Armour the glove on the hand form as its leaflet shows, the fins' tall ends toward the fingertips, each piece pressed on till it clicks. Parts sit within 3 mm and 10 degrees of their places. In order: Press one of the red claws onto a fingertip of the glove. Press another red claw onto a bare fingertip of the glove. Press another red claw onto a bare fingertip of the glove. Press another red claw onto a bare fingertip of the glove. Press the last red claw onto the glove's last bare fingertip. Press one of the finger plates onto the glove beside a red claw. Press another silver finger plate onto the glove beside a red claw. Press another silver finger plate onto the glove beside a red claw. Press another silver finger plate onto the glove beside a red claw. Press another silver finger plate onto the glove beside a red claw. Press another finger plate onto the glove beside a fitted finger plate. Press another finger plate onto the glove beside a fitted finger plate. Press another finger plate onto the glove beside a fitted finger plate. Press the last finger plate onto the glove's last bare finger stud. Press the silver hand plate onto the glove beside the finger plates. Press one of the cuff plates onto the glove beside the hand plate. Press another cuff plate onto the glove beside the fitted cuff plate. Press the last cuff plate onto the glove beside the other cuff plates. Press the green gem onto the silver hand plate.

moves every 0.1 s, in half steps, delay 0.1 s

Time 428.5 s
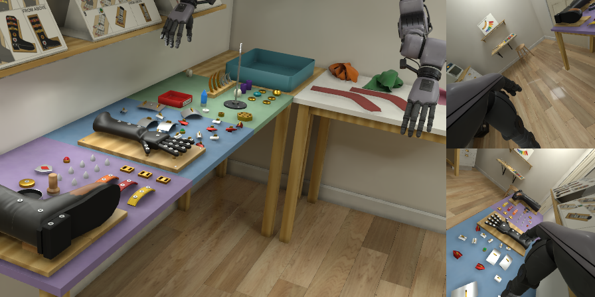C524 R475628782500600500459500409096t515488623i526605624m505606625r484606622l460602603e497552880 L649639639500600500541500591096t515512623i526395624m505394625r484394622l460398603e671589740

hold
R502492499
R507482498
R521480491
R539490483
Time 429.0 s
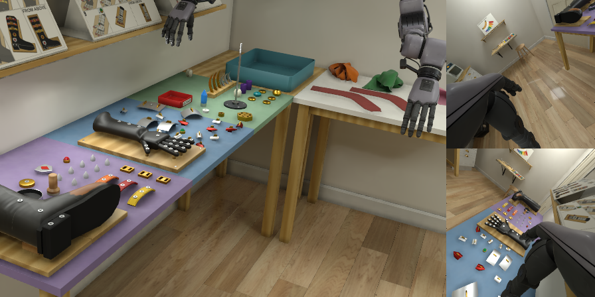C524 R476626781500600500459500409096t515488623i526605624m505606625r484606622l460602603e494548880 L649639639500600500541500591096t515512623i526395624m505394625r484394622l460398603e671589740

R555504477
R558518476
R545518479
R531512485
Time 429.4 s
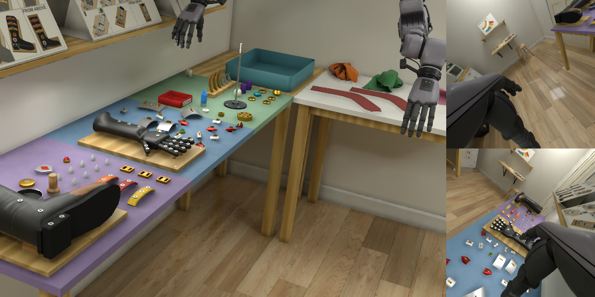C524 R486627777500600500459500409096t515488623i526605624m505606625r484606622l460602603e509568880 L649639639500600500541500591096t515512623i526395624m505394625r484394622l460398603e671589740

R512502493
hold
hold
hold
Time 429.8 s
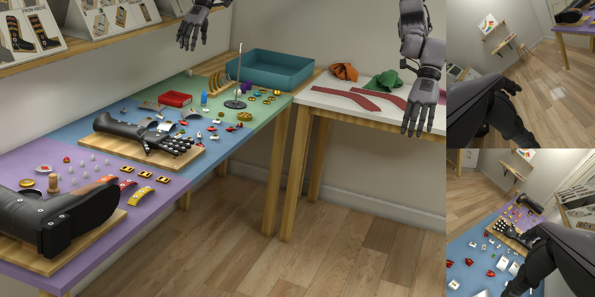C524 R489628775500600500459500409096t515488623i526605624m505606625r484606622l460602603e518577877 L649639639500600500541500591096t515512623i526395624m505394625r484394622l460398603e671589740

hold
B503502498
B508505494
B514509489
B520512484
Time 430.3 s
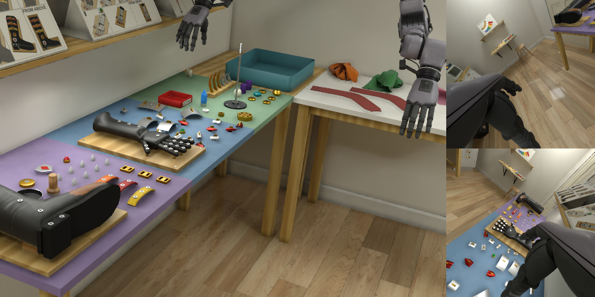C524 R489628774500600500458500409096t515488623i526605624m505606625r484606622l460602603e519577876 L647639636500600500542500591096t515512623i526395624m505394625r484394622l460398603e670589738

B526516480
B531519477
B536522473
B541525468
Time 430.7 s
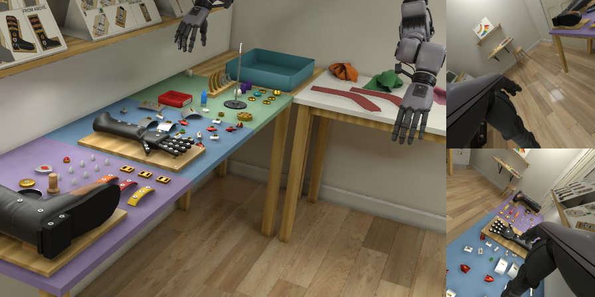C524 R488628769500600500453500412096t515488623i526605624m505606625r484606622l460602603e523577870 L638639622500600500547500588096t515512623i526395624m505394625r484394622l460398603e667589724

B545527465
B549529463
B553532460
B556534457
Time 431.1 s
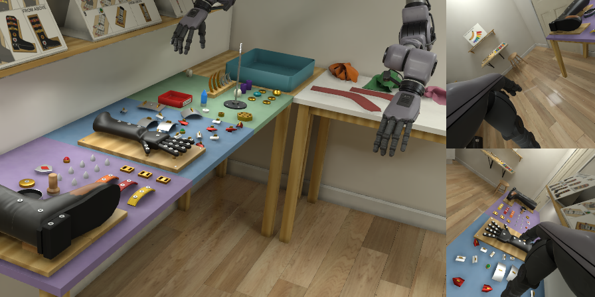C524 R486628758500600500443500418096t515488623i526605624m505606625r484606622l460602603e533577853 L618639595500600500557500582096t515512623i526395624m505394625r484394622l460398603e658589690

B560535454
B562536453
B564537451
B565538450
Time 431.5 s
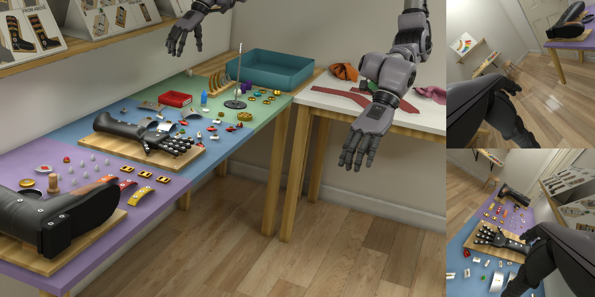C524 R482628748500600500434500425096t515488623i526605624m505606625r484606622l460602603e539577839 L594639570500600500566500575096t515512623i526395624m505394625r484394622l460398603e647589665

B568539449
B568540449
B566539450
B566539449
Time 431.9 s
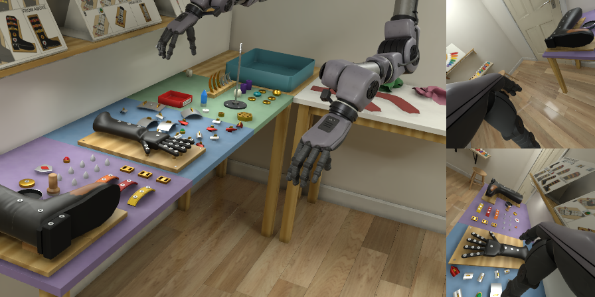C524 R475628735500600500422500437096t515488623i526605624m505606625r484606622l460602603e547577813 L557639541500600500578500563096t515512623i526395624m505394625r484394622l460398603e622589622

B567538449
B563536452
B561536453
B558534456
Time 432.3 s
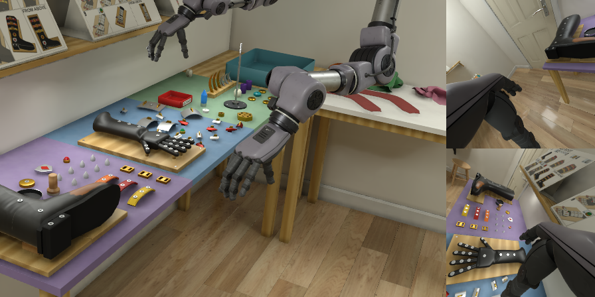C524 R468628725500600500415500447096t515488623i526605624m505606625r484606622l460602603e549577797 L525639523500600500585500553096t515512623i526395624m505394625r484394622l460398603e602589598

B556533458
B552531461
B548529463
B543526466
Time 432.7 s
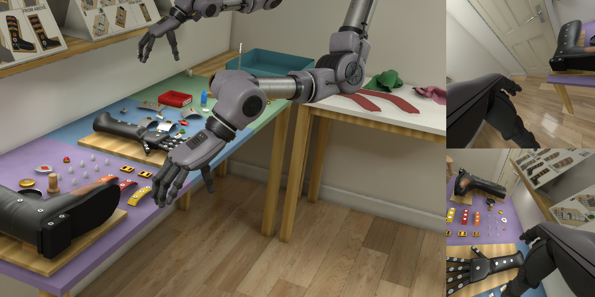C524 R461628717500600500409500458096t515488623i526605624m505606625r484606622l460602603e549577778 L492639509500600500591500542096t515512623i526395624m505394625r484394622l460398603e578589575

B539523470
B534521474
B529518478
R502500501 B524515481
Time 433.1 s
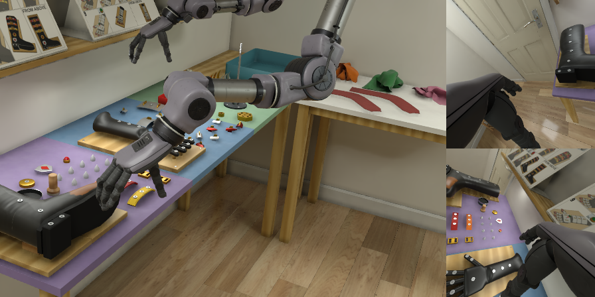C524 R455628712500600500406500465096t515488623i526605624m505606625r484606622l460602603e548577764 L469639502500600500594500535096t515512623i526395624m505394625r484394622l460398603e559589559

B518511486
B513508490
B506504495
hold
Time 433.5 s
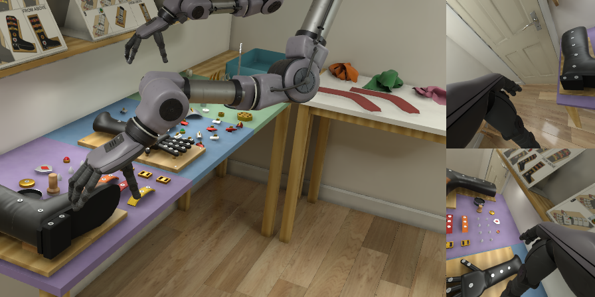C524 R452628710500600500405500469096t515488623i526605624m505606625r484606622l460602603e547577757 L458639500500600500595500531096t515512623i526395624m505394625r484394622l460398603e548589552

hold
hold
hold
L500500500
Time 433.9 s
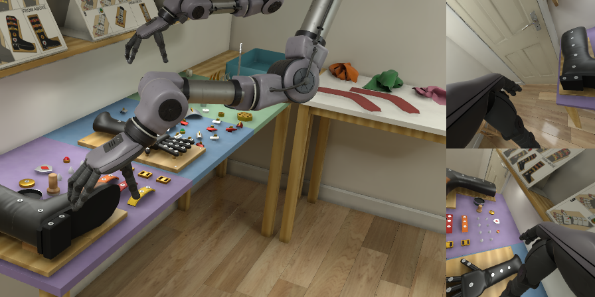C524 R452628710500600500405500469096t515488623i526605624m505606625r484606622l460602603e547577757 L458639500500600500595500531096t515512623i526395624m505394625r484394622l460398603e548589552

R500508500e500508500 L500510500e500508500
R500524500e500524500 L500524500e500524500
R500540500e501540498 L500540500e500540500
R500550500e503550495 L500550500e499544502
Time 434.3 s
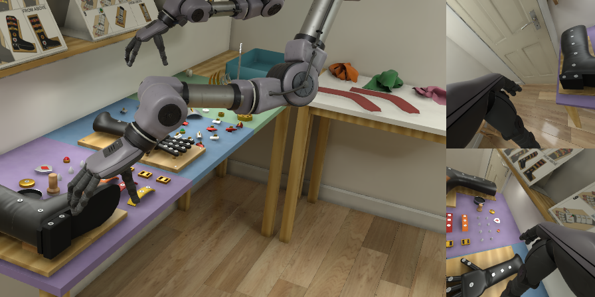C524 R452631710500600500405500469096t515488623i526605624m505606625r484606622l460602603e547579757 L458643500500600500595500531096t515512623i526395624m505394625r484394622l460398603e548591552

R500554500e504552491 L500554500e498544501
R500548500e503548495 L500546500e499542502
R500544500e501544498 L500544500e500542500
R500542500e500542500 L500544500e500544500
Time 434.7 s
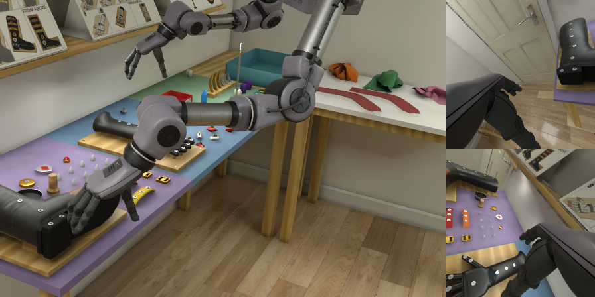C524 R452643710500600500405500469096t515488623i526605624m505606625r484606622l460602603e548592756 L458654500500600500595500531096t515512623i526395624m505394625r484394622l460398603e548602553

R500542500e500544500 L500544500e500544500
R500542500e499542502 L500540500e500544500
R500538500e496538507 L500536500e502544499
R500524500e495526513 L500524500e503538497
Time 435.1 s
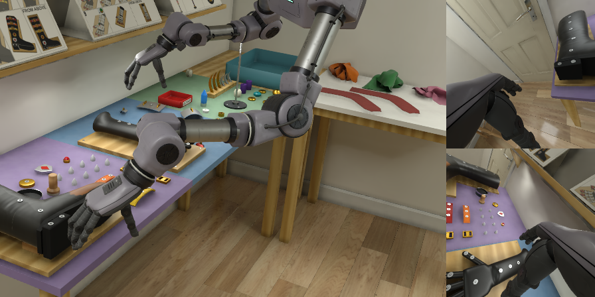C524 R452651710500600500405500469096t515488623i526605624m505606625r484606622l460602603e548600756 L458663500500600500595500531096t515512623i526395624m505394625r484394622l460398603e548611553

hold
hold
hold
hold
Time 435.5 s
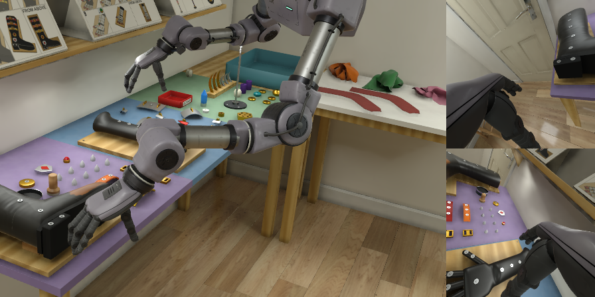C524 R452652710500600500405500469096t515488623i526605624m505606625r484606622l460602603e547602757 L458664500500600500595500531096t515512623i526395624m505394625r484394622l460398603e548614552

hold
hold
Rm500487500r500495501
Rm500461491r502472499l503485506
Rm500444468r505441477l510454501
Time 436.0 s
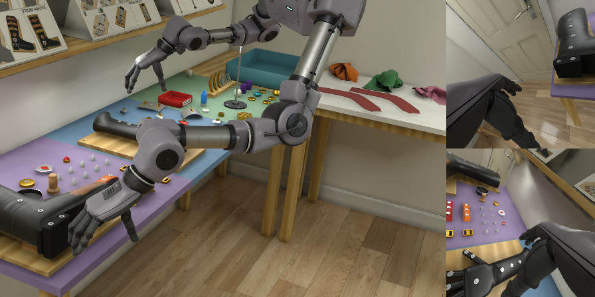C524 R452652710500600500405500469094t515488623i526605624m505588624r485596623l461598605e547602757 L458664500500600500595500531096t515512623i526395624m505394625r484394622l460398603e548614552

Ri500499500m500455454r504443451l512438476
Rm500479461r502469452l508456452
Rr500493470l503483461
Rm500499494r500499489l500499482
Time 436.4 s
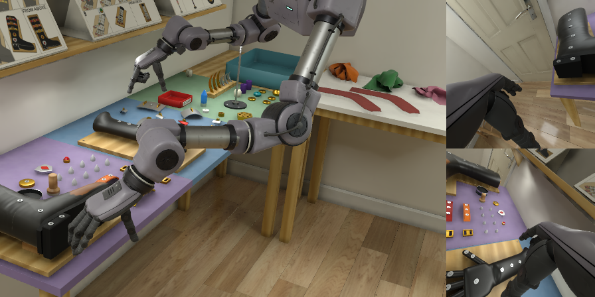C524 R452652710500600500405500469071t515488623i526604625m505544576r489540571l473537566e547602757 L458664500500600500595500531096t515512623i526395624m505394625r484394622l460398603e548614552

Rr500500495l500500495
R504502501t500503501i499493501m500500499l500501496
R510504503500504500500t500506501i499491501r500500499
R529514508499510502500t500509501i499490501
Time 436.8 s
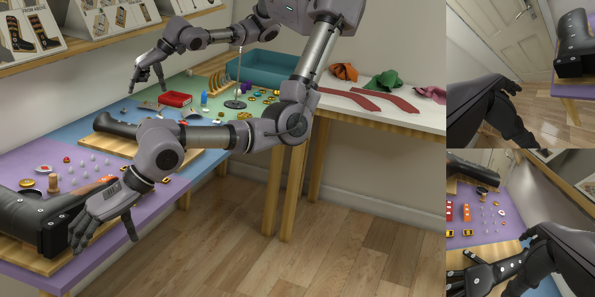C524 R453653710500600500405500469067t515489623i525600625m505544574r489540566l473537560e547602757 L458664500500600500595500531096t515512623i526395624m505394625r484394622l460398603e548614552

R561534514498522506500t500510500
R592560520498530506500t500510500i500494500
R614590523498534506500t500510500i499492500
R617608526498532506500t500510500i499490500
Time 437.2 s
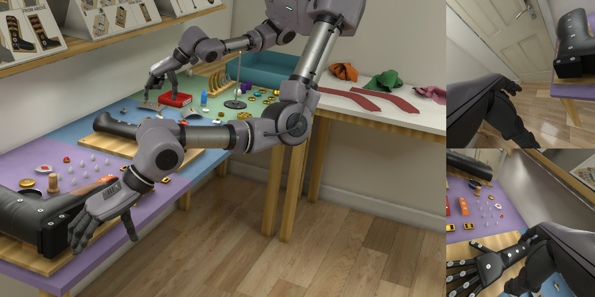C524 R469664714496600499401496488048t515504624i524589626m505544574r489540566l473538560e569603749 L458664500500600500595500531096t515512623i526395624m505394625r484394622l460398603e548614552

R619618529499530504500t500511500i499489500
R618616531498526499500t500511500i499489500
R609600526499518498500t500511500i499490500
R588574521499512498500t500508500i500495500
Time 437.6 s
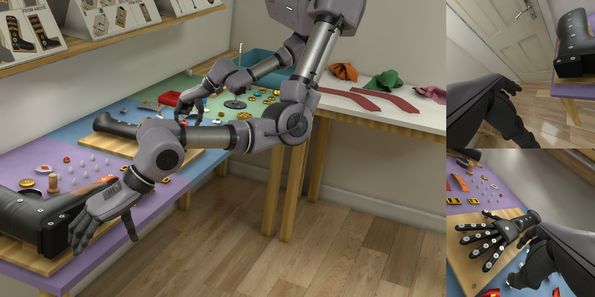C524 R492686719495600499400495506027t515517624i523575626m505544574r489540566l473538560e588601736 L458664500500600500595500531096t515512623i526395624m505394625r484394622l460398603e548614552

R559548513499508498500t500507500i500495500
R529526508t500508500i500493500 L500500500
R509510504t500510500i499491500
R503502503t500505500
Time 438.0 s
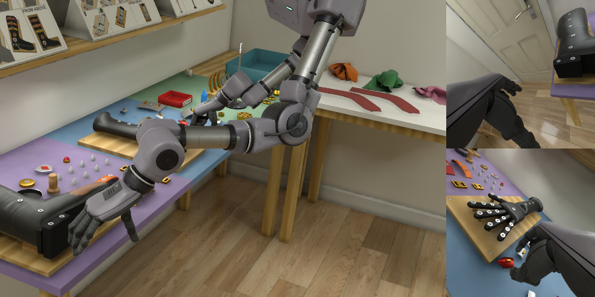C524 R501693721496600499401496510013t515527624i522567626m505544574r489540566l473538560e591599735 L458664500500600500595500531096t515512623i526395624m505394625r484394622l460398603e548614552

Rt500504500i500494500
R500500500t500501499i500497499
Rt500508498i499491497m500500498r500500498l500500498
Rt500501500i500499500m500499500r500501500l500500499
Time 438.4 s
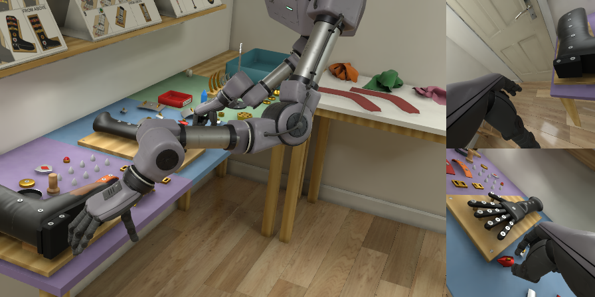C524 R501693721496600499401496510007t515531624i522561625m505544574r489540566l473538560e591599735 L458664500500600500595500531096t515512623i526395624m505394625r484394622l460398603e548614552

Rt500501500i500498500r500501500
Rt501506498i500493498m500500498r500500498l500500499
Rt500498501i500502501m500501500r500499500l500500501
Rt499498501
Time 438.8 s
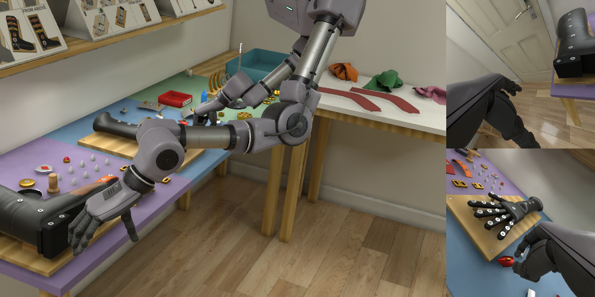C524 R501693721496600499401496510000t516536623i521555624m505544572r489540564l473538558e591599735 L458664500500600500595500531096t515512623i526395624m505394625r484394622l460398603e548614552

Rm500500502
Ri500502500
Rt500499500
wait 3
R497506495
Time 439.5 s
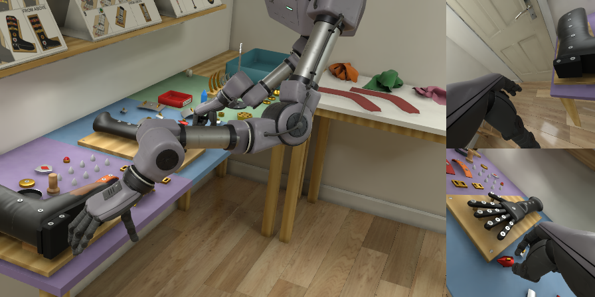C524 R501693721496600499401496510005t515532624i522561625m505544574r489540566l473538559e591599735 L458664500500600500595500531096t515512623i526395624m505394625r484394622l460398603e548614552

R495514488498498499500
R493520486
R497522489501498498500
R498518493
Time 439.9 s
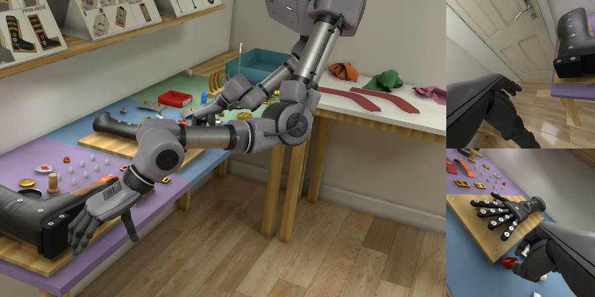C524 R500696719497600498400497509005t515532624i522561625m505544574r489540566l473538559e590601733 L458664500500600500595500531096t515512623i526395624m505394625r484394622l460398603e548614552

R499514496t500501500i500499500
R500510500t500504500i499496500
R501506502
Rt500504500i499495500
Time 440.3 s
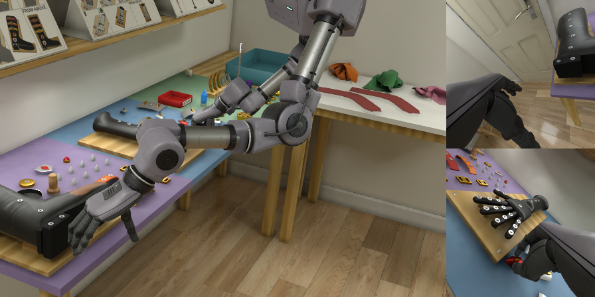C524 R500699718497600498400497509002t515534624i521559626m505544574r489540566l473538559e589603730 L458664500500600500595500531096t515512623i526395624m505394625r484394622l460398603e548614552

Rt500504500i499495500
Rt500504500i500499500
Rt500505500
R502496501t500505500
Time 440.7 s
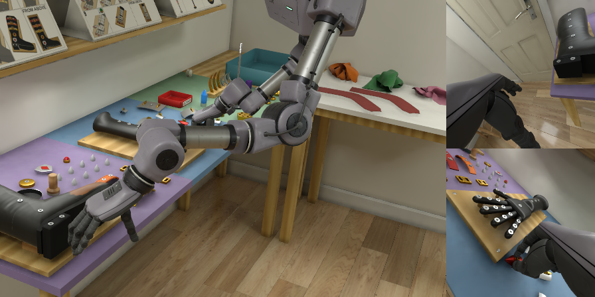C524 R500699719497600498400497508000t515537625i521557626m505544574r489540566l473538559e589603731 L458664500500600500595500531096t515512623i526395624m505394625r484394622l460398603e548614552

R500490500t500506500
R498482499t501505498i500494498
R498478499t501508497i499489497m500500497r500501498l500500498
R500478500t501505497i499491497r500500497
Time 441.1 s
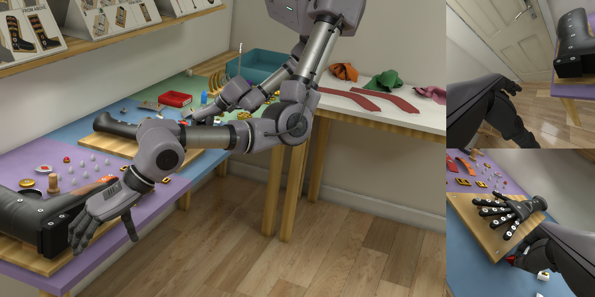C524 R500696719497600498400497509000t514541624i521555626m505544574r489540565l473538559e590602731 L458664500500600500595500531096t515512623i526395624m505394625r484394622l460398603e548614552

R500484500t501504498i499494498m500500497r500500497l500500497
R498490499t502505498m500500497r500500497
Ri500496499m500500497l500500498
R501500498m500500497r500501498l500501498
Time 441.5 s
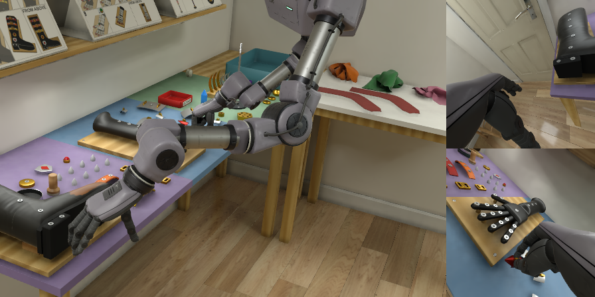C524 R500693718497600498400497508000t514540624i521554625m505544570r489540562l473538556e591601732 L458664500500600500595500531096t515512623i526395624m505394625r484394622l460398603e548614552

hold
hold
R505494497500494500500
R510488492500486500500
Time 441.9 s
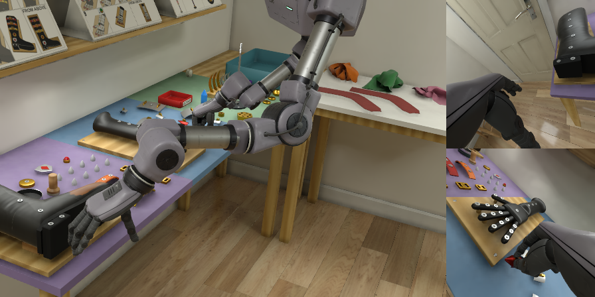C524 R500693718497600498400497508000t515540624i521554626m505544568r488541560l473539555e591601732 L458664500500600500595500531096t515512623i526395624m505394625r484394622l460398603e548614552

R517476484500468500500
R519466476500448500500
R511464472500436500500
R501470471501432498500t501507498i500494498m500500499r500501499l500500499
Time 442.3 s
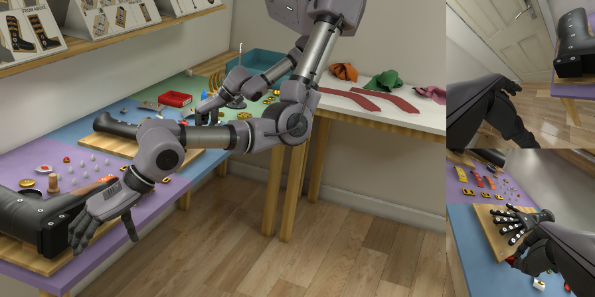C524 R503688714498600498402497481000t515540624i521554626m505544568r488541560l473539555e594597734 L458664500500600500595500531096t515512623i526395624m505394625r484394622l460398603e548614552

R484478473501426498500t501508498i499493497m500501498r500501498
R465488476501420498500t501509498i499492497m500501497r500501498l500501498
R451498481500426500500t502510497i499491496r500501498
R450504487501442498500t502511496i499490496m500500498r500501498l500501498
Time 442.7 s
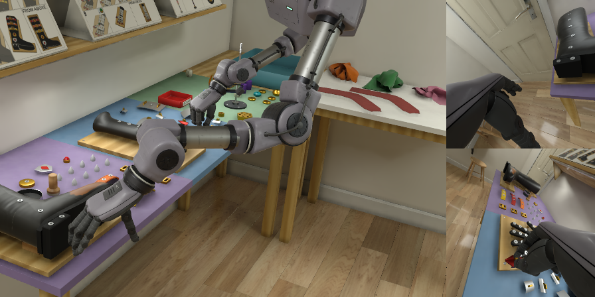C524 R498685709499600498428498430000t514541624i521554626m505545565r488542558l472539553e580595751 L458664500500600500595500531096t515512623i526395624m505394625r484394622l460398603e548614552

R464508495499464498500i499489496m500500498
R480508499499482498500r500500499
Ri499489495r500500499
R500502500t503509497i499491496
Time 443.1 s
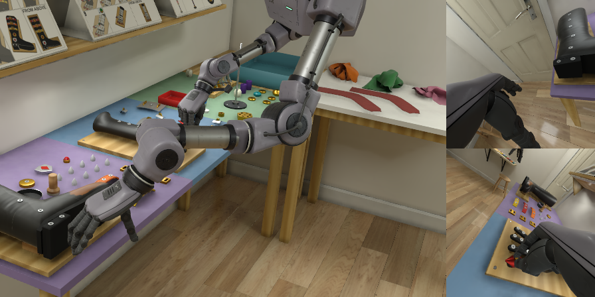C524 R493686708500600498441498420000t513541624i521553626m505545563r488543556l472540551e571597754 L458664500500600500595500531096t515512623i526395624m505394625r484394622l460398603e548614552

R498500499500500500500t503506498i500495498
Rt503505499i500496499m500500502r500499501l500500501
Rm500500503r500499502
Rt502505499r500499503l500499502
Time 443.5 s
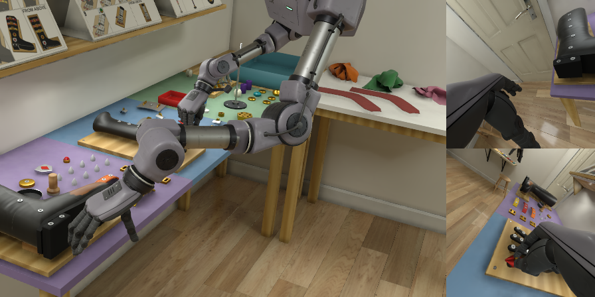C524 R493686708501600498441498420000t514541624i521554626m505545565r488542557l472540552e571597754 L458664500500600500595500531096t515512623i526395624m505394625r484394622l460398603e548614552

hold
R500504500
R500510500
R499514498
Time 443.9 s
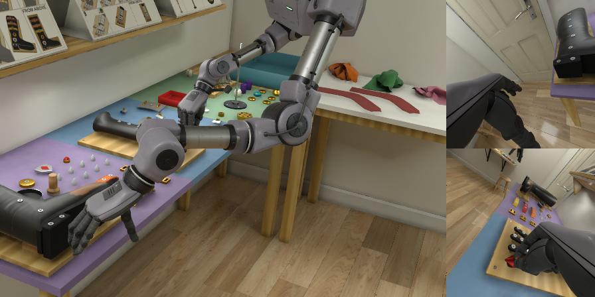C524 R493687708500600498441498420000t514541625i521554626m505545566r488542559l473539553e571598754 L458664500500600500595500531096t515512623i526395624m505394625r484394622l460398603e548614552

R496514499
R498512499
R502512501
hold
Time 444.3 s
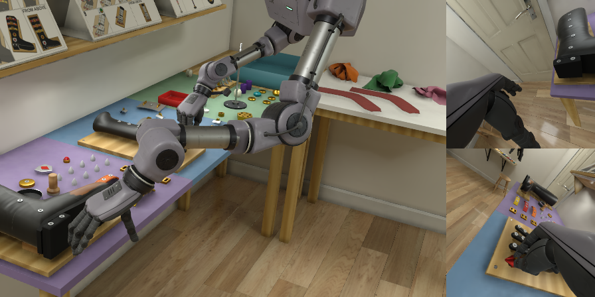C524 R492689708500600498441498420000t514541625i521554626m505545566r488542559l473539553e570599752 L458664500500600500595500531096t515512623i526395624m505394625r484394622l460398603e548614552

R502508501i499494497m500499501
Rt501506498i499492497m500499500r500500499
R502504501t501508497i499491496m500500499l500501499
Rt502509497i499490496m500501498r500501498l500501498
Rt502511496i499489496m500501498r500501498
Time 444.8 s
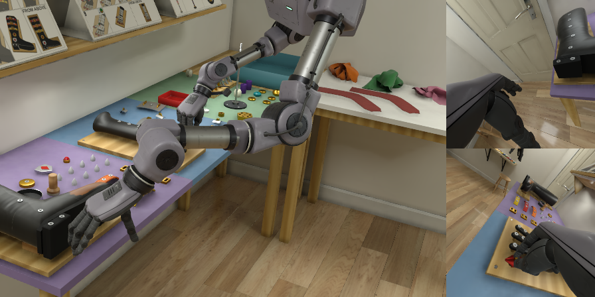C524 R492689708500600498441498420000t514540624i521554625m505544565r488542558l472539553e571600752 L458664500500600500595500531096t515512623i526395624m505394625r484394622l460398603e548614552

R502502501t503511496m500501498
hold
Ri499489495
R500502500
R500500500
R500498500
Rt503509497i499491497l500501499
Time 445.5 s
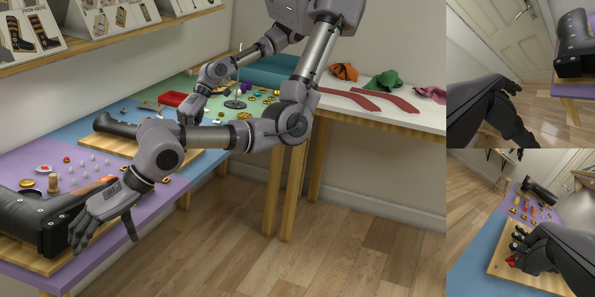C524 R492689708500600498441498420000t514541624i521553625m505545563r488543556l472540552e571600752 L458664500500600500595500531096t515512623i526395624m505394625r484394622l460398603e548614552

Rt503506498i500495498
R502500501t503507498i500493498l500500501
Rt502505498i500495498m500499501r500500501
Rm500499502r500499502l500499502
Rt502505499m500499503
Rl500499501
Rt502507498i499493497m500500501
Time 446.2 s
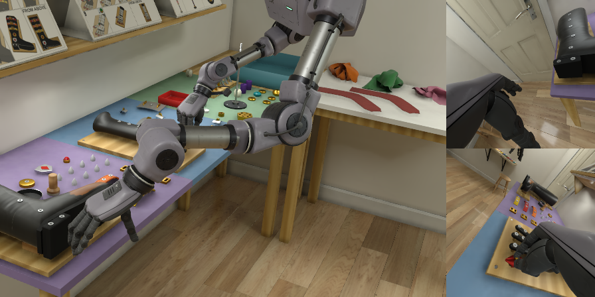C524 R492689708500600498441498420000t514540624i521554625m505544566r488542558l472540553e571600752 L458664500500600500595500531096t515512623i526395624m505394625r484394622l460398603e548614552

Rt501503499i500497499
R500502500t500500499i500500501m500500499l500501500
R500496500t500499500i500501500
R502482501t500499500
R508476510500494500500t500499500i500501499
R518480527500482500500t500498500i500501500
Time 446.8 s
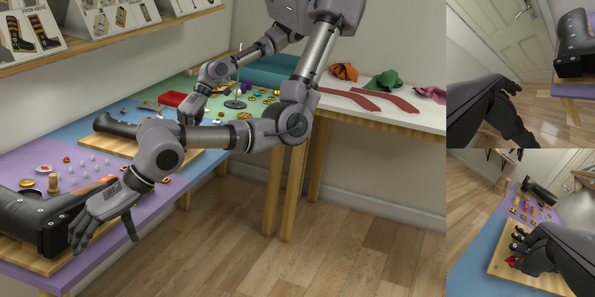C524 R493687708500600498441498419000t514539624i521555626m505544565r488542558l472540553e570597755 L458664500500600500595500531096t515512623i526395624m505394625r484394622l460398603e548614552

R532490554499466502500t501495500i501505500m500499504r500499503l500499502
R550498579498448499500t501494500i500506500m500500506r500499505l500499504
R560500596498438499500t501495500m500500506r500499505l500498505
R562498605498434499500m500500505r500499504
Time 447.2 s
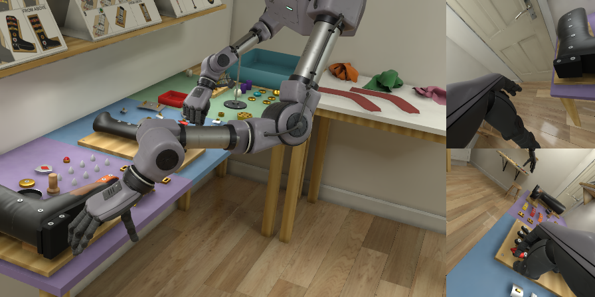C524 R499685717501600498460498409001t514535624i521559625m505543569r489541561l473539555e561584768 L458664500500600500595500531096t515512623i526395624m505394625r484394622l460398603e548614552

R560496604500434500500r500500503l500499502
R565500608499428498500r500500502
R572508614499424498500m500500501l500500501
R571518616499424498500
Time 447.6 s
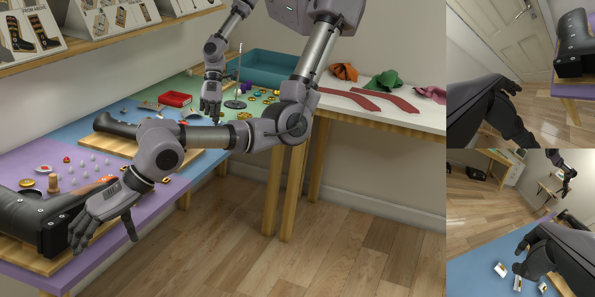C524 R514685741501600498513498401005t515532624i522561625m505543574r489540566l473538559e539565780 L458664500500600500595500531096t515512623i526395624m505394625r484394622l460398603e548614552

R573528618499424498500
R568532611501430498500
R561532598501438496500
R545524567501458496500
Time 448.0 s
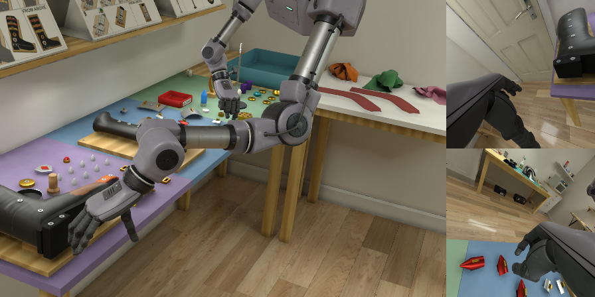C524 R527690762502600498555497417005t515532624i522561625m505543574r489540566l473538559e544570778 L458664500500600500595500531096t515512623i526395624m505394625r484394622l460398603e548614552

R527518538502476499500
R511508513502488501500
R505504503
hold
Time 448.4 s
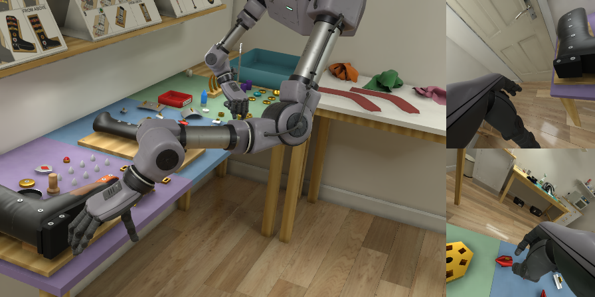C524 R533693771503600498572497430005t515532624i522561625m505543574r489540566l473538559e548576775 L458664500500600500595500531096t515512623i526395624m505394625r484394622l460398603e548614552

hold
hold
R505506505
R512512511
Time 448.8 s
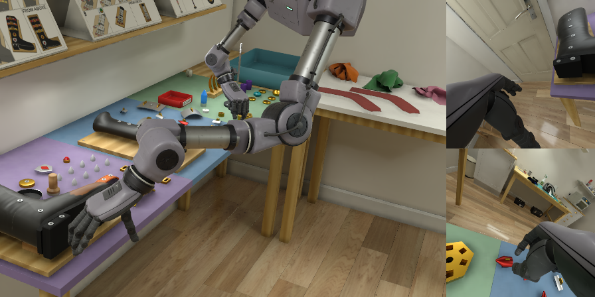C524 R534694772503600499572497431005t515532624i522561625m505543574r489540566l473538559e549576775 L458664500500600500595500531096t515512623i526395624m505394625r484394622l460398603e548614552

R513518512502502499500
R513522507
R507520504
R504514501t500501500i500499500
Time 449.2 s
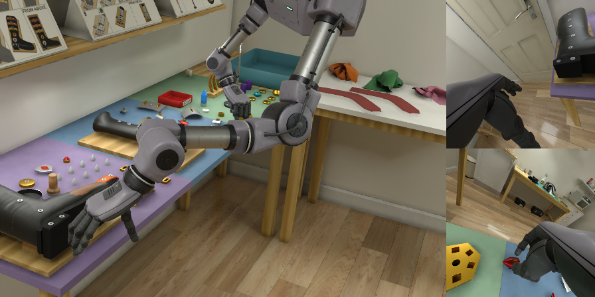C524 R536698773504600499571497430005t515532624i522561625m505543574r489540566l473538559e551581772 L458664500500600500595500531096t515512623i526395624m505394625r484394622l460398603e548614552

R500506500500500500500t500504500i499495500
R500504500
Rt500504500i499495500
Rt500504500i499495500
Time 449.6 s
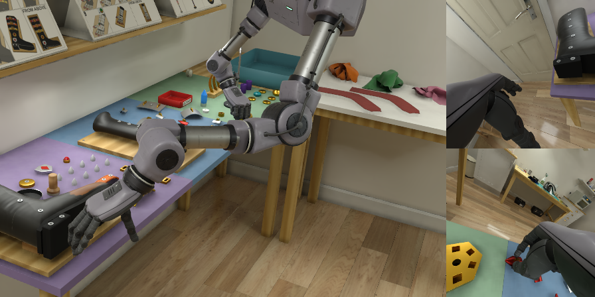C524 R536699774504600499571497430000t515536624i521557626m505543574r489540566l473538559e551582772 L458664500500600500595500531096t515512623i526395624m505394625r484394622l460398603e548614552

Rt500504500i499495500
R500498500t500504500i500499499
R501494498t500505500i500500499
R502490499t501504499i500493498
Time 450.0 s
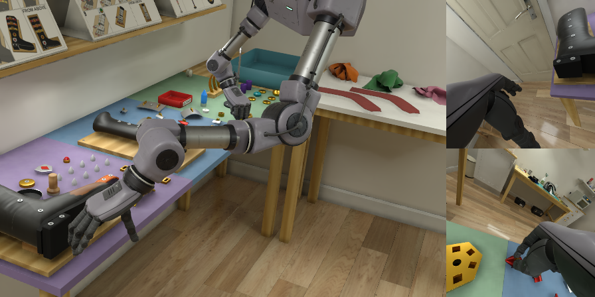C524 R536698773504600499571497430000t514539625i521555626m505543574r489540566l473538559e551582772 L458664500500600500595500531096t515512623i526395624m505394625r484394622l460398603e548614552

R502482501t501507497i499488497m500500497r500500498l500500498
R501476502t502508496i499486495r500500497
R498478501t502512496i499487496m500500497r500500497l500500497
R498484499t502514496m500500497r500500497
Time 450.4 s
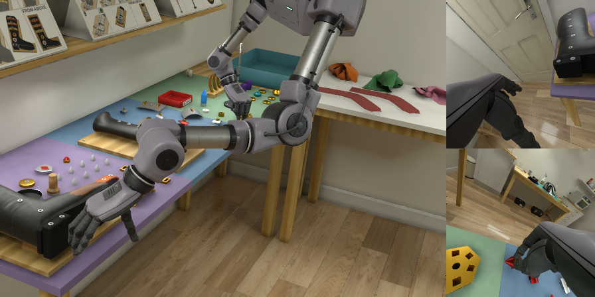C524 R536695774504600500571497430000t514538624i521551625m505543572r489540564l473538558e550578774 L458664500500600500595500531096t515512623i526395624m505394625r484394622l460398603e548614552

R500492500m500500497r500500497l500500498
R500496500m500500497r500500497l500500498
hold
Rt504512496i499488495m500500497r500501497l500501498
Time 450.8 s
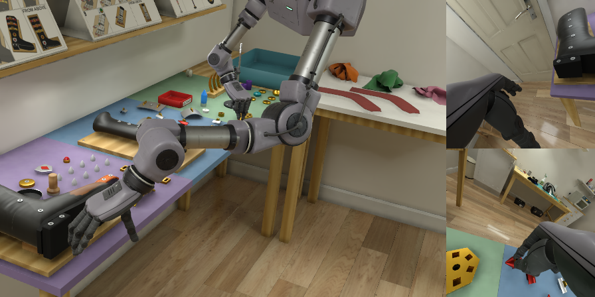C524 R536693774504600499571497430000t513539624i521551626m505543568r489540560l473538555e549574776 L458664500500600500595500531096t515512623i526395624m505394625r484394622l460398603e548614552

R501500498
R496496491500506500500m500500497r500501498l500501498
R491490479502514499500
R475476454505532497500m500501498r500501499l500501498
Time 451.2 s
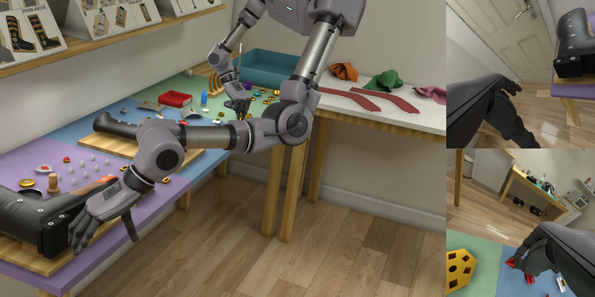C524 R536693772504600500569497428000t513539624i521551626m505544565r488541557l473539553e548574776 L458664500500600500595500531096t515512623i526395624m505394625r484394622l460398603e548614552

R458464423505550495500
R440462396503562495500
R430468381501568496500
R429476366501572498500
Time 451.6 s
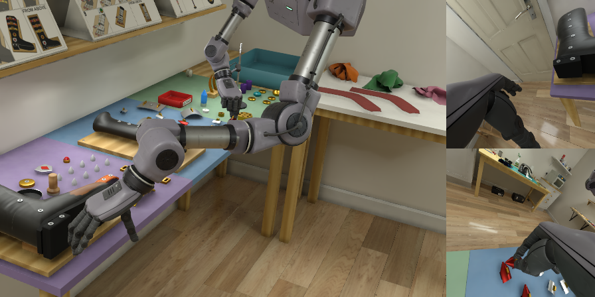C524 R526686756507600501540498408000t513539624i521551626m505544563r488542556l472540551e541565780 L458664500500600500595500531096t515512623i526395624m505394625r484394622l460398603e548614552

R436484366499570502500
R445488368497566503500
R455488379497562503500
R455490385497562503500
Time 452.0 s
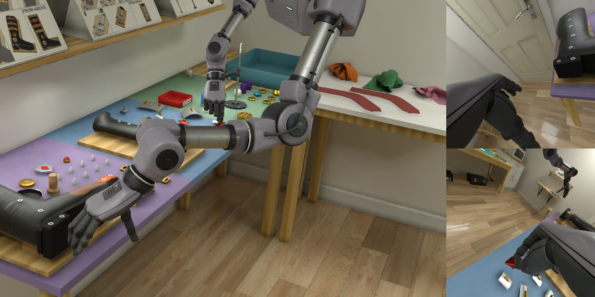C524 R514683730508600498494499400000t513539624i521551626m505545563r488542556l472540551e542565780 L458664500500600500595500531096t515512623i526395624m505394625r484394622l460398603e548614552

R453490387498566506500
R441494394500574506500
R428502403502582507500
R427510423502578507500t505511496r500501499
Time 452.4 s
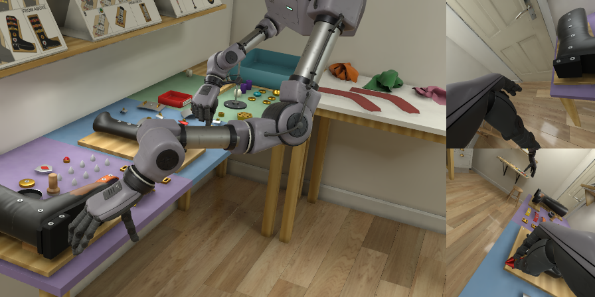C524 R503681708504600495448498415000t513539624i521551626m505545563r488542556l472540551e568584766 L458664500500600500595500531096t515512623i526395624m505394625r484394622l460398603e548614552

R437514447503564505500
R458516472501542502500
R476520488
R493516496502506501500
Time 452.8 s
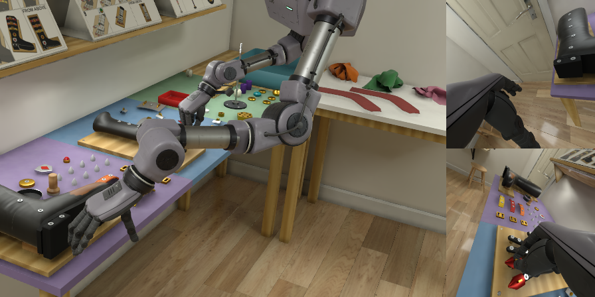C524 R492684698500600495420497441000t514539624i521551626m505545563r488543555l472540551e582604738 L458664500500600500595500531096t515512623i526395624m505394625r484394622l460398603e548614552

R498510499
R498504499
hold
hold
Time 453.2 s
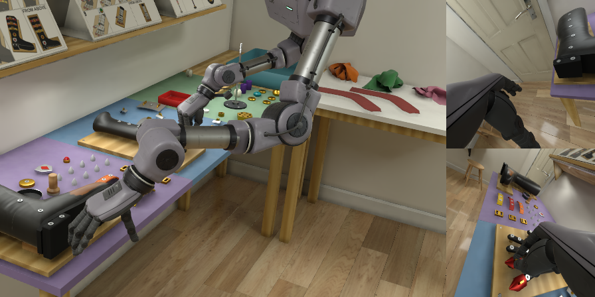C524 R491686698500600496419498441000t514539624i521551626m505545563r488543555l472540551e582606734 L458664500500600500595500531096t515512623i526395624m505394625r484394622l460398603e548614552

hold
R499508498502500501500
R495514497
R495516497
R494514498
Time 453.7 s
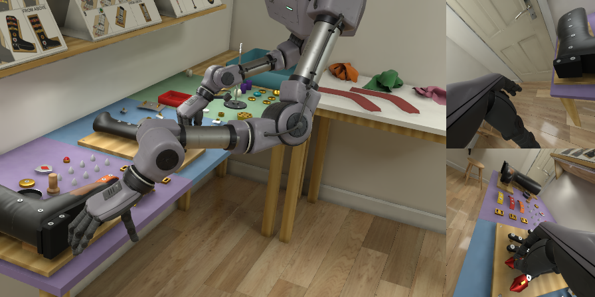C524 R490688698500600496419498441000t514539624i521551626m505545563r488543555l472540551e581607733 L458664500500600500595500531096t515512623i526395624m505394625r484394622l460398603e548614552

R498514499
R502512501
R502512501
hold
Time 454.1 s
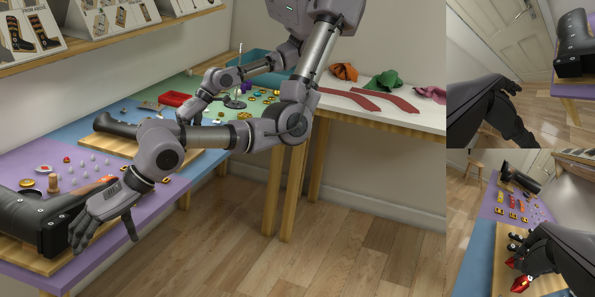C524 R490689698500600496419498441000t514539624i521550626m505545563r488543555l472540551e580608732 L458664500500600500595500531096t515512623i526395624m505394625r484394622l460398603e548614552

R500508500
R500506500t502512496
R500504500
hold
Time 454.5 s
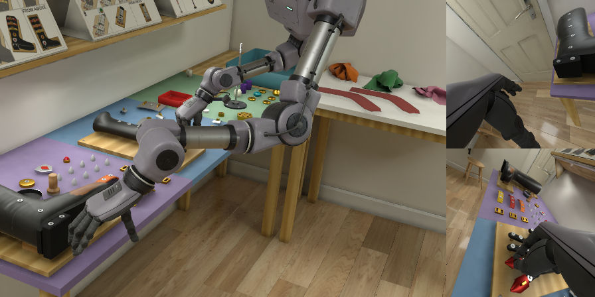C524 R490689698500600496419498441000t513539624i521550626m505545563r488543555l472540551e580608732 L458664500500600500595500531096t515512623i526395624m505394625r484394622l460398603e548614552

hold
hold
R498502499
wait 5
Rt502506498i500494498
Rt501500500i500499500
R500490500t500499500i500501500
R500476500500502500500
R499468510500514500500t500500499i500501500
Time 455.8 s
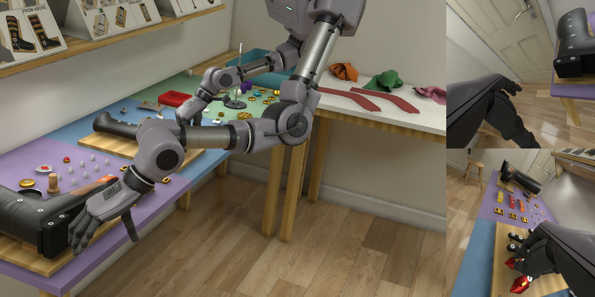C524 R490688698500600496419498441000t513536625i521551626m505545563r488543555l472540551e581608733 L458664500500600500595500531096t515512623i526395624m505394625r484394622l460398603e548614552

R500468525500532500500t500499500i500504500m500500501
R499480543500556500500t501496500i501513502m500499505r500498505l500499504
R496492557502574501500t502494500i502515502m500499507r500499505
R495500567502586501500t502496500m500499507r500499505l500499505
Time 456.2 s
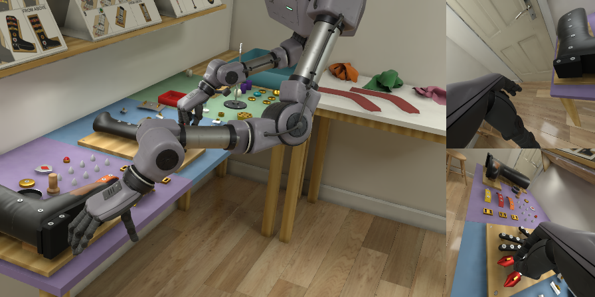C524 R490682702500600496408498460000t513535624i521550625m505544565r488542557l472539552e584605733 L458664500500600500595500531096t515512623i526395624m505394625r484394622l460398603e548614552

R493500568501590502500m500500505r500499505l500499504
R494502571501592502500i500501498m500500504r500499505l500499504
R494504571501594502500i500499499r500499504
R494502571504594501500
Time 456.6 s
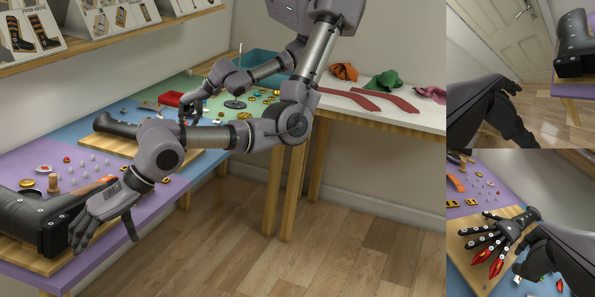C524 R489682717498600497402499521006t515531624i522562626m505543573r489541564l473538558e587604731 L458664500500600500595500531096t515512623i526395624m505394625r484394622l460398603e548614552

R494500573504594501500
R494500573502592501500
R494502573502594499500
R494508571502594499500
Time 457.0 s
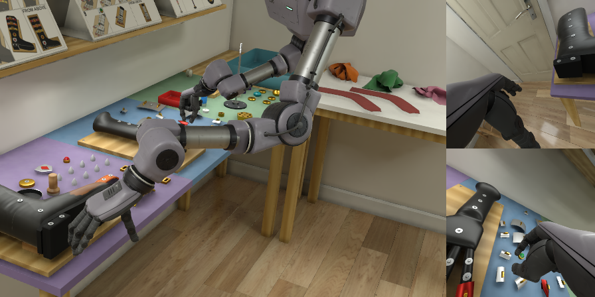C524 R487683733496600499442498581006t515531624i522561626m505543574r489540566l473538559e578610731 L458664500500600500595500531096t515512623i526395624m505394625r484394622l460398603e548614552

R494516571502592499500
R495524575502592499500
R493530577503592497500
R491532574501594496500
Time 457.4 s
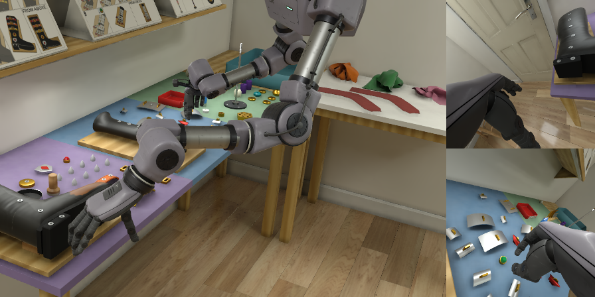C524 R487686746496600502495498600006t515531624i522561626m505543574r489540566l473538559e567614734 L458664500500600500595500531096t515512623i526395624m505394625r484394622l460398603e548614552

R492532572501594496500
R493526566501586496500
R496520557501574498500
R496512538501550498500
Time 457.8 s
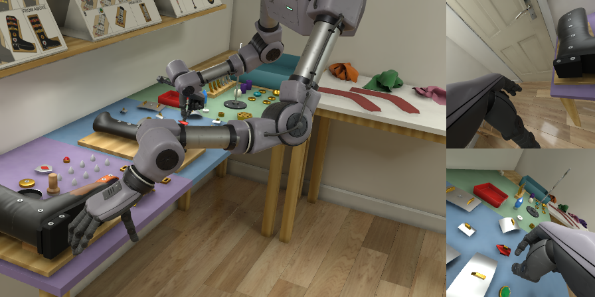C524 R485692762500600503561497579006t515531624i522561626m505543574r489540566l473538559e544614742 L458664500500600500595500531096t515512623i526395624m505394625r484394622l460398603e548614552

R498506522501528498500
R500502508501512498500
hold
R500500500
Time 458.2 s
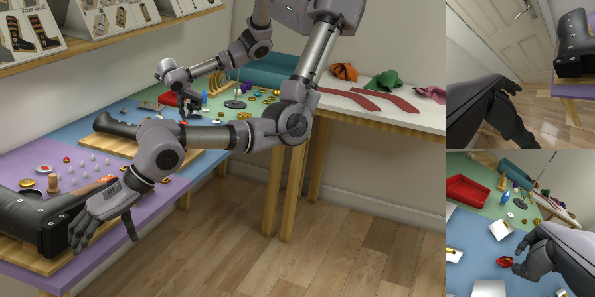C524 R485694766501600504574497567006t515531624i522561626m505543574r489540566l473538559e540614743 L458664500500600500595500531096t515512623i526395624m505394625r484394622l460398603e548614552

hold
hold
R495506505
R492512508
R491518510
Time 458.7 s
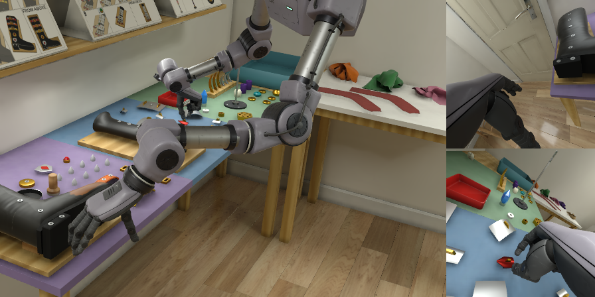C524 R484694767501600504574497567006t515531624i522561626m505543574r489540566l473538559e540614743 L458664500500600500595500531096t515512623i526395624m505394625r484394622l460398603e548614552

R493520511
R494516507
R495512503t500501500i500498500
R498508499t500505500i499494500
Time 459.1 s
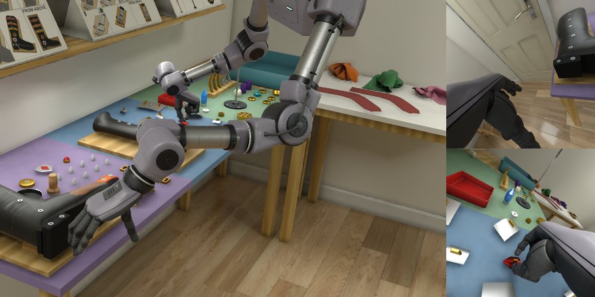C524 R483698769501600504574497567006t515531624i522561626m505543574r489540566l473538559e536615740 L458664500500600500595500531096t515512623i526395624m505394625r484394622l460398603e548614552

hold
Rt500504500i499494500
Rt500504500i499494500
Rt500504500i499494499
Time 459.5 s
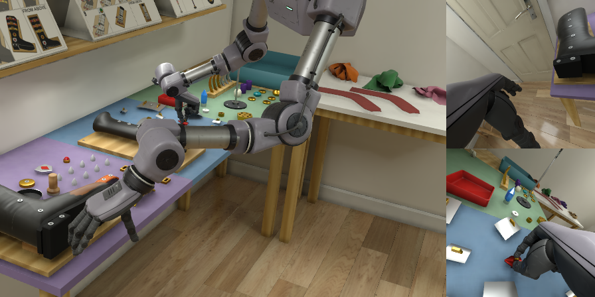C524 R483699769501600504574497567000t515536624i521555626m505543574r489540566l473538559e536616740 L458664500500600500595500531096t515512623i526395624m505394625r484394622l460398603e548614552

Rt500505500i500498499
R500496500t501503499i500495498
R500490500t501507498i499491497m500500499r500500499l500500499
R500482500t502510496i499486495m500500497r500500497l500500497
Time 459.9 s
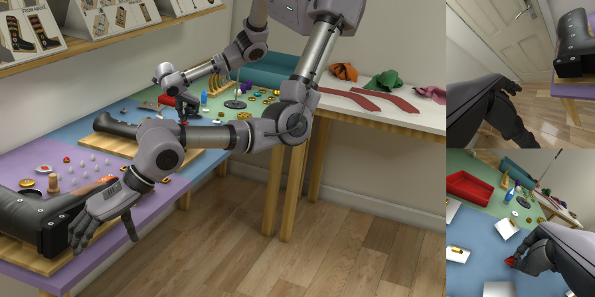C524 R483698768501600504574497567000t515538625i521553626m505543574r489540566l473538559e536616740 L458664500500600500595500531096t515512623i526395624m505394625r484394622l460398603e548614552

R500476500t502511496
R500478500t502512496i499487495m500500497r500500497l500500498
R500486500498500499500t502513496m500500497r500500497l500500498
R500492500i499488495m500500497l500500498
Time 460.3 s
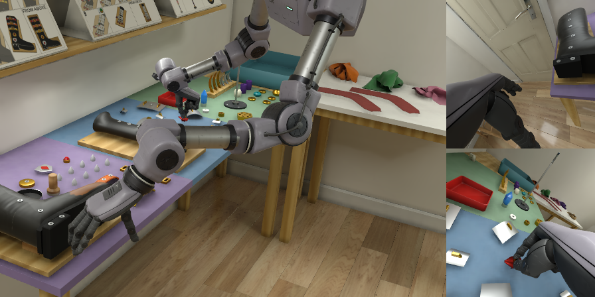C524 R483694768501600504574497567000t514538624i521550626m505543570r489540562l473538556e538614743 L458664500500600500595500531096t515512623i526395624m505394625r484394622l460398603e548614552

Rm500500497r500500497l500500498
hold
Rm500500497r500501497l500501498
hold
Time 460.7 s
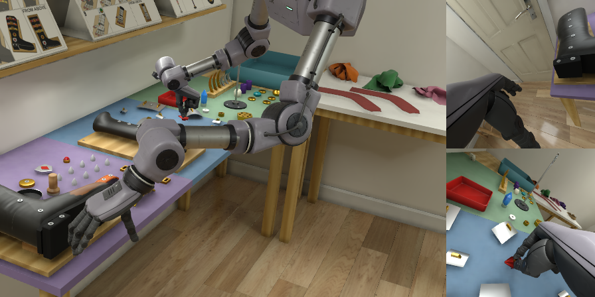C524 R483693768501600503574497567000t513538624i521550626m505543567r489540559l473538554e538613744 L458664500500600500595500531096t515512623i526395624m505394625r484394622l460398603e548614552

R500498494500494500500t504512496m500500497r500501498l500501498
R502496484500484500500
R504488462500460500500
R505480439499436502500m500501499r500501499l500501499
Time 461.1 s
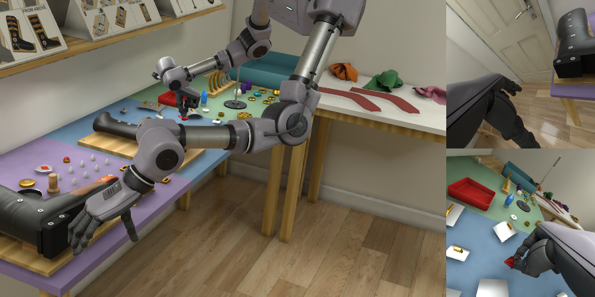C524 R483692765501600503565497576000t514538624i521550626m505543564r488542557l473539552e542614742 L458664500500600500595500531096t515512623i526395624m505394625r484394622l460398603e548614552

R506474421499418502500
R506468413500408500500
R508464407500402500500
R508464407500402500500
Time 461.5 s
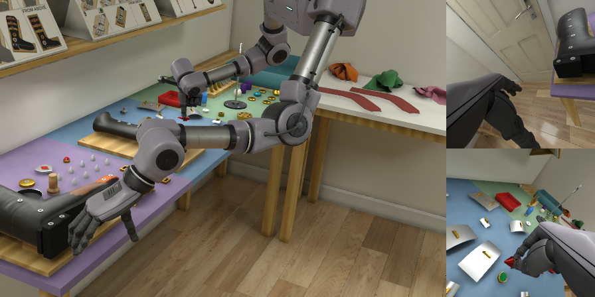C524 R484685748499600503509498600000t514538624i521550626m505544563r488542556l472540551e560616734 L458664500500600500595500531096t515512623i526395624m505394625r484394622l460398603e548614552

R508466407499402502500
R506472406498402501500
R506482404498400501500
R506490406498400499500
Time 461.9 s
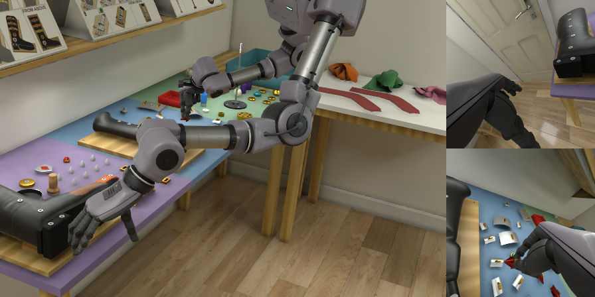C524 R485680731498600501451498587000t514538624i521550626m505544563r488542556l472540551e574614727 L458664500500600500595500531096t515512623i526395624m505394625r484394622l460398603e548614552

R505496408498402499500
R505500408498402501500
R505500408498402501500
R505500408498402501500
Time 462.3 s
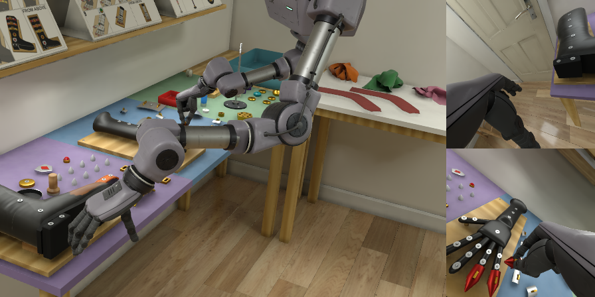C524 R486679710499600500404499527000t514538624i521550626m505544563r488542556l472540551e587610718 L458664500500600500595500531096t515512623i526395624m505394625r484394622l460398603e548614552

R503500408496404501500
R503502410496406499500
R503506426498424499500
R501512447498444499500
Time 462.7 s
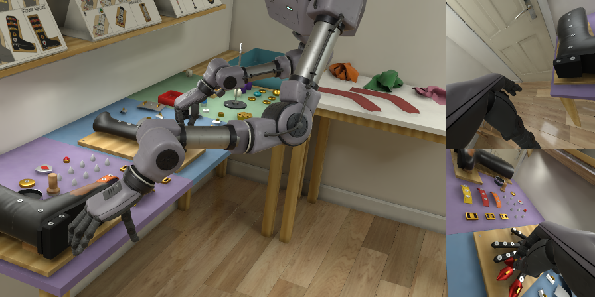C524 R486680694499600500404499470000t514538624i521550626m505544563r488542556l472540551e587610715 L458664500500600500595500531096t515512623i526395624m505394625r484394622l460398603e548614552

R504526470496468499500
R501536488
R501530498498496499500
hold
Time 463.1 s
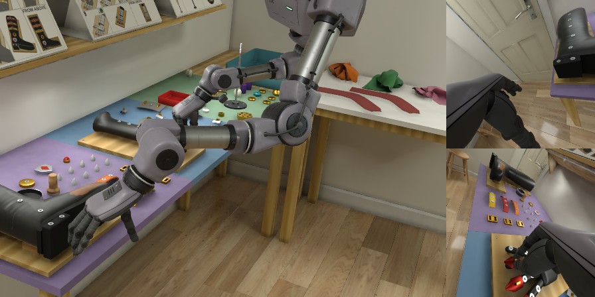C524 R487685689500600499412499453000t514538624i521550626m505544563r488543556l472540551e584613715 L458664500500600500595500531096t515512623i526395624m505394625r484394622l460398603e548614552

R500502500
hold
hold
R500506500t504513496i499489496m500501500
R498514499501500498500
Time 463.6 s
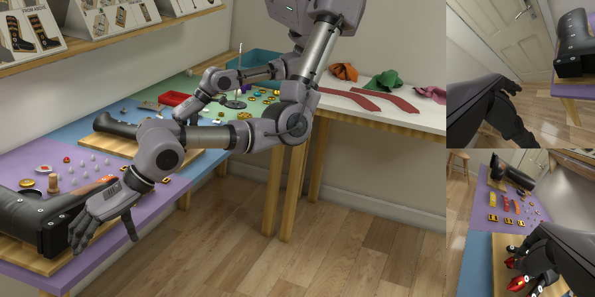C524 R487686689500600498412499452000t514538624i521550626m505544563r488542556l472540551e583613715 L458664500500600500595500531096t515512623i526395624m505394625r484394622l460398603e548614552

R496516501
R494514500
R498512501
R502512499
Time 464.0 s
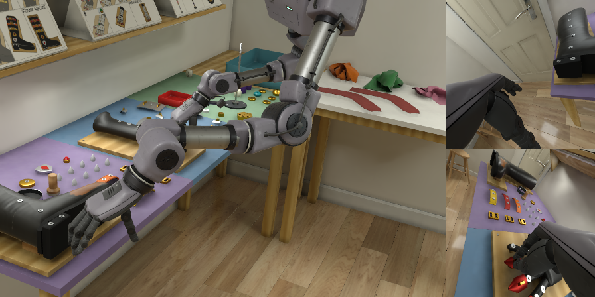C524 R486689689501600499412500452000t514538625i521550626m505545563r488543556l472540551e582614715 L458664500500600500595500531096t515512623i526395624m505394625r484394622l460398603e548614552

R502510499
hold
R500508500
R500504500
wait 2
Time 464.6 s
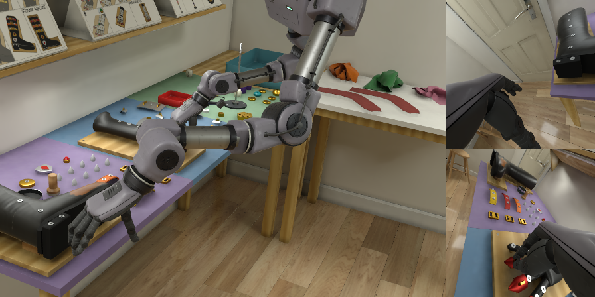C524 R486689689501600499412500452000t514538625i521550626m505545563r488543556l472540551e581614715 L458664500500600500595500531096t515512623i526395624m505394625r484394622l460398603e548614552

R500502500
R500500500
hold
hold
R500502500
Rt505514495i499490496
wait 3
R501504498t503510497i499492497
Rt501503499i500497499
R500492500t500499500i500501500
R499482504
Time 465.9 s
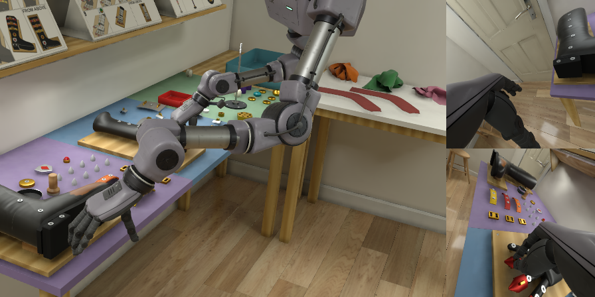C524 R486689689500600499412500452000t514538624i521551626m505545563r488543556l472540551e582614715 L458664500500600500595500531096t515512623i526395624m505394625r484394622l460398603e548614552

R497478526495496495500t501500500i500501500
R494484554489492487500t500499500
R494492587484486481500t500497500i500505500m500499504r500499503l500499503
R495498608479482476500t501494500i501508500m500500506r500499505l501498505
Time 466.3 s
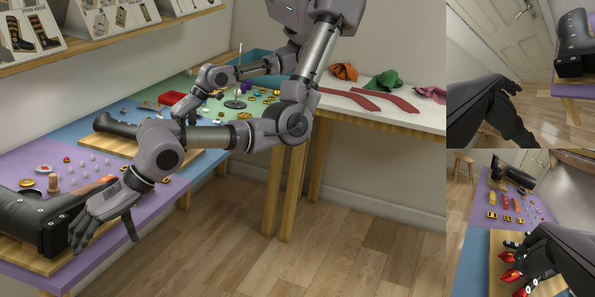C524 R486685698508599493415503447000t514536625i521553626m505545564r488542556l472540552e575609736 L458664500500600500595500531096t515512623i526395624m505394625r484394622l460398603e548614552

R501500616479482476500t501494500i501508500m500500506r500499506l501498505
R508500612483484477500t501497500m500500506r500499506l500499505
R518500606487486480500m500499505r500499505
R527500604489486485500t500501500m500499504
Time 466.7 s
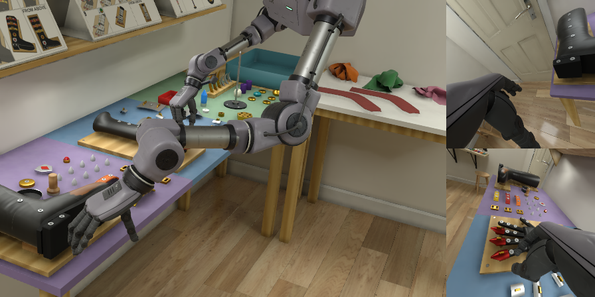C524 R488685718523596483422508438007t515531625i522561626m505544571r489541563l473537558e558593763 L458664500500600500595500531096t515512623i526395624m505394625r484394622l460398603e548614552

R535500606491486487500l500500501
R549504606492488490500r500500501
R562510605495490495500
R577518601498492499500
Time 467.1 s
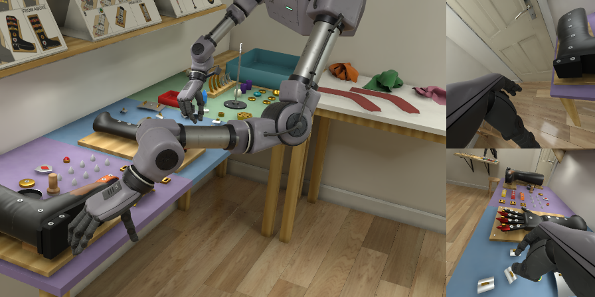C524 R498686743532593481429510430005t515532625i522561626m505544574r489540566l473538559e539571778 L458664500500600500595500531096t515512623i526395624m505394625r484394622l460398603e548614552

R591524596500492506500
R599526581503494511500
R602526570505496514500
R580522550505498514500
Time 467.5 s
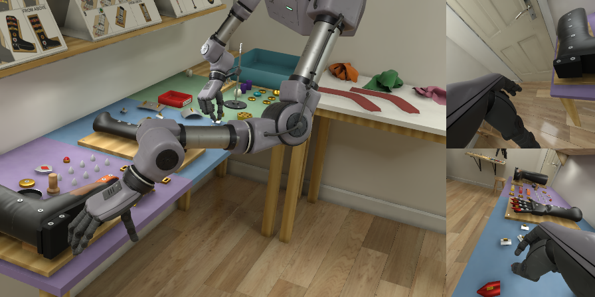C524 R515691759527595483432507427005t515532625i522561626m505544574r489540566l473538559e542569778 L458664500500600500595500531096t515512623i526395624m505394625r484394622l460398603e548614552

R552516530504500509500
R524508510
hold
R502500501500498500500
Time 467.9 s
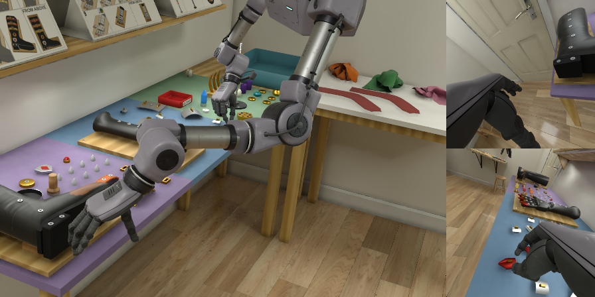C524 R524694764522596485431505427005t515532625i522561626m505544574r489540566l473538559e548570777 L458664500500600500595500531096t515512623i526395624m505394625r484394622l460398603e548614552

hold
hold
hold
R503506495
R506512491500498500500
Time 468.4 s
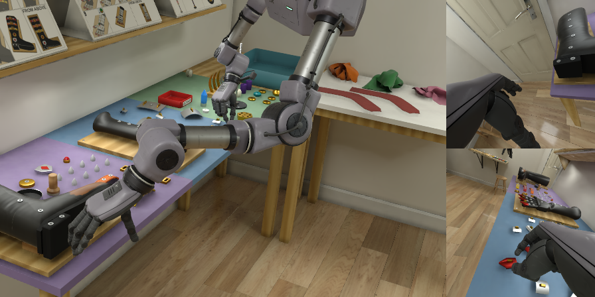C524 R524694764522596486432505427005t515532625i522561626m505544574r489540566l473538559e548570777 L458664500500600500595500531096t515512623i526395624m505394625r484394622l460398603e548614552

R509518490
R506520493
R505518495
R503514497t500502500i500497500
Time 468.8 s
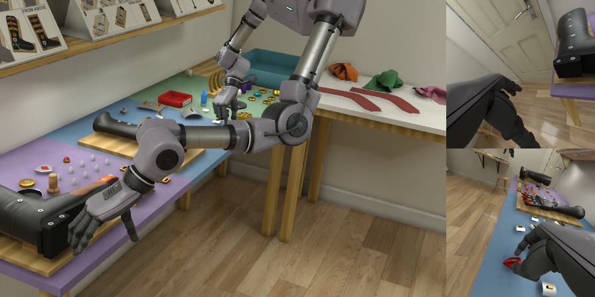C524 R526698762522596486433505426005t515532625i522561626m505544574r489540566l473538559e552575775 L458664500500600500595500531096t515512623i526395624m505394625r484394622l460398603e548614552

R502510499t500505500i500494500
R500506500t500505500i500494500
Rt500505500i500493500
R500502500t500505500i500493499
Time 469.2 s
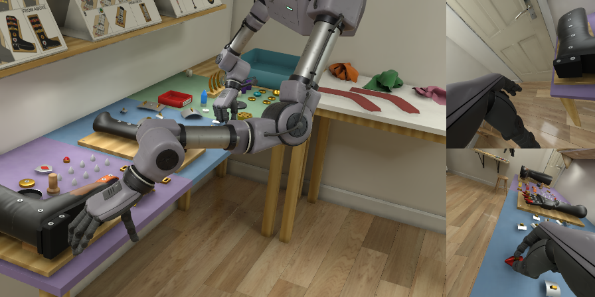C524 R526699762522596486433505426000t515536625i521556627m505544574r489540566l473538559e552577774 L458664500500600500595500531096t515512623i526395624m505394625r484394622l460398603e548614552

Rt500506500i500498499
R500500500t500502499i500497499
R502496501t500507497i499491497m500500499r500500499
R500492500t501508496i499488496m500500497r500500497l500500498
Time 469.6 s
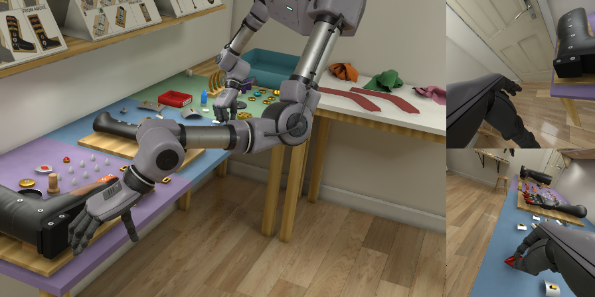C524 R526699762522596486433505426000t515538625i521554626m505544574r489540566l473538559e552577774 L458664500500600500595500531096t515512623i526395624m505394625r484394622l460398603e548614552

R500482500t501509497i499489496
R500476500m500500497r500500497l500500497
R502476501t502506498i500494498m500500497r500500497
R500484500m500500497l500500498
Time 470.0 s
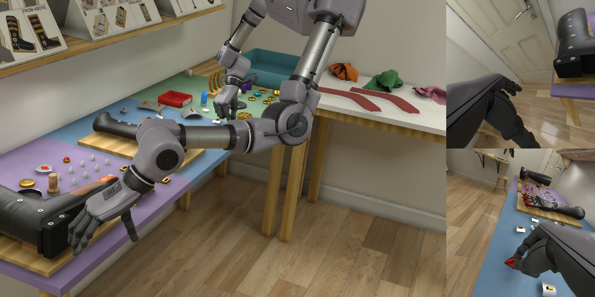C524 R526695762522597486433505426000t514538624i521552626m505544570r489540562l473538556e551573776 L458664500500600500595500531096t515512623i526395624m505394625r484394622l460398603e548614552

R500492500m500500497r500501498l500501498
hold
hold
hold
R494496490499498498500
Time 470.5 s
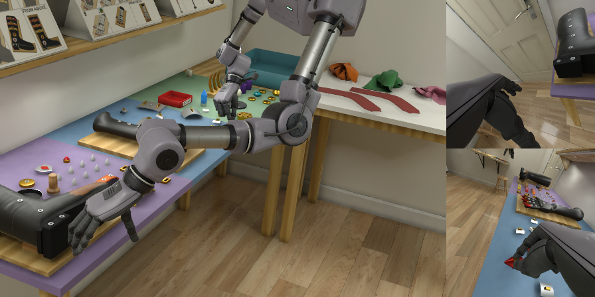C524 R526694762522596486433505426000t514538624i521552626m505544567r488541560l473538554e549570778 L458664500500600500595500531096t515512623i526395624m505394625r484394622l460398603e548614552

R487490478497500495500
R471482451493500488500
R456474424490502483500
R438464397489506481500
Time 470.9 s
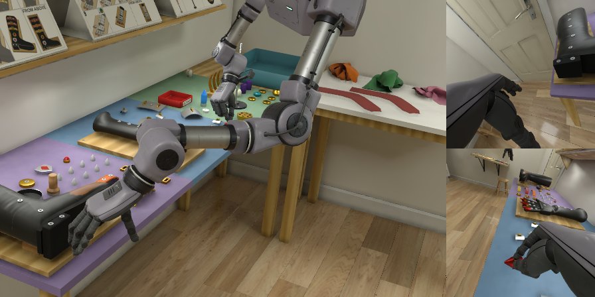C524 R521690753529594481433506426000t514538624i521552626m505544567r488541560l473538554e545568779 L458664500500600500595500531096t515512623i526395624m505394625r484394622l460398603e548614552

R433460384490510481500
R433462377491512485500
R435464376492516490500
R441474386495518497500t502507498i499493497r500500499
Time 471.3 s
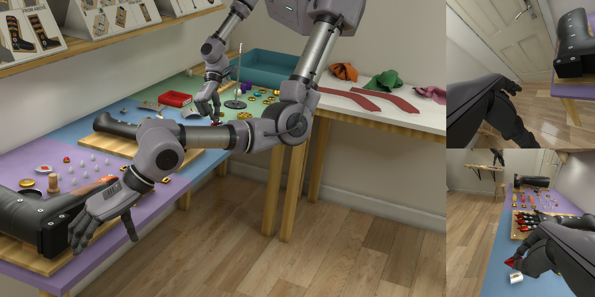C524 R509683732537589474429510430000t514538624i521552626m505544567r488541560l473538554e541567779 L458664500500600500595500531096t515512623i526395624m505394625r484394622l460398603e548614552

R443482394498520501500t502509498i499491497m500500499l500501499
R444492399503522505500t502510497i499490496m500501498r500501498l500501498
R439498391506528508500t502511497i499489496m500500497r500501498
R439502385512532511500t503512496i499488495m500501498r500501498l500501498
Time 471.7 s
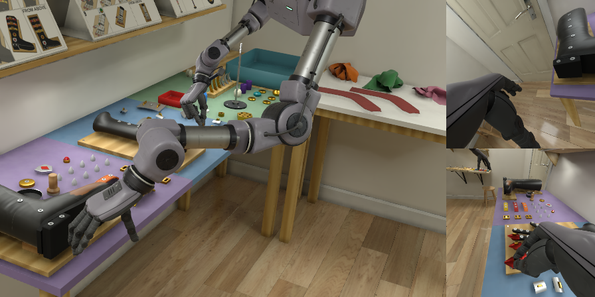C524 R497679710533589469420509440000t514539624i521551626m505544565r488542558l472539553e554581772 L458664500500600500595500531096t515512623i526395624m505394625r484394622l460398603e548614552

R439502383515534514500m500501498r500501498
R445504393519532515500
R457510410517528513500i499488495
R475520438514520510500
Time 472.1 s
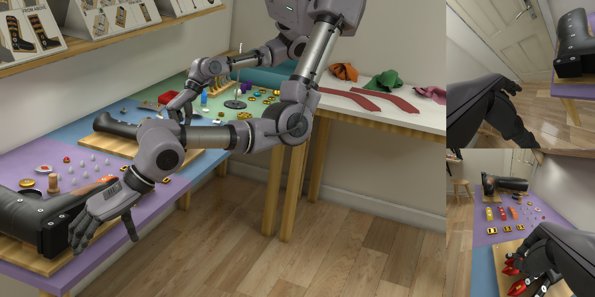C524 R484680687517595473408505460000t514539624i521551626m505545563r488543556l472540551e572610738 L458664500500600500595500531096t515512623i526395624m505394625r484394622l460398603e548614552

R490536468
R497538487504504501500t503508498i499491497
R501524498t503505499i500494498
Rm500499502r500499502l500499501
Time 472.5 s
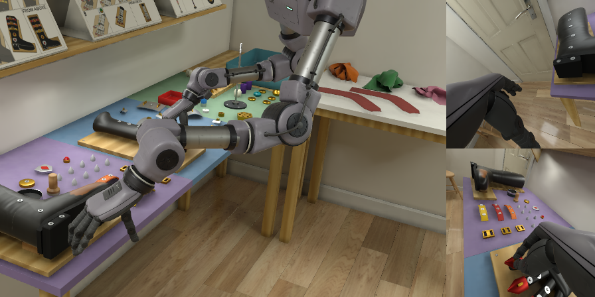C524 R481686681513596476406505467000t514538625i521551626m505545563r488543556l472540551e574618716 L458664500500600500595500531096t515512623i526395624m505394625r484394622l460398603e548614552

Rt503506498m500499503l500499502
R502502501i500495498r500499502
hold
hold
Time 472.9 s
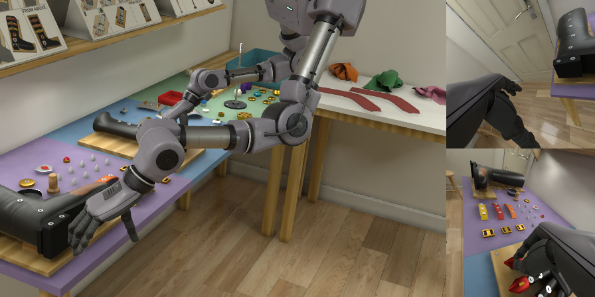C524 R481686681513596476406505467000t514537625i521550625m505544566r488542558l472539553e574618716 L458664500500600500595500531096t515512623i526395624m505394625r484394622l460398603e548614552

R499506502502498499500
R497510503
R493514502502498499500
R494512500
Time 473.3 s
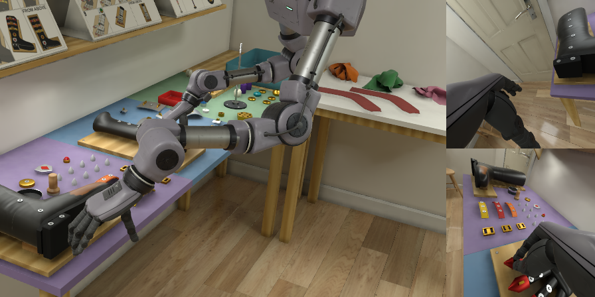C524 R481688682514596478406506466000t514536625i521549625m505544566r488542558l472539553e573618716 L458664500500600500595500531096t515512623i526395624m505394625r484394622l460398603e548614552

R498512499
R504512501
R506510502
Rt503510497r500500501
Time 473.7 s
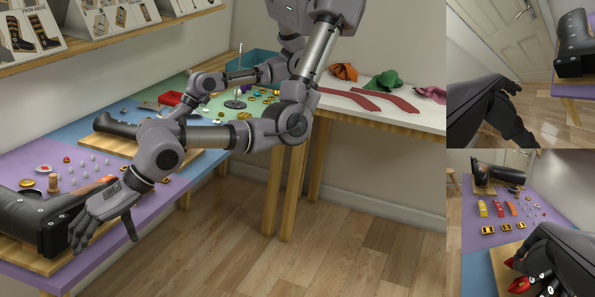C524 R480689681514596478406506466000t515536625i521549625m505544566r488542558l472539553e572619715 L458664500500600500595500531096t515512623i526395624m505394625r484394622l460398603e548614552

R503504503i500496498
R503502503t503512497i500495498m500500499r500500499l500500499
R502502501t503513496i500493497m500500498r500501498
Rt503514496i499492497l500501498
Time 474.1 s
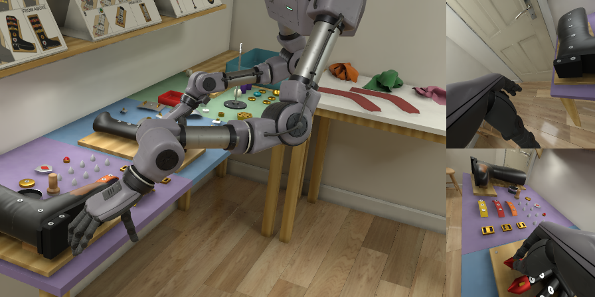C524 R480689681514596478406506466000t515537625i521549625m505544565r488542558l472539553e572619715 L458664500500600500595500531096t515512623i526395624m505394625r484394622l460398603e548614552

Rm500501498r500501498
hold
R501502502
R501500502
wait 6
R499502502t502507498i500495498
Rt500499500i500501500
R501492502
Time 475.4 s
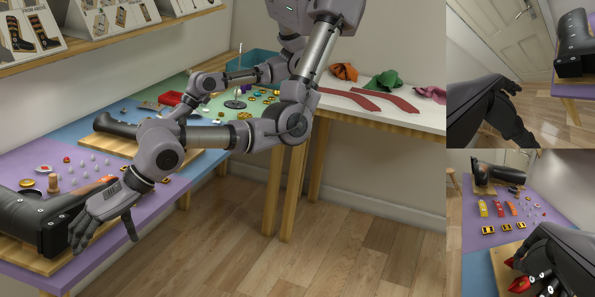C524 R480689681514596478406506466000t514537625i521550625m505545563r488543556l472540551e572619715 L458664500500600500595500531096t515512623i526395624m505394625r484394622l460398603e548614552

R502478501
R502458501t501500500i500501501
R501442502t500499500i500502501
R499450502t500496500i501509501m500499504r500498504l500499503
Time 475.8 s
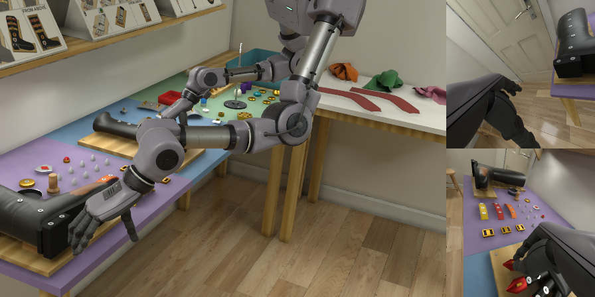C524 R481683682514597478406506466000t515536625i521550626m505545563r488543556l472540551e574618716 L458664500500600500595500531096t515512623i526395624m505394625r484394622l460398603e548614552

R498468499t500494499i501509500m500498507r500497506l500499504
Rt501497500i501506500m500498508r500497507l500499504
Ri500503500m500500506r500499505l500499504
R500500500t500502500m500500504r500500504l500499504
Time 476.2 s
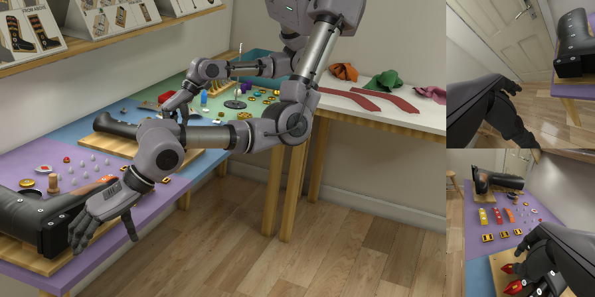C524 R481678682514597478406506466004t515532625i521559626m505543572r489540563l473539556e575617717 L458664500500600500595500531096t515512623i526395624m505394625r484394622l460398603e548614552

Rl500499503
Rl500499502 B499499501
Rm500500501 B496497506
B489491515
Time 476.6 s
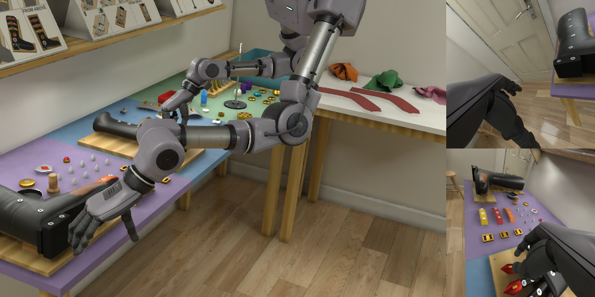C524 R481678682514597478406506466003t515533624i521559626m505543574r489540566l473538559e575617718 L459664500500600500595500531096t515512623i526395624m505394625r484394622l460398603e548614552

B480484527
B472476538
B465470549
B459464557
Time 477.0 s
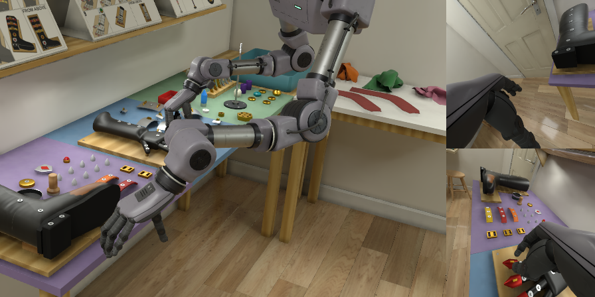C524 R485678684516597480410506456003t515534624i521559626m505543574r489540566l473537559e574617730 L482664502500600500591500541096t515512623i526395624m505394625r484394622l460398603e566614563

B454460564
B451456570
B448454574
B447452576
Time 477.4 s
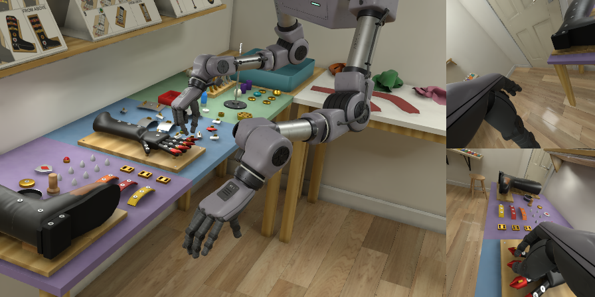C524 R491678690520597483419506442003t515534624i521559626m505543574r489540566l473537559e572617747 L519664509500600500583500555096t515512623i526395624m505394625r484394622l460398603e587614581

B446451577
B448453574
B450455572
B454459566
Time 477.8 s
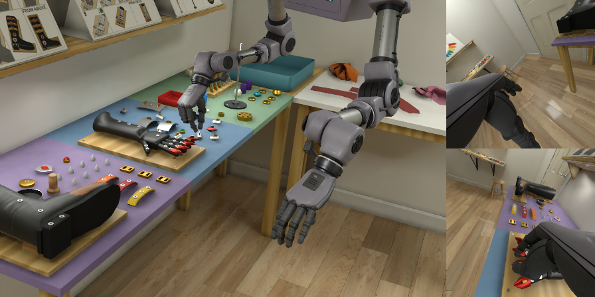C524 R497678700523597488435506424003t515534624i521559626m505543574r489540566l473537559e561617778 L568664531500600500567500574096t515512623i526395624m505394625r484394622l460398603e620614621

B460464558
B466470549
B471476540
B479483529
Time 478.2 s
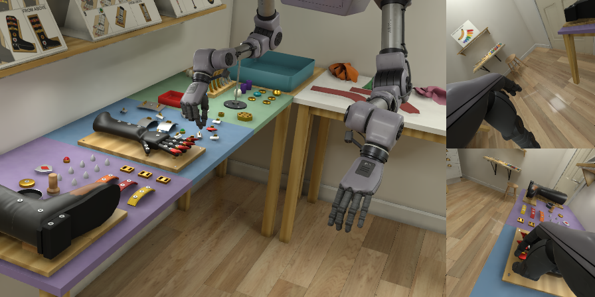C524 R500678707525597492447506415003t515534624i521559626m505543574r489540566l473537559e552617793 L594664550500600500556500583096t515512623i526395624m505394625r484394622l460398603e633614646

B487490517
hold
hold
hold
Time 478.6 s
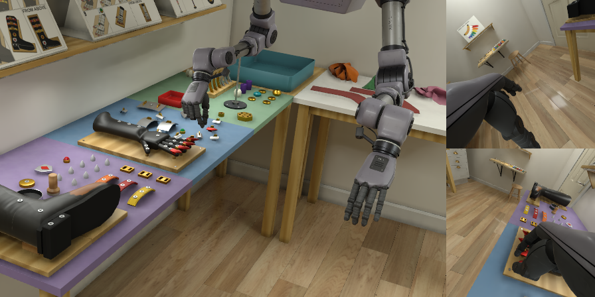C524 R500678708525597492449506414003t515534624i521559626m505543574r489540566l473537559e550617796 L600664554500600500553500585096t515512623i526395624m505394625r484394622l460398603e635614652

hold
hold
R500500506499502502500t500498500i500502500
R502500515497504503500
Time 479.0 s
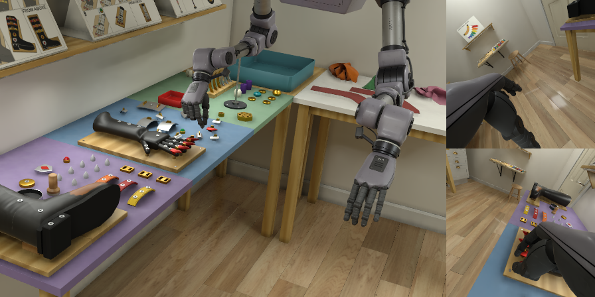C524 R500678708525597492449506414003t515533624i522559626m505543574r489540566l473537559e550617796 L599664554500600500553500585096t515512623i526395624m505394625r484394622l460398603e635614652

R506498539494512509500
R511498563492520514500
R514500580493524519500
R515500586493526519500
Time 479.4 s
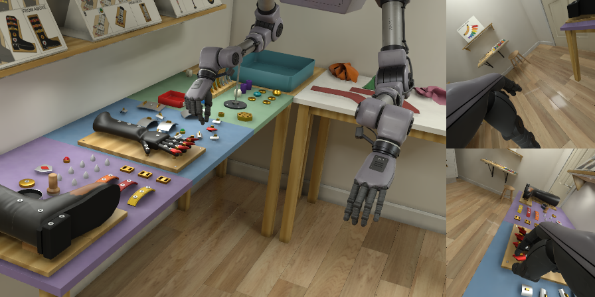C524 R501677717517598486441499419006t515532624i522561626m505543574r489540566l473537559e555612803 L599664554500600500553500585096t515512623i526395624m505394625r484394622l460398603e635614652

R514500590497528518500
R512502590500528515500
R512502582503524511500
R510502575506522510500
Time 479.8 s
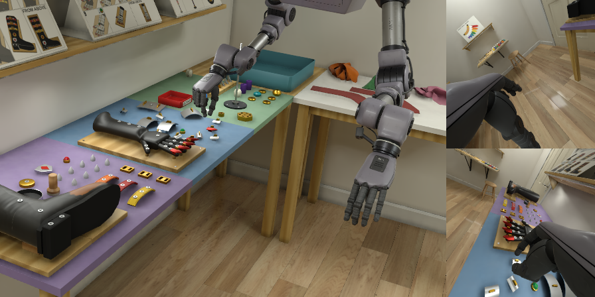C524 R504677735503599483427490432006t515532624i522561626m505543574r489540566l473537559e566599814 L600664554500600500553500585096t515512623i526395624m505394625r484394622l460398603e635614652

R509504570509522506500
R512512573510522503500
R513526578510524501500
R510552575513522499500
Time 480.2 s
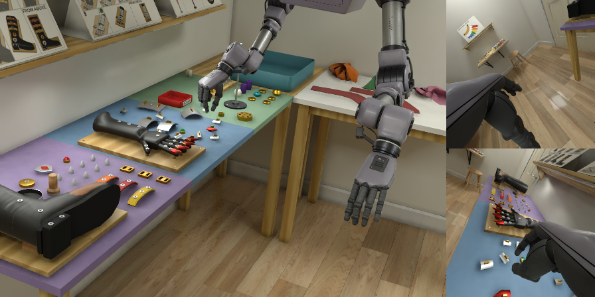C524 R506680753497600491417492445006t515532624i522561626m505543574r489540566l473537559e564587825 L600664554500600500553500585096t515512623i526395624m505394625r484394622l460398603e635614652

R507568560511518497500
R504566540507514498500
R501546521502508499500
R500524508502502499500
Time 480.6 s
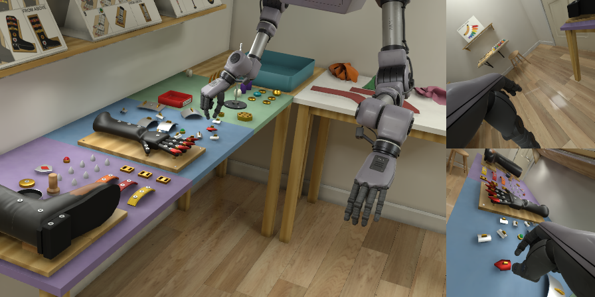C524 R507691762497600496412496453006t515532624i522561626m505543574r489540566l473537559e561588825 L600664554500600500553500585096t515512623i526395624m505394625r484394622l460398603e635614652

R499508502
hold
hold
hold
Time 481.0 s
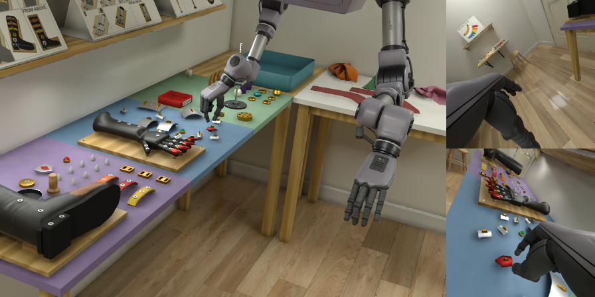C524 R507693762498600497412497453006t515532624i522561626m505543574r489540566l473537559e560590824 L600664554500600500553500585096t515512623i526395624m505394625r484394622l460398603e635614652

hold
R504506493
R505512487500498500500
R506520483
R505522487500498500500
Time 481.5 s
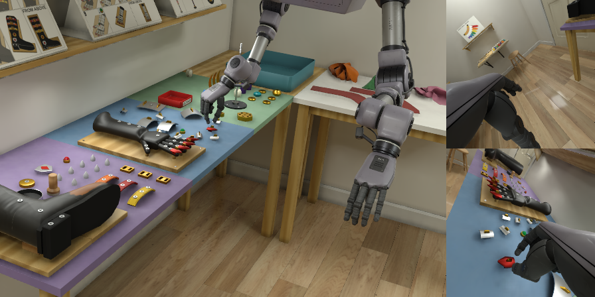C524 R508695760498600497412497452006t515532624i522561626m505543574r489540566l473537559e561591823 L600664554500600500553500585096t515512623i526395624m505394625r484394622l460398603e635614652

R504518491498498499500
R503512497t501502500i500497500
R500508500t500506500i499493500
hold
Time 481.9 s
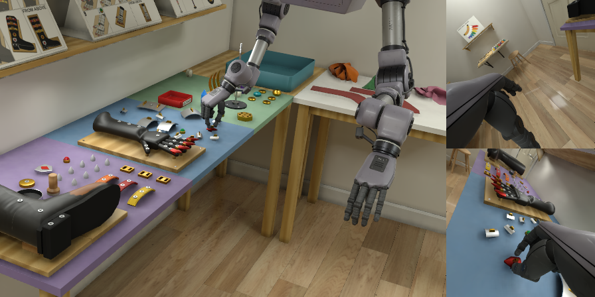C524 R509698759498600497413497451002t515534624i521558626m505543574r489540566l473537559e561594821 L600664554500600500553500585096t515512623i526395624m505394625r484394622l460398603e635614652

R500502500t500505500i499493499
Rt500505500i499494499
Rt500505500
R500498500t501503499
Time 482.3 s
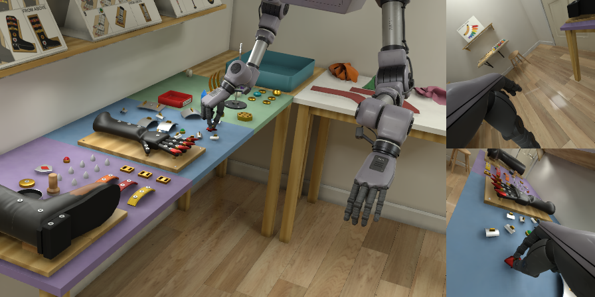C524 R509698759498600496413497451000t515538625i521553626m505543574r489540566l473537559e560594821 L600664554500600500553500585096t515512623i526395624m505394625r484394622l460398603e635614652

R498496499t501507497i499492496m500500498r500500499l500500499
R499490498t502511495i499487494m500500497r500500497l500500497
R501482498m500500497
R502478501t502512496m500500497r500500497l500500497
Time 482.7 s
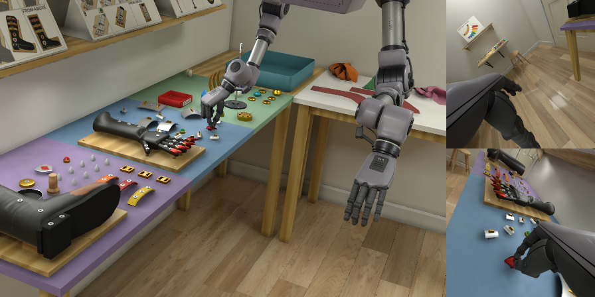C524 R508696759498600496413497451000t514538624i521551625m505543572r489540563l473537557e561593821 L600664554500600500553500585096t515512623i526395624m505394625r484394622l460398603e635614652

R499478502m500500497r500500497l500500498
R498484501m500500497l500500498
R498492499m500500497r500500497l500500498
hold
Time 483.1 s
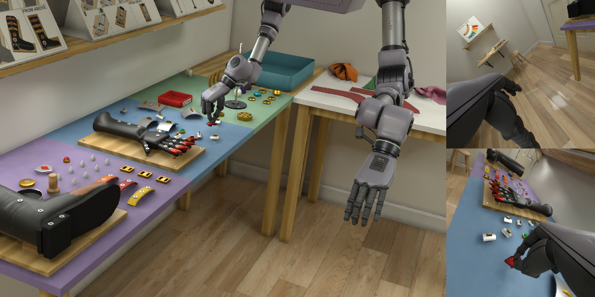C524 R508693759498600497413497451000t514539624i521551625m505543568r489540560l473537555e563592822 L600664554500600500553500585096t515512623i526395624m505394625r484394622l460398603e635614652

Rm500500497r500501497l500501498
hold
R499498498m500500497
R494496490499502502500m500501498r500501499l500501499
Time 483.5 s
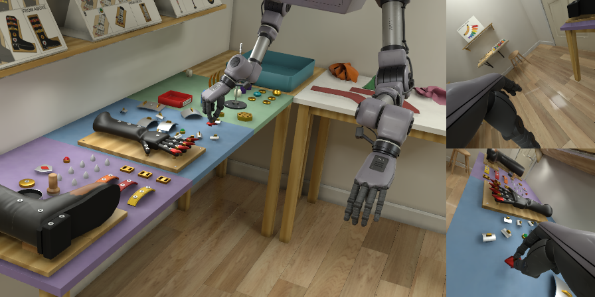C524 R508693759498600497413497451000t514539624i521551625m505543565r488541557l473538552e563591822 L600664554500600500553500585096t515512623i526395624m505394625r484394622l460398603e635614652

R487492478499506502500
R469484453498516506500
R452476423500526508500
R436468395500532508500t503512496m500501499r500501499l500501499
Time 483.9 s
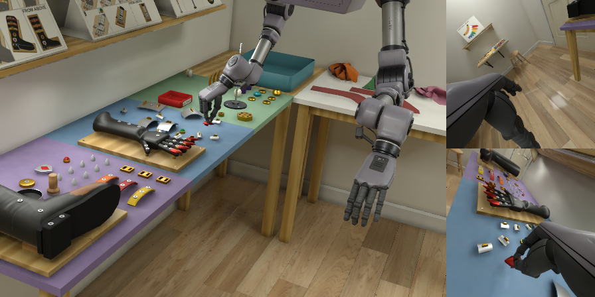C524 R504691753495600496409494458000t514539624i521551625m505544563r488542556l472539552e565594819 L600664555500600500553500585096t515512623i526395624m505394625r484394622l460398603e635614652

R430464379500534506500
R429466376501534504500
R429470376503534503500
R428478378504532501500
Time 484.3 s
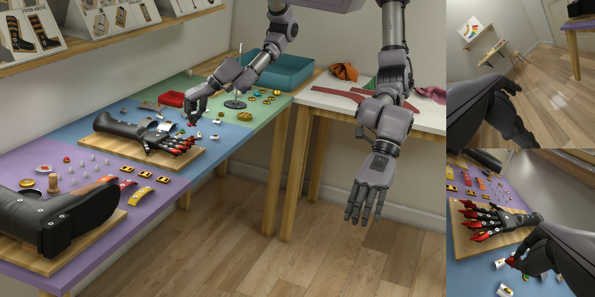C524 R487684726491600498402491483000t514539624i521551625m505545562r488543555l472540551e567615790 L600664554500600500553500585096t515512623i526395624m505394625r484394622l460398603e635614652

R426486378502532499500
R426494380501530496500
R425498382500528494500
R423500381500526492500
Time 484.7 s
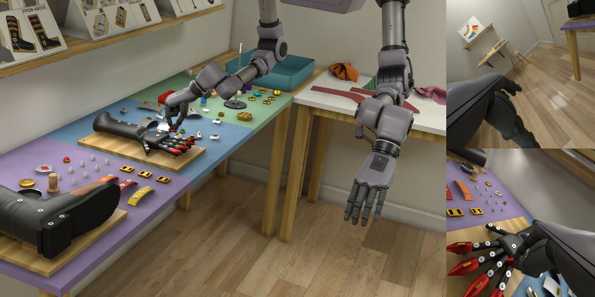C524 R472682701494600501400494505000t514539624i521551625m505545562r488543555l472540551e553626762 L600664554500600500553500585096t515512623i526395624m505394625r484394622l460398603e635614652

R428500388501524490500
R441498410498520491500
R455500433498514493500
R476514465499506496500
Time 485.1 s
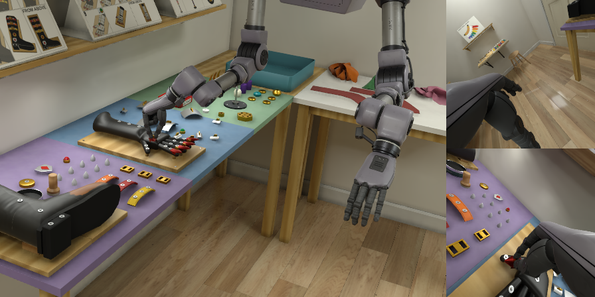C524 R461682683499600500402499518000t514539624i521551625m505545562r488543555l472540551e539626744 L599664554500600500553500585096t515512623i526395624m505394625r484394622l460398603e635614652

R489526485
R500522500
hold
hold
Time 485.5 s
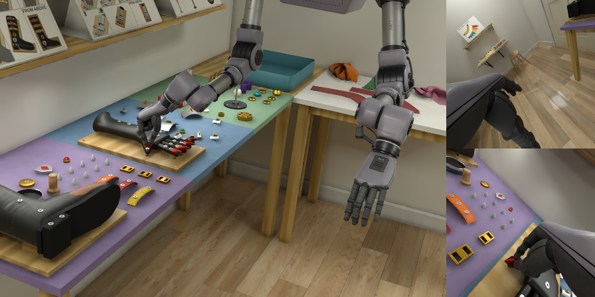C524 R459686681501600500402501520000t514539624i521551625m505545562r488543555l472540551e534625739 L600664554500600500553500585096t515512623i526395624m505394625r484394622l460398603e635614652

Rt504512496
hold
hold
R497508503500502500500
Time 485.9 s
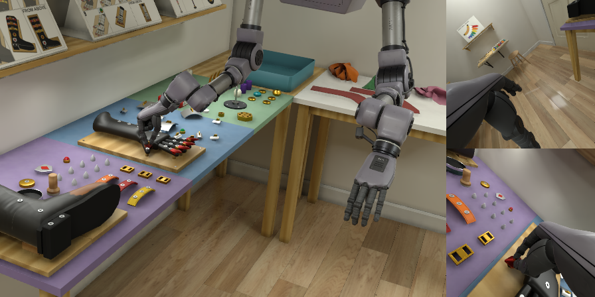C524 R459686680501600500402501519000t514539624i521551625m505545562r488543555l472540551e534625739 L600664554500600500553500585096t515512623i526395624m505394625r484394622l460398603e635614652

R494514507
R494514507498502499500
R497512505
R501512504
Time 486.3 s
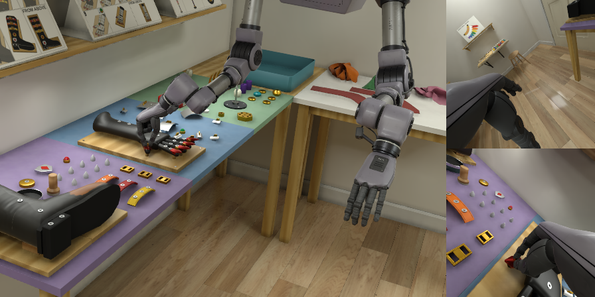C524 R458688681501600499402501521000t514539624i521551625m505545562r488543555l472540551e533625739 L600664554500600500553500585096t515512623i526395624m505394625r484394622l460398603e635614652

R501512502
R501508502
L500500500
R501504502
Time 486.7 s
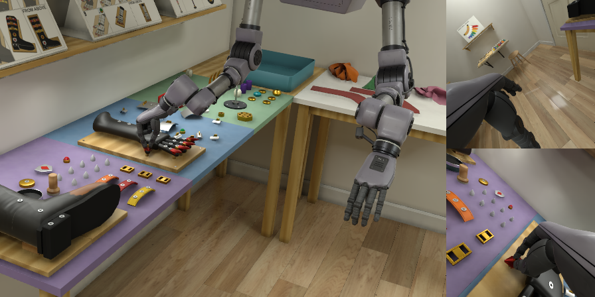C524 R458689682501600499402501521000t514539624i521551625m505545562r488543555l472540551e533625739 L600664554500600500553500585096t515512623i526395624m505394625r484394622l460398603e635614652

R500500500
hold
hold
hold
R498498499
hold
R498498501
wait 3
R498500501t502506498i499495498
Rt500501500i500501500
R497486510t500499500
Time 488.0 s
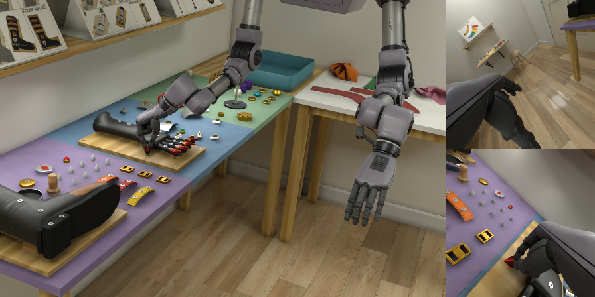C524 R458689682501600499402501521000t514538624i521551625m505545562r488543555l472540551e533625739 L600664554500600500553500585096t515512623i526395624m505394625r484394622l460398603e635614652

R498472522500504500500i500501500
R495466550501508502500t500500499i500501500
R490470578501512502500t500497500i500505500m500499504r500499503l500499503
R484482603500514500500t501494500i501508500m500499506r500497506l501498505
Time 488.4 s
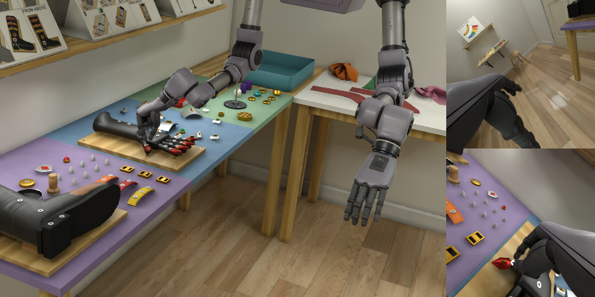C524 R457684689500600500403500524000t514537624i521553625m505545562r488543555l472540551e534626743 L600664554500600500553500585096t515512623i526395624m505394625r484394622l460398603e635614652

R478492616500516500500m500500506r500497507l501498506
R476498624501518502500t501497500m500500506r500499506l500499505
R473498629501518502500m500499505r500500504
R468500630500518500500i500501500m500499504r500500503l500500502
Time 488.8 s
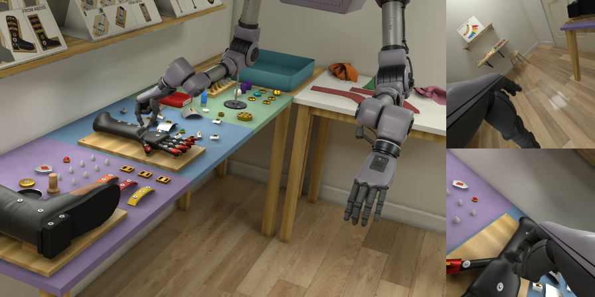C524 R453682713499600499407499535005t515532624i522560625m505544571r489540564l473538558e532627763 L600664554500600500553500585096t515512623i526395624m505394625r484394622l460398603e635614652

R462498633500518500500
R458500632501518502500m500500501l500500501
R453506633501518502500m500500501
R449516633502518501500
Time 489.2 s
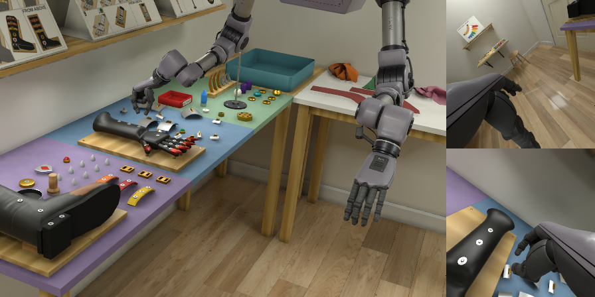C524 R445682740498600499412498547006t515532624i522561625m505543574r489540566l473538559e523621787 L600664554500600500553500585096t515512623i526395624m505394625r484394622l460398603e635614652

R445522632502518501500
R445530634501518502500
R442534638499518502500
R442530628499516502500
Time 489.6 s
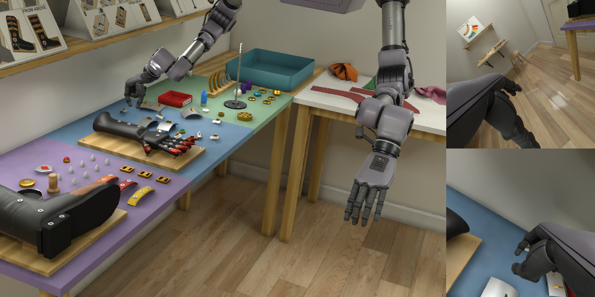C524 R434687768497600500418498558006t515531624i522561625m505543574r489540566l473538559e511608805 L600664554500600500553500585096t515512623i526395624m505394625r484394622l460398603e635614652

R444524612501514502500
R463518573502510501500
R481512541
R492506514
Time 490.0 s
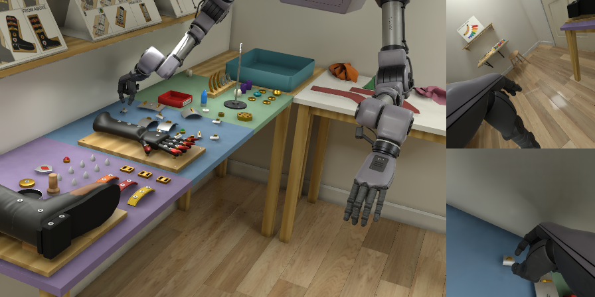C524 R424692788497600501424497565006t515531624i522561625m505543574r489540566l473538559e503600810 L600664554500600500553500585096t515512623i526395624m505394625r484394622l460398603e635614652

hold
hold
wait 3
R501500498
hold
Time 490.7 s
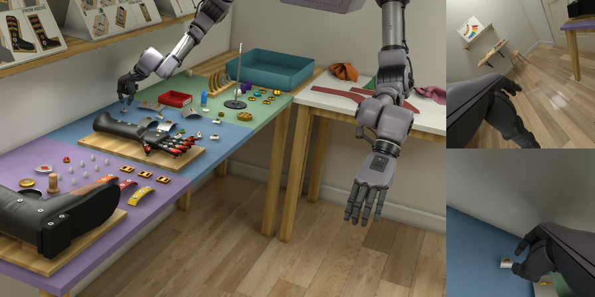C524 R424693789497600501424497565006t515531624i522561625m505543574r489540566l473538559e503601810 L600664554500600500553500585096t515512623i526395624m505394625r484394622l460398603e635614652

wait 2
R495506495
R492514490499502502500
R491522487
R494524490500502500500
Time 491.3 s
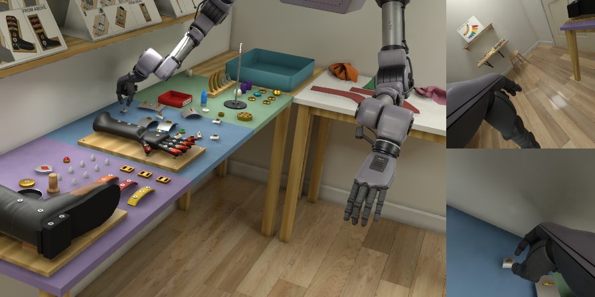C524 R423694787496600501424496565006t515531624i522561625m505543574r489540566l473538559e503604807 L599664554500600500553500585096t515512623i526395624m505394625r484394622l460398603e635614652

R497520495
R499514498t500501500
R500510500t500504500i500497500
R500506500
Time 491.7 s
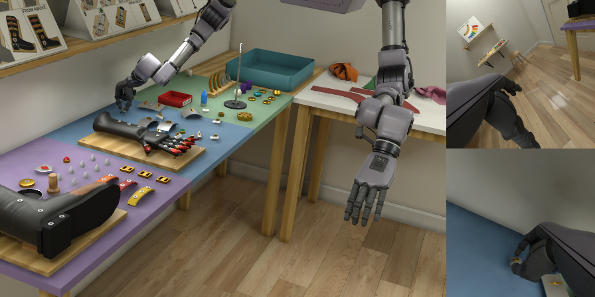C524 R422698786496600501425497566005t515532624i522561625m505543574r489540566l473538559e504606803 L600664554500600500553500585096t515512623i526395624m505394625r484394622l460398603e635614652

Rt500504500i500496500
Rt500504500i500496500
Ri500496500
Rt500504500i500496500
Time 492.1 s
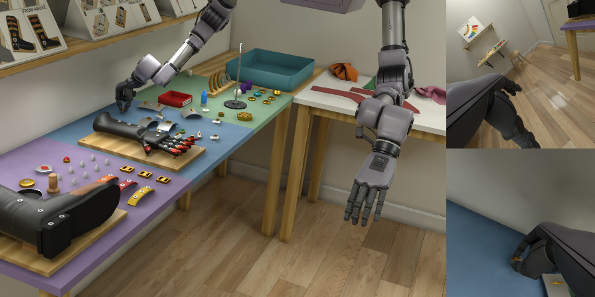C524 R422699786496600501425497566000t515537624i521556625m505543574r489540566l473538559e504607803 L600664554500600500553500585096t515512623i526395624m505394625r484394622l460398603e635614652

R499496502t500504500i500501500
R499490502t500502499i500497499
R500482500t500507497i499492497m500500498r500500499l500500499
R500476500t501510496i499487495m500500497r500500497l500500497
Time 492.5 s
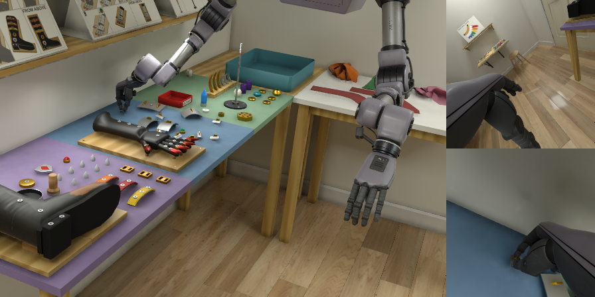C524 R422698786496600501425497566000t515539624i521556626m505543574r489540566l473538559e504606803 L600664554500600500553500585096t515512623i526395624m505394625r484394622l460398603e635614652

R500478500t501511496i499489496m500500497
R500482500m500500497r500500497l500500498
Rt502511497m500500497r500500497l500500498
Rm500500497l500500498
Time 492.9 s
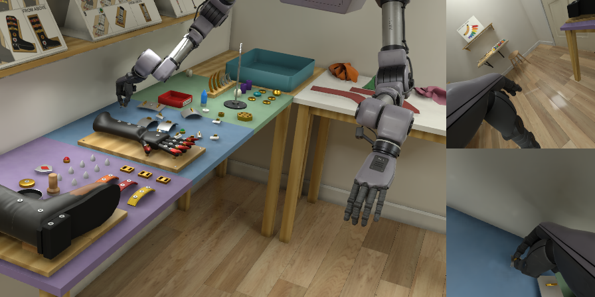C524 R422693786496600501425497566000t514540624i521553625m505544571r489540563l473538556e502603807 L600664554500600500553500585096t515512623i526395624m505394625r484394622l460398603e635614652

R500500500t503511496m500500497r500500497l500500498
hold
Rt503510496m500500497r500501497l500501498
hold
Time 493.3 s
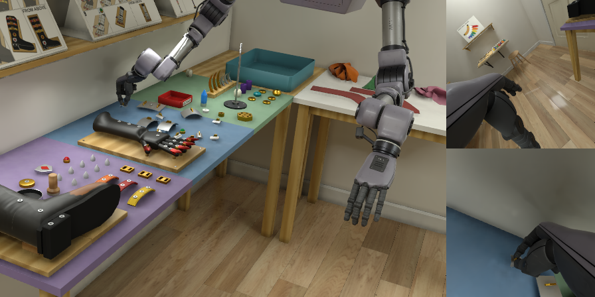C524 R422693786496600501425497566000t514540624i521553625m505544567r489540559l473538554e502603807 L600664554500600500553500585096t515512623i526395624m505394625r484394622l460398603e635614652

R503500497500498500500t503510497m500500497l500501498
R507498489500494500500m500501498r500501499l500501498
R522494473500482500500
R544486449500466500500
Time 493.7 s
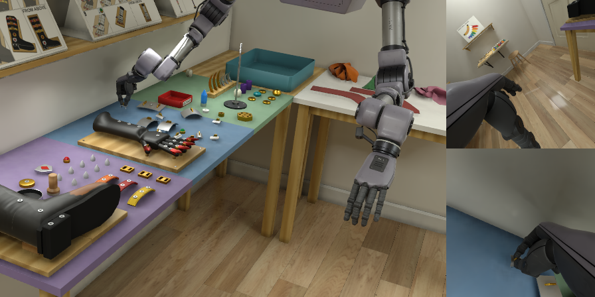C524 R423693785496600501424497564000t514540624i521553625m505544564r488541557l472539552e503603808 L600664554500600500553500585096t515512623i526395624m505394625r484394622l460398603e635614652

R565482426499452498500m500501499r500502499l500501500
R579478411499442498500
R583474404501438498500
R588472401501434498500
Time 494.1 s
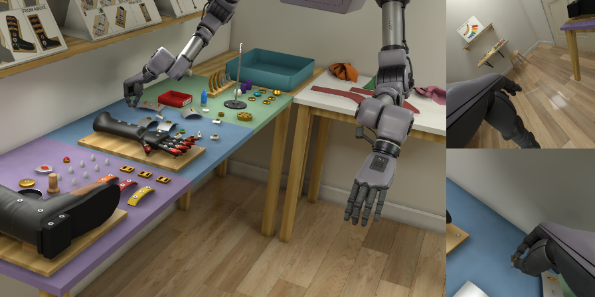C524 R437689769497600500405497533000t514540624i521553625m505545562r488543556l472540551e513602814 L599664554500600500553500585096t515512623i526395624m505394625r484394622l460398603e635614652

R584476400499436498500
R581482395499436498500
R581492393499436498500
R586500392501434498500
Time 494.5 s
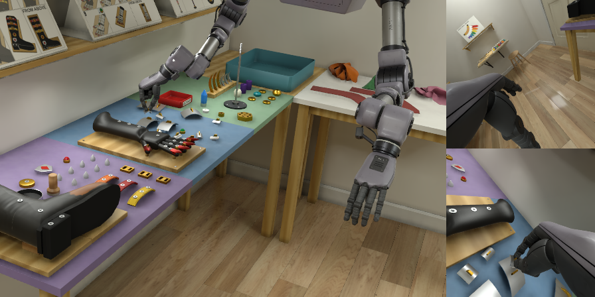C524 R451684751498600500400498494000t514540624i521553625m505545562r488543556l472540551e522605814 L599664554500600500553500585096t515512623i526395624m505394625r484394622l460398603e635614652

R587504396501434498500
R584502398499434498500
R582500399499436498500
R582500399501436498500
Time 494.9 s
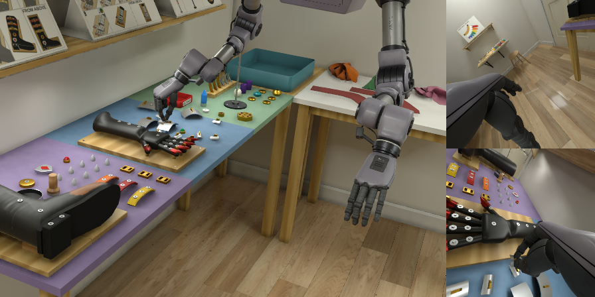C524 R469684730499600500413499450000t514540624i521553625m505545562r488543556l472540551e537613805 L600664554500600500553500585096t515512623i526395624m505394625r484394622l460398603e635614652

R573498411501444498500
R558498428498456499500
R537504454499470498500
R519512476
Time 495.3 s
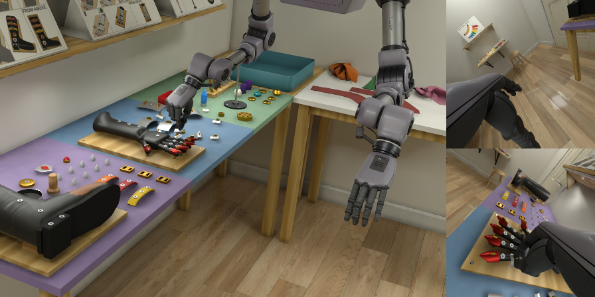C524 R484684711499600500440499420000t514540624i521553625m505545562r488543556l472540551e550620790 L600664554500600500553500585096t515512623i526395624m505394625r484394622l460398603e635614652

R506512491
R502508499
hold
hold
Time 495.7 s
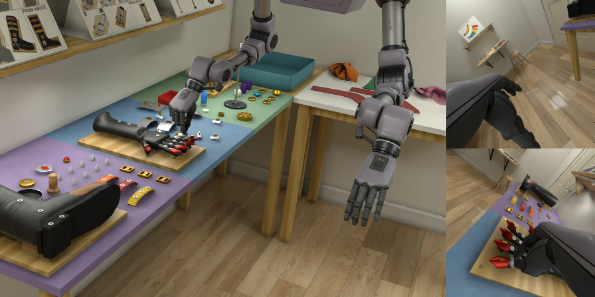C524 R485686709500600500443500418000t514540624i521553625m505545562r488543556l472540551e550620789 L600664554500600500553500585096t515512623i526395624m505394625r484394622l460398603e635614652

hold
R502506501500498500500
R506512500
R507516498499498502500
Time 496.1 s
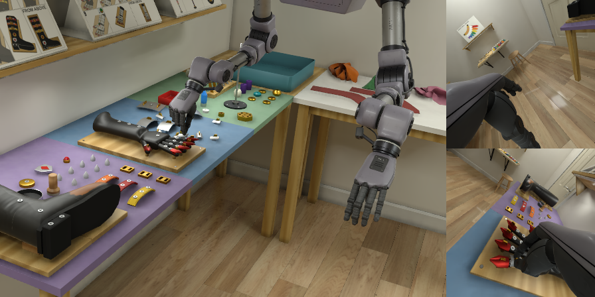C524 R486687709500600500444500417000t514540624i521553625m505545562r488543556l472540551e550620789 L600664554500600500553500585096t515512623i526395624m505394625r484394622l460398603e635614652

R505514495
R501512498
R499510502
R499510502
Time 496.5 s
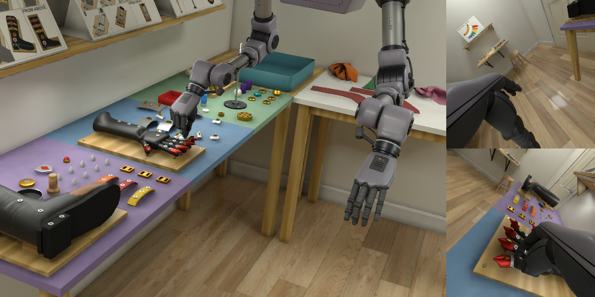C524 R486689708499600499444499417000t514540624i521553625m505545562r488543556l472540551e551620788 L600664554500600500553500585096t515512623i526395624m505394625r484394622l460398603e635614652

hold
R500506500t504510496
R500504500
hold
hold
R499500502
R499498502
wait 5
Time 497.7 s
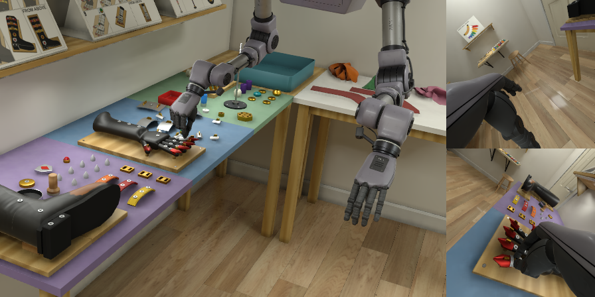C524 R486689708499600500444499417000t515539624i521553625m505545562r488543556l472540551e551620788 L600664554500600500553500585096t515512623i526395624m505394625r484394622l460398603e635614652

R500502500t502506498i500495498
Rt499500500i500499500
R500490500t500499500i500501500
R499478502500498500500i500501500
R495476513498486499500t501499500i500501500
R489486526498472499500t500498500i500503500m500499502r500499502l500499501
R478492544500450500500t500494500i500507500m500498506r500498505l500499504
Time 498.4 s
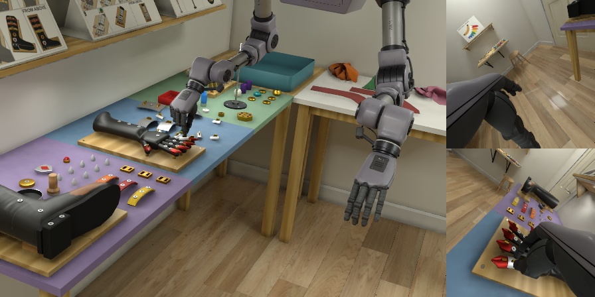C524 R486685710499600499450499413000t515538624i521554625m505545562r488543556l472540551e546619794 L600664554500600500553500585096t515512623i526395624m505394625r484394622l460398603e635614652

R471498555499432498500m500498507r500497506l501498505
R466506566499422498500m500499507r500498507l500498506
R465514572497420497500m500500506r500499505
R466526568499424498500l500500503
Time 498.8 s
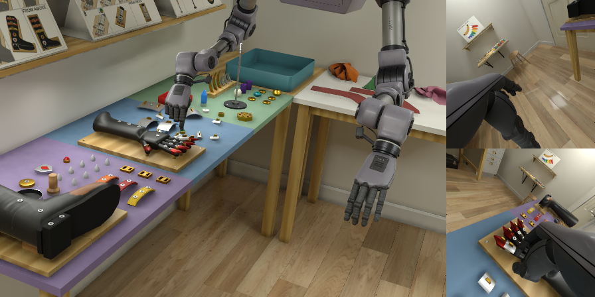C524 R481685719500600499488499401004t515533624i522560625m505543570r489540562l473538557e525611807 L599664554500600500553500585096t515512623i526395624m505394625r484394622l460398603e635614652

R468534558499432498500r500500502
R480532538499454498500l500500501
R489524520499474498500m500500501
R496512507499490498500
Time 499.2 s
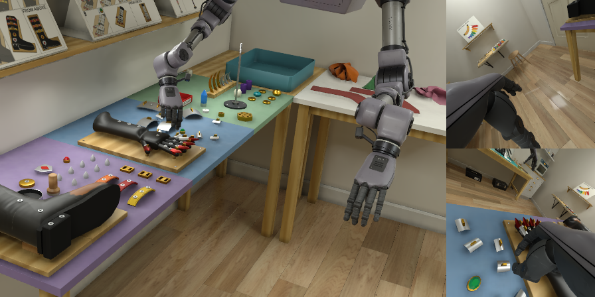C524 R475692732502600498535497406005t515532624i522561625m505543574r489540566l473538560e504602809 L599664554500600500553500585096t515512623i526395624m505394625r484394622l460398603e635614652

R499506502501496498500
hold
hold
hold
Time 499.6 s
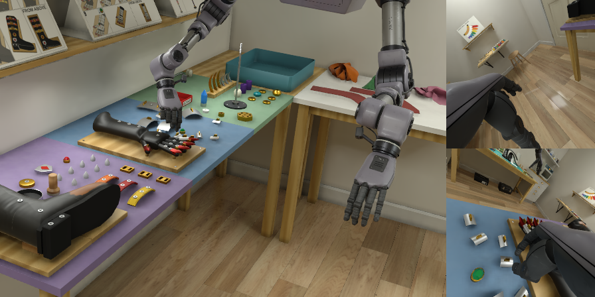C524 R475693732503600498538497408005t515532624i522561625m505543574r489540566l473538560e504602809 L600664554500600500553500585096t515512623i526395624m505394625r484394622l460398603e635614652

hold
R506506502
R512512503500502500500
R515520506
R513522505
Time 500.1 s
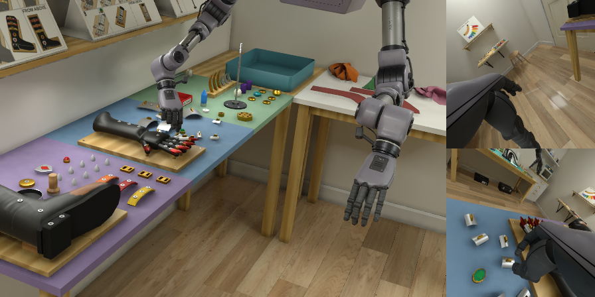C524 R477695732503600498537497407005t515532624i522561625m505543574r489540566l473538560e506604808 L600664554500600500553500585096t515512623i526395624m505394625r484394622l460398603e635614652

R508518502
R502512501i500499500
R499508502t500503500i499496500
R500506500
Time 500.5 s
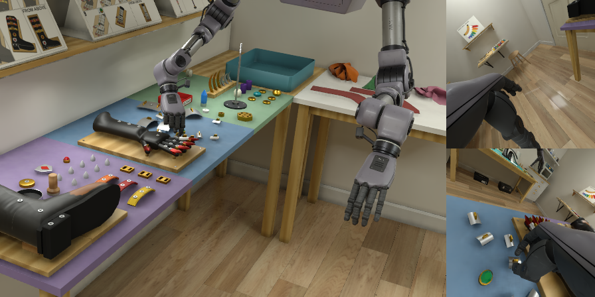C524 R478698733503600498537497407004t515532624i522560625m505543574r489540566l473538560e508605807 L600664554500600500553500585096t515512623i526395624m505394625r484394622l460398603e635614652

Ri499496500
R501502498t500503500i499496500
Ri499496500
Rt500503501i499495500
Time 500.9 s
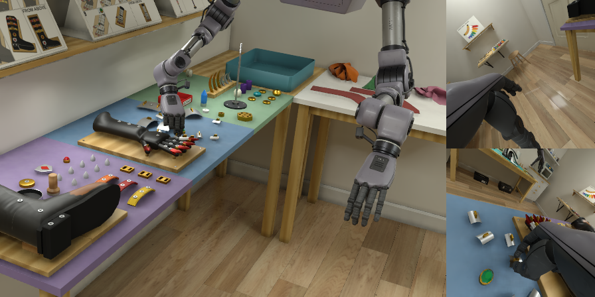C524 R478699733503600498537497407000t515536624i521556625m505543574r489540566l473538560e508606807 L600664554500600500553500585096t515512623i526395624m505394625r484394622l460398603e635614652

R499496502t500503501i500500499
R499490502t500505500i500501499
R499482502t500505499i500500499
R500478500t501505498i499493499m500500499r500500499l500500499
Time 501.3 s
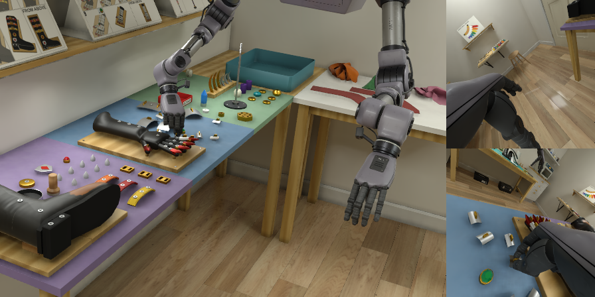C524 R478697733503600498537497407000t515539625i521555625m505543574r489540566l473538560e507604808 L600664554500600500553500585096t515512623i526395624m505394625r484394622l460398603e635614652

R500478500t501507497i499487496m500500497r500500497l500500497
R500482500t502510496i499485494
Ri499488495m500500497r500500497l500500497
Rt503512496i499490496m500500497r500500497l500500498
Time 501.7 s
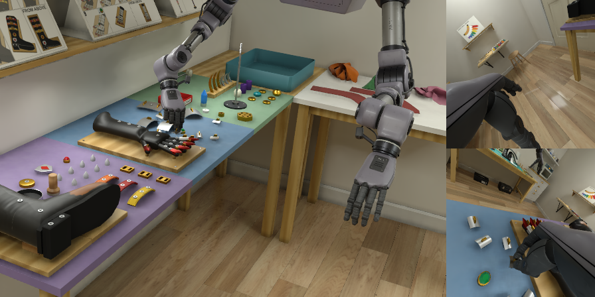C524 R478694733502600498537497407000t514538624i521551625m505543572r489540564l473538557e506602810 L600664554500600500553500585096t515512623i526395624m505394625r484394622l460398603e635614652

Rm500500497l500500498
Rm500500497r500500497l500500498
R501498498498502499500
R500492494498508499500m500500497r500501497l500501498
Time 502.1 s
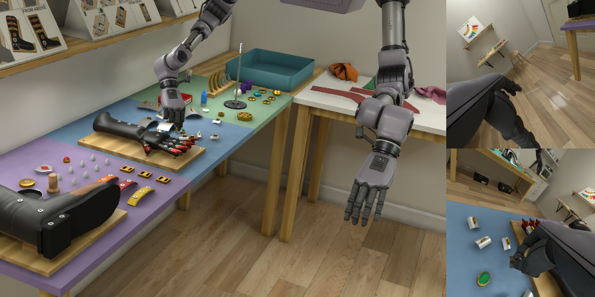C524 R478693733503600498537497407000t514539624i521551625m505543568r489540560l473538555e505602810 L600664554500600500553500585096t515512623i526395624m505394625r484394622l460398603e635614652

R502480486494516498500
R507462465490540497500i499489495m500500497r500501498l500501498
R513448443486564496500
R520450431486576498500
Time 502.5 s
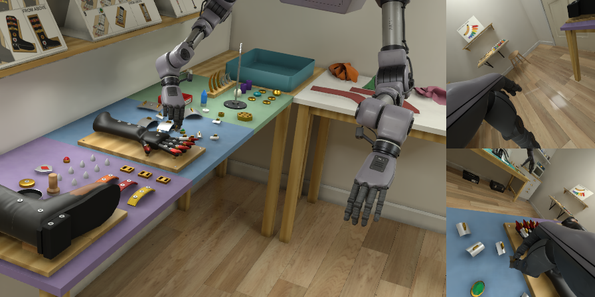C524 R478689730503600494524493403000t514539624i521551625m505543565r488541557l473539552e507600813 L599664554500600500553500585096t515512623i526395624m505394625r484394622l460398603e635614652

R519458428489576501500m500501499r500501499l500501499
R518468424498578501500
R513486417506584500500
R514504415513584497500
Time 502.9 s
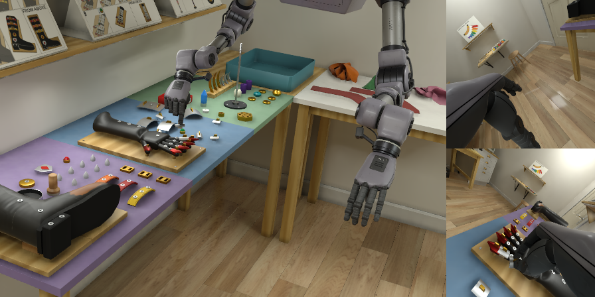C524 R482680713498599488465488407000t514539624i521551625m505544563r488542556l472540551e539615802 L600664554500600500553500585096t515512623i526395624m505394625r484394622l460398603e635614652

R513520425514574493500
R510528447512552493500
R503526474509528496500
R501518490504512499500
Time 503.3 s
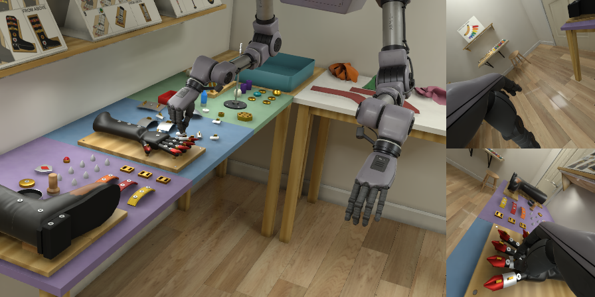C524 R483684701500600497427498431000t514539624i521551625m505544563r488542556l472540551e554623778 L600664554500600500553500585096t515512623i526395624m505394625r484394622l460398603e635614652

R501510498
hold
hold
R499506502
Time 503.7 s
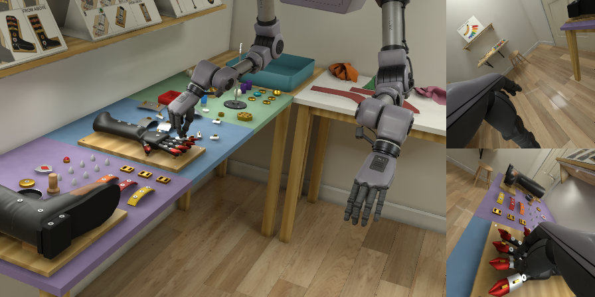C524 R484686700500600498425499433000t514539624i521551625m505544563r488542556l472540551e555623777 L600664554500600500553500585096t515512623i526395624m505394625r484394622l460398603e635614652

R501512502
R502516501
R503514497
R502512499
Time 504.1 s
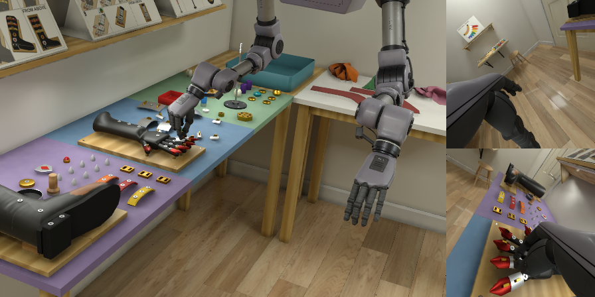C524 R484688700500600498425499433000t514539624i521551625m505544563r488542556l472540551e554623776 L600664554500600500553500585096t515512623i526395624m505394625r484394622l460398603e635614652

R501512502
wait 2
R499506502
R499504502t504511496m500501499r500501500
hold
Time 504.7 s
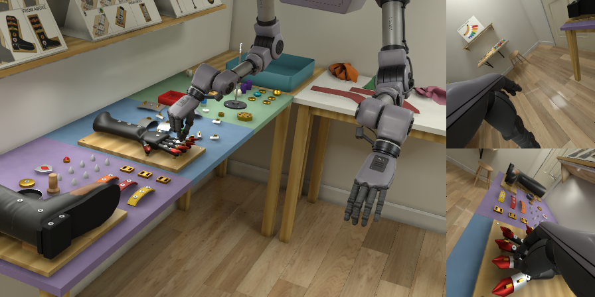C524 R484689700500600498425498433000t514539624i521551625m505544563r488542556l472540551e554623776 L600664554500600500553500585096t515512623i526395624m505394625r484394622l460398603e635614652

hold
R499500502
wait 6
R500502500t502506499i499494498
R500500500t499500500i500499500
R499490502500498500500t500499500i500501500
R497478503500496500500
R491476512501486498500t501499499i500500499
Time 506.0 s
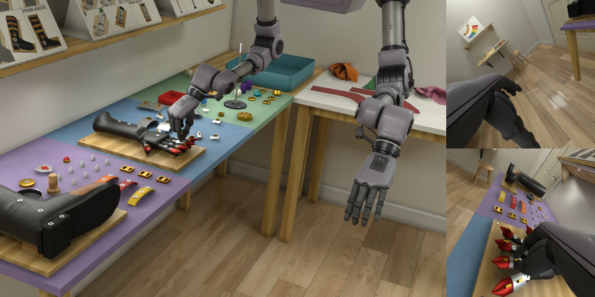C524 R484688700500600498426499433000t513538624i521553626m505545562r488543556l472540551e554623777 L600664554500600500553500585096t515512623i526395624m505394625r484394622l460398603e635614652

R482484522499470496500t500498500i500502500m500500501r500499501l500500501
R469494540498444493500t501494500i501508500m500499505r500498505l500499504
R457498553497424489500m500498507r500497507l500499504
R450500559497414487500i501506500m500498508r500498506l500499505
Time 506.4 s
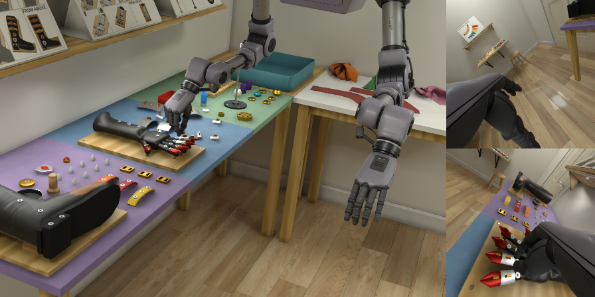C524 R481685704503600498441500419000t514535624i521555625m505545564r488542558l472539552e544622786 L600664554500600500553500585096t515512623i526395624m505394625r484394622l460398603e635614652

R450500559498412485500i500503501m500500506r500499505l500499504
R450502559500408484500m500500504l500499504
R447502561504410485500r500500502
R449512561506408485500m500500501
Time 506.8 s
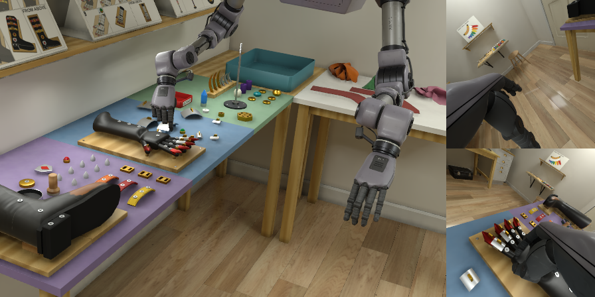C524 R472686717512599502500502400006t515532624i522561626m505544573r489540565l473538558e508610801 L599664554500600500553500585096t515512623i526395624m505394625r484394622l460398603e635614652

R451522560508408486500m500500501
R457530555507412487500
R463530548509424490500
R477524533508448494500
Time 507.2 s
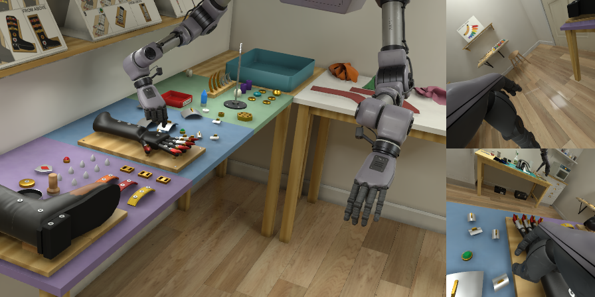C524 R461691731514598517564504424006t515532624i522561626m505543574r489540566l473538559e491610783 L599664554500600500553500585096t515512623i526395624m505394625r484394622l460398603e635614652

R487516517507468496500
R494508507504486499500
hold
hold
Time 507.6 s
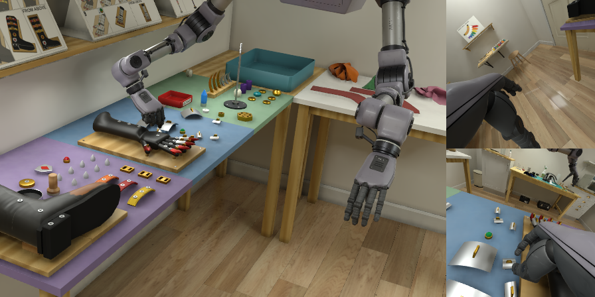C524 R458693734513597522578504438006t515532624i522561626m505543574r489540566l473538559e490612776 L600664554500600500553500585096t515512623i526395624m505394625r484394622l460398603e635614652

hold
hold
R505506505
R508512510
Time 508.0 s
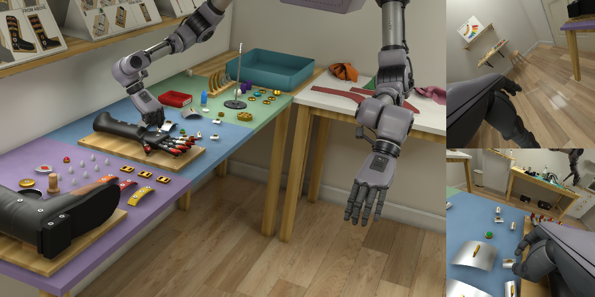C524 R459694735512597523578505438006t515532624i522561626m505543574r489540566l473538559e491612777 L599664554500600500553500585096t515512623i526395624m505394625r484394622l460398603e635614652

R511520513
R508522510500502500500
R505518505
R501512502i500497500
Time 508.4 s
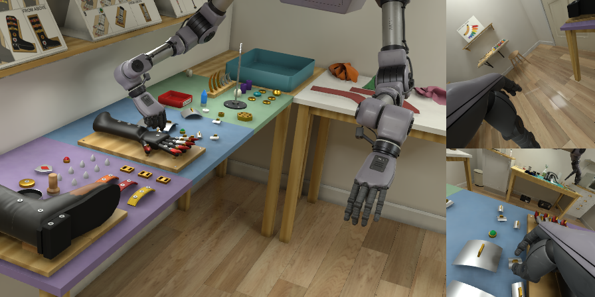C524 R460698737513596523578505437006t515532624i522561626m505543574r489540566l473538559e492613776 L600664554500600500553500585096t515512623i526395624m505394625r484394622l460398603e635614652

R500508500t500503501i499494500
Ri499494500
R500502500t500504500i499493499
Rt500506500i499493500
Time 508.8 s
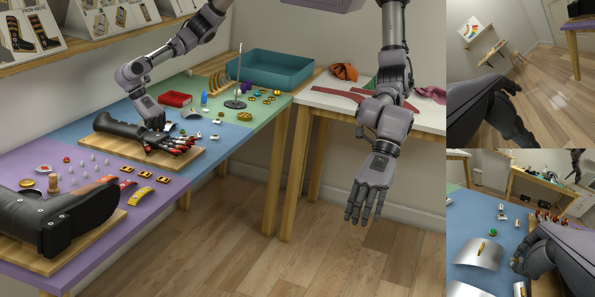C524 R460699737513597523578505437000t515534625i521556626m505543574r489540566l473538559e492613776 L600664554500600500553500585096t515512623i526395624m505394625r484394622l460398603e635614652

Rt500506500
Rt500506500i500499500
R499496502t501504499i500497499
R499490502t501507497i499492497m500500499r500500499l500500499
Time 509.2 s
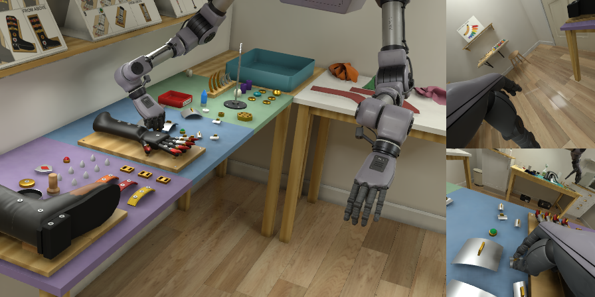C524 R460699737512597523578505437000t515538625i521553626m505543574r489540566l473538559e492613776 L599664554500600500553500585096t515512623i526395624m505394625r484394622l460398603e635614652

R500484500t501510496i499487495m500500497r500500497l500500497
R499478498t501512496i499487495
R501478498t502512496m500500497r500500497l500500498
R500482500m500500497r500500497l500500498
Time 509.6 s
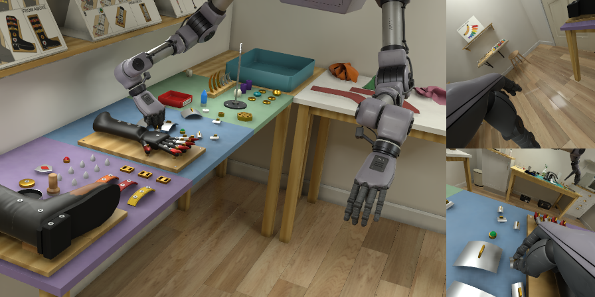C524 R460695737512597523578505437000t514538624i521551626m505543571r489540563l473538557e492612778 L600664554500600500553500585096t515512623i526395624m505394625r484394622l460398603e635614652

Rt503512496m500500497l500500498
Ri499488495m500500497r500500497l500500498
hold
Rm500500497r500501497l500501498
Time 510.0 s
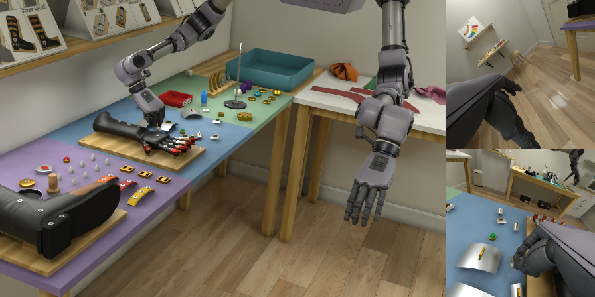C524 R460693737513597523578505437000t514538624i521551626m505543567r489540559l473538554e491611780 L600664554500600500553500585096t515512623i526395624m505394625r484394622l460398603e635614652

hold
R501496496500506500500m500500497r500501498l500501498
R505494489500514500500
R511486474500534500500
R519478459500556500500t504512496m500501499r500502499l500501499
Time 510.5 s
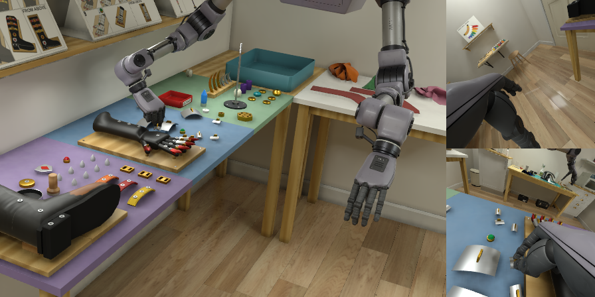C524 R461693735514597522573505432000t514538624i521551626m505543564r488541556l473539552e492610783 L599664554500600500553500585096t515512623i526395624m505394625r484394622l460398603e635614652

R524468448500574500500
R529466443500582500500
R533466438500586500500
R534472434498586499500
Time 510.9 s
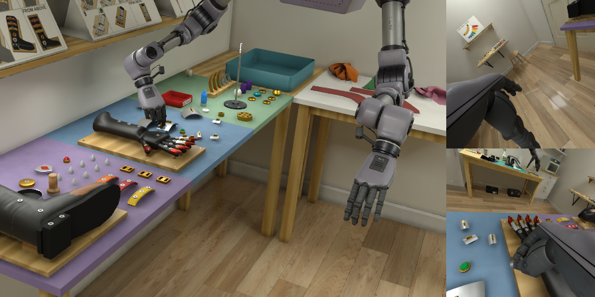C524 R465687726522596515537506407000t514538624i521551626m505544563r488543555l472540551e494607793 L599664554500600500553500585096t515512623i526395624m505394625r484394622l460398603e635614652

R536480433498588499500
R536488431498590501500
R536494433498588501500
R534498432499588502500
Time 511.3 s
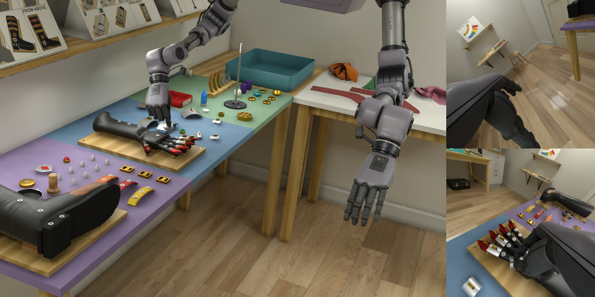C524 R472683712527596500477506403000t514538624i521551626m505544563r488543555l472540551e508611799 L599664554500600500553500585096t515512623i526395624m505394625r484394622l460398603e635614652

R532498434499586502500
R534498434499584502500
R528500447501568502500
R520504462501550502500
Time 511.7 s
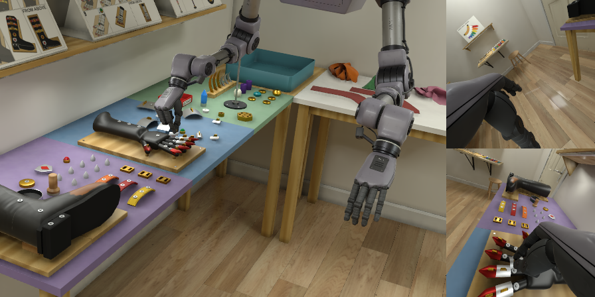C524 R478682698522596484426506433000t514539624i521551626m505544563r488543555l472540551e536623785 L600664554500600500553500585096t515512623i526395624m505394625r484394622l460398603e635614652

R510516478501528502500
R504526491
R500522500
R499510502
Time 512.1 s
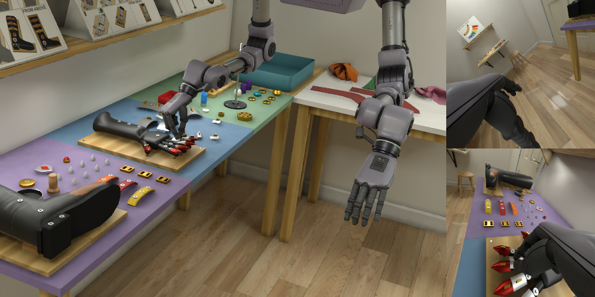C524 R481685693517597480413506452000t514539624i521551626m505544563r488543555l472540551e547625774 L600664554500600500553500585096t515512623i526395624m505394625r484394622l460398603e635614652

hold
R500502500
hold
hold
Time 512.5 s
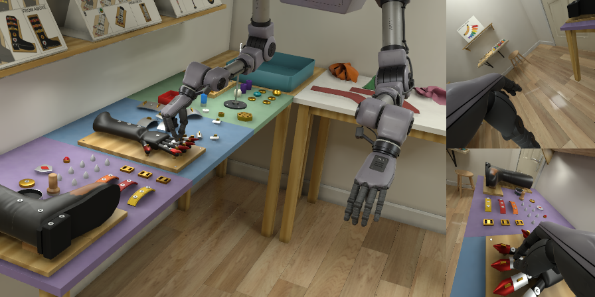C524 R481686693517597480413506452000t514539624i521551626m505544563r488543555l472540551e547625774 L600664554500600500553500585096t515512623i526395624m505394625r484394622l460398603e635614652

R500504500500502500500
R500510500
R501512498
R501510496
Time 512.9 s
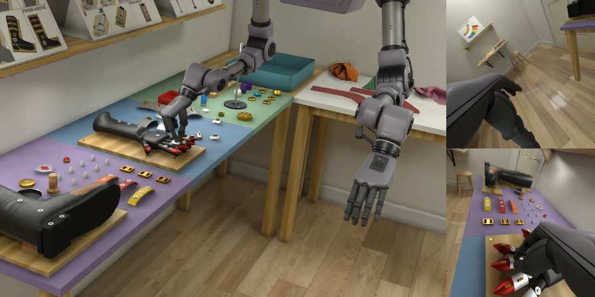C524 R481687693517597480412506453000t514539624i521551626m505544563r488543555l472540551e547625774 L600664554500600500553500585096t515512623i526395624m505394625r484394622l460398603e635614652

R502510499
R501512502
R501508504
hold
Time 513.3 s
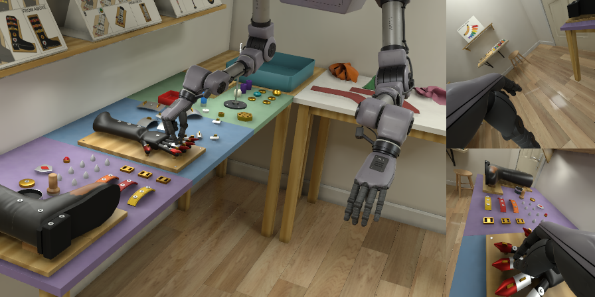C524 R481689692517597480412505453000t514538624i521551625m505544563r488543555l472540551e547625773 L600664554500600500553500585096t515512623i526395624m505394625r484394622l460398603e635614652

R501504502500500500500
R500502500
hold
hold
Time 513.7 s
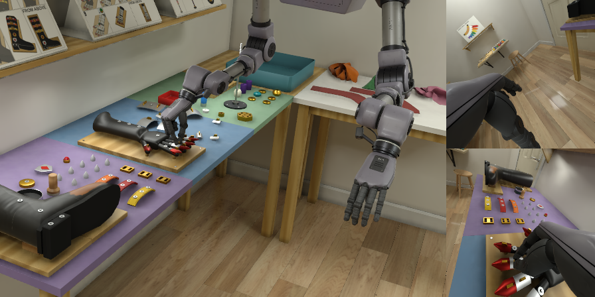C524 R481689692517596480412505453000t514538624i521551625m505544563r488543555l472540551e547625774 L600664554500600500553500585096t515512623i526395624m505394625r484394622l460398603e635614652

hold
R500500500
R500498500
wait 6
R500500500t503509497i499490496
Rt501503499i500497499
R499486502t500499500i500501500
R501472504
R510466517500496500500t500499500
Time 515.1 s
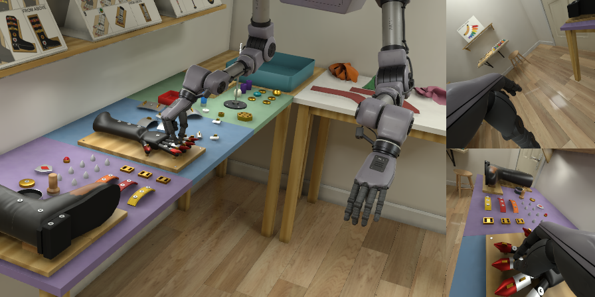C524 R481688692517596480412505453000t514537624i521552626m505544563r488543555l472540551e547625774 L600664554500600500553500585096t515512623i526395624m505394625r484394622l460398603e635614652

R522472535500490500500t500497500i500504500m500499503r500499502l500499502
R541486566500484500500t501494500i501508500m500500506r500499505l500499504
R553496592500480500500t501494500i501509500m500499507r500499505l500499504
R559504606500478500500t501497500m500500506r500499505l500499505
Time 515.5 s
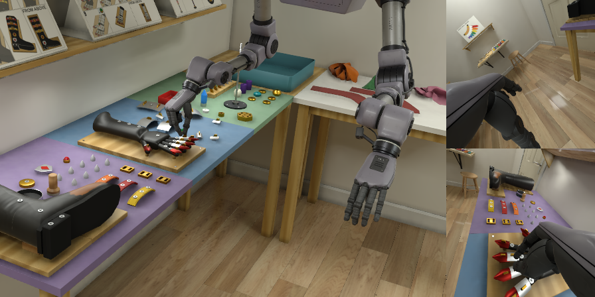C524 R487683702518597481416505446002t515533624i521557625m505544567r488542559l473539554e552620788 L599664554500600500553500585096t515512623i526395624m505394625r484394622l460398603e635614652

R561508609500476500500m500500505r500499505l500499504
R562518605498476499500r500499504l500499504
R565528601499476498500m500500502r500499503
R562538597501478498500
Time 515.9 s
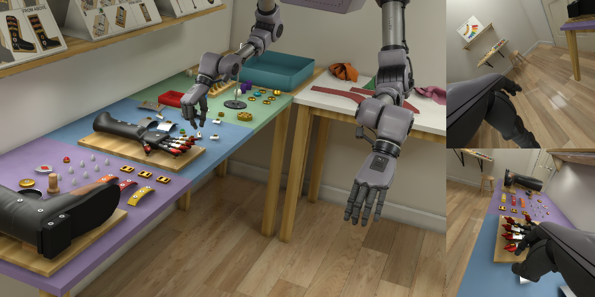C524 R500685724520597484426504432006t515532624i522561625m505544573r489541565l473538559e556607809 L600664554500600500553500585096t515512623i526395624m505394625r484394622l460398603e635614652

R553542584500480500500
R535536557498486499500
R519524532
R507512512
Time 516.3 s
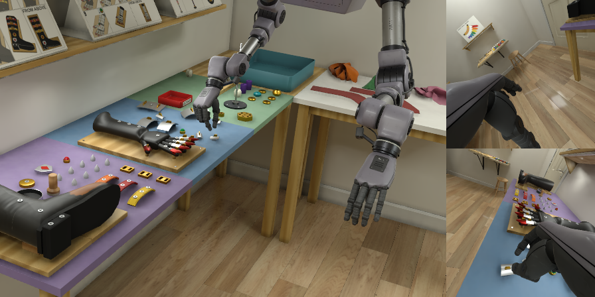C524 R509692738522597486435504424006t515532624i522561625m505543574r489540566l473538560e557601816 L600664554500600500553500585096t515512623i526395624m505394625r484394622l460398603e635614652

hold
hold
hold
R505506495502498501500
R510512492
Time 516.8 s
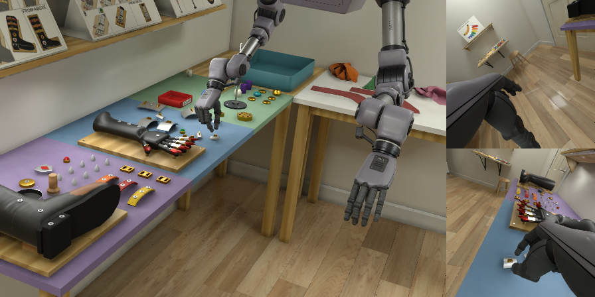C524 R510694740523596486435504424006t515532624i522561625m505543574r489540566l473538560e557600817 L600664554500600500553500585096t515512623i526395624m505394625r484394622l460398603e635614652

R511518490500500500500
R508520494
R505516497
R502512499t500502500i500499500
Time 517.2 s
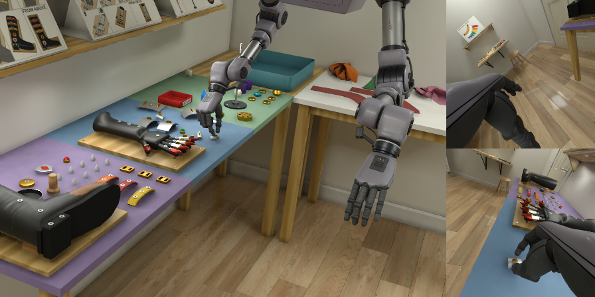C524 R512697738523597487436505424006t515532624i522561625m505543574r489540566l473538560e559602813 L600664554500600500553500585096t515512623i526395624m505394625r484394622l460398603e635614652

R500508500t500505500i500495500
Rt500505500
R499502502t500505500i500495500
Rt500505500i500495500
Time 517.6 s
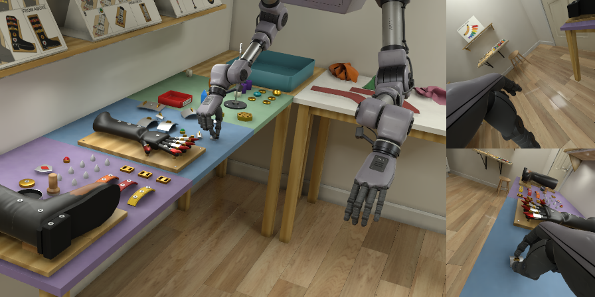C524 R512699738523597487436505424000t515535624i521557626m505543574r489540566l473538560e559603812 L600664554500600500553500585096t515512623i526395624m505394625r484394622l460398603e635614652

Rt500504500i500495500
Rt500505500i500495500
R500496500t500503499i499496499
R500490500t501508497i499492496m500500498r500500499l500500498
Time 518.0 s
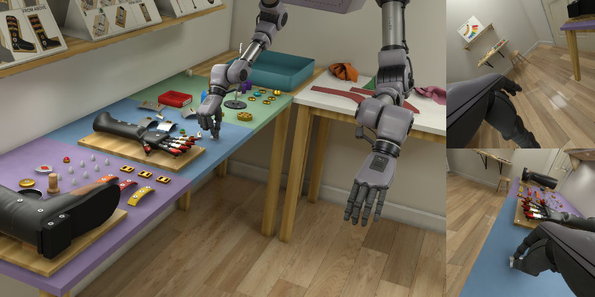C524 R512699738523597487436505424000t515539625i521554627m505543574r489540566l473538560e559603812 L600664554500600500553500585096t515512623i526395624m505394625r484394622l460398603e635614652

R500482500t502512495i499488494m500500497r500500497
R501478498m500500497l500500497
R501478498t502512496i499488495m500500497r500500497
R500484500m500500497r500500497l500500498
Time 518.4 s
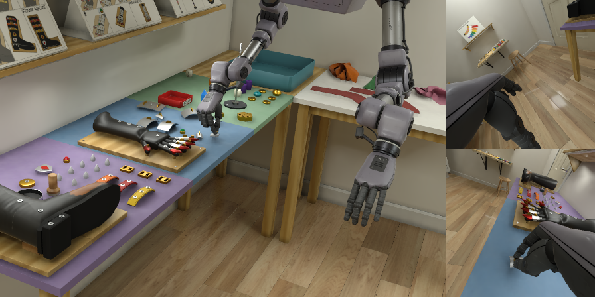C524 R512695738522597487436505424000t514540624i521553625m505544571r489540563l473538557e560602814 L600664554500600500553500585096t515512623i526395624m505394625r484394622l460398603e635614652

Rm500500497l500500498
R500498500m500500497r500500497l500500498
hold
Rm500500497r500501497l500501498
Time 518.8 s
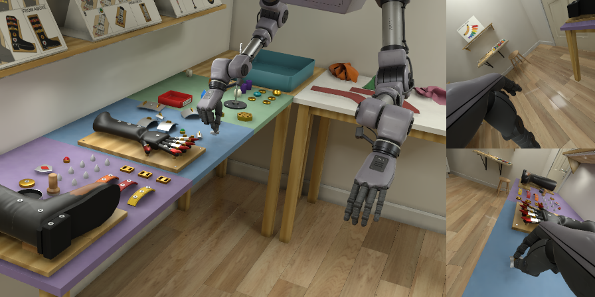C524 R512693738523597487436505424000t514540624i521553625m505544567r489540559l473538555e560601815 L600664554500600500553500585096t515512623i526395624m505394625r484394622l460398603e635614652

R498498499
R494492492500502500500
R486486482500506500500t503511496m500501498r500501499l500501498
R469470453500514500500
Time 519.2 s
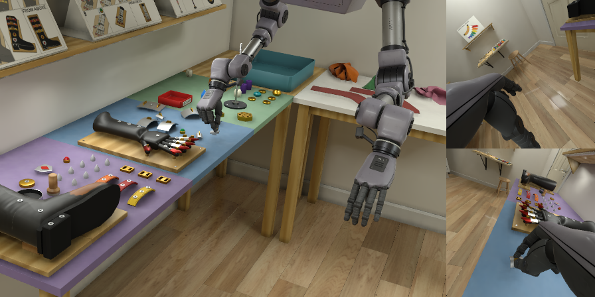C524 R511692737522597487435505424000t514540624i521553625m505544564r488541557l473539553e560602814 L600664554500600500553500585096t515512623i526395624m505394625r484394622l460398603e635614652

R449458427500522500500
R433452400498528501500
R426454386498532501500
R425464382499534502500
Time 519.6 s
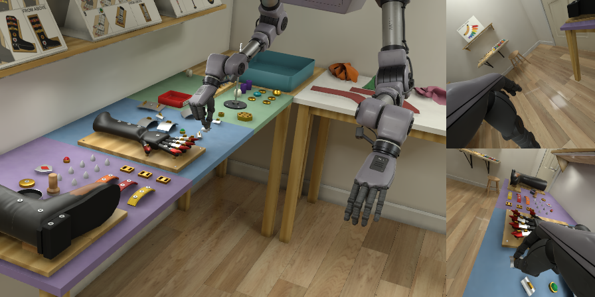C524 R500684721520596482424504436000t514540624i521553625m505545563r488542556l472539551e558612801 L599664554500600500553500585096t515512623i526395624m505394625r484394622l460398603e635614652

R423476381499534502500
R424490385499532502500
R429500393499532502500
R444506413499526502500
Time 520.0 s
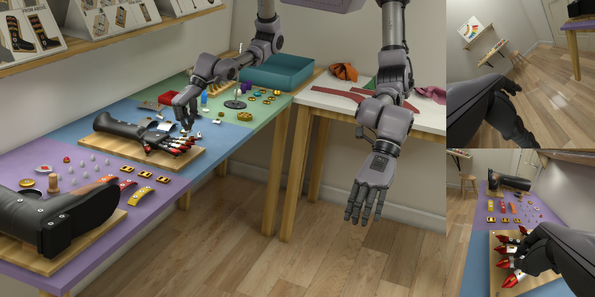C524 R484680697515596478411503455000t514540624i521553625m505545563r488542556l472539551e552624776 L600664554500600500553500585096t515512623i526395624m505394625r484394622l460398603e635614652

R463512437499518502500
R479526468499510502500
R492536490
R500528500
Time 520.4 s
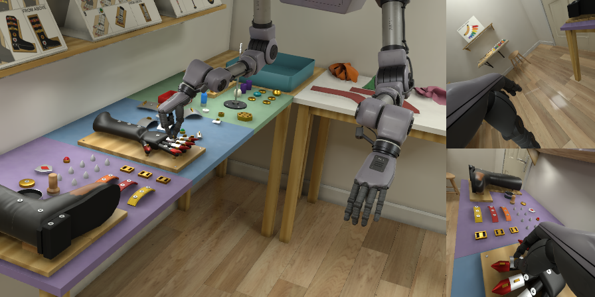C524 R477682686511596476406503466000t514540624i521553625m505545563r488542556l472539551e548626767 L599664554500600500553500585096t515512623i526395624m505394625r484394622l460398603e635614652

R499512502
R500502500
hold
hold
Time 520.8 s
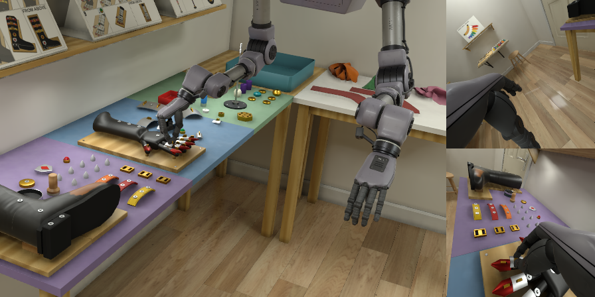C524 R476686686511596476406502466000t514540624i521553625m505545563r488542556l472539551e548626766 L600664554500600500553500585096t515512623i526395624m505394625r484394622l460398603e635614652

hold
R502506501
R502512501
R502514499
R501512498
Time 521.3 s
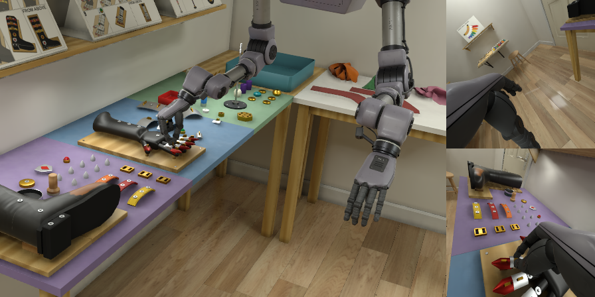C524 R477688686511596476406502466000t514540624i521553625m505545563r488542556l472539551e548626766 L600664554500600500553500585096t515512623i526395624m505394625r484394622l460398603e635614652

R500512500t504511496r500501499l500501500
R501510502
hold
hold
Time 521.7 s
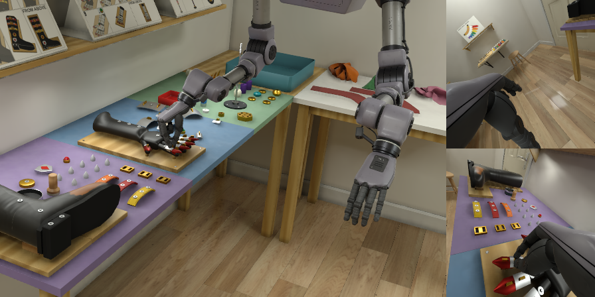C524 R477689686511596475406502466000t514540624i521553626m505545563r488543556l472540551e548626766 L599664554500600500553500585096t515512623i526395624m505394625r484394622l460398603e635614652

R501504502502502501500
R501502502
hold
R501502502500500500500
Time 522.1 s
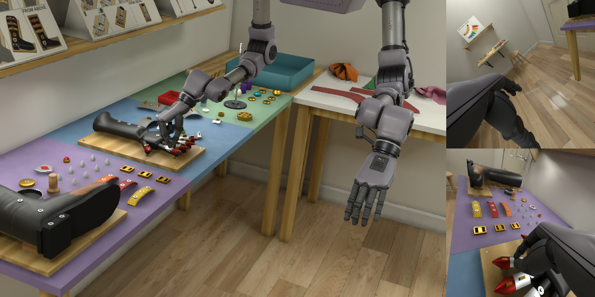C524 R477689686510596476406502467000t515540624i521553626m505545563r488543555l472540551e548626766 L599664554500600500553500585096t515512623i526395624m505394625r484394622l460398603e635614652

hold
hold
R501498502
R500496500
hold
R500498500
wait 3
R500500500t502505499i499493498
R499500502t501500500i500499500
R498488506500494500500t500499500i500501500
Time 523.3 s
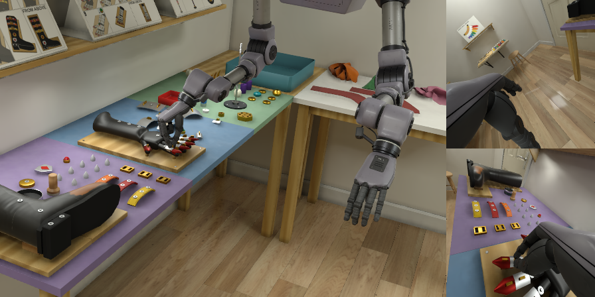C524 R477689686510596476406502467000t515540624i521553626m505545563r488543555l472540551e548626766 L600664554500600500553500585096t515512623i526395624m505394625r484394622l460398603e635614652

R499474512502484501500
R496466524505460503500t500499499i500500499
R497468534506438508500t500498500i500502500m500500501r500499501l500500501
R501480546506420510500t500494500i501506500m500499505r500499505l500499504
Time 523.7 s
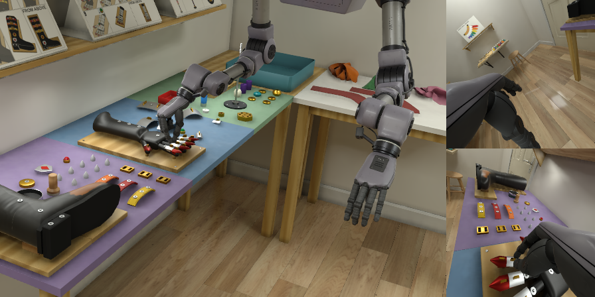C524 R477685688512597479411501454000t515539624i521554626m505545563r488543555l472540551e546626770 L600664554500600500553500585096t515512623i526395624m505394625r484394622l460398603e635614652

R504494555505410512500t500494501i500506500m500498507r500497506l501498505
R508498564503404513500t500495501m500499507r500498507l501498506
R513498569501402513500m500500506r500499505
R520498573499404512500r500500504
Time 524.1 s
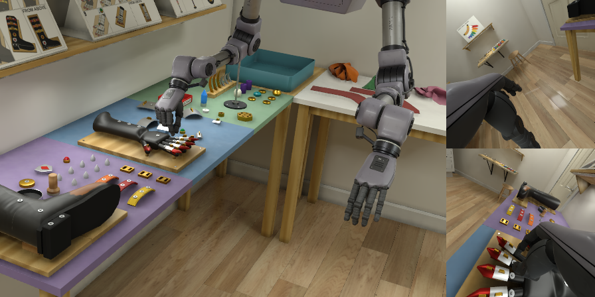C524 R478683699513599491453498412003t515533624i522560626m505543570r489540562l473538557e531621788 L600664554500600500553500585096t515512623i526395624m505394625r484394622l460398603e635614652

R526500575497404512500l500500501
R530500582493404511500m500500501l500500501
R532498585492406508500
R537500590490404508500
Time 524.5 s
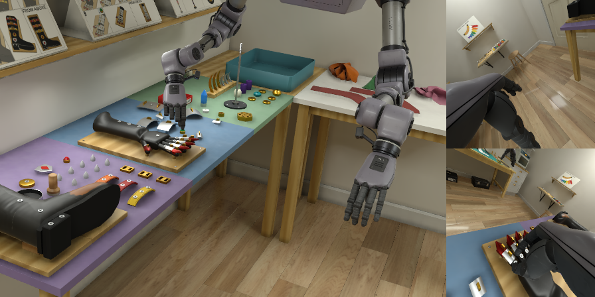C524 R483682717506600496527494404005t515532625i522561626m505543574r489540566l473538559e509606807 L600664554500600500553500585096t515512623i526395624m505394625r484394622l460398603e635614652

R539504595490402506500
R545510598489404503500
R548516601487404503500
R553522607487404501500
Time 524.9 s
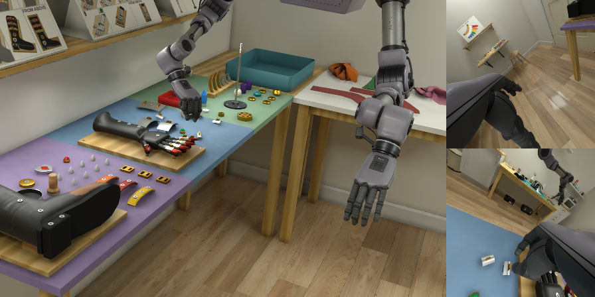C524 R491683733504600492577492436005t515532625i522561626m505543574r489540566l473538559e502598812 L599664554500600500553500585096t515512623i526395624m505394625r484394622l460398603e635614652

R558526612488404497500
R563530615489404495500
R567532616489404493500
R567528608492414492500
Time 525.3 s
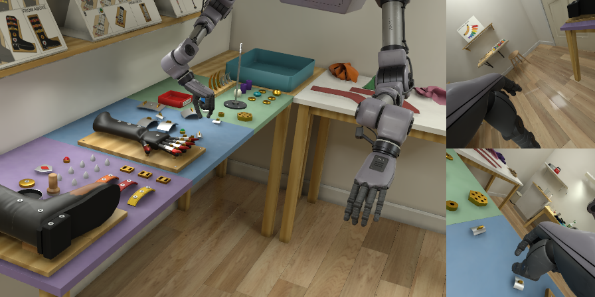C524 R505689758513598487599488508005t515532625i522561626m505543574r489540566l473538559e511600816 L599664554500600500553500585096t515512623i526395624m505394625r484394622l460398603e635614652

R562520597494422492500
R543512567497446495500
R523508537499470498500
R508504517502488499500
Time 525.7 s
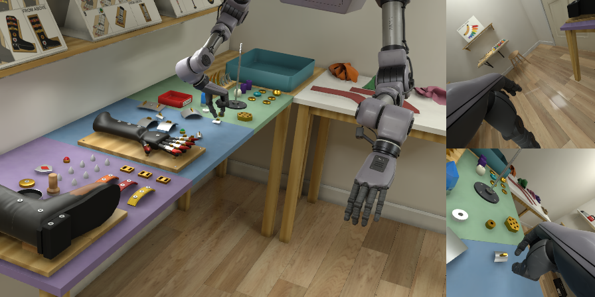C524 R516692774522597489585486550005t515532625i522561626m505543574r489540566l473538559e523602817 L600664554500600500553500585096t515512623i526395624m505394625r484394622l460398603e635614652

R502502507502496501500
hold
hold
R500500500
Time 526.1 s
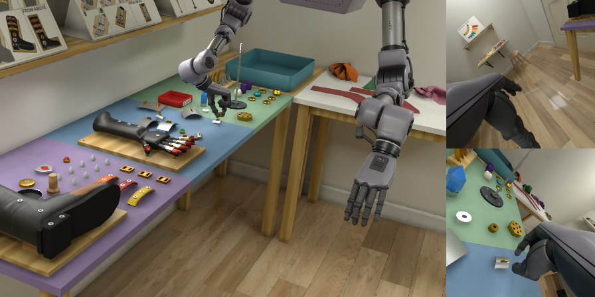C524 R517693776523597491582485555005t515532625i522561626m505543574r489540566l473538559e525603816 L600664554500600500553500585096t515512623i526395624m505394625r484394622l460398603e635614652

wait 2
R495506503
R492514508
R492520508
R492522506
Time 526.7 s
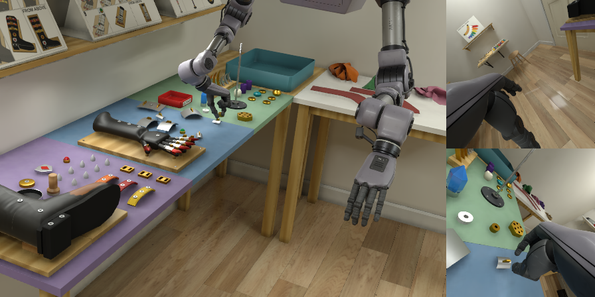C524 R516694777523597491582485555005t515532625i522561626m505543574r489540566l473538559e525604815 L600664554500600500553500585096t515512623i526395624m505394625r484394622l460398603e635614652

R495520503
R498514501t500503500i500498500
R500510500t500507500i499495500
R501506498
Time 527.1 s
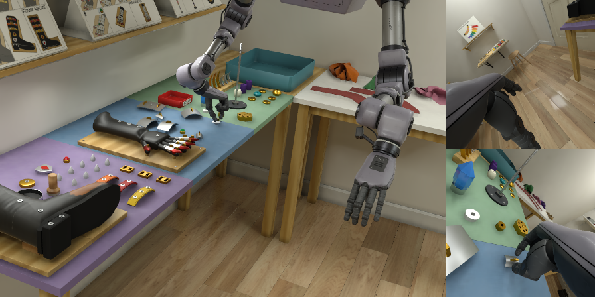C524 R515698778523597491582485555003t515534625i522560626m505543574r489540566l473538559e526606813 L600664554500600500553500585096t515512623i526395624m505394625r484394622l460398603e635614652

Rt500506500i499494500
R500502500t500506500i499494500
Rt501506498i500495498
R500500500t501509496i499491496m500500498r500500498l500500498
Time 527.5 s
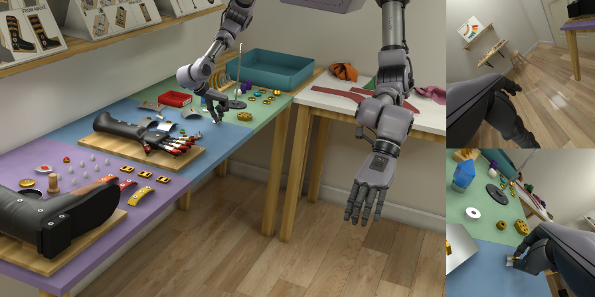C524 R515698778523597491582485555000t514539625i521556627m505543574r489540566l473538559e526606813 L599664554500600500553500585096t515512623i526395624m505394625r484394622l460398603e635614652

R500496500t502512495i499489495m500500497r500500497
R502490501m500500497l500500497
R500482500t502511497i499489496m500500497r500500497
R500478500t502512496i499488495m500500497r500500497l500500498
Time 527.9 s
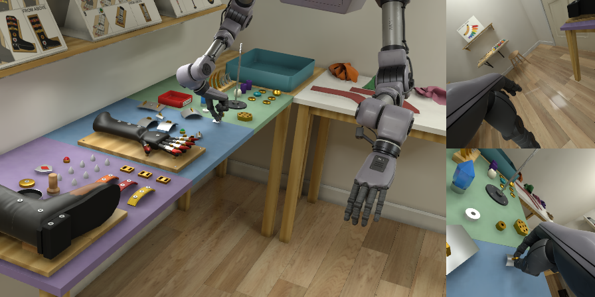C524 R515697778523597491582485555000t514541624i521554626m505543571r489540563l473538557e525605814 L600664554500600500553500585096t515512623i526395624m505394625r484394622l460398603e635614652

R500480500t503512496m500500497l500500498
R500484500m500500497r500501497l500500498
R501490498
Rm500500497r500501497l500501498
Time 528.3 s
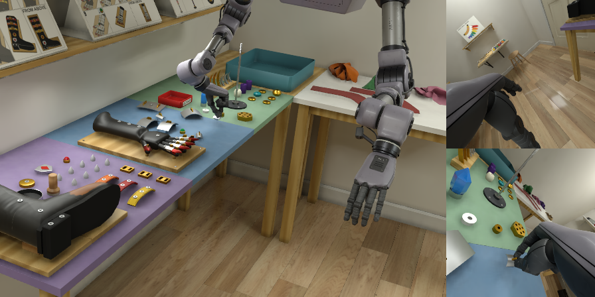C524 R515694778523597491582485555000t513541624i521554625m505543567r489541560l473538555e524603816 L600664554500600500553500585096t515512623i526395624m505394625r484394622l460398603e635614652

hold
hold
R494498492500502500500m500501498r500501499l500501498
R487494480500504500500
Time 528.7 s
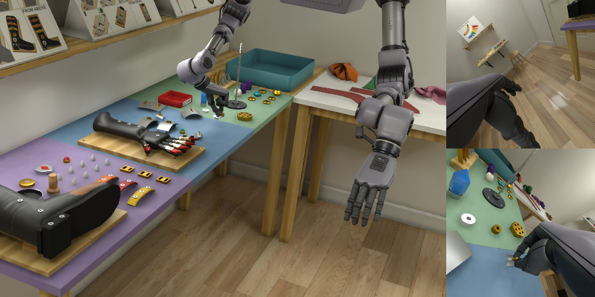C524 R515693778523597491582485555000t513541624i521554625m505543564r488542557l473539553e523602817 L600664554500600500553500585096t515512623i526395624m505394625r484394622l460398603e635614652

R467488452500512500500
R449480425500520500500
R431472398498526499500
R425468383498528499500
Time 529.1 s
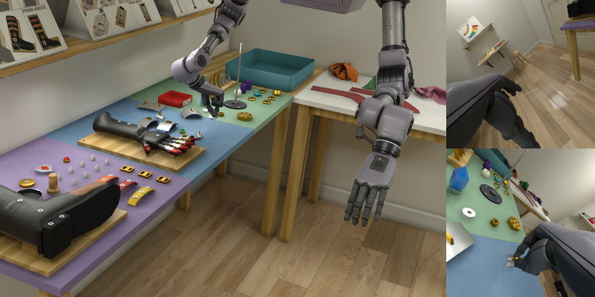C524 R507690766522597489588486546000t513541624i521554625m505544563r488542556l472539551e514605811 L600664554500600500553500585096t515512623i526395624m505394625r484394622l460398603e635614652

R425468382498528499500
R429472383498530499500
R427478382500530500500
R424484379499530502500
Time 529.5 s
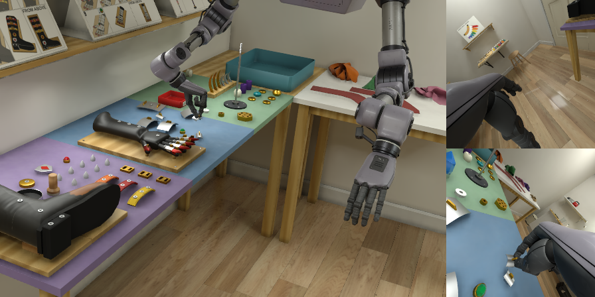C524 R494684745520597484594486530000t513541624i521554625m505544563r488542556l472539551e505609800 L600664554500600500553500585096t515512623i526395624m505394625r484394622l460398603e635614652

R425490375498530501500
R428496378498530501500
R424498379499530502500
R423498381499528502500
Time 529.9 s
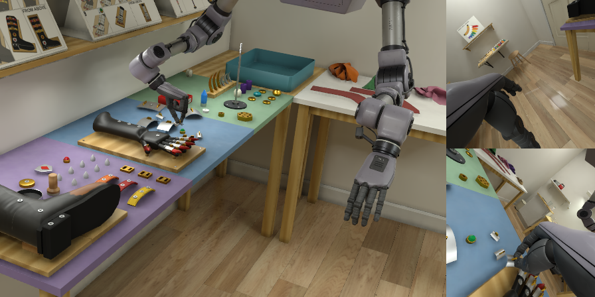C524 R478682720516597480599486509000t513541624i521554625m505544563r488542556l472539551e498615779 L600664554500600500553500585096t515512623i526395624m505394625r484394622l460398603e635614652

R422498385499528502500
R427500390499528504500
R441502408499524504500
R459504436499516502500
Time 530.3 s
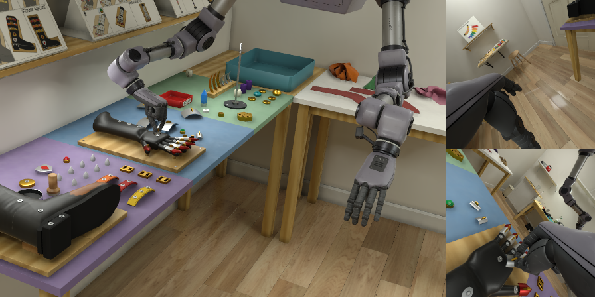C524 R460682693511597477598486487000t513541624i521554625m505544563r488542556l472539551e489613749 L599664554500600500553500585096t515512623i526395624m505394625r484394622l460398603e635614652

R476518465499510502500
R489526487
R498524499
hold
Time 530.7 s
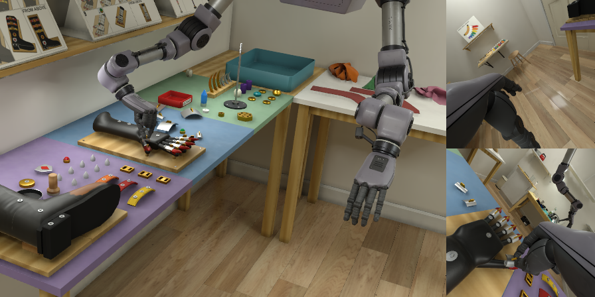C524 R456684687509597476597486481000t513541624i521554625m505544563r488542556l472539551e487610741 L599664554500600500553500585096t515512623i526395624m505394625r484394622l460398603e635614652

hold
hold
hold
hold
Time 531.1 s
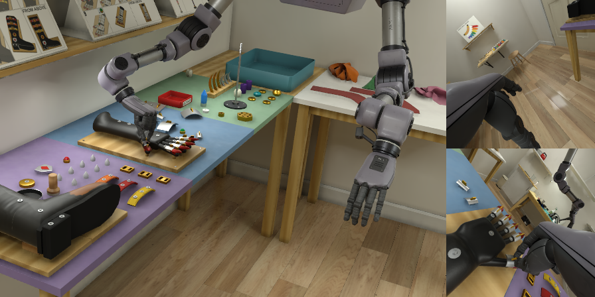C524 R456686687509597476597487481000t513541624i521554625m505544563r488542556l472539551e487610740 L600664554500600500553500585096t515512623i526395624m505394625r484394622l460398603e635614652

R501508498
R501514498500498500500
R503514497t505512496m500501500l500501500
R505512497
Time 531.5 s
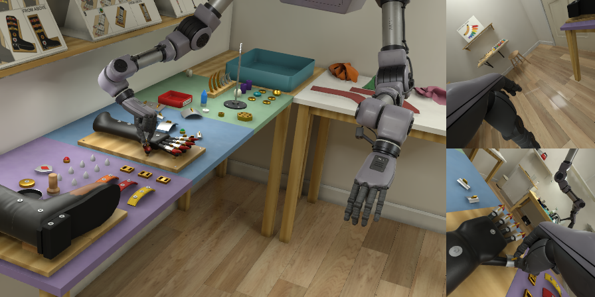C524 R456688687509597476597487482000t513541624i521553625m505544563r488542556l472539551e487609739 L600664554500600500553500585096t515512623i526395624m505394625r484394622l460398603e635614652

R504512501
R501512504
R501510504
hold
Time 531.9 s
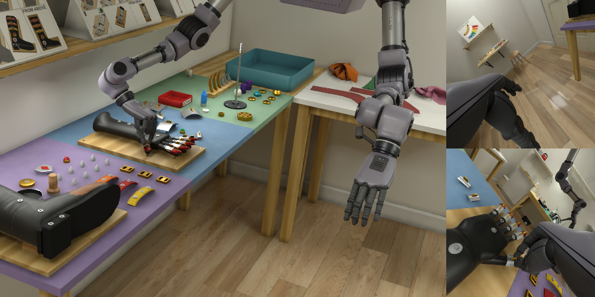C524 R456689686509597476597487482000t514542624i521554625m505545563r488542556l472540551e487609737 L599664554500600500553500585096t515512623i526395624m505394625r484394622l460398603e635614652

R501506502
R501502502
hold
hold
R499500502
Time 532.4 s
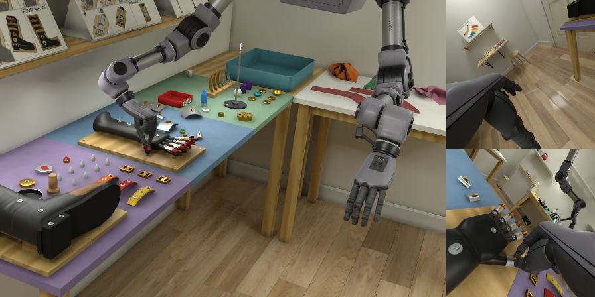C524 R456689686509597476597487482000t514542624i521554625m505545563r488542556l472540551e487609737 L599664554500600500553500585096t515512623i526395624m505394625r484394622l460398603e635614652

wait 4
R501500502
hold
hold
R501502502t503509497i499491497
Rt501503499i500497499
R501492502t500499500i500501500
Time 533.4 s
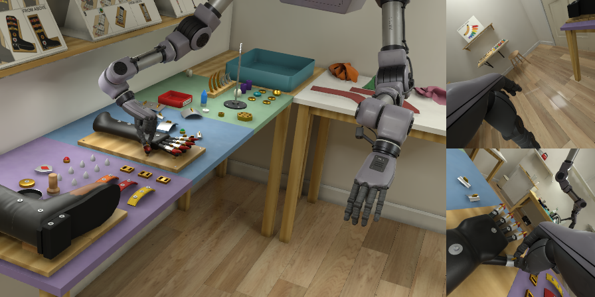C524 R456689686509597476597487482000t514541624i521554626m505545563r488542556l472540551e487609737 L599664554500600500553500585096t515512623i526395624m505394625r484394622l460398603e635614652

R503480505
R508476525502494501500t501500500i500501500
R515484553504488501500t501500500i500502500
R523494593508480502500t501495500i501505500m500499505r500499504l500498503
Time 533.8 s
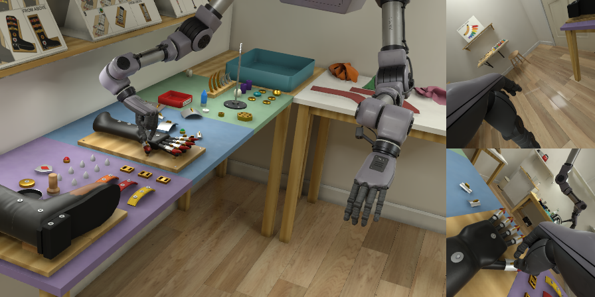C524 R458685691509597478598488486000t514540624i521555626m505545563r488542556l472540551e489612746 L599664554500600500553500585096t515512623i526395624m505394625r484394622l460398603e635614652

R528498625510474503500t501492500i501507500m500498507r500498506l501498505
R527500643510470503500i500505500m500498508r500498507l501498506
R524500647510470503500i500502500m500500506r500499505l500499505
R519500643510468503500r500500504
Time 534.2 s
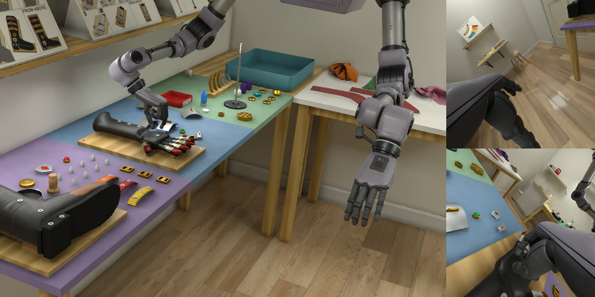C524 R463685719510599486599491504005t515532624i522561625m505543572r489540564l473538557e492614770 L600664554500600500553500585096t515512623i526395624m505394625r484394622l460398603e635614652

R514500638511468505500r500500502l500500502
R505506633511468505500m500500501
R498514634511468505500
R491522632509468506500m500500501
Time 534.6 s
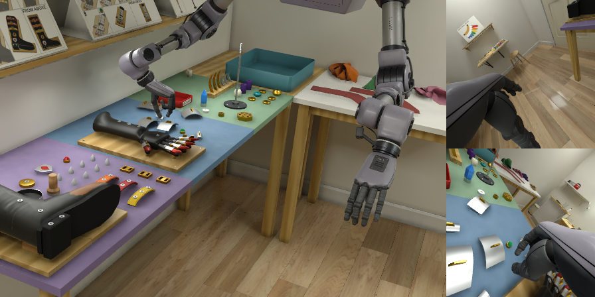C524 R465686744508600495597493524005t515532624i522561625m505544574r489540566l473538559e493611785 L600664554500600500553500585096t515512623i526395624m505394625r484394622l460398603e635614652

R487526629508468508500
R482528619508470508500
R481526598507474506500
R483520564505484505500
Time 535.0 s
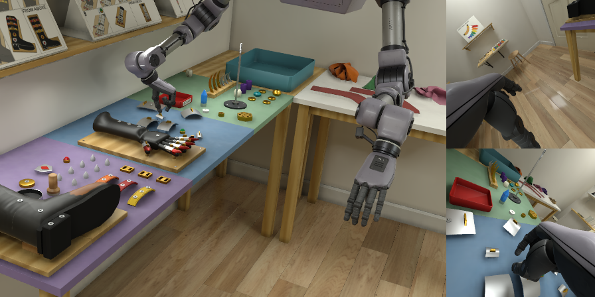C524 R462691770504600501590496544005t515532624i522561625m505544574r489540566l473538559e495606797 L600664554500600500553500585096t515512623i526395624m505394625r484394622l460398603e635614652

R489512534503490503500
R495506513
hold
hold
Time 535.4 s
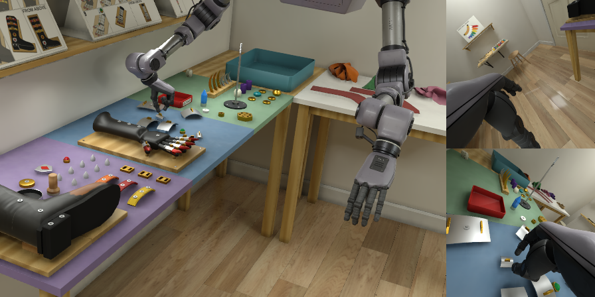C524 R460693777502600503587497549005t515532624i522561625m505544574r489540566l473538559e496605798 L600664554500600500553500585096t515512623i526395624m505394625r484394622l460398603e635614652

hold
R497506503
R494512509
R493518513
R493520513
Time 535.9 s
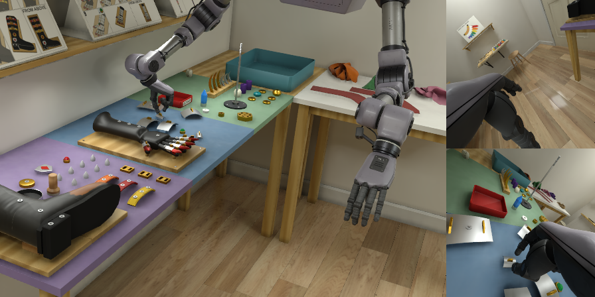C524 R459695778502600503587496549005t515532624i522561625m505544574r489540566l473538559e496606797 L600664554500600500553500585096t515512623i526395624m505394625r484394622l460398603e635614652

R496518507
R499512502t500502500i500499500
R502508501t500505500i500496500
Rt500505500i500496500
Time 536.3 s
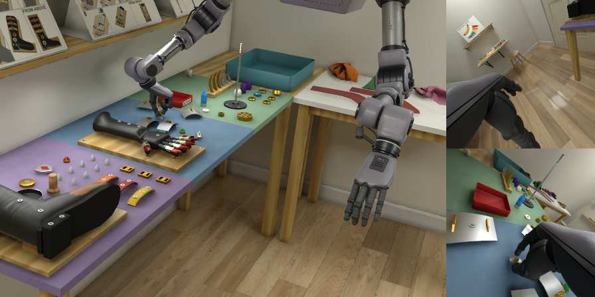C524 R459698779502600503587496549004t515533624i522561625m505544574r489540566l473538559e496608795 L600664554500600500553500585096t515512623i526395624m505394625r484394622l460398603e635614652

R500502500t500505500i500495500
Rt500505500i500495500
Rt500505500i500495500
Rt500505500i500496500
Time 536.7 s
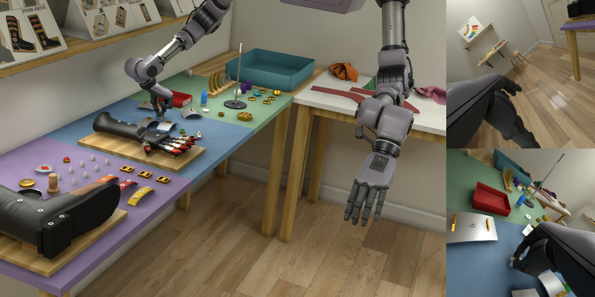C524 R459698779502600503587497549000t515539625i521555626m505544574r489540566l473538559e496608795 L599664554500600500553500585096t515512623i526395624m505394625r484394622l460398603e635614652

R500496500t501504498i500495498m500500499
R500490500t501508496i499491496m500500497r500500498l500500498
R500482500t501511495i499489494r500500497
R499478502i499490496m500500497r500500497l500500497
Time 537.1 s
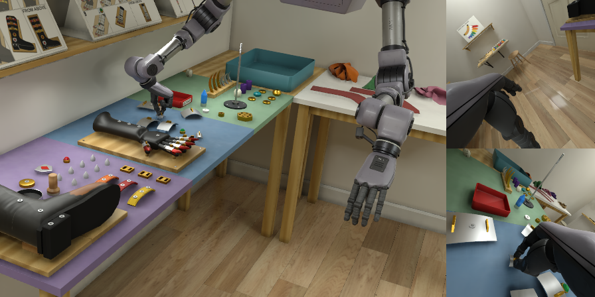C524 R459696779502600503587497549000t514540624i521553625m505544572r489540564l473538558e496607796 L600664554500600500553500585096t515512623i526395624m505394625r484394622l460398603e635614652

R500478500t502512496i499490496m500500497r500500497
R500482500m500500497r500500497l500500498
R500490500500500500500m500500497l500500498
Rm500500497r500501497l500500498
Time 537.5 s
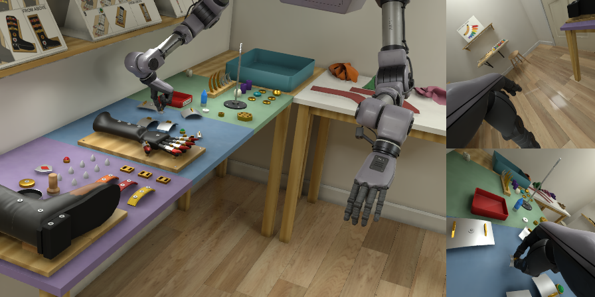C524 R459693779502600503587497549000t514541624i521553625m505544569r489540561l473538555e495604799 L599664554500600500553500585096t515512623i526395624m505394625r484394622l460398603e635614652

R500500500
Rm500500497r500501497l500501498
hold
R506500493500506500500
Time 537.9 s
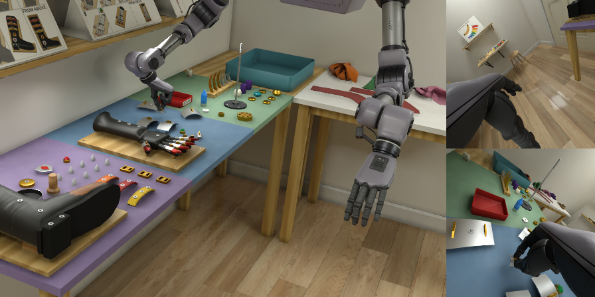C524 R459693779502600503587497549000t514541624i521553625m505544565r488541557l473538553e495604800 L600664554500600500553500585096t515512623i526395624m505394625r484394622l460398603e635614652

R515498481500514500500m500501498r500501499l500501498
R534490455500536500500
R551482431500558500500
R562474413498578499500
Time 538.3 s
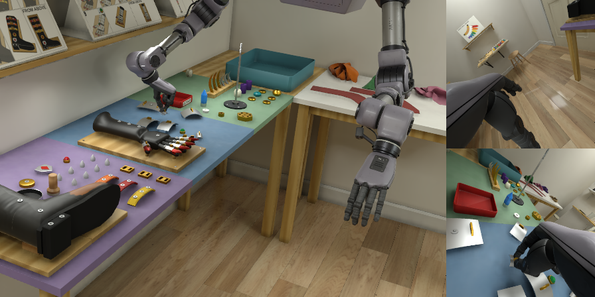C524 R465691771502600503596497528000t514541624i521553625m505545563r488542556l472539551e494602802 L600664554500600500553500585096t515512623i526395624m505394625r484394622l460398603e635614652

R563472407498586499500
R559470406498590499500
R556470403498594499500
R546474409496592499500
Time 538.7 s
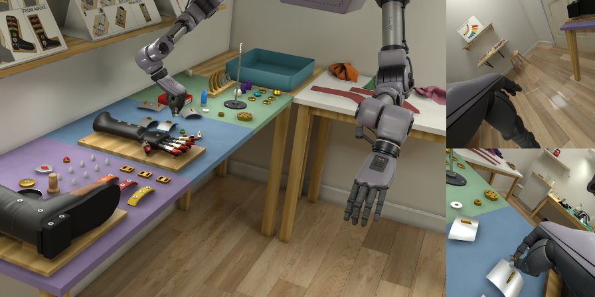C524 R477685752502600502594499467000t514541624i521553625m505545563r488542556l472539551e493595809 L600664554500600500553500585096t515512623i526395624m505394625r484394622l460398603e635614652

R539478413496592499500t504510497r500501500l500501500
R531486419498590499500
R525492420498592499500
R518496422498592501500
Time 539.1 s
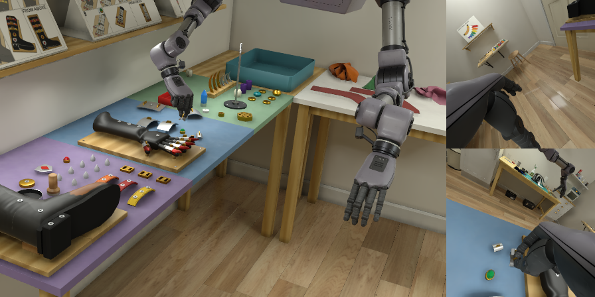C524 R483682735503600501556499417000t515541624i521553625m505545563r488543556l472540551e499594815 L599664554500600500553500585096t515512623i526395624m505394625r484394622l460398603e635614652

R511498424498592501500
R504500429497592503500
R495500431497594503500
R487500437499590504500
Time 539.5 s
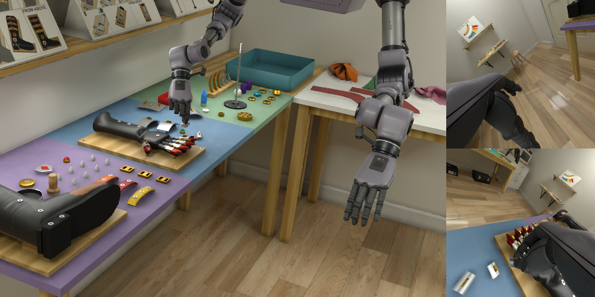C524 R484682722502600498502498400000t515541624i521553625m505545563r488543556l472540551e517604813 L600664554500600500553500585096t515512623i526395624m505394625r484394622l460398603e635614652

R478500441501586502500
R479502453501570502500
R482504466501552504500
R489516485501530502500
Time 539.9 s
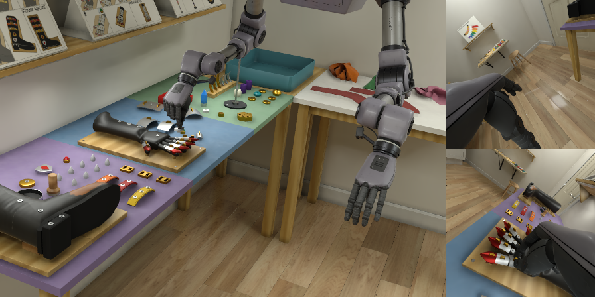C524 R480682711501600498450499414000t515541624i521553625m505545563r488543556l472540551e539617797 L600664554500600500553500585096t515512623i526395624m505394625r484394622l460398603e635614652

R497524495
R500522500499502502500
hold
hold
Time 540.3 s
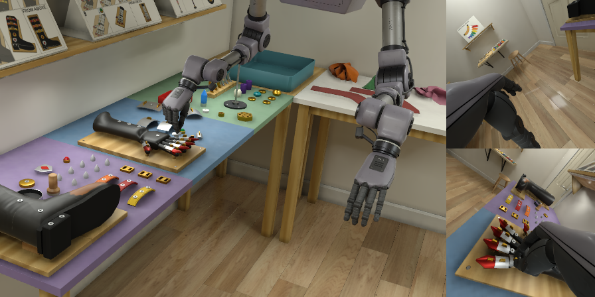C524 R480686709500600498442498418000t515541624i521553625m505545563r488543556l472540551e543620792 L600664554500600500553500585096t515512623i526395624m505394625r484394622l460398603e635614652

hold
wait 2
R499506502
R499512502500498500500
R500514500
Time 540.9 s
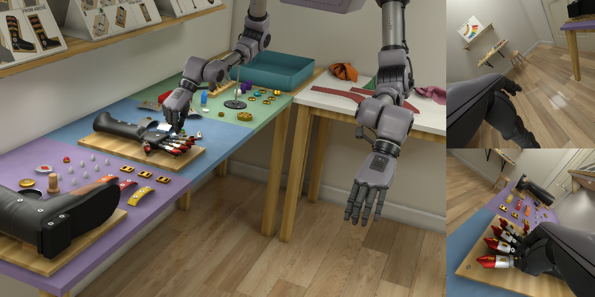C524 R480687710500600498443498418000t515541624i521553625m505545563r488543556l472540551e543620791 L600664554500600500553500585096t515512623i526395624m505394625r484394622l460398603e635614652

R501512496
R501512498
R502512501
R501510502
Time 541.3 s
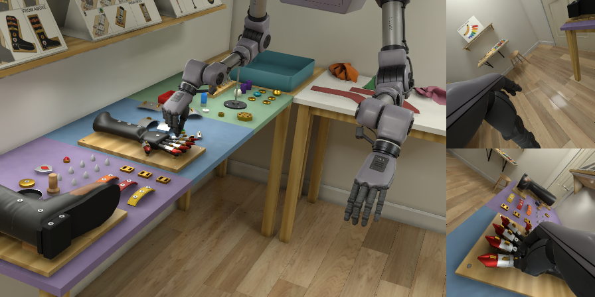C524 R480689709500600498443498418000t515541624i521553625m505545563r488543556l472540551e543620790 L600664554500600500553500585096t515512623i526395624m505394625r484394622l460398603e635614652

R501508502
R501506502
R501502502
hold
R499502502
hold
hold
R499500502
R499498502
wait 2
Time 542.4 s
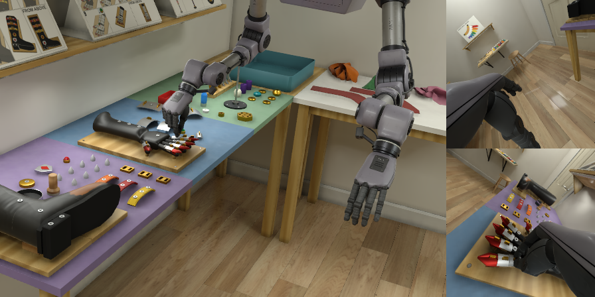C524 R480689709500600498443498418000t515541624i521553625m505545563r488543556l472540551e543620791 L600664554500600500553500585096t515512623i526395624m505394625r484394622l460398603e635614652

R500500500
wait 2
Rt501505498i499495498
Rt500501500i500499500
R500488500500498500500t500499500i500501500
R501478502500496500500
R504476509500484500500t500499500i500501500
R510484517500468500500t500497500i500503500m500499502r500499502l500499502
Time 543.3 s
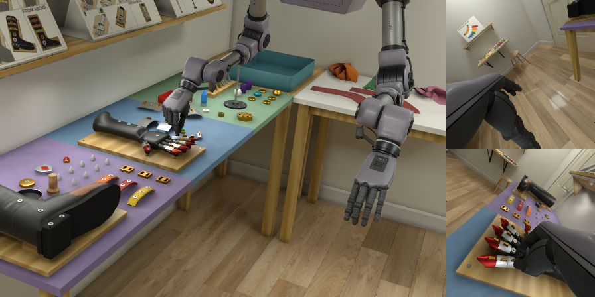C524 R480686710500600498447498415000t515540624i521555625m505545563r488543556l472540551e542619793 L600664554500600500553500585096t515512623i526395624m505394625r484394622l460398603e635614652

R519492530500444500500t500493500i500506500m500499506r500498505l500499504
R525498539500424500500r500497507l500499504
R527498546501412498500m500500506r500498506l500499505
R529500549499406498500t500498500m500500506r500499505l500499504
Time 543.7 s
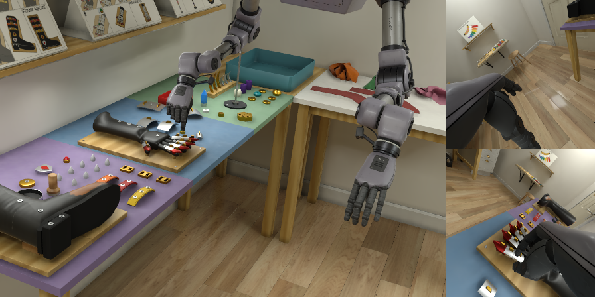C524 R484685716499600498485498401003t515533624i522560625m505544568r489540562l473539555e533615802 L600664554500600500553500585096t515512623i526395624m505394625r484394622l460398603e635614652

R531504549499404498500l500499504
R533510550499402496500m500500503
R531518549501406496500
R531526549501406496500
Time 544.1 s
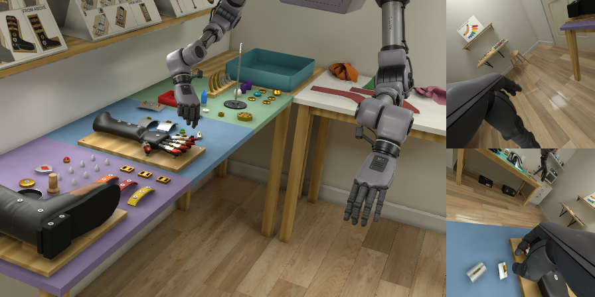C524 R491687727501600499556498417005t514532624i522561625m505544574r489540566l473538559e513606809 L599664554500600500553500585096t515512623i526395624m505394625r484394622l460398603e635614652

R530530545501412496500
R525530538501422496500
R516522525501448496500
R509516515501470498500
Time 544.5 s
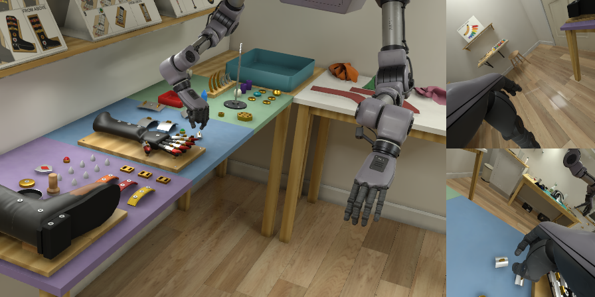C524 R496692735503600500589497454005t514532624i522561625m505544574r489540566l473538560e513610804 L600664554500600500553500585096t515512623i526395624m505394625r484394622l460398603e635614652

R502508507502488499500
R499502502502496501500
R500500500
hold
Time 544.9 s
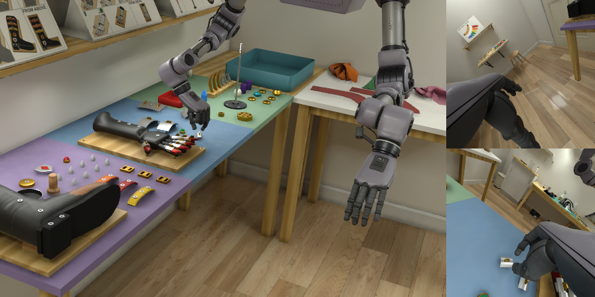C524 R497693736503600501592497462005t514532624i522561625m505544574r489540566l473538560e514612801 L600664554500600500553500585096t515512623i526395624m505394625r484394622l460398603e635614652

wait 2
R503506505
R506512510
R507520514
R505522512
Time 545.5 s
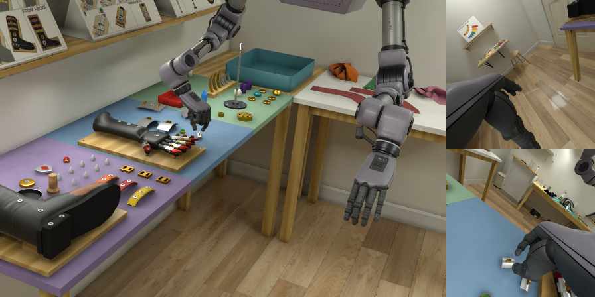C524 R498695737503600501592497462005t514532624i522561625m505544574r489540566l473538560e516613801 L600664554500600500553500585096t515512623i526395624m505394625r484394622l460398603e635614652

R502518507
R499514504t501501500i500499500
R499510502t501504500i500495500
R500506500
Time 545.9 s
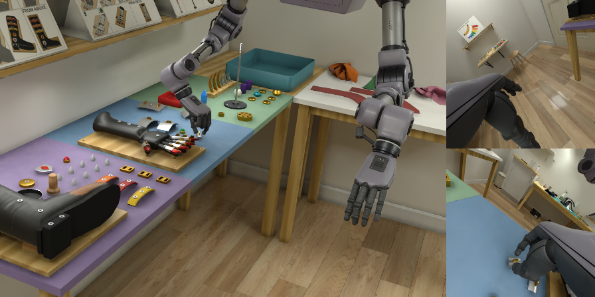C524 R498698739503600501592497462004t515533624i522560626m505544574r489540566l473538560e517614800 L600664554500600500553500585096t515512623i526395624m505394625r484394622l460398603e635614652

Rt500504500i500495500
R500502500t500504500i500495500
Rt500499500i500495500
R500500500t500502499i500496498
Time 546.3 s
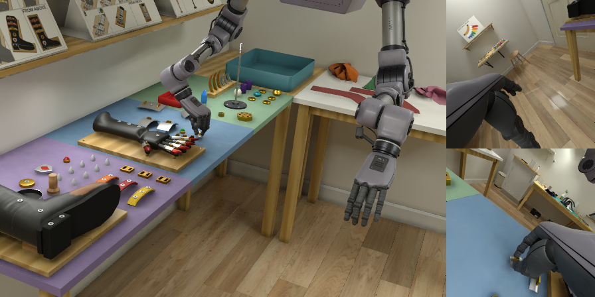C524 R498699739503600501592497462000t515537624i521555626m505544574r489540566l473538560e517614800 L599664554500600500553500585096t515512623i526395624m505394625r484394622l460398603e635614652

R500496500t500506497i499493496m500500498r500500498l500500498
R500490500t501511497i499490496m500500497r500500497
R502482501t501511498m500500497r500500497l500500497
R502478501t502511497i499490496m500500497r500500497
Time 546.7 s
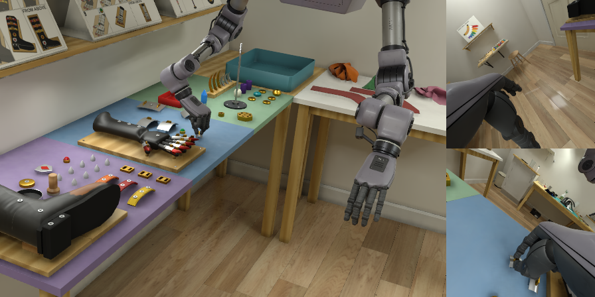C524 R498697739503600501592497462000t514538624i521552625m505544572r489540563l473538558e516613801 L600664554500600500553500585096t515512623i526395624m505394625r484394622l460398603e635614652

R500480500t502511497i499489496m500500497r500500497l500500498
R498484499t502507498i499493497m500500497r500500497l500500498
R500490500t502504499i500495498m500500497r500501497l500500498
Rm500500497l500501498
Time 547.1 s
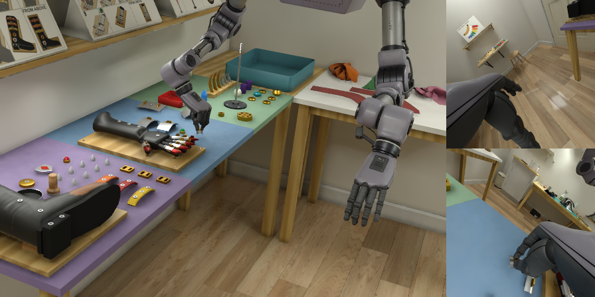C524 R498694739503600501592497462000t514538624i521552625m505544568r489540560l473538555e515611803 L600664554500600500553500585096t515512623i526395624m505394625r484394622l460398603e635614652

R500500500501500498500r500501499
Rr500501501
hold
hold
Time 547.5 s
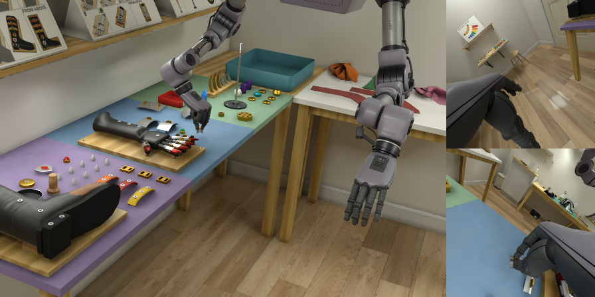C524 R498693739504600501592497462000t515538624i521552625m505544566r488541558l473539553e515611803 L600664554500600500553500585096t515512623i526395624m505394625r484394622l460398603e635614652

R499496498500506500500m500500501
R494492490500514500500
R487480478499536502500
R480470466499556502500
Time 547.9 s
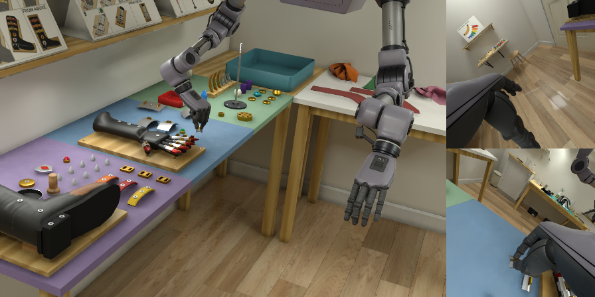C524 R497691736503600501587497451000t515538624i521552625m505544566r488542559l473539553e513609805 L600664554500600500553500585096t515512623i526395624m505394625r484394622l460398603e635614652

R474460456498572501500t502505498
R470456449498582499500t502507498i500494498r500500499
R468458446500584500500t502508498i500492497m500501499l500500499
R469464443499588502500t502509497i499491496m500501498r500501498l500501498
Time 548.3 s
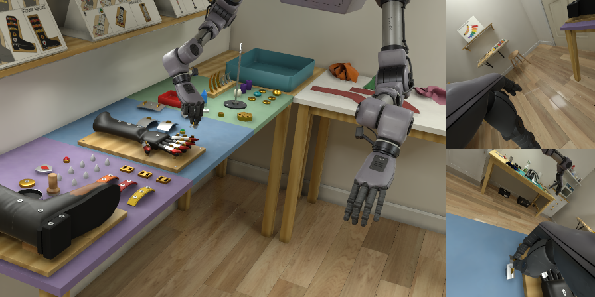C524 R492684728503600499556498417000t515538624i521552625m505544566r488542559l473539553e511604810 L599664554500600500553500585096t515512623i526395624m505394625r484394622l460398603e635614652

R472476439498588501500t502510497i499490496m500500497r500501498
R474486442498586501500t502511496i499489495m500500498r500501498
R469494443499588502500
R467500444501588504500m500501499
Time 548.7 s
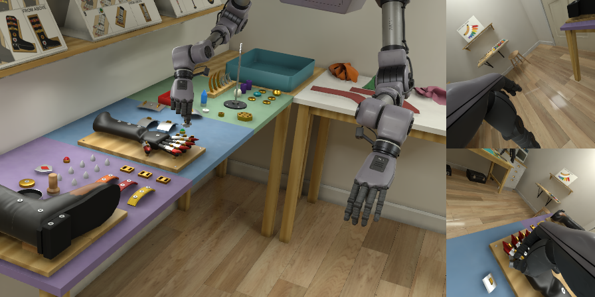C524 R486680716502600498498498400000t514539624i521551625m505544564r488543557l472540552e521608809 L600664554500600500553500585096t515512623i526395624m505394625r484394622l460398603e635614652

R469502444501586504500
R472500447501582502500
R478504457501568502500
R484512467501550502500
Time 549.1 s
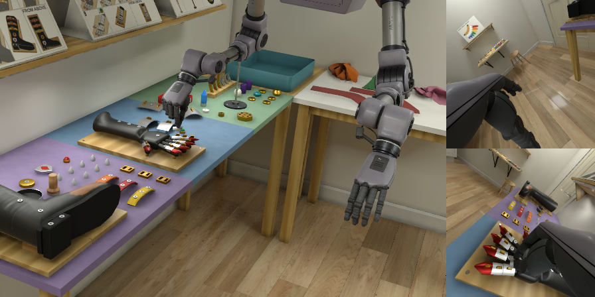C524 R479680706501600498443499418000t514539624i521551625m505545563r488543556l472540552e541620792 L600664554500600500553500585096t515512623i526395624m505394625r484394622l460398603e635614652

R492528482501528502500
R496538493
R499528498t503507498i499493497l500500499
R500512500t503504499i499496499m500499501l500500501
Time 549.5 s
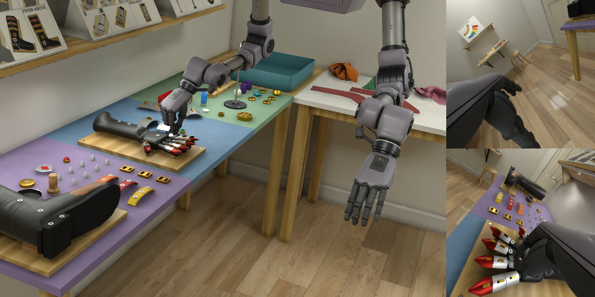C524 R478686703500600498430499429000t514539624i521551625m505545563r488543556l472540551e547623782 L600664554500600500553500585096t515512623i526395624m505394625r484394622l460398603e635614652

Rm500499502r500499501
Rm500499503r500499502l500499502
hold
hold
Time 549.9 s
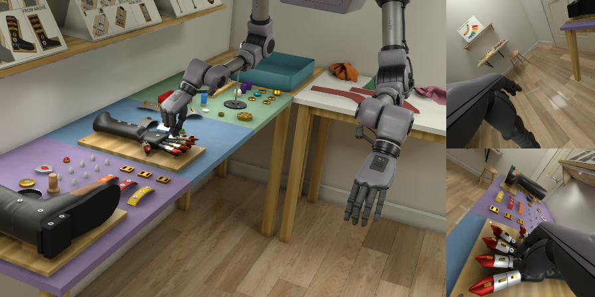C524 R478686703499600498430498429000t515538624i521552626m505544566r488542558l473539553e547623781 L600664554500600500553500585096t515512623i526395624m505394625r484394622l460398603e635614652

R501504496
R502510494499500502500
R503512495
R503514497
R502514501
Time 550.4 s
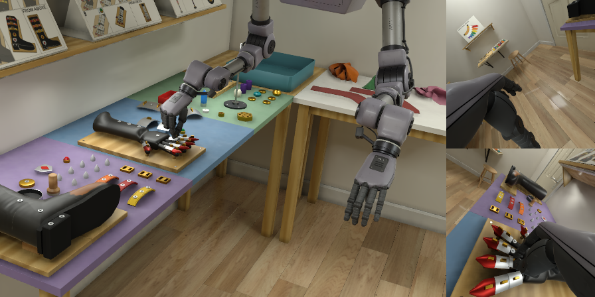C524 R478688702498600498430498429000t515538624i521552626m505544566r488542558l473539553e548624780 L600664554500600500553500585096t515512623i526395624m505394625r484394622l460398603e635614652

R501510502m500500501r500499501l500500501
R503508503t502506498
Rt502507498i500494497
R502504501t502508498i499492497m500500499r500501499l500501499
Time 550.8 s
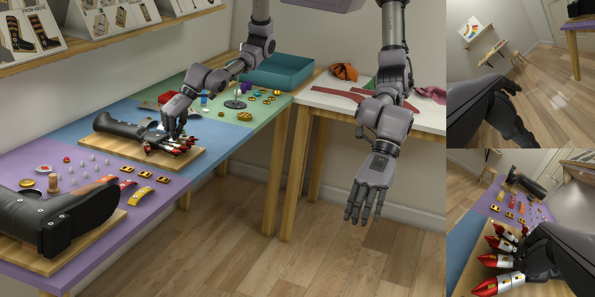C524 R478689702498600498430497429000t515538624i521552626m505544567r488541559l473539554e548623780 L599664554500600500553500585096t515512623i526395624m505394625r484394622l460398603e635614652

R502502501t502509497i499491496m500500497r500501498l500501498
Rt502510497i499490496r500501498
R500502500t503511496i499489495m500501498r500501498l500500498
hold
Rm500501499
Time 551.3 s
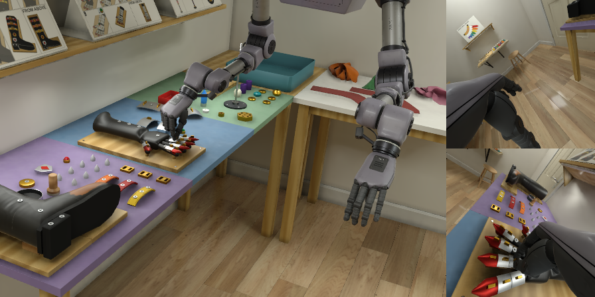C524 R478689702498600498430497429000t515538624i521551625m505545564r488543556l472540552e548624780 L599664554500600500553500585096t515512623i526395624m505394625r484394622l460398603e635614652

hold
R500498500
hold
R500498500t503509497i499491496l500501500
Rt503511497i499490496
Rt502507498i499494497
R501498498t502508498i499492497
Rt502504499i499495498m500499501r500500501l500499501
Rt502505499m500499502r500499502
Rl500499502
Ri500496498m500500502
Rt502504499i500497499
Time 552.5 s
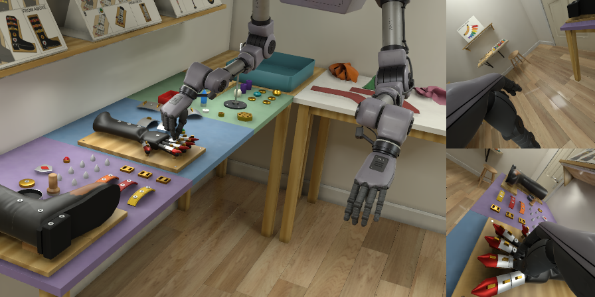C524 R478689702498600498430498429000t515538625i521552625m505544565r488542558l472539553e548624780 L600664554500600500553500585096t515512623i526395624m505394625r484394622l460398603e635614652

R500500500t501501500i500499500m500500499l500500499
Rt500499500i500501500m500500499
R500488500t500499500
R501474504t500499500i500501500
R506466518498502499500t500499500i500501500
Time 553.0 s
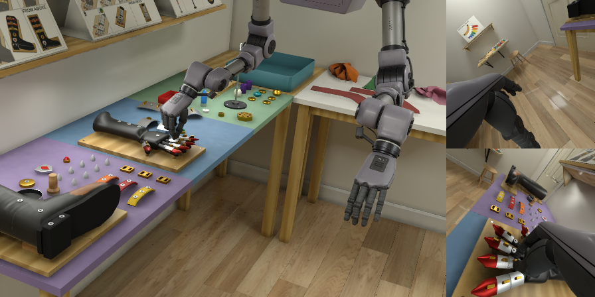C524 R478686702498600498430497429000t514536625i521553625m505544565r488542558l472539552e548623781 L600664554500600500553500585096t515512623i526395624m505394625r484394622l460398603e635614652

R512470540498504499500t500497500i500505500m500499503r500499502l500499502
R525486572500508500500t501495500i501507500m500499506r500499505l500499504
R533504597500510500500m500500506r500499505l500498505
R536528602498510499500m500500505r500499505l500499505
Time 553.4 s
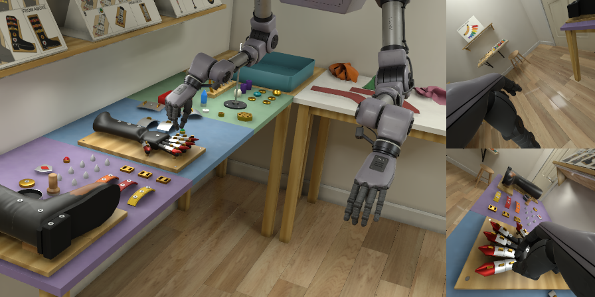C524 R482683714498600497426497432004t515532625i522560625m505543570r489541562l473538556e552618793 L600664554500600500553500585096t515512623i526395624m505394625r484394622l460398603e635614652

R534546593498508499500m500500504
R523550562501506498500i500501500l500500502
R512542532r500500501
R503524511500502500500
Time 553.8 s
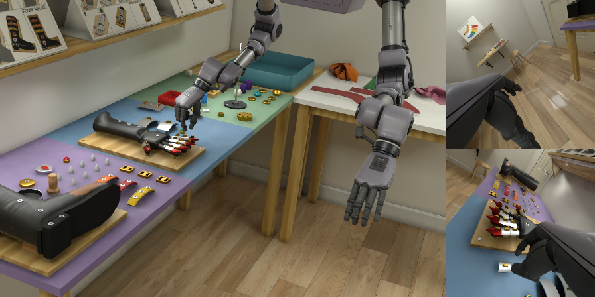C524 R487691728499600497424497436006t515531625i522561625m505543574r489540565l473537559e554612802 L600664554500600500553500585096t515512623i526395624m505394625r484394622l460398603e635614652

hold
hold
R500500500t500501500
hold
hold
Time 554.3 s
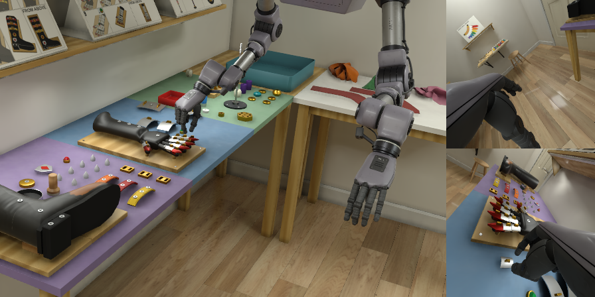C524 R488693729499600497423497436005t515532625i522561625m505543574r489540566l473537559e554612803 L600664554500600500553500585096t515512623i526395624m505394625r484394622l460398603e635614652

R503506495
R506512491500502500500
R509518490
R508522492
R503520497
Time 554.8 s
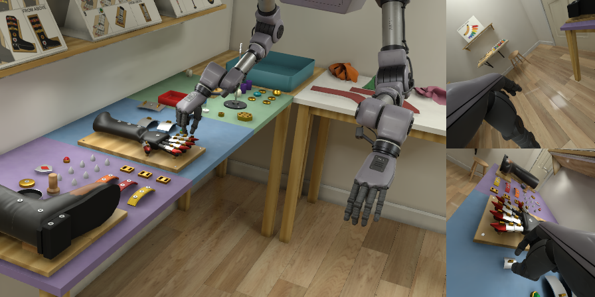C524 R489695728499600497423497437005t515532625i522561625m505543574r489540566l473537559e556613800 L600664554500600500553500585096t515512623i526395624m505394625r484394622l460398603e635614652

R500516500t500503500i500499500
R499510502t500506500i500496500
R500506500
Rt500506500i500495500
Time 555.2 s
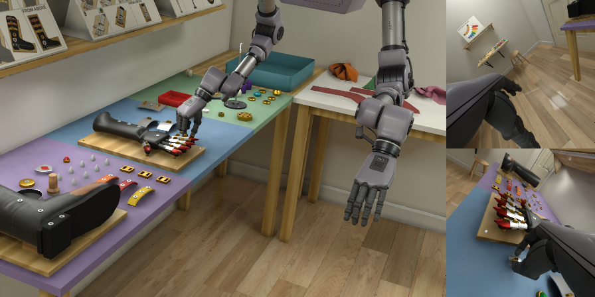C524 R489699727499600497423497437000t515536625i521559626m505543574r489540566l473537559e556614799 L599664554500600500553500585096t515512623i526395624m505394625r484394622l460398603e635614652

Rt500506500i500495500
Ri500495500
Rt500504499i500498499
R500498500t501508497i500494497m500500499r500500499l500500499
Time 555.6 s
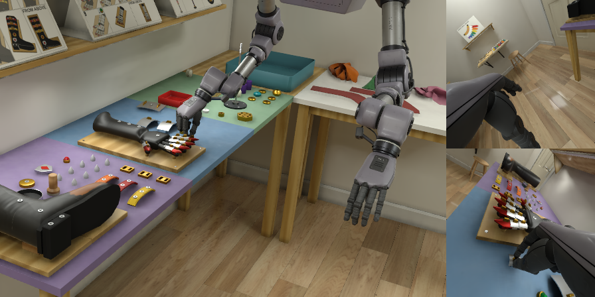C524 R489699727499600497423497437000t515540625i521556626m505543574r489540566l473537559e556614799 L600664554500600500553500585096t515512623i526395624m505394625r484394622l460398603e635614652

R500492500t501512495i499490495m500500497r500500497l500500497
R501482498t501512495i499488495
R501476498m500500497r500500497l500500497
R500478500t502511496m500500497r500500497l500500498
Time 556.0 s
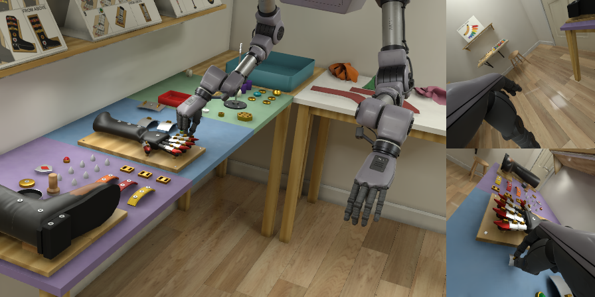C524 R489697727499600497423497437000t514542624i521555625m505543571r489540563l473537557e556614799 L600664554500600500553500585096t515512623i526395624m505394625r484394622l460398603e635614652

R499484502m500500497l500500498
R499492502m500500497r500500497l500501498
hold
R501498498t503511497m500500497r500501497l500501498
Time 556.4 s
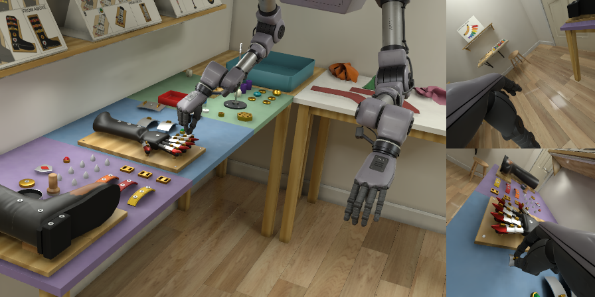C524 R489693727499600497423497437000t514542624i521555625m505544568r489540560l473538554e557613800 L600664554500600500553500585096t515512623i526395624m505394625r484394622l460398603e635614652

hold
R501498498t503511496m500500497r500501498l500501498
R496488491498502499500
R489474479
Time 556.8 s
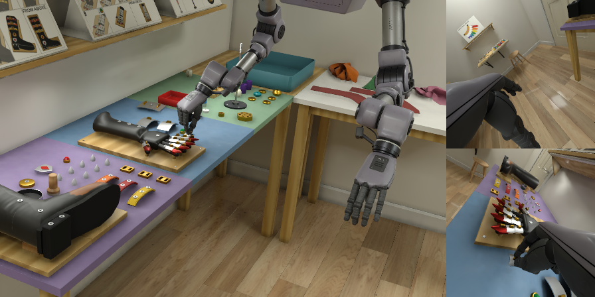C524 R489693727499600497423497437000t514542624i521555625m505544564r488541557l472539552e557613800 L600664554500600500553500585096t515512623i526395624m505394625r484394622l460398603e635614652

R478450449500504500500m500501499r500502499l500501499
R467430419502508501500
R457432396502510501500
R451452392502510499500
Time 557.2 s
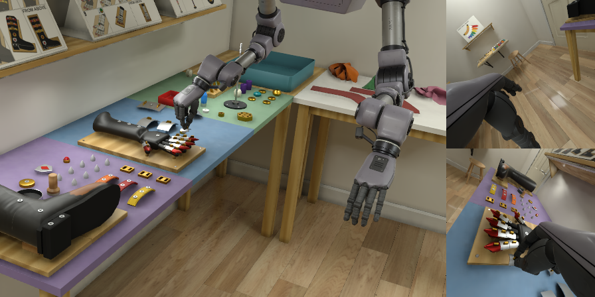C524 R485684717499600497421497439000t514542624i521555625m505544563r488543556l472540551e556617794 L600664554500600500553500585096t515512623i526395624m505394625r484394622l460398603e635614652

R456492406502508499500
R469530430502506501500
R485544463
R493538486500502500500
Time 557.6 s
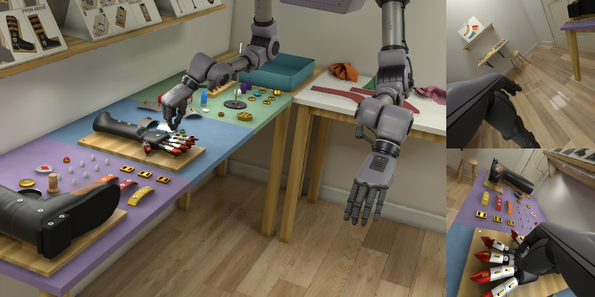C524 R476681699499600498417498444000t514542624i521555625m505545563r488543555l472540550e550624774 L599664554500600500553500585096t515512623i526395624m505394625r484394622l460398603e635614652

R498520499
hold
R502502501
hold
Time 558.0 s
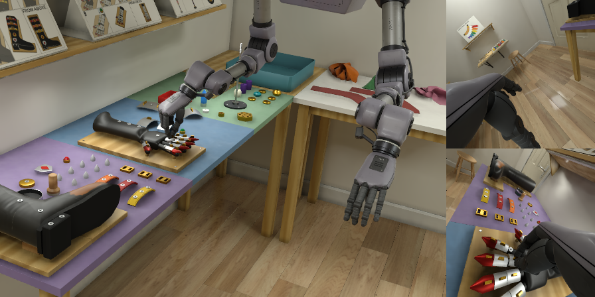C524 R475686697499600498417498445000t514542624i521555625m505545563r488543555l472540550e549625772 L599664554500600500553500585096t515512623i526395624m505394625r484394622l460398603e635614652

Rt504510497
hold
hold
R501506498
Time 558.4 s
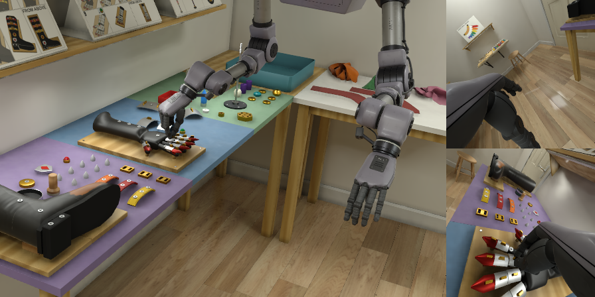C524 R476686697499600498417498445000t515542624i521555625m505545563r488543555l472540550e549625772 L600664554500600500553500585096t515512623i526395624m505394625r484394622l460398603e635614652

R501510496
R503512495
R503512495
R502512499
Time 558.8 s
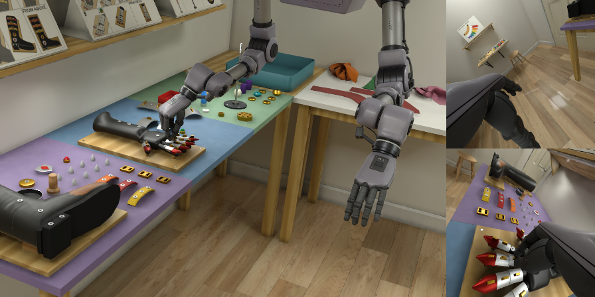C524 R476688696499600498417498445000t514542624i521555625m505545563r488543555l472540550e549625771 L599664554500600500553500585096t515512623i526395624m505394625r484394622l460398603e635614652

R502516501500498500500
hold
R504514499500500500500t505511496
R506510500
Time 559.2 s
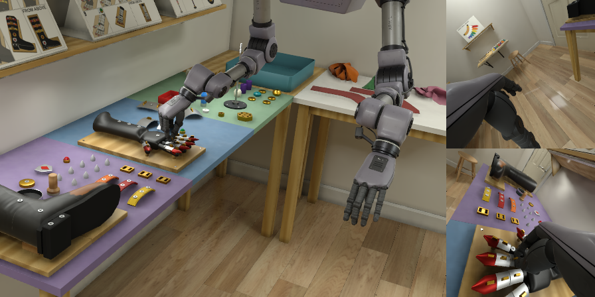C524 R475688696498600498417498444000t513542624i521554625m505545563r488543555l472540550e549625771 L599664554500600500553500585096t515512623i526395624m505394625r484394622l460398603e635614652

R506506500
hold
hold
R504506499
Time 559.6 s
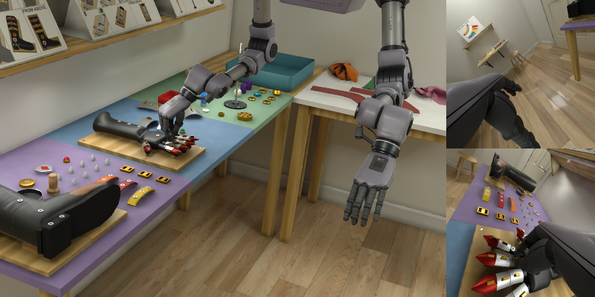C524 R475688696498600498417497444000t513542624i521554625m505545563r488543555l472540550e549625771 L599664554500600500553500585096t515512623i526395624m505394625r484394622l460398603e635614652

Rt507511496
hold
R504500499
R504494499
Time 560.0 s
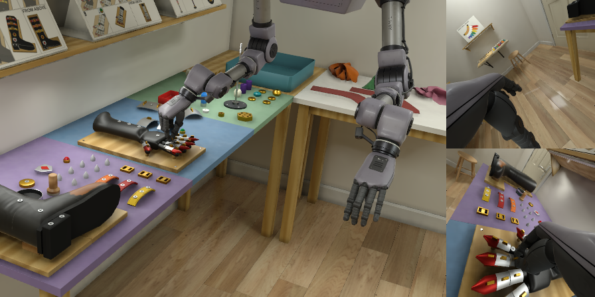C524 R475688696498600498417497444000t513542624i521554625m505545563r488543555l472540550e549625771 L599664554500600500553500585096t515512623i526395624m505394625r484394622l460398603e635614652

R504490501
R499488502
R497490503
hold
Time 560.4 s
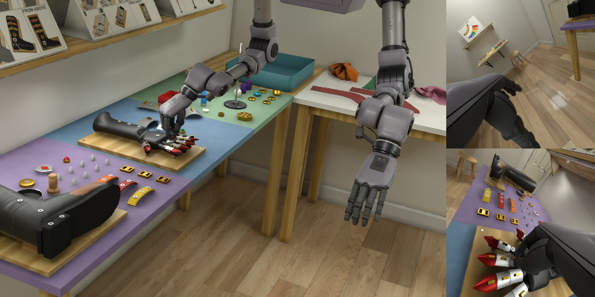C524 R476686696499600498417498444000t515542624i521554625m505545563r488543555l472540550e549625771 L600664554500600500553500585096t515512623i526395624m505394625r484394622l460398603e635614652

R499498502
hold
hold
hold
R500488500
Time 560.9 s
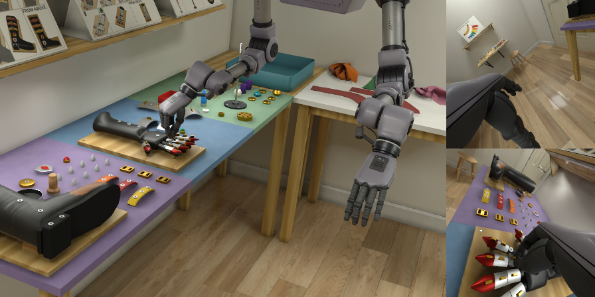C524 R476686697499600498417498444000t515542624i521554625m505545563r488543555l472540550e549625772 L600664554500600500553500585096t515512623i526395624m505394625r484394622l460398603e635614652

R503476505
R509470521500498500500
R518474544500496500500
R532490576500494500500
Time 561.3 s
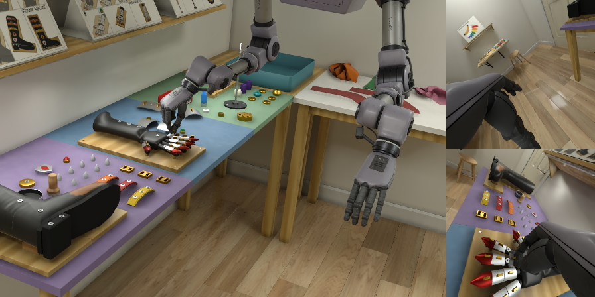C524 R477680701498600498418498443000t515542624i521554625m505545563r488543555l472540550e552624777 L600664554500600500553500585096t515512623i526395624m505394625r484394622l460398603e635614652

R546510603498492499500
R551542612498490499500
R547566605498490499500
R531568570
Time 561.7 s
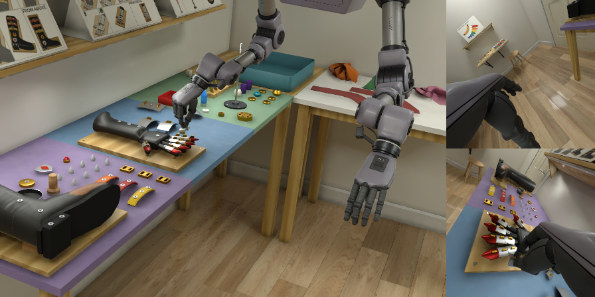C524 R486685720499600497421497439000t515542624i521554625m505545563r488543555l472540550e556617793 L600664555500600500553500585096t515512623i526395624m505394625r484394622l460398603e635614652

R517556537498496499500
R505534512
R501514502500500500500t503512496
R500510500
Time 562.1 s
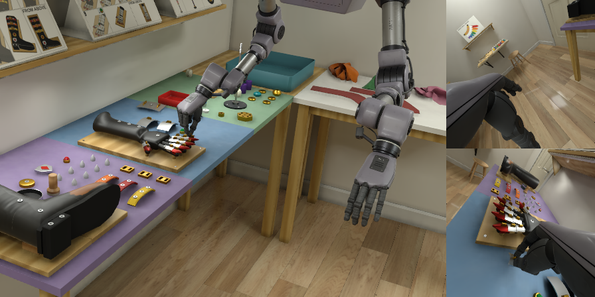C524 R489695727499600496423497437000t515542624i521554625m505545563r488543555l472540550e557613800 L600664554500600500553500585096t515512623i526395624m505394625r484394622l460398603e635614652

R500516500
R498516499
R498512499
R498508499
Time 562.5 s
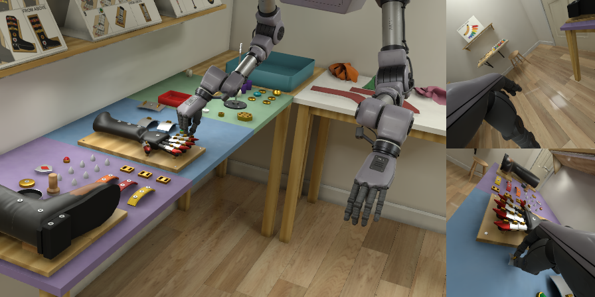C524 R489698727499600496422497437000t515542624i521554625m505545563r488543555l472540550e556614799 L600664554500600500553500585096t515512623i526395624m505394625r484394622l460398603e635614652

R500504500t503509497i499492497
Rt501503499i500497499
Rt500499500i500501500
hold
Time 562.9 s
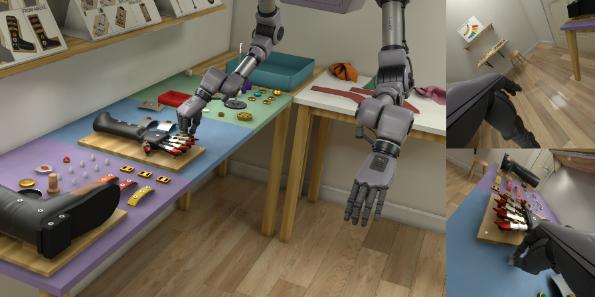C524 R489698727499600496422497437000t515542624i521555625m505545563r488543555l472540550e556614798 L600664554500600500553500585096t515512623i526395624m505394625r484394622l460398603e635614652

Rt500499500
Rt500499500i500501500
R500502500t500496500i500503500
Rt501490500i501507500m500499503r500499503l500499503
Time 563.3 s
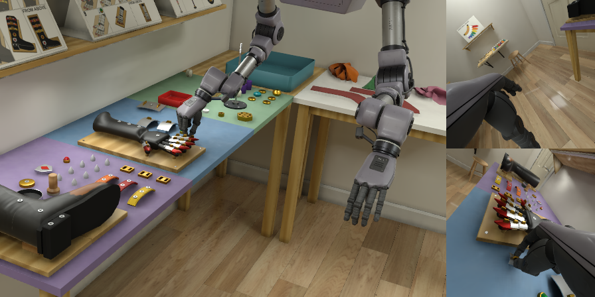C524 R489699727499600497422497437000t515539624i521557625m505545563r488543555l472540550e556614798 L600664554500600500553500585096t515512623i526395624m505394625r484394622l460398603e635614652

Rm500499507r500497506l500499504
Rt500495500i500503500m500499508r500497506l500499504
Ri500499500m500500506r500498506l500499505
R500498500m500500504r500500505l500499504
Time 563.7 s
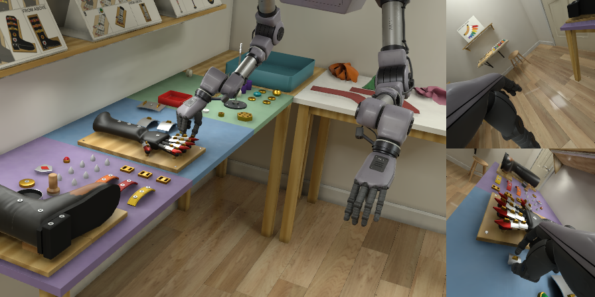C524 R489699727499600496422497437007t515531624i522563625m505543570r489540562l473539555e556614798 L600664554500600500553500585096t515512623i526395624m505394625r484394622l460398603e635614652

R502496501m500500503l500499504
R501494502r500500502
R499490502
R497484503
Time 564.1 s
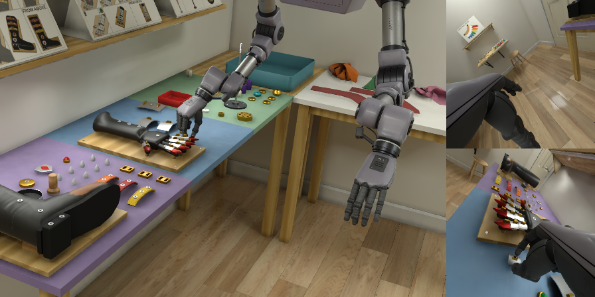C524 R489697727499600496422497437006t515531624i522561625m505543574r489540566l473538559e556614799 L600664554500600500553500585096t515512623i526395624m505394625r484394622l460398603e635614652

R494480507
R493482511
R491486512
R492490508
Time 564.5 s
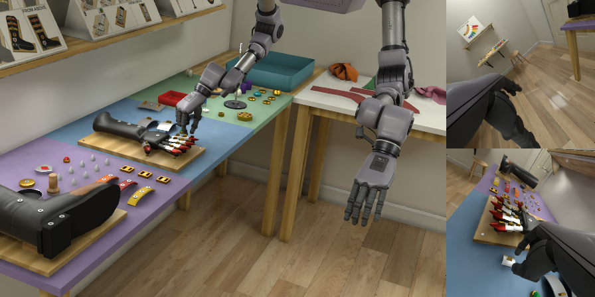C524 R488694729499600496422497437006t515531624i522561625m505543574r489540566l473538559e555612802 L600664554500600500553500585096t515512623i526395624m505394625r484394622l460398603e635614652

hold
hold
hold
R503502497500506500500
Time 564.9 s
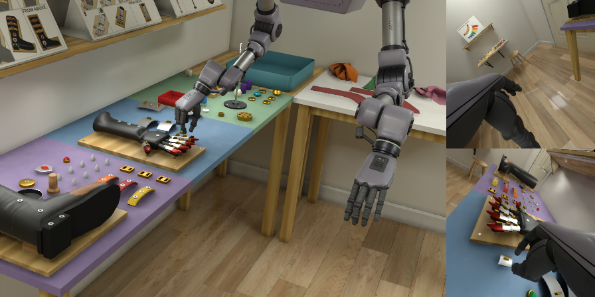C524 R487693729499600496422497437006t515531624i522561625m505543574r489540566l473538559e554612803 L600664554500600500553500585096t515512623i526395624m505394625r484394622l460398603e635614652

R504504493500514500500
R507508487500520500500
R508510486500522500500
R507516487500520500500
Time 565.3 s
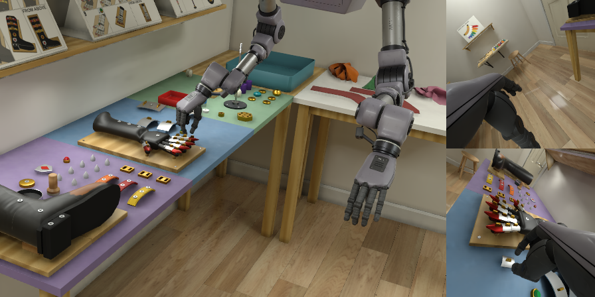C524 R488694727499600497416497445006t515531624i522561625m505543574r489540566l473538559e557613800 L600664554500600500553500585096t515512623i526395624m505394625r484394622l460398603e635614652

R504520493500514500500
R501516496
R500512500500502500500t500502500
Rt500505500i500496500
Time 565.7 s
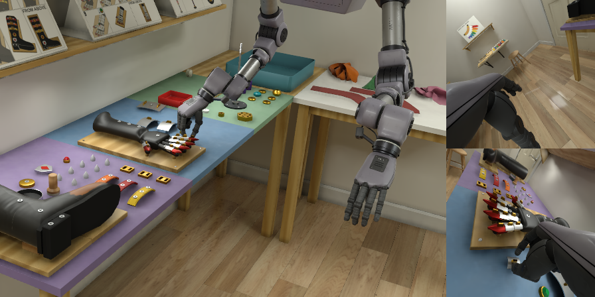C524 R489698726498600497412497453005t515532624i522561625m505543574r489540566l473538559e559615795 L599664554500600500553500585096t515512623i526395624m505394625r484394622l460398603e635614652

R502506501
Rt500505500i500496500
Rt500505500i500496500
Ri500496500
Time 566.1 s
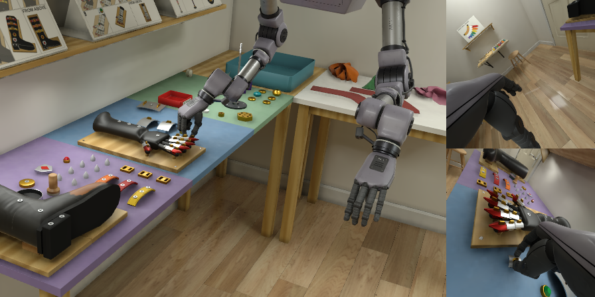C524 R489699726498600497412497453000t515538624i521557625m505543574r489540566l473538559e559615795 L600664554500600500553500585096t515512623i526395624m505394625r484394622l460398603e635614652

R498498499t500505500i500496500
R498494499t500501500i500499500
R498490499t501505498i500495498m500500499r500500499l500500499
R500482500t501509496i499491496m500500497r500500497l500500497
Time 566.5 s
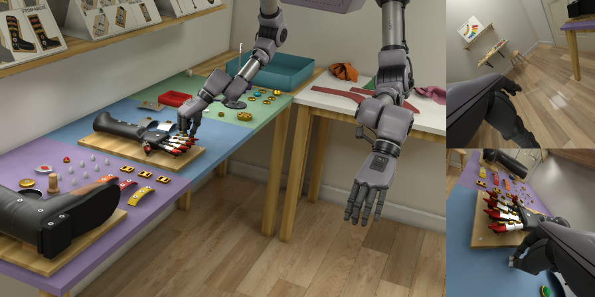C524 R489697726498600497412497453000t515540625i521555626m505543574r489540566l473538559e559615795 L600664554500600500553500585096t515512623i526395624m505394625r484394622l460398603e635614652

R502478501t501511495i499489495
R502478501i499490496m500500497r500500497l500500498
R500484500t502511496m500500497r500500497l500500498
Rt503511497m500500497l500500498
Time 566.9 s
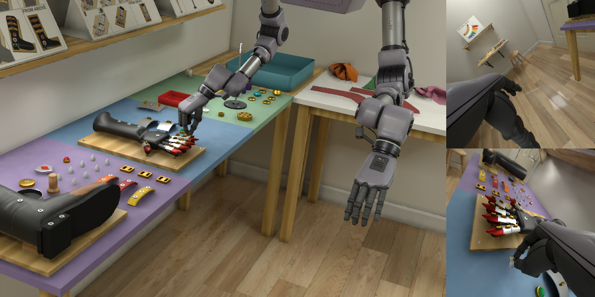C524 R489693726498600497412497453000t514541623i521553625m505543570r489540562l473538556e560614796 L600664554500600500553500585096t515512623i526395624m505394625r484394622l460398603e635614652

R499496498m500500497r500500497l500500498
hold
Ri499490496m500500497r500501497l500501498
R500498500
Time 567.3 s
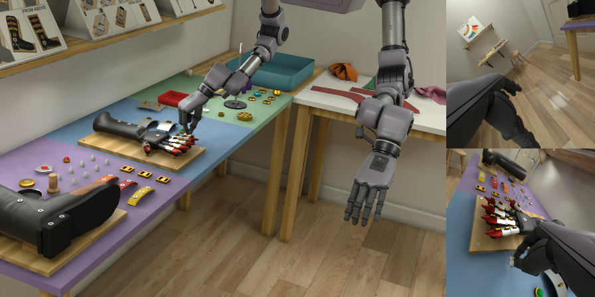C524 R489693726498600497412497453000t514541624i521554625m505543567r489540559l473538554e560614796 L600664554500600500553500585096t515512623i526395624m505394625r484394622l460398603e635614652

R498488493m500500497r500501498l500501498
R491474479
R478452449502496501500
R465438419502494501500m500502499r500501499l500501499
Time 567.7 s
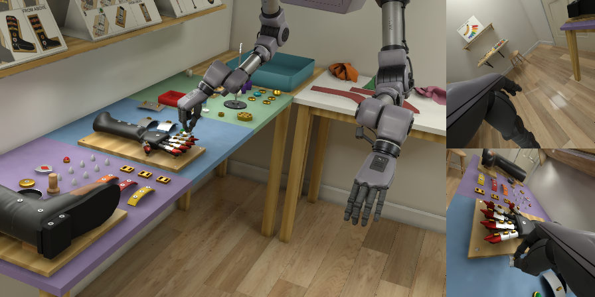C524 R487688722498600497412497452000t514541624i521554625m505543563r488541557l473539552e560616793 L600664554500600500553500585096t515512623i526395624m505394625r484394622l460398603e635614652

R455446393502492501500
R450466388501492498500
R459488405501494498500
R470506432500496500500
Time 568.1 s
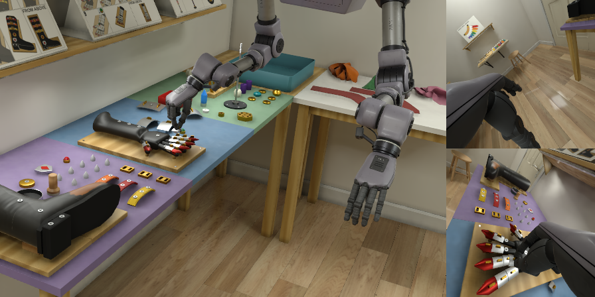C524 R479680702499600497415498448000t514541624i521554625m505545563r488542556l472540551e555622779 L600664554500600500553500585096t515512623i526395624m505394625r484394622l460398603e635614652

R486528465
R495538488
R498530499
R499512502500500500500
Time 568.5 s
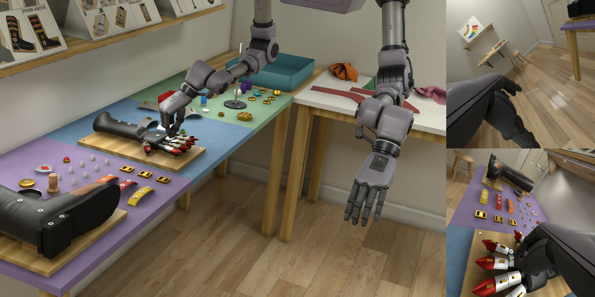C524 R476685696499600498415498447000t514541624i521554625m505545563r488542556l472540551e550625770 L600664554500600500553500585096t515512623i526395624m505394625r484394622l460398603e635614652

hold
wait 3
R499500502
hold
hold
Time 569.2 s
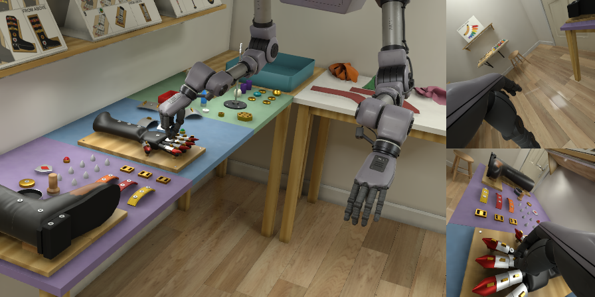C524 R476686696499600498415498447000t514541624i521554625m505545563r488542556l472540551e550625771 L600664554500600500553500585096t515512623i526395624m505394625r484394622l460398603e635614652

hold
R500506500
R499510502
R500512500
R501512498
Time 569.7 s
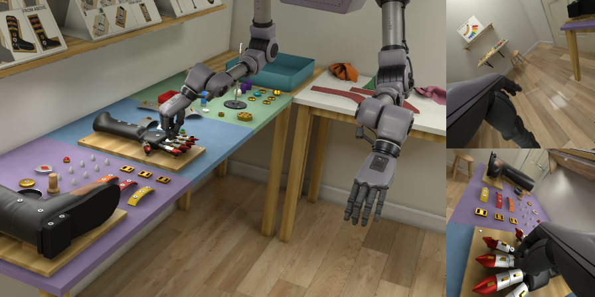C524 R476687696499600498415498447000t514541624i521554625m505545563r488542556l472540551e549625771 L600664554500600500553500585096t515512623i526395624m505394625r484394622l460398603e635614652

R502514499
R502512501
R501510502
hold
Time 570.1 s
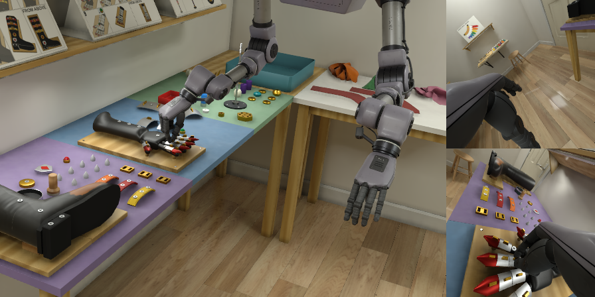C524 R476689696499600497415497447000t514541624i521554625m505545563r488542556l472540551e549625770 L599664554500600500553500585096t515512623i526395624m505394625r484394622l460398603e635614652

R501504502
R501502502
R501500502t504510497r500501500
hold
hold
R499498502
R499496502
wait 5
R499500502t501505499i499494498
Rt499500500i500499500
R499488502t500499500i500501500
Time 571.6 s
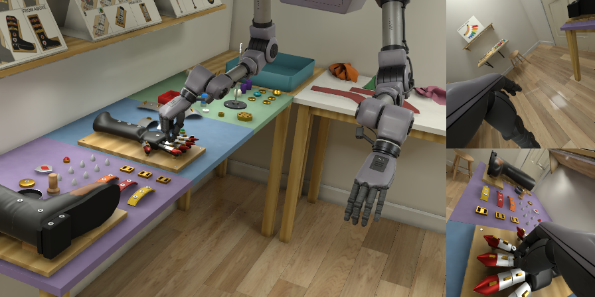C524 R476689696499600498415498447000t515541624i521555626m505545563r488543556l472540551e549625771 L600664554500600500553500585096t515512623i526395624m505394625r484394622l460398603e635614652

R499474504500498500500
R487466517500496500500t501499499i500500499
R476470535500494500500t500496500i500502500m500499502r500499502l500499502
R457482563500490500500t500492500i501506500m500498506r500499505l500499504
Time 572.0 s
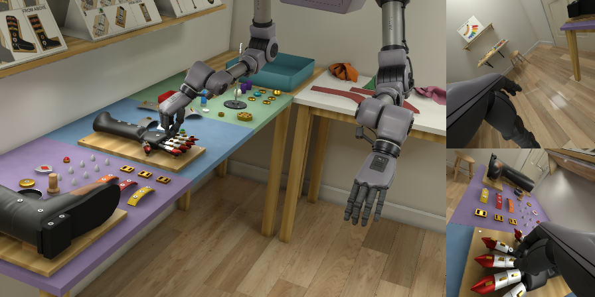C524 R474684698499600498416498445000t515540624i521556625m505545563r488543556l472540551e547625775 L600664554500600500553500585096t515512623i526395624m505394625r484394622l460398603e635614652

R443494584500484500500m500498507r500499505l500499504
R433500598500482500500t500495500i500503500m500499507r500499505l500499505
R430502602499482502500m500500505r500499505l500499504
R430512604499482502500m500501504r500498504l500499503
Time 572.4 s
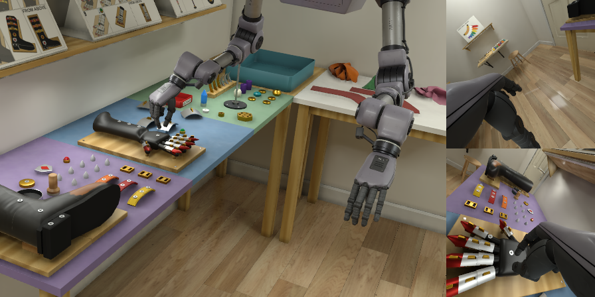C524 R465683713499600498422498438004t515533624i522561625m505543570r488542562l473538556e534620792 L599664554500600500553500585096t515512623i526395624m505394625r484394622l460398603e635614652

R430524604498484499500
R433536598498484499500l500500501
R443542584500486500500
R463538556500490500500
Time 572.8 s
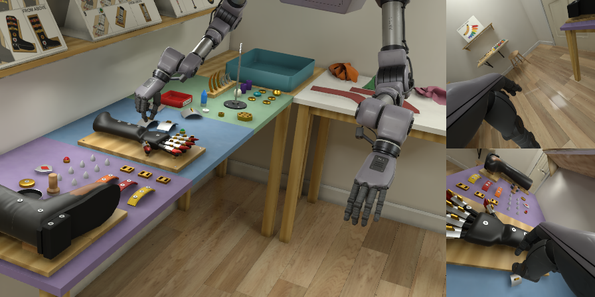C524 R449688736499600497431497428005t515532624i522561625m505544574r489540566l473538559e512603812 L599664554500600500553500585096t515512623i526395624m505394625r484394622l460398603e635614652

R482526530
R493514511
hold
hold
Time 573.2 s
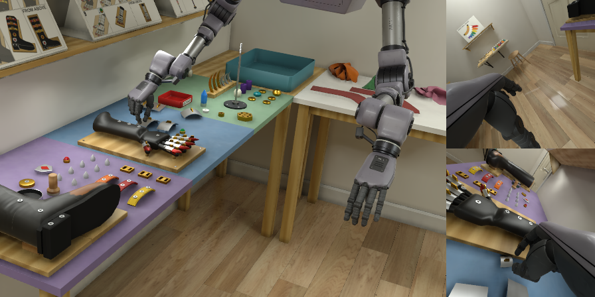C524 R445693742500600496433497426005t515532624i522561625m505544574r489540566l473538559e510603812 L600664554500600500553500585096t515512623i526395624m505394625r484394622l460398603e635614652

hold
hold
hold
R501500498
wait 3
R508504494500496500500t500503500i500497500
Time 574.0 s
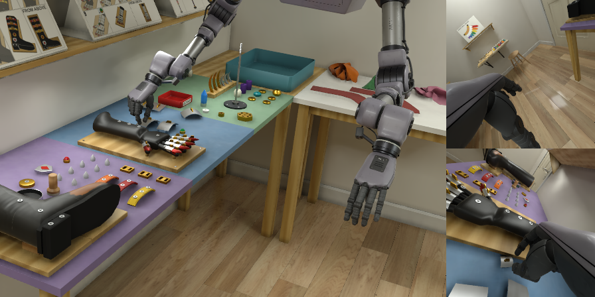C524 R445693742499600497433497426005t515532624i522561625m505544574r489540566l473538559e510603811 L600664554500600500553500585096t515512623i526395624m505394625r484394622l460398603e635614652

R515510489500492500500t500502500
R515514489500492500500t501506499i500494498m500500498r500501499l500500499
R508516494t500501500i500498500m500499500r500500501l500500501
R502518499500498500500t500501500i500498500r500500501l500500501
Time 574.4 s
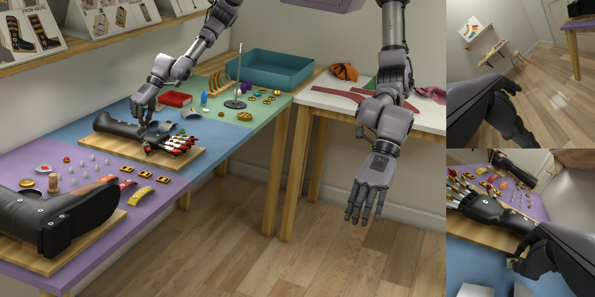C524 R448695740499600497437497423000t515536624i521556624m505544573r489540565l473538559e512605810 L600664554500600500553500585096t515512623i526395624m505394625r484394622l460398603e635614652

R500518500t500504499i499496499m500500499r500500499l500500499
R500512500t500499500i500501500m500500501r500501500l500500499
R498506499t500499501i500502501r500500501
R499504502i500503501m500500501r500500501l500500501
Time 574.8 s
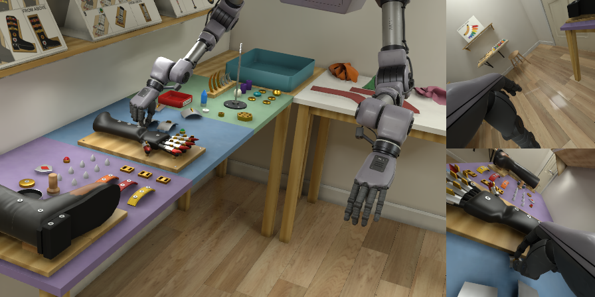C524 R448698740500600496437497423000t515537624i521556625m505543574r489541565l473538559e513607808 L600664554500600500553500585096t515512623i526395624m505394625r484394622l460398603e635614652

Rt500502500i500498500
Rt500501500i500501500
Rt500504500i500497500
R501500498t500505500i500496500
Rt500505500
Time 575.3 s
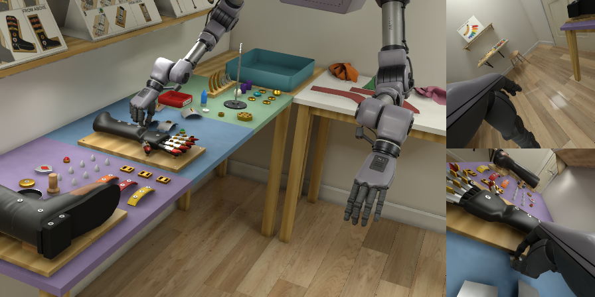C524 R448698740500600496437497423000t515538625i521556626m505543574r489540566l473538560e513607808 L600664554500600500553500585096t515512623i526395624m505394625r484394622l460398603e635614652

Rt500501499i500498499
R500502500t501505498i500495498m500500499r500500499l500500499
Rt501510496i499491496m500500497r500500497l500500497
Rt501512496i499489496
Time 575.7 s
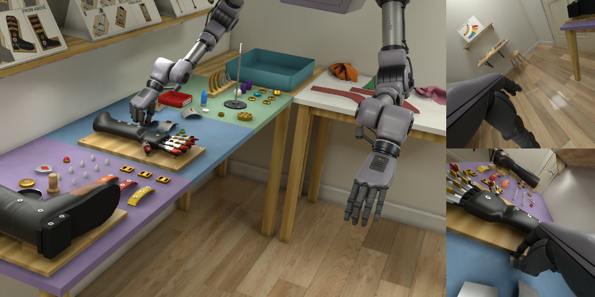C524 R448698740500600496437497423000t515539624i521554625m505543574r489540566l473538559e513607807 L600664554500600500553500585096t515512623i526395624m505394625r484394622l460398603e635614652

Rm500500497r500500497l500500498
Rm500500497r500500497l500500498
R499500498t502510496m500500497l500500498
Rt503510496i499490495m500500497r500500497l500500498
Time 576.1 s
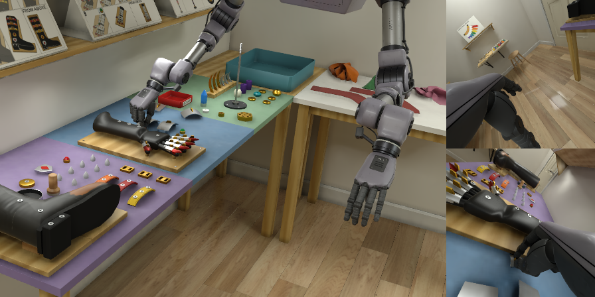C524 R448698740500600496437497423000t514541624i521553625m505543569r489540561l473538556e513607807 L600664554500600500553500585096t515512623i526395624m505394625r484394622l460398603e635614652

hold
R500498500m500500497r500501497l500501498
R500494500
R499486502i499490496m500500497r500501498l500501498
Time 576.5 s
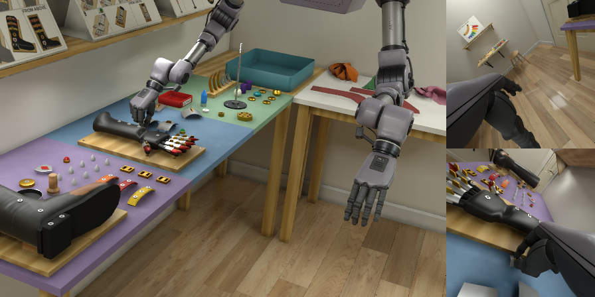C524 R448698740500600496437497423000t514540624i521553625m505543567r488541559l473538554e513607807 L600664554500600500553500585096t515512623i526395624m505394625r484394622l460398603e635614652

R499480502
R499476502m500501498r500501498l500501498
R500480500
R502488501
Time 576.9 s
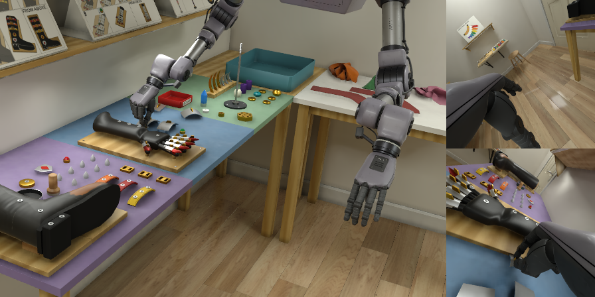C524 R447695740499600496437497423000t514541624i521553625m505544564r488542557l472539552e512605810 L600664554500600500553500585096t515512623i526395624m505394625r484394622l460398603e635614652

R502494501
R500498500
hold
hold
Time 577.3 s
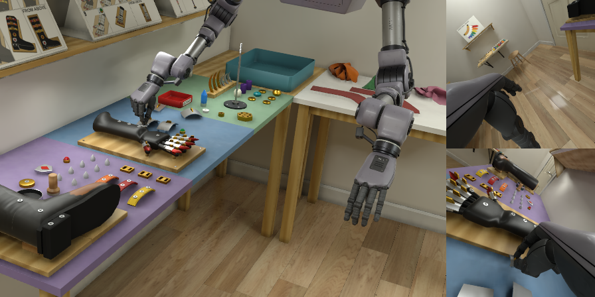C524 R448693740500600496437497423000t514541624i521553625m505544563r488542556l472540551e511604811 L600664554500600500553500585096t515512623i526395624m505394625r484394622l460398603e635614652

R502486492500502500500
R509470480500506500500
R523450452500512500500
R537440427500520500500
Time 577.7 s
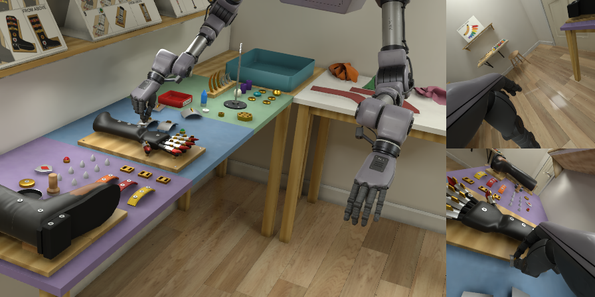C524 R449689737499600497435497424000t514541624i521553625m505544563r488542556l472540551e511603812 L599664554500600500553500585096t515512623i526395624m505394625r484394622l460398603e635614652

R549450405500528500500
R557470393500532500500
R558490389500532500500
R558498389500532500500
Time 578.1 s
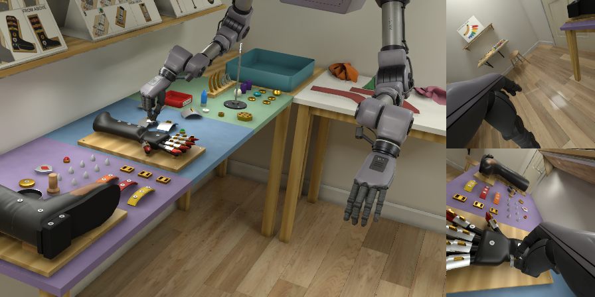C524 R459680718499600497421497439000t514541624i521553625m505544563r488542556l472540551e524614802 L600664554500600500553500585096t515512623i526395624m505394625r484394622l460398603e635614652

R555508392500530500500
R553516398500530500500
R544522416500524500500
R532524440500516500500
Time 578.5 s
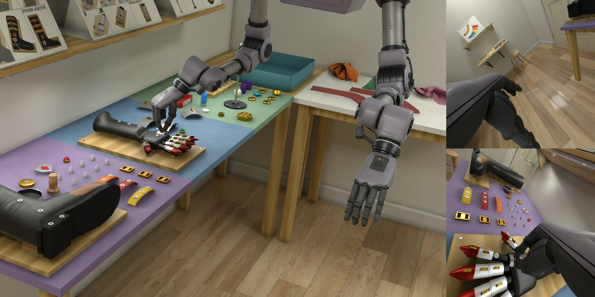C524 R470682696498600497410497457000t514541624i521553625m505544563r488542556l472540551e544626773 L600664554500600500553500585096t515512623i526395624m505394625r484394622l460398603e635614652

R515520467499508502500
R504514486499504502500
hold
R500504500
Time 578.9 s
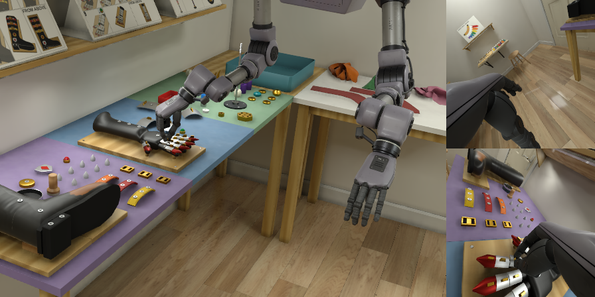C524 R472686690497600497407496463000t514541624i521553625m505544563r488542556l472540551e549626762 L600664554500600500553500585096t515512623i526395624m505394625r484394622l460398603e635614652

hold
hold
hold
R498504499t504510497i499489496r500501500l500501500
R498510499501500498500
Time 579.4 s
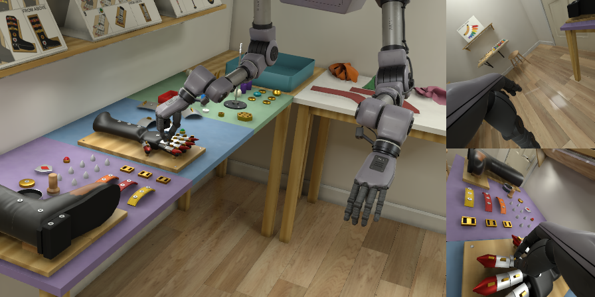C524 R472686690497600497407496463000t515541624i521553625m505544563r488543555l472540551e549626762 L600664554500600500553500585096t515512623i526395624m505394625r484394622l460398603e635614652

R501512498
R501512496
R502512499
R501512502
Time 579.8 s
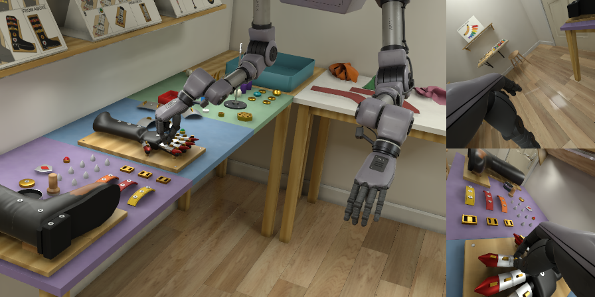C524 R472689689498600497407497463000t515540624i521553625m505544563r488543555l472541551e548626761 L600664554500600500553500585096t515512623i526395624m505394625r484394622l460398603e635614652

hold
hold
R502504501
R502502501
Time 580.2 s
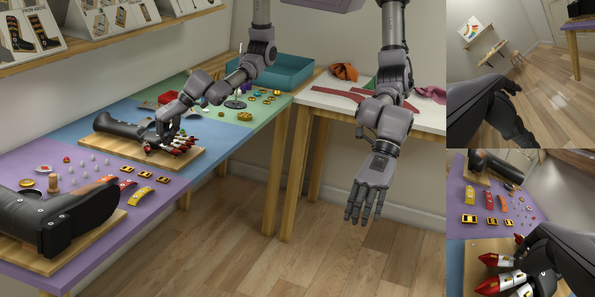C524 R472689689498600497407497463000t515540624i521553625m505544563r488543555l472541551e548626761 L599664554500600500553500585096t515512623i526395624m505394625r484394622l460398603e635614652

hold
hold
R502500501
R502498501
R500498500
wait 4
R501500498t502505499i500494498
Rt500501500i500499500
R502492501t500499500i500501500
R502478501
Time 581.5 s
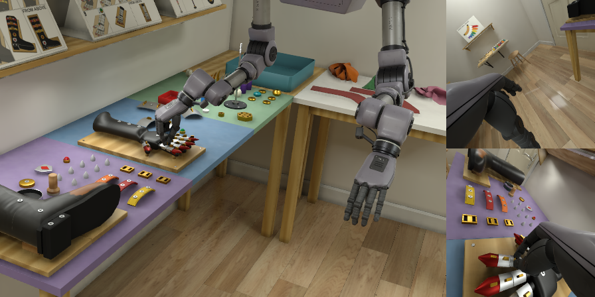C524 R472689689498600497407497463000t515540624i521554626m505544563r488543555l472541551e548626761 L599664554500600500553500585096t515512623i526395624m505394625r484394622l460398603e635614652

R501454498t501499499i500501499
R499440498m500500501
R500450500t500495500i500505500m500499505r500498504l500498504
R499470502m500498507r500499505l500499504
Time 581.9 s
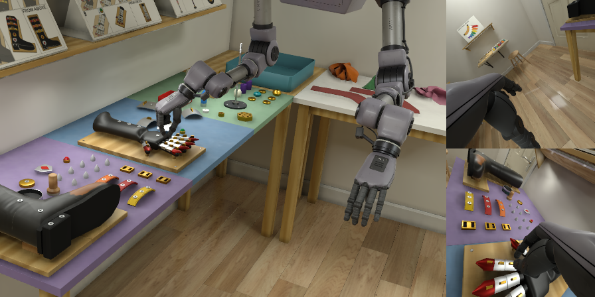C524 R472681689498600497407497463000t515539624i521555625m505544563r488543555l472541551e549626761 L600664554500600500553500585096t515512623i526395624m505394625r484394622l460398603e635614652

R499486502m500499507r500499505l500499504
Rm500500506r500499505l500499504
Rm500501504r500499505l500499504
Rr500499504l500499503
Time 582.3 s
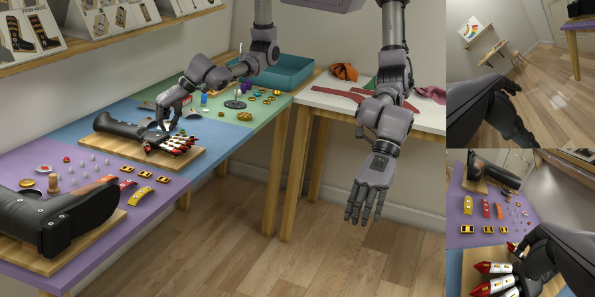C524 R472676689498600497407497463002t515534624i522559625m505543572r489541563l473539557e550626761 L600664554500600500553500585096t515512623i526395624m505394625r484394622l460398603e635614652

Rl500499502 B501501499
B503505491
B506514477
B510523461
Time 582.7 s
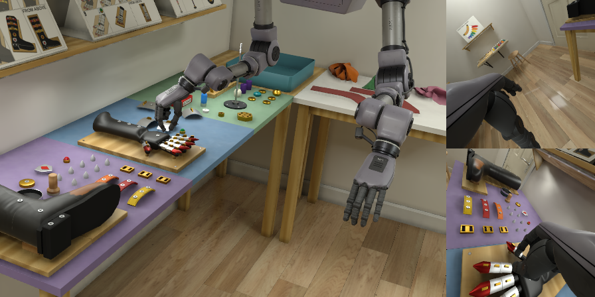C524 R472677690498600497407497464002t515534624i522559625m505544574r489540566l473538559e550626760 L598664554500600500554500584096t515512623i526395624m505394625r484394622l460398603e635614651

B514532446
B518539434
B520542428
B520543427
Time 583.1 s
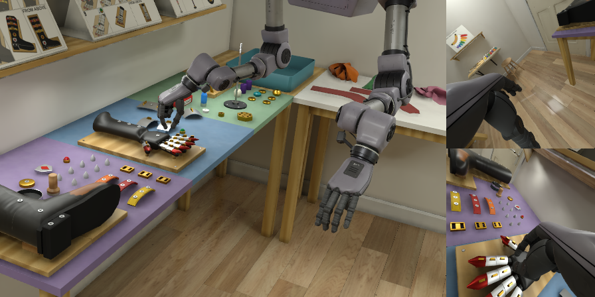C524 R474677696498600497403497477002t515534624i522559625m505544574r489540566l473537559e561626755 L579664543500600500565500576096t515512623i526395624m505394625r484394622l460398603e629614634

B519541429
B517538436
B514532446
B511524458
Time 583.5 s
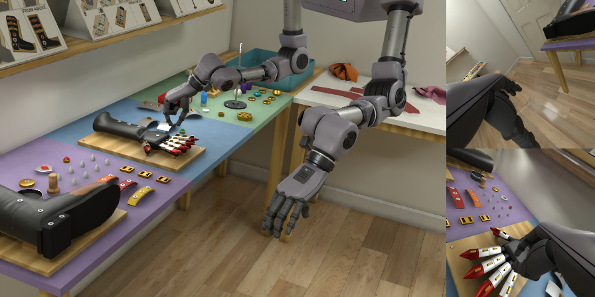C524 R478676704497600498400497499002t515534624i522559625m505544574r489540566l473537559e578626741 L548664532500600500580500559096t515512623i526395624m505394625r484394622l460398603e615614608

B507514475
hold
hold
hold
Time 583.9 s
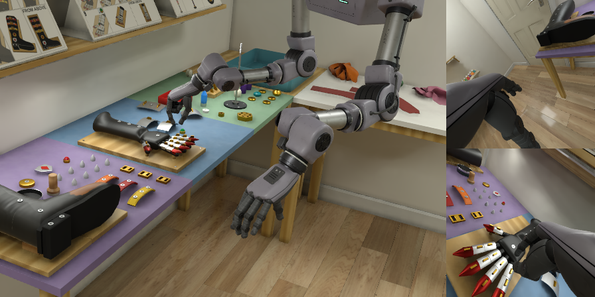C524 R479676706497600498400497505002t515534624i522559625m505544574r489540566l473537559e580626738 L538664530500600500584500554096t515512623i526395624m505394625r484394622l460398603e611614603

hold
hold
hold
hold
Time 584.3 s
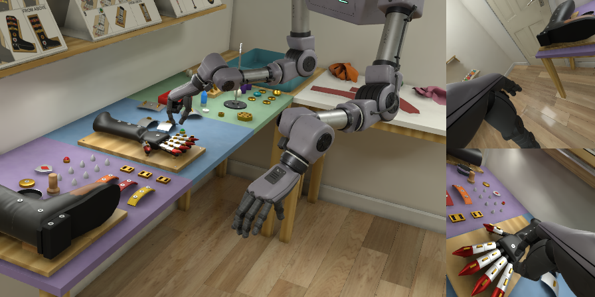C524 R479677706497600498400497505002t515534624i522559625m505544574r489540566l473537559e580626738 L538664530500600500584500554096t515512623i526395624m505394625r484394622l460398603e611614604

R498500508t500496500i500503500
R494500521500502500500t500492500i501507500
R484500554500506500500t500489500i501510500
R474500584500508500500t500489500i501511500
R467498611501510498500t500489500i501511500
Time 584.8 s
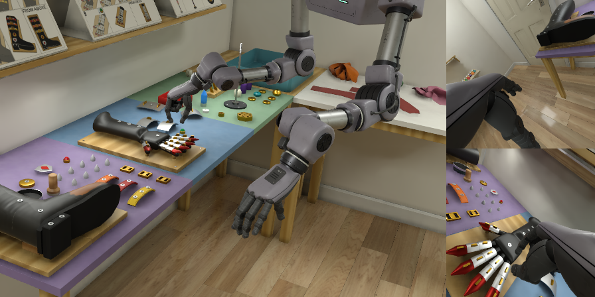C524 R477677713497600498400497508015t515525624i522568625m505544574r489540566l473537559e577626749 L538664530500600500584500554096t515512623i526395624m505394625r484394622l460398603e611614603

R464496623502512499500t500489500i501511500
R461494628502512501500t500489500i501511500
R459496628500512500500t500489500i501511500
R460498632500512500500t500489500i501510500
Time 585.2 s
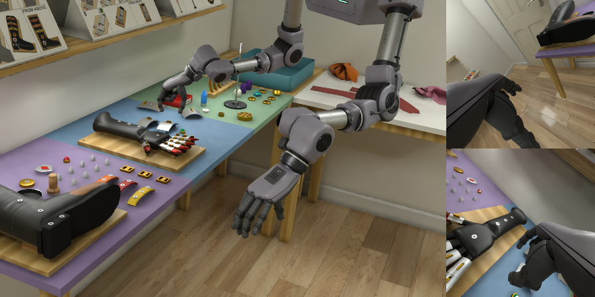C524 R470676738497600499401498516036t515512624i524582625m505544574r489540566l473537559e567620776 L538664530500600500584500554096t515512623i526395624m505394625r484394622l460398603e611614603

R460500630502512499500t500491500i501508500
R463506629502512499500
R460512632502512501500
R460522630500512500500
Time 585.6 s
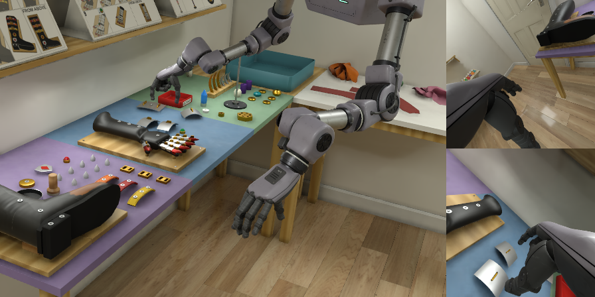C524 R462677765498600500403499524051t515501624i525591625m505544574r489540566l473537559e557605798 L538664530500600500584500554096t515512623i526395624m505394625r484394622l460398603e611614603

R461534626500512500500
R461544628500514500500
R464548625502514501500
R466548617502512501500
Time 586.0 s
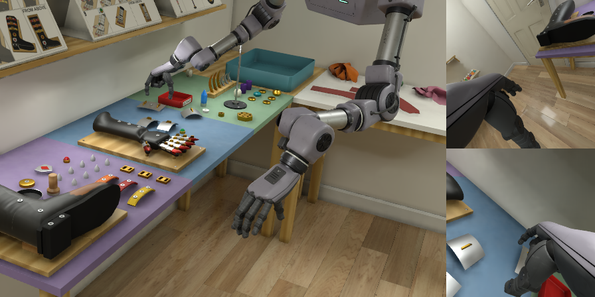C524 R455683789499600499405499532051t515501624i525592625m505544574r489540566l473537559e551600802 L538664530500600500584500554096t515512623i526395624m505394625r484394622l460398603e611614604

R467544605502510501500
R476530568502506501500
R489522536
R497512510
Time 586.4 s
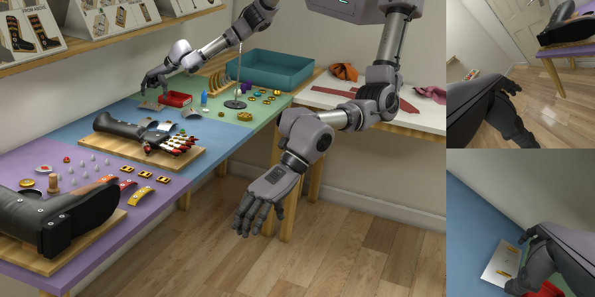C524 R448691811499600500408499538051t515501624i525592625m505544574r489540566l473537559e542603796 L538664530500600500584500554096t515512623i526395624m505394625r484394622l460398603e611614604

R500506500
hold
hold
hold
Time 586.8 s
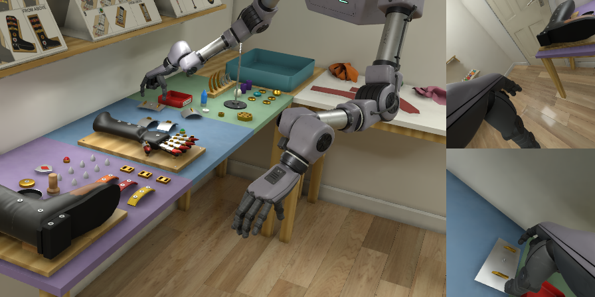C524 R448692811499600500408499538051t515501624i525592625m505544574r489540566l473537559e542603796 L538664530500600500584500554096t515512623i526395624m505394625r484394622l460398603e611614604

R498508493
R493516486
R492522482
R495522486
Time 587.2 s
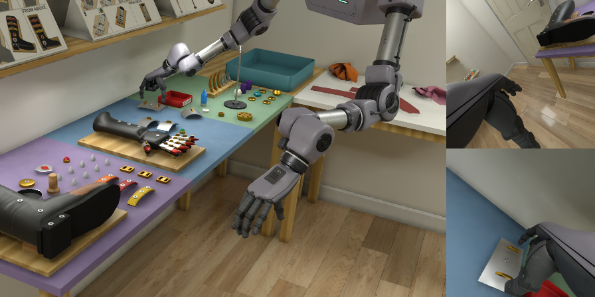C524 R447695809499600500408499538051t515501624i525592625m505544574r489540566l473537559e541606792 L538664530500600500584500554096t515512623i526395624m505394625r484394622l460398603e611614604

R498522491
R499518496t500503500i500497500
R501512498t500506500i499494500
Rt500506500i499494500
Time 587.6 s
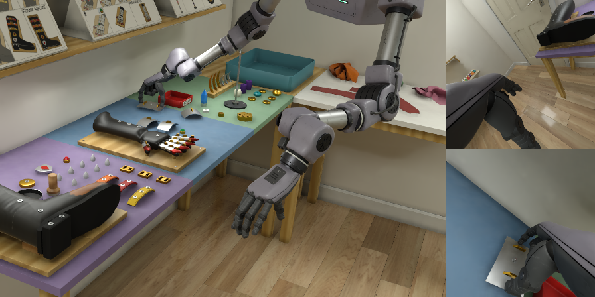C524 R447699808499600500408499538047t515504624i524589625m505544574r489540566l473537559e539608788 L538664530500600500584500554096t515512623i526395624m505394625r484394622l460398603e611614604

R499502502t500506500i499494500
Rt500505500i499494500
Rt500505500i500499500
hold
R501498498
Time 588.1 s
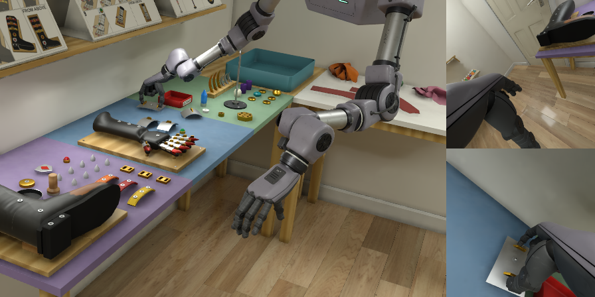C524 R447699808499600500408499538041t515507624i524584625m505544574r489540566l473537559e539608788 L538664530500600500584500554096t515512623i526395624m505394625r484394622l460398603e611614604

R500492500
R500484500t501500500i500498500
R499478502t500506500i499491500m500500499r500500499l500500499
R500478500t501513500i499484499m500500497r500500497l500500497
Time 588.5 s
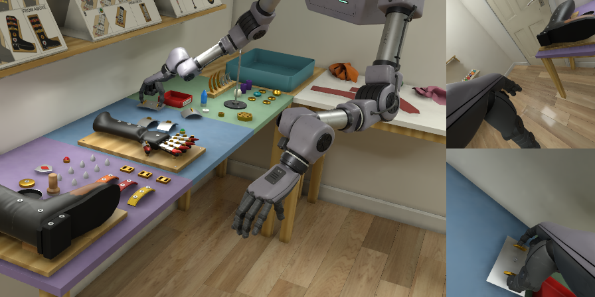C524 R447697808499600500408499538041t515509624i524585625m505544574r489540566l473537559e540607790 L538664530500600500584500554096t515512623i526395624m505394625r484394622l460398603e611614604

R500482500t501518499i499482498
R500490500m500500497r500500497l500500497
Rt502518498i499483498m500500497r500500497l500500498
Rm500500497l500500498
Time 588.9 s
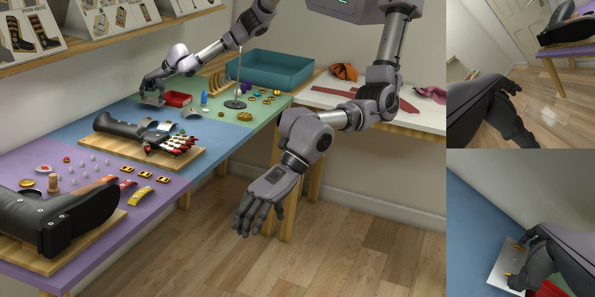C524 R447694808499600500408499538038t514510624i524583626m505544570r489541562l473537556e541606793 L538664530500600500584500554096t515512623i526395624m505394625r484394622l460398603e611614604

Rm500500497r500500497l500500498
hold
Rm500500497r500501497l500501498
R499500502
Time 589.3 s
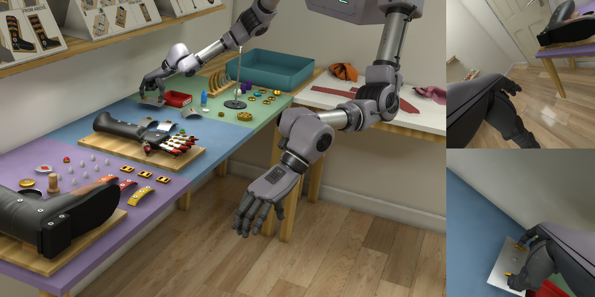C524 R447694808499600500408499538038t514510624i524583626m505544567r489541559l473537554e541606793 L538664530500600500584500554096t515512623i526395624m505394625r484394622l460398603e611614604

Rm500500497r500501498l500501498
hold
hold
R500496492500506500500t503518499m500501499r500501499l500501499
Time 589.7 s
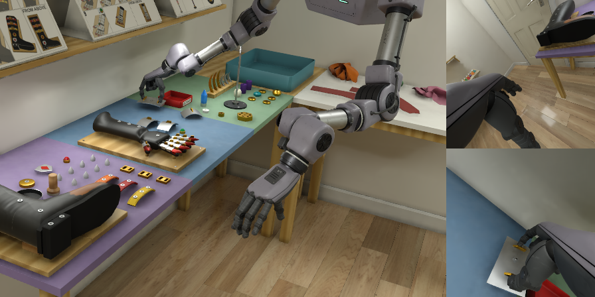C524 R447694808499600500408499538038t514510624i524583626m505544563r488542556l473539551e541605793 L538664530500600500584500554096t515512623i526395624m505394625r484394622l460398603e611614604

R504492476501512498500
R511486441501526498500
R518478407500542500500
R522468382500556500500
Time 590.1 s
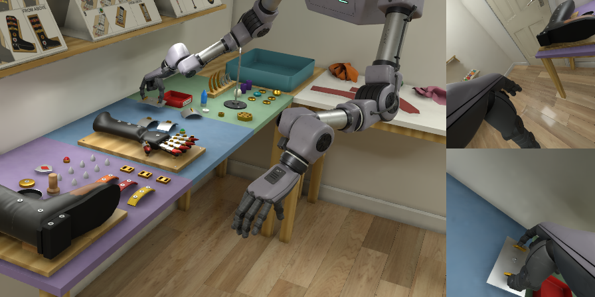C524 R449691798499600501416499554039t514510625i524583626m505545563r488543555l472540551e544608791 L538664530500600500584500554096t515512623i526395624m505394625r484394622l460398603e611614604

R523462370500562500500
R522458365500564500500
R523458361500566500500
R525468362501566498500
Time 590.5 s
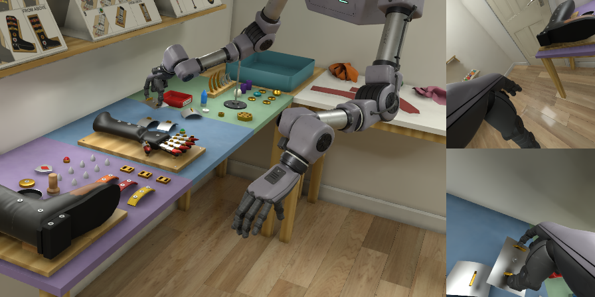C524 R453683771498600501448499585039t514510625i524583626m505545563r488543555l472540551e545618773 L538664530500600500584500554096t515512623i526395624m505394625r484394622l460398603e611614604

R526478358499566498500
R524492360499564498500
R520500359501566498500
R519504356501566498500
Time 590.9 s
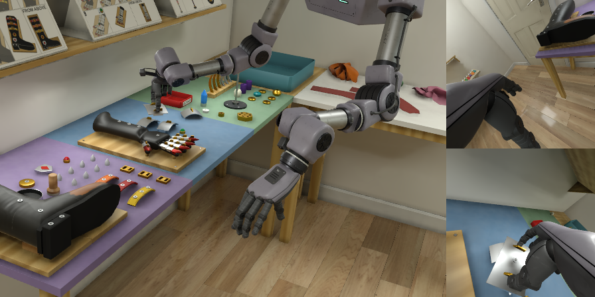C524 R458680747499600500485500599039t514510625i524583626m505545563r488543555l472540551e541623750 L538664530500600500584500554096t515512623i526395624m505394625r484394622l460398603e611614604

R519504354501566498500
R522508359501564498500
R525512364500562500500
R522512392500550500500
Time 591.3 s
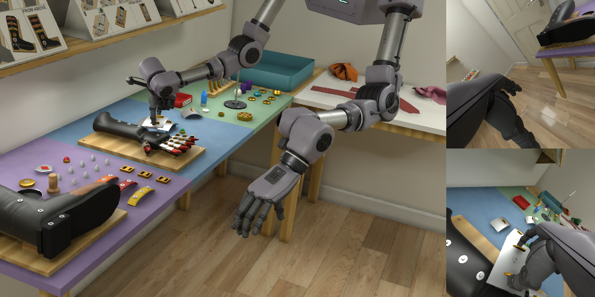C524 R462682714499600501536499593039t514510625i524583626m505545563r488543555l472540551e527614716 L538664530500600500584500554096t515512623i526395624m505394625r484394622l460398603e611614604

R515510425500536500500
R506506460498520499500
R502504484498508499500
hold
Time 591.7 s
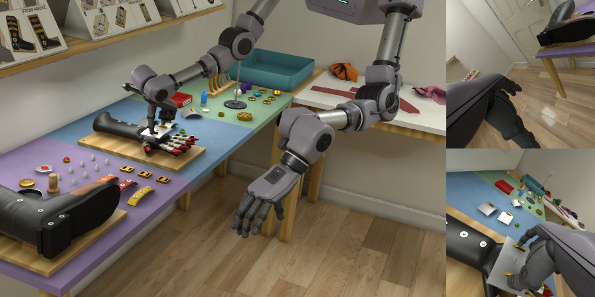C524 R464683703499600501552499585039t514510625i524583626m505545563r488543555l472540551e522608708 L538664530500600500584500554096t515512623i526395624m505394625r484394622l460398603e611614604

Rt504518498i498482498l500501500
hold
hold
R499506502
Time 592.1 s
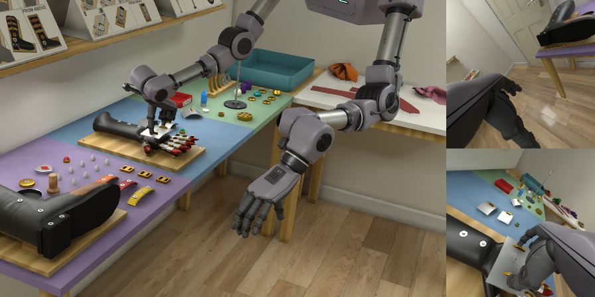C524 R464683704499600501552499585039t515510625i524583626m505545563r488543555l472540551e522608708 L538664530500600500584500554096t515512623i526395624m505394625r484394622l460398603e611614604

R499512504
R499514504
R501512502
R502512501
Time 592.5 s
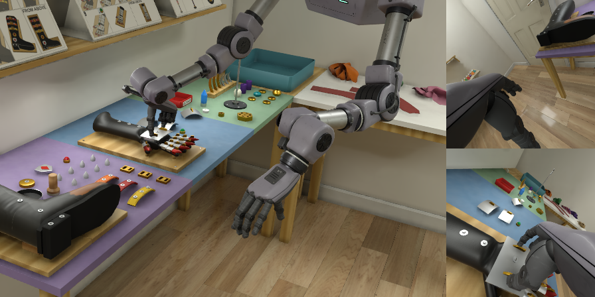C524 R464686704500600501552499586039t515510625i524583626m505545563r488543555l472540551e521607708 L538664530500600500584500554096t515512623i526395624m505394625r484394622l460398603e611614604

R504512501
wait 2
R504510501
R502506501
hold
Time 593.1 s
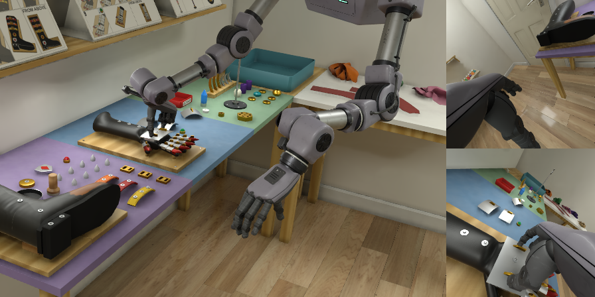C524 R464686704499600501552499585039t514510624i524583626m505545563r488543555l472540551e521607708 L538664530500600500584500554096t515512623i526395624m505394625r484394622l460398603e611614604

hold
R502500501
R502496501
R500490500
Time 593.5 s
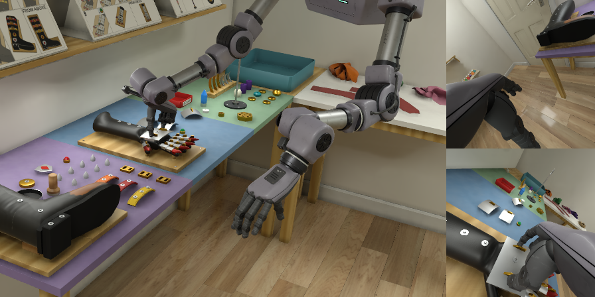C524 R464686704499600501552500585039t515510624i524583626m505545563r488543555l472540551e521607708 L538664530500600500584500554096t515512623i526395624m505394625r484394622l460398603e611614604

R498488499
R499490498t501517498
R499494498
hold
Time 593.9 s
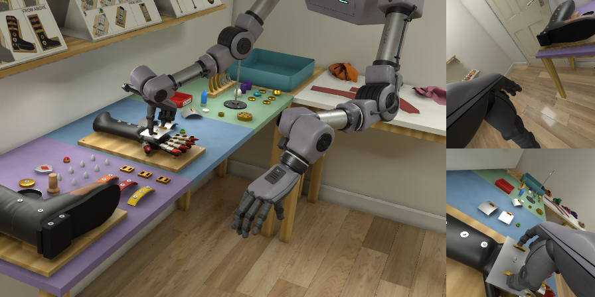C524 R464684704499600501552500586039t515510624i524583626m505545563r488543555l472540551e522608708 L538664530500600500584500554096t515512623i526395624m505394625r484394622l460398603e611614604

hold
hold
R502506499
R504512499500498500500
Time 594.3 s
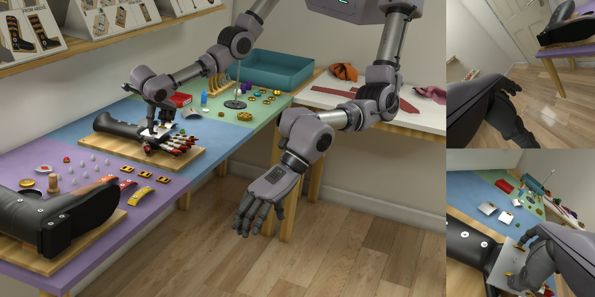C524 R464684704499600501552499586039t514510624i524583626m505545563r488543555l472540551e521607708 L538664530500600500584500554096t515512623i526395624m505394625r484394622l460398603e611614604

R506514500
R504514501
R501514502
R502512501
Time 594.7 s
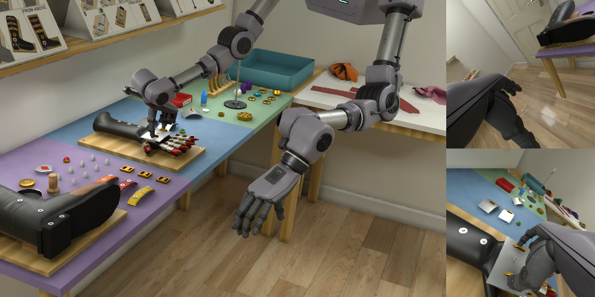C524 R465686704499600501551499586039t514510624i524583626m505545563r488543555l472540551e522607708 L538664530500600500584500554096t515512623i526395624m505394625r484394622l460398603e611614604

R502510501
hold
R502506501t504517499
R501504498
R501502498
hold
R500502500500500500500
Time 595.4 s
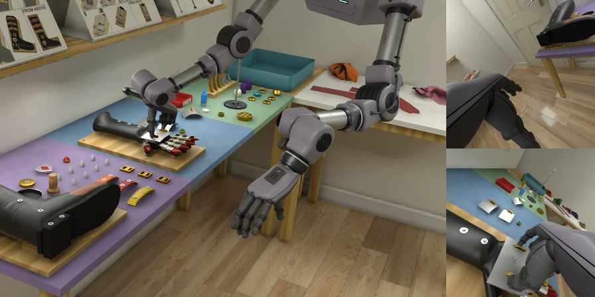C524 R465687704499600501551499586039t514510624i524583626m505545563r488543555l472540551e521607707 L538664530500600500584500554096t515512623i526395624m505394625r484394622l460398603e611614604

hold
hold
hold
R500500500
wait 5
R500502500t502509500i499491500
Rt500499500i500499500
R495490503500494500500i500501500
R490478508500486500500
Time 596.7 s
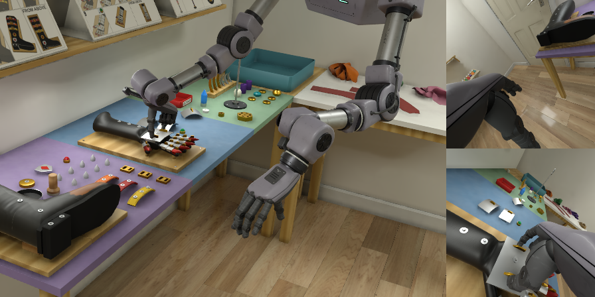C524 R465686704499600501551499586041t514509624i524584626m505545563r488543555l472540551e521607708 L538664530500600500584500554096t515512623i526395624m505394625r484394622l460398603e611614604

R474476520500466500500t500499500i500501500
R463484532502444501500t501501500i500499500m500499512r500497511l501497509
R458494543502426501500t501504500i500495500
R460500550502418501500t501506500i500494500
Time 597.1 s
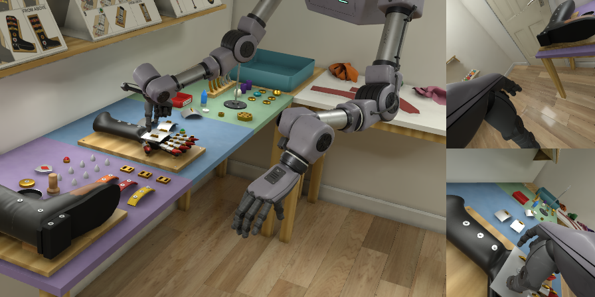C524 R458682710499600501517499599039t515509624i524583626m505543572r489540564l473537558e527612713 L538664530500600500584500554096t515512623i526395624m505394625r484394622l460398603e611614604

R465502555502412501500t500508500
R471500555501412502500t500509500i499495500
R480500555501414502500t500509500i499492500
R485500556501414504500t500509500i499494500
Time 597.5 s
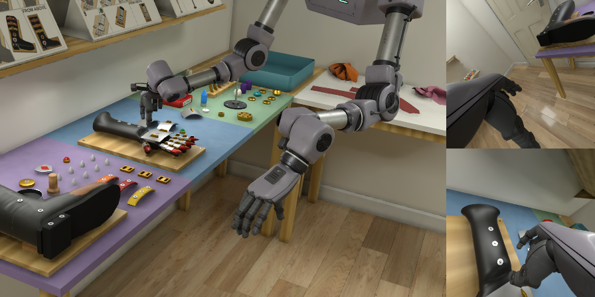C524 R452682721498600501457498590025t515520624i523575626m505544575r489540566l473537560e538622728 L538664530500600500584500554096t515512623i526395624m505394625r484394622l460398603e611614603

R491500558499414504500t500509500i499493500
R499500562499410502500t500508500i499493500
R507502562499412502500t500506500i499491500
R515506564499412504500
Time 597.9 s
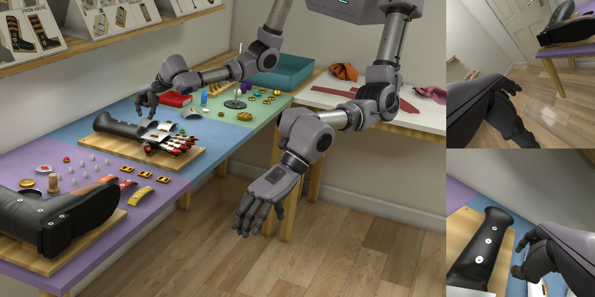C524 R451682731497600501417497555012t515528625i522567626m505544575r489540566l473537560e547625744 L538664530500600500584500554096t515512623i526395624m505394625r484394622l460398603e611614603

R525512562497414503500t500504500i499494500
R531518564498414501500t500502499i499496499
R537522565498414501500t501508498i499491497m500500498r500501498l500500498
R543524567496414501500t500499500i500499500m500499500r500501500l500501500
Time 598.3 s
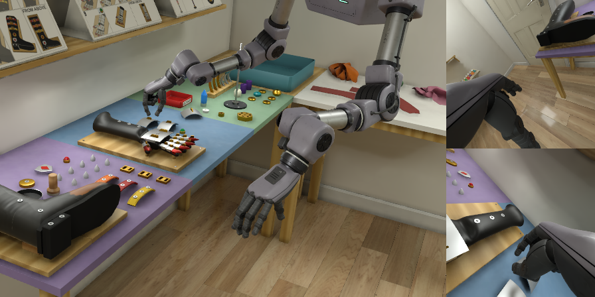C524 R456685744496600499400496497004t515533624i522560625m505544574r489540566l473537560e556621772 L538664530500600500584500554096t515512623i526395624m505394625r484394622l460398603e611614603

R546522562496422501500t500503499i499496499m500500499r500500499
R544516555496430501500t500507498i499493498m500500497r500500497l500500498
R531510539498452499500t500499501i500503501m500500501r500500501l500499500
R517504523498474499500m500500502
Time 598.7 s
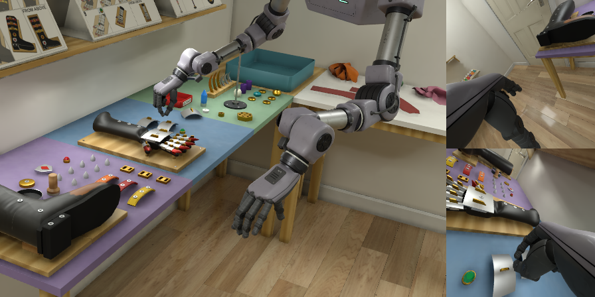C524 R465689756497600495415495447000t515539622i521552623m505544572r489540564l473538558e555608794 L538664530500600500584500554096t515512623i526395624m505394625r484394622l460398603e611614603

Rm500500502
Ri500502500
hold
hold
hold
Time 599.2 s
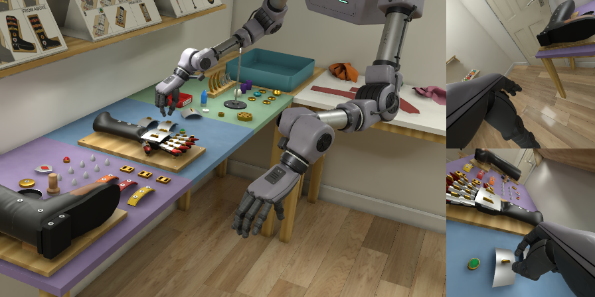C524 R466689757497600495419495441003t515533625i522560625m505543574r489541566l473537559e554604799 L538664530500600500584500554096t515512623i526395624m505394625r484394622l460398603e611614604

R505506495
R509514490
R511520488
R509522490500498500500
R503518495
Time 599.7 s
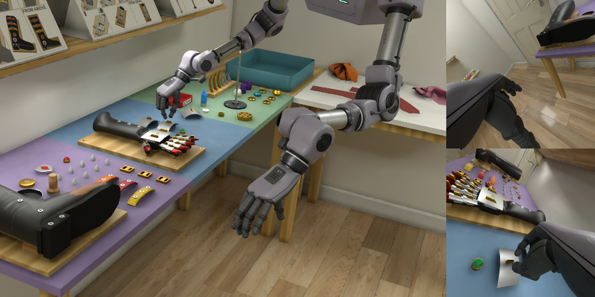C524 R468692756498600495419495441003t515533625i522560625m505543574r489541566l473537559e555606797 L538664530500600500584500554096t515512623i526395624m505394625r484394622l460398603e611614604

R501514498t500503500i500499500
R500508500t500506500i500496500
R501506498
Rt500506500i500496500
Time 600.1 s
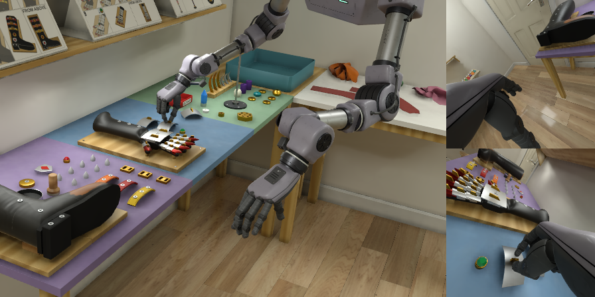C524 R468695755497600495420495441000t515536625i521558625m505543574r489541566l473537559e555608794 L538664530500600500584500554096t515512623i526395624m505394625r484394622l460398603e611614604

Rt500506499i500499500
Rt501505498i500497499r500500499
R500504500t501508497i499492497m500500497r500500497l500501498
R500500500t501510496i499489496l500500497
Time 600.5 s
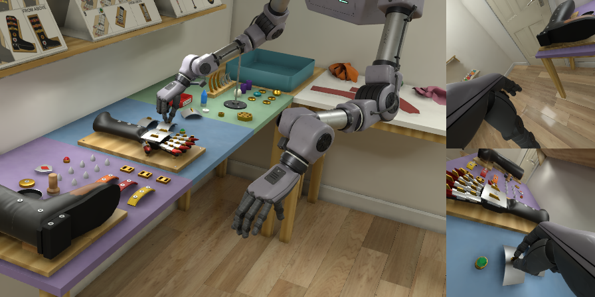C524 R468695755498600495420495441000t515540624i521556626m505544574r489541566l473537559e555608794 L538664530500600500584500554096t515512623i526395624m505394625r484394622l460398603e611614604

R502492501i499490496m500500497r500500497
R502482501t501508497i499492497m500500497r500500497l500500498
R499476502t502506498i500494498m500500497r500500497l500500498
R498478501m500500497r500500497l500500498
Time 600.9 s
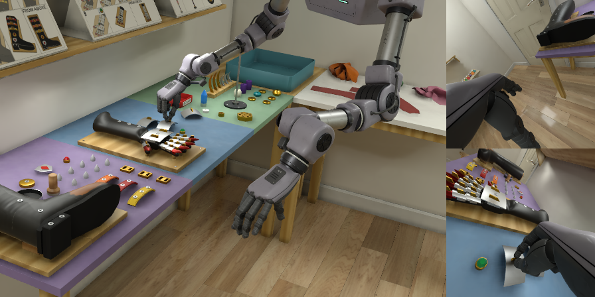C524 R468693755498600495420495441000t514542624i521554625m505544570r489541562l473537556e555606796 L538664530500600500584500554096t515512623i526395624m505394625r484394622l460398603e611614604

R498482499m500500497r500500497l500500498
Rm500500497l500501498
Rm500500497r500501498
hold
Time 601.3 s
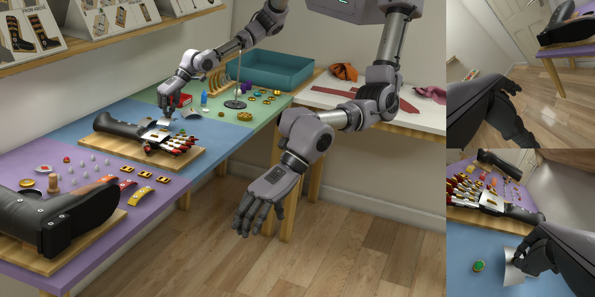C524 R468690755498600495420495441000t514541624i521555625m505544565r488541558l473538553e555605798 L538664530500600500584500554096t515512623i526395624m505394625r484394622l460398603e611614604

R500498500m500501498r500501498l500501499
hold
hold
R496492493
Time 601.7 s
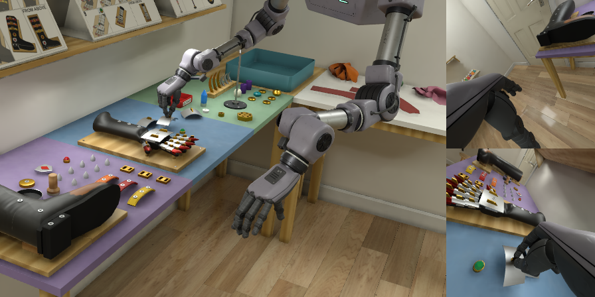C524 R468690755497600495420495441000t514541624i521555625m505545564r488542556l473539552e555605798 L538664530500600500584500554096t515512623i526395624m505394625r484394622l460398603e611614604

R491482479
R476462448
R462448416
R448444391498502499500
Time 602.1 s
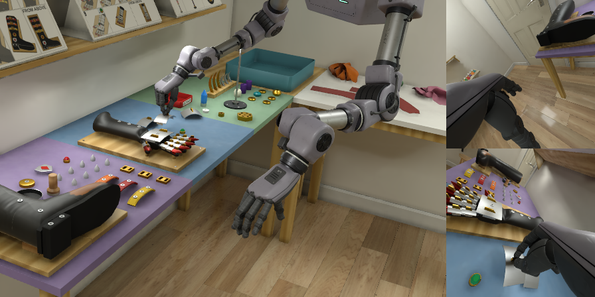C524 R465684748497600495420495441000t514541624i521555625m505545564r488542556l473539552e554606797 L538664530500600500584500554096t515512623i526395624m505394625r484394622l460398603e611614604

R441452384t502507498i499493497m500500499r500501500l500501499
R440468381
R443484386
R458496408i499492497
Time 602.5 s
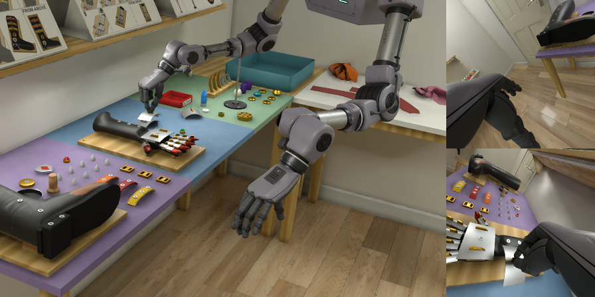C524 R451676722498600494419495442000t514541624i521555625m505545563r488543556l472540551e546619772 L538664530500600500584500554096t515512623i526395624m505394625r484394622l460398603e611614604

R469502434t502509497i499491497
R484516467t502510496i499490496
R493526488
R499522498
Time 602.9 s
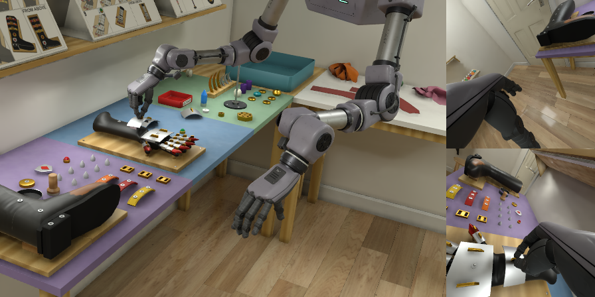C524 R447678713498600494419495441000t514542623i521554625m505545563r488543556l472540551e542622760 L538664530500600500584500554096t515512623i526395624m505394625r484394622l460398603e611614604

Rt503510497
R500500500499502502500
R499500502
hold
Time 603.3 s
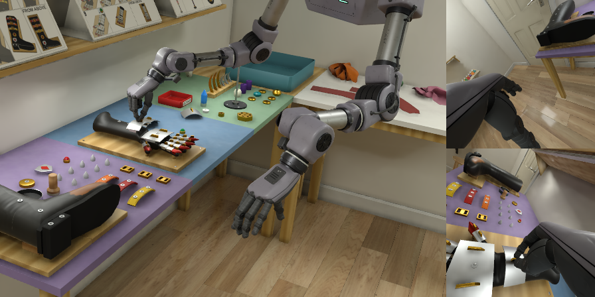C524 R447680713497600494419494442000t514542624i521554625m505545563r488543556l472540551e542622759 L538664530500600500584500554096t515512623i526395624m505394625r484394622l460398603e611614604

hold
R501504498
R502508499500502500500
R503512497
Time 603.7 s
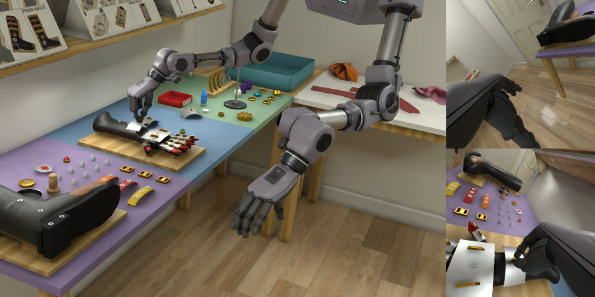C524 R447680713497600494419494442000t514542624i521554625m505545563r488543556l472540551e542622759 L538664530500600500584500554096t515512623i526395624m505394625r484394622l460398603e611614604

R503514497
R502512499
R504510501
R504508501
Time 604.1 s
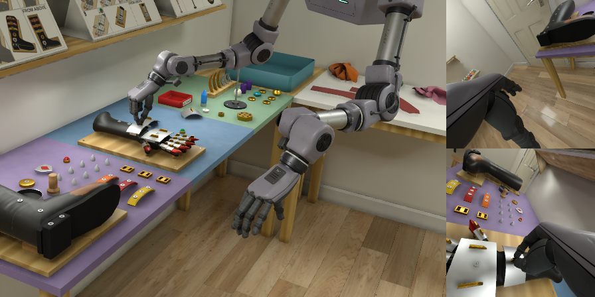C524 R447682713497600494418494443000t514542624i521554625m505545563r488543556l472540551e543622758 L538664530500600500584500554096t515512623i526395624m505394625r484394622l460398603e611614604

hold
R502504501
R502500499
hold
hold
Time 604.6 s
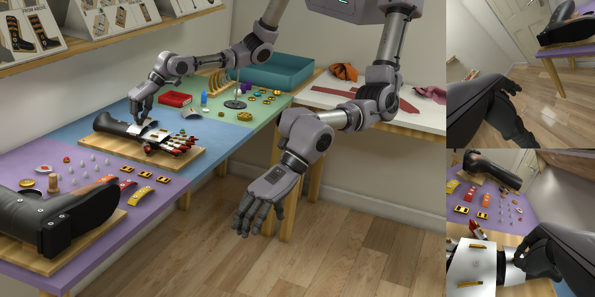C524 R447682713497600494418494443000t514542624i521555625m505545563r488543556l472540551e543622758 L538664530500600500584500554096t515512623i526395624m505394625r484394622l460398603e611614604

R500498500
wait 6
R500500500t502505498i499495498
Rt500501500i500499500
R500488500t500499500i500501500
R503478503500498500500
R519478513500486500500t500499500i500501500
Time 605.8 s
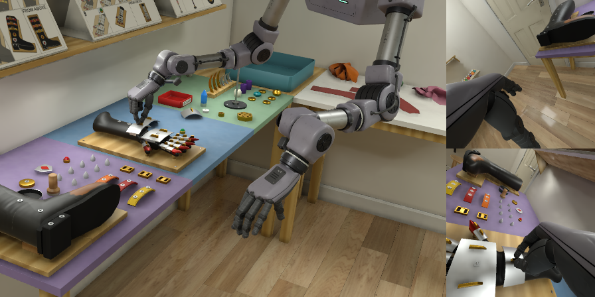C524 R447680713497600494418494442000t514541624i521555625m505545563r488543556l472540551e543622759 L538664530500600500584500554096t515512623i526395624m505394625r484394622l460398603e611614604

R542486528500468500500t500494500i500504500m500499504r500499504l500499503
R572494548500444500500t501493500m500498507r500498506l501498505
R591498563500424500500m500498507r500498507l501498506
R597498579501410498500m500500506r500499505l500499505
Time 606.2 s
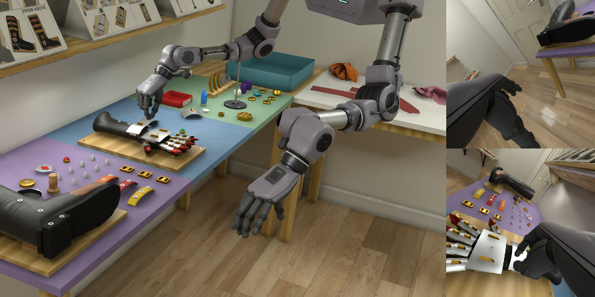C524 R461678721499600494443494418001t515535624i522559625m505543569r489541562l473538556e546616778 L538664530500600500584500554096t515512623i526395624m505394625r484394622l460398603e611614603

R589496587499406498500m500501505r500499503
R579496593499404498500r500500502l500500502
R571500595499406498500
R561502598499406496500t500499501r500500501
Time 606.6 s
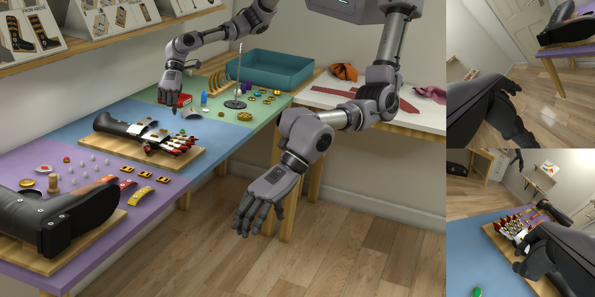C524 R476678737502600495498495400002t515534624i522559625m505543574r489540565l473538559e542604795 L538664530500600500584500554096t515512623i526395624m505394625r484394622l460398603e611614603

R551506600499408496500
R542512608501406498500
R535522610501406498500
R524532616501406498500
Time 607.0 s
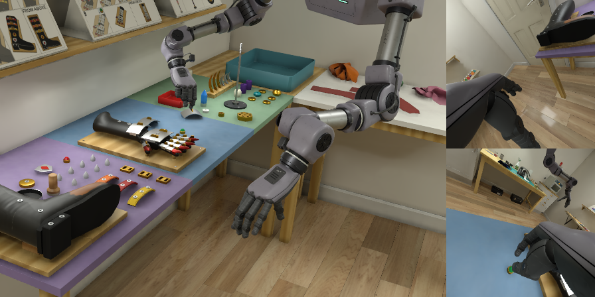C524 R486680758504600497558495419003t515533625i522559625m505544574r489540566l473538559e536597799 L538664530500600500584500554096t515512623i526395624m505394625r484394622l460398603e611614604

R513538617501406498500
R502538612502414499500
R497532598504426499500
R497522567504448499500
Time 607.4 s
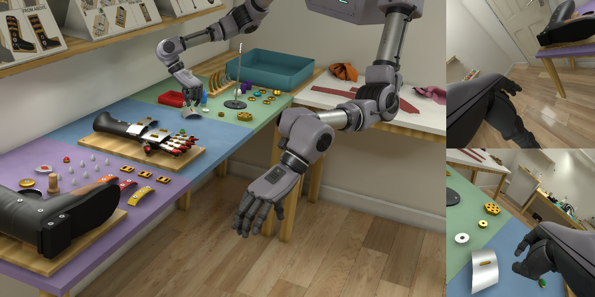C524 R489687781506600500595495468003t515533625i522559625m505544574r489540566l473538559e532603790 L538664530500600500584500554096t515512623i526395624m505394625r484394622l460398603e611614604

R498512539502468499500
R498506516
hold
hold
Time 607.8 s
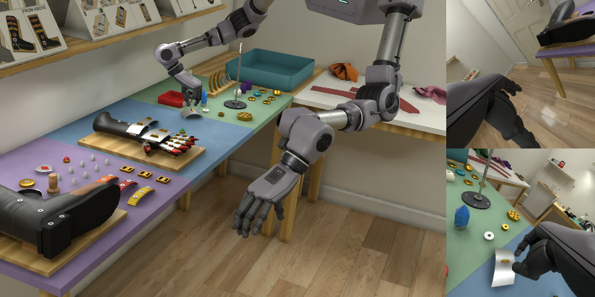C524 R488689788506600501599494487003t515533625i522559625m505544574r489540566l473538559e531606785 L538664530500600500584500554096t515512623i526395624m505394625r484394622l460398603e611614604

hold
R502506509
R502514515502500501500
R502520517
R501522513
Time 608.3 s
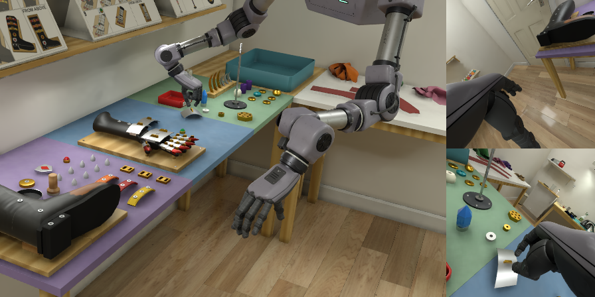C524 R488691790506600503599494487003t515533625i522559625m505544574r489540566l473538559e530607784 L538664530500600500584500554096t515512623i526395624m505394625r484394622l460398603e611614604

R500520506
R499514502t500503500
R498510499t500506500i499496501
Rt500506500
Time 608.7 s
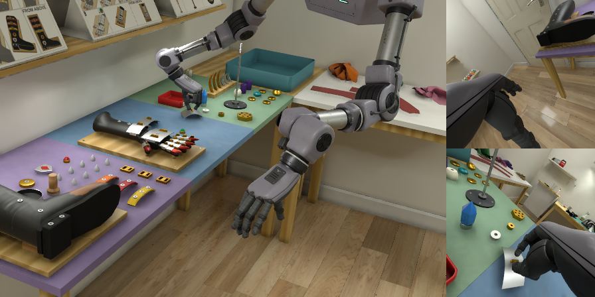C524 R489695791506600502599494487003t515534625i522559625m505544574r489540566l473538559e528608781 L538664530500600500584500554096t515512623i526395624m505394625r484394622l460398603e611614604

R502504501t500506500i499495500
R504506499t500506499i499493499
Rt501505498i500494498
R504504499t502509497i499490496m500500498r500500498l500500498
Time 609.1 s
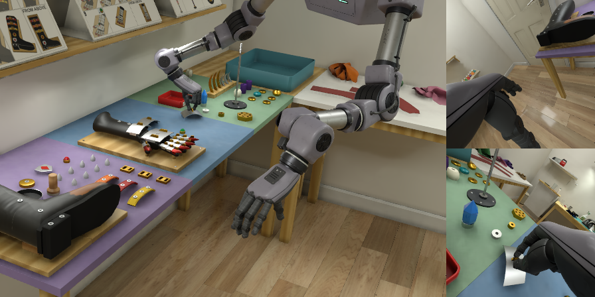C524 R488695792505600503599495487000t514539625i521556627m505544574r489540566l473538559e528608780 L538664530500600500584500554096t515512623i526395624m505394625r484394622l460398603e611614604

R504500499t502513495i499486494m500500497r500500497
R502494499t502512496i499488495m500500497r500500497l500500497
R500484500i499488495m500500497r500500497
R499476502m500500497r500500497l500500498
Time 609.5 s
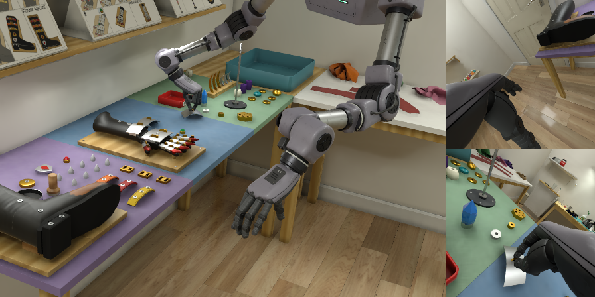C524 R488694791506600503599495487000t514541624i521554626m505544571r489540563l473538557e528608781 L538664530500600500584500554096t515512623i526395624m505394625r484394622l460398603e611614604

R500476500m500500497r500500497l500500498
R502482501
R500490500m500500497r500501497l500501498
hold
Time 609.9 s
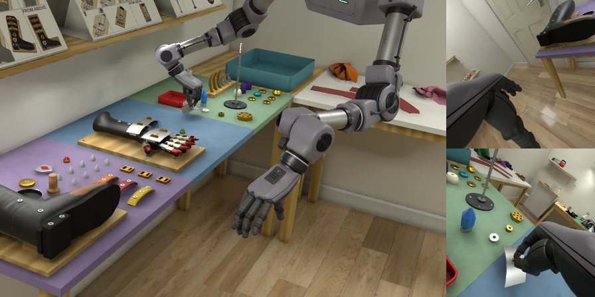C524 R488690791506600503599495487000t513541624i521553626m505544568r489540560l473538555e530606785 L538664530500600500584500554096t515512623i526395624m505394625r484394622l460398603e611614604

Rm500500497r500501498l500501498
hold
R501500498m500501498r500501499l500501498
R504498491500506500500
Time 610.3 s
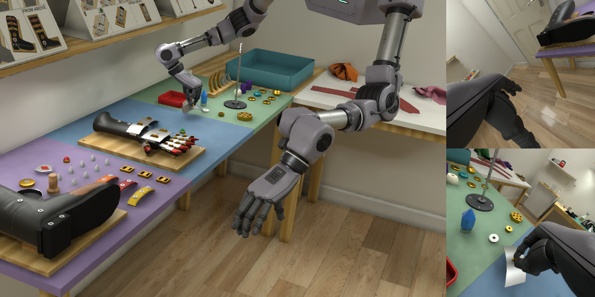C524 R488690791506600503599495487000t513541624i521553626m505544564r488541557l473539552e530606786 L538664530500600500584500554096t515512623i526395624m505394625r484394622l460398603e611614604

R508492475500516500500
R515476442499538502500
R522460408499560502500
R519448385499578502500
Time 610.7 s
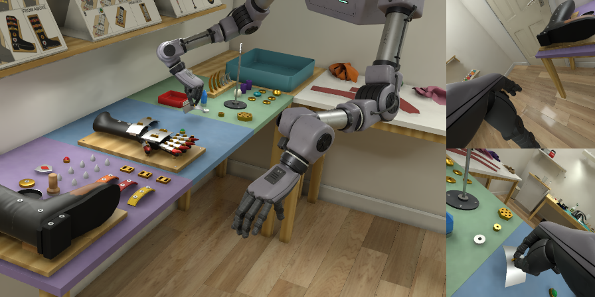C524 R491685780505600502593496463000t513541624i521553626m505545563r488542557l472540551e534602794 L538664530500600500584500554096t515512623i526395624m505394625r484394622l460398603e611614603

R510442373498588499500
R496438371496594499500
R485440376496596501500
R467454388496594501500t504511496m500500499r500501499l500501500
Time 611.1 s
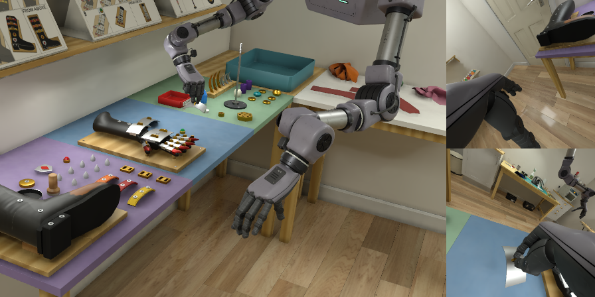C524 R491675758505600500560497420000t513542624i521553626m505545563r488542557l472540551e537593804 L538664530500600500584500554096t515512623i526395624m505394625r484394622l460398603e611614603

R451470394496594501500
R431486400497596503500
R415496406497596503500
R396500415499596504500
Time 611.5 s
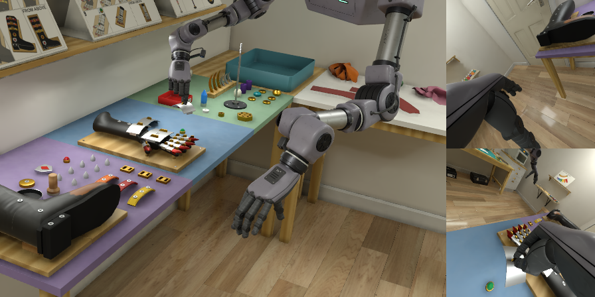C524 R480670737503600498498498400000t513542624i521553626m505545562r488543556l472540551e539592805 L538664530500600500584500554096t515512623i526395624m505394625r484394622l460398603e611614604

R379502423499594504500
R366502428501594504500
R362502435501588504500
R381516451503572503500
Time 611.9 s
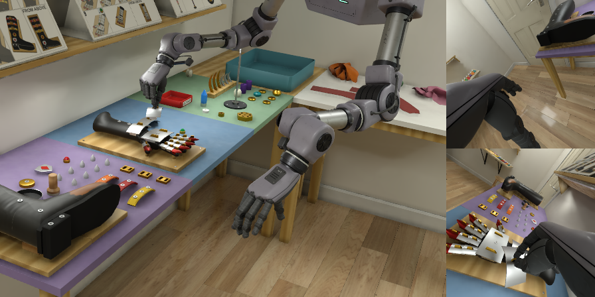C524 R452670721500600496432497427000t513542624i521553626m505545562r488543556l472541551e540616775 L538664530500600500584500554096t515512623i526395624m505394625r484394622l460398603e611614604

R405534469503554503500
R446546486503530503500
R476546496
R496530501501504502500
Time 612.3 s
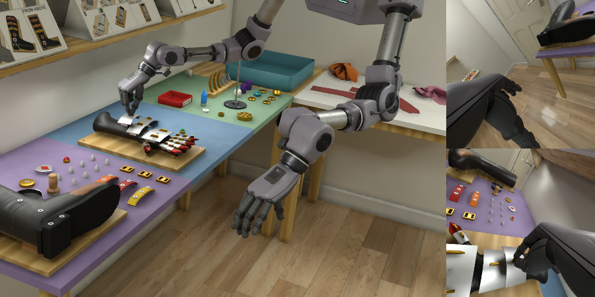C524 R439677716500600497416498446000t513542624i521553626m505545562r488543556l472541551e535620759 L538664530500600500584500554096t515512623i526395624m505394625r484394622l460398603e611614604

R498512501501502502500
hold
hold
hold
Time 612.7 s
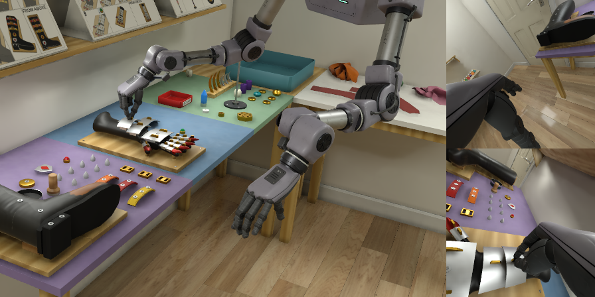C524 R438679717498600498416497447000t513542624i521553626m505545562r488543556l472541551e535620757 L538664530500600500584500554096t515512623i526395624m505394625r484394622l460398603e611614604

R500506500497502503500
R499510502492502506500
R501514502
R500512500
R501512498
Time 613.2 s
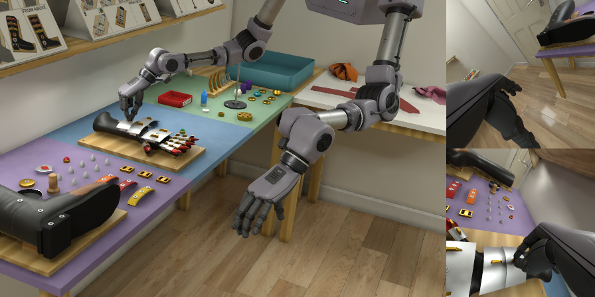C524 R438682717496600494415493447000t513542624i521553626m505545562r488543556l472541551e536620757 L538664530500600500584500554096t515512623i526395624m505394625r484394622l460398603e611614604

R504512501
hold
R501508502500500500500
R499506502
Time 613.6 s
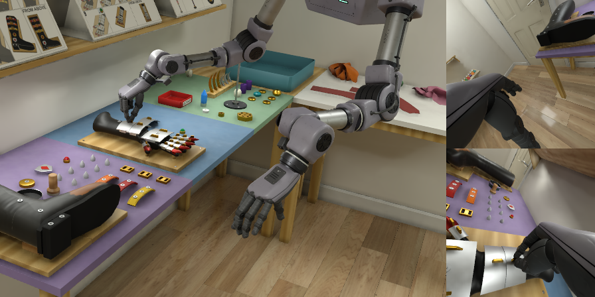C524 R438682717495600494415493447000t514542624i521553626m505545562r488543556l472541551e536620757 L538664530500600500584500554096t515512623i526395624m505394625r484394622l460398603e611614604

R499502502
Rt505511496
hold
hold
R500500500
R498498499
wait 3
R500500500
hold
hold
Rt502506498i499494498
Rt500499500i500499500
R501490502i500501500
R502478509
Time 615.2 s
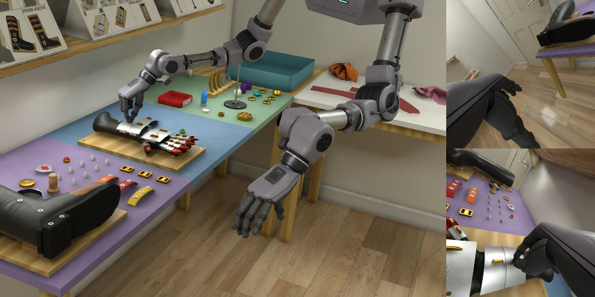C524 R438682717495600494415493447000t514541624i521554626m505545562r488543556l472541551e536620757 L538664530500600500584500554096t515512623i526395624m505394625r484394622l460398603e611614604

R506476526500502500500t501500500i500501500
R510484548501504502500t500496500i500503500m500499503r500499503l500499502
R516494581503506505500t501494500i501505500m500499506r500498506l501498505
R521502611505506505500m500500507r500497507l501498506
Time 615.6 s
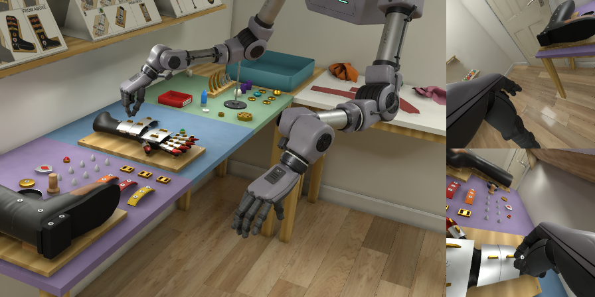C524 R440678723494600495414492449000t514538624i521556626m505544564r488542557l472540552e539619768 L538664530500600500584500554096t515512623i526395624m505394625r484394622l460398603e611614604

R526512631507508506500m500500506r500498506l500498505
R526522633506508508500t500498500m500500506r500499504l500499503
R526536622504508507500r500500503l500500502
R526546606505508505500
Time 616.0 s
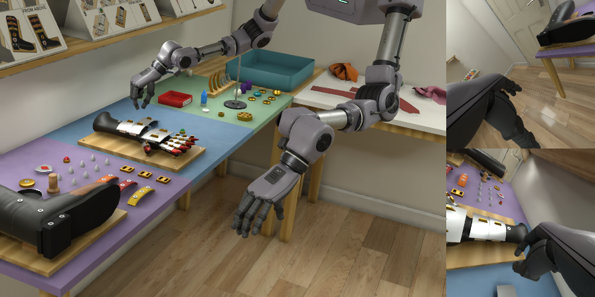C524 R445681749489599500412490453003t515534624i522559626m505544573r489540565l473537558e545611787 L538664530500600500584500554096t515512623i526395624m505394625r484394622l460398603e611614603

R518544573l500500501
R510534540501502502500
R500518515
hold
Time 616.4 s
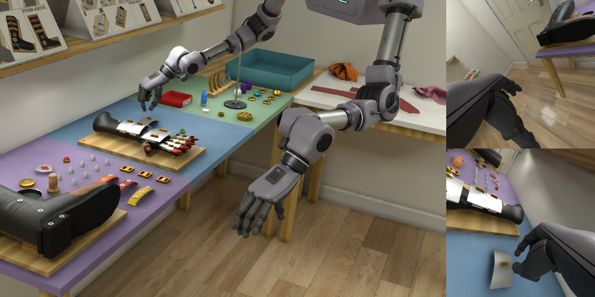C524 R448689763487599501411489456003t515533624i522560626m505544574r489540566l473538560e547610790 L538664530500600500584500554096t515512623i526395624m505394625r484394622l460398603e611614603

hold
hold
R504506493
R509512488502502501500
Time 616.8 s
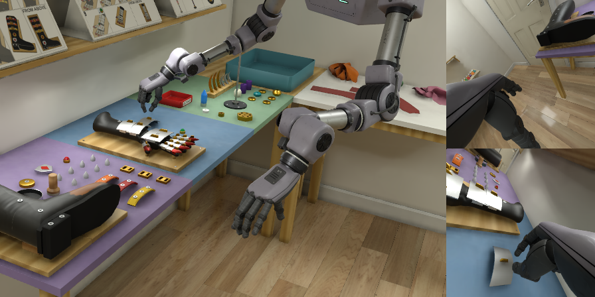C524 R448690763487599501411489456003t515533624i522560626m505544574r489540566l473538560e547610789 L538664530500600500584500554096t515512623i526395624m505394625r484394622l460398603e611614604

R512520487
R509524488
R504520493
R503514497i500498500
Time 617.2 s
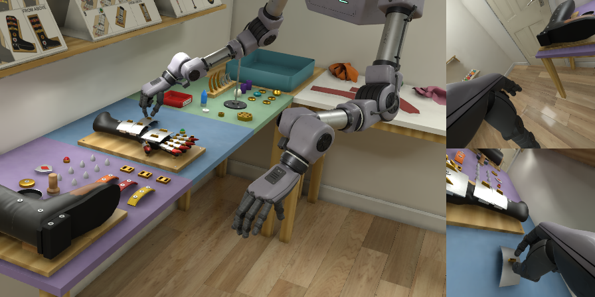C524 R450693760487599502411489457003t515533624i522560626m505544574r489540566l473538560e549612786 L538664530500600500584500554096t515512623i526395624m505394625r484394622l460398603e611614604

R502508501t500504501i499495500
R502506501i499495500
R500504500t500504500i499494500
Rt501507499i500499499
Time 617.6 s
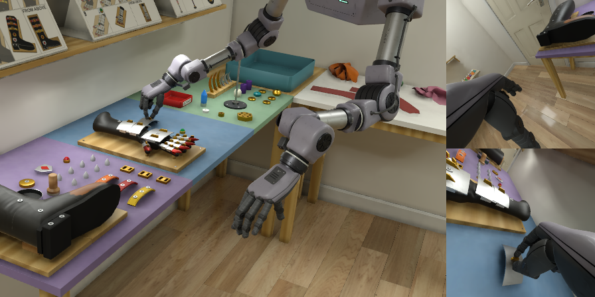C524 R450695760487599502411489456000t515535625i521557626m505544574r489540566l473538560e549613785 L538664530500600500584500554096t515512623i526395624m505394625r484394622l460398603e611614604

Rt501508499
R500504500
R501500498t501504498i500493498
R501494498t501507497i499488497m500500499r500500499l500500499
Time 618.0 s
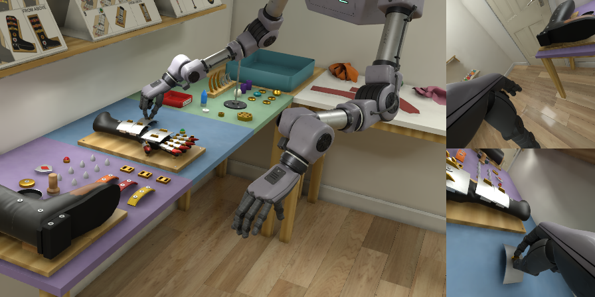C524 R450695760487599503411489456000t514539625i521559626m505544574r489540566l473538560e549613785 L538664530500600500584500554096t515512623i526395624m505394625r484394622l460398603e611614604

R500484500t502509496i499486495m500500497r500500497l500500497
R499476502t501506498i499494498
R499476502t501505499i499496499m500500497r500500497l500500497
R500484500m500500497r500500497l500500498
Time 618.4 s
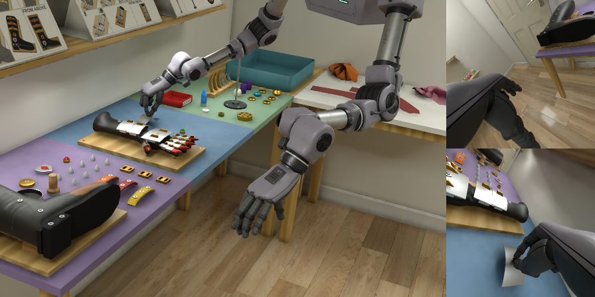C524 R450691760487599503411489457000t514540624i521553625m505544571r489540563l473538557e549612787 L538664530500600500584500554096t515512623i526395624m505394625r484394622l460398603e611614604

R501492498m500500497l500501498
Rm500500497r500501498
hold
hold
R497494495
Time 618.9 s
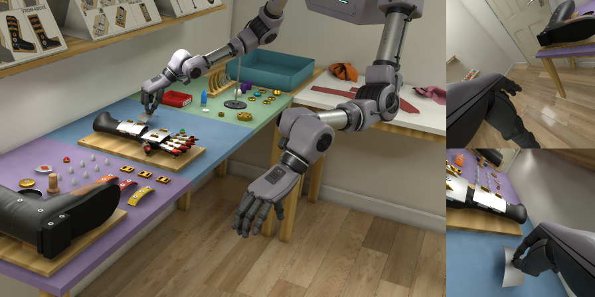C524 R450690760487599502411489456000t514540624i521554626m505544567r488541560l473539555e550611788 L538664530500600500584500554096t515512623i526395624m505394625r484394622l460398603e611614604

R489484485
R475460462499498498500
R462440439497494495500
R448428414495486495500t502505498i500494498l500500499
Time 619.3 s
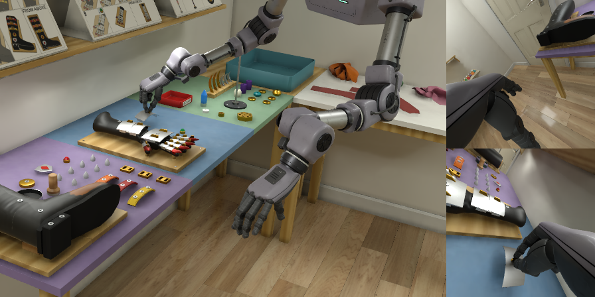C524 R448686757487599502411489456000t514540624i521554626m505544567r488541560l473539555e548611788 L538664530500600500584500554096t515512623i526395624m505394625r484394622l460398603e611614604

R444432399491480496500t502504498i500495498
R441448386489480495500t502505498
R445474387491484494500t501507498i499494497r500501499
R453500403495484495500t501506498i499495498m500500499l500501499
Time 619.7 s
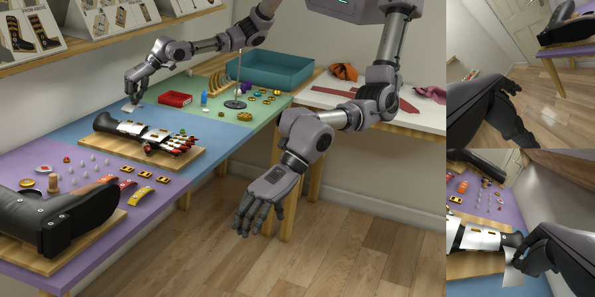C524 R436673734491599495417490446000t515540624i521553626m505544567r488541560l473539554e534614773 L538664530500600500584500554096t515512623i526395624m505394625r484394622l460398603e611614604

R462518430497484495500t501505499
R478530465501488496500t502505498
R491536487t502507498i499493497r500500499
R499526496t502508498i499492497m500501499r500500498l500500499
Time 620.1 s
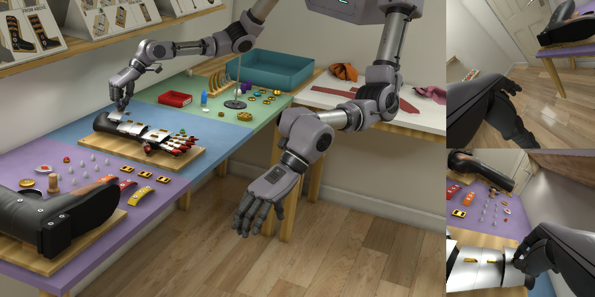C524 R429676722495600493422492438000t514540624i521553625m505544566r488542559l472539553e527615761 L538664530500600500584500554096t515512623i526395624m505394625r484394622l460398603e611614604

R500512500t502504499i500495499r500500499
Rl500500501
Rm500500501r500500501
hold
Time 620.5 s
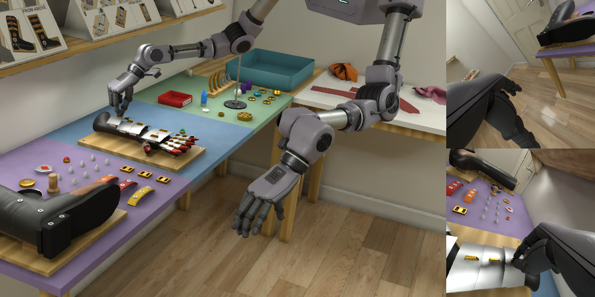C524 R429679721495600493422492438000t515540624i521553626m505545565r488542558l472539553e526615759 L538664530500600500584500554096t515512623i526395624m505394625r484394622l460398603e611614604

hold
R501506498498498501500
R501512498
R501514496498498499500
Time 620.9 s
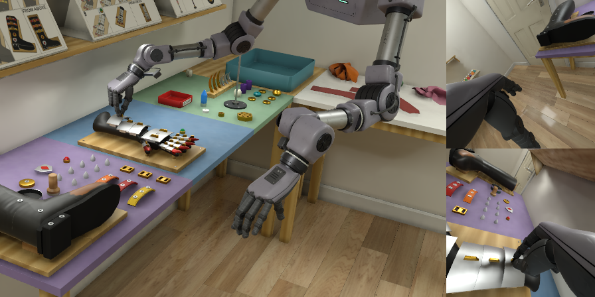C524 R429680721495600492422491437000t515539624i521553626m505545566r488542558l472539553e526615759 L538664530500600500584500554096t515512623i526395624m505394625r484394622l460398603e611614604

R501514496
R502514499
R504512501
R504510501t501506498i500495498m500499501r500500501
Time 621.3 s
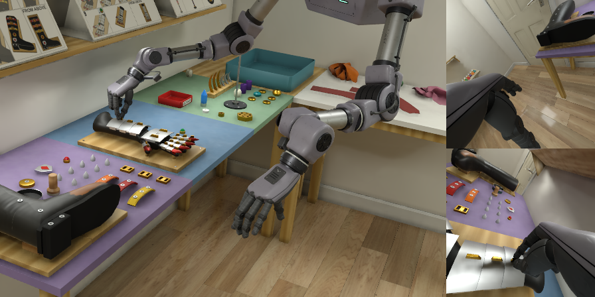C524 R429682721495600492423491437000t515539624i521553626m505545566r488542558l472539553e525615758 L538664530500600500584500554096t515512623i526395624m505394625r484394622l460398603e611614604

Ri500494497
R502506501t501507498i499493497m500500499r500500499l500500499
R500502500t501508498i499492497m500501498
Rt501509497i499490496m500500497r500501498l500501498
Rt502510496i499489495m500501498r500501498
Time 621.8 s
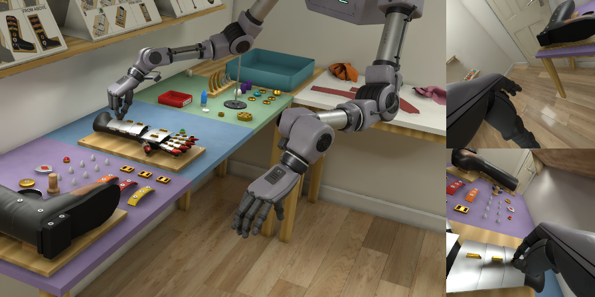C524 R429682721495600492423491437000t514540624i521553625m505544564r488543557l472540552e525615758 L538664530500600500584500554096t515512623i526395624m505394625r484394622l460398603e611614604

hold
Rt502510497m500501499
Ri499490496
R500500500
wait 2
Rt502507498i499493497
Rt502504499i500496499m500499501r500500501
Rm500499502r500499502l500499501
Rm500499503l500499502
Rt501505499i499494498
Rt501506498
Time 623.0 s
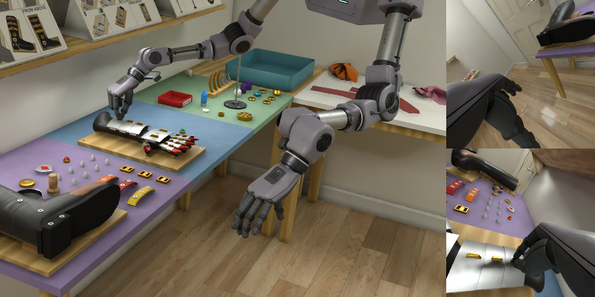C524 R429682721495600492423491437000t514540624i521553626m505544565r488542558l472539553e525615758 L538664530500600500584500554096t515512623i526395624m505394625r484394622l460398603e611614604

hold
Rt501505498
R500504500t501502500i500498500
R501502498t500499500i500501500
R501492498
R504480501t500501500i500499500
R520476511500498500500t500501500i500499500
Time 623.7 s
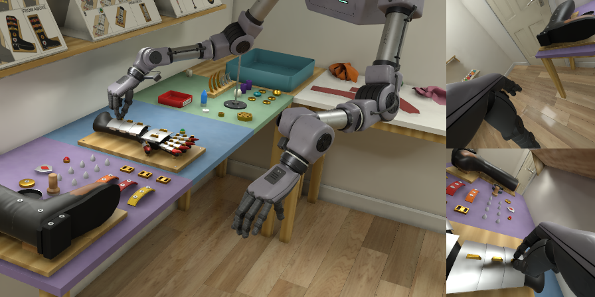C524 R429681720495600492423491437000t514538624i521554626m505544566r488542558l472539553e525615758 L538664530500600500584500554096t515512623i526395624m505394625r484394622l460398603e611614604

R541484525501494498500t500498500i500502499m500500502r500499502l500499501
R571494543502490499500t501494500i501506499m500499505r500499505l500499504
R595500558502486499500t501491500i501510500m500500506r500499505l500499504
R611506566504484499500t501489500i501511500m500500505r500499505l500499504
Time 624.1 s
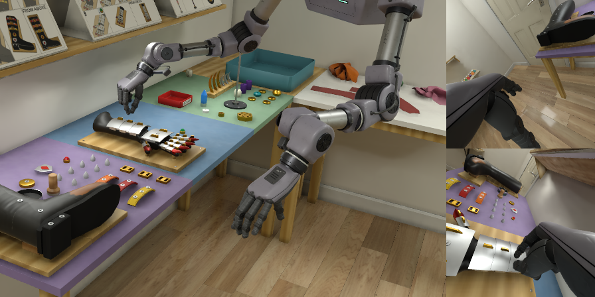C524 R442678728496600493427492432002t515534624i521559625m505543571r489541562l473538557e536615774 L538664530500600500584500554096t515512623i526395624m505394625r484394622l460398603e611614603

R615510567503484497500t500489500i501511500m500500503
R619526568503484497500l500500502
R617544567503484497500m500500501r500500501l500500501
R606564561503484497500
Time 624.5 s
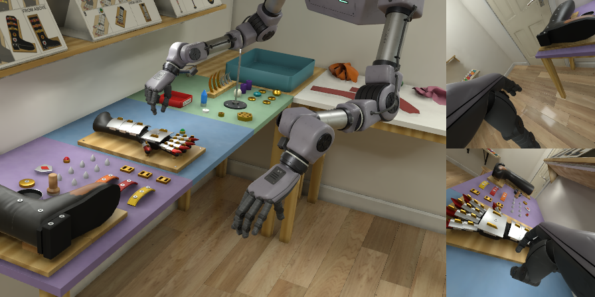C524 R463682740497600496434495425017t515524624i522569625m505543574r489540565l473538559e547609791 L538664530500600500584500554096t515512623i526395624m505394625r484394622l460398603e611614603

R590572552502486499500
R559560534502490499500
R535540517
R512518503
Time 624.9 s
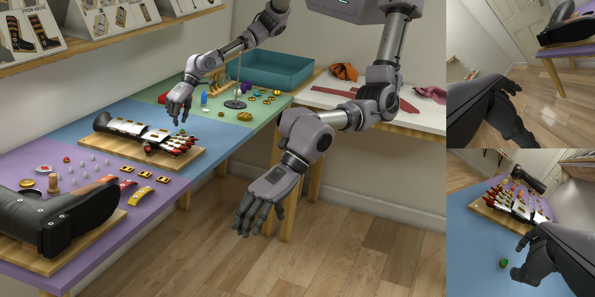C524 R480695749499600497440497420019t515523624i523570625m505544574r489540566l473538559e558606797 L538664530500600500584500554096t515512623i526395624m505394625r484394622l460398603e611614603

hold
hold
R498498499
hold
hold
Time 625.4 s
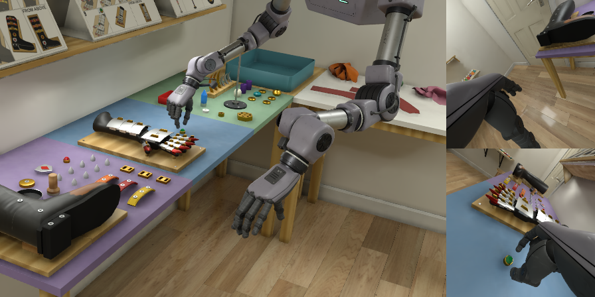C524 R480696749499600498440497420019t515523624i523570625m505544574r489540566l473538559e558606797 L538664530500600500584500554096t515512623i526395624m505394625r484394622l460398603e611614604

R503506497
R504514491
R507520489500498500500
R504520491
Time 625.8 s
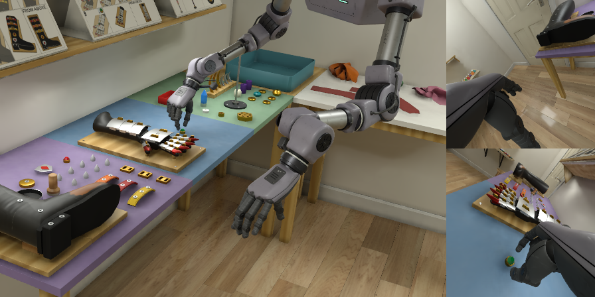C524 R481697748499600497441497420019t515523624i523570625m505544574r489540566l473538559e559607796 L538664530500600500584500554096t515512623i526395624m505394625r484394622l460398603e611614604

R503518497
R501514498t500502500i500499500
R500508500t500505500i499496500
R498504499
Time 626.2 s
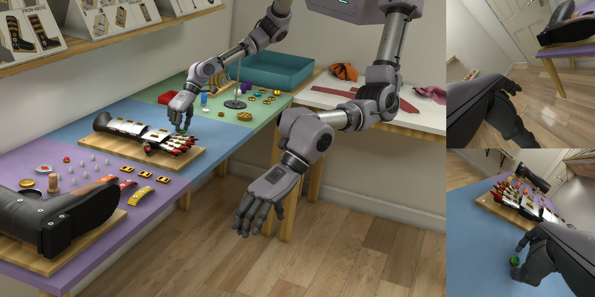C524 R481701747499600497441497419016t515525624i522568625m505544574r489540566l473538559e559610792 L538664530500600500584500554096t515512623i526395624m505394625r484394622l460398603e611614604

Rt500505500i499496500
Rt500504500i499496500
Rt500505500i500496500
R501502498t500505500i499495500
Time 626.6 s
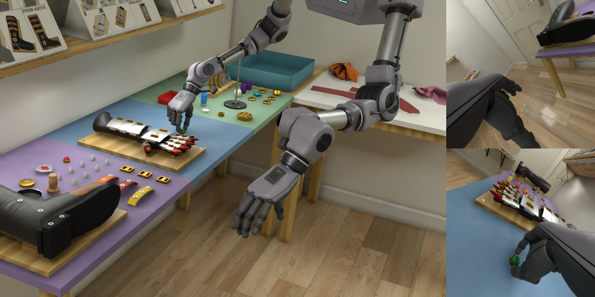C524 R481701748499600498441498419011t515528625i522563625m505544574r489540566l473538559e559610792 L538664530500600500584500554096t515512623i526395624m505394625r484394622l460398603e611614604

R501498498t500506500i499495500
R501492498t500504500i500497500
R500484500t501505498i500496498
R499476502t501509497i499491497m500500497r500500498l500500498
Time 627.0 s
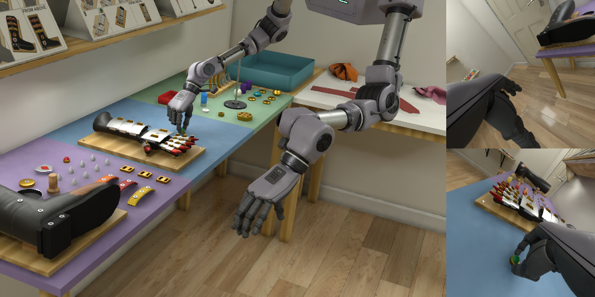C524 R481700747499600498441498419007t514530625i522561626m505544574r489540566l473538559e559610793 L538664530500600500584500554096t515512623i526395624m505394625r484394622l460398603e611614604

R499478502t502512496i499488495r500500497
R500484500i499489496m500500497r500500497l500500497
R499492498i499488496m500500497r500500497
Rt502511497m500500497r500500497l500500498
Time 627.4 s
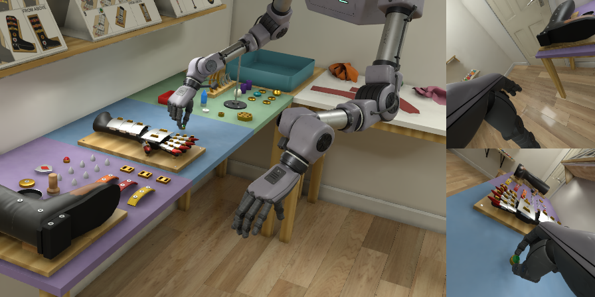C524 R481696747499600498441498419005t514532624i522560625m505544570r489540562l473538556e559607796 L538664530500600500584500554096t515512623i526395624m505394625r484394622l460398603e611614604

Rm500500497r500500497l500500498
hold
R500498500t503511497m500500497r500501497l500501498
R496488493500496500500
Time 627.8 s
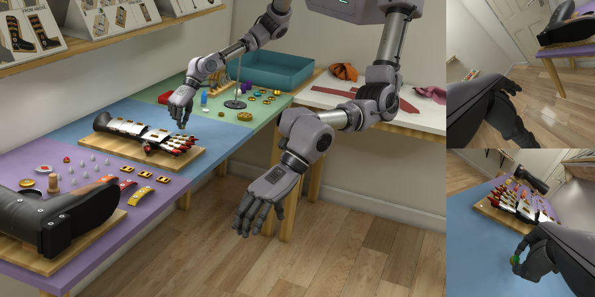C524 R481696747499600498441497419005t514532624i522560625m505544567r489540559l473538554e559607796 L538664530500600500584500554096t515512623i526395624m505394625r484394622l460398603e611614604

R491476479500490500500m500500497r500501498l500501498
R478458451498474499500
R465440421498458499500m500501498r500501499l500501498
R452434397496444499500
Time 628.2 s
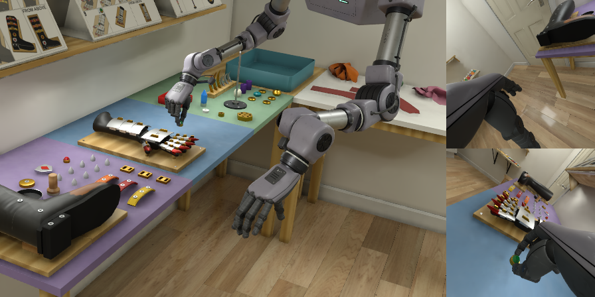C524 R478690741499600497452497413005t514532624i522560625m505544564r488541557l473539552e556607795 L538664530500600500584500554096t515512623i526395624m505394625r484394622l460398603e611614604

R449442386497438497500
R450464382497436497500
R451486386497440497500
R459500403497450497500
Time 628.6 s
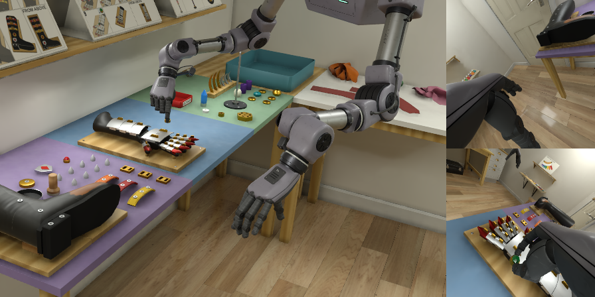C524 R467680715502600495498495400006t514532624i522560625m505545563r488542556l472540551e536616771 L538664530500600500584500554096t515512623i526395624m505394625r484394622l460398603e611614604

R471506428499464498500
R485508461501478498500
R496508484
hold
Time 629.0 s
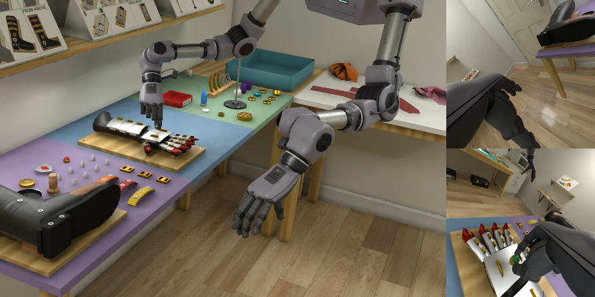C524 R463681705505600495516494401006t514532624i522560625m505545563r488542556l472540551e528617756 L538664530500600500584500554096t515512623i526395624m505394625r484394622l460398603e611614604

hold
hold
hold
R501506498
R501512496
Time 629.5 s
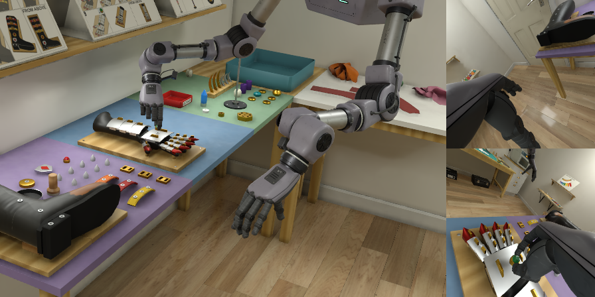C524 R463682705505600495515494401006t514532624i522560625m505545563r488542556l472540551e528617755 L538664530500600500584500554096t515512623i526395624m505394625r484394622l460398603e611614604

R500514492
R500514494
R501512498
R504510501
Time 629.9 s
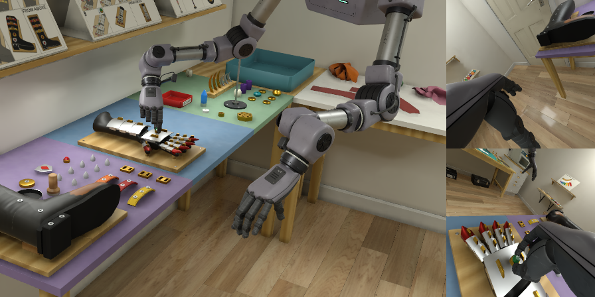C524 R463685704505600495515494401006t514532624i522560625m505545563r488542556l472540551e527617753 L538664530500600500584500554096t515512623i526395624m505394625r484394622l460398603e611614604

R504508501
hold
R502504501t504512497r500501499l500501500
R500500500
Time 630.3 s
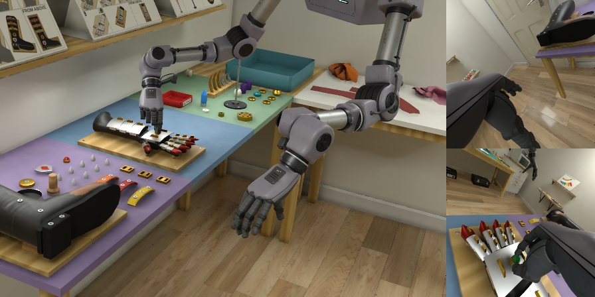C524 R463685704505600495515494401006t514531624i522560625m505545563r488542556l472540551e528617753 L538664530500600500584500554096t515512623i526395624m505394625r484394622l460398603e611614604

hold
hold
hold
R502500499
R502498499
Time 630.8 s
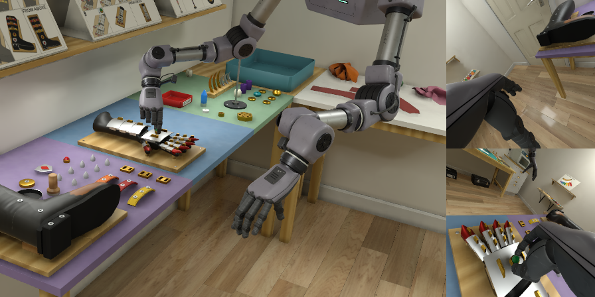C524 R463685704505600495515494401006t515531624i522560625m505545563r488543555l472541551e527617753 L538664530500600500584500554096t515512623i526395624m505394625r484394622l460398603e611614604

hold
hold
R501502498
hold
hold
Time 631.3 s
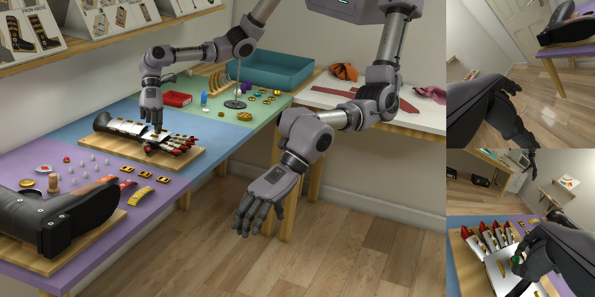C524 R463685704505600495515494401006t515530624i521559625m505545563r488543555l472541551e528617753 L538664530500600500584500554096t515512623i526395624m505394625r484394622l460398603e611614604

R501502498t502509497i499492497
Rt501503499i500497499
R506492500t500499500i500501500
R514474502
R530446506i500502500
R546420508t500499500i500503500m500499502r500499502l500499502
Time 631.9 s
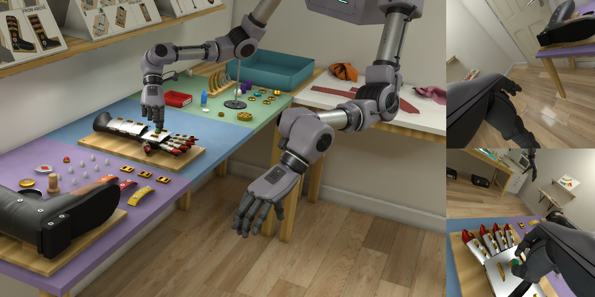C524 R465681704505600495515494401008t514529624i522560625m505545563r488543555l472541551e529618755 L538664530500600500584500554096t515512623i526395624m505394625r484394622l460398603e611614604

R561408512t501496500i501506500m500499506r500498506l501498505
R572408510t501493500i501509501m500498507r500497506l501498506
R574434511499500498500t500491500i501511501m500499507r500498506l500498505
R572462508t500490500i501511500m500500505r500499505l500499503
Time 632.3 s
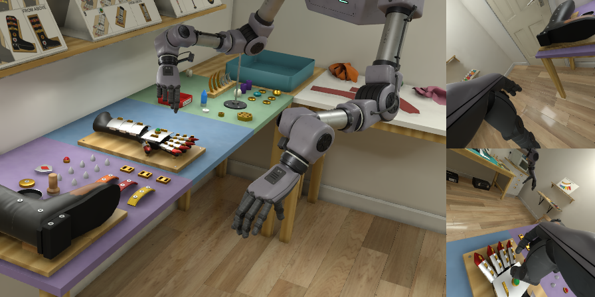C524 R477663706504600495515495401016t515524625i522567626m505543569r489540561l473538557e538617769 L538664530500600500584500554096t515512623i526395624m505394625r484394622l460398603e611614603

R568484509t500489500i501511500l500500502
R558496509i501508500m500501502
R538500506r500500501l500500501
R522500502
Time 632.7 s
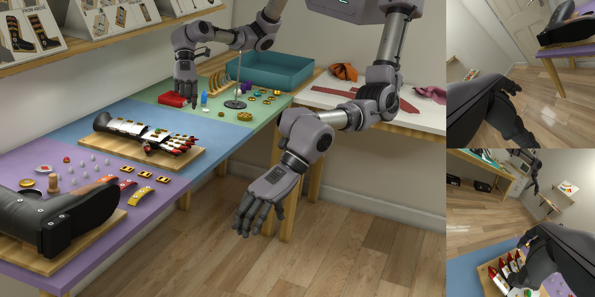C524 R491660708505600495515494401035t515512625i524580626m505544574r489540566l473538559e547616780 L538664530500600500584500554096t515512623i526395624m505394625r484394622l460398603e611614603

hold
hold
hold
hold
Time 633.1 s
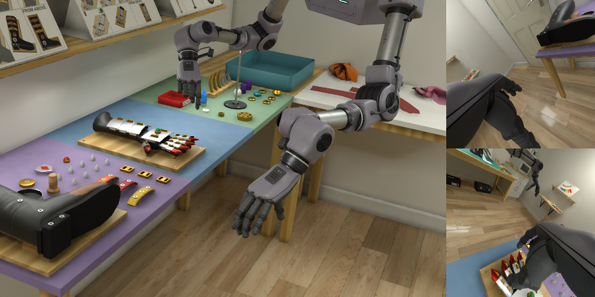C524 R492660707505600495515494401035t515512625i524581626m505544574r489540566l473538560e548615781 L538664530500600500584500554096t515512623i526395624m505394625r484394622l460398603e611614604

hold
hold
hold
hold
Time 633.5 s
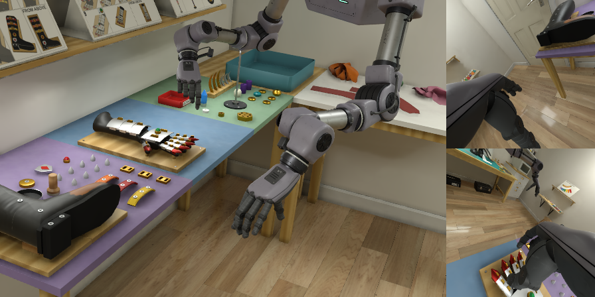C524 R492660707505600495515494401035t515512625i524581626m505544574r489540566l473538560e548615781 L538664530500600500584500554096t515512623i526395624m505394625r484394622l460398603e611614604

hold
hold
hold
hold
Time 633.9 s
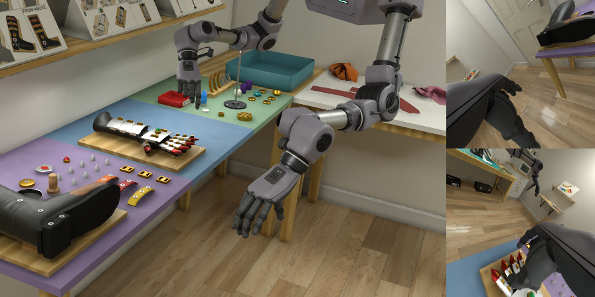C524 R492660707505600495515494401035t515512625i524581626m505544574r489540566l473538560e548615781 L538664530500600500584500554096t515512623i526395624m505394625r484394622l460398603e611614604

done
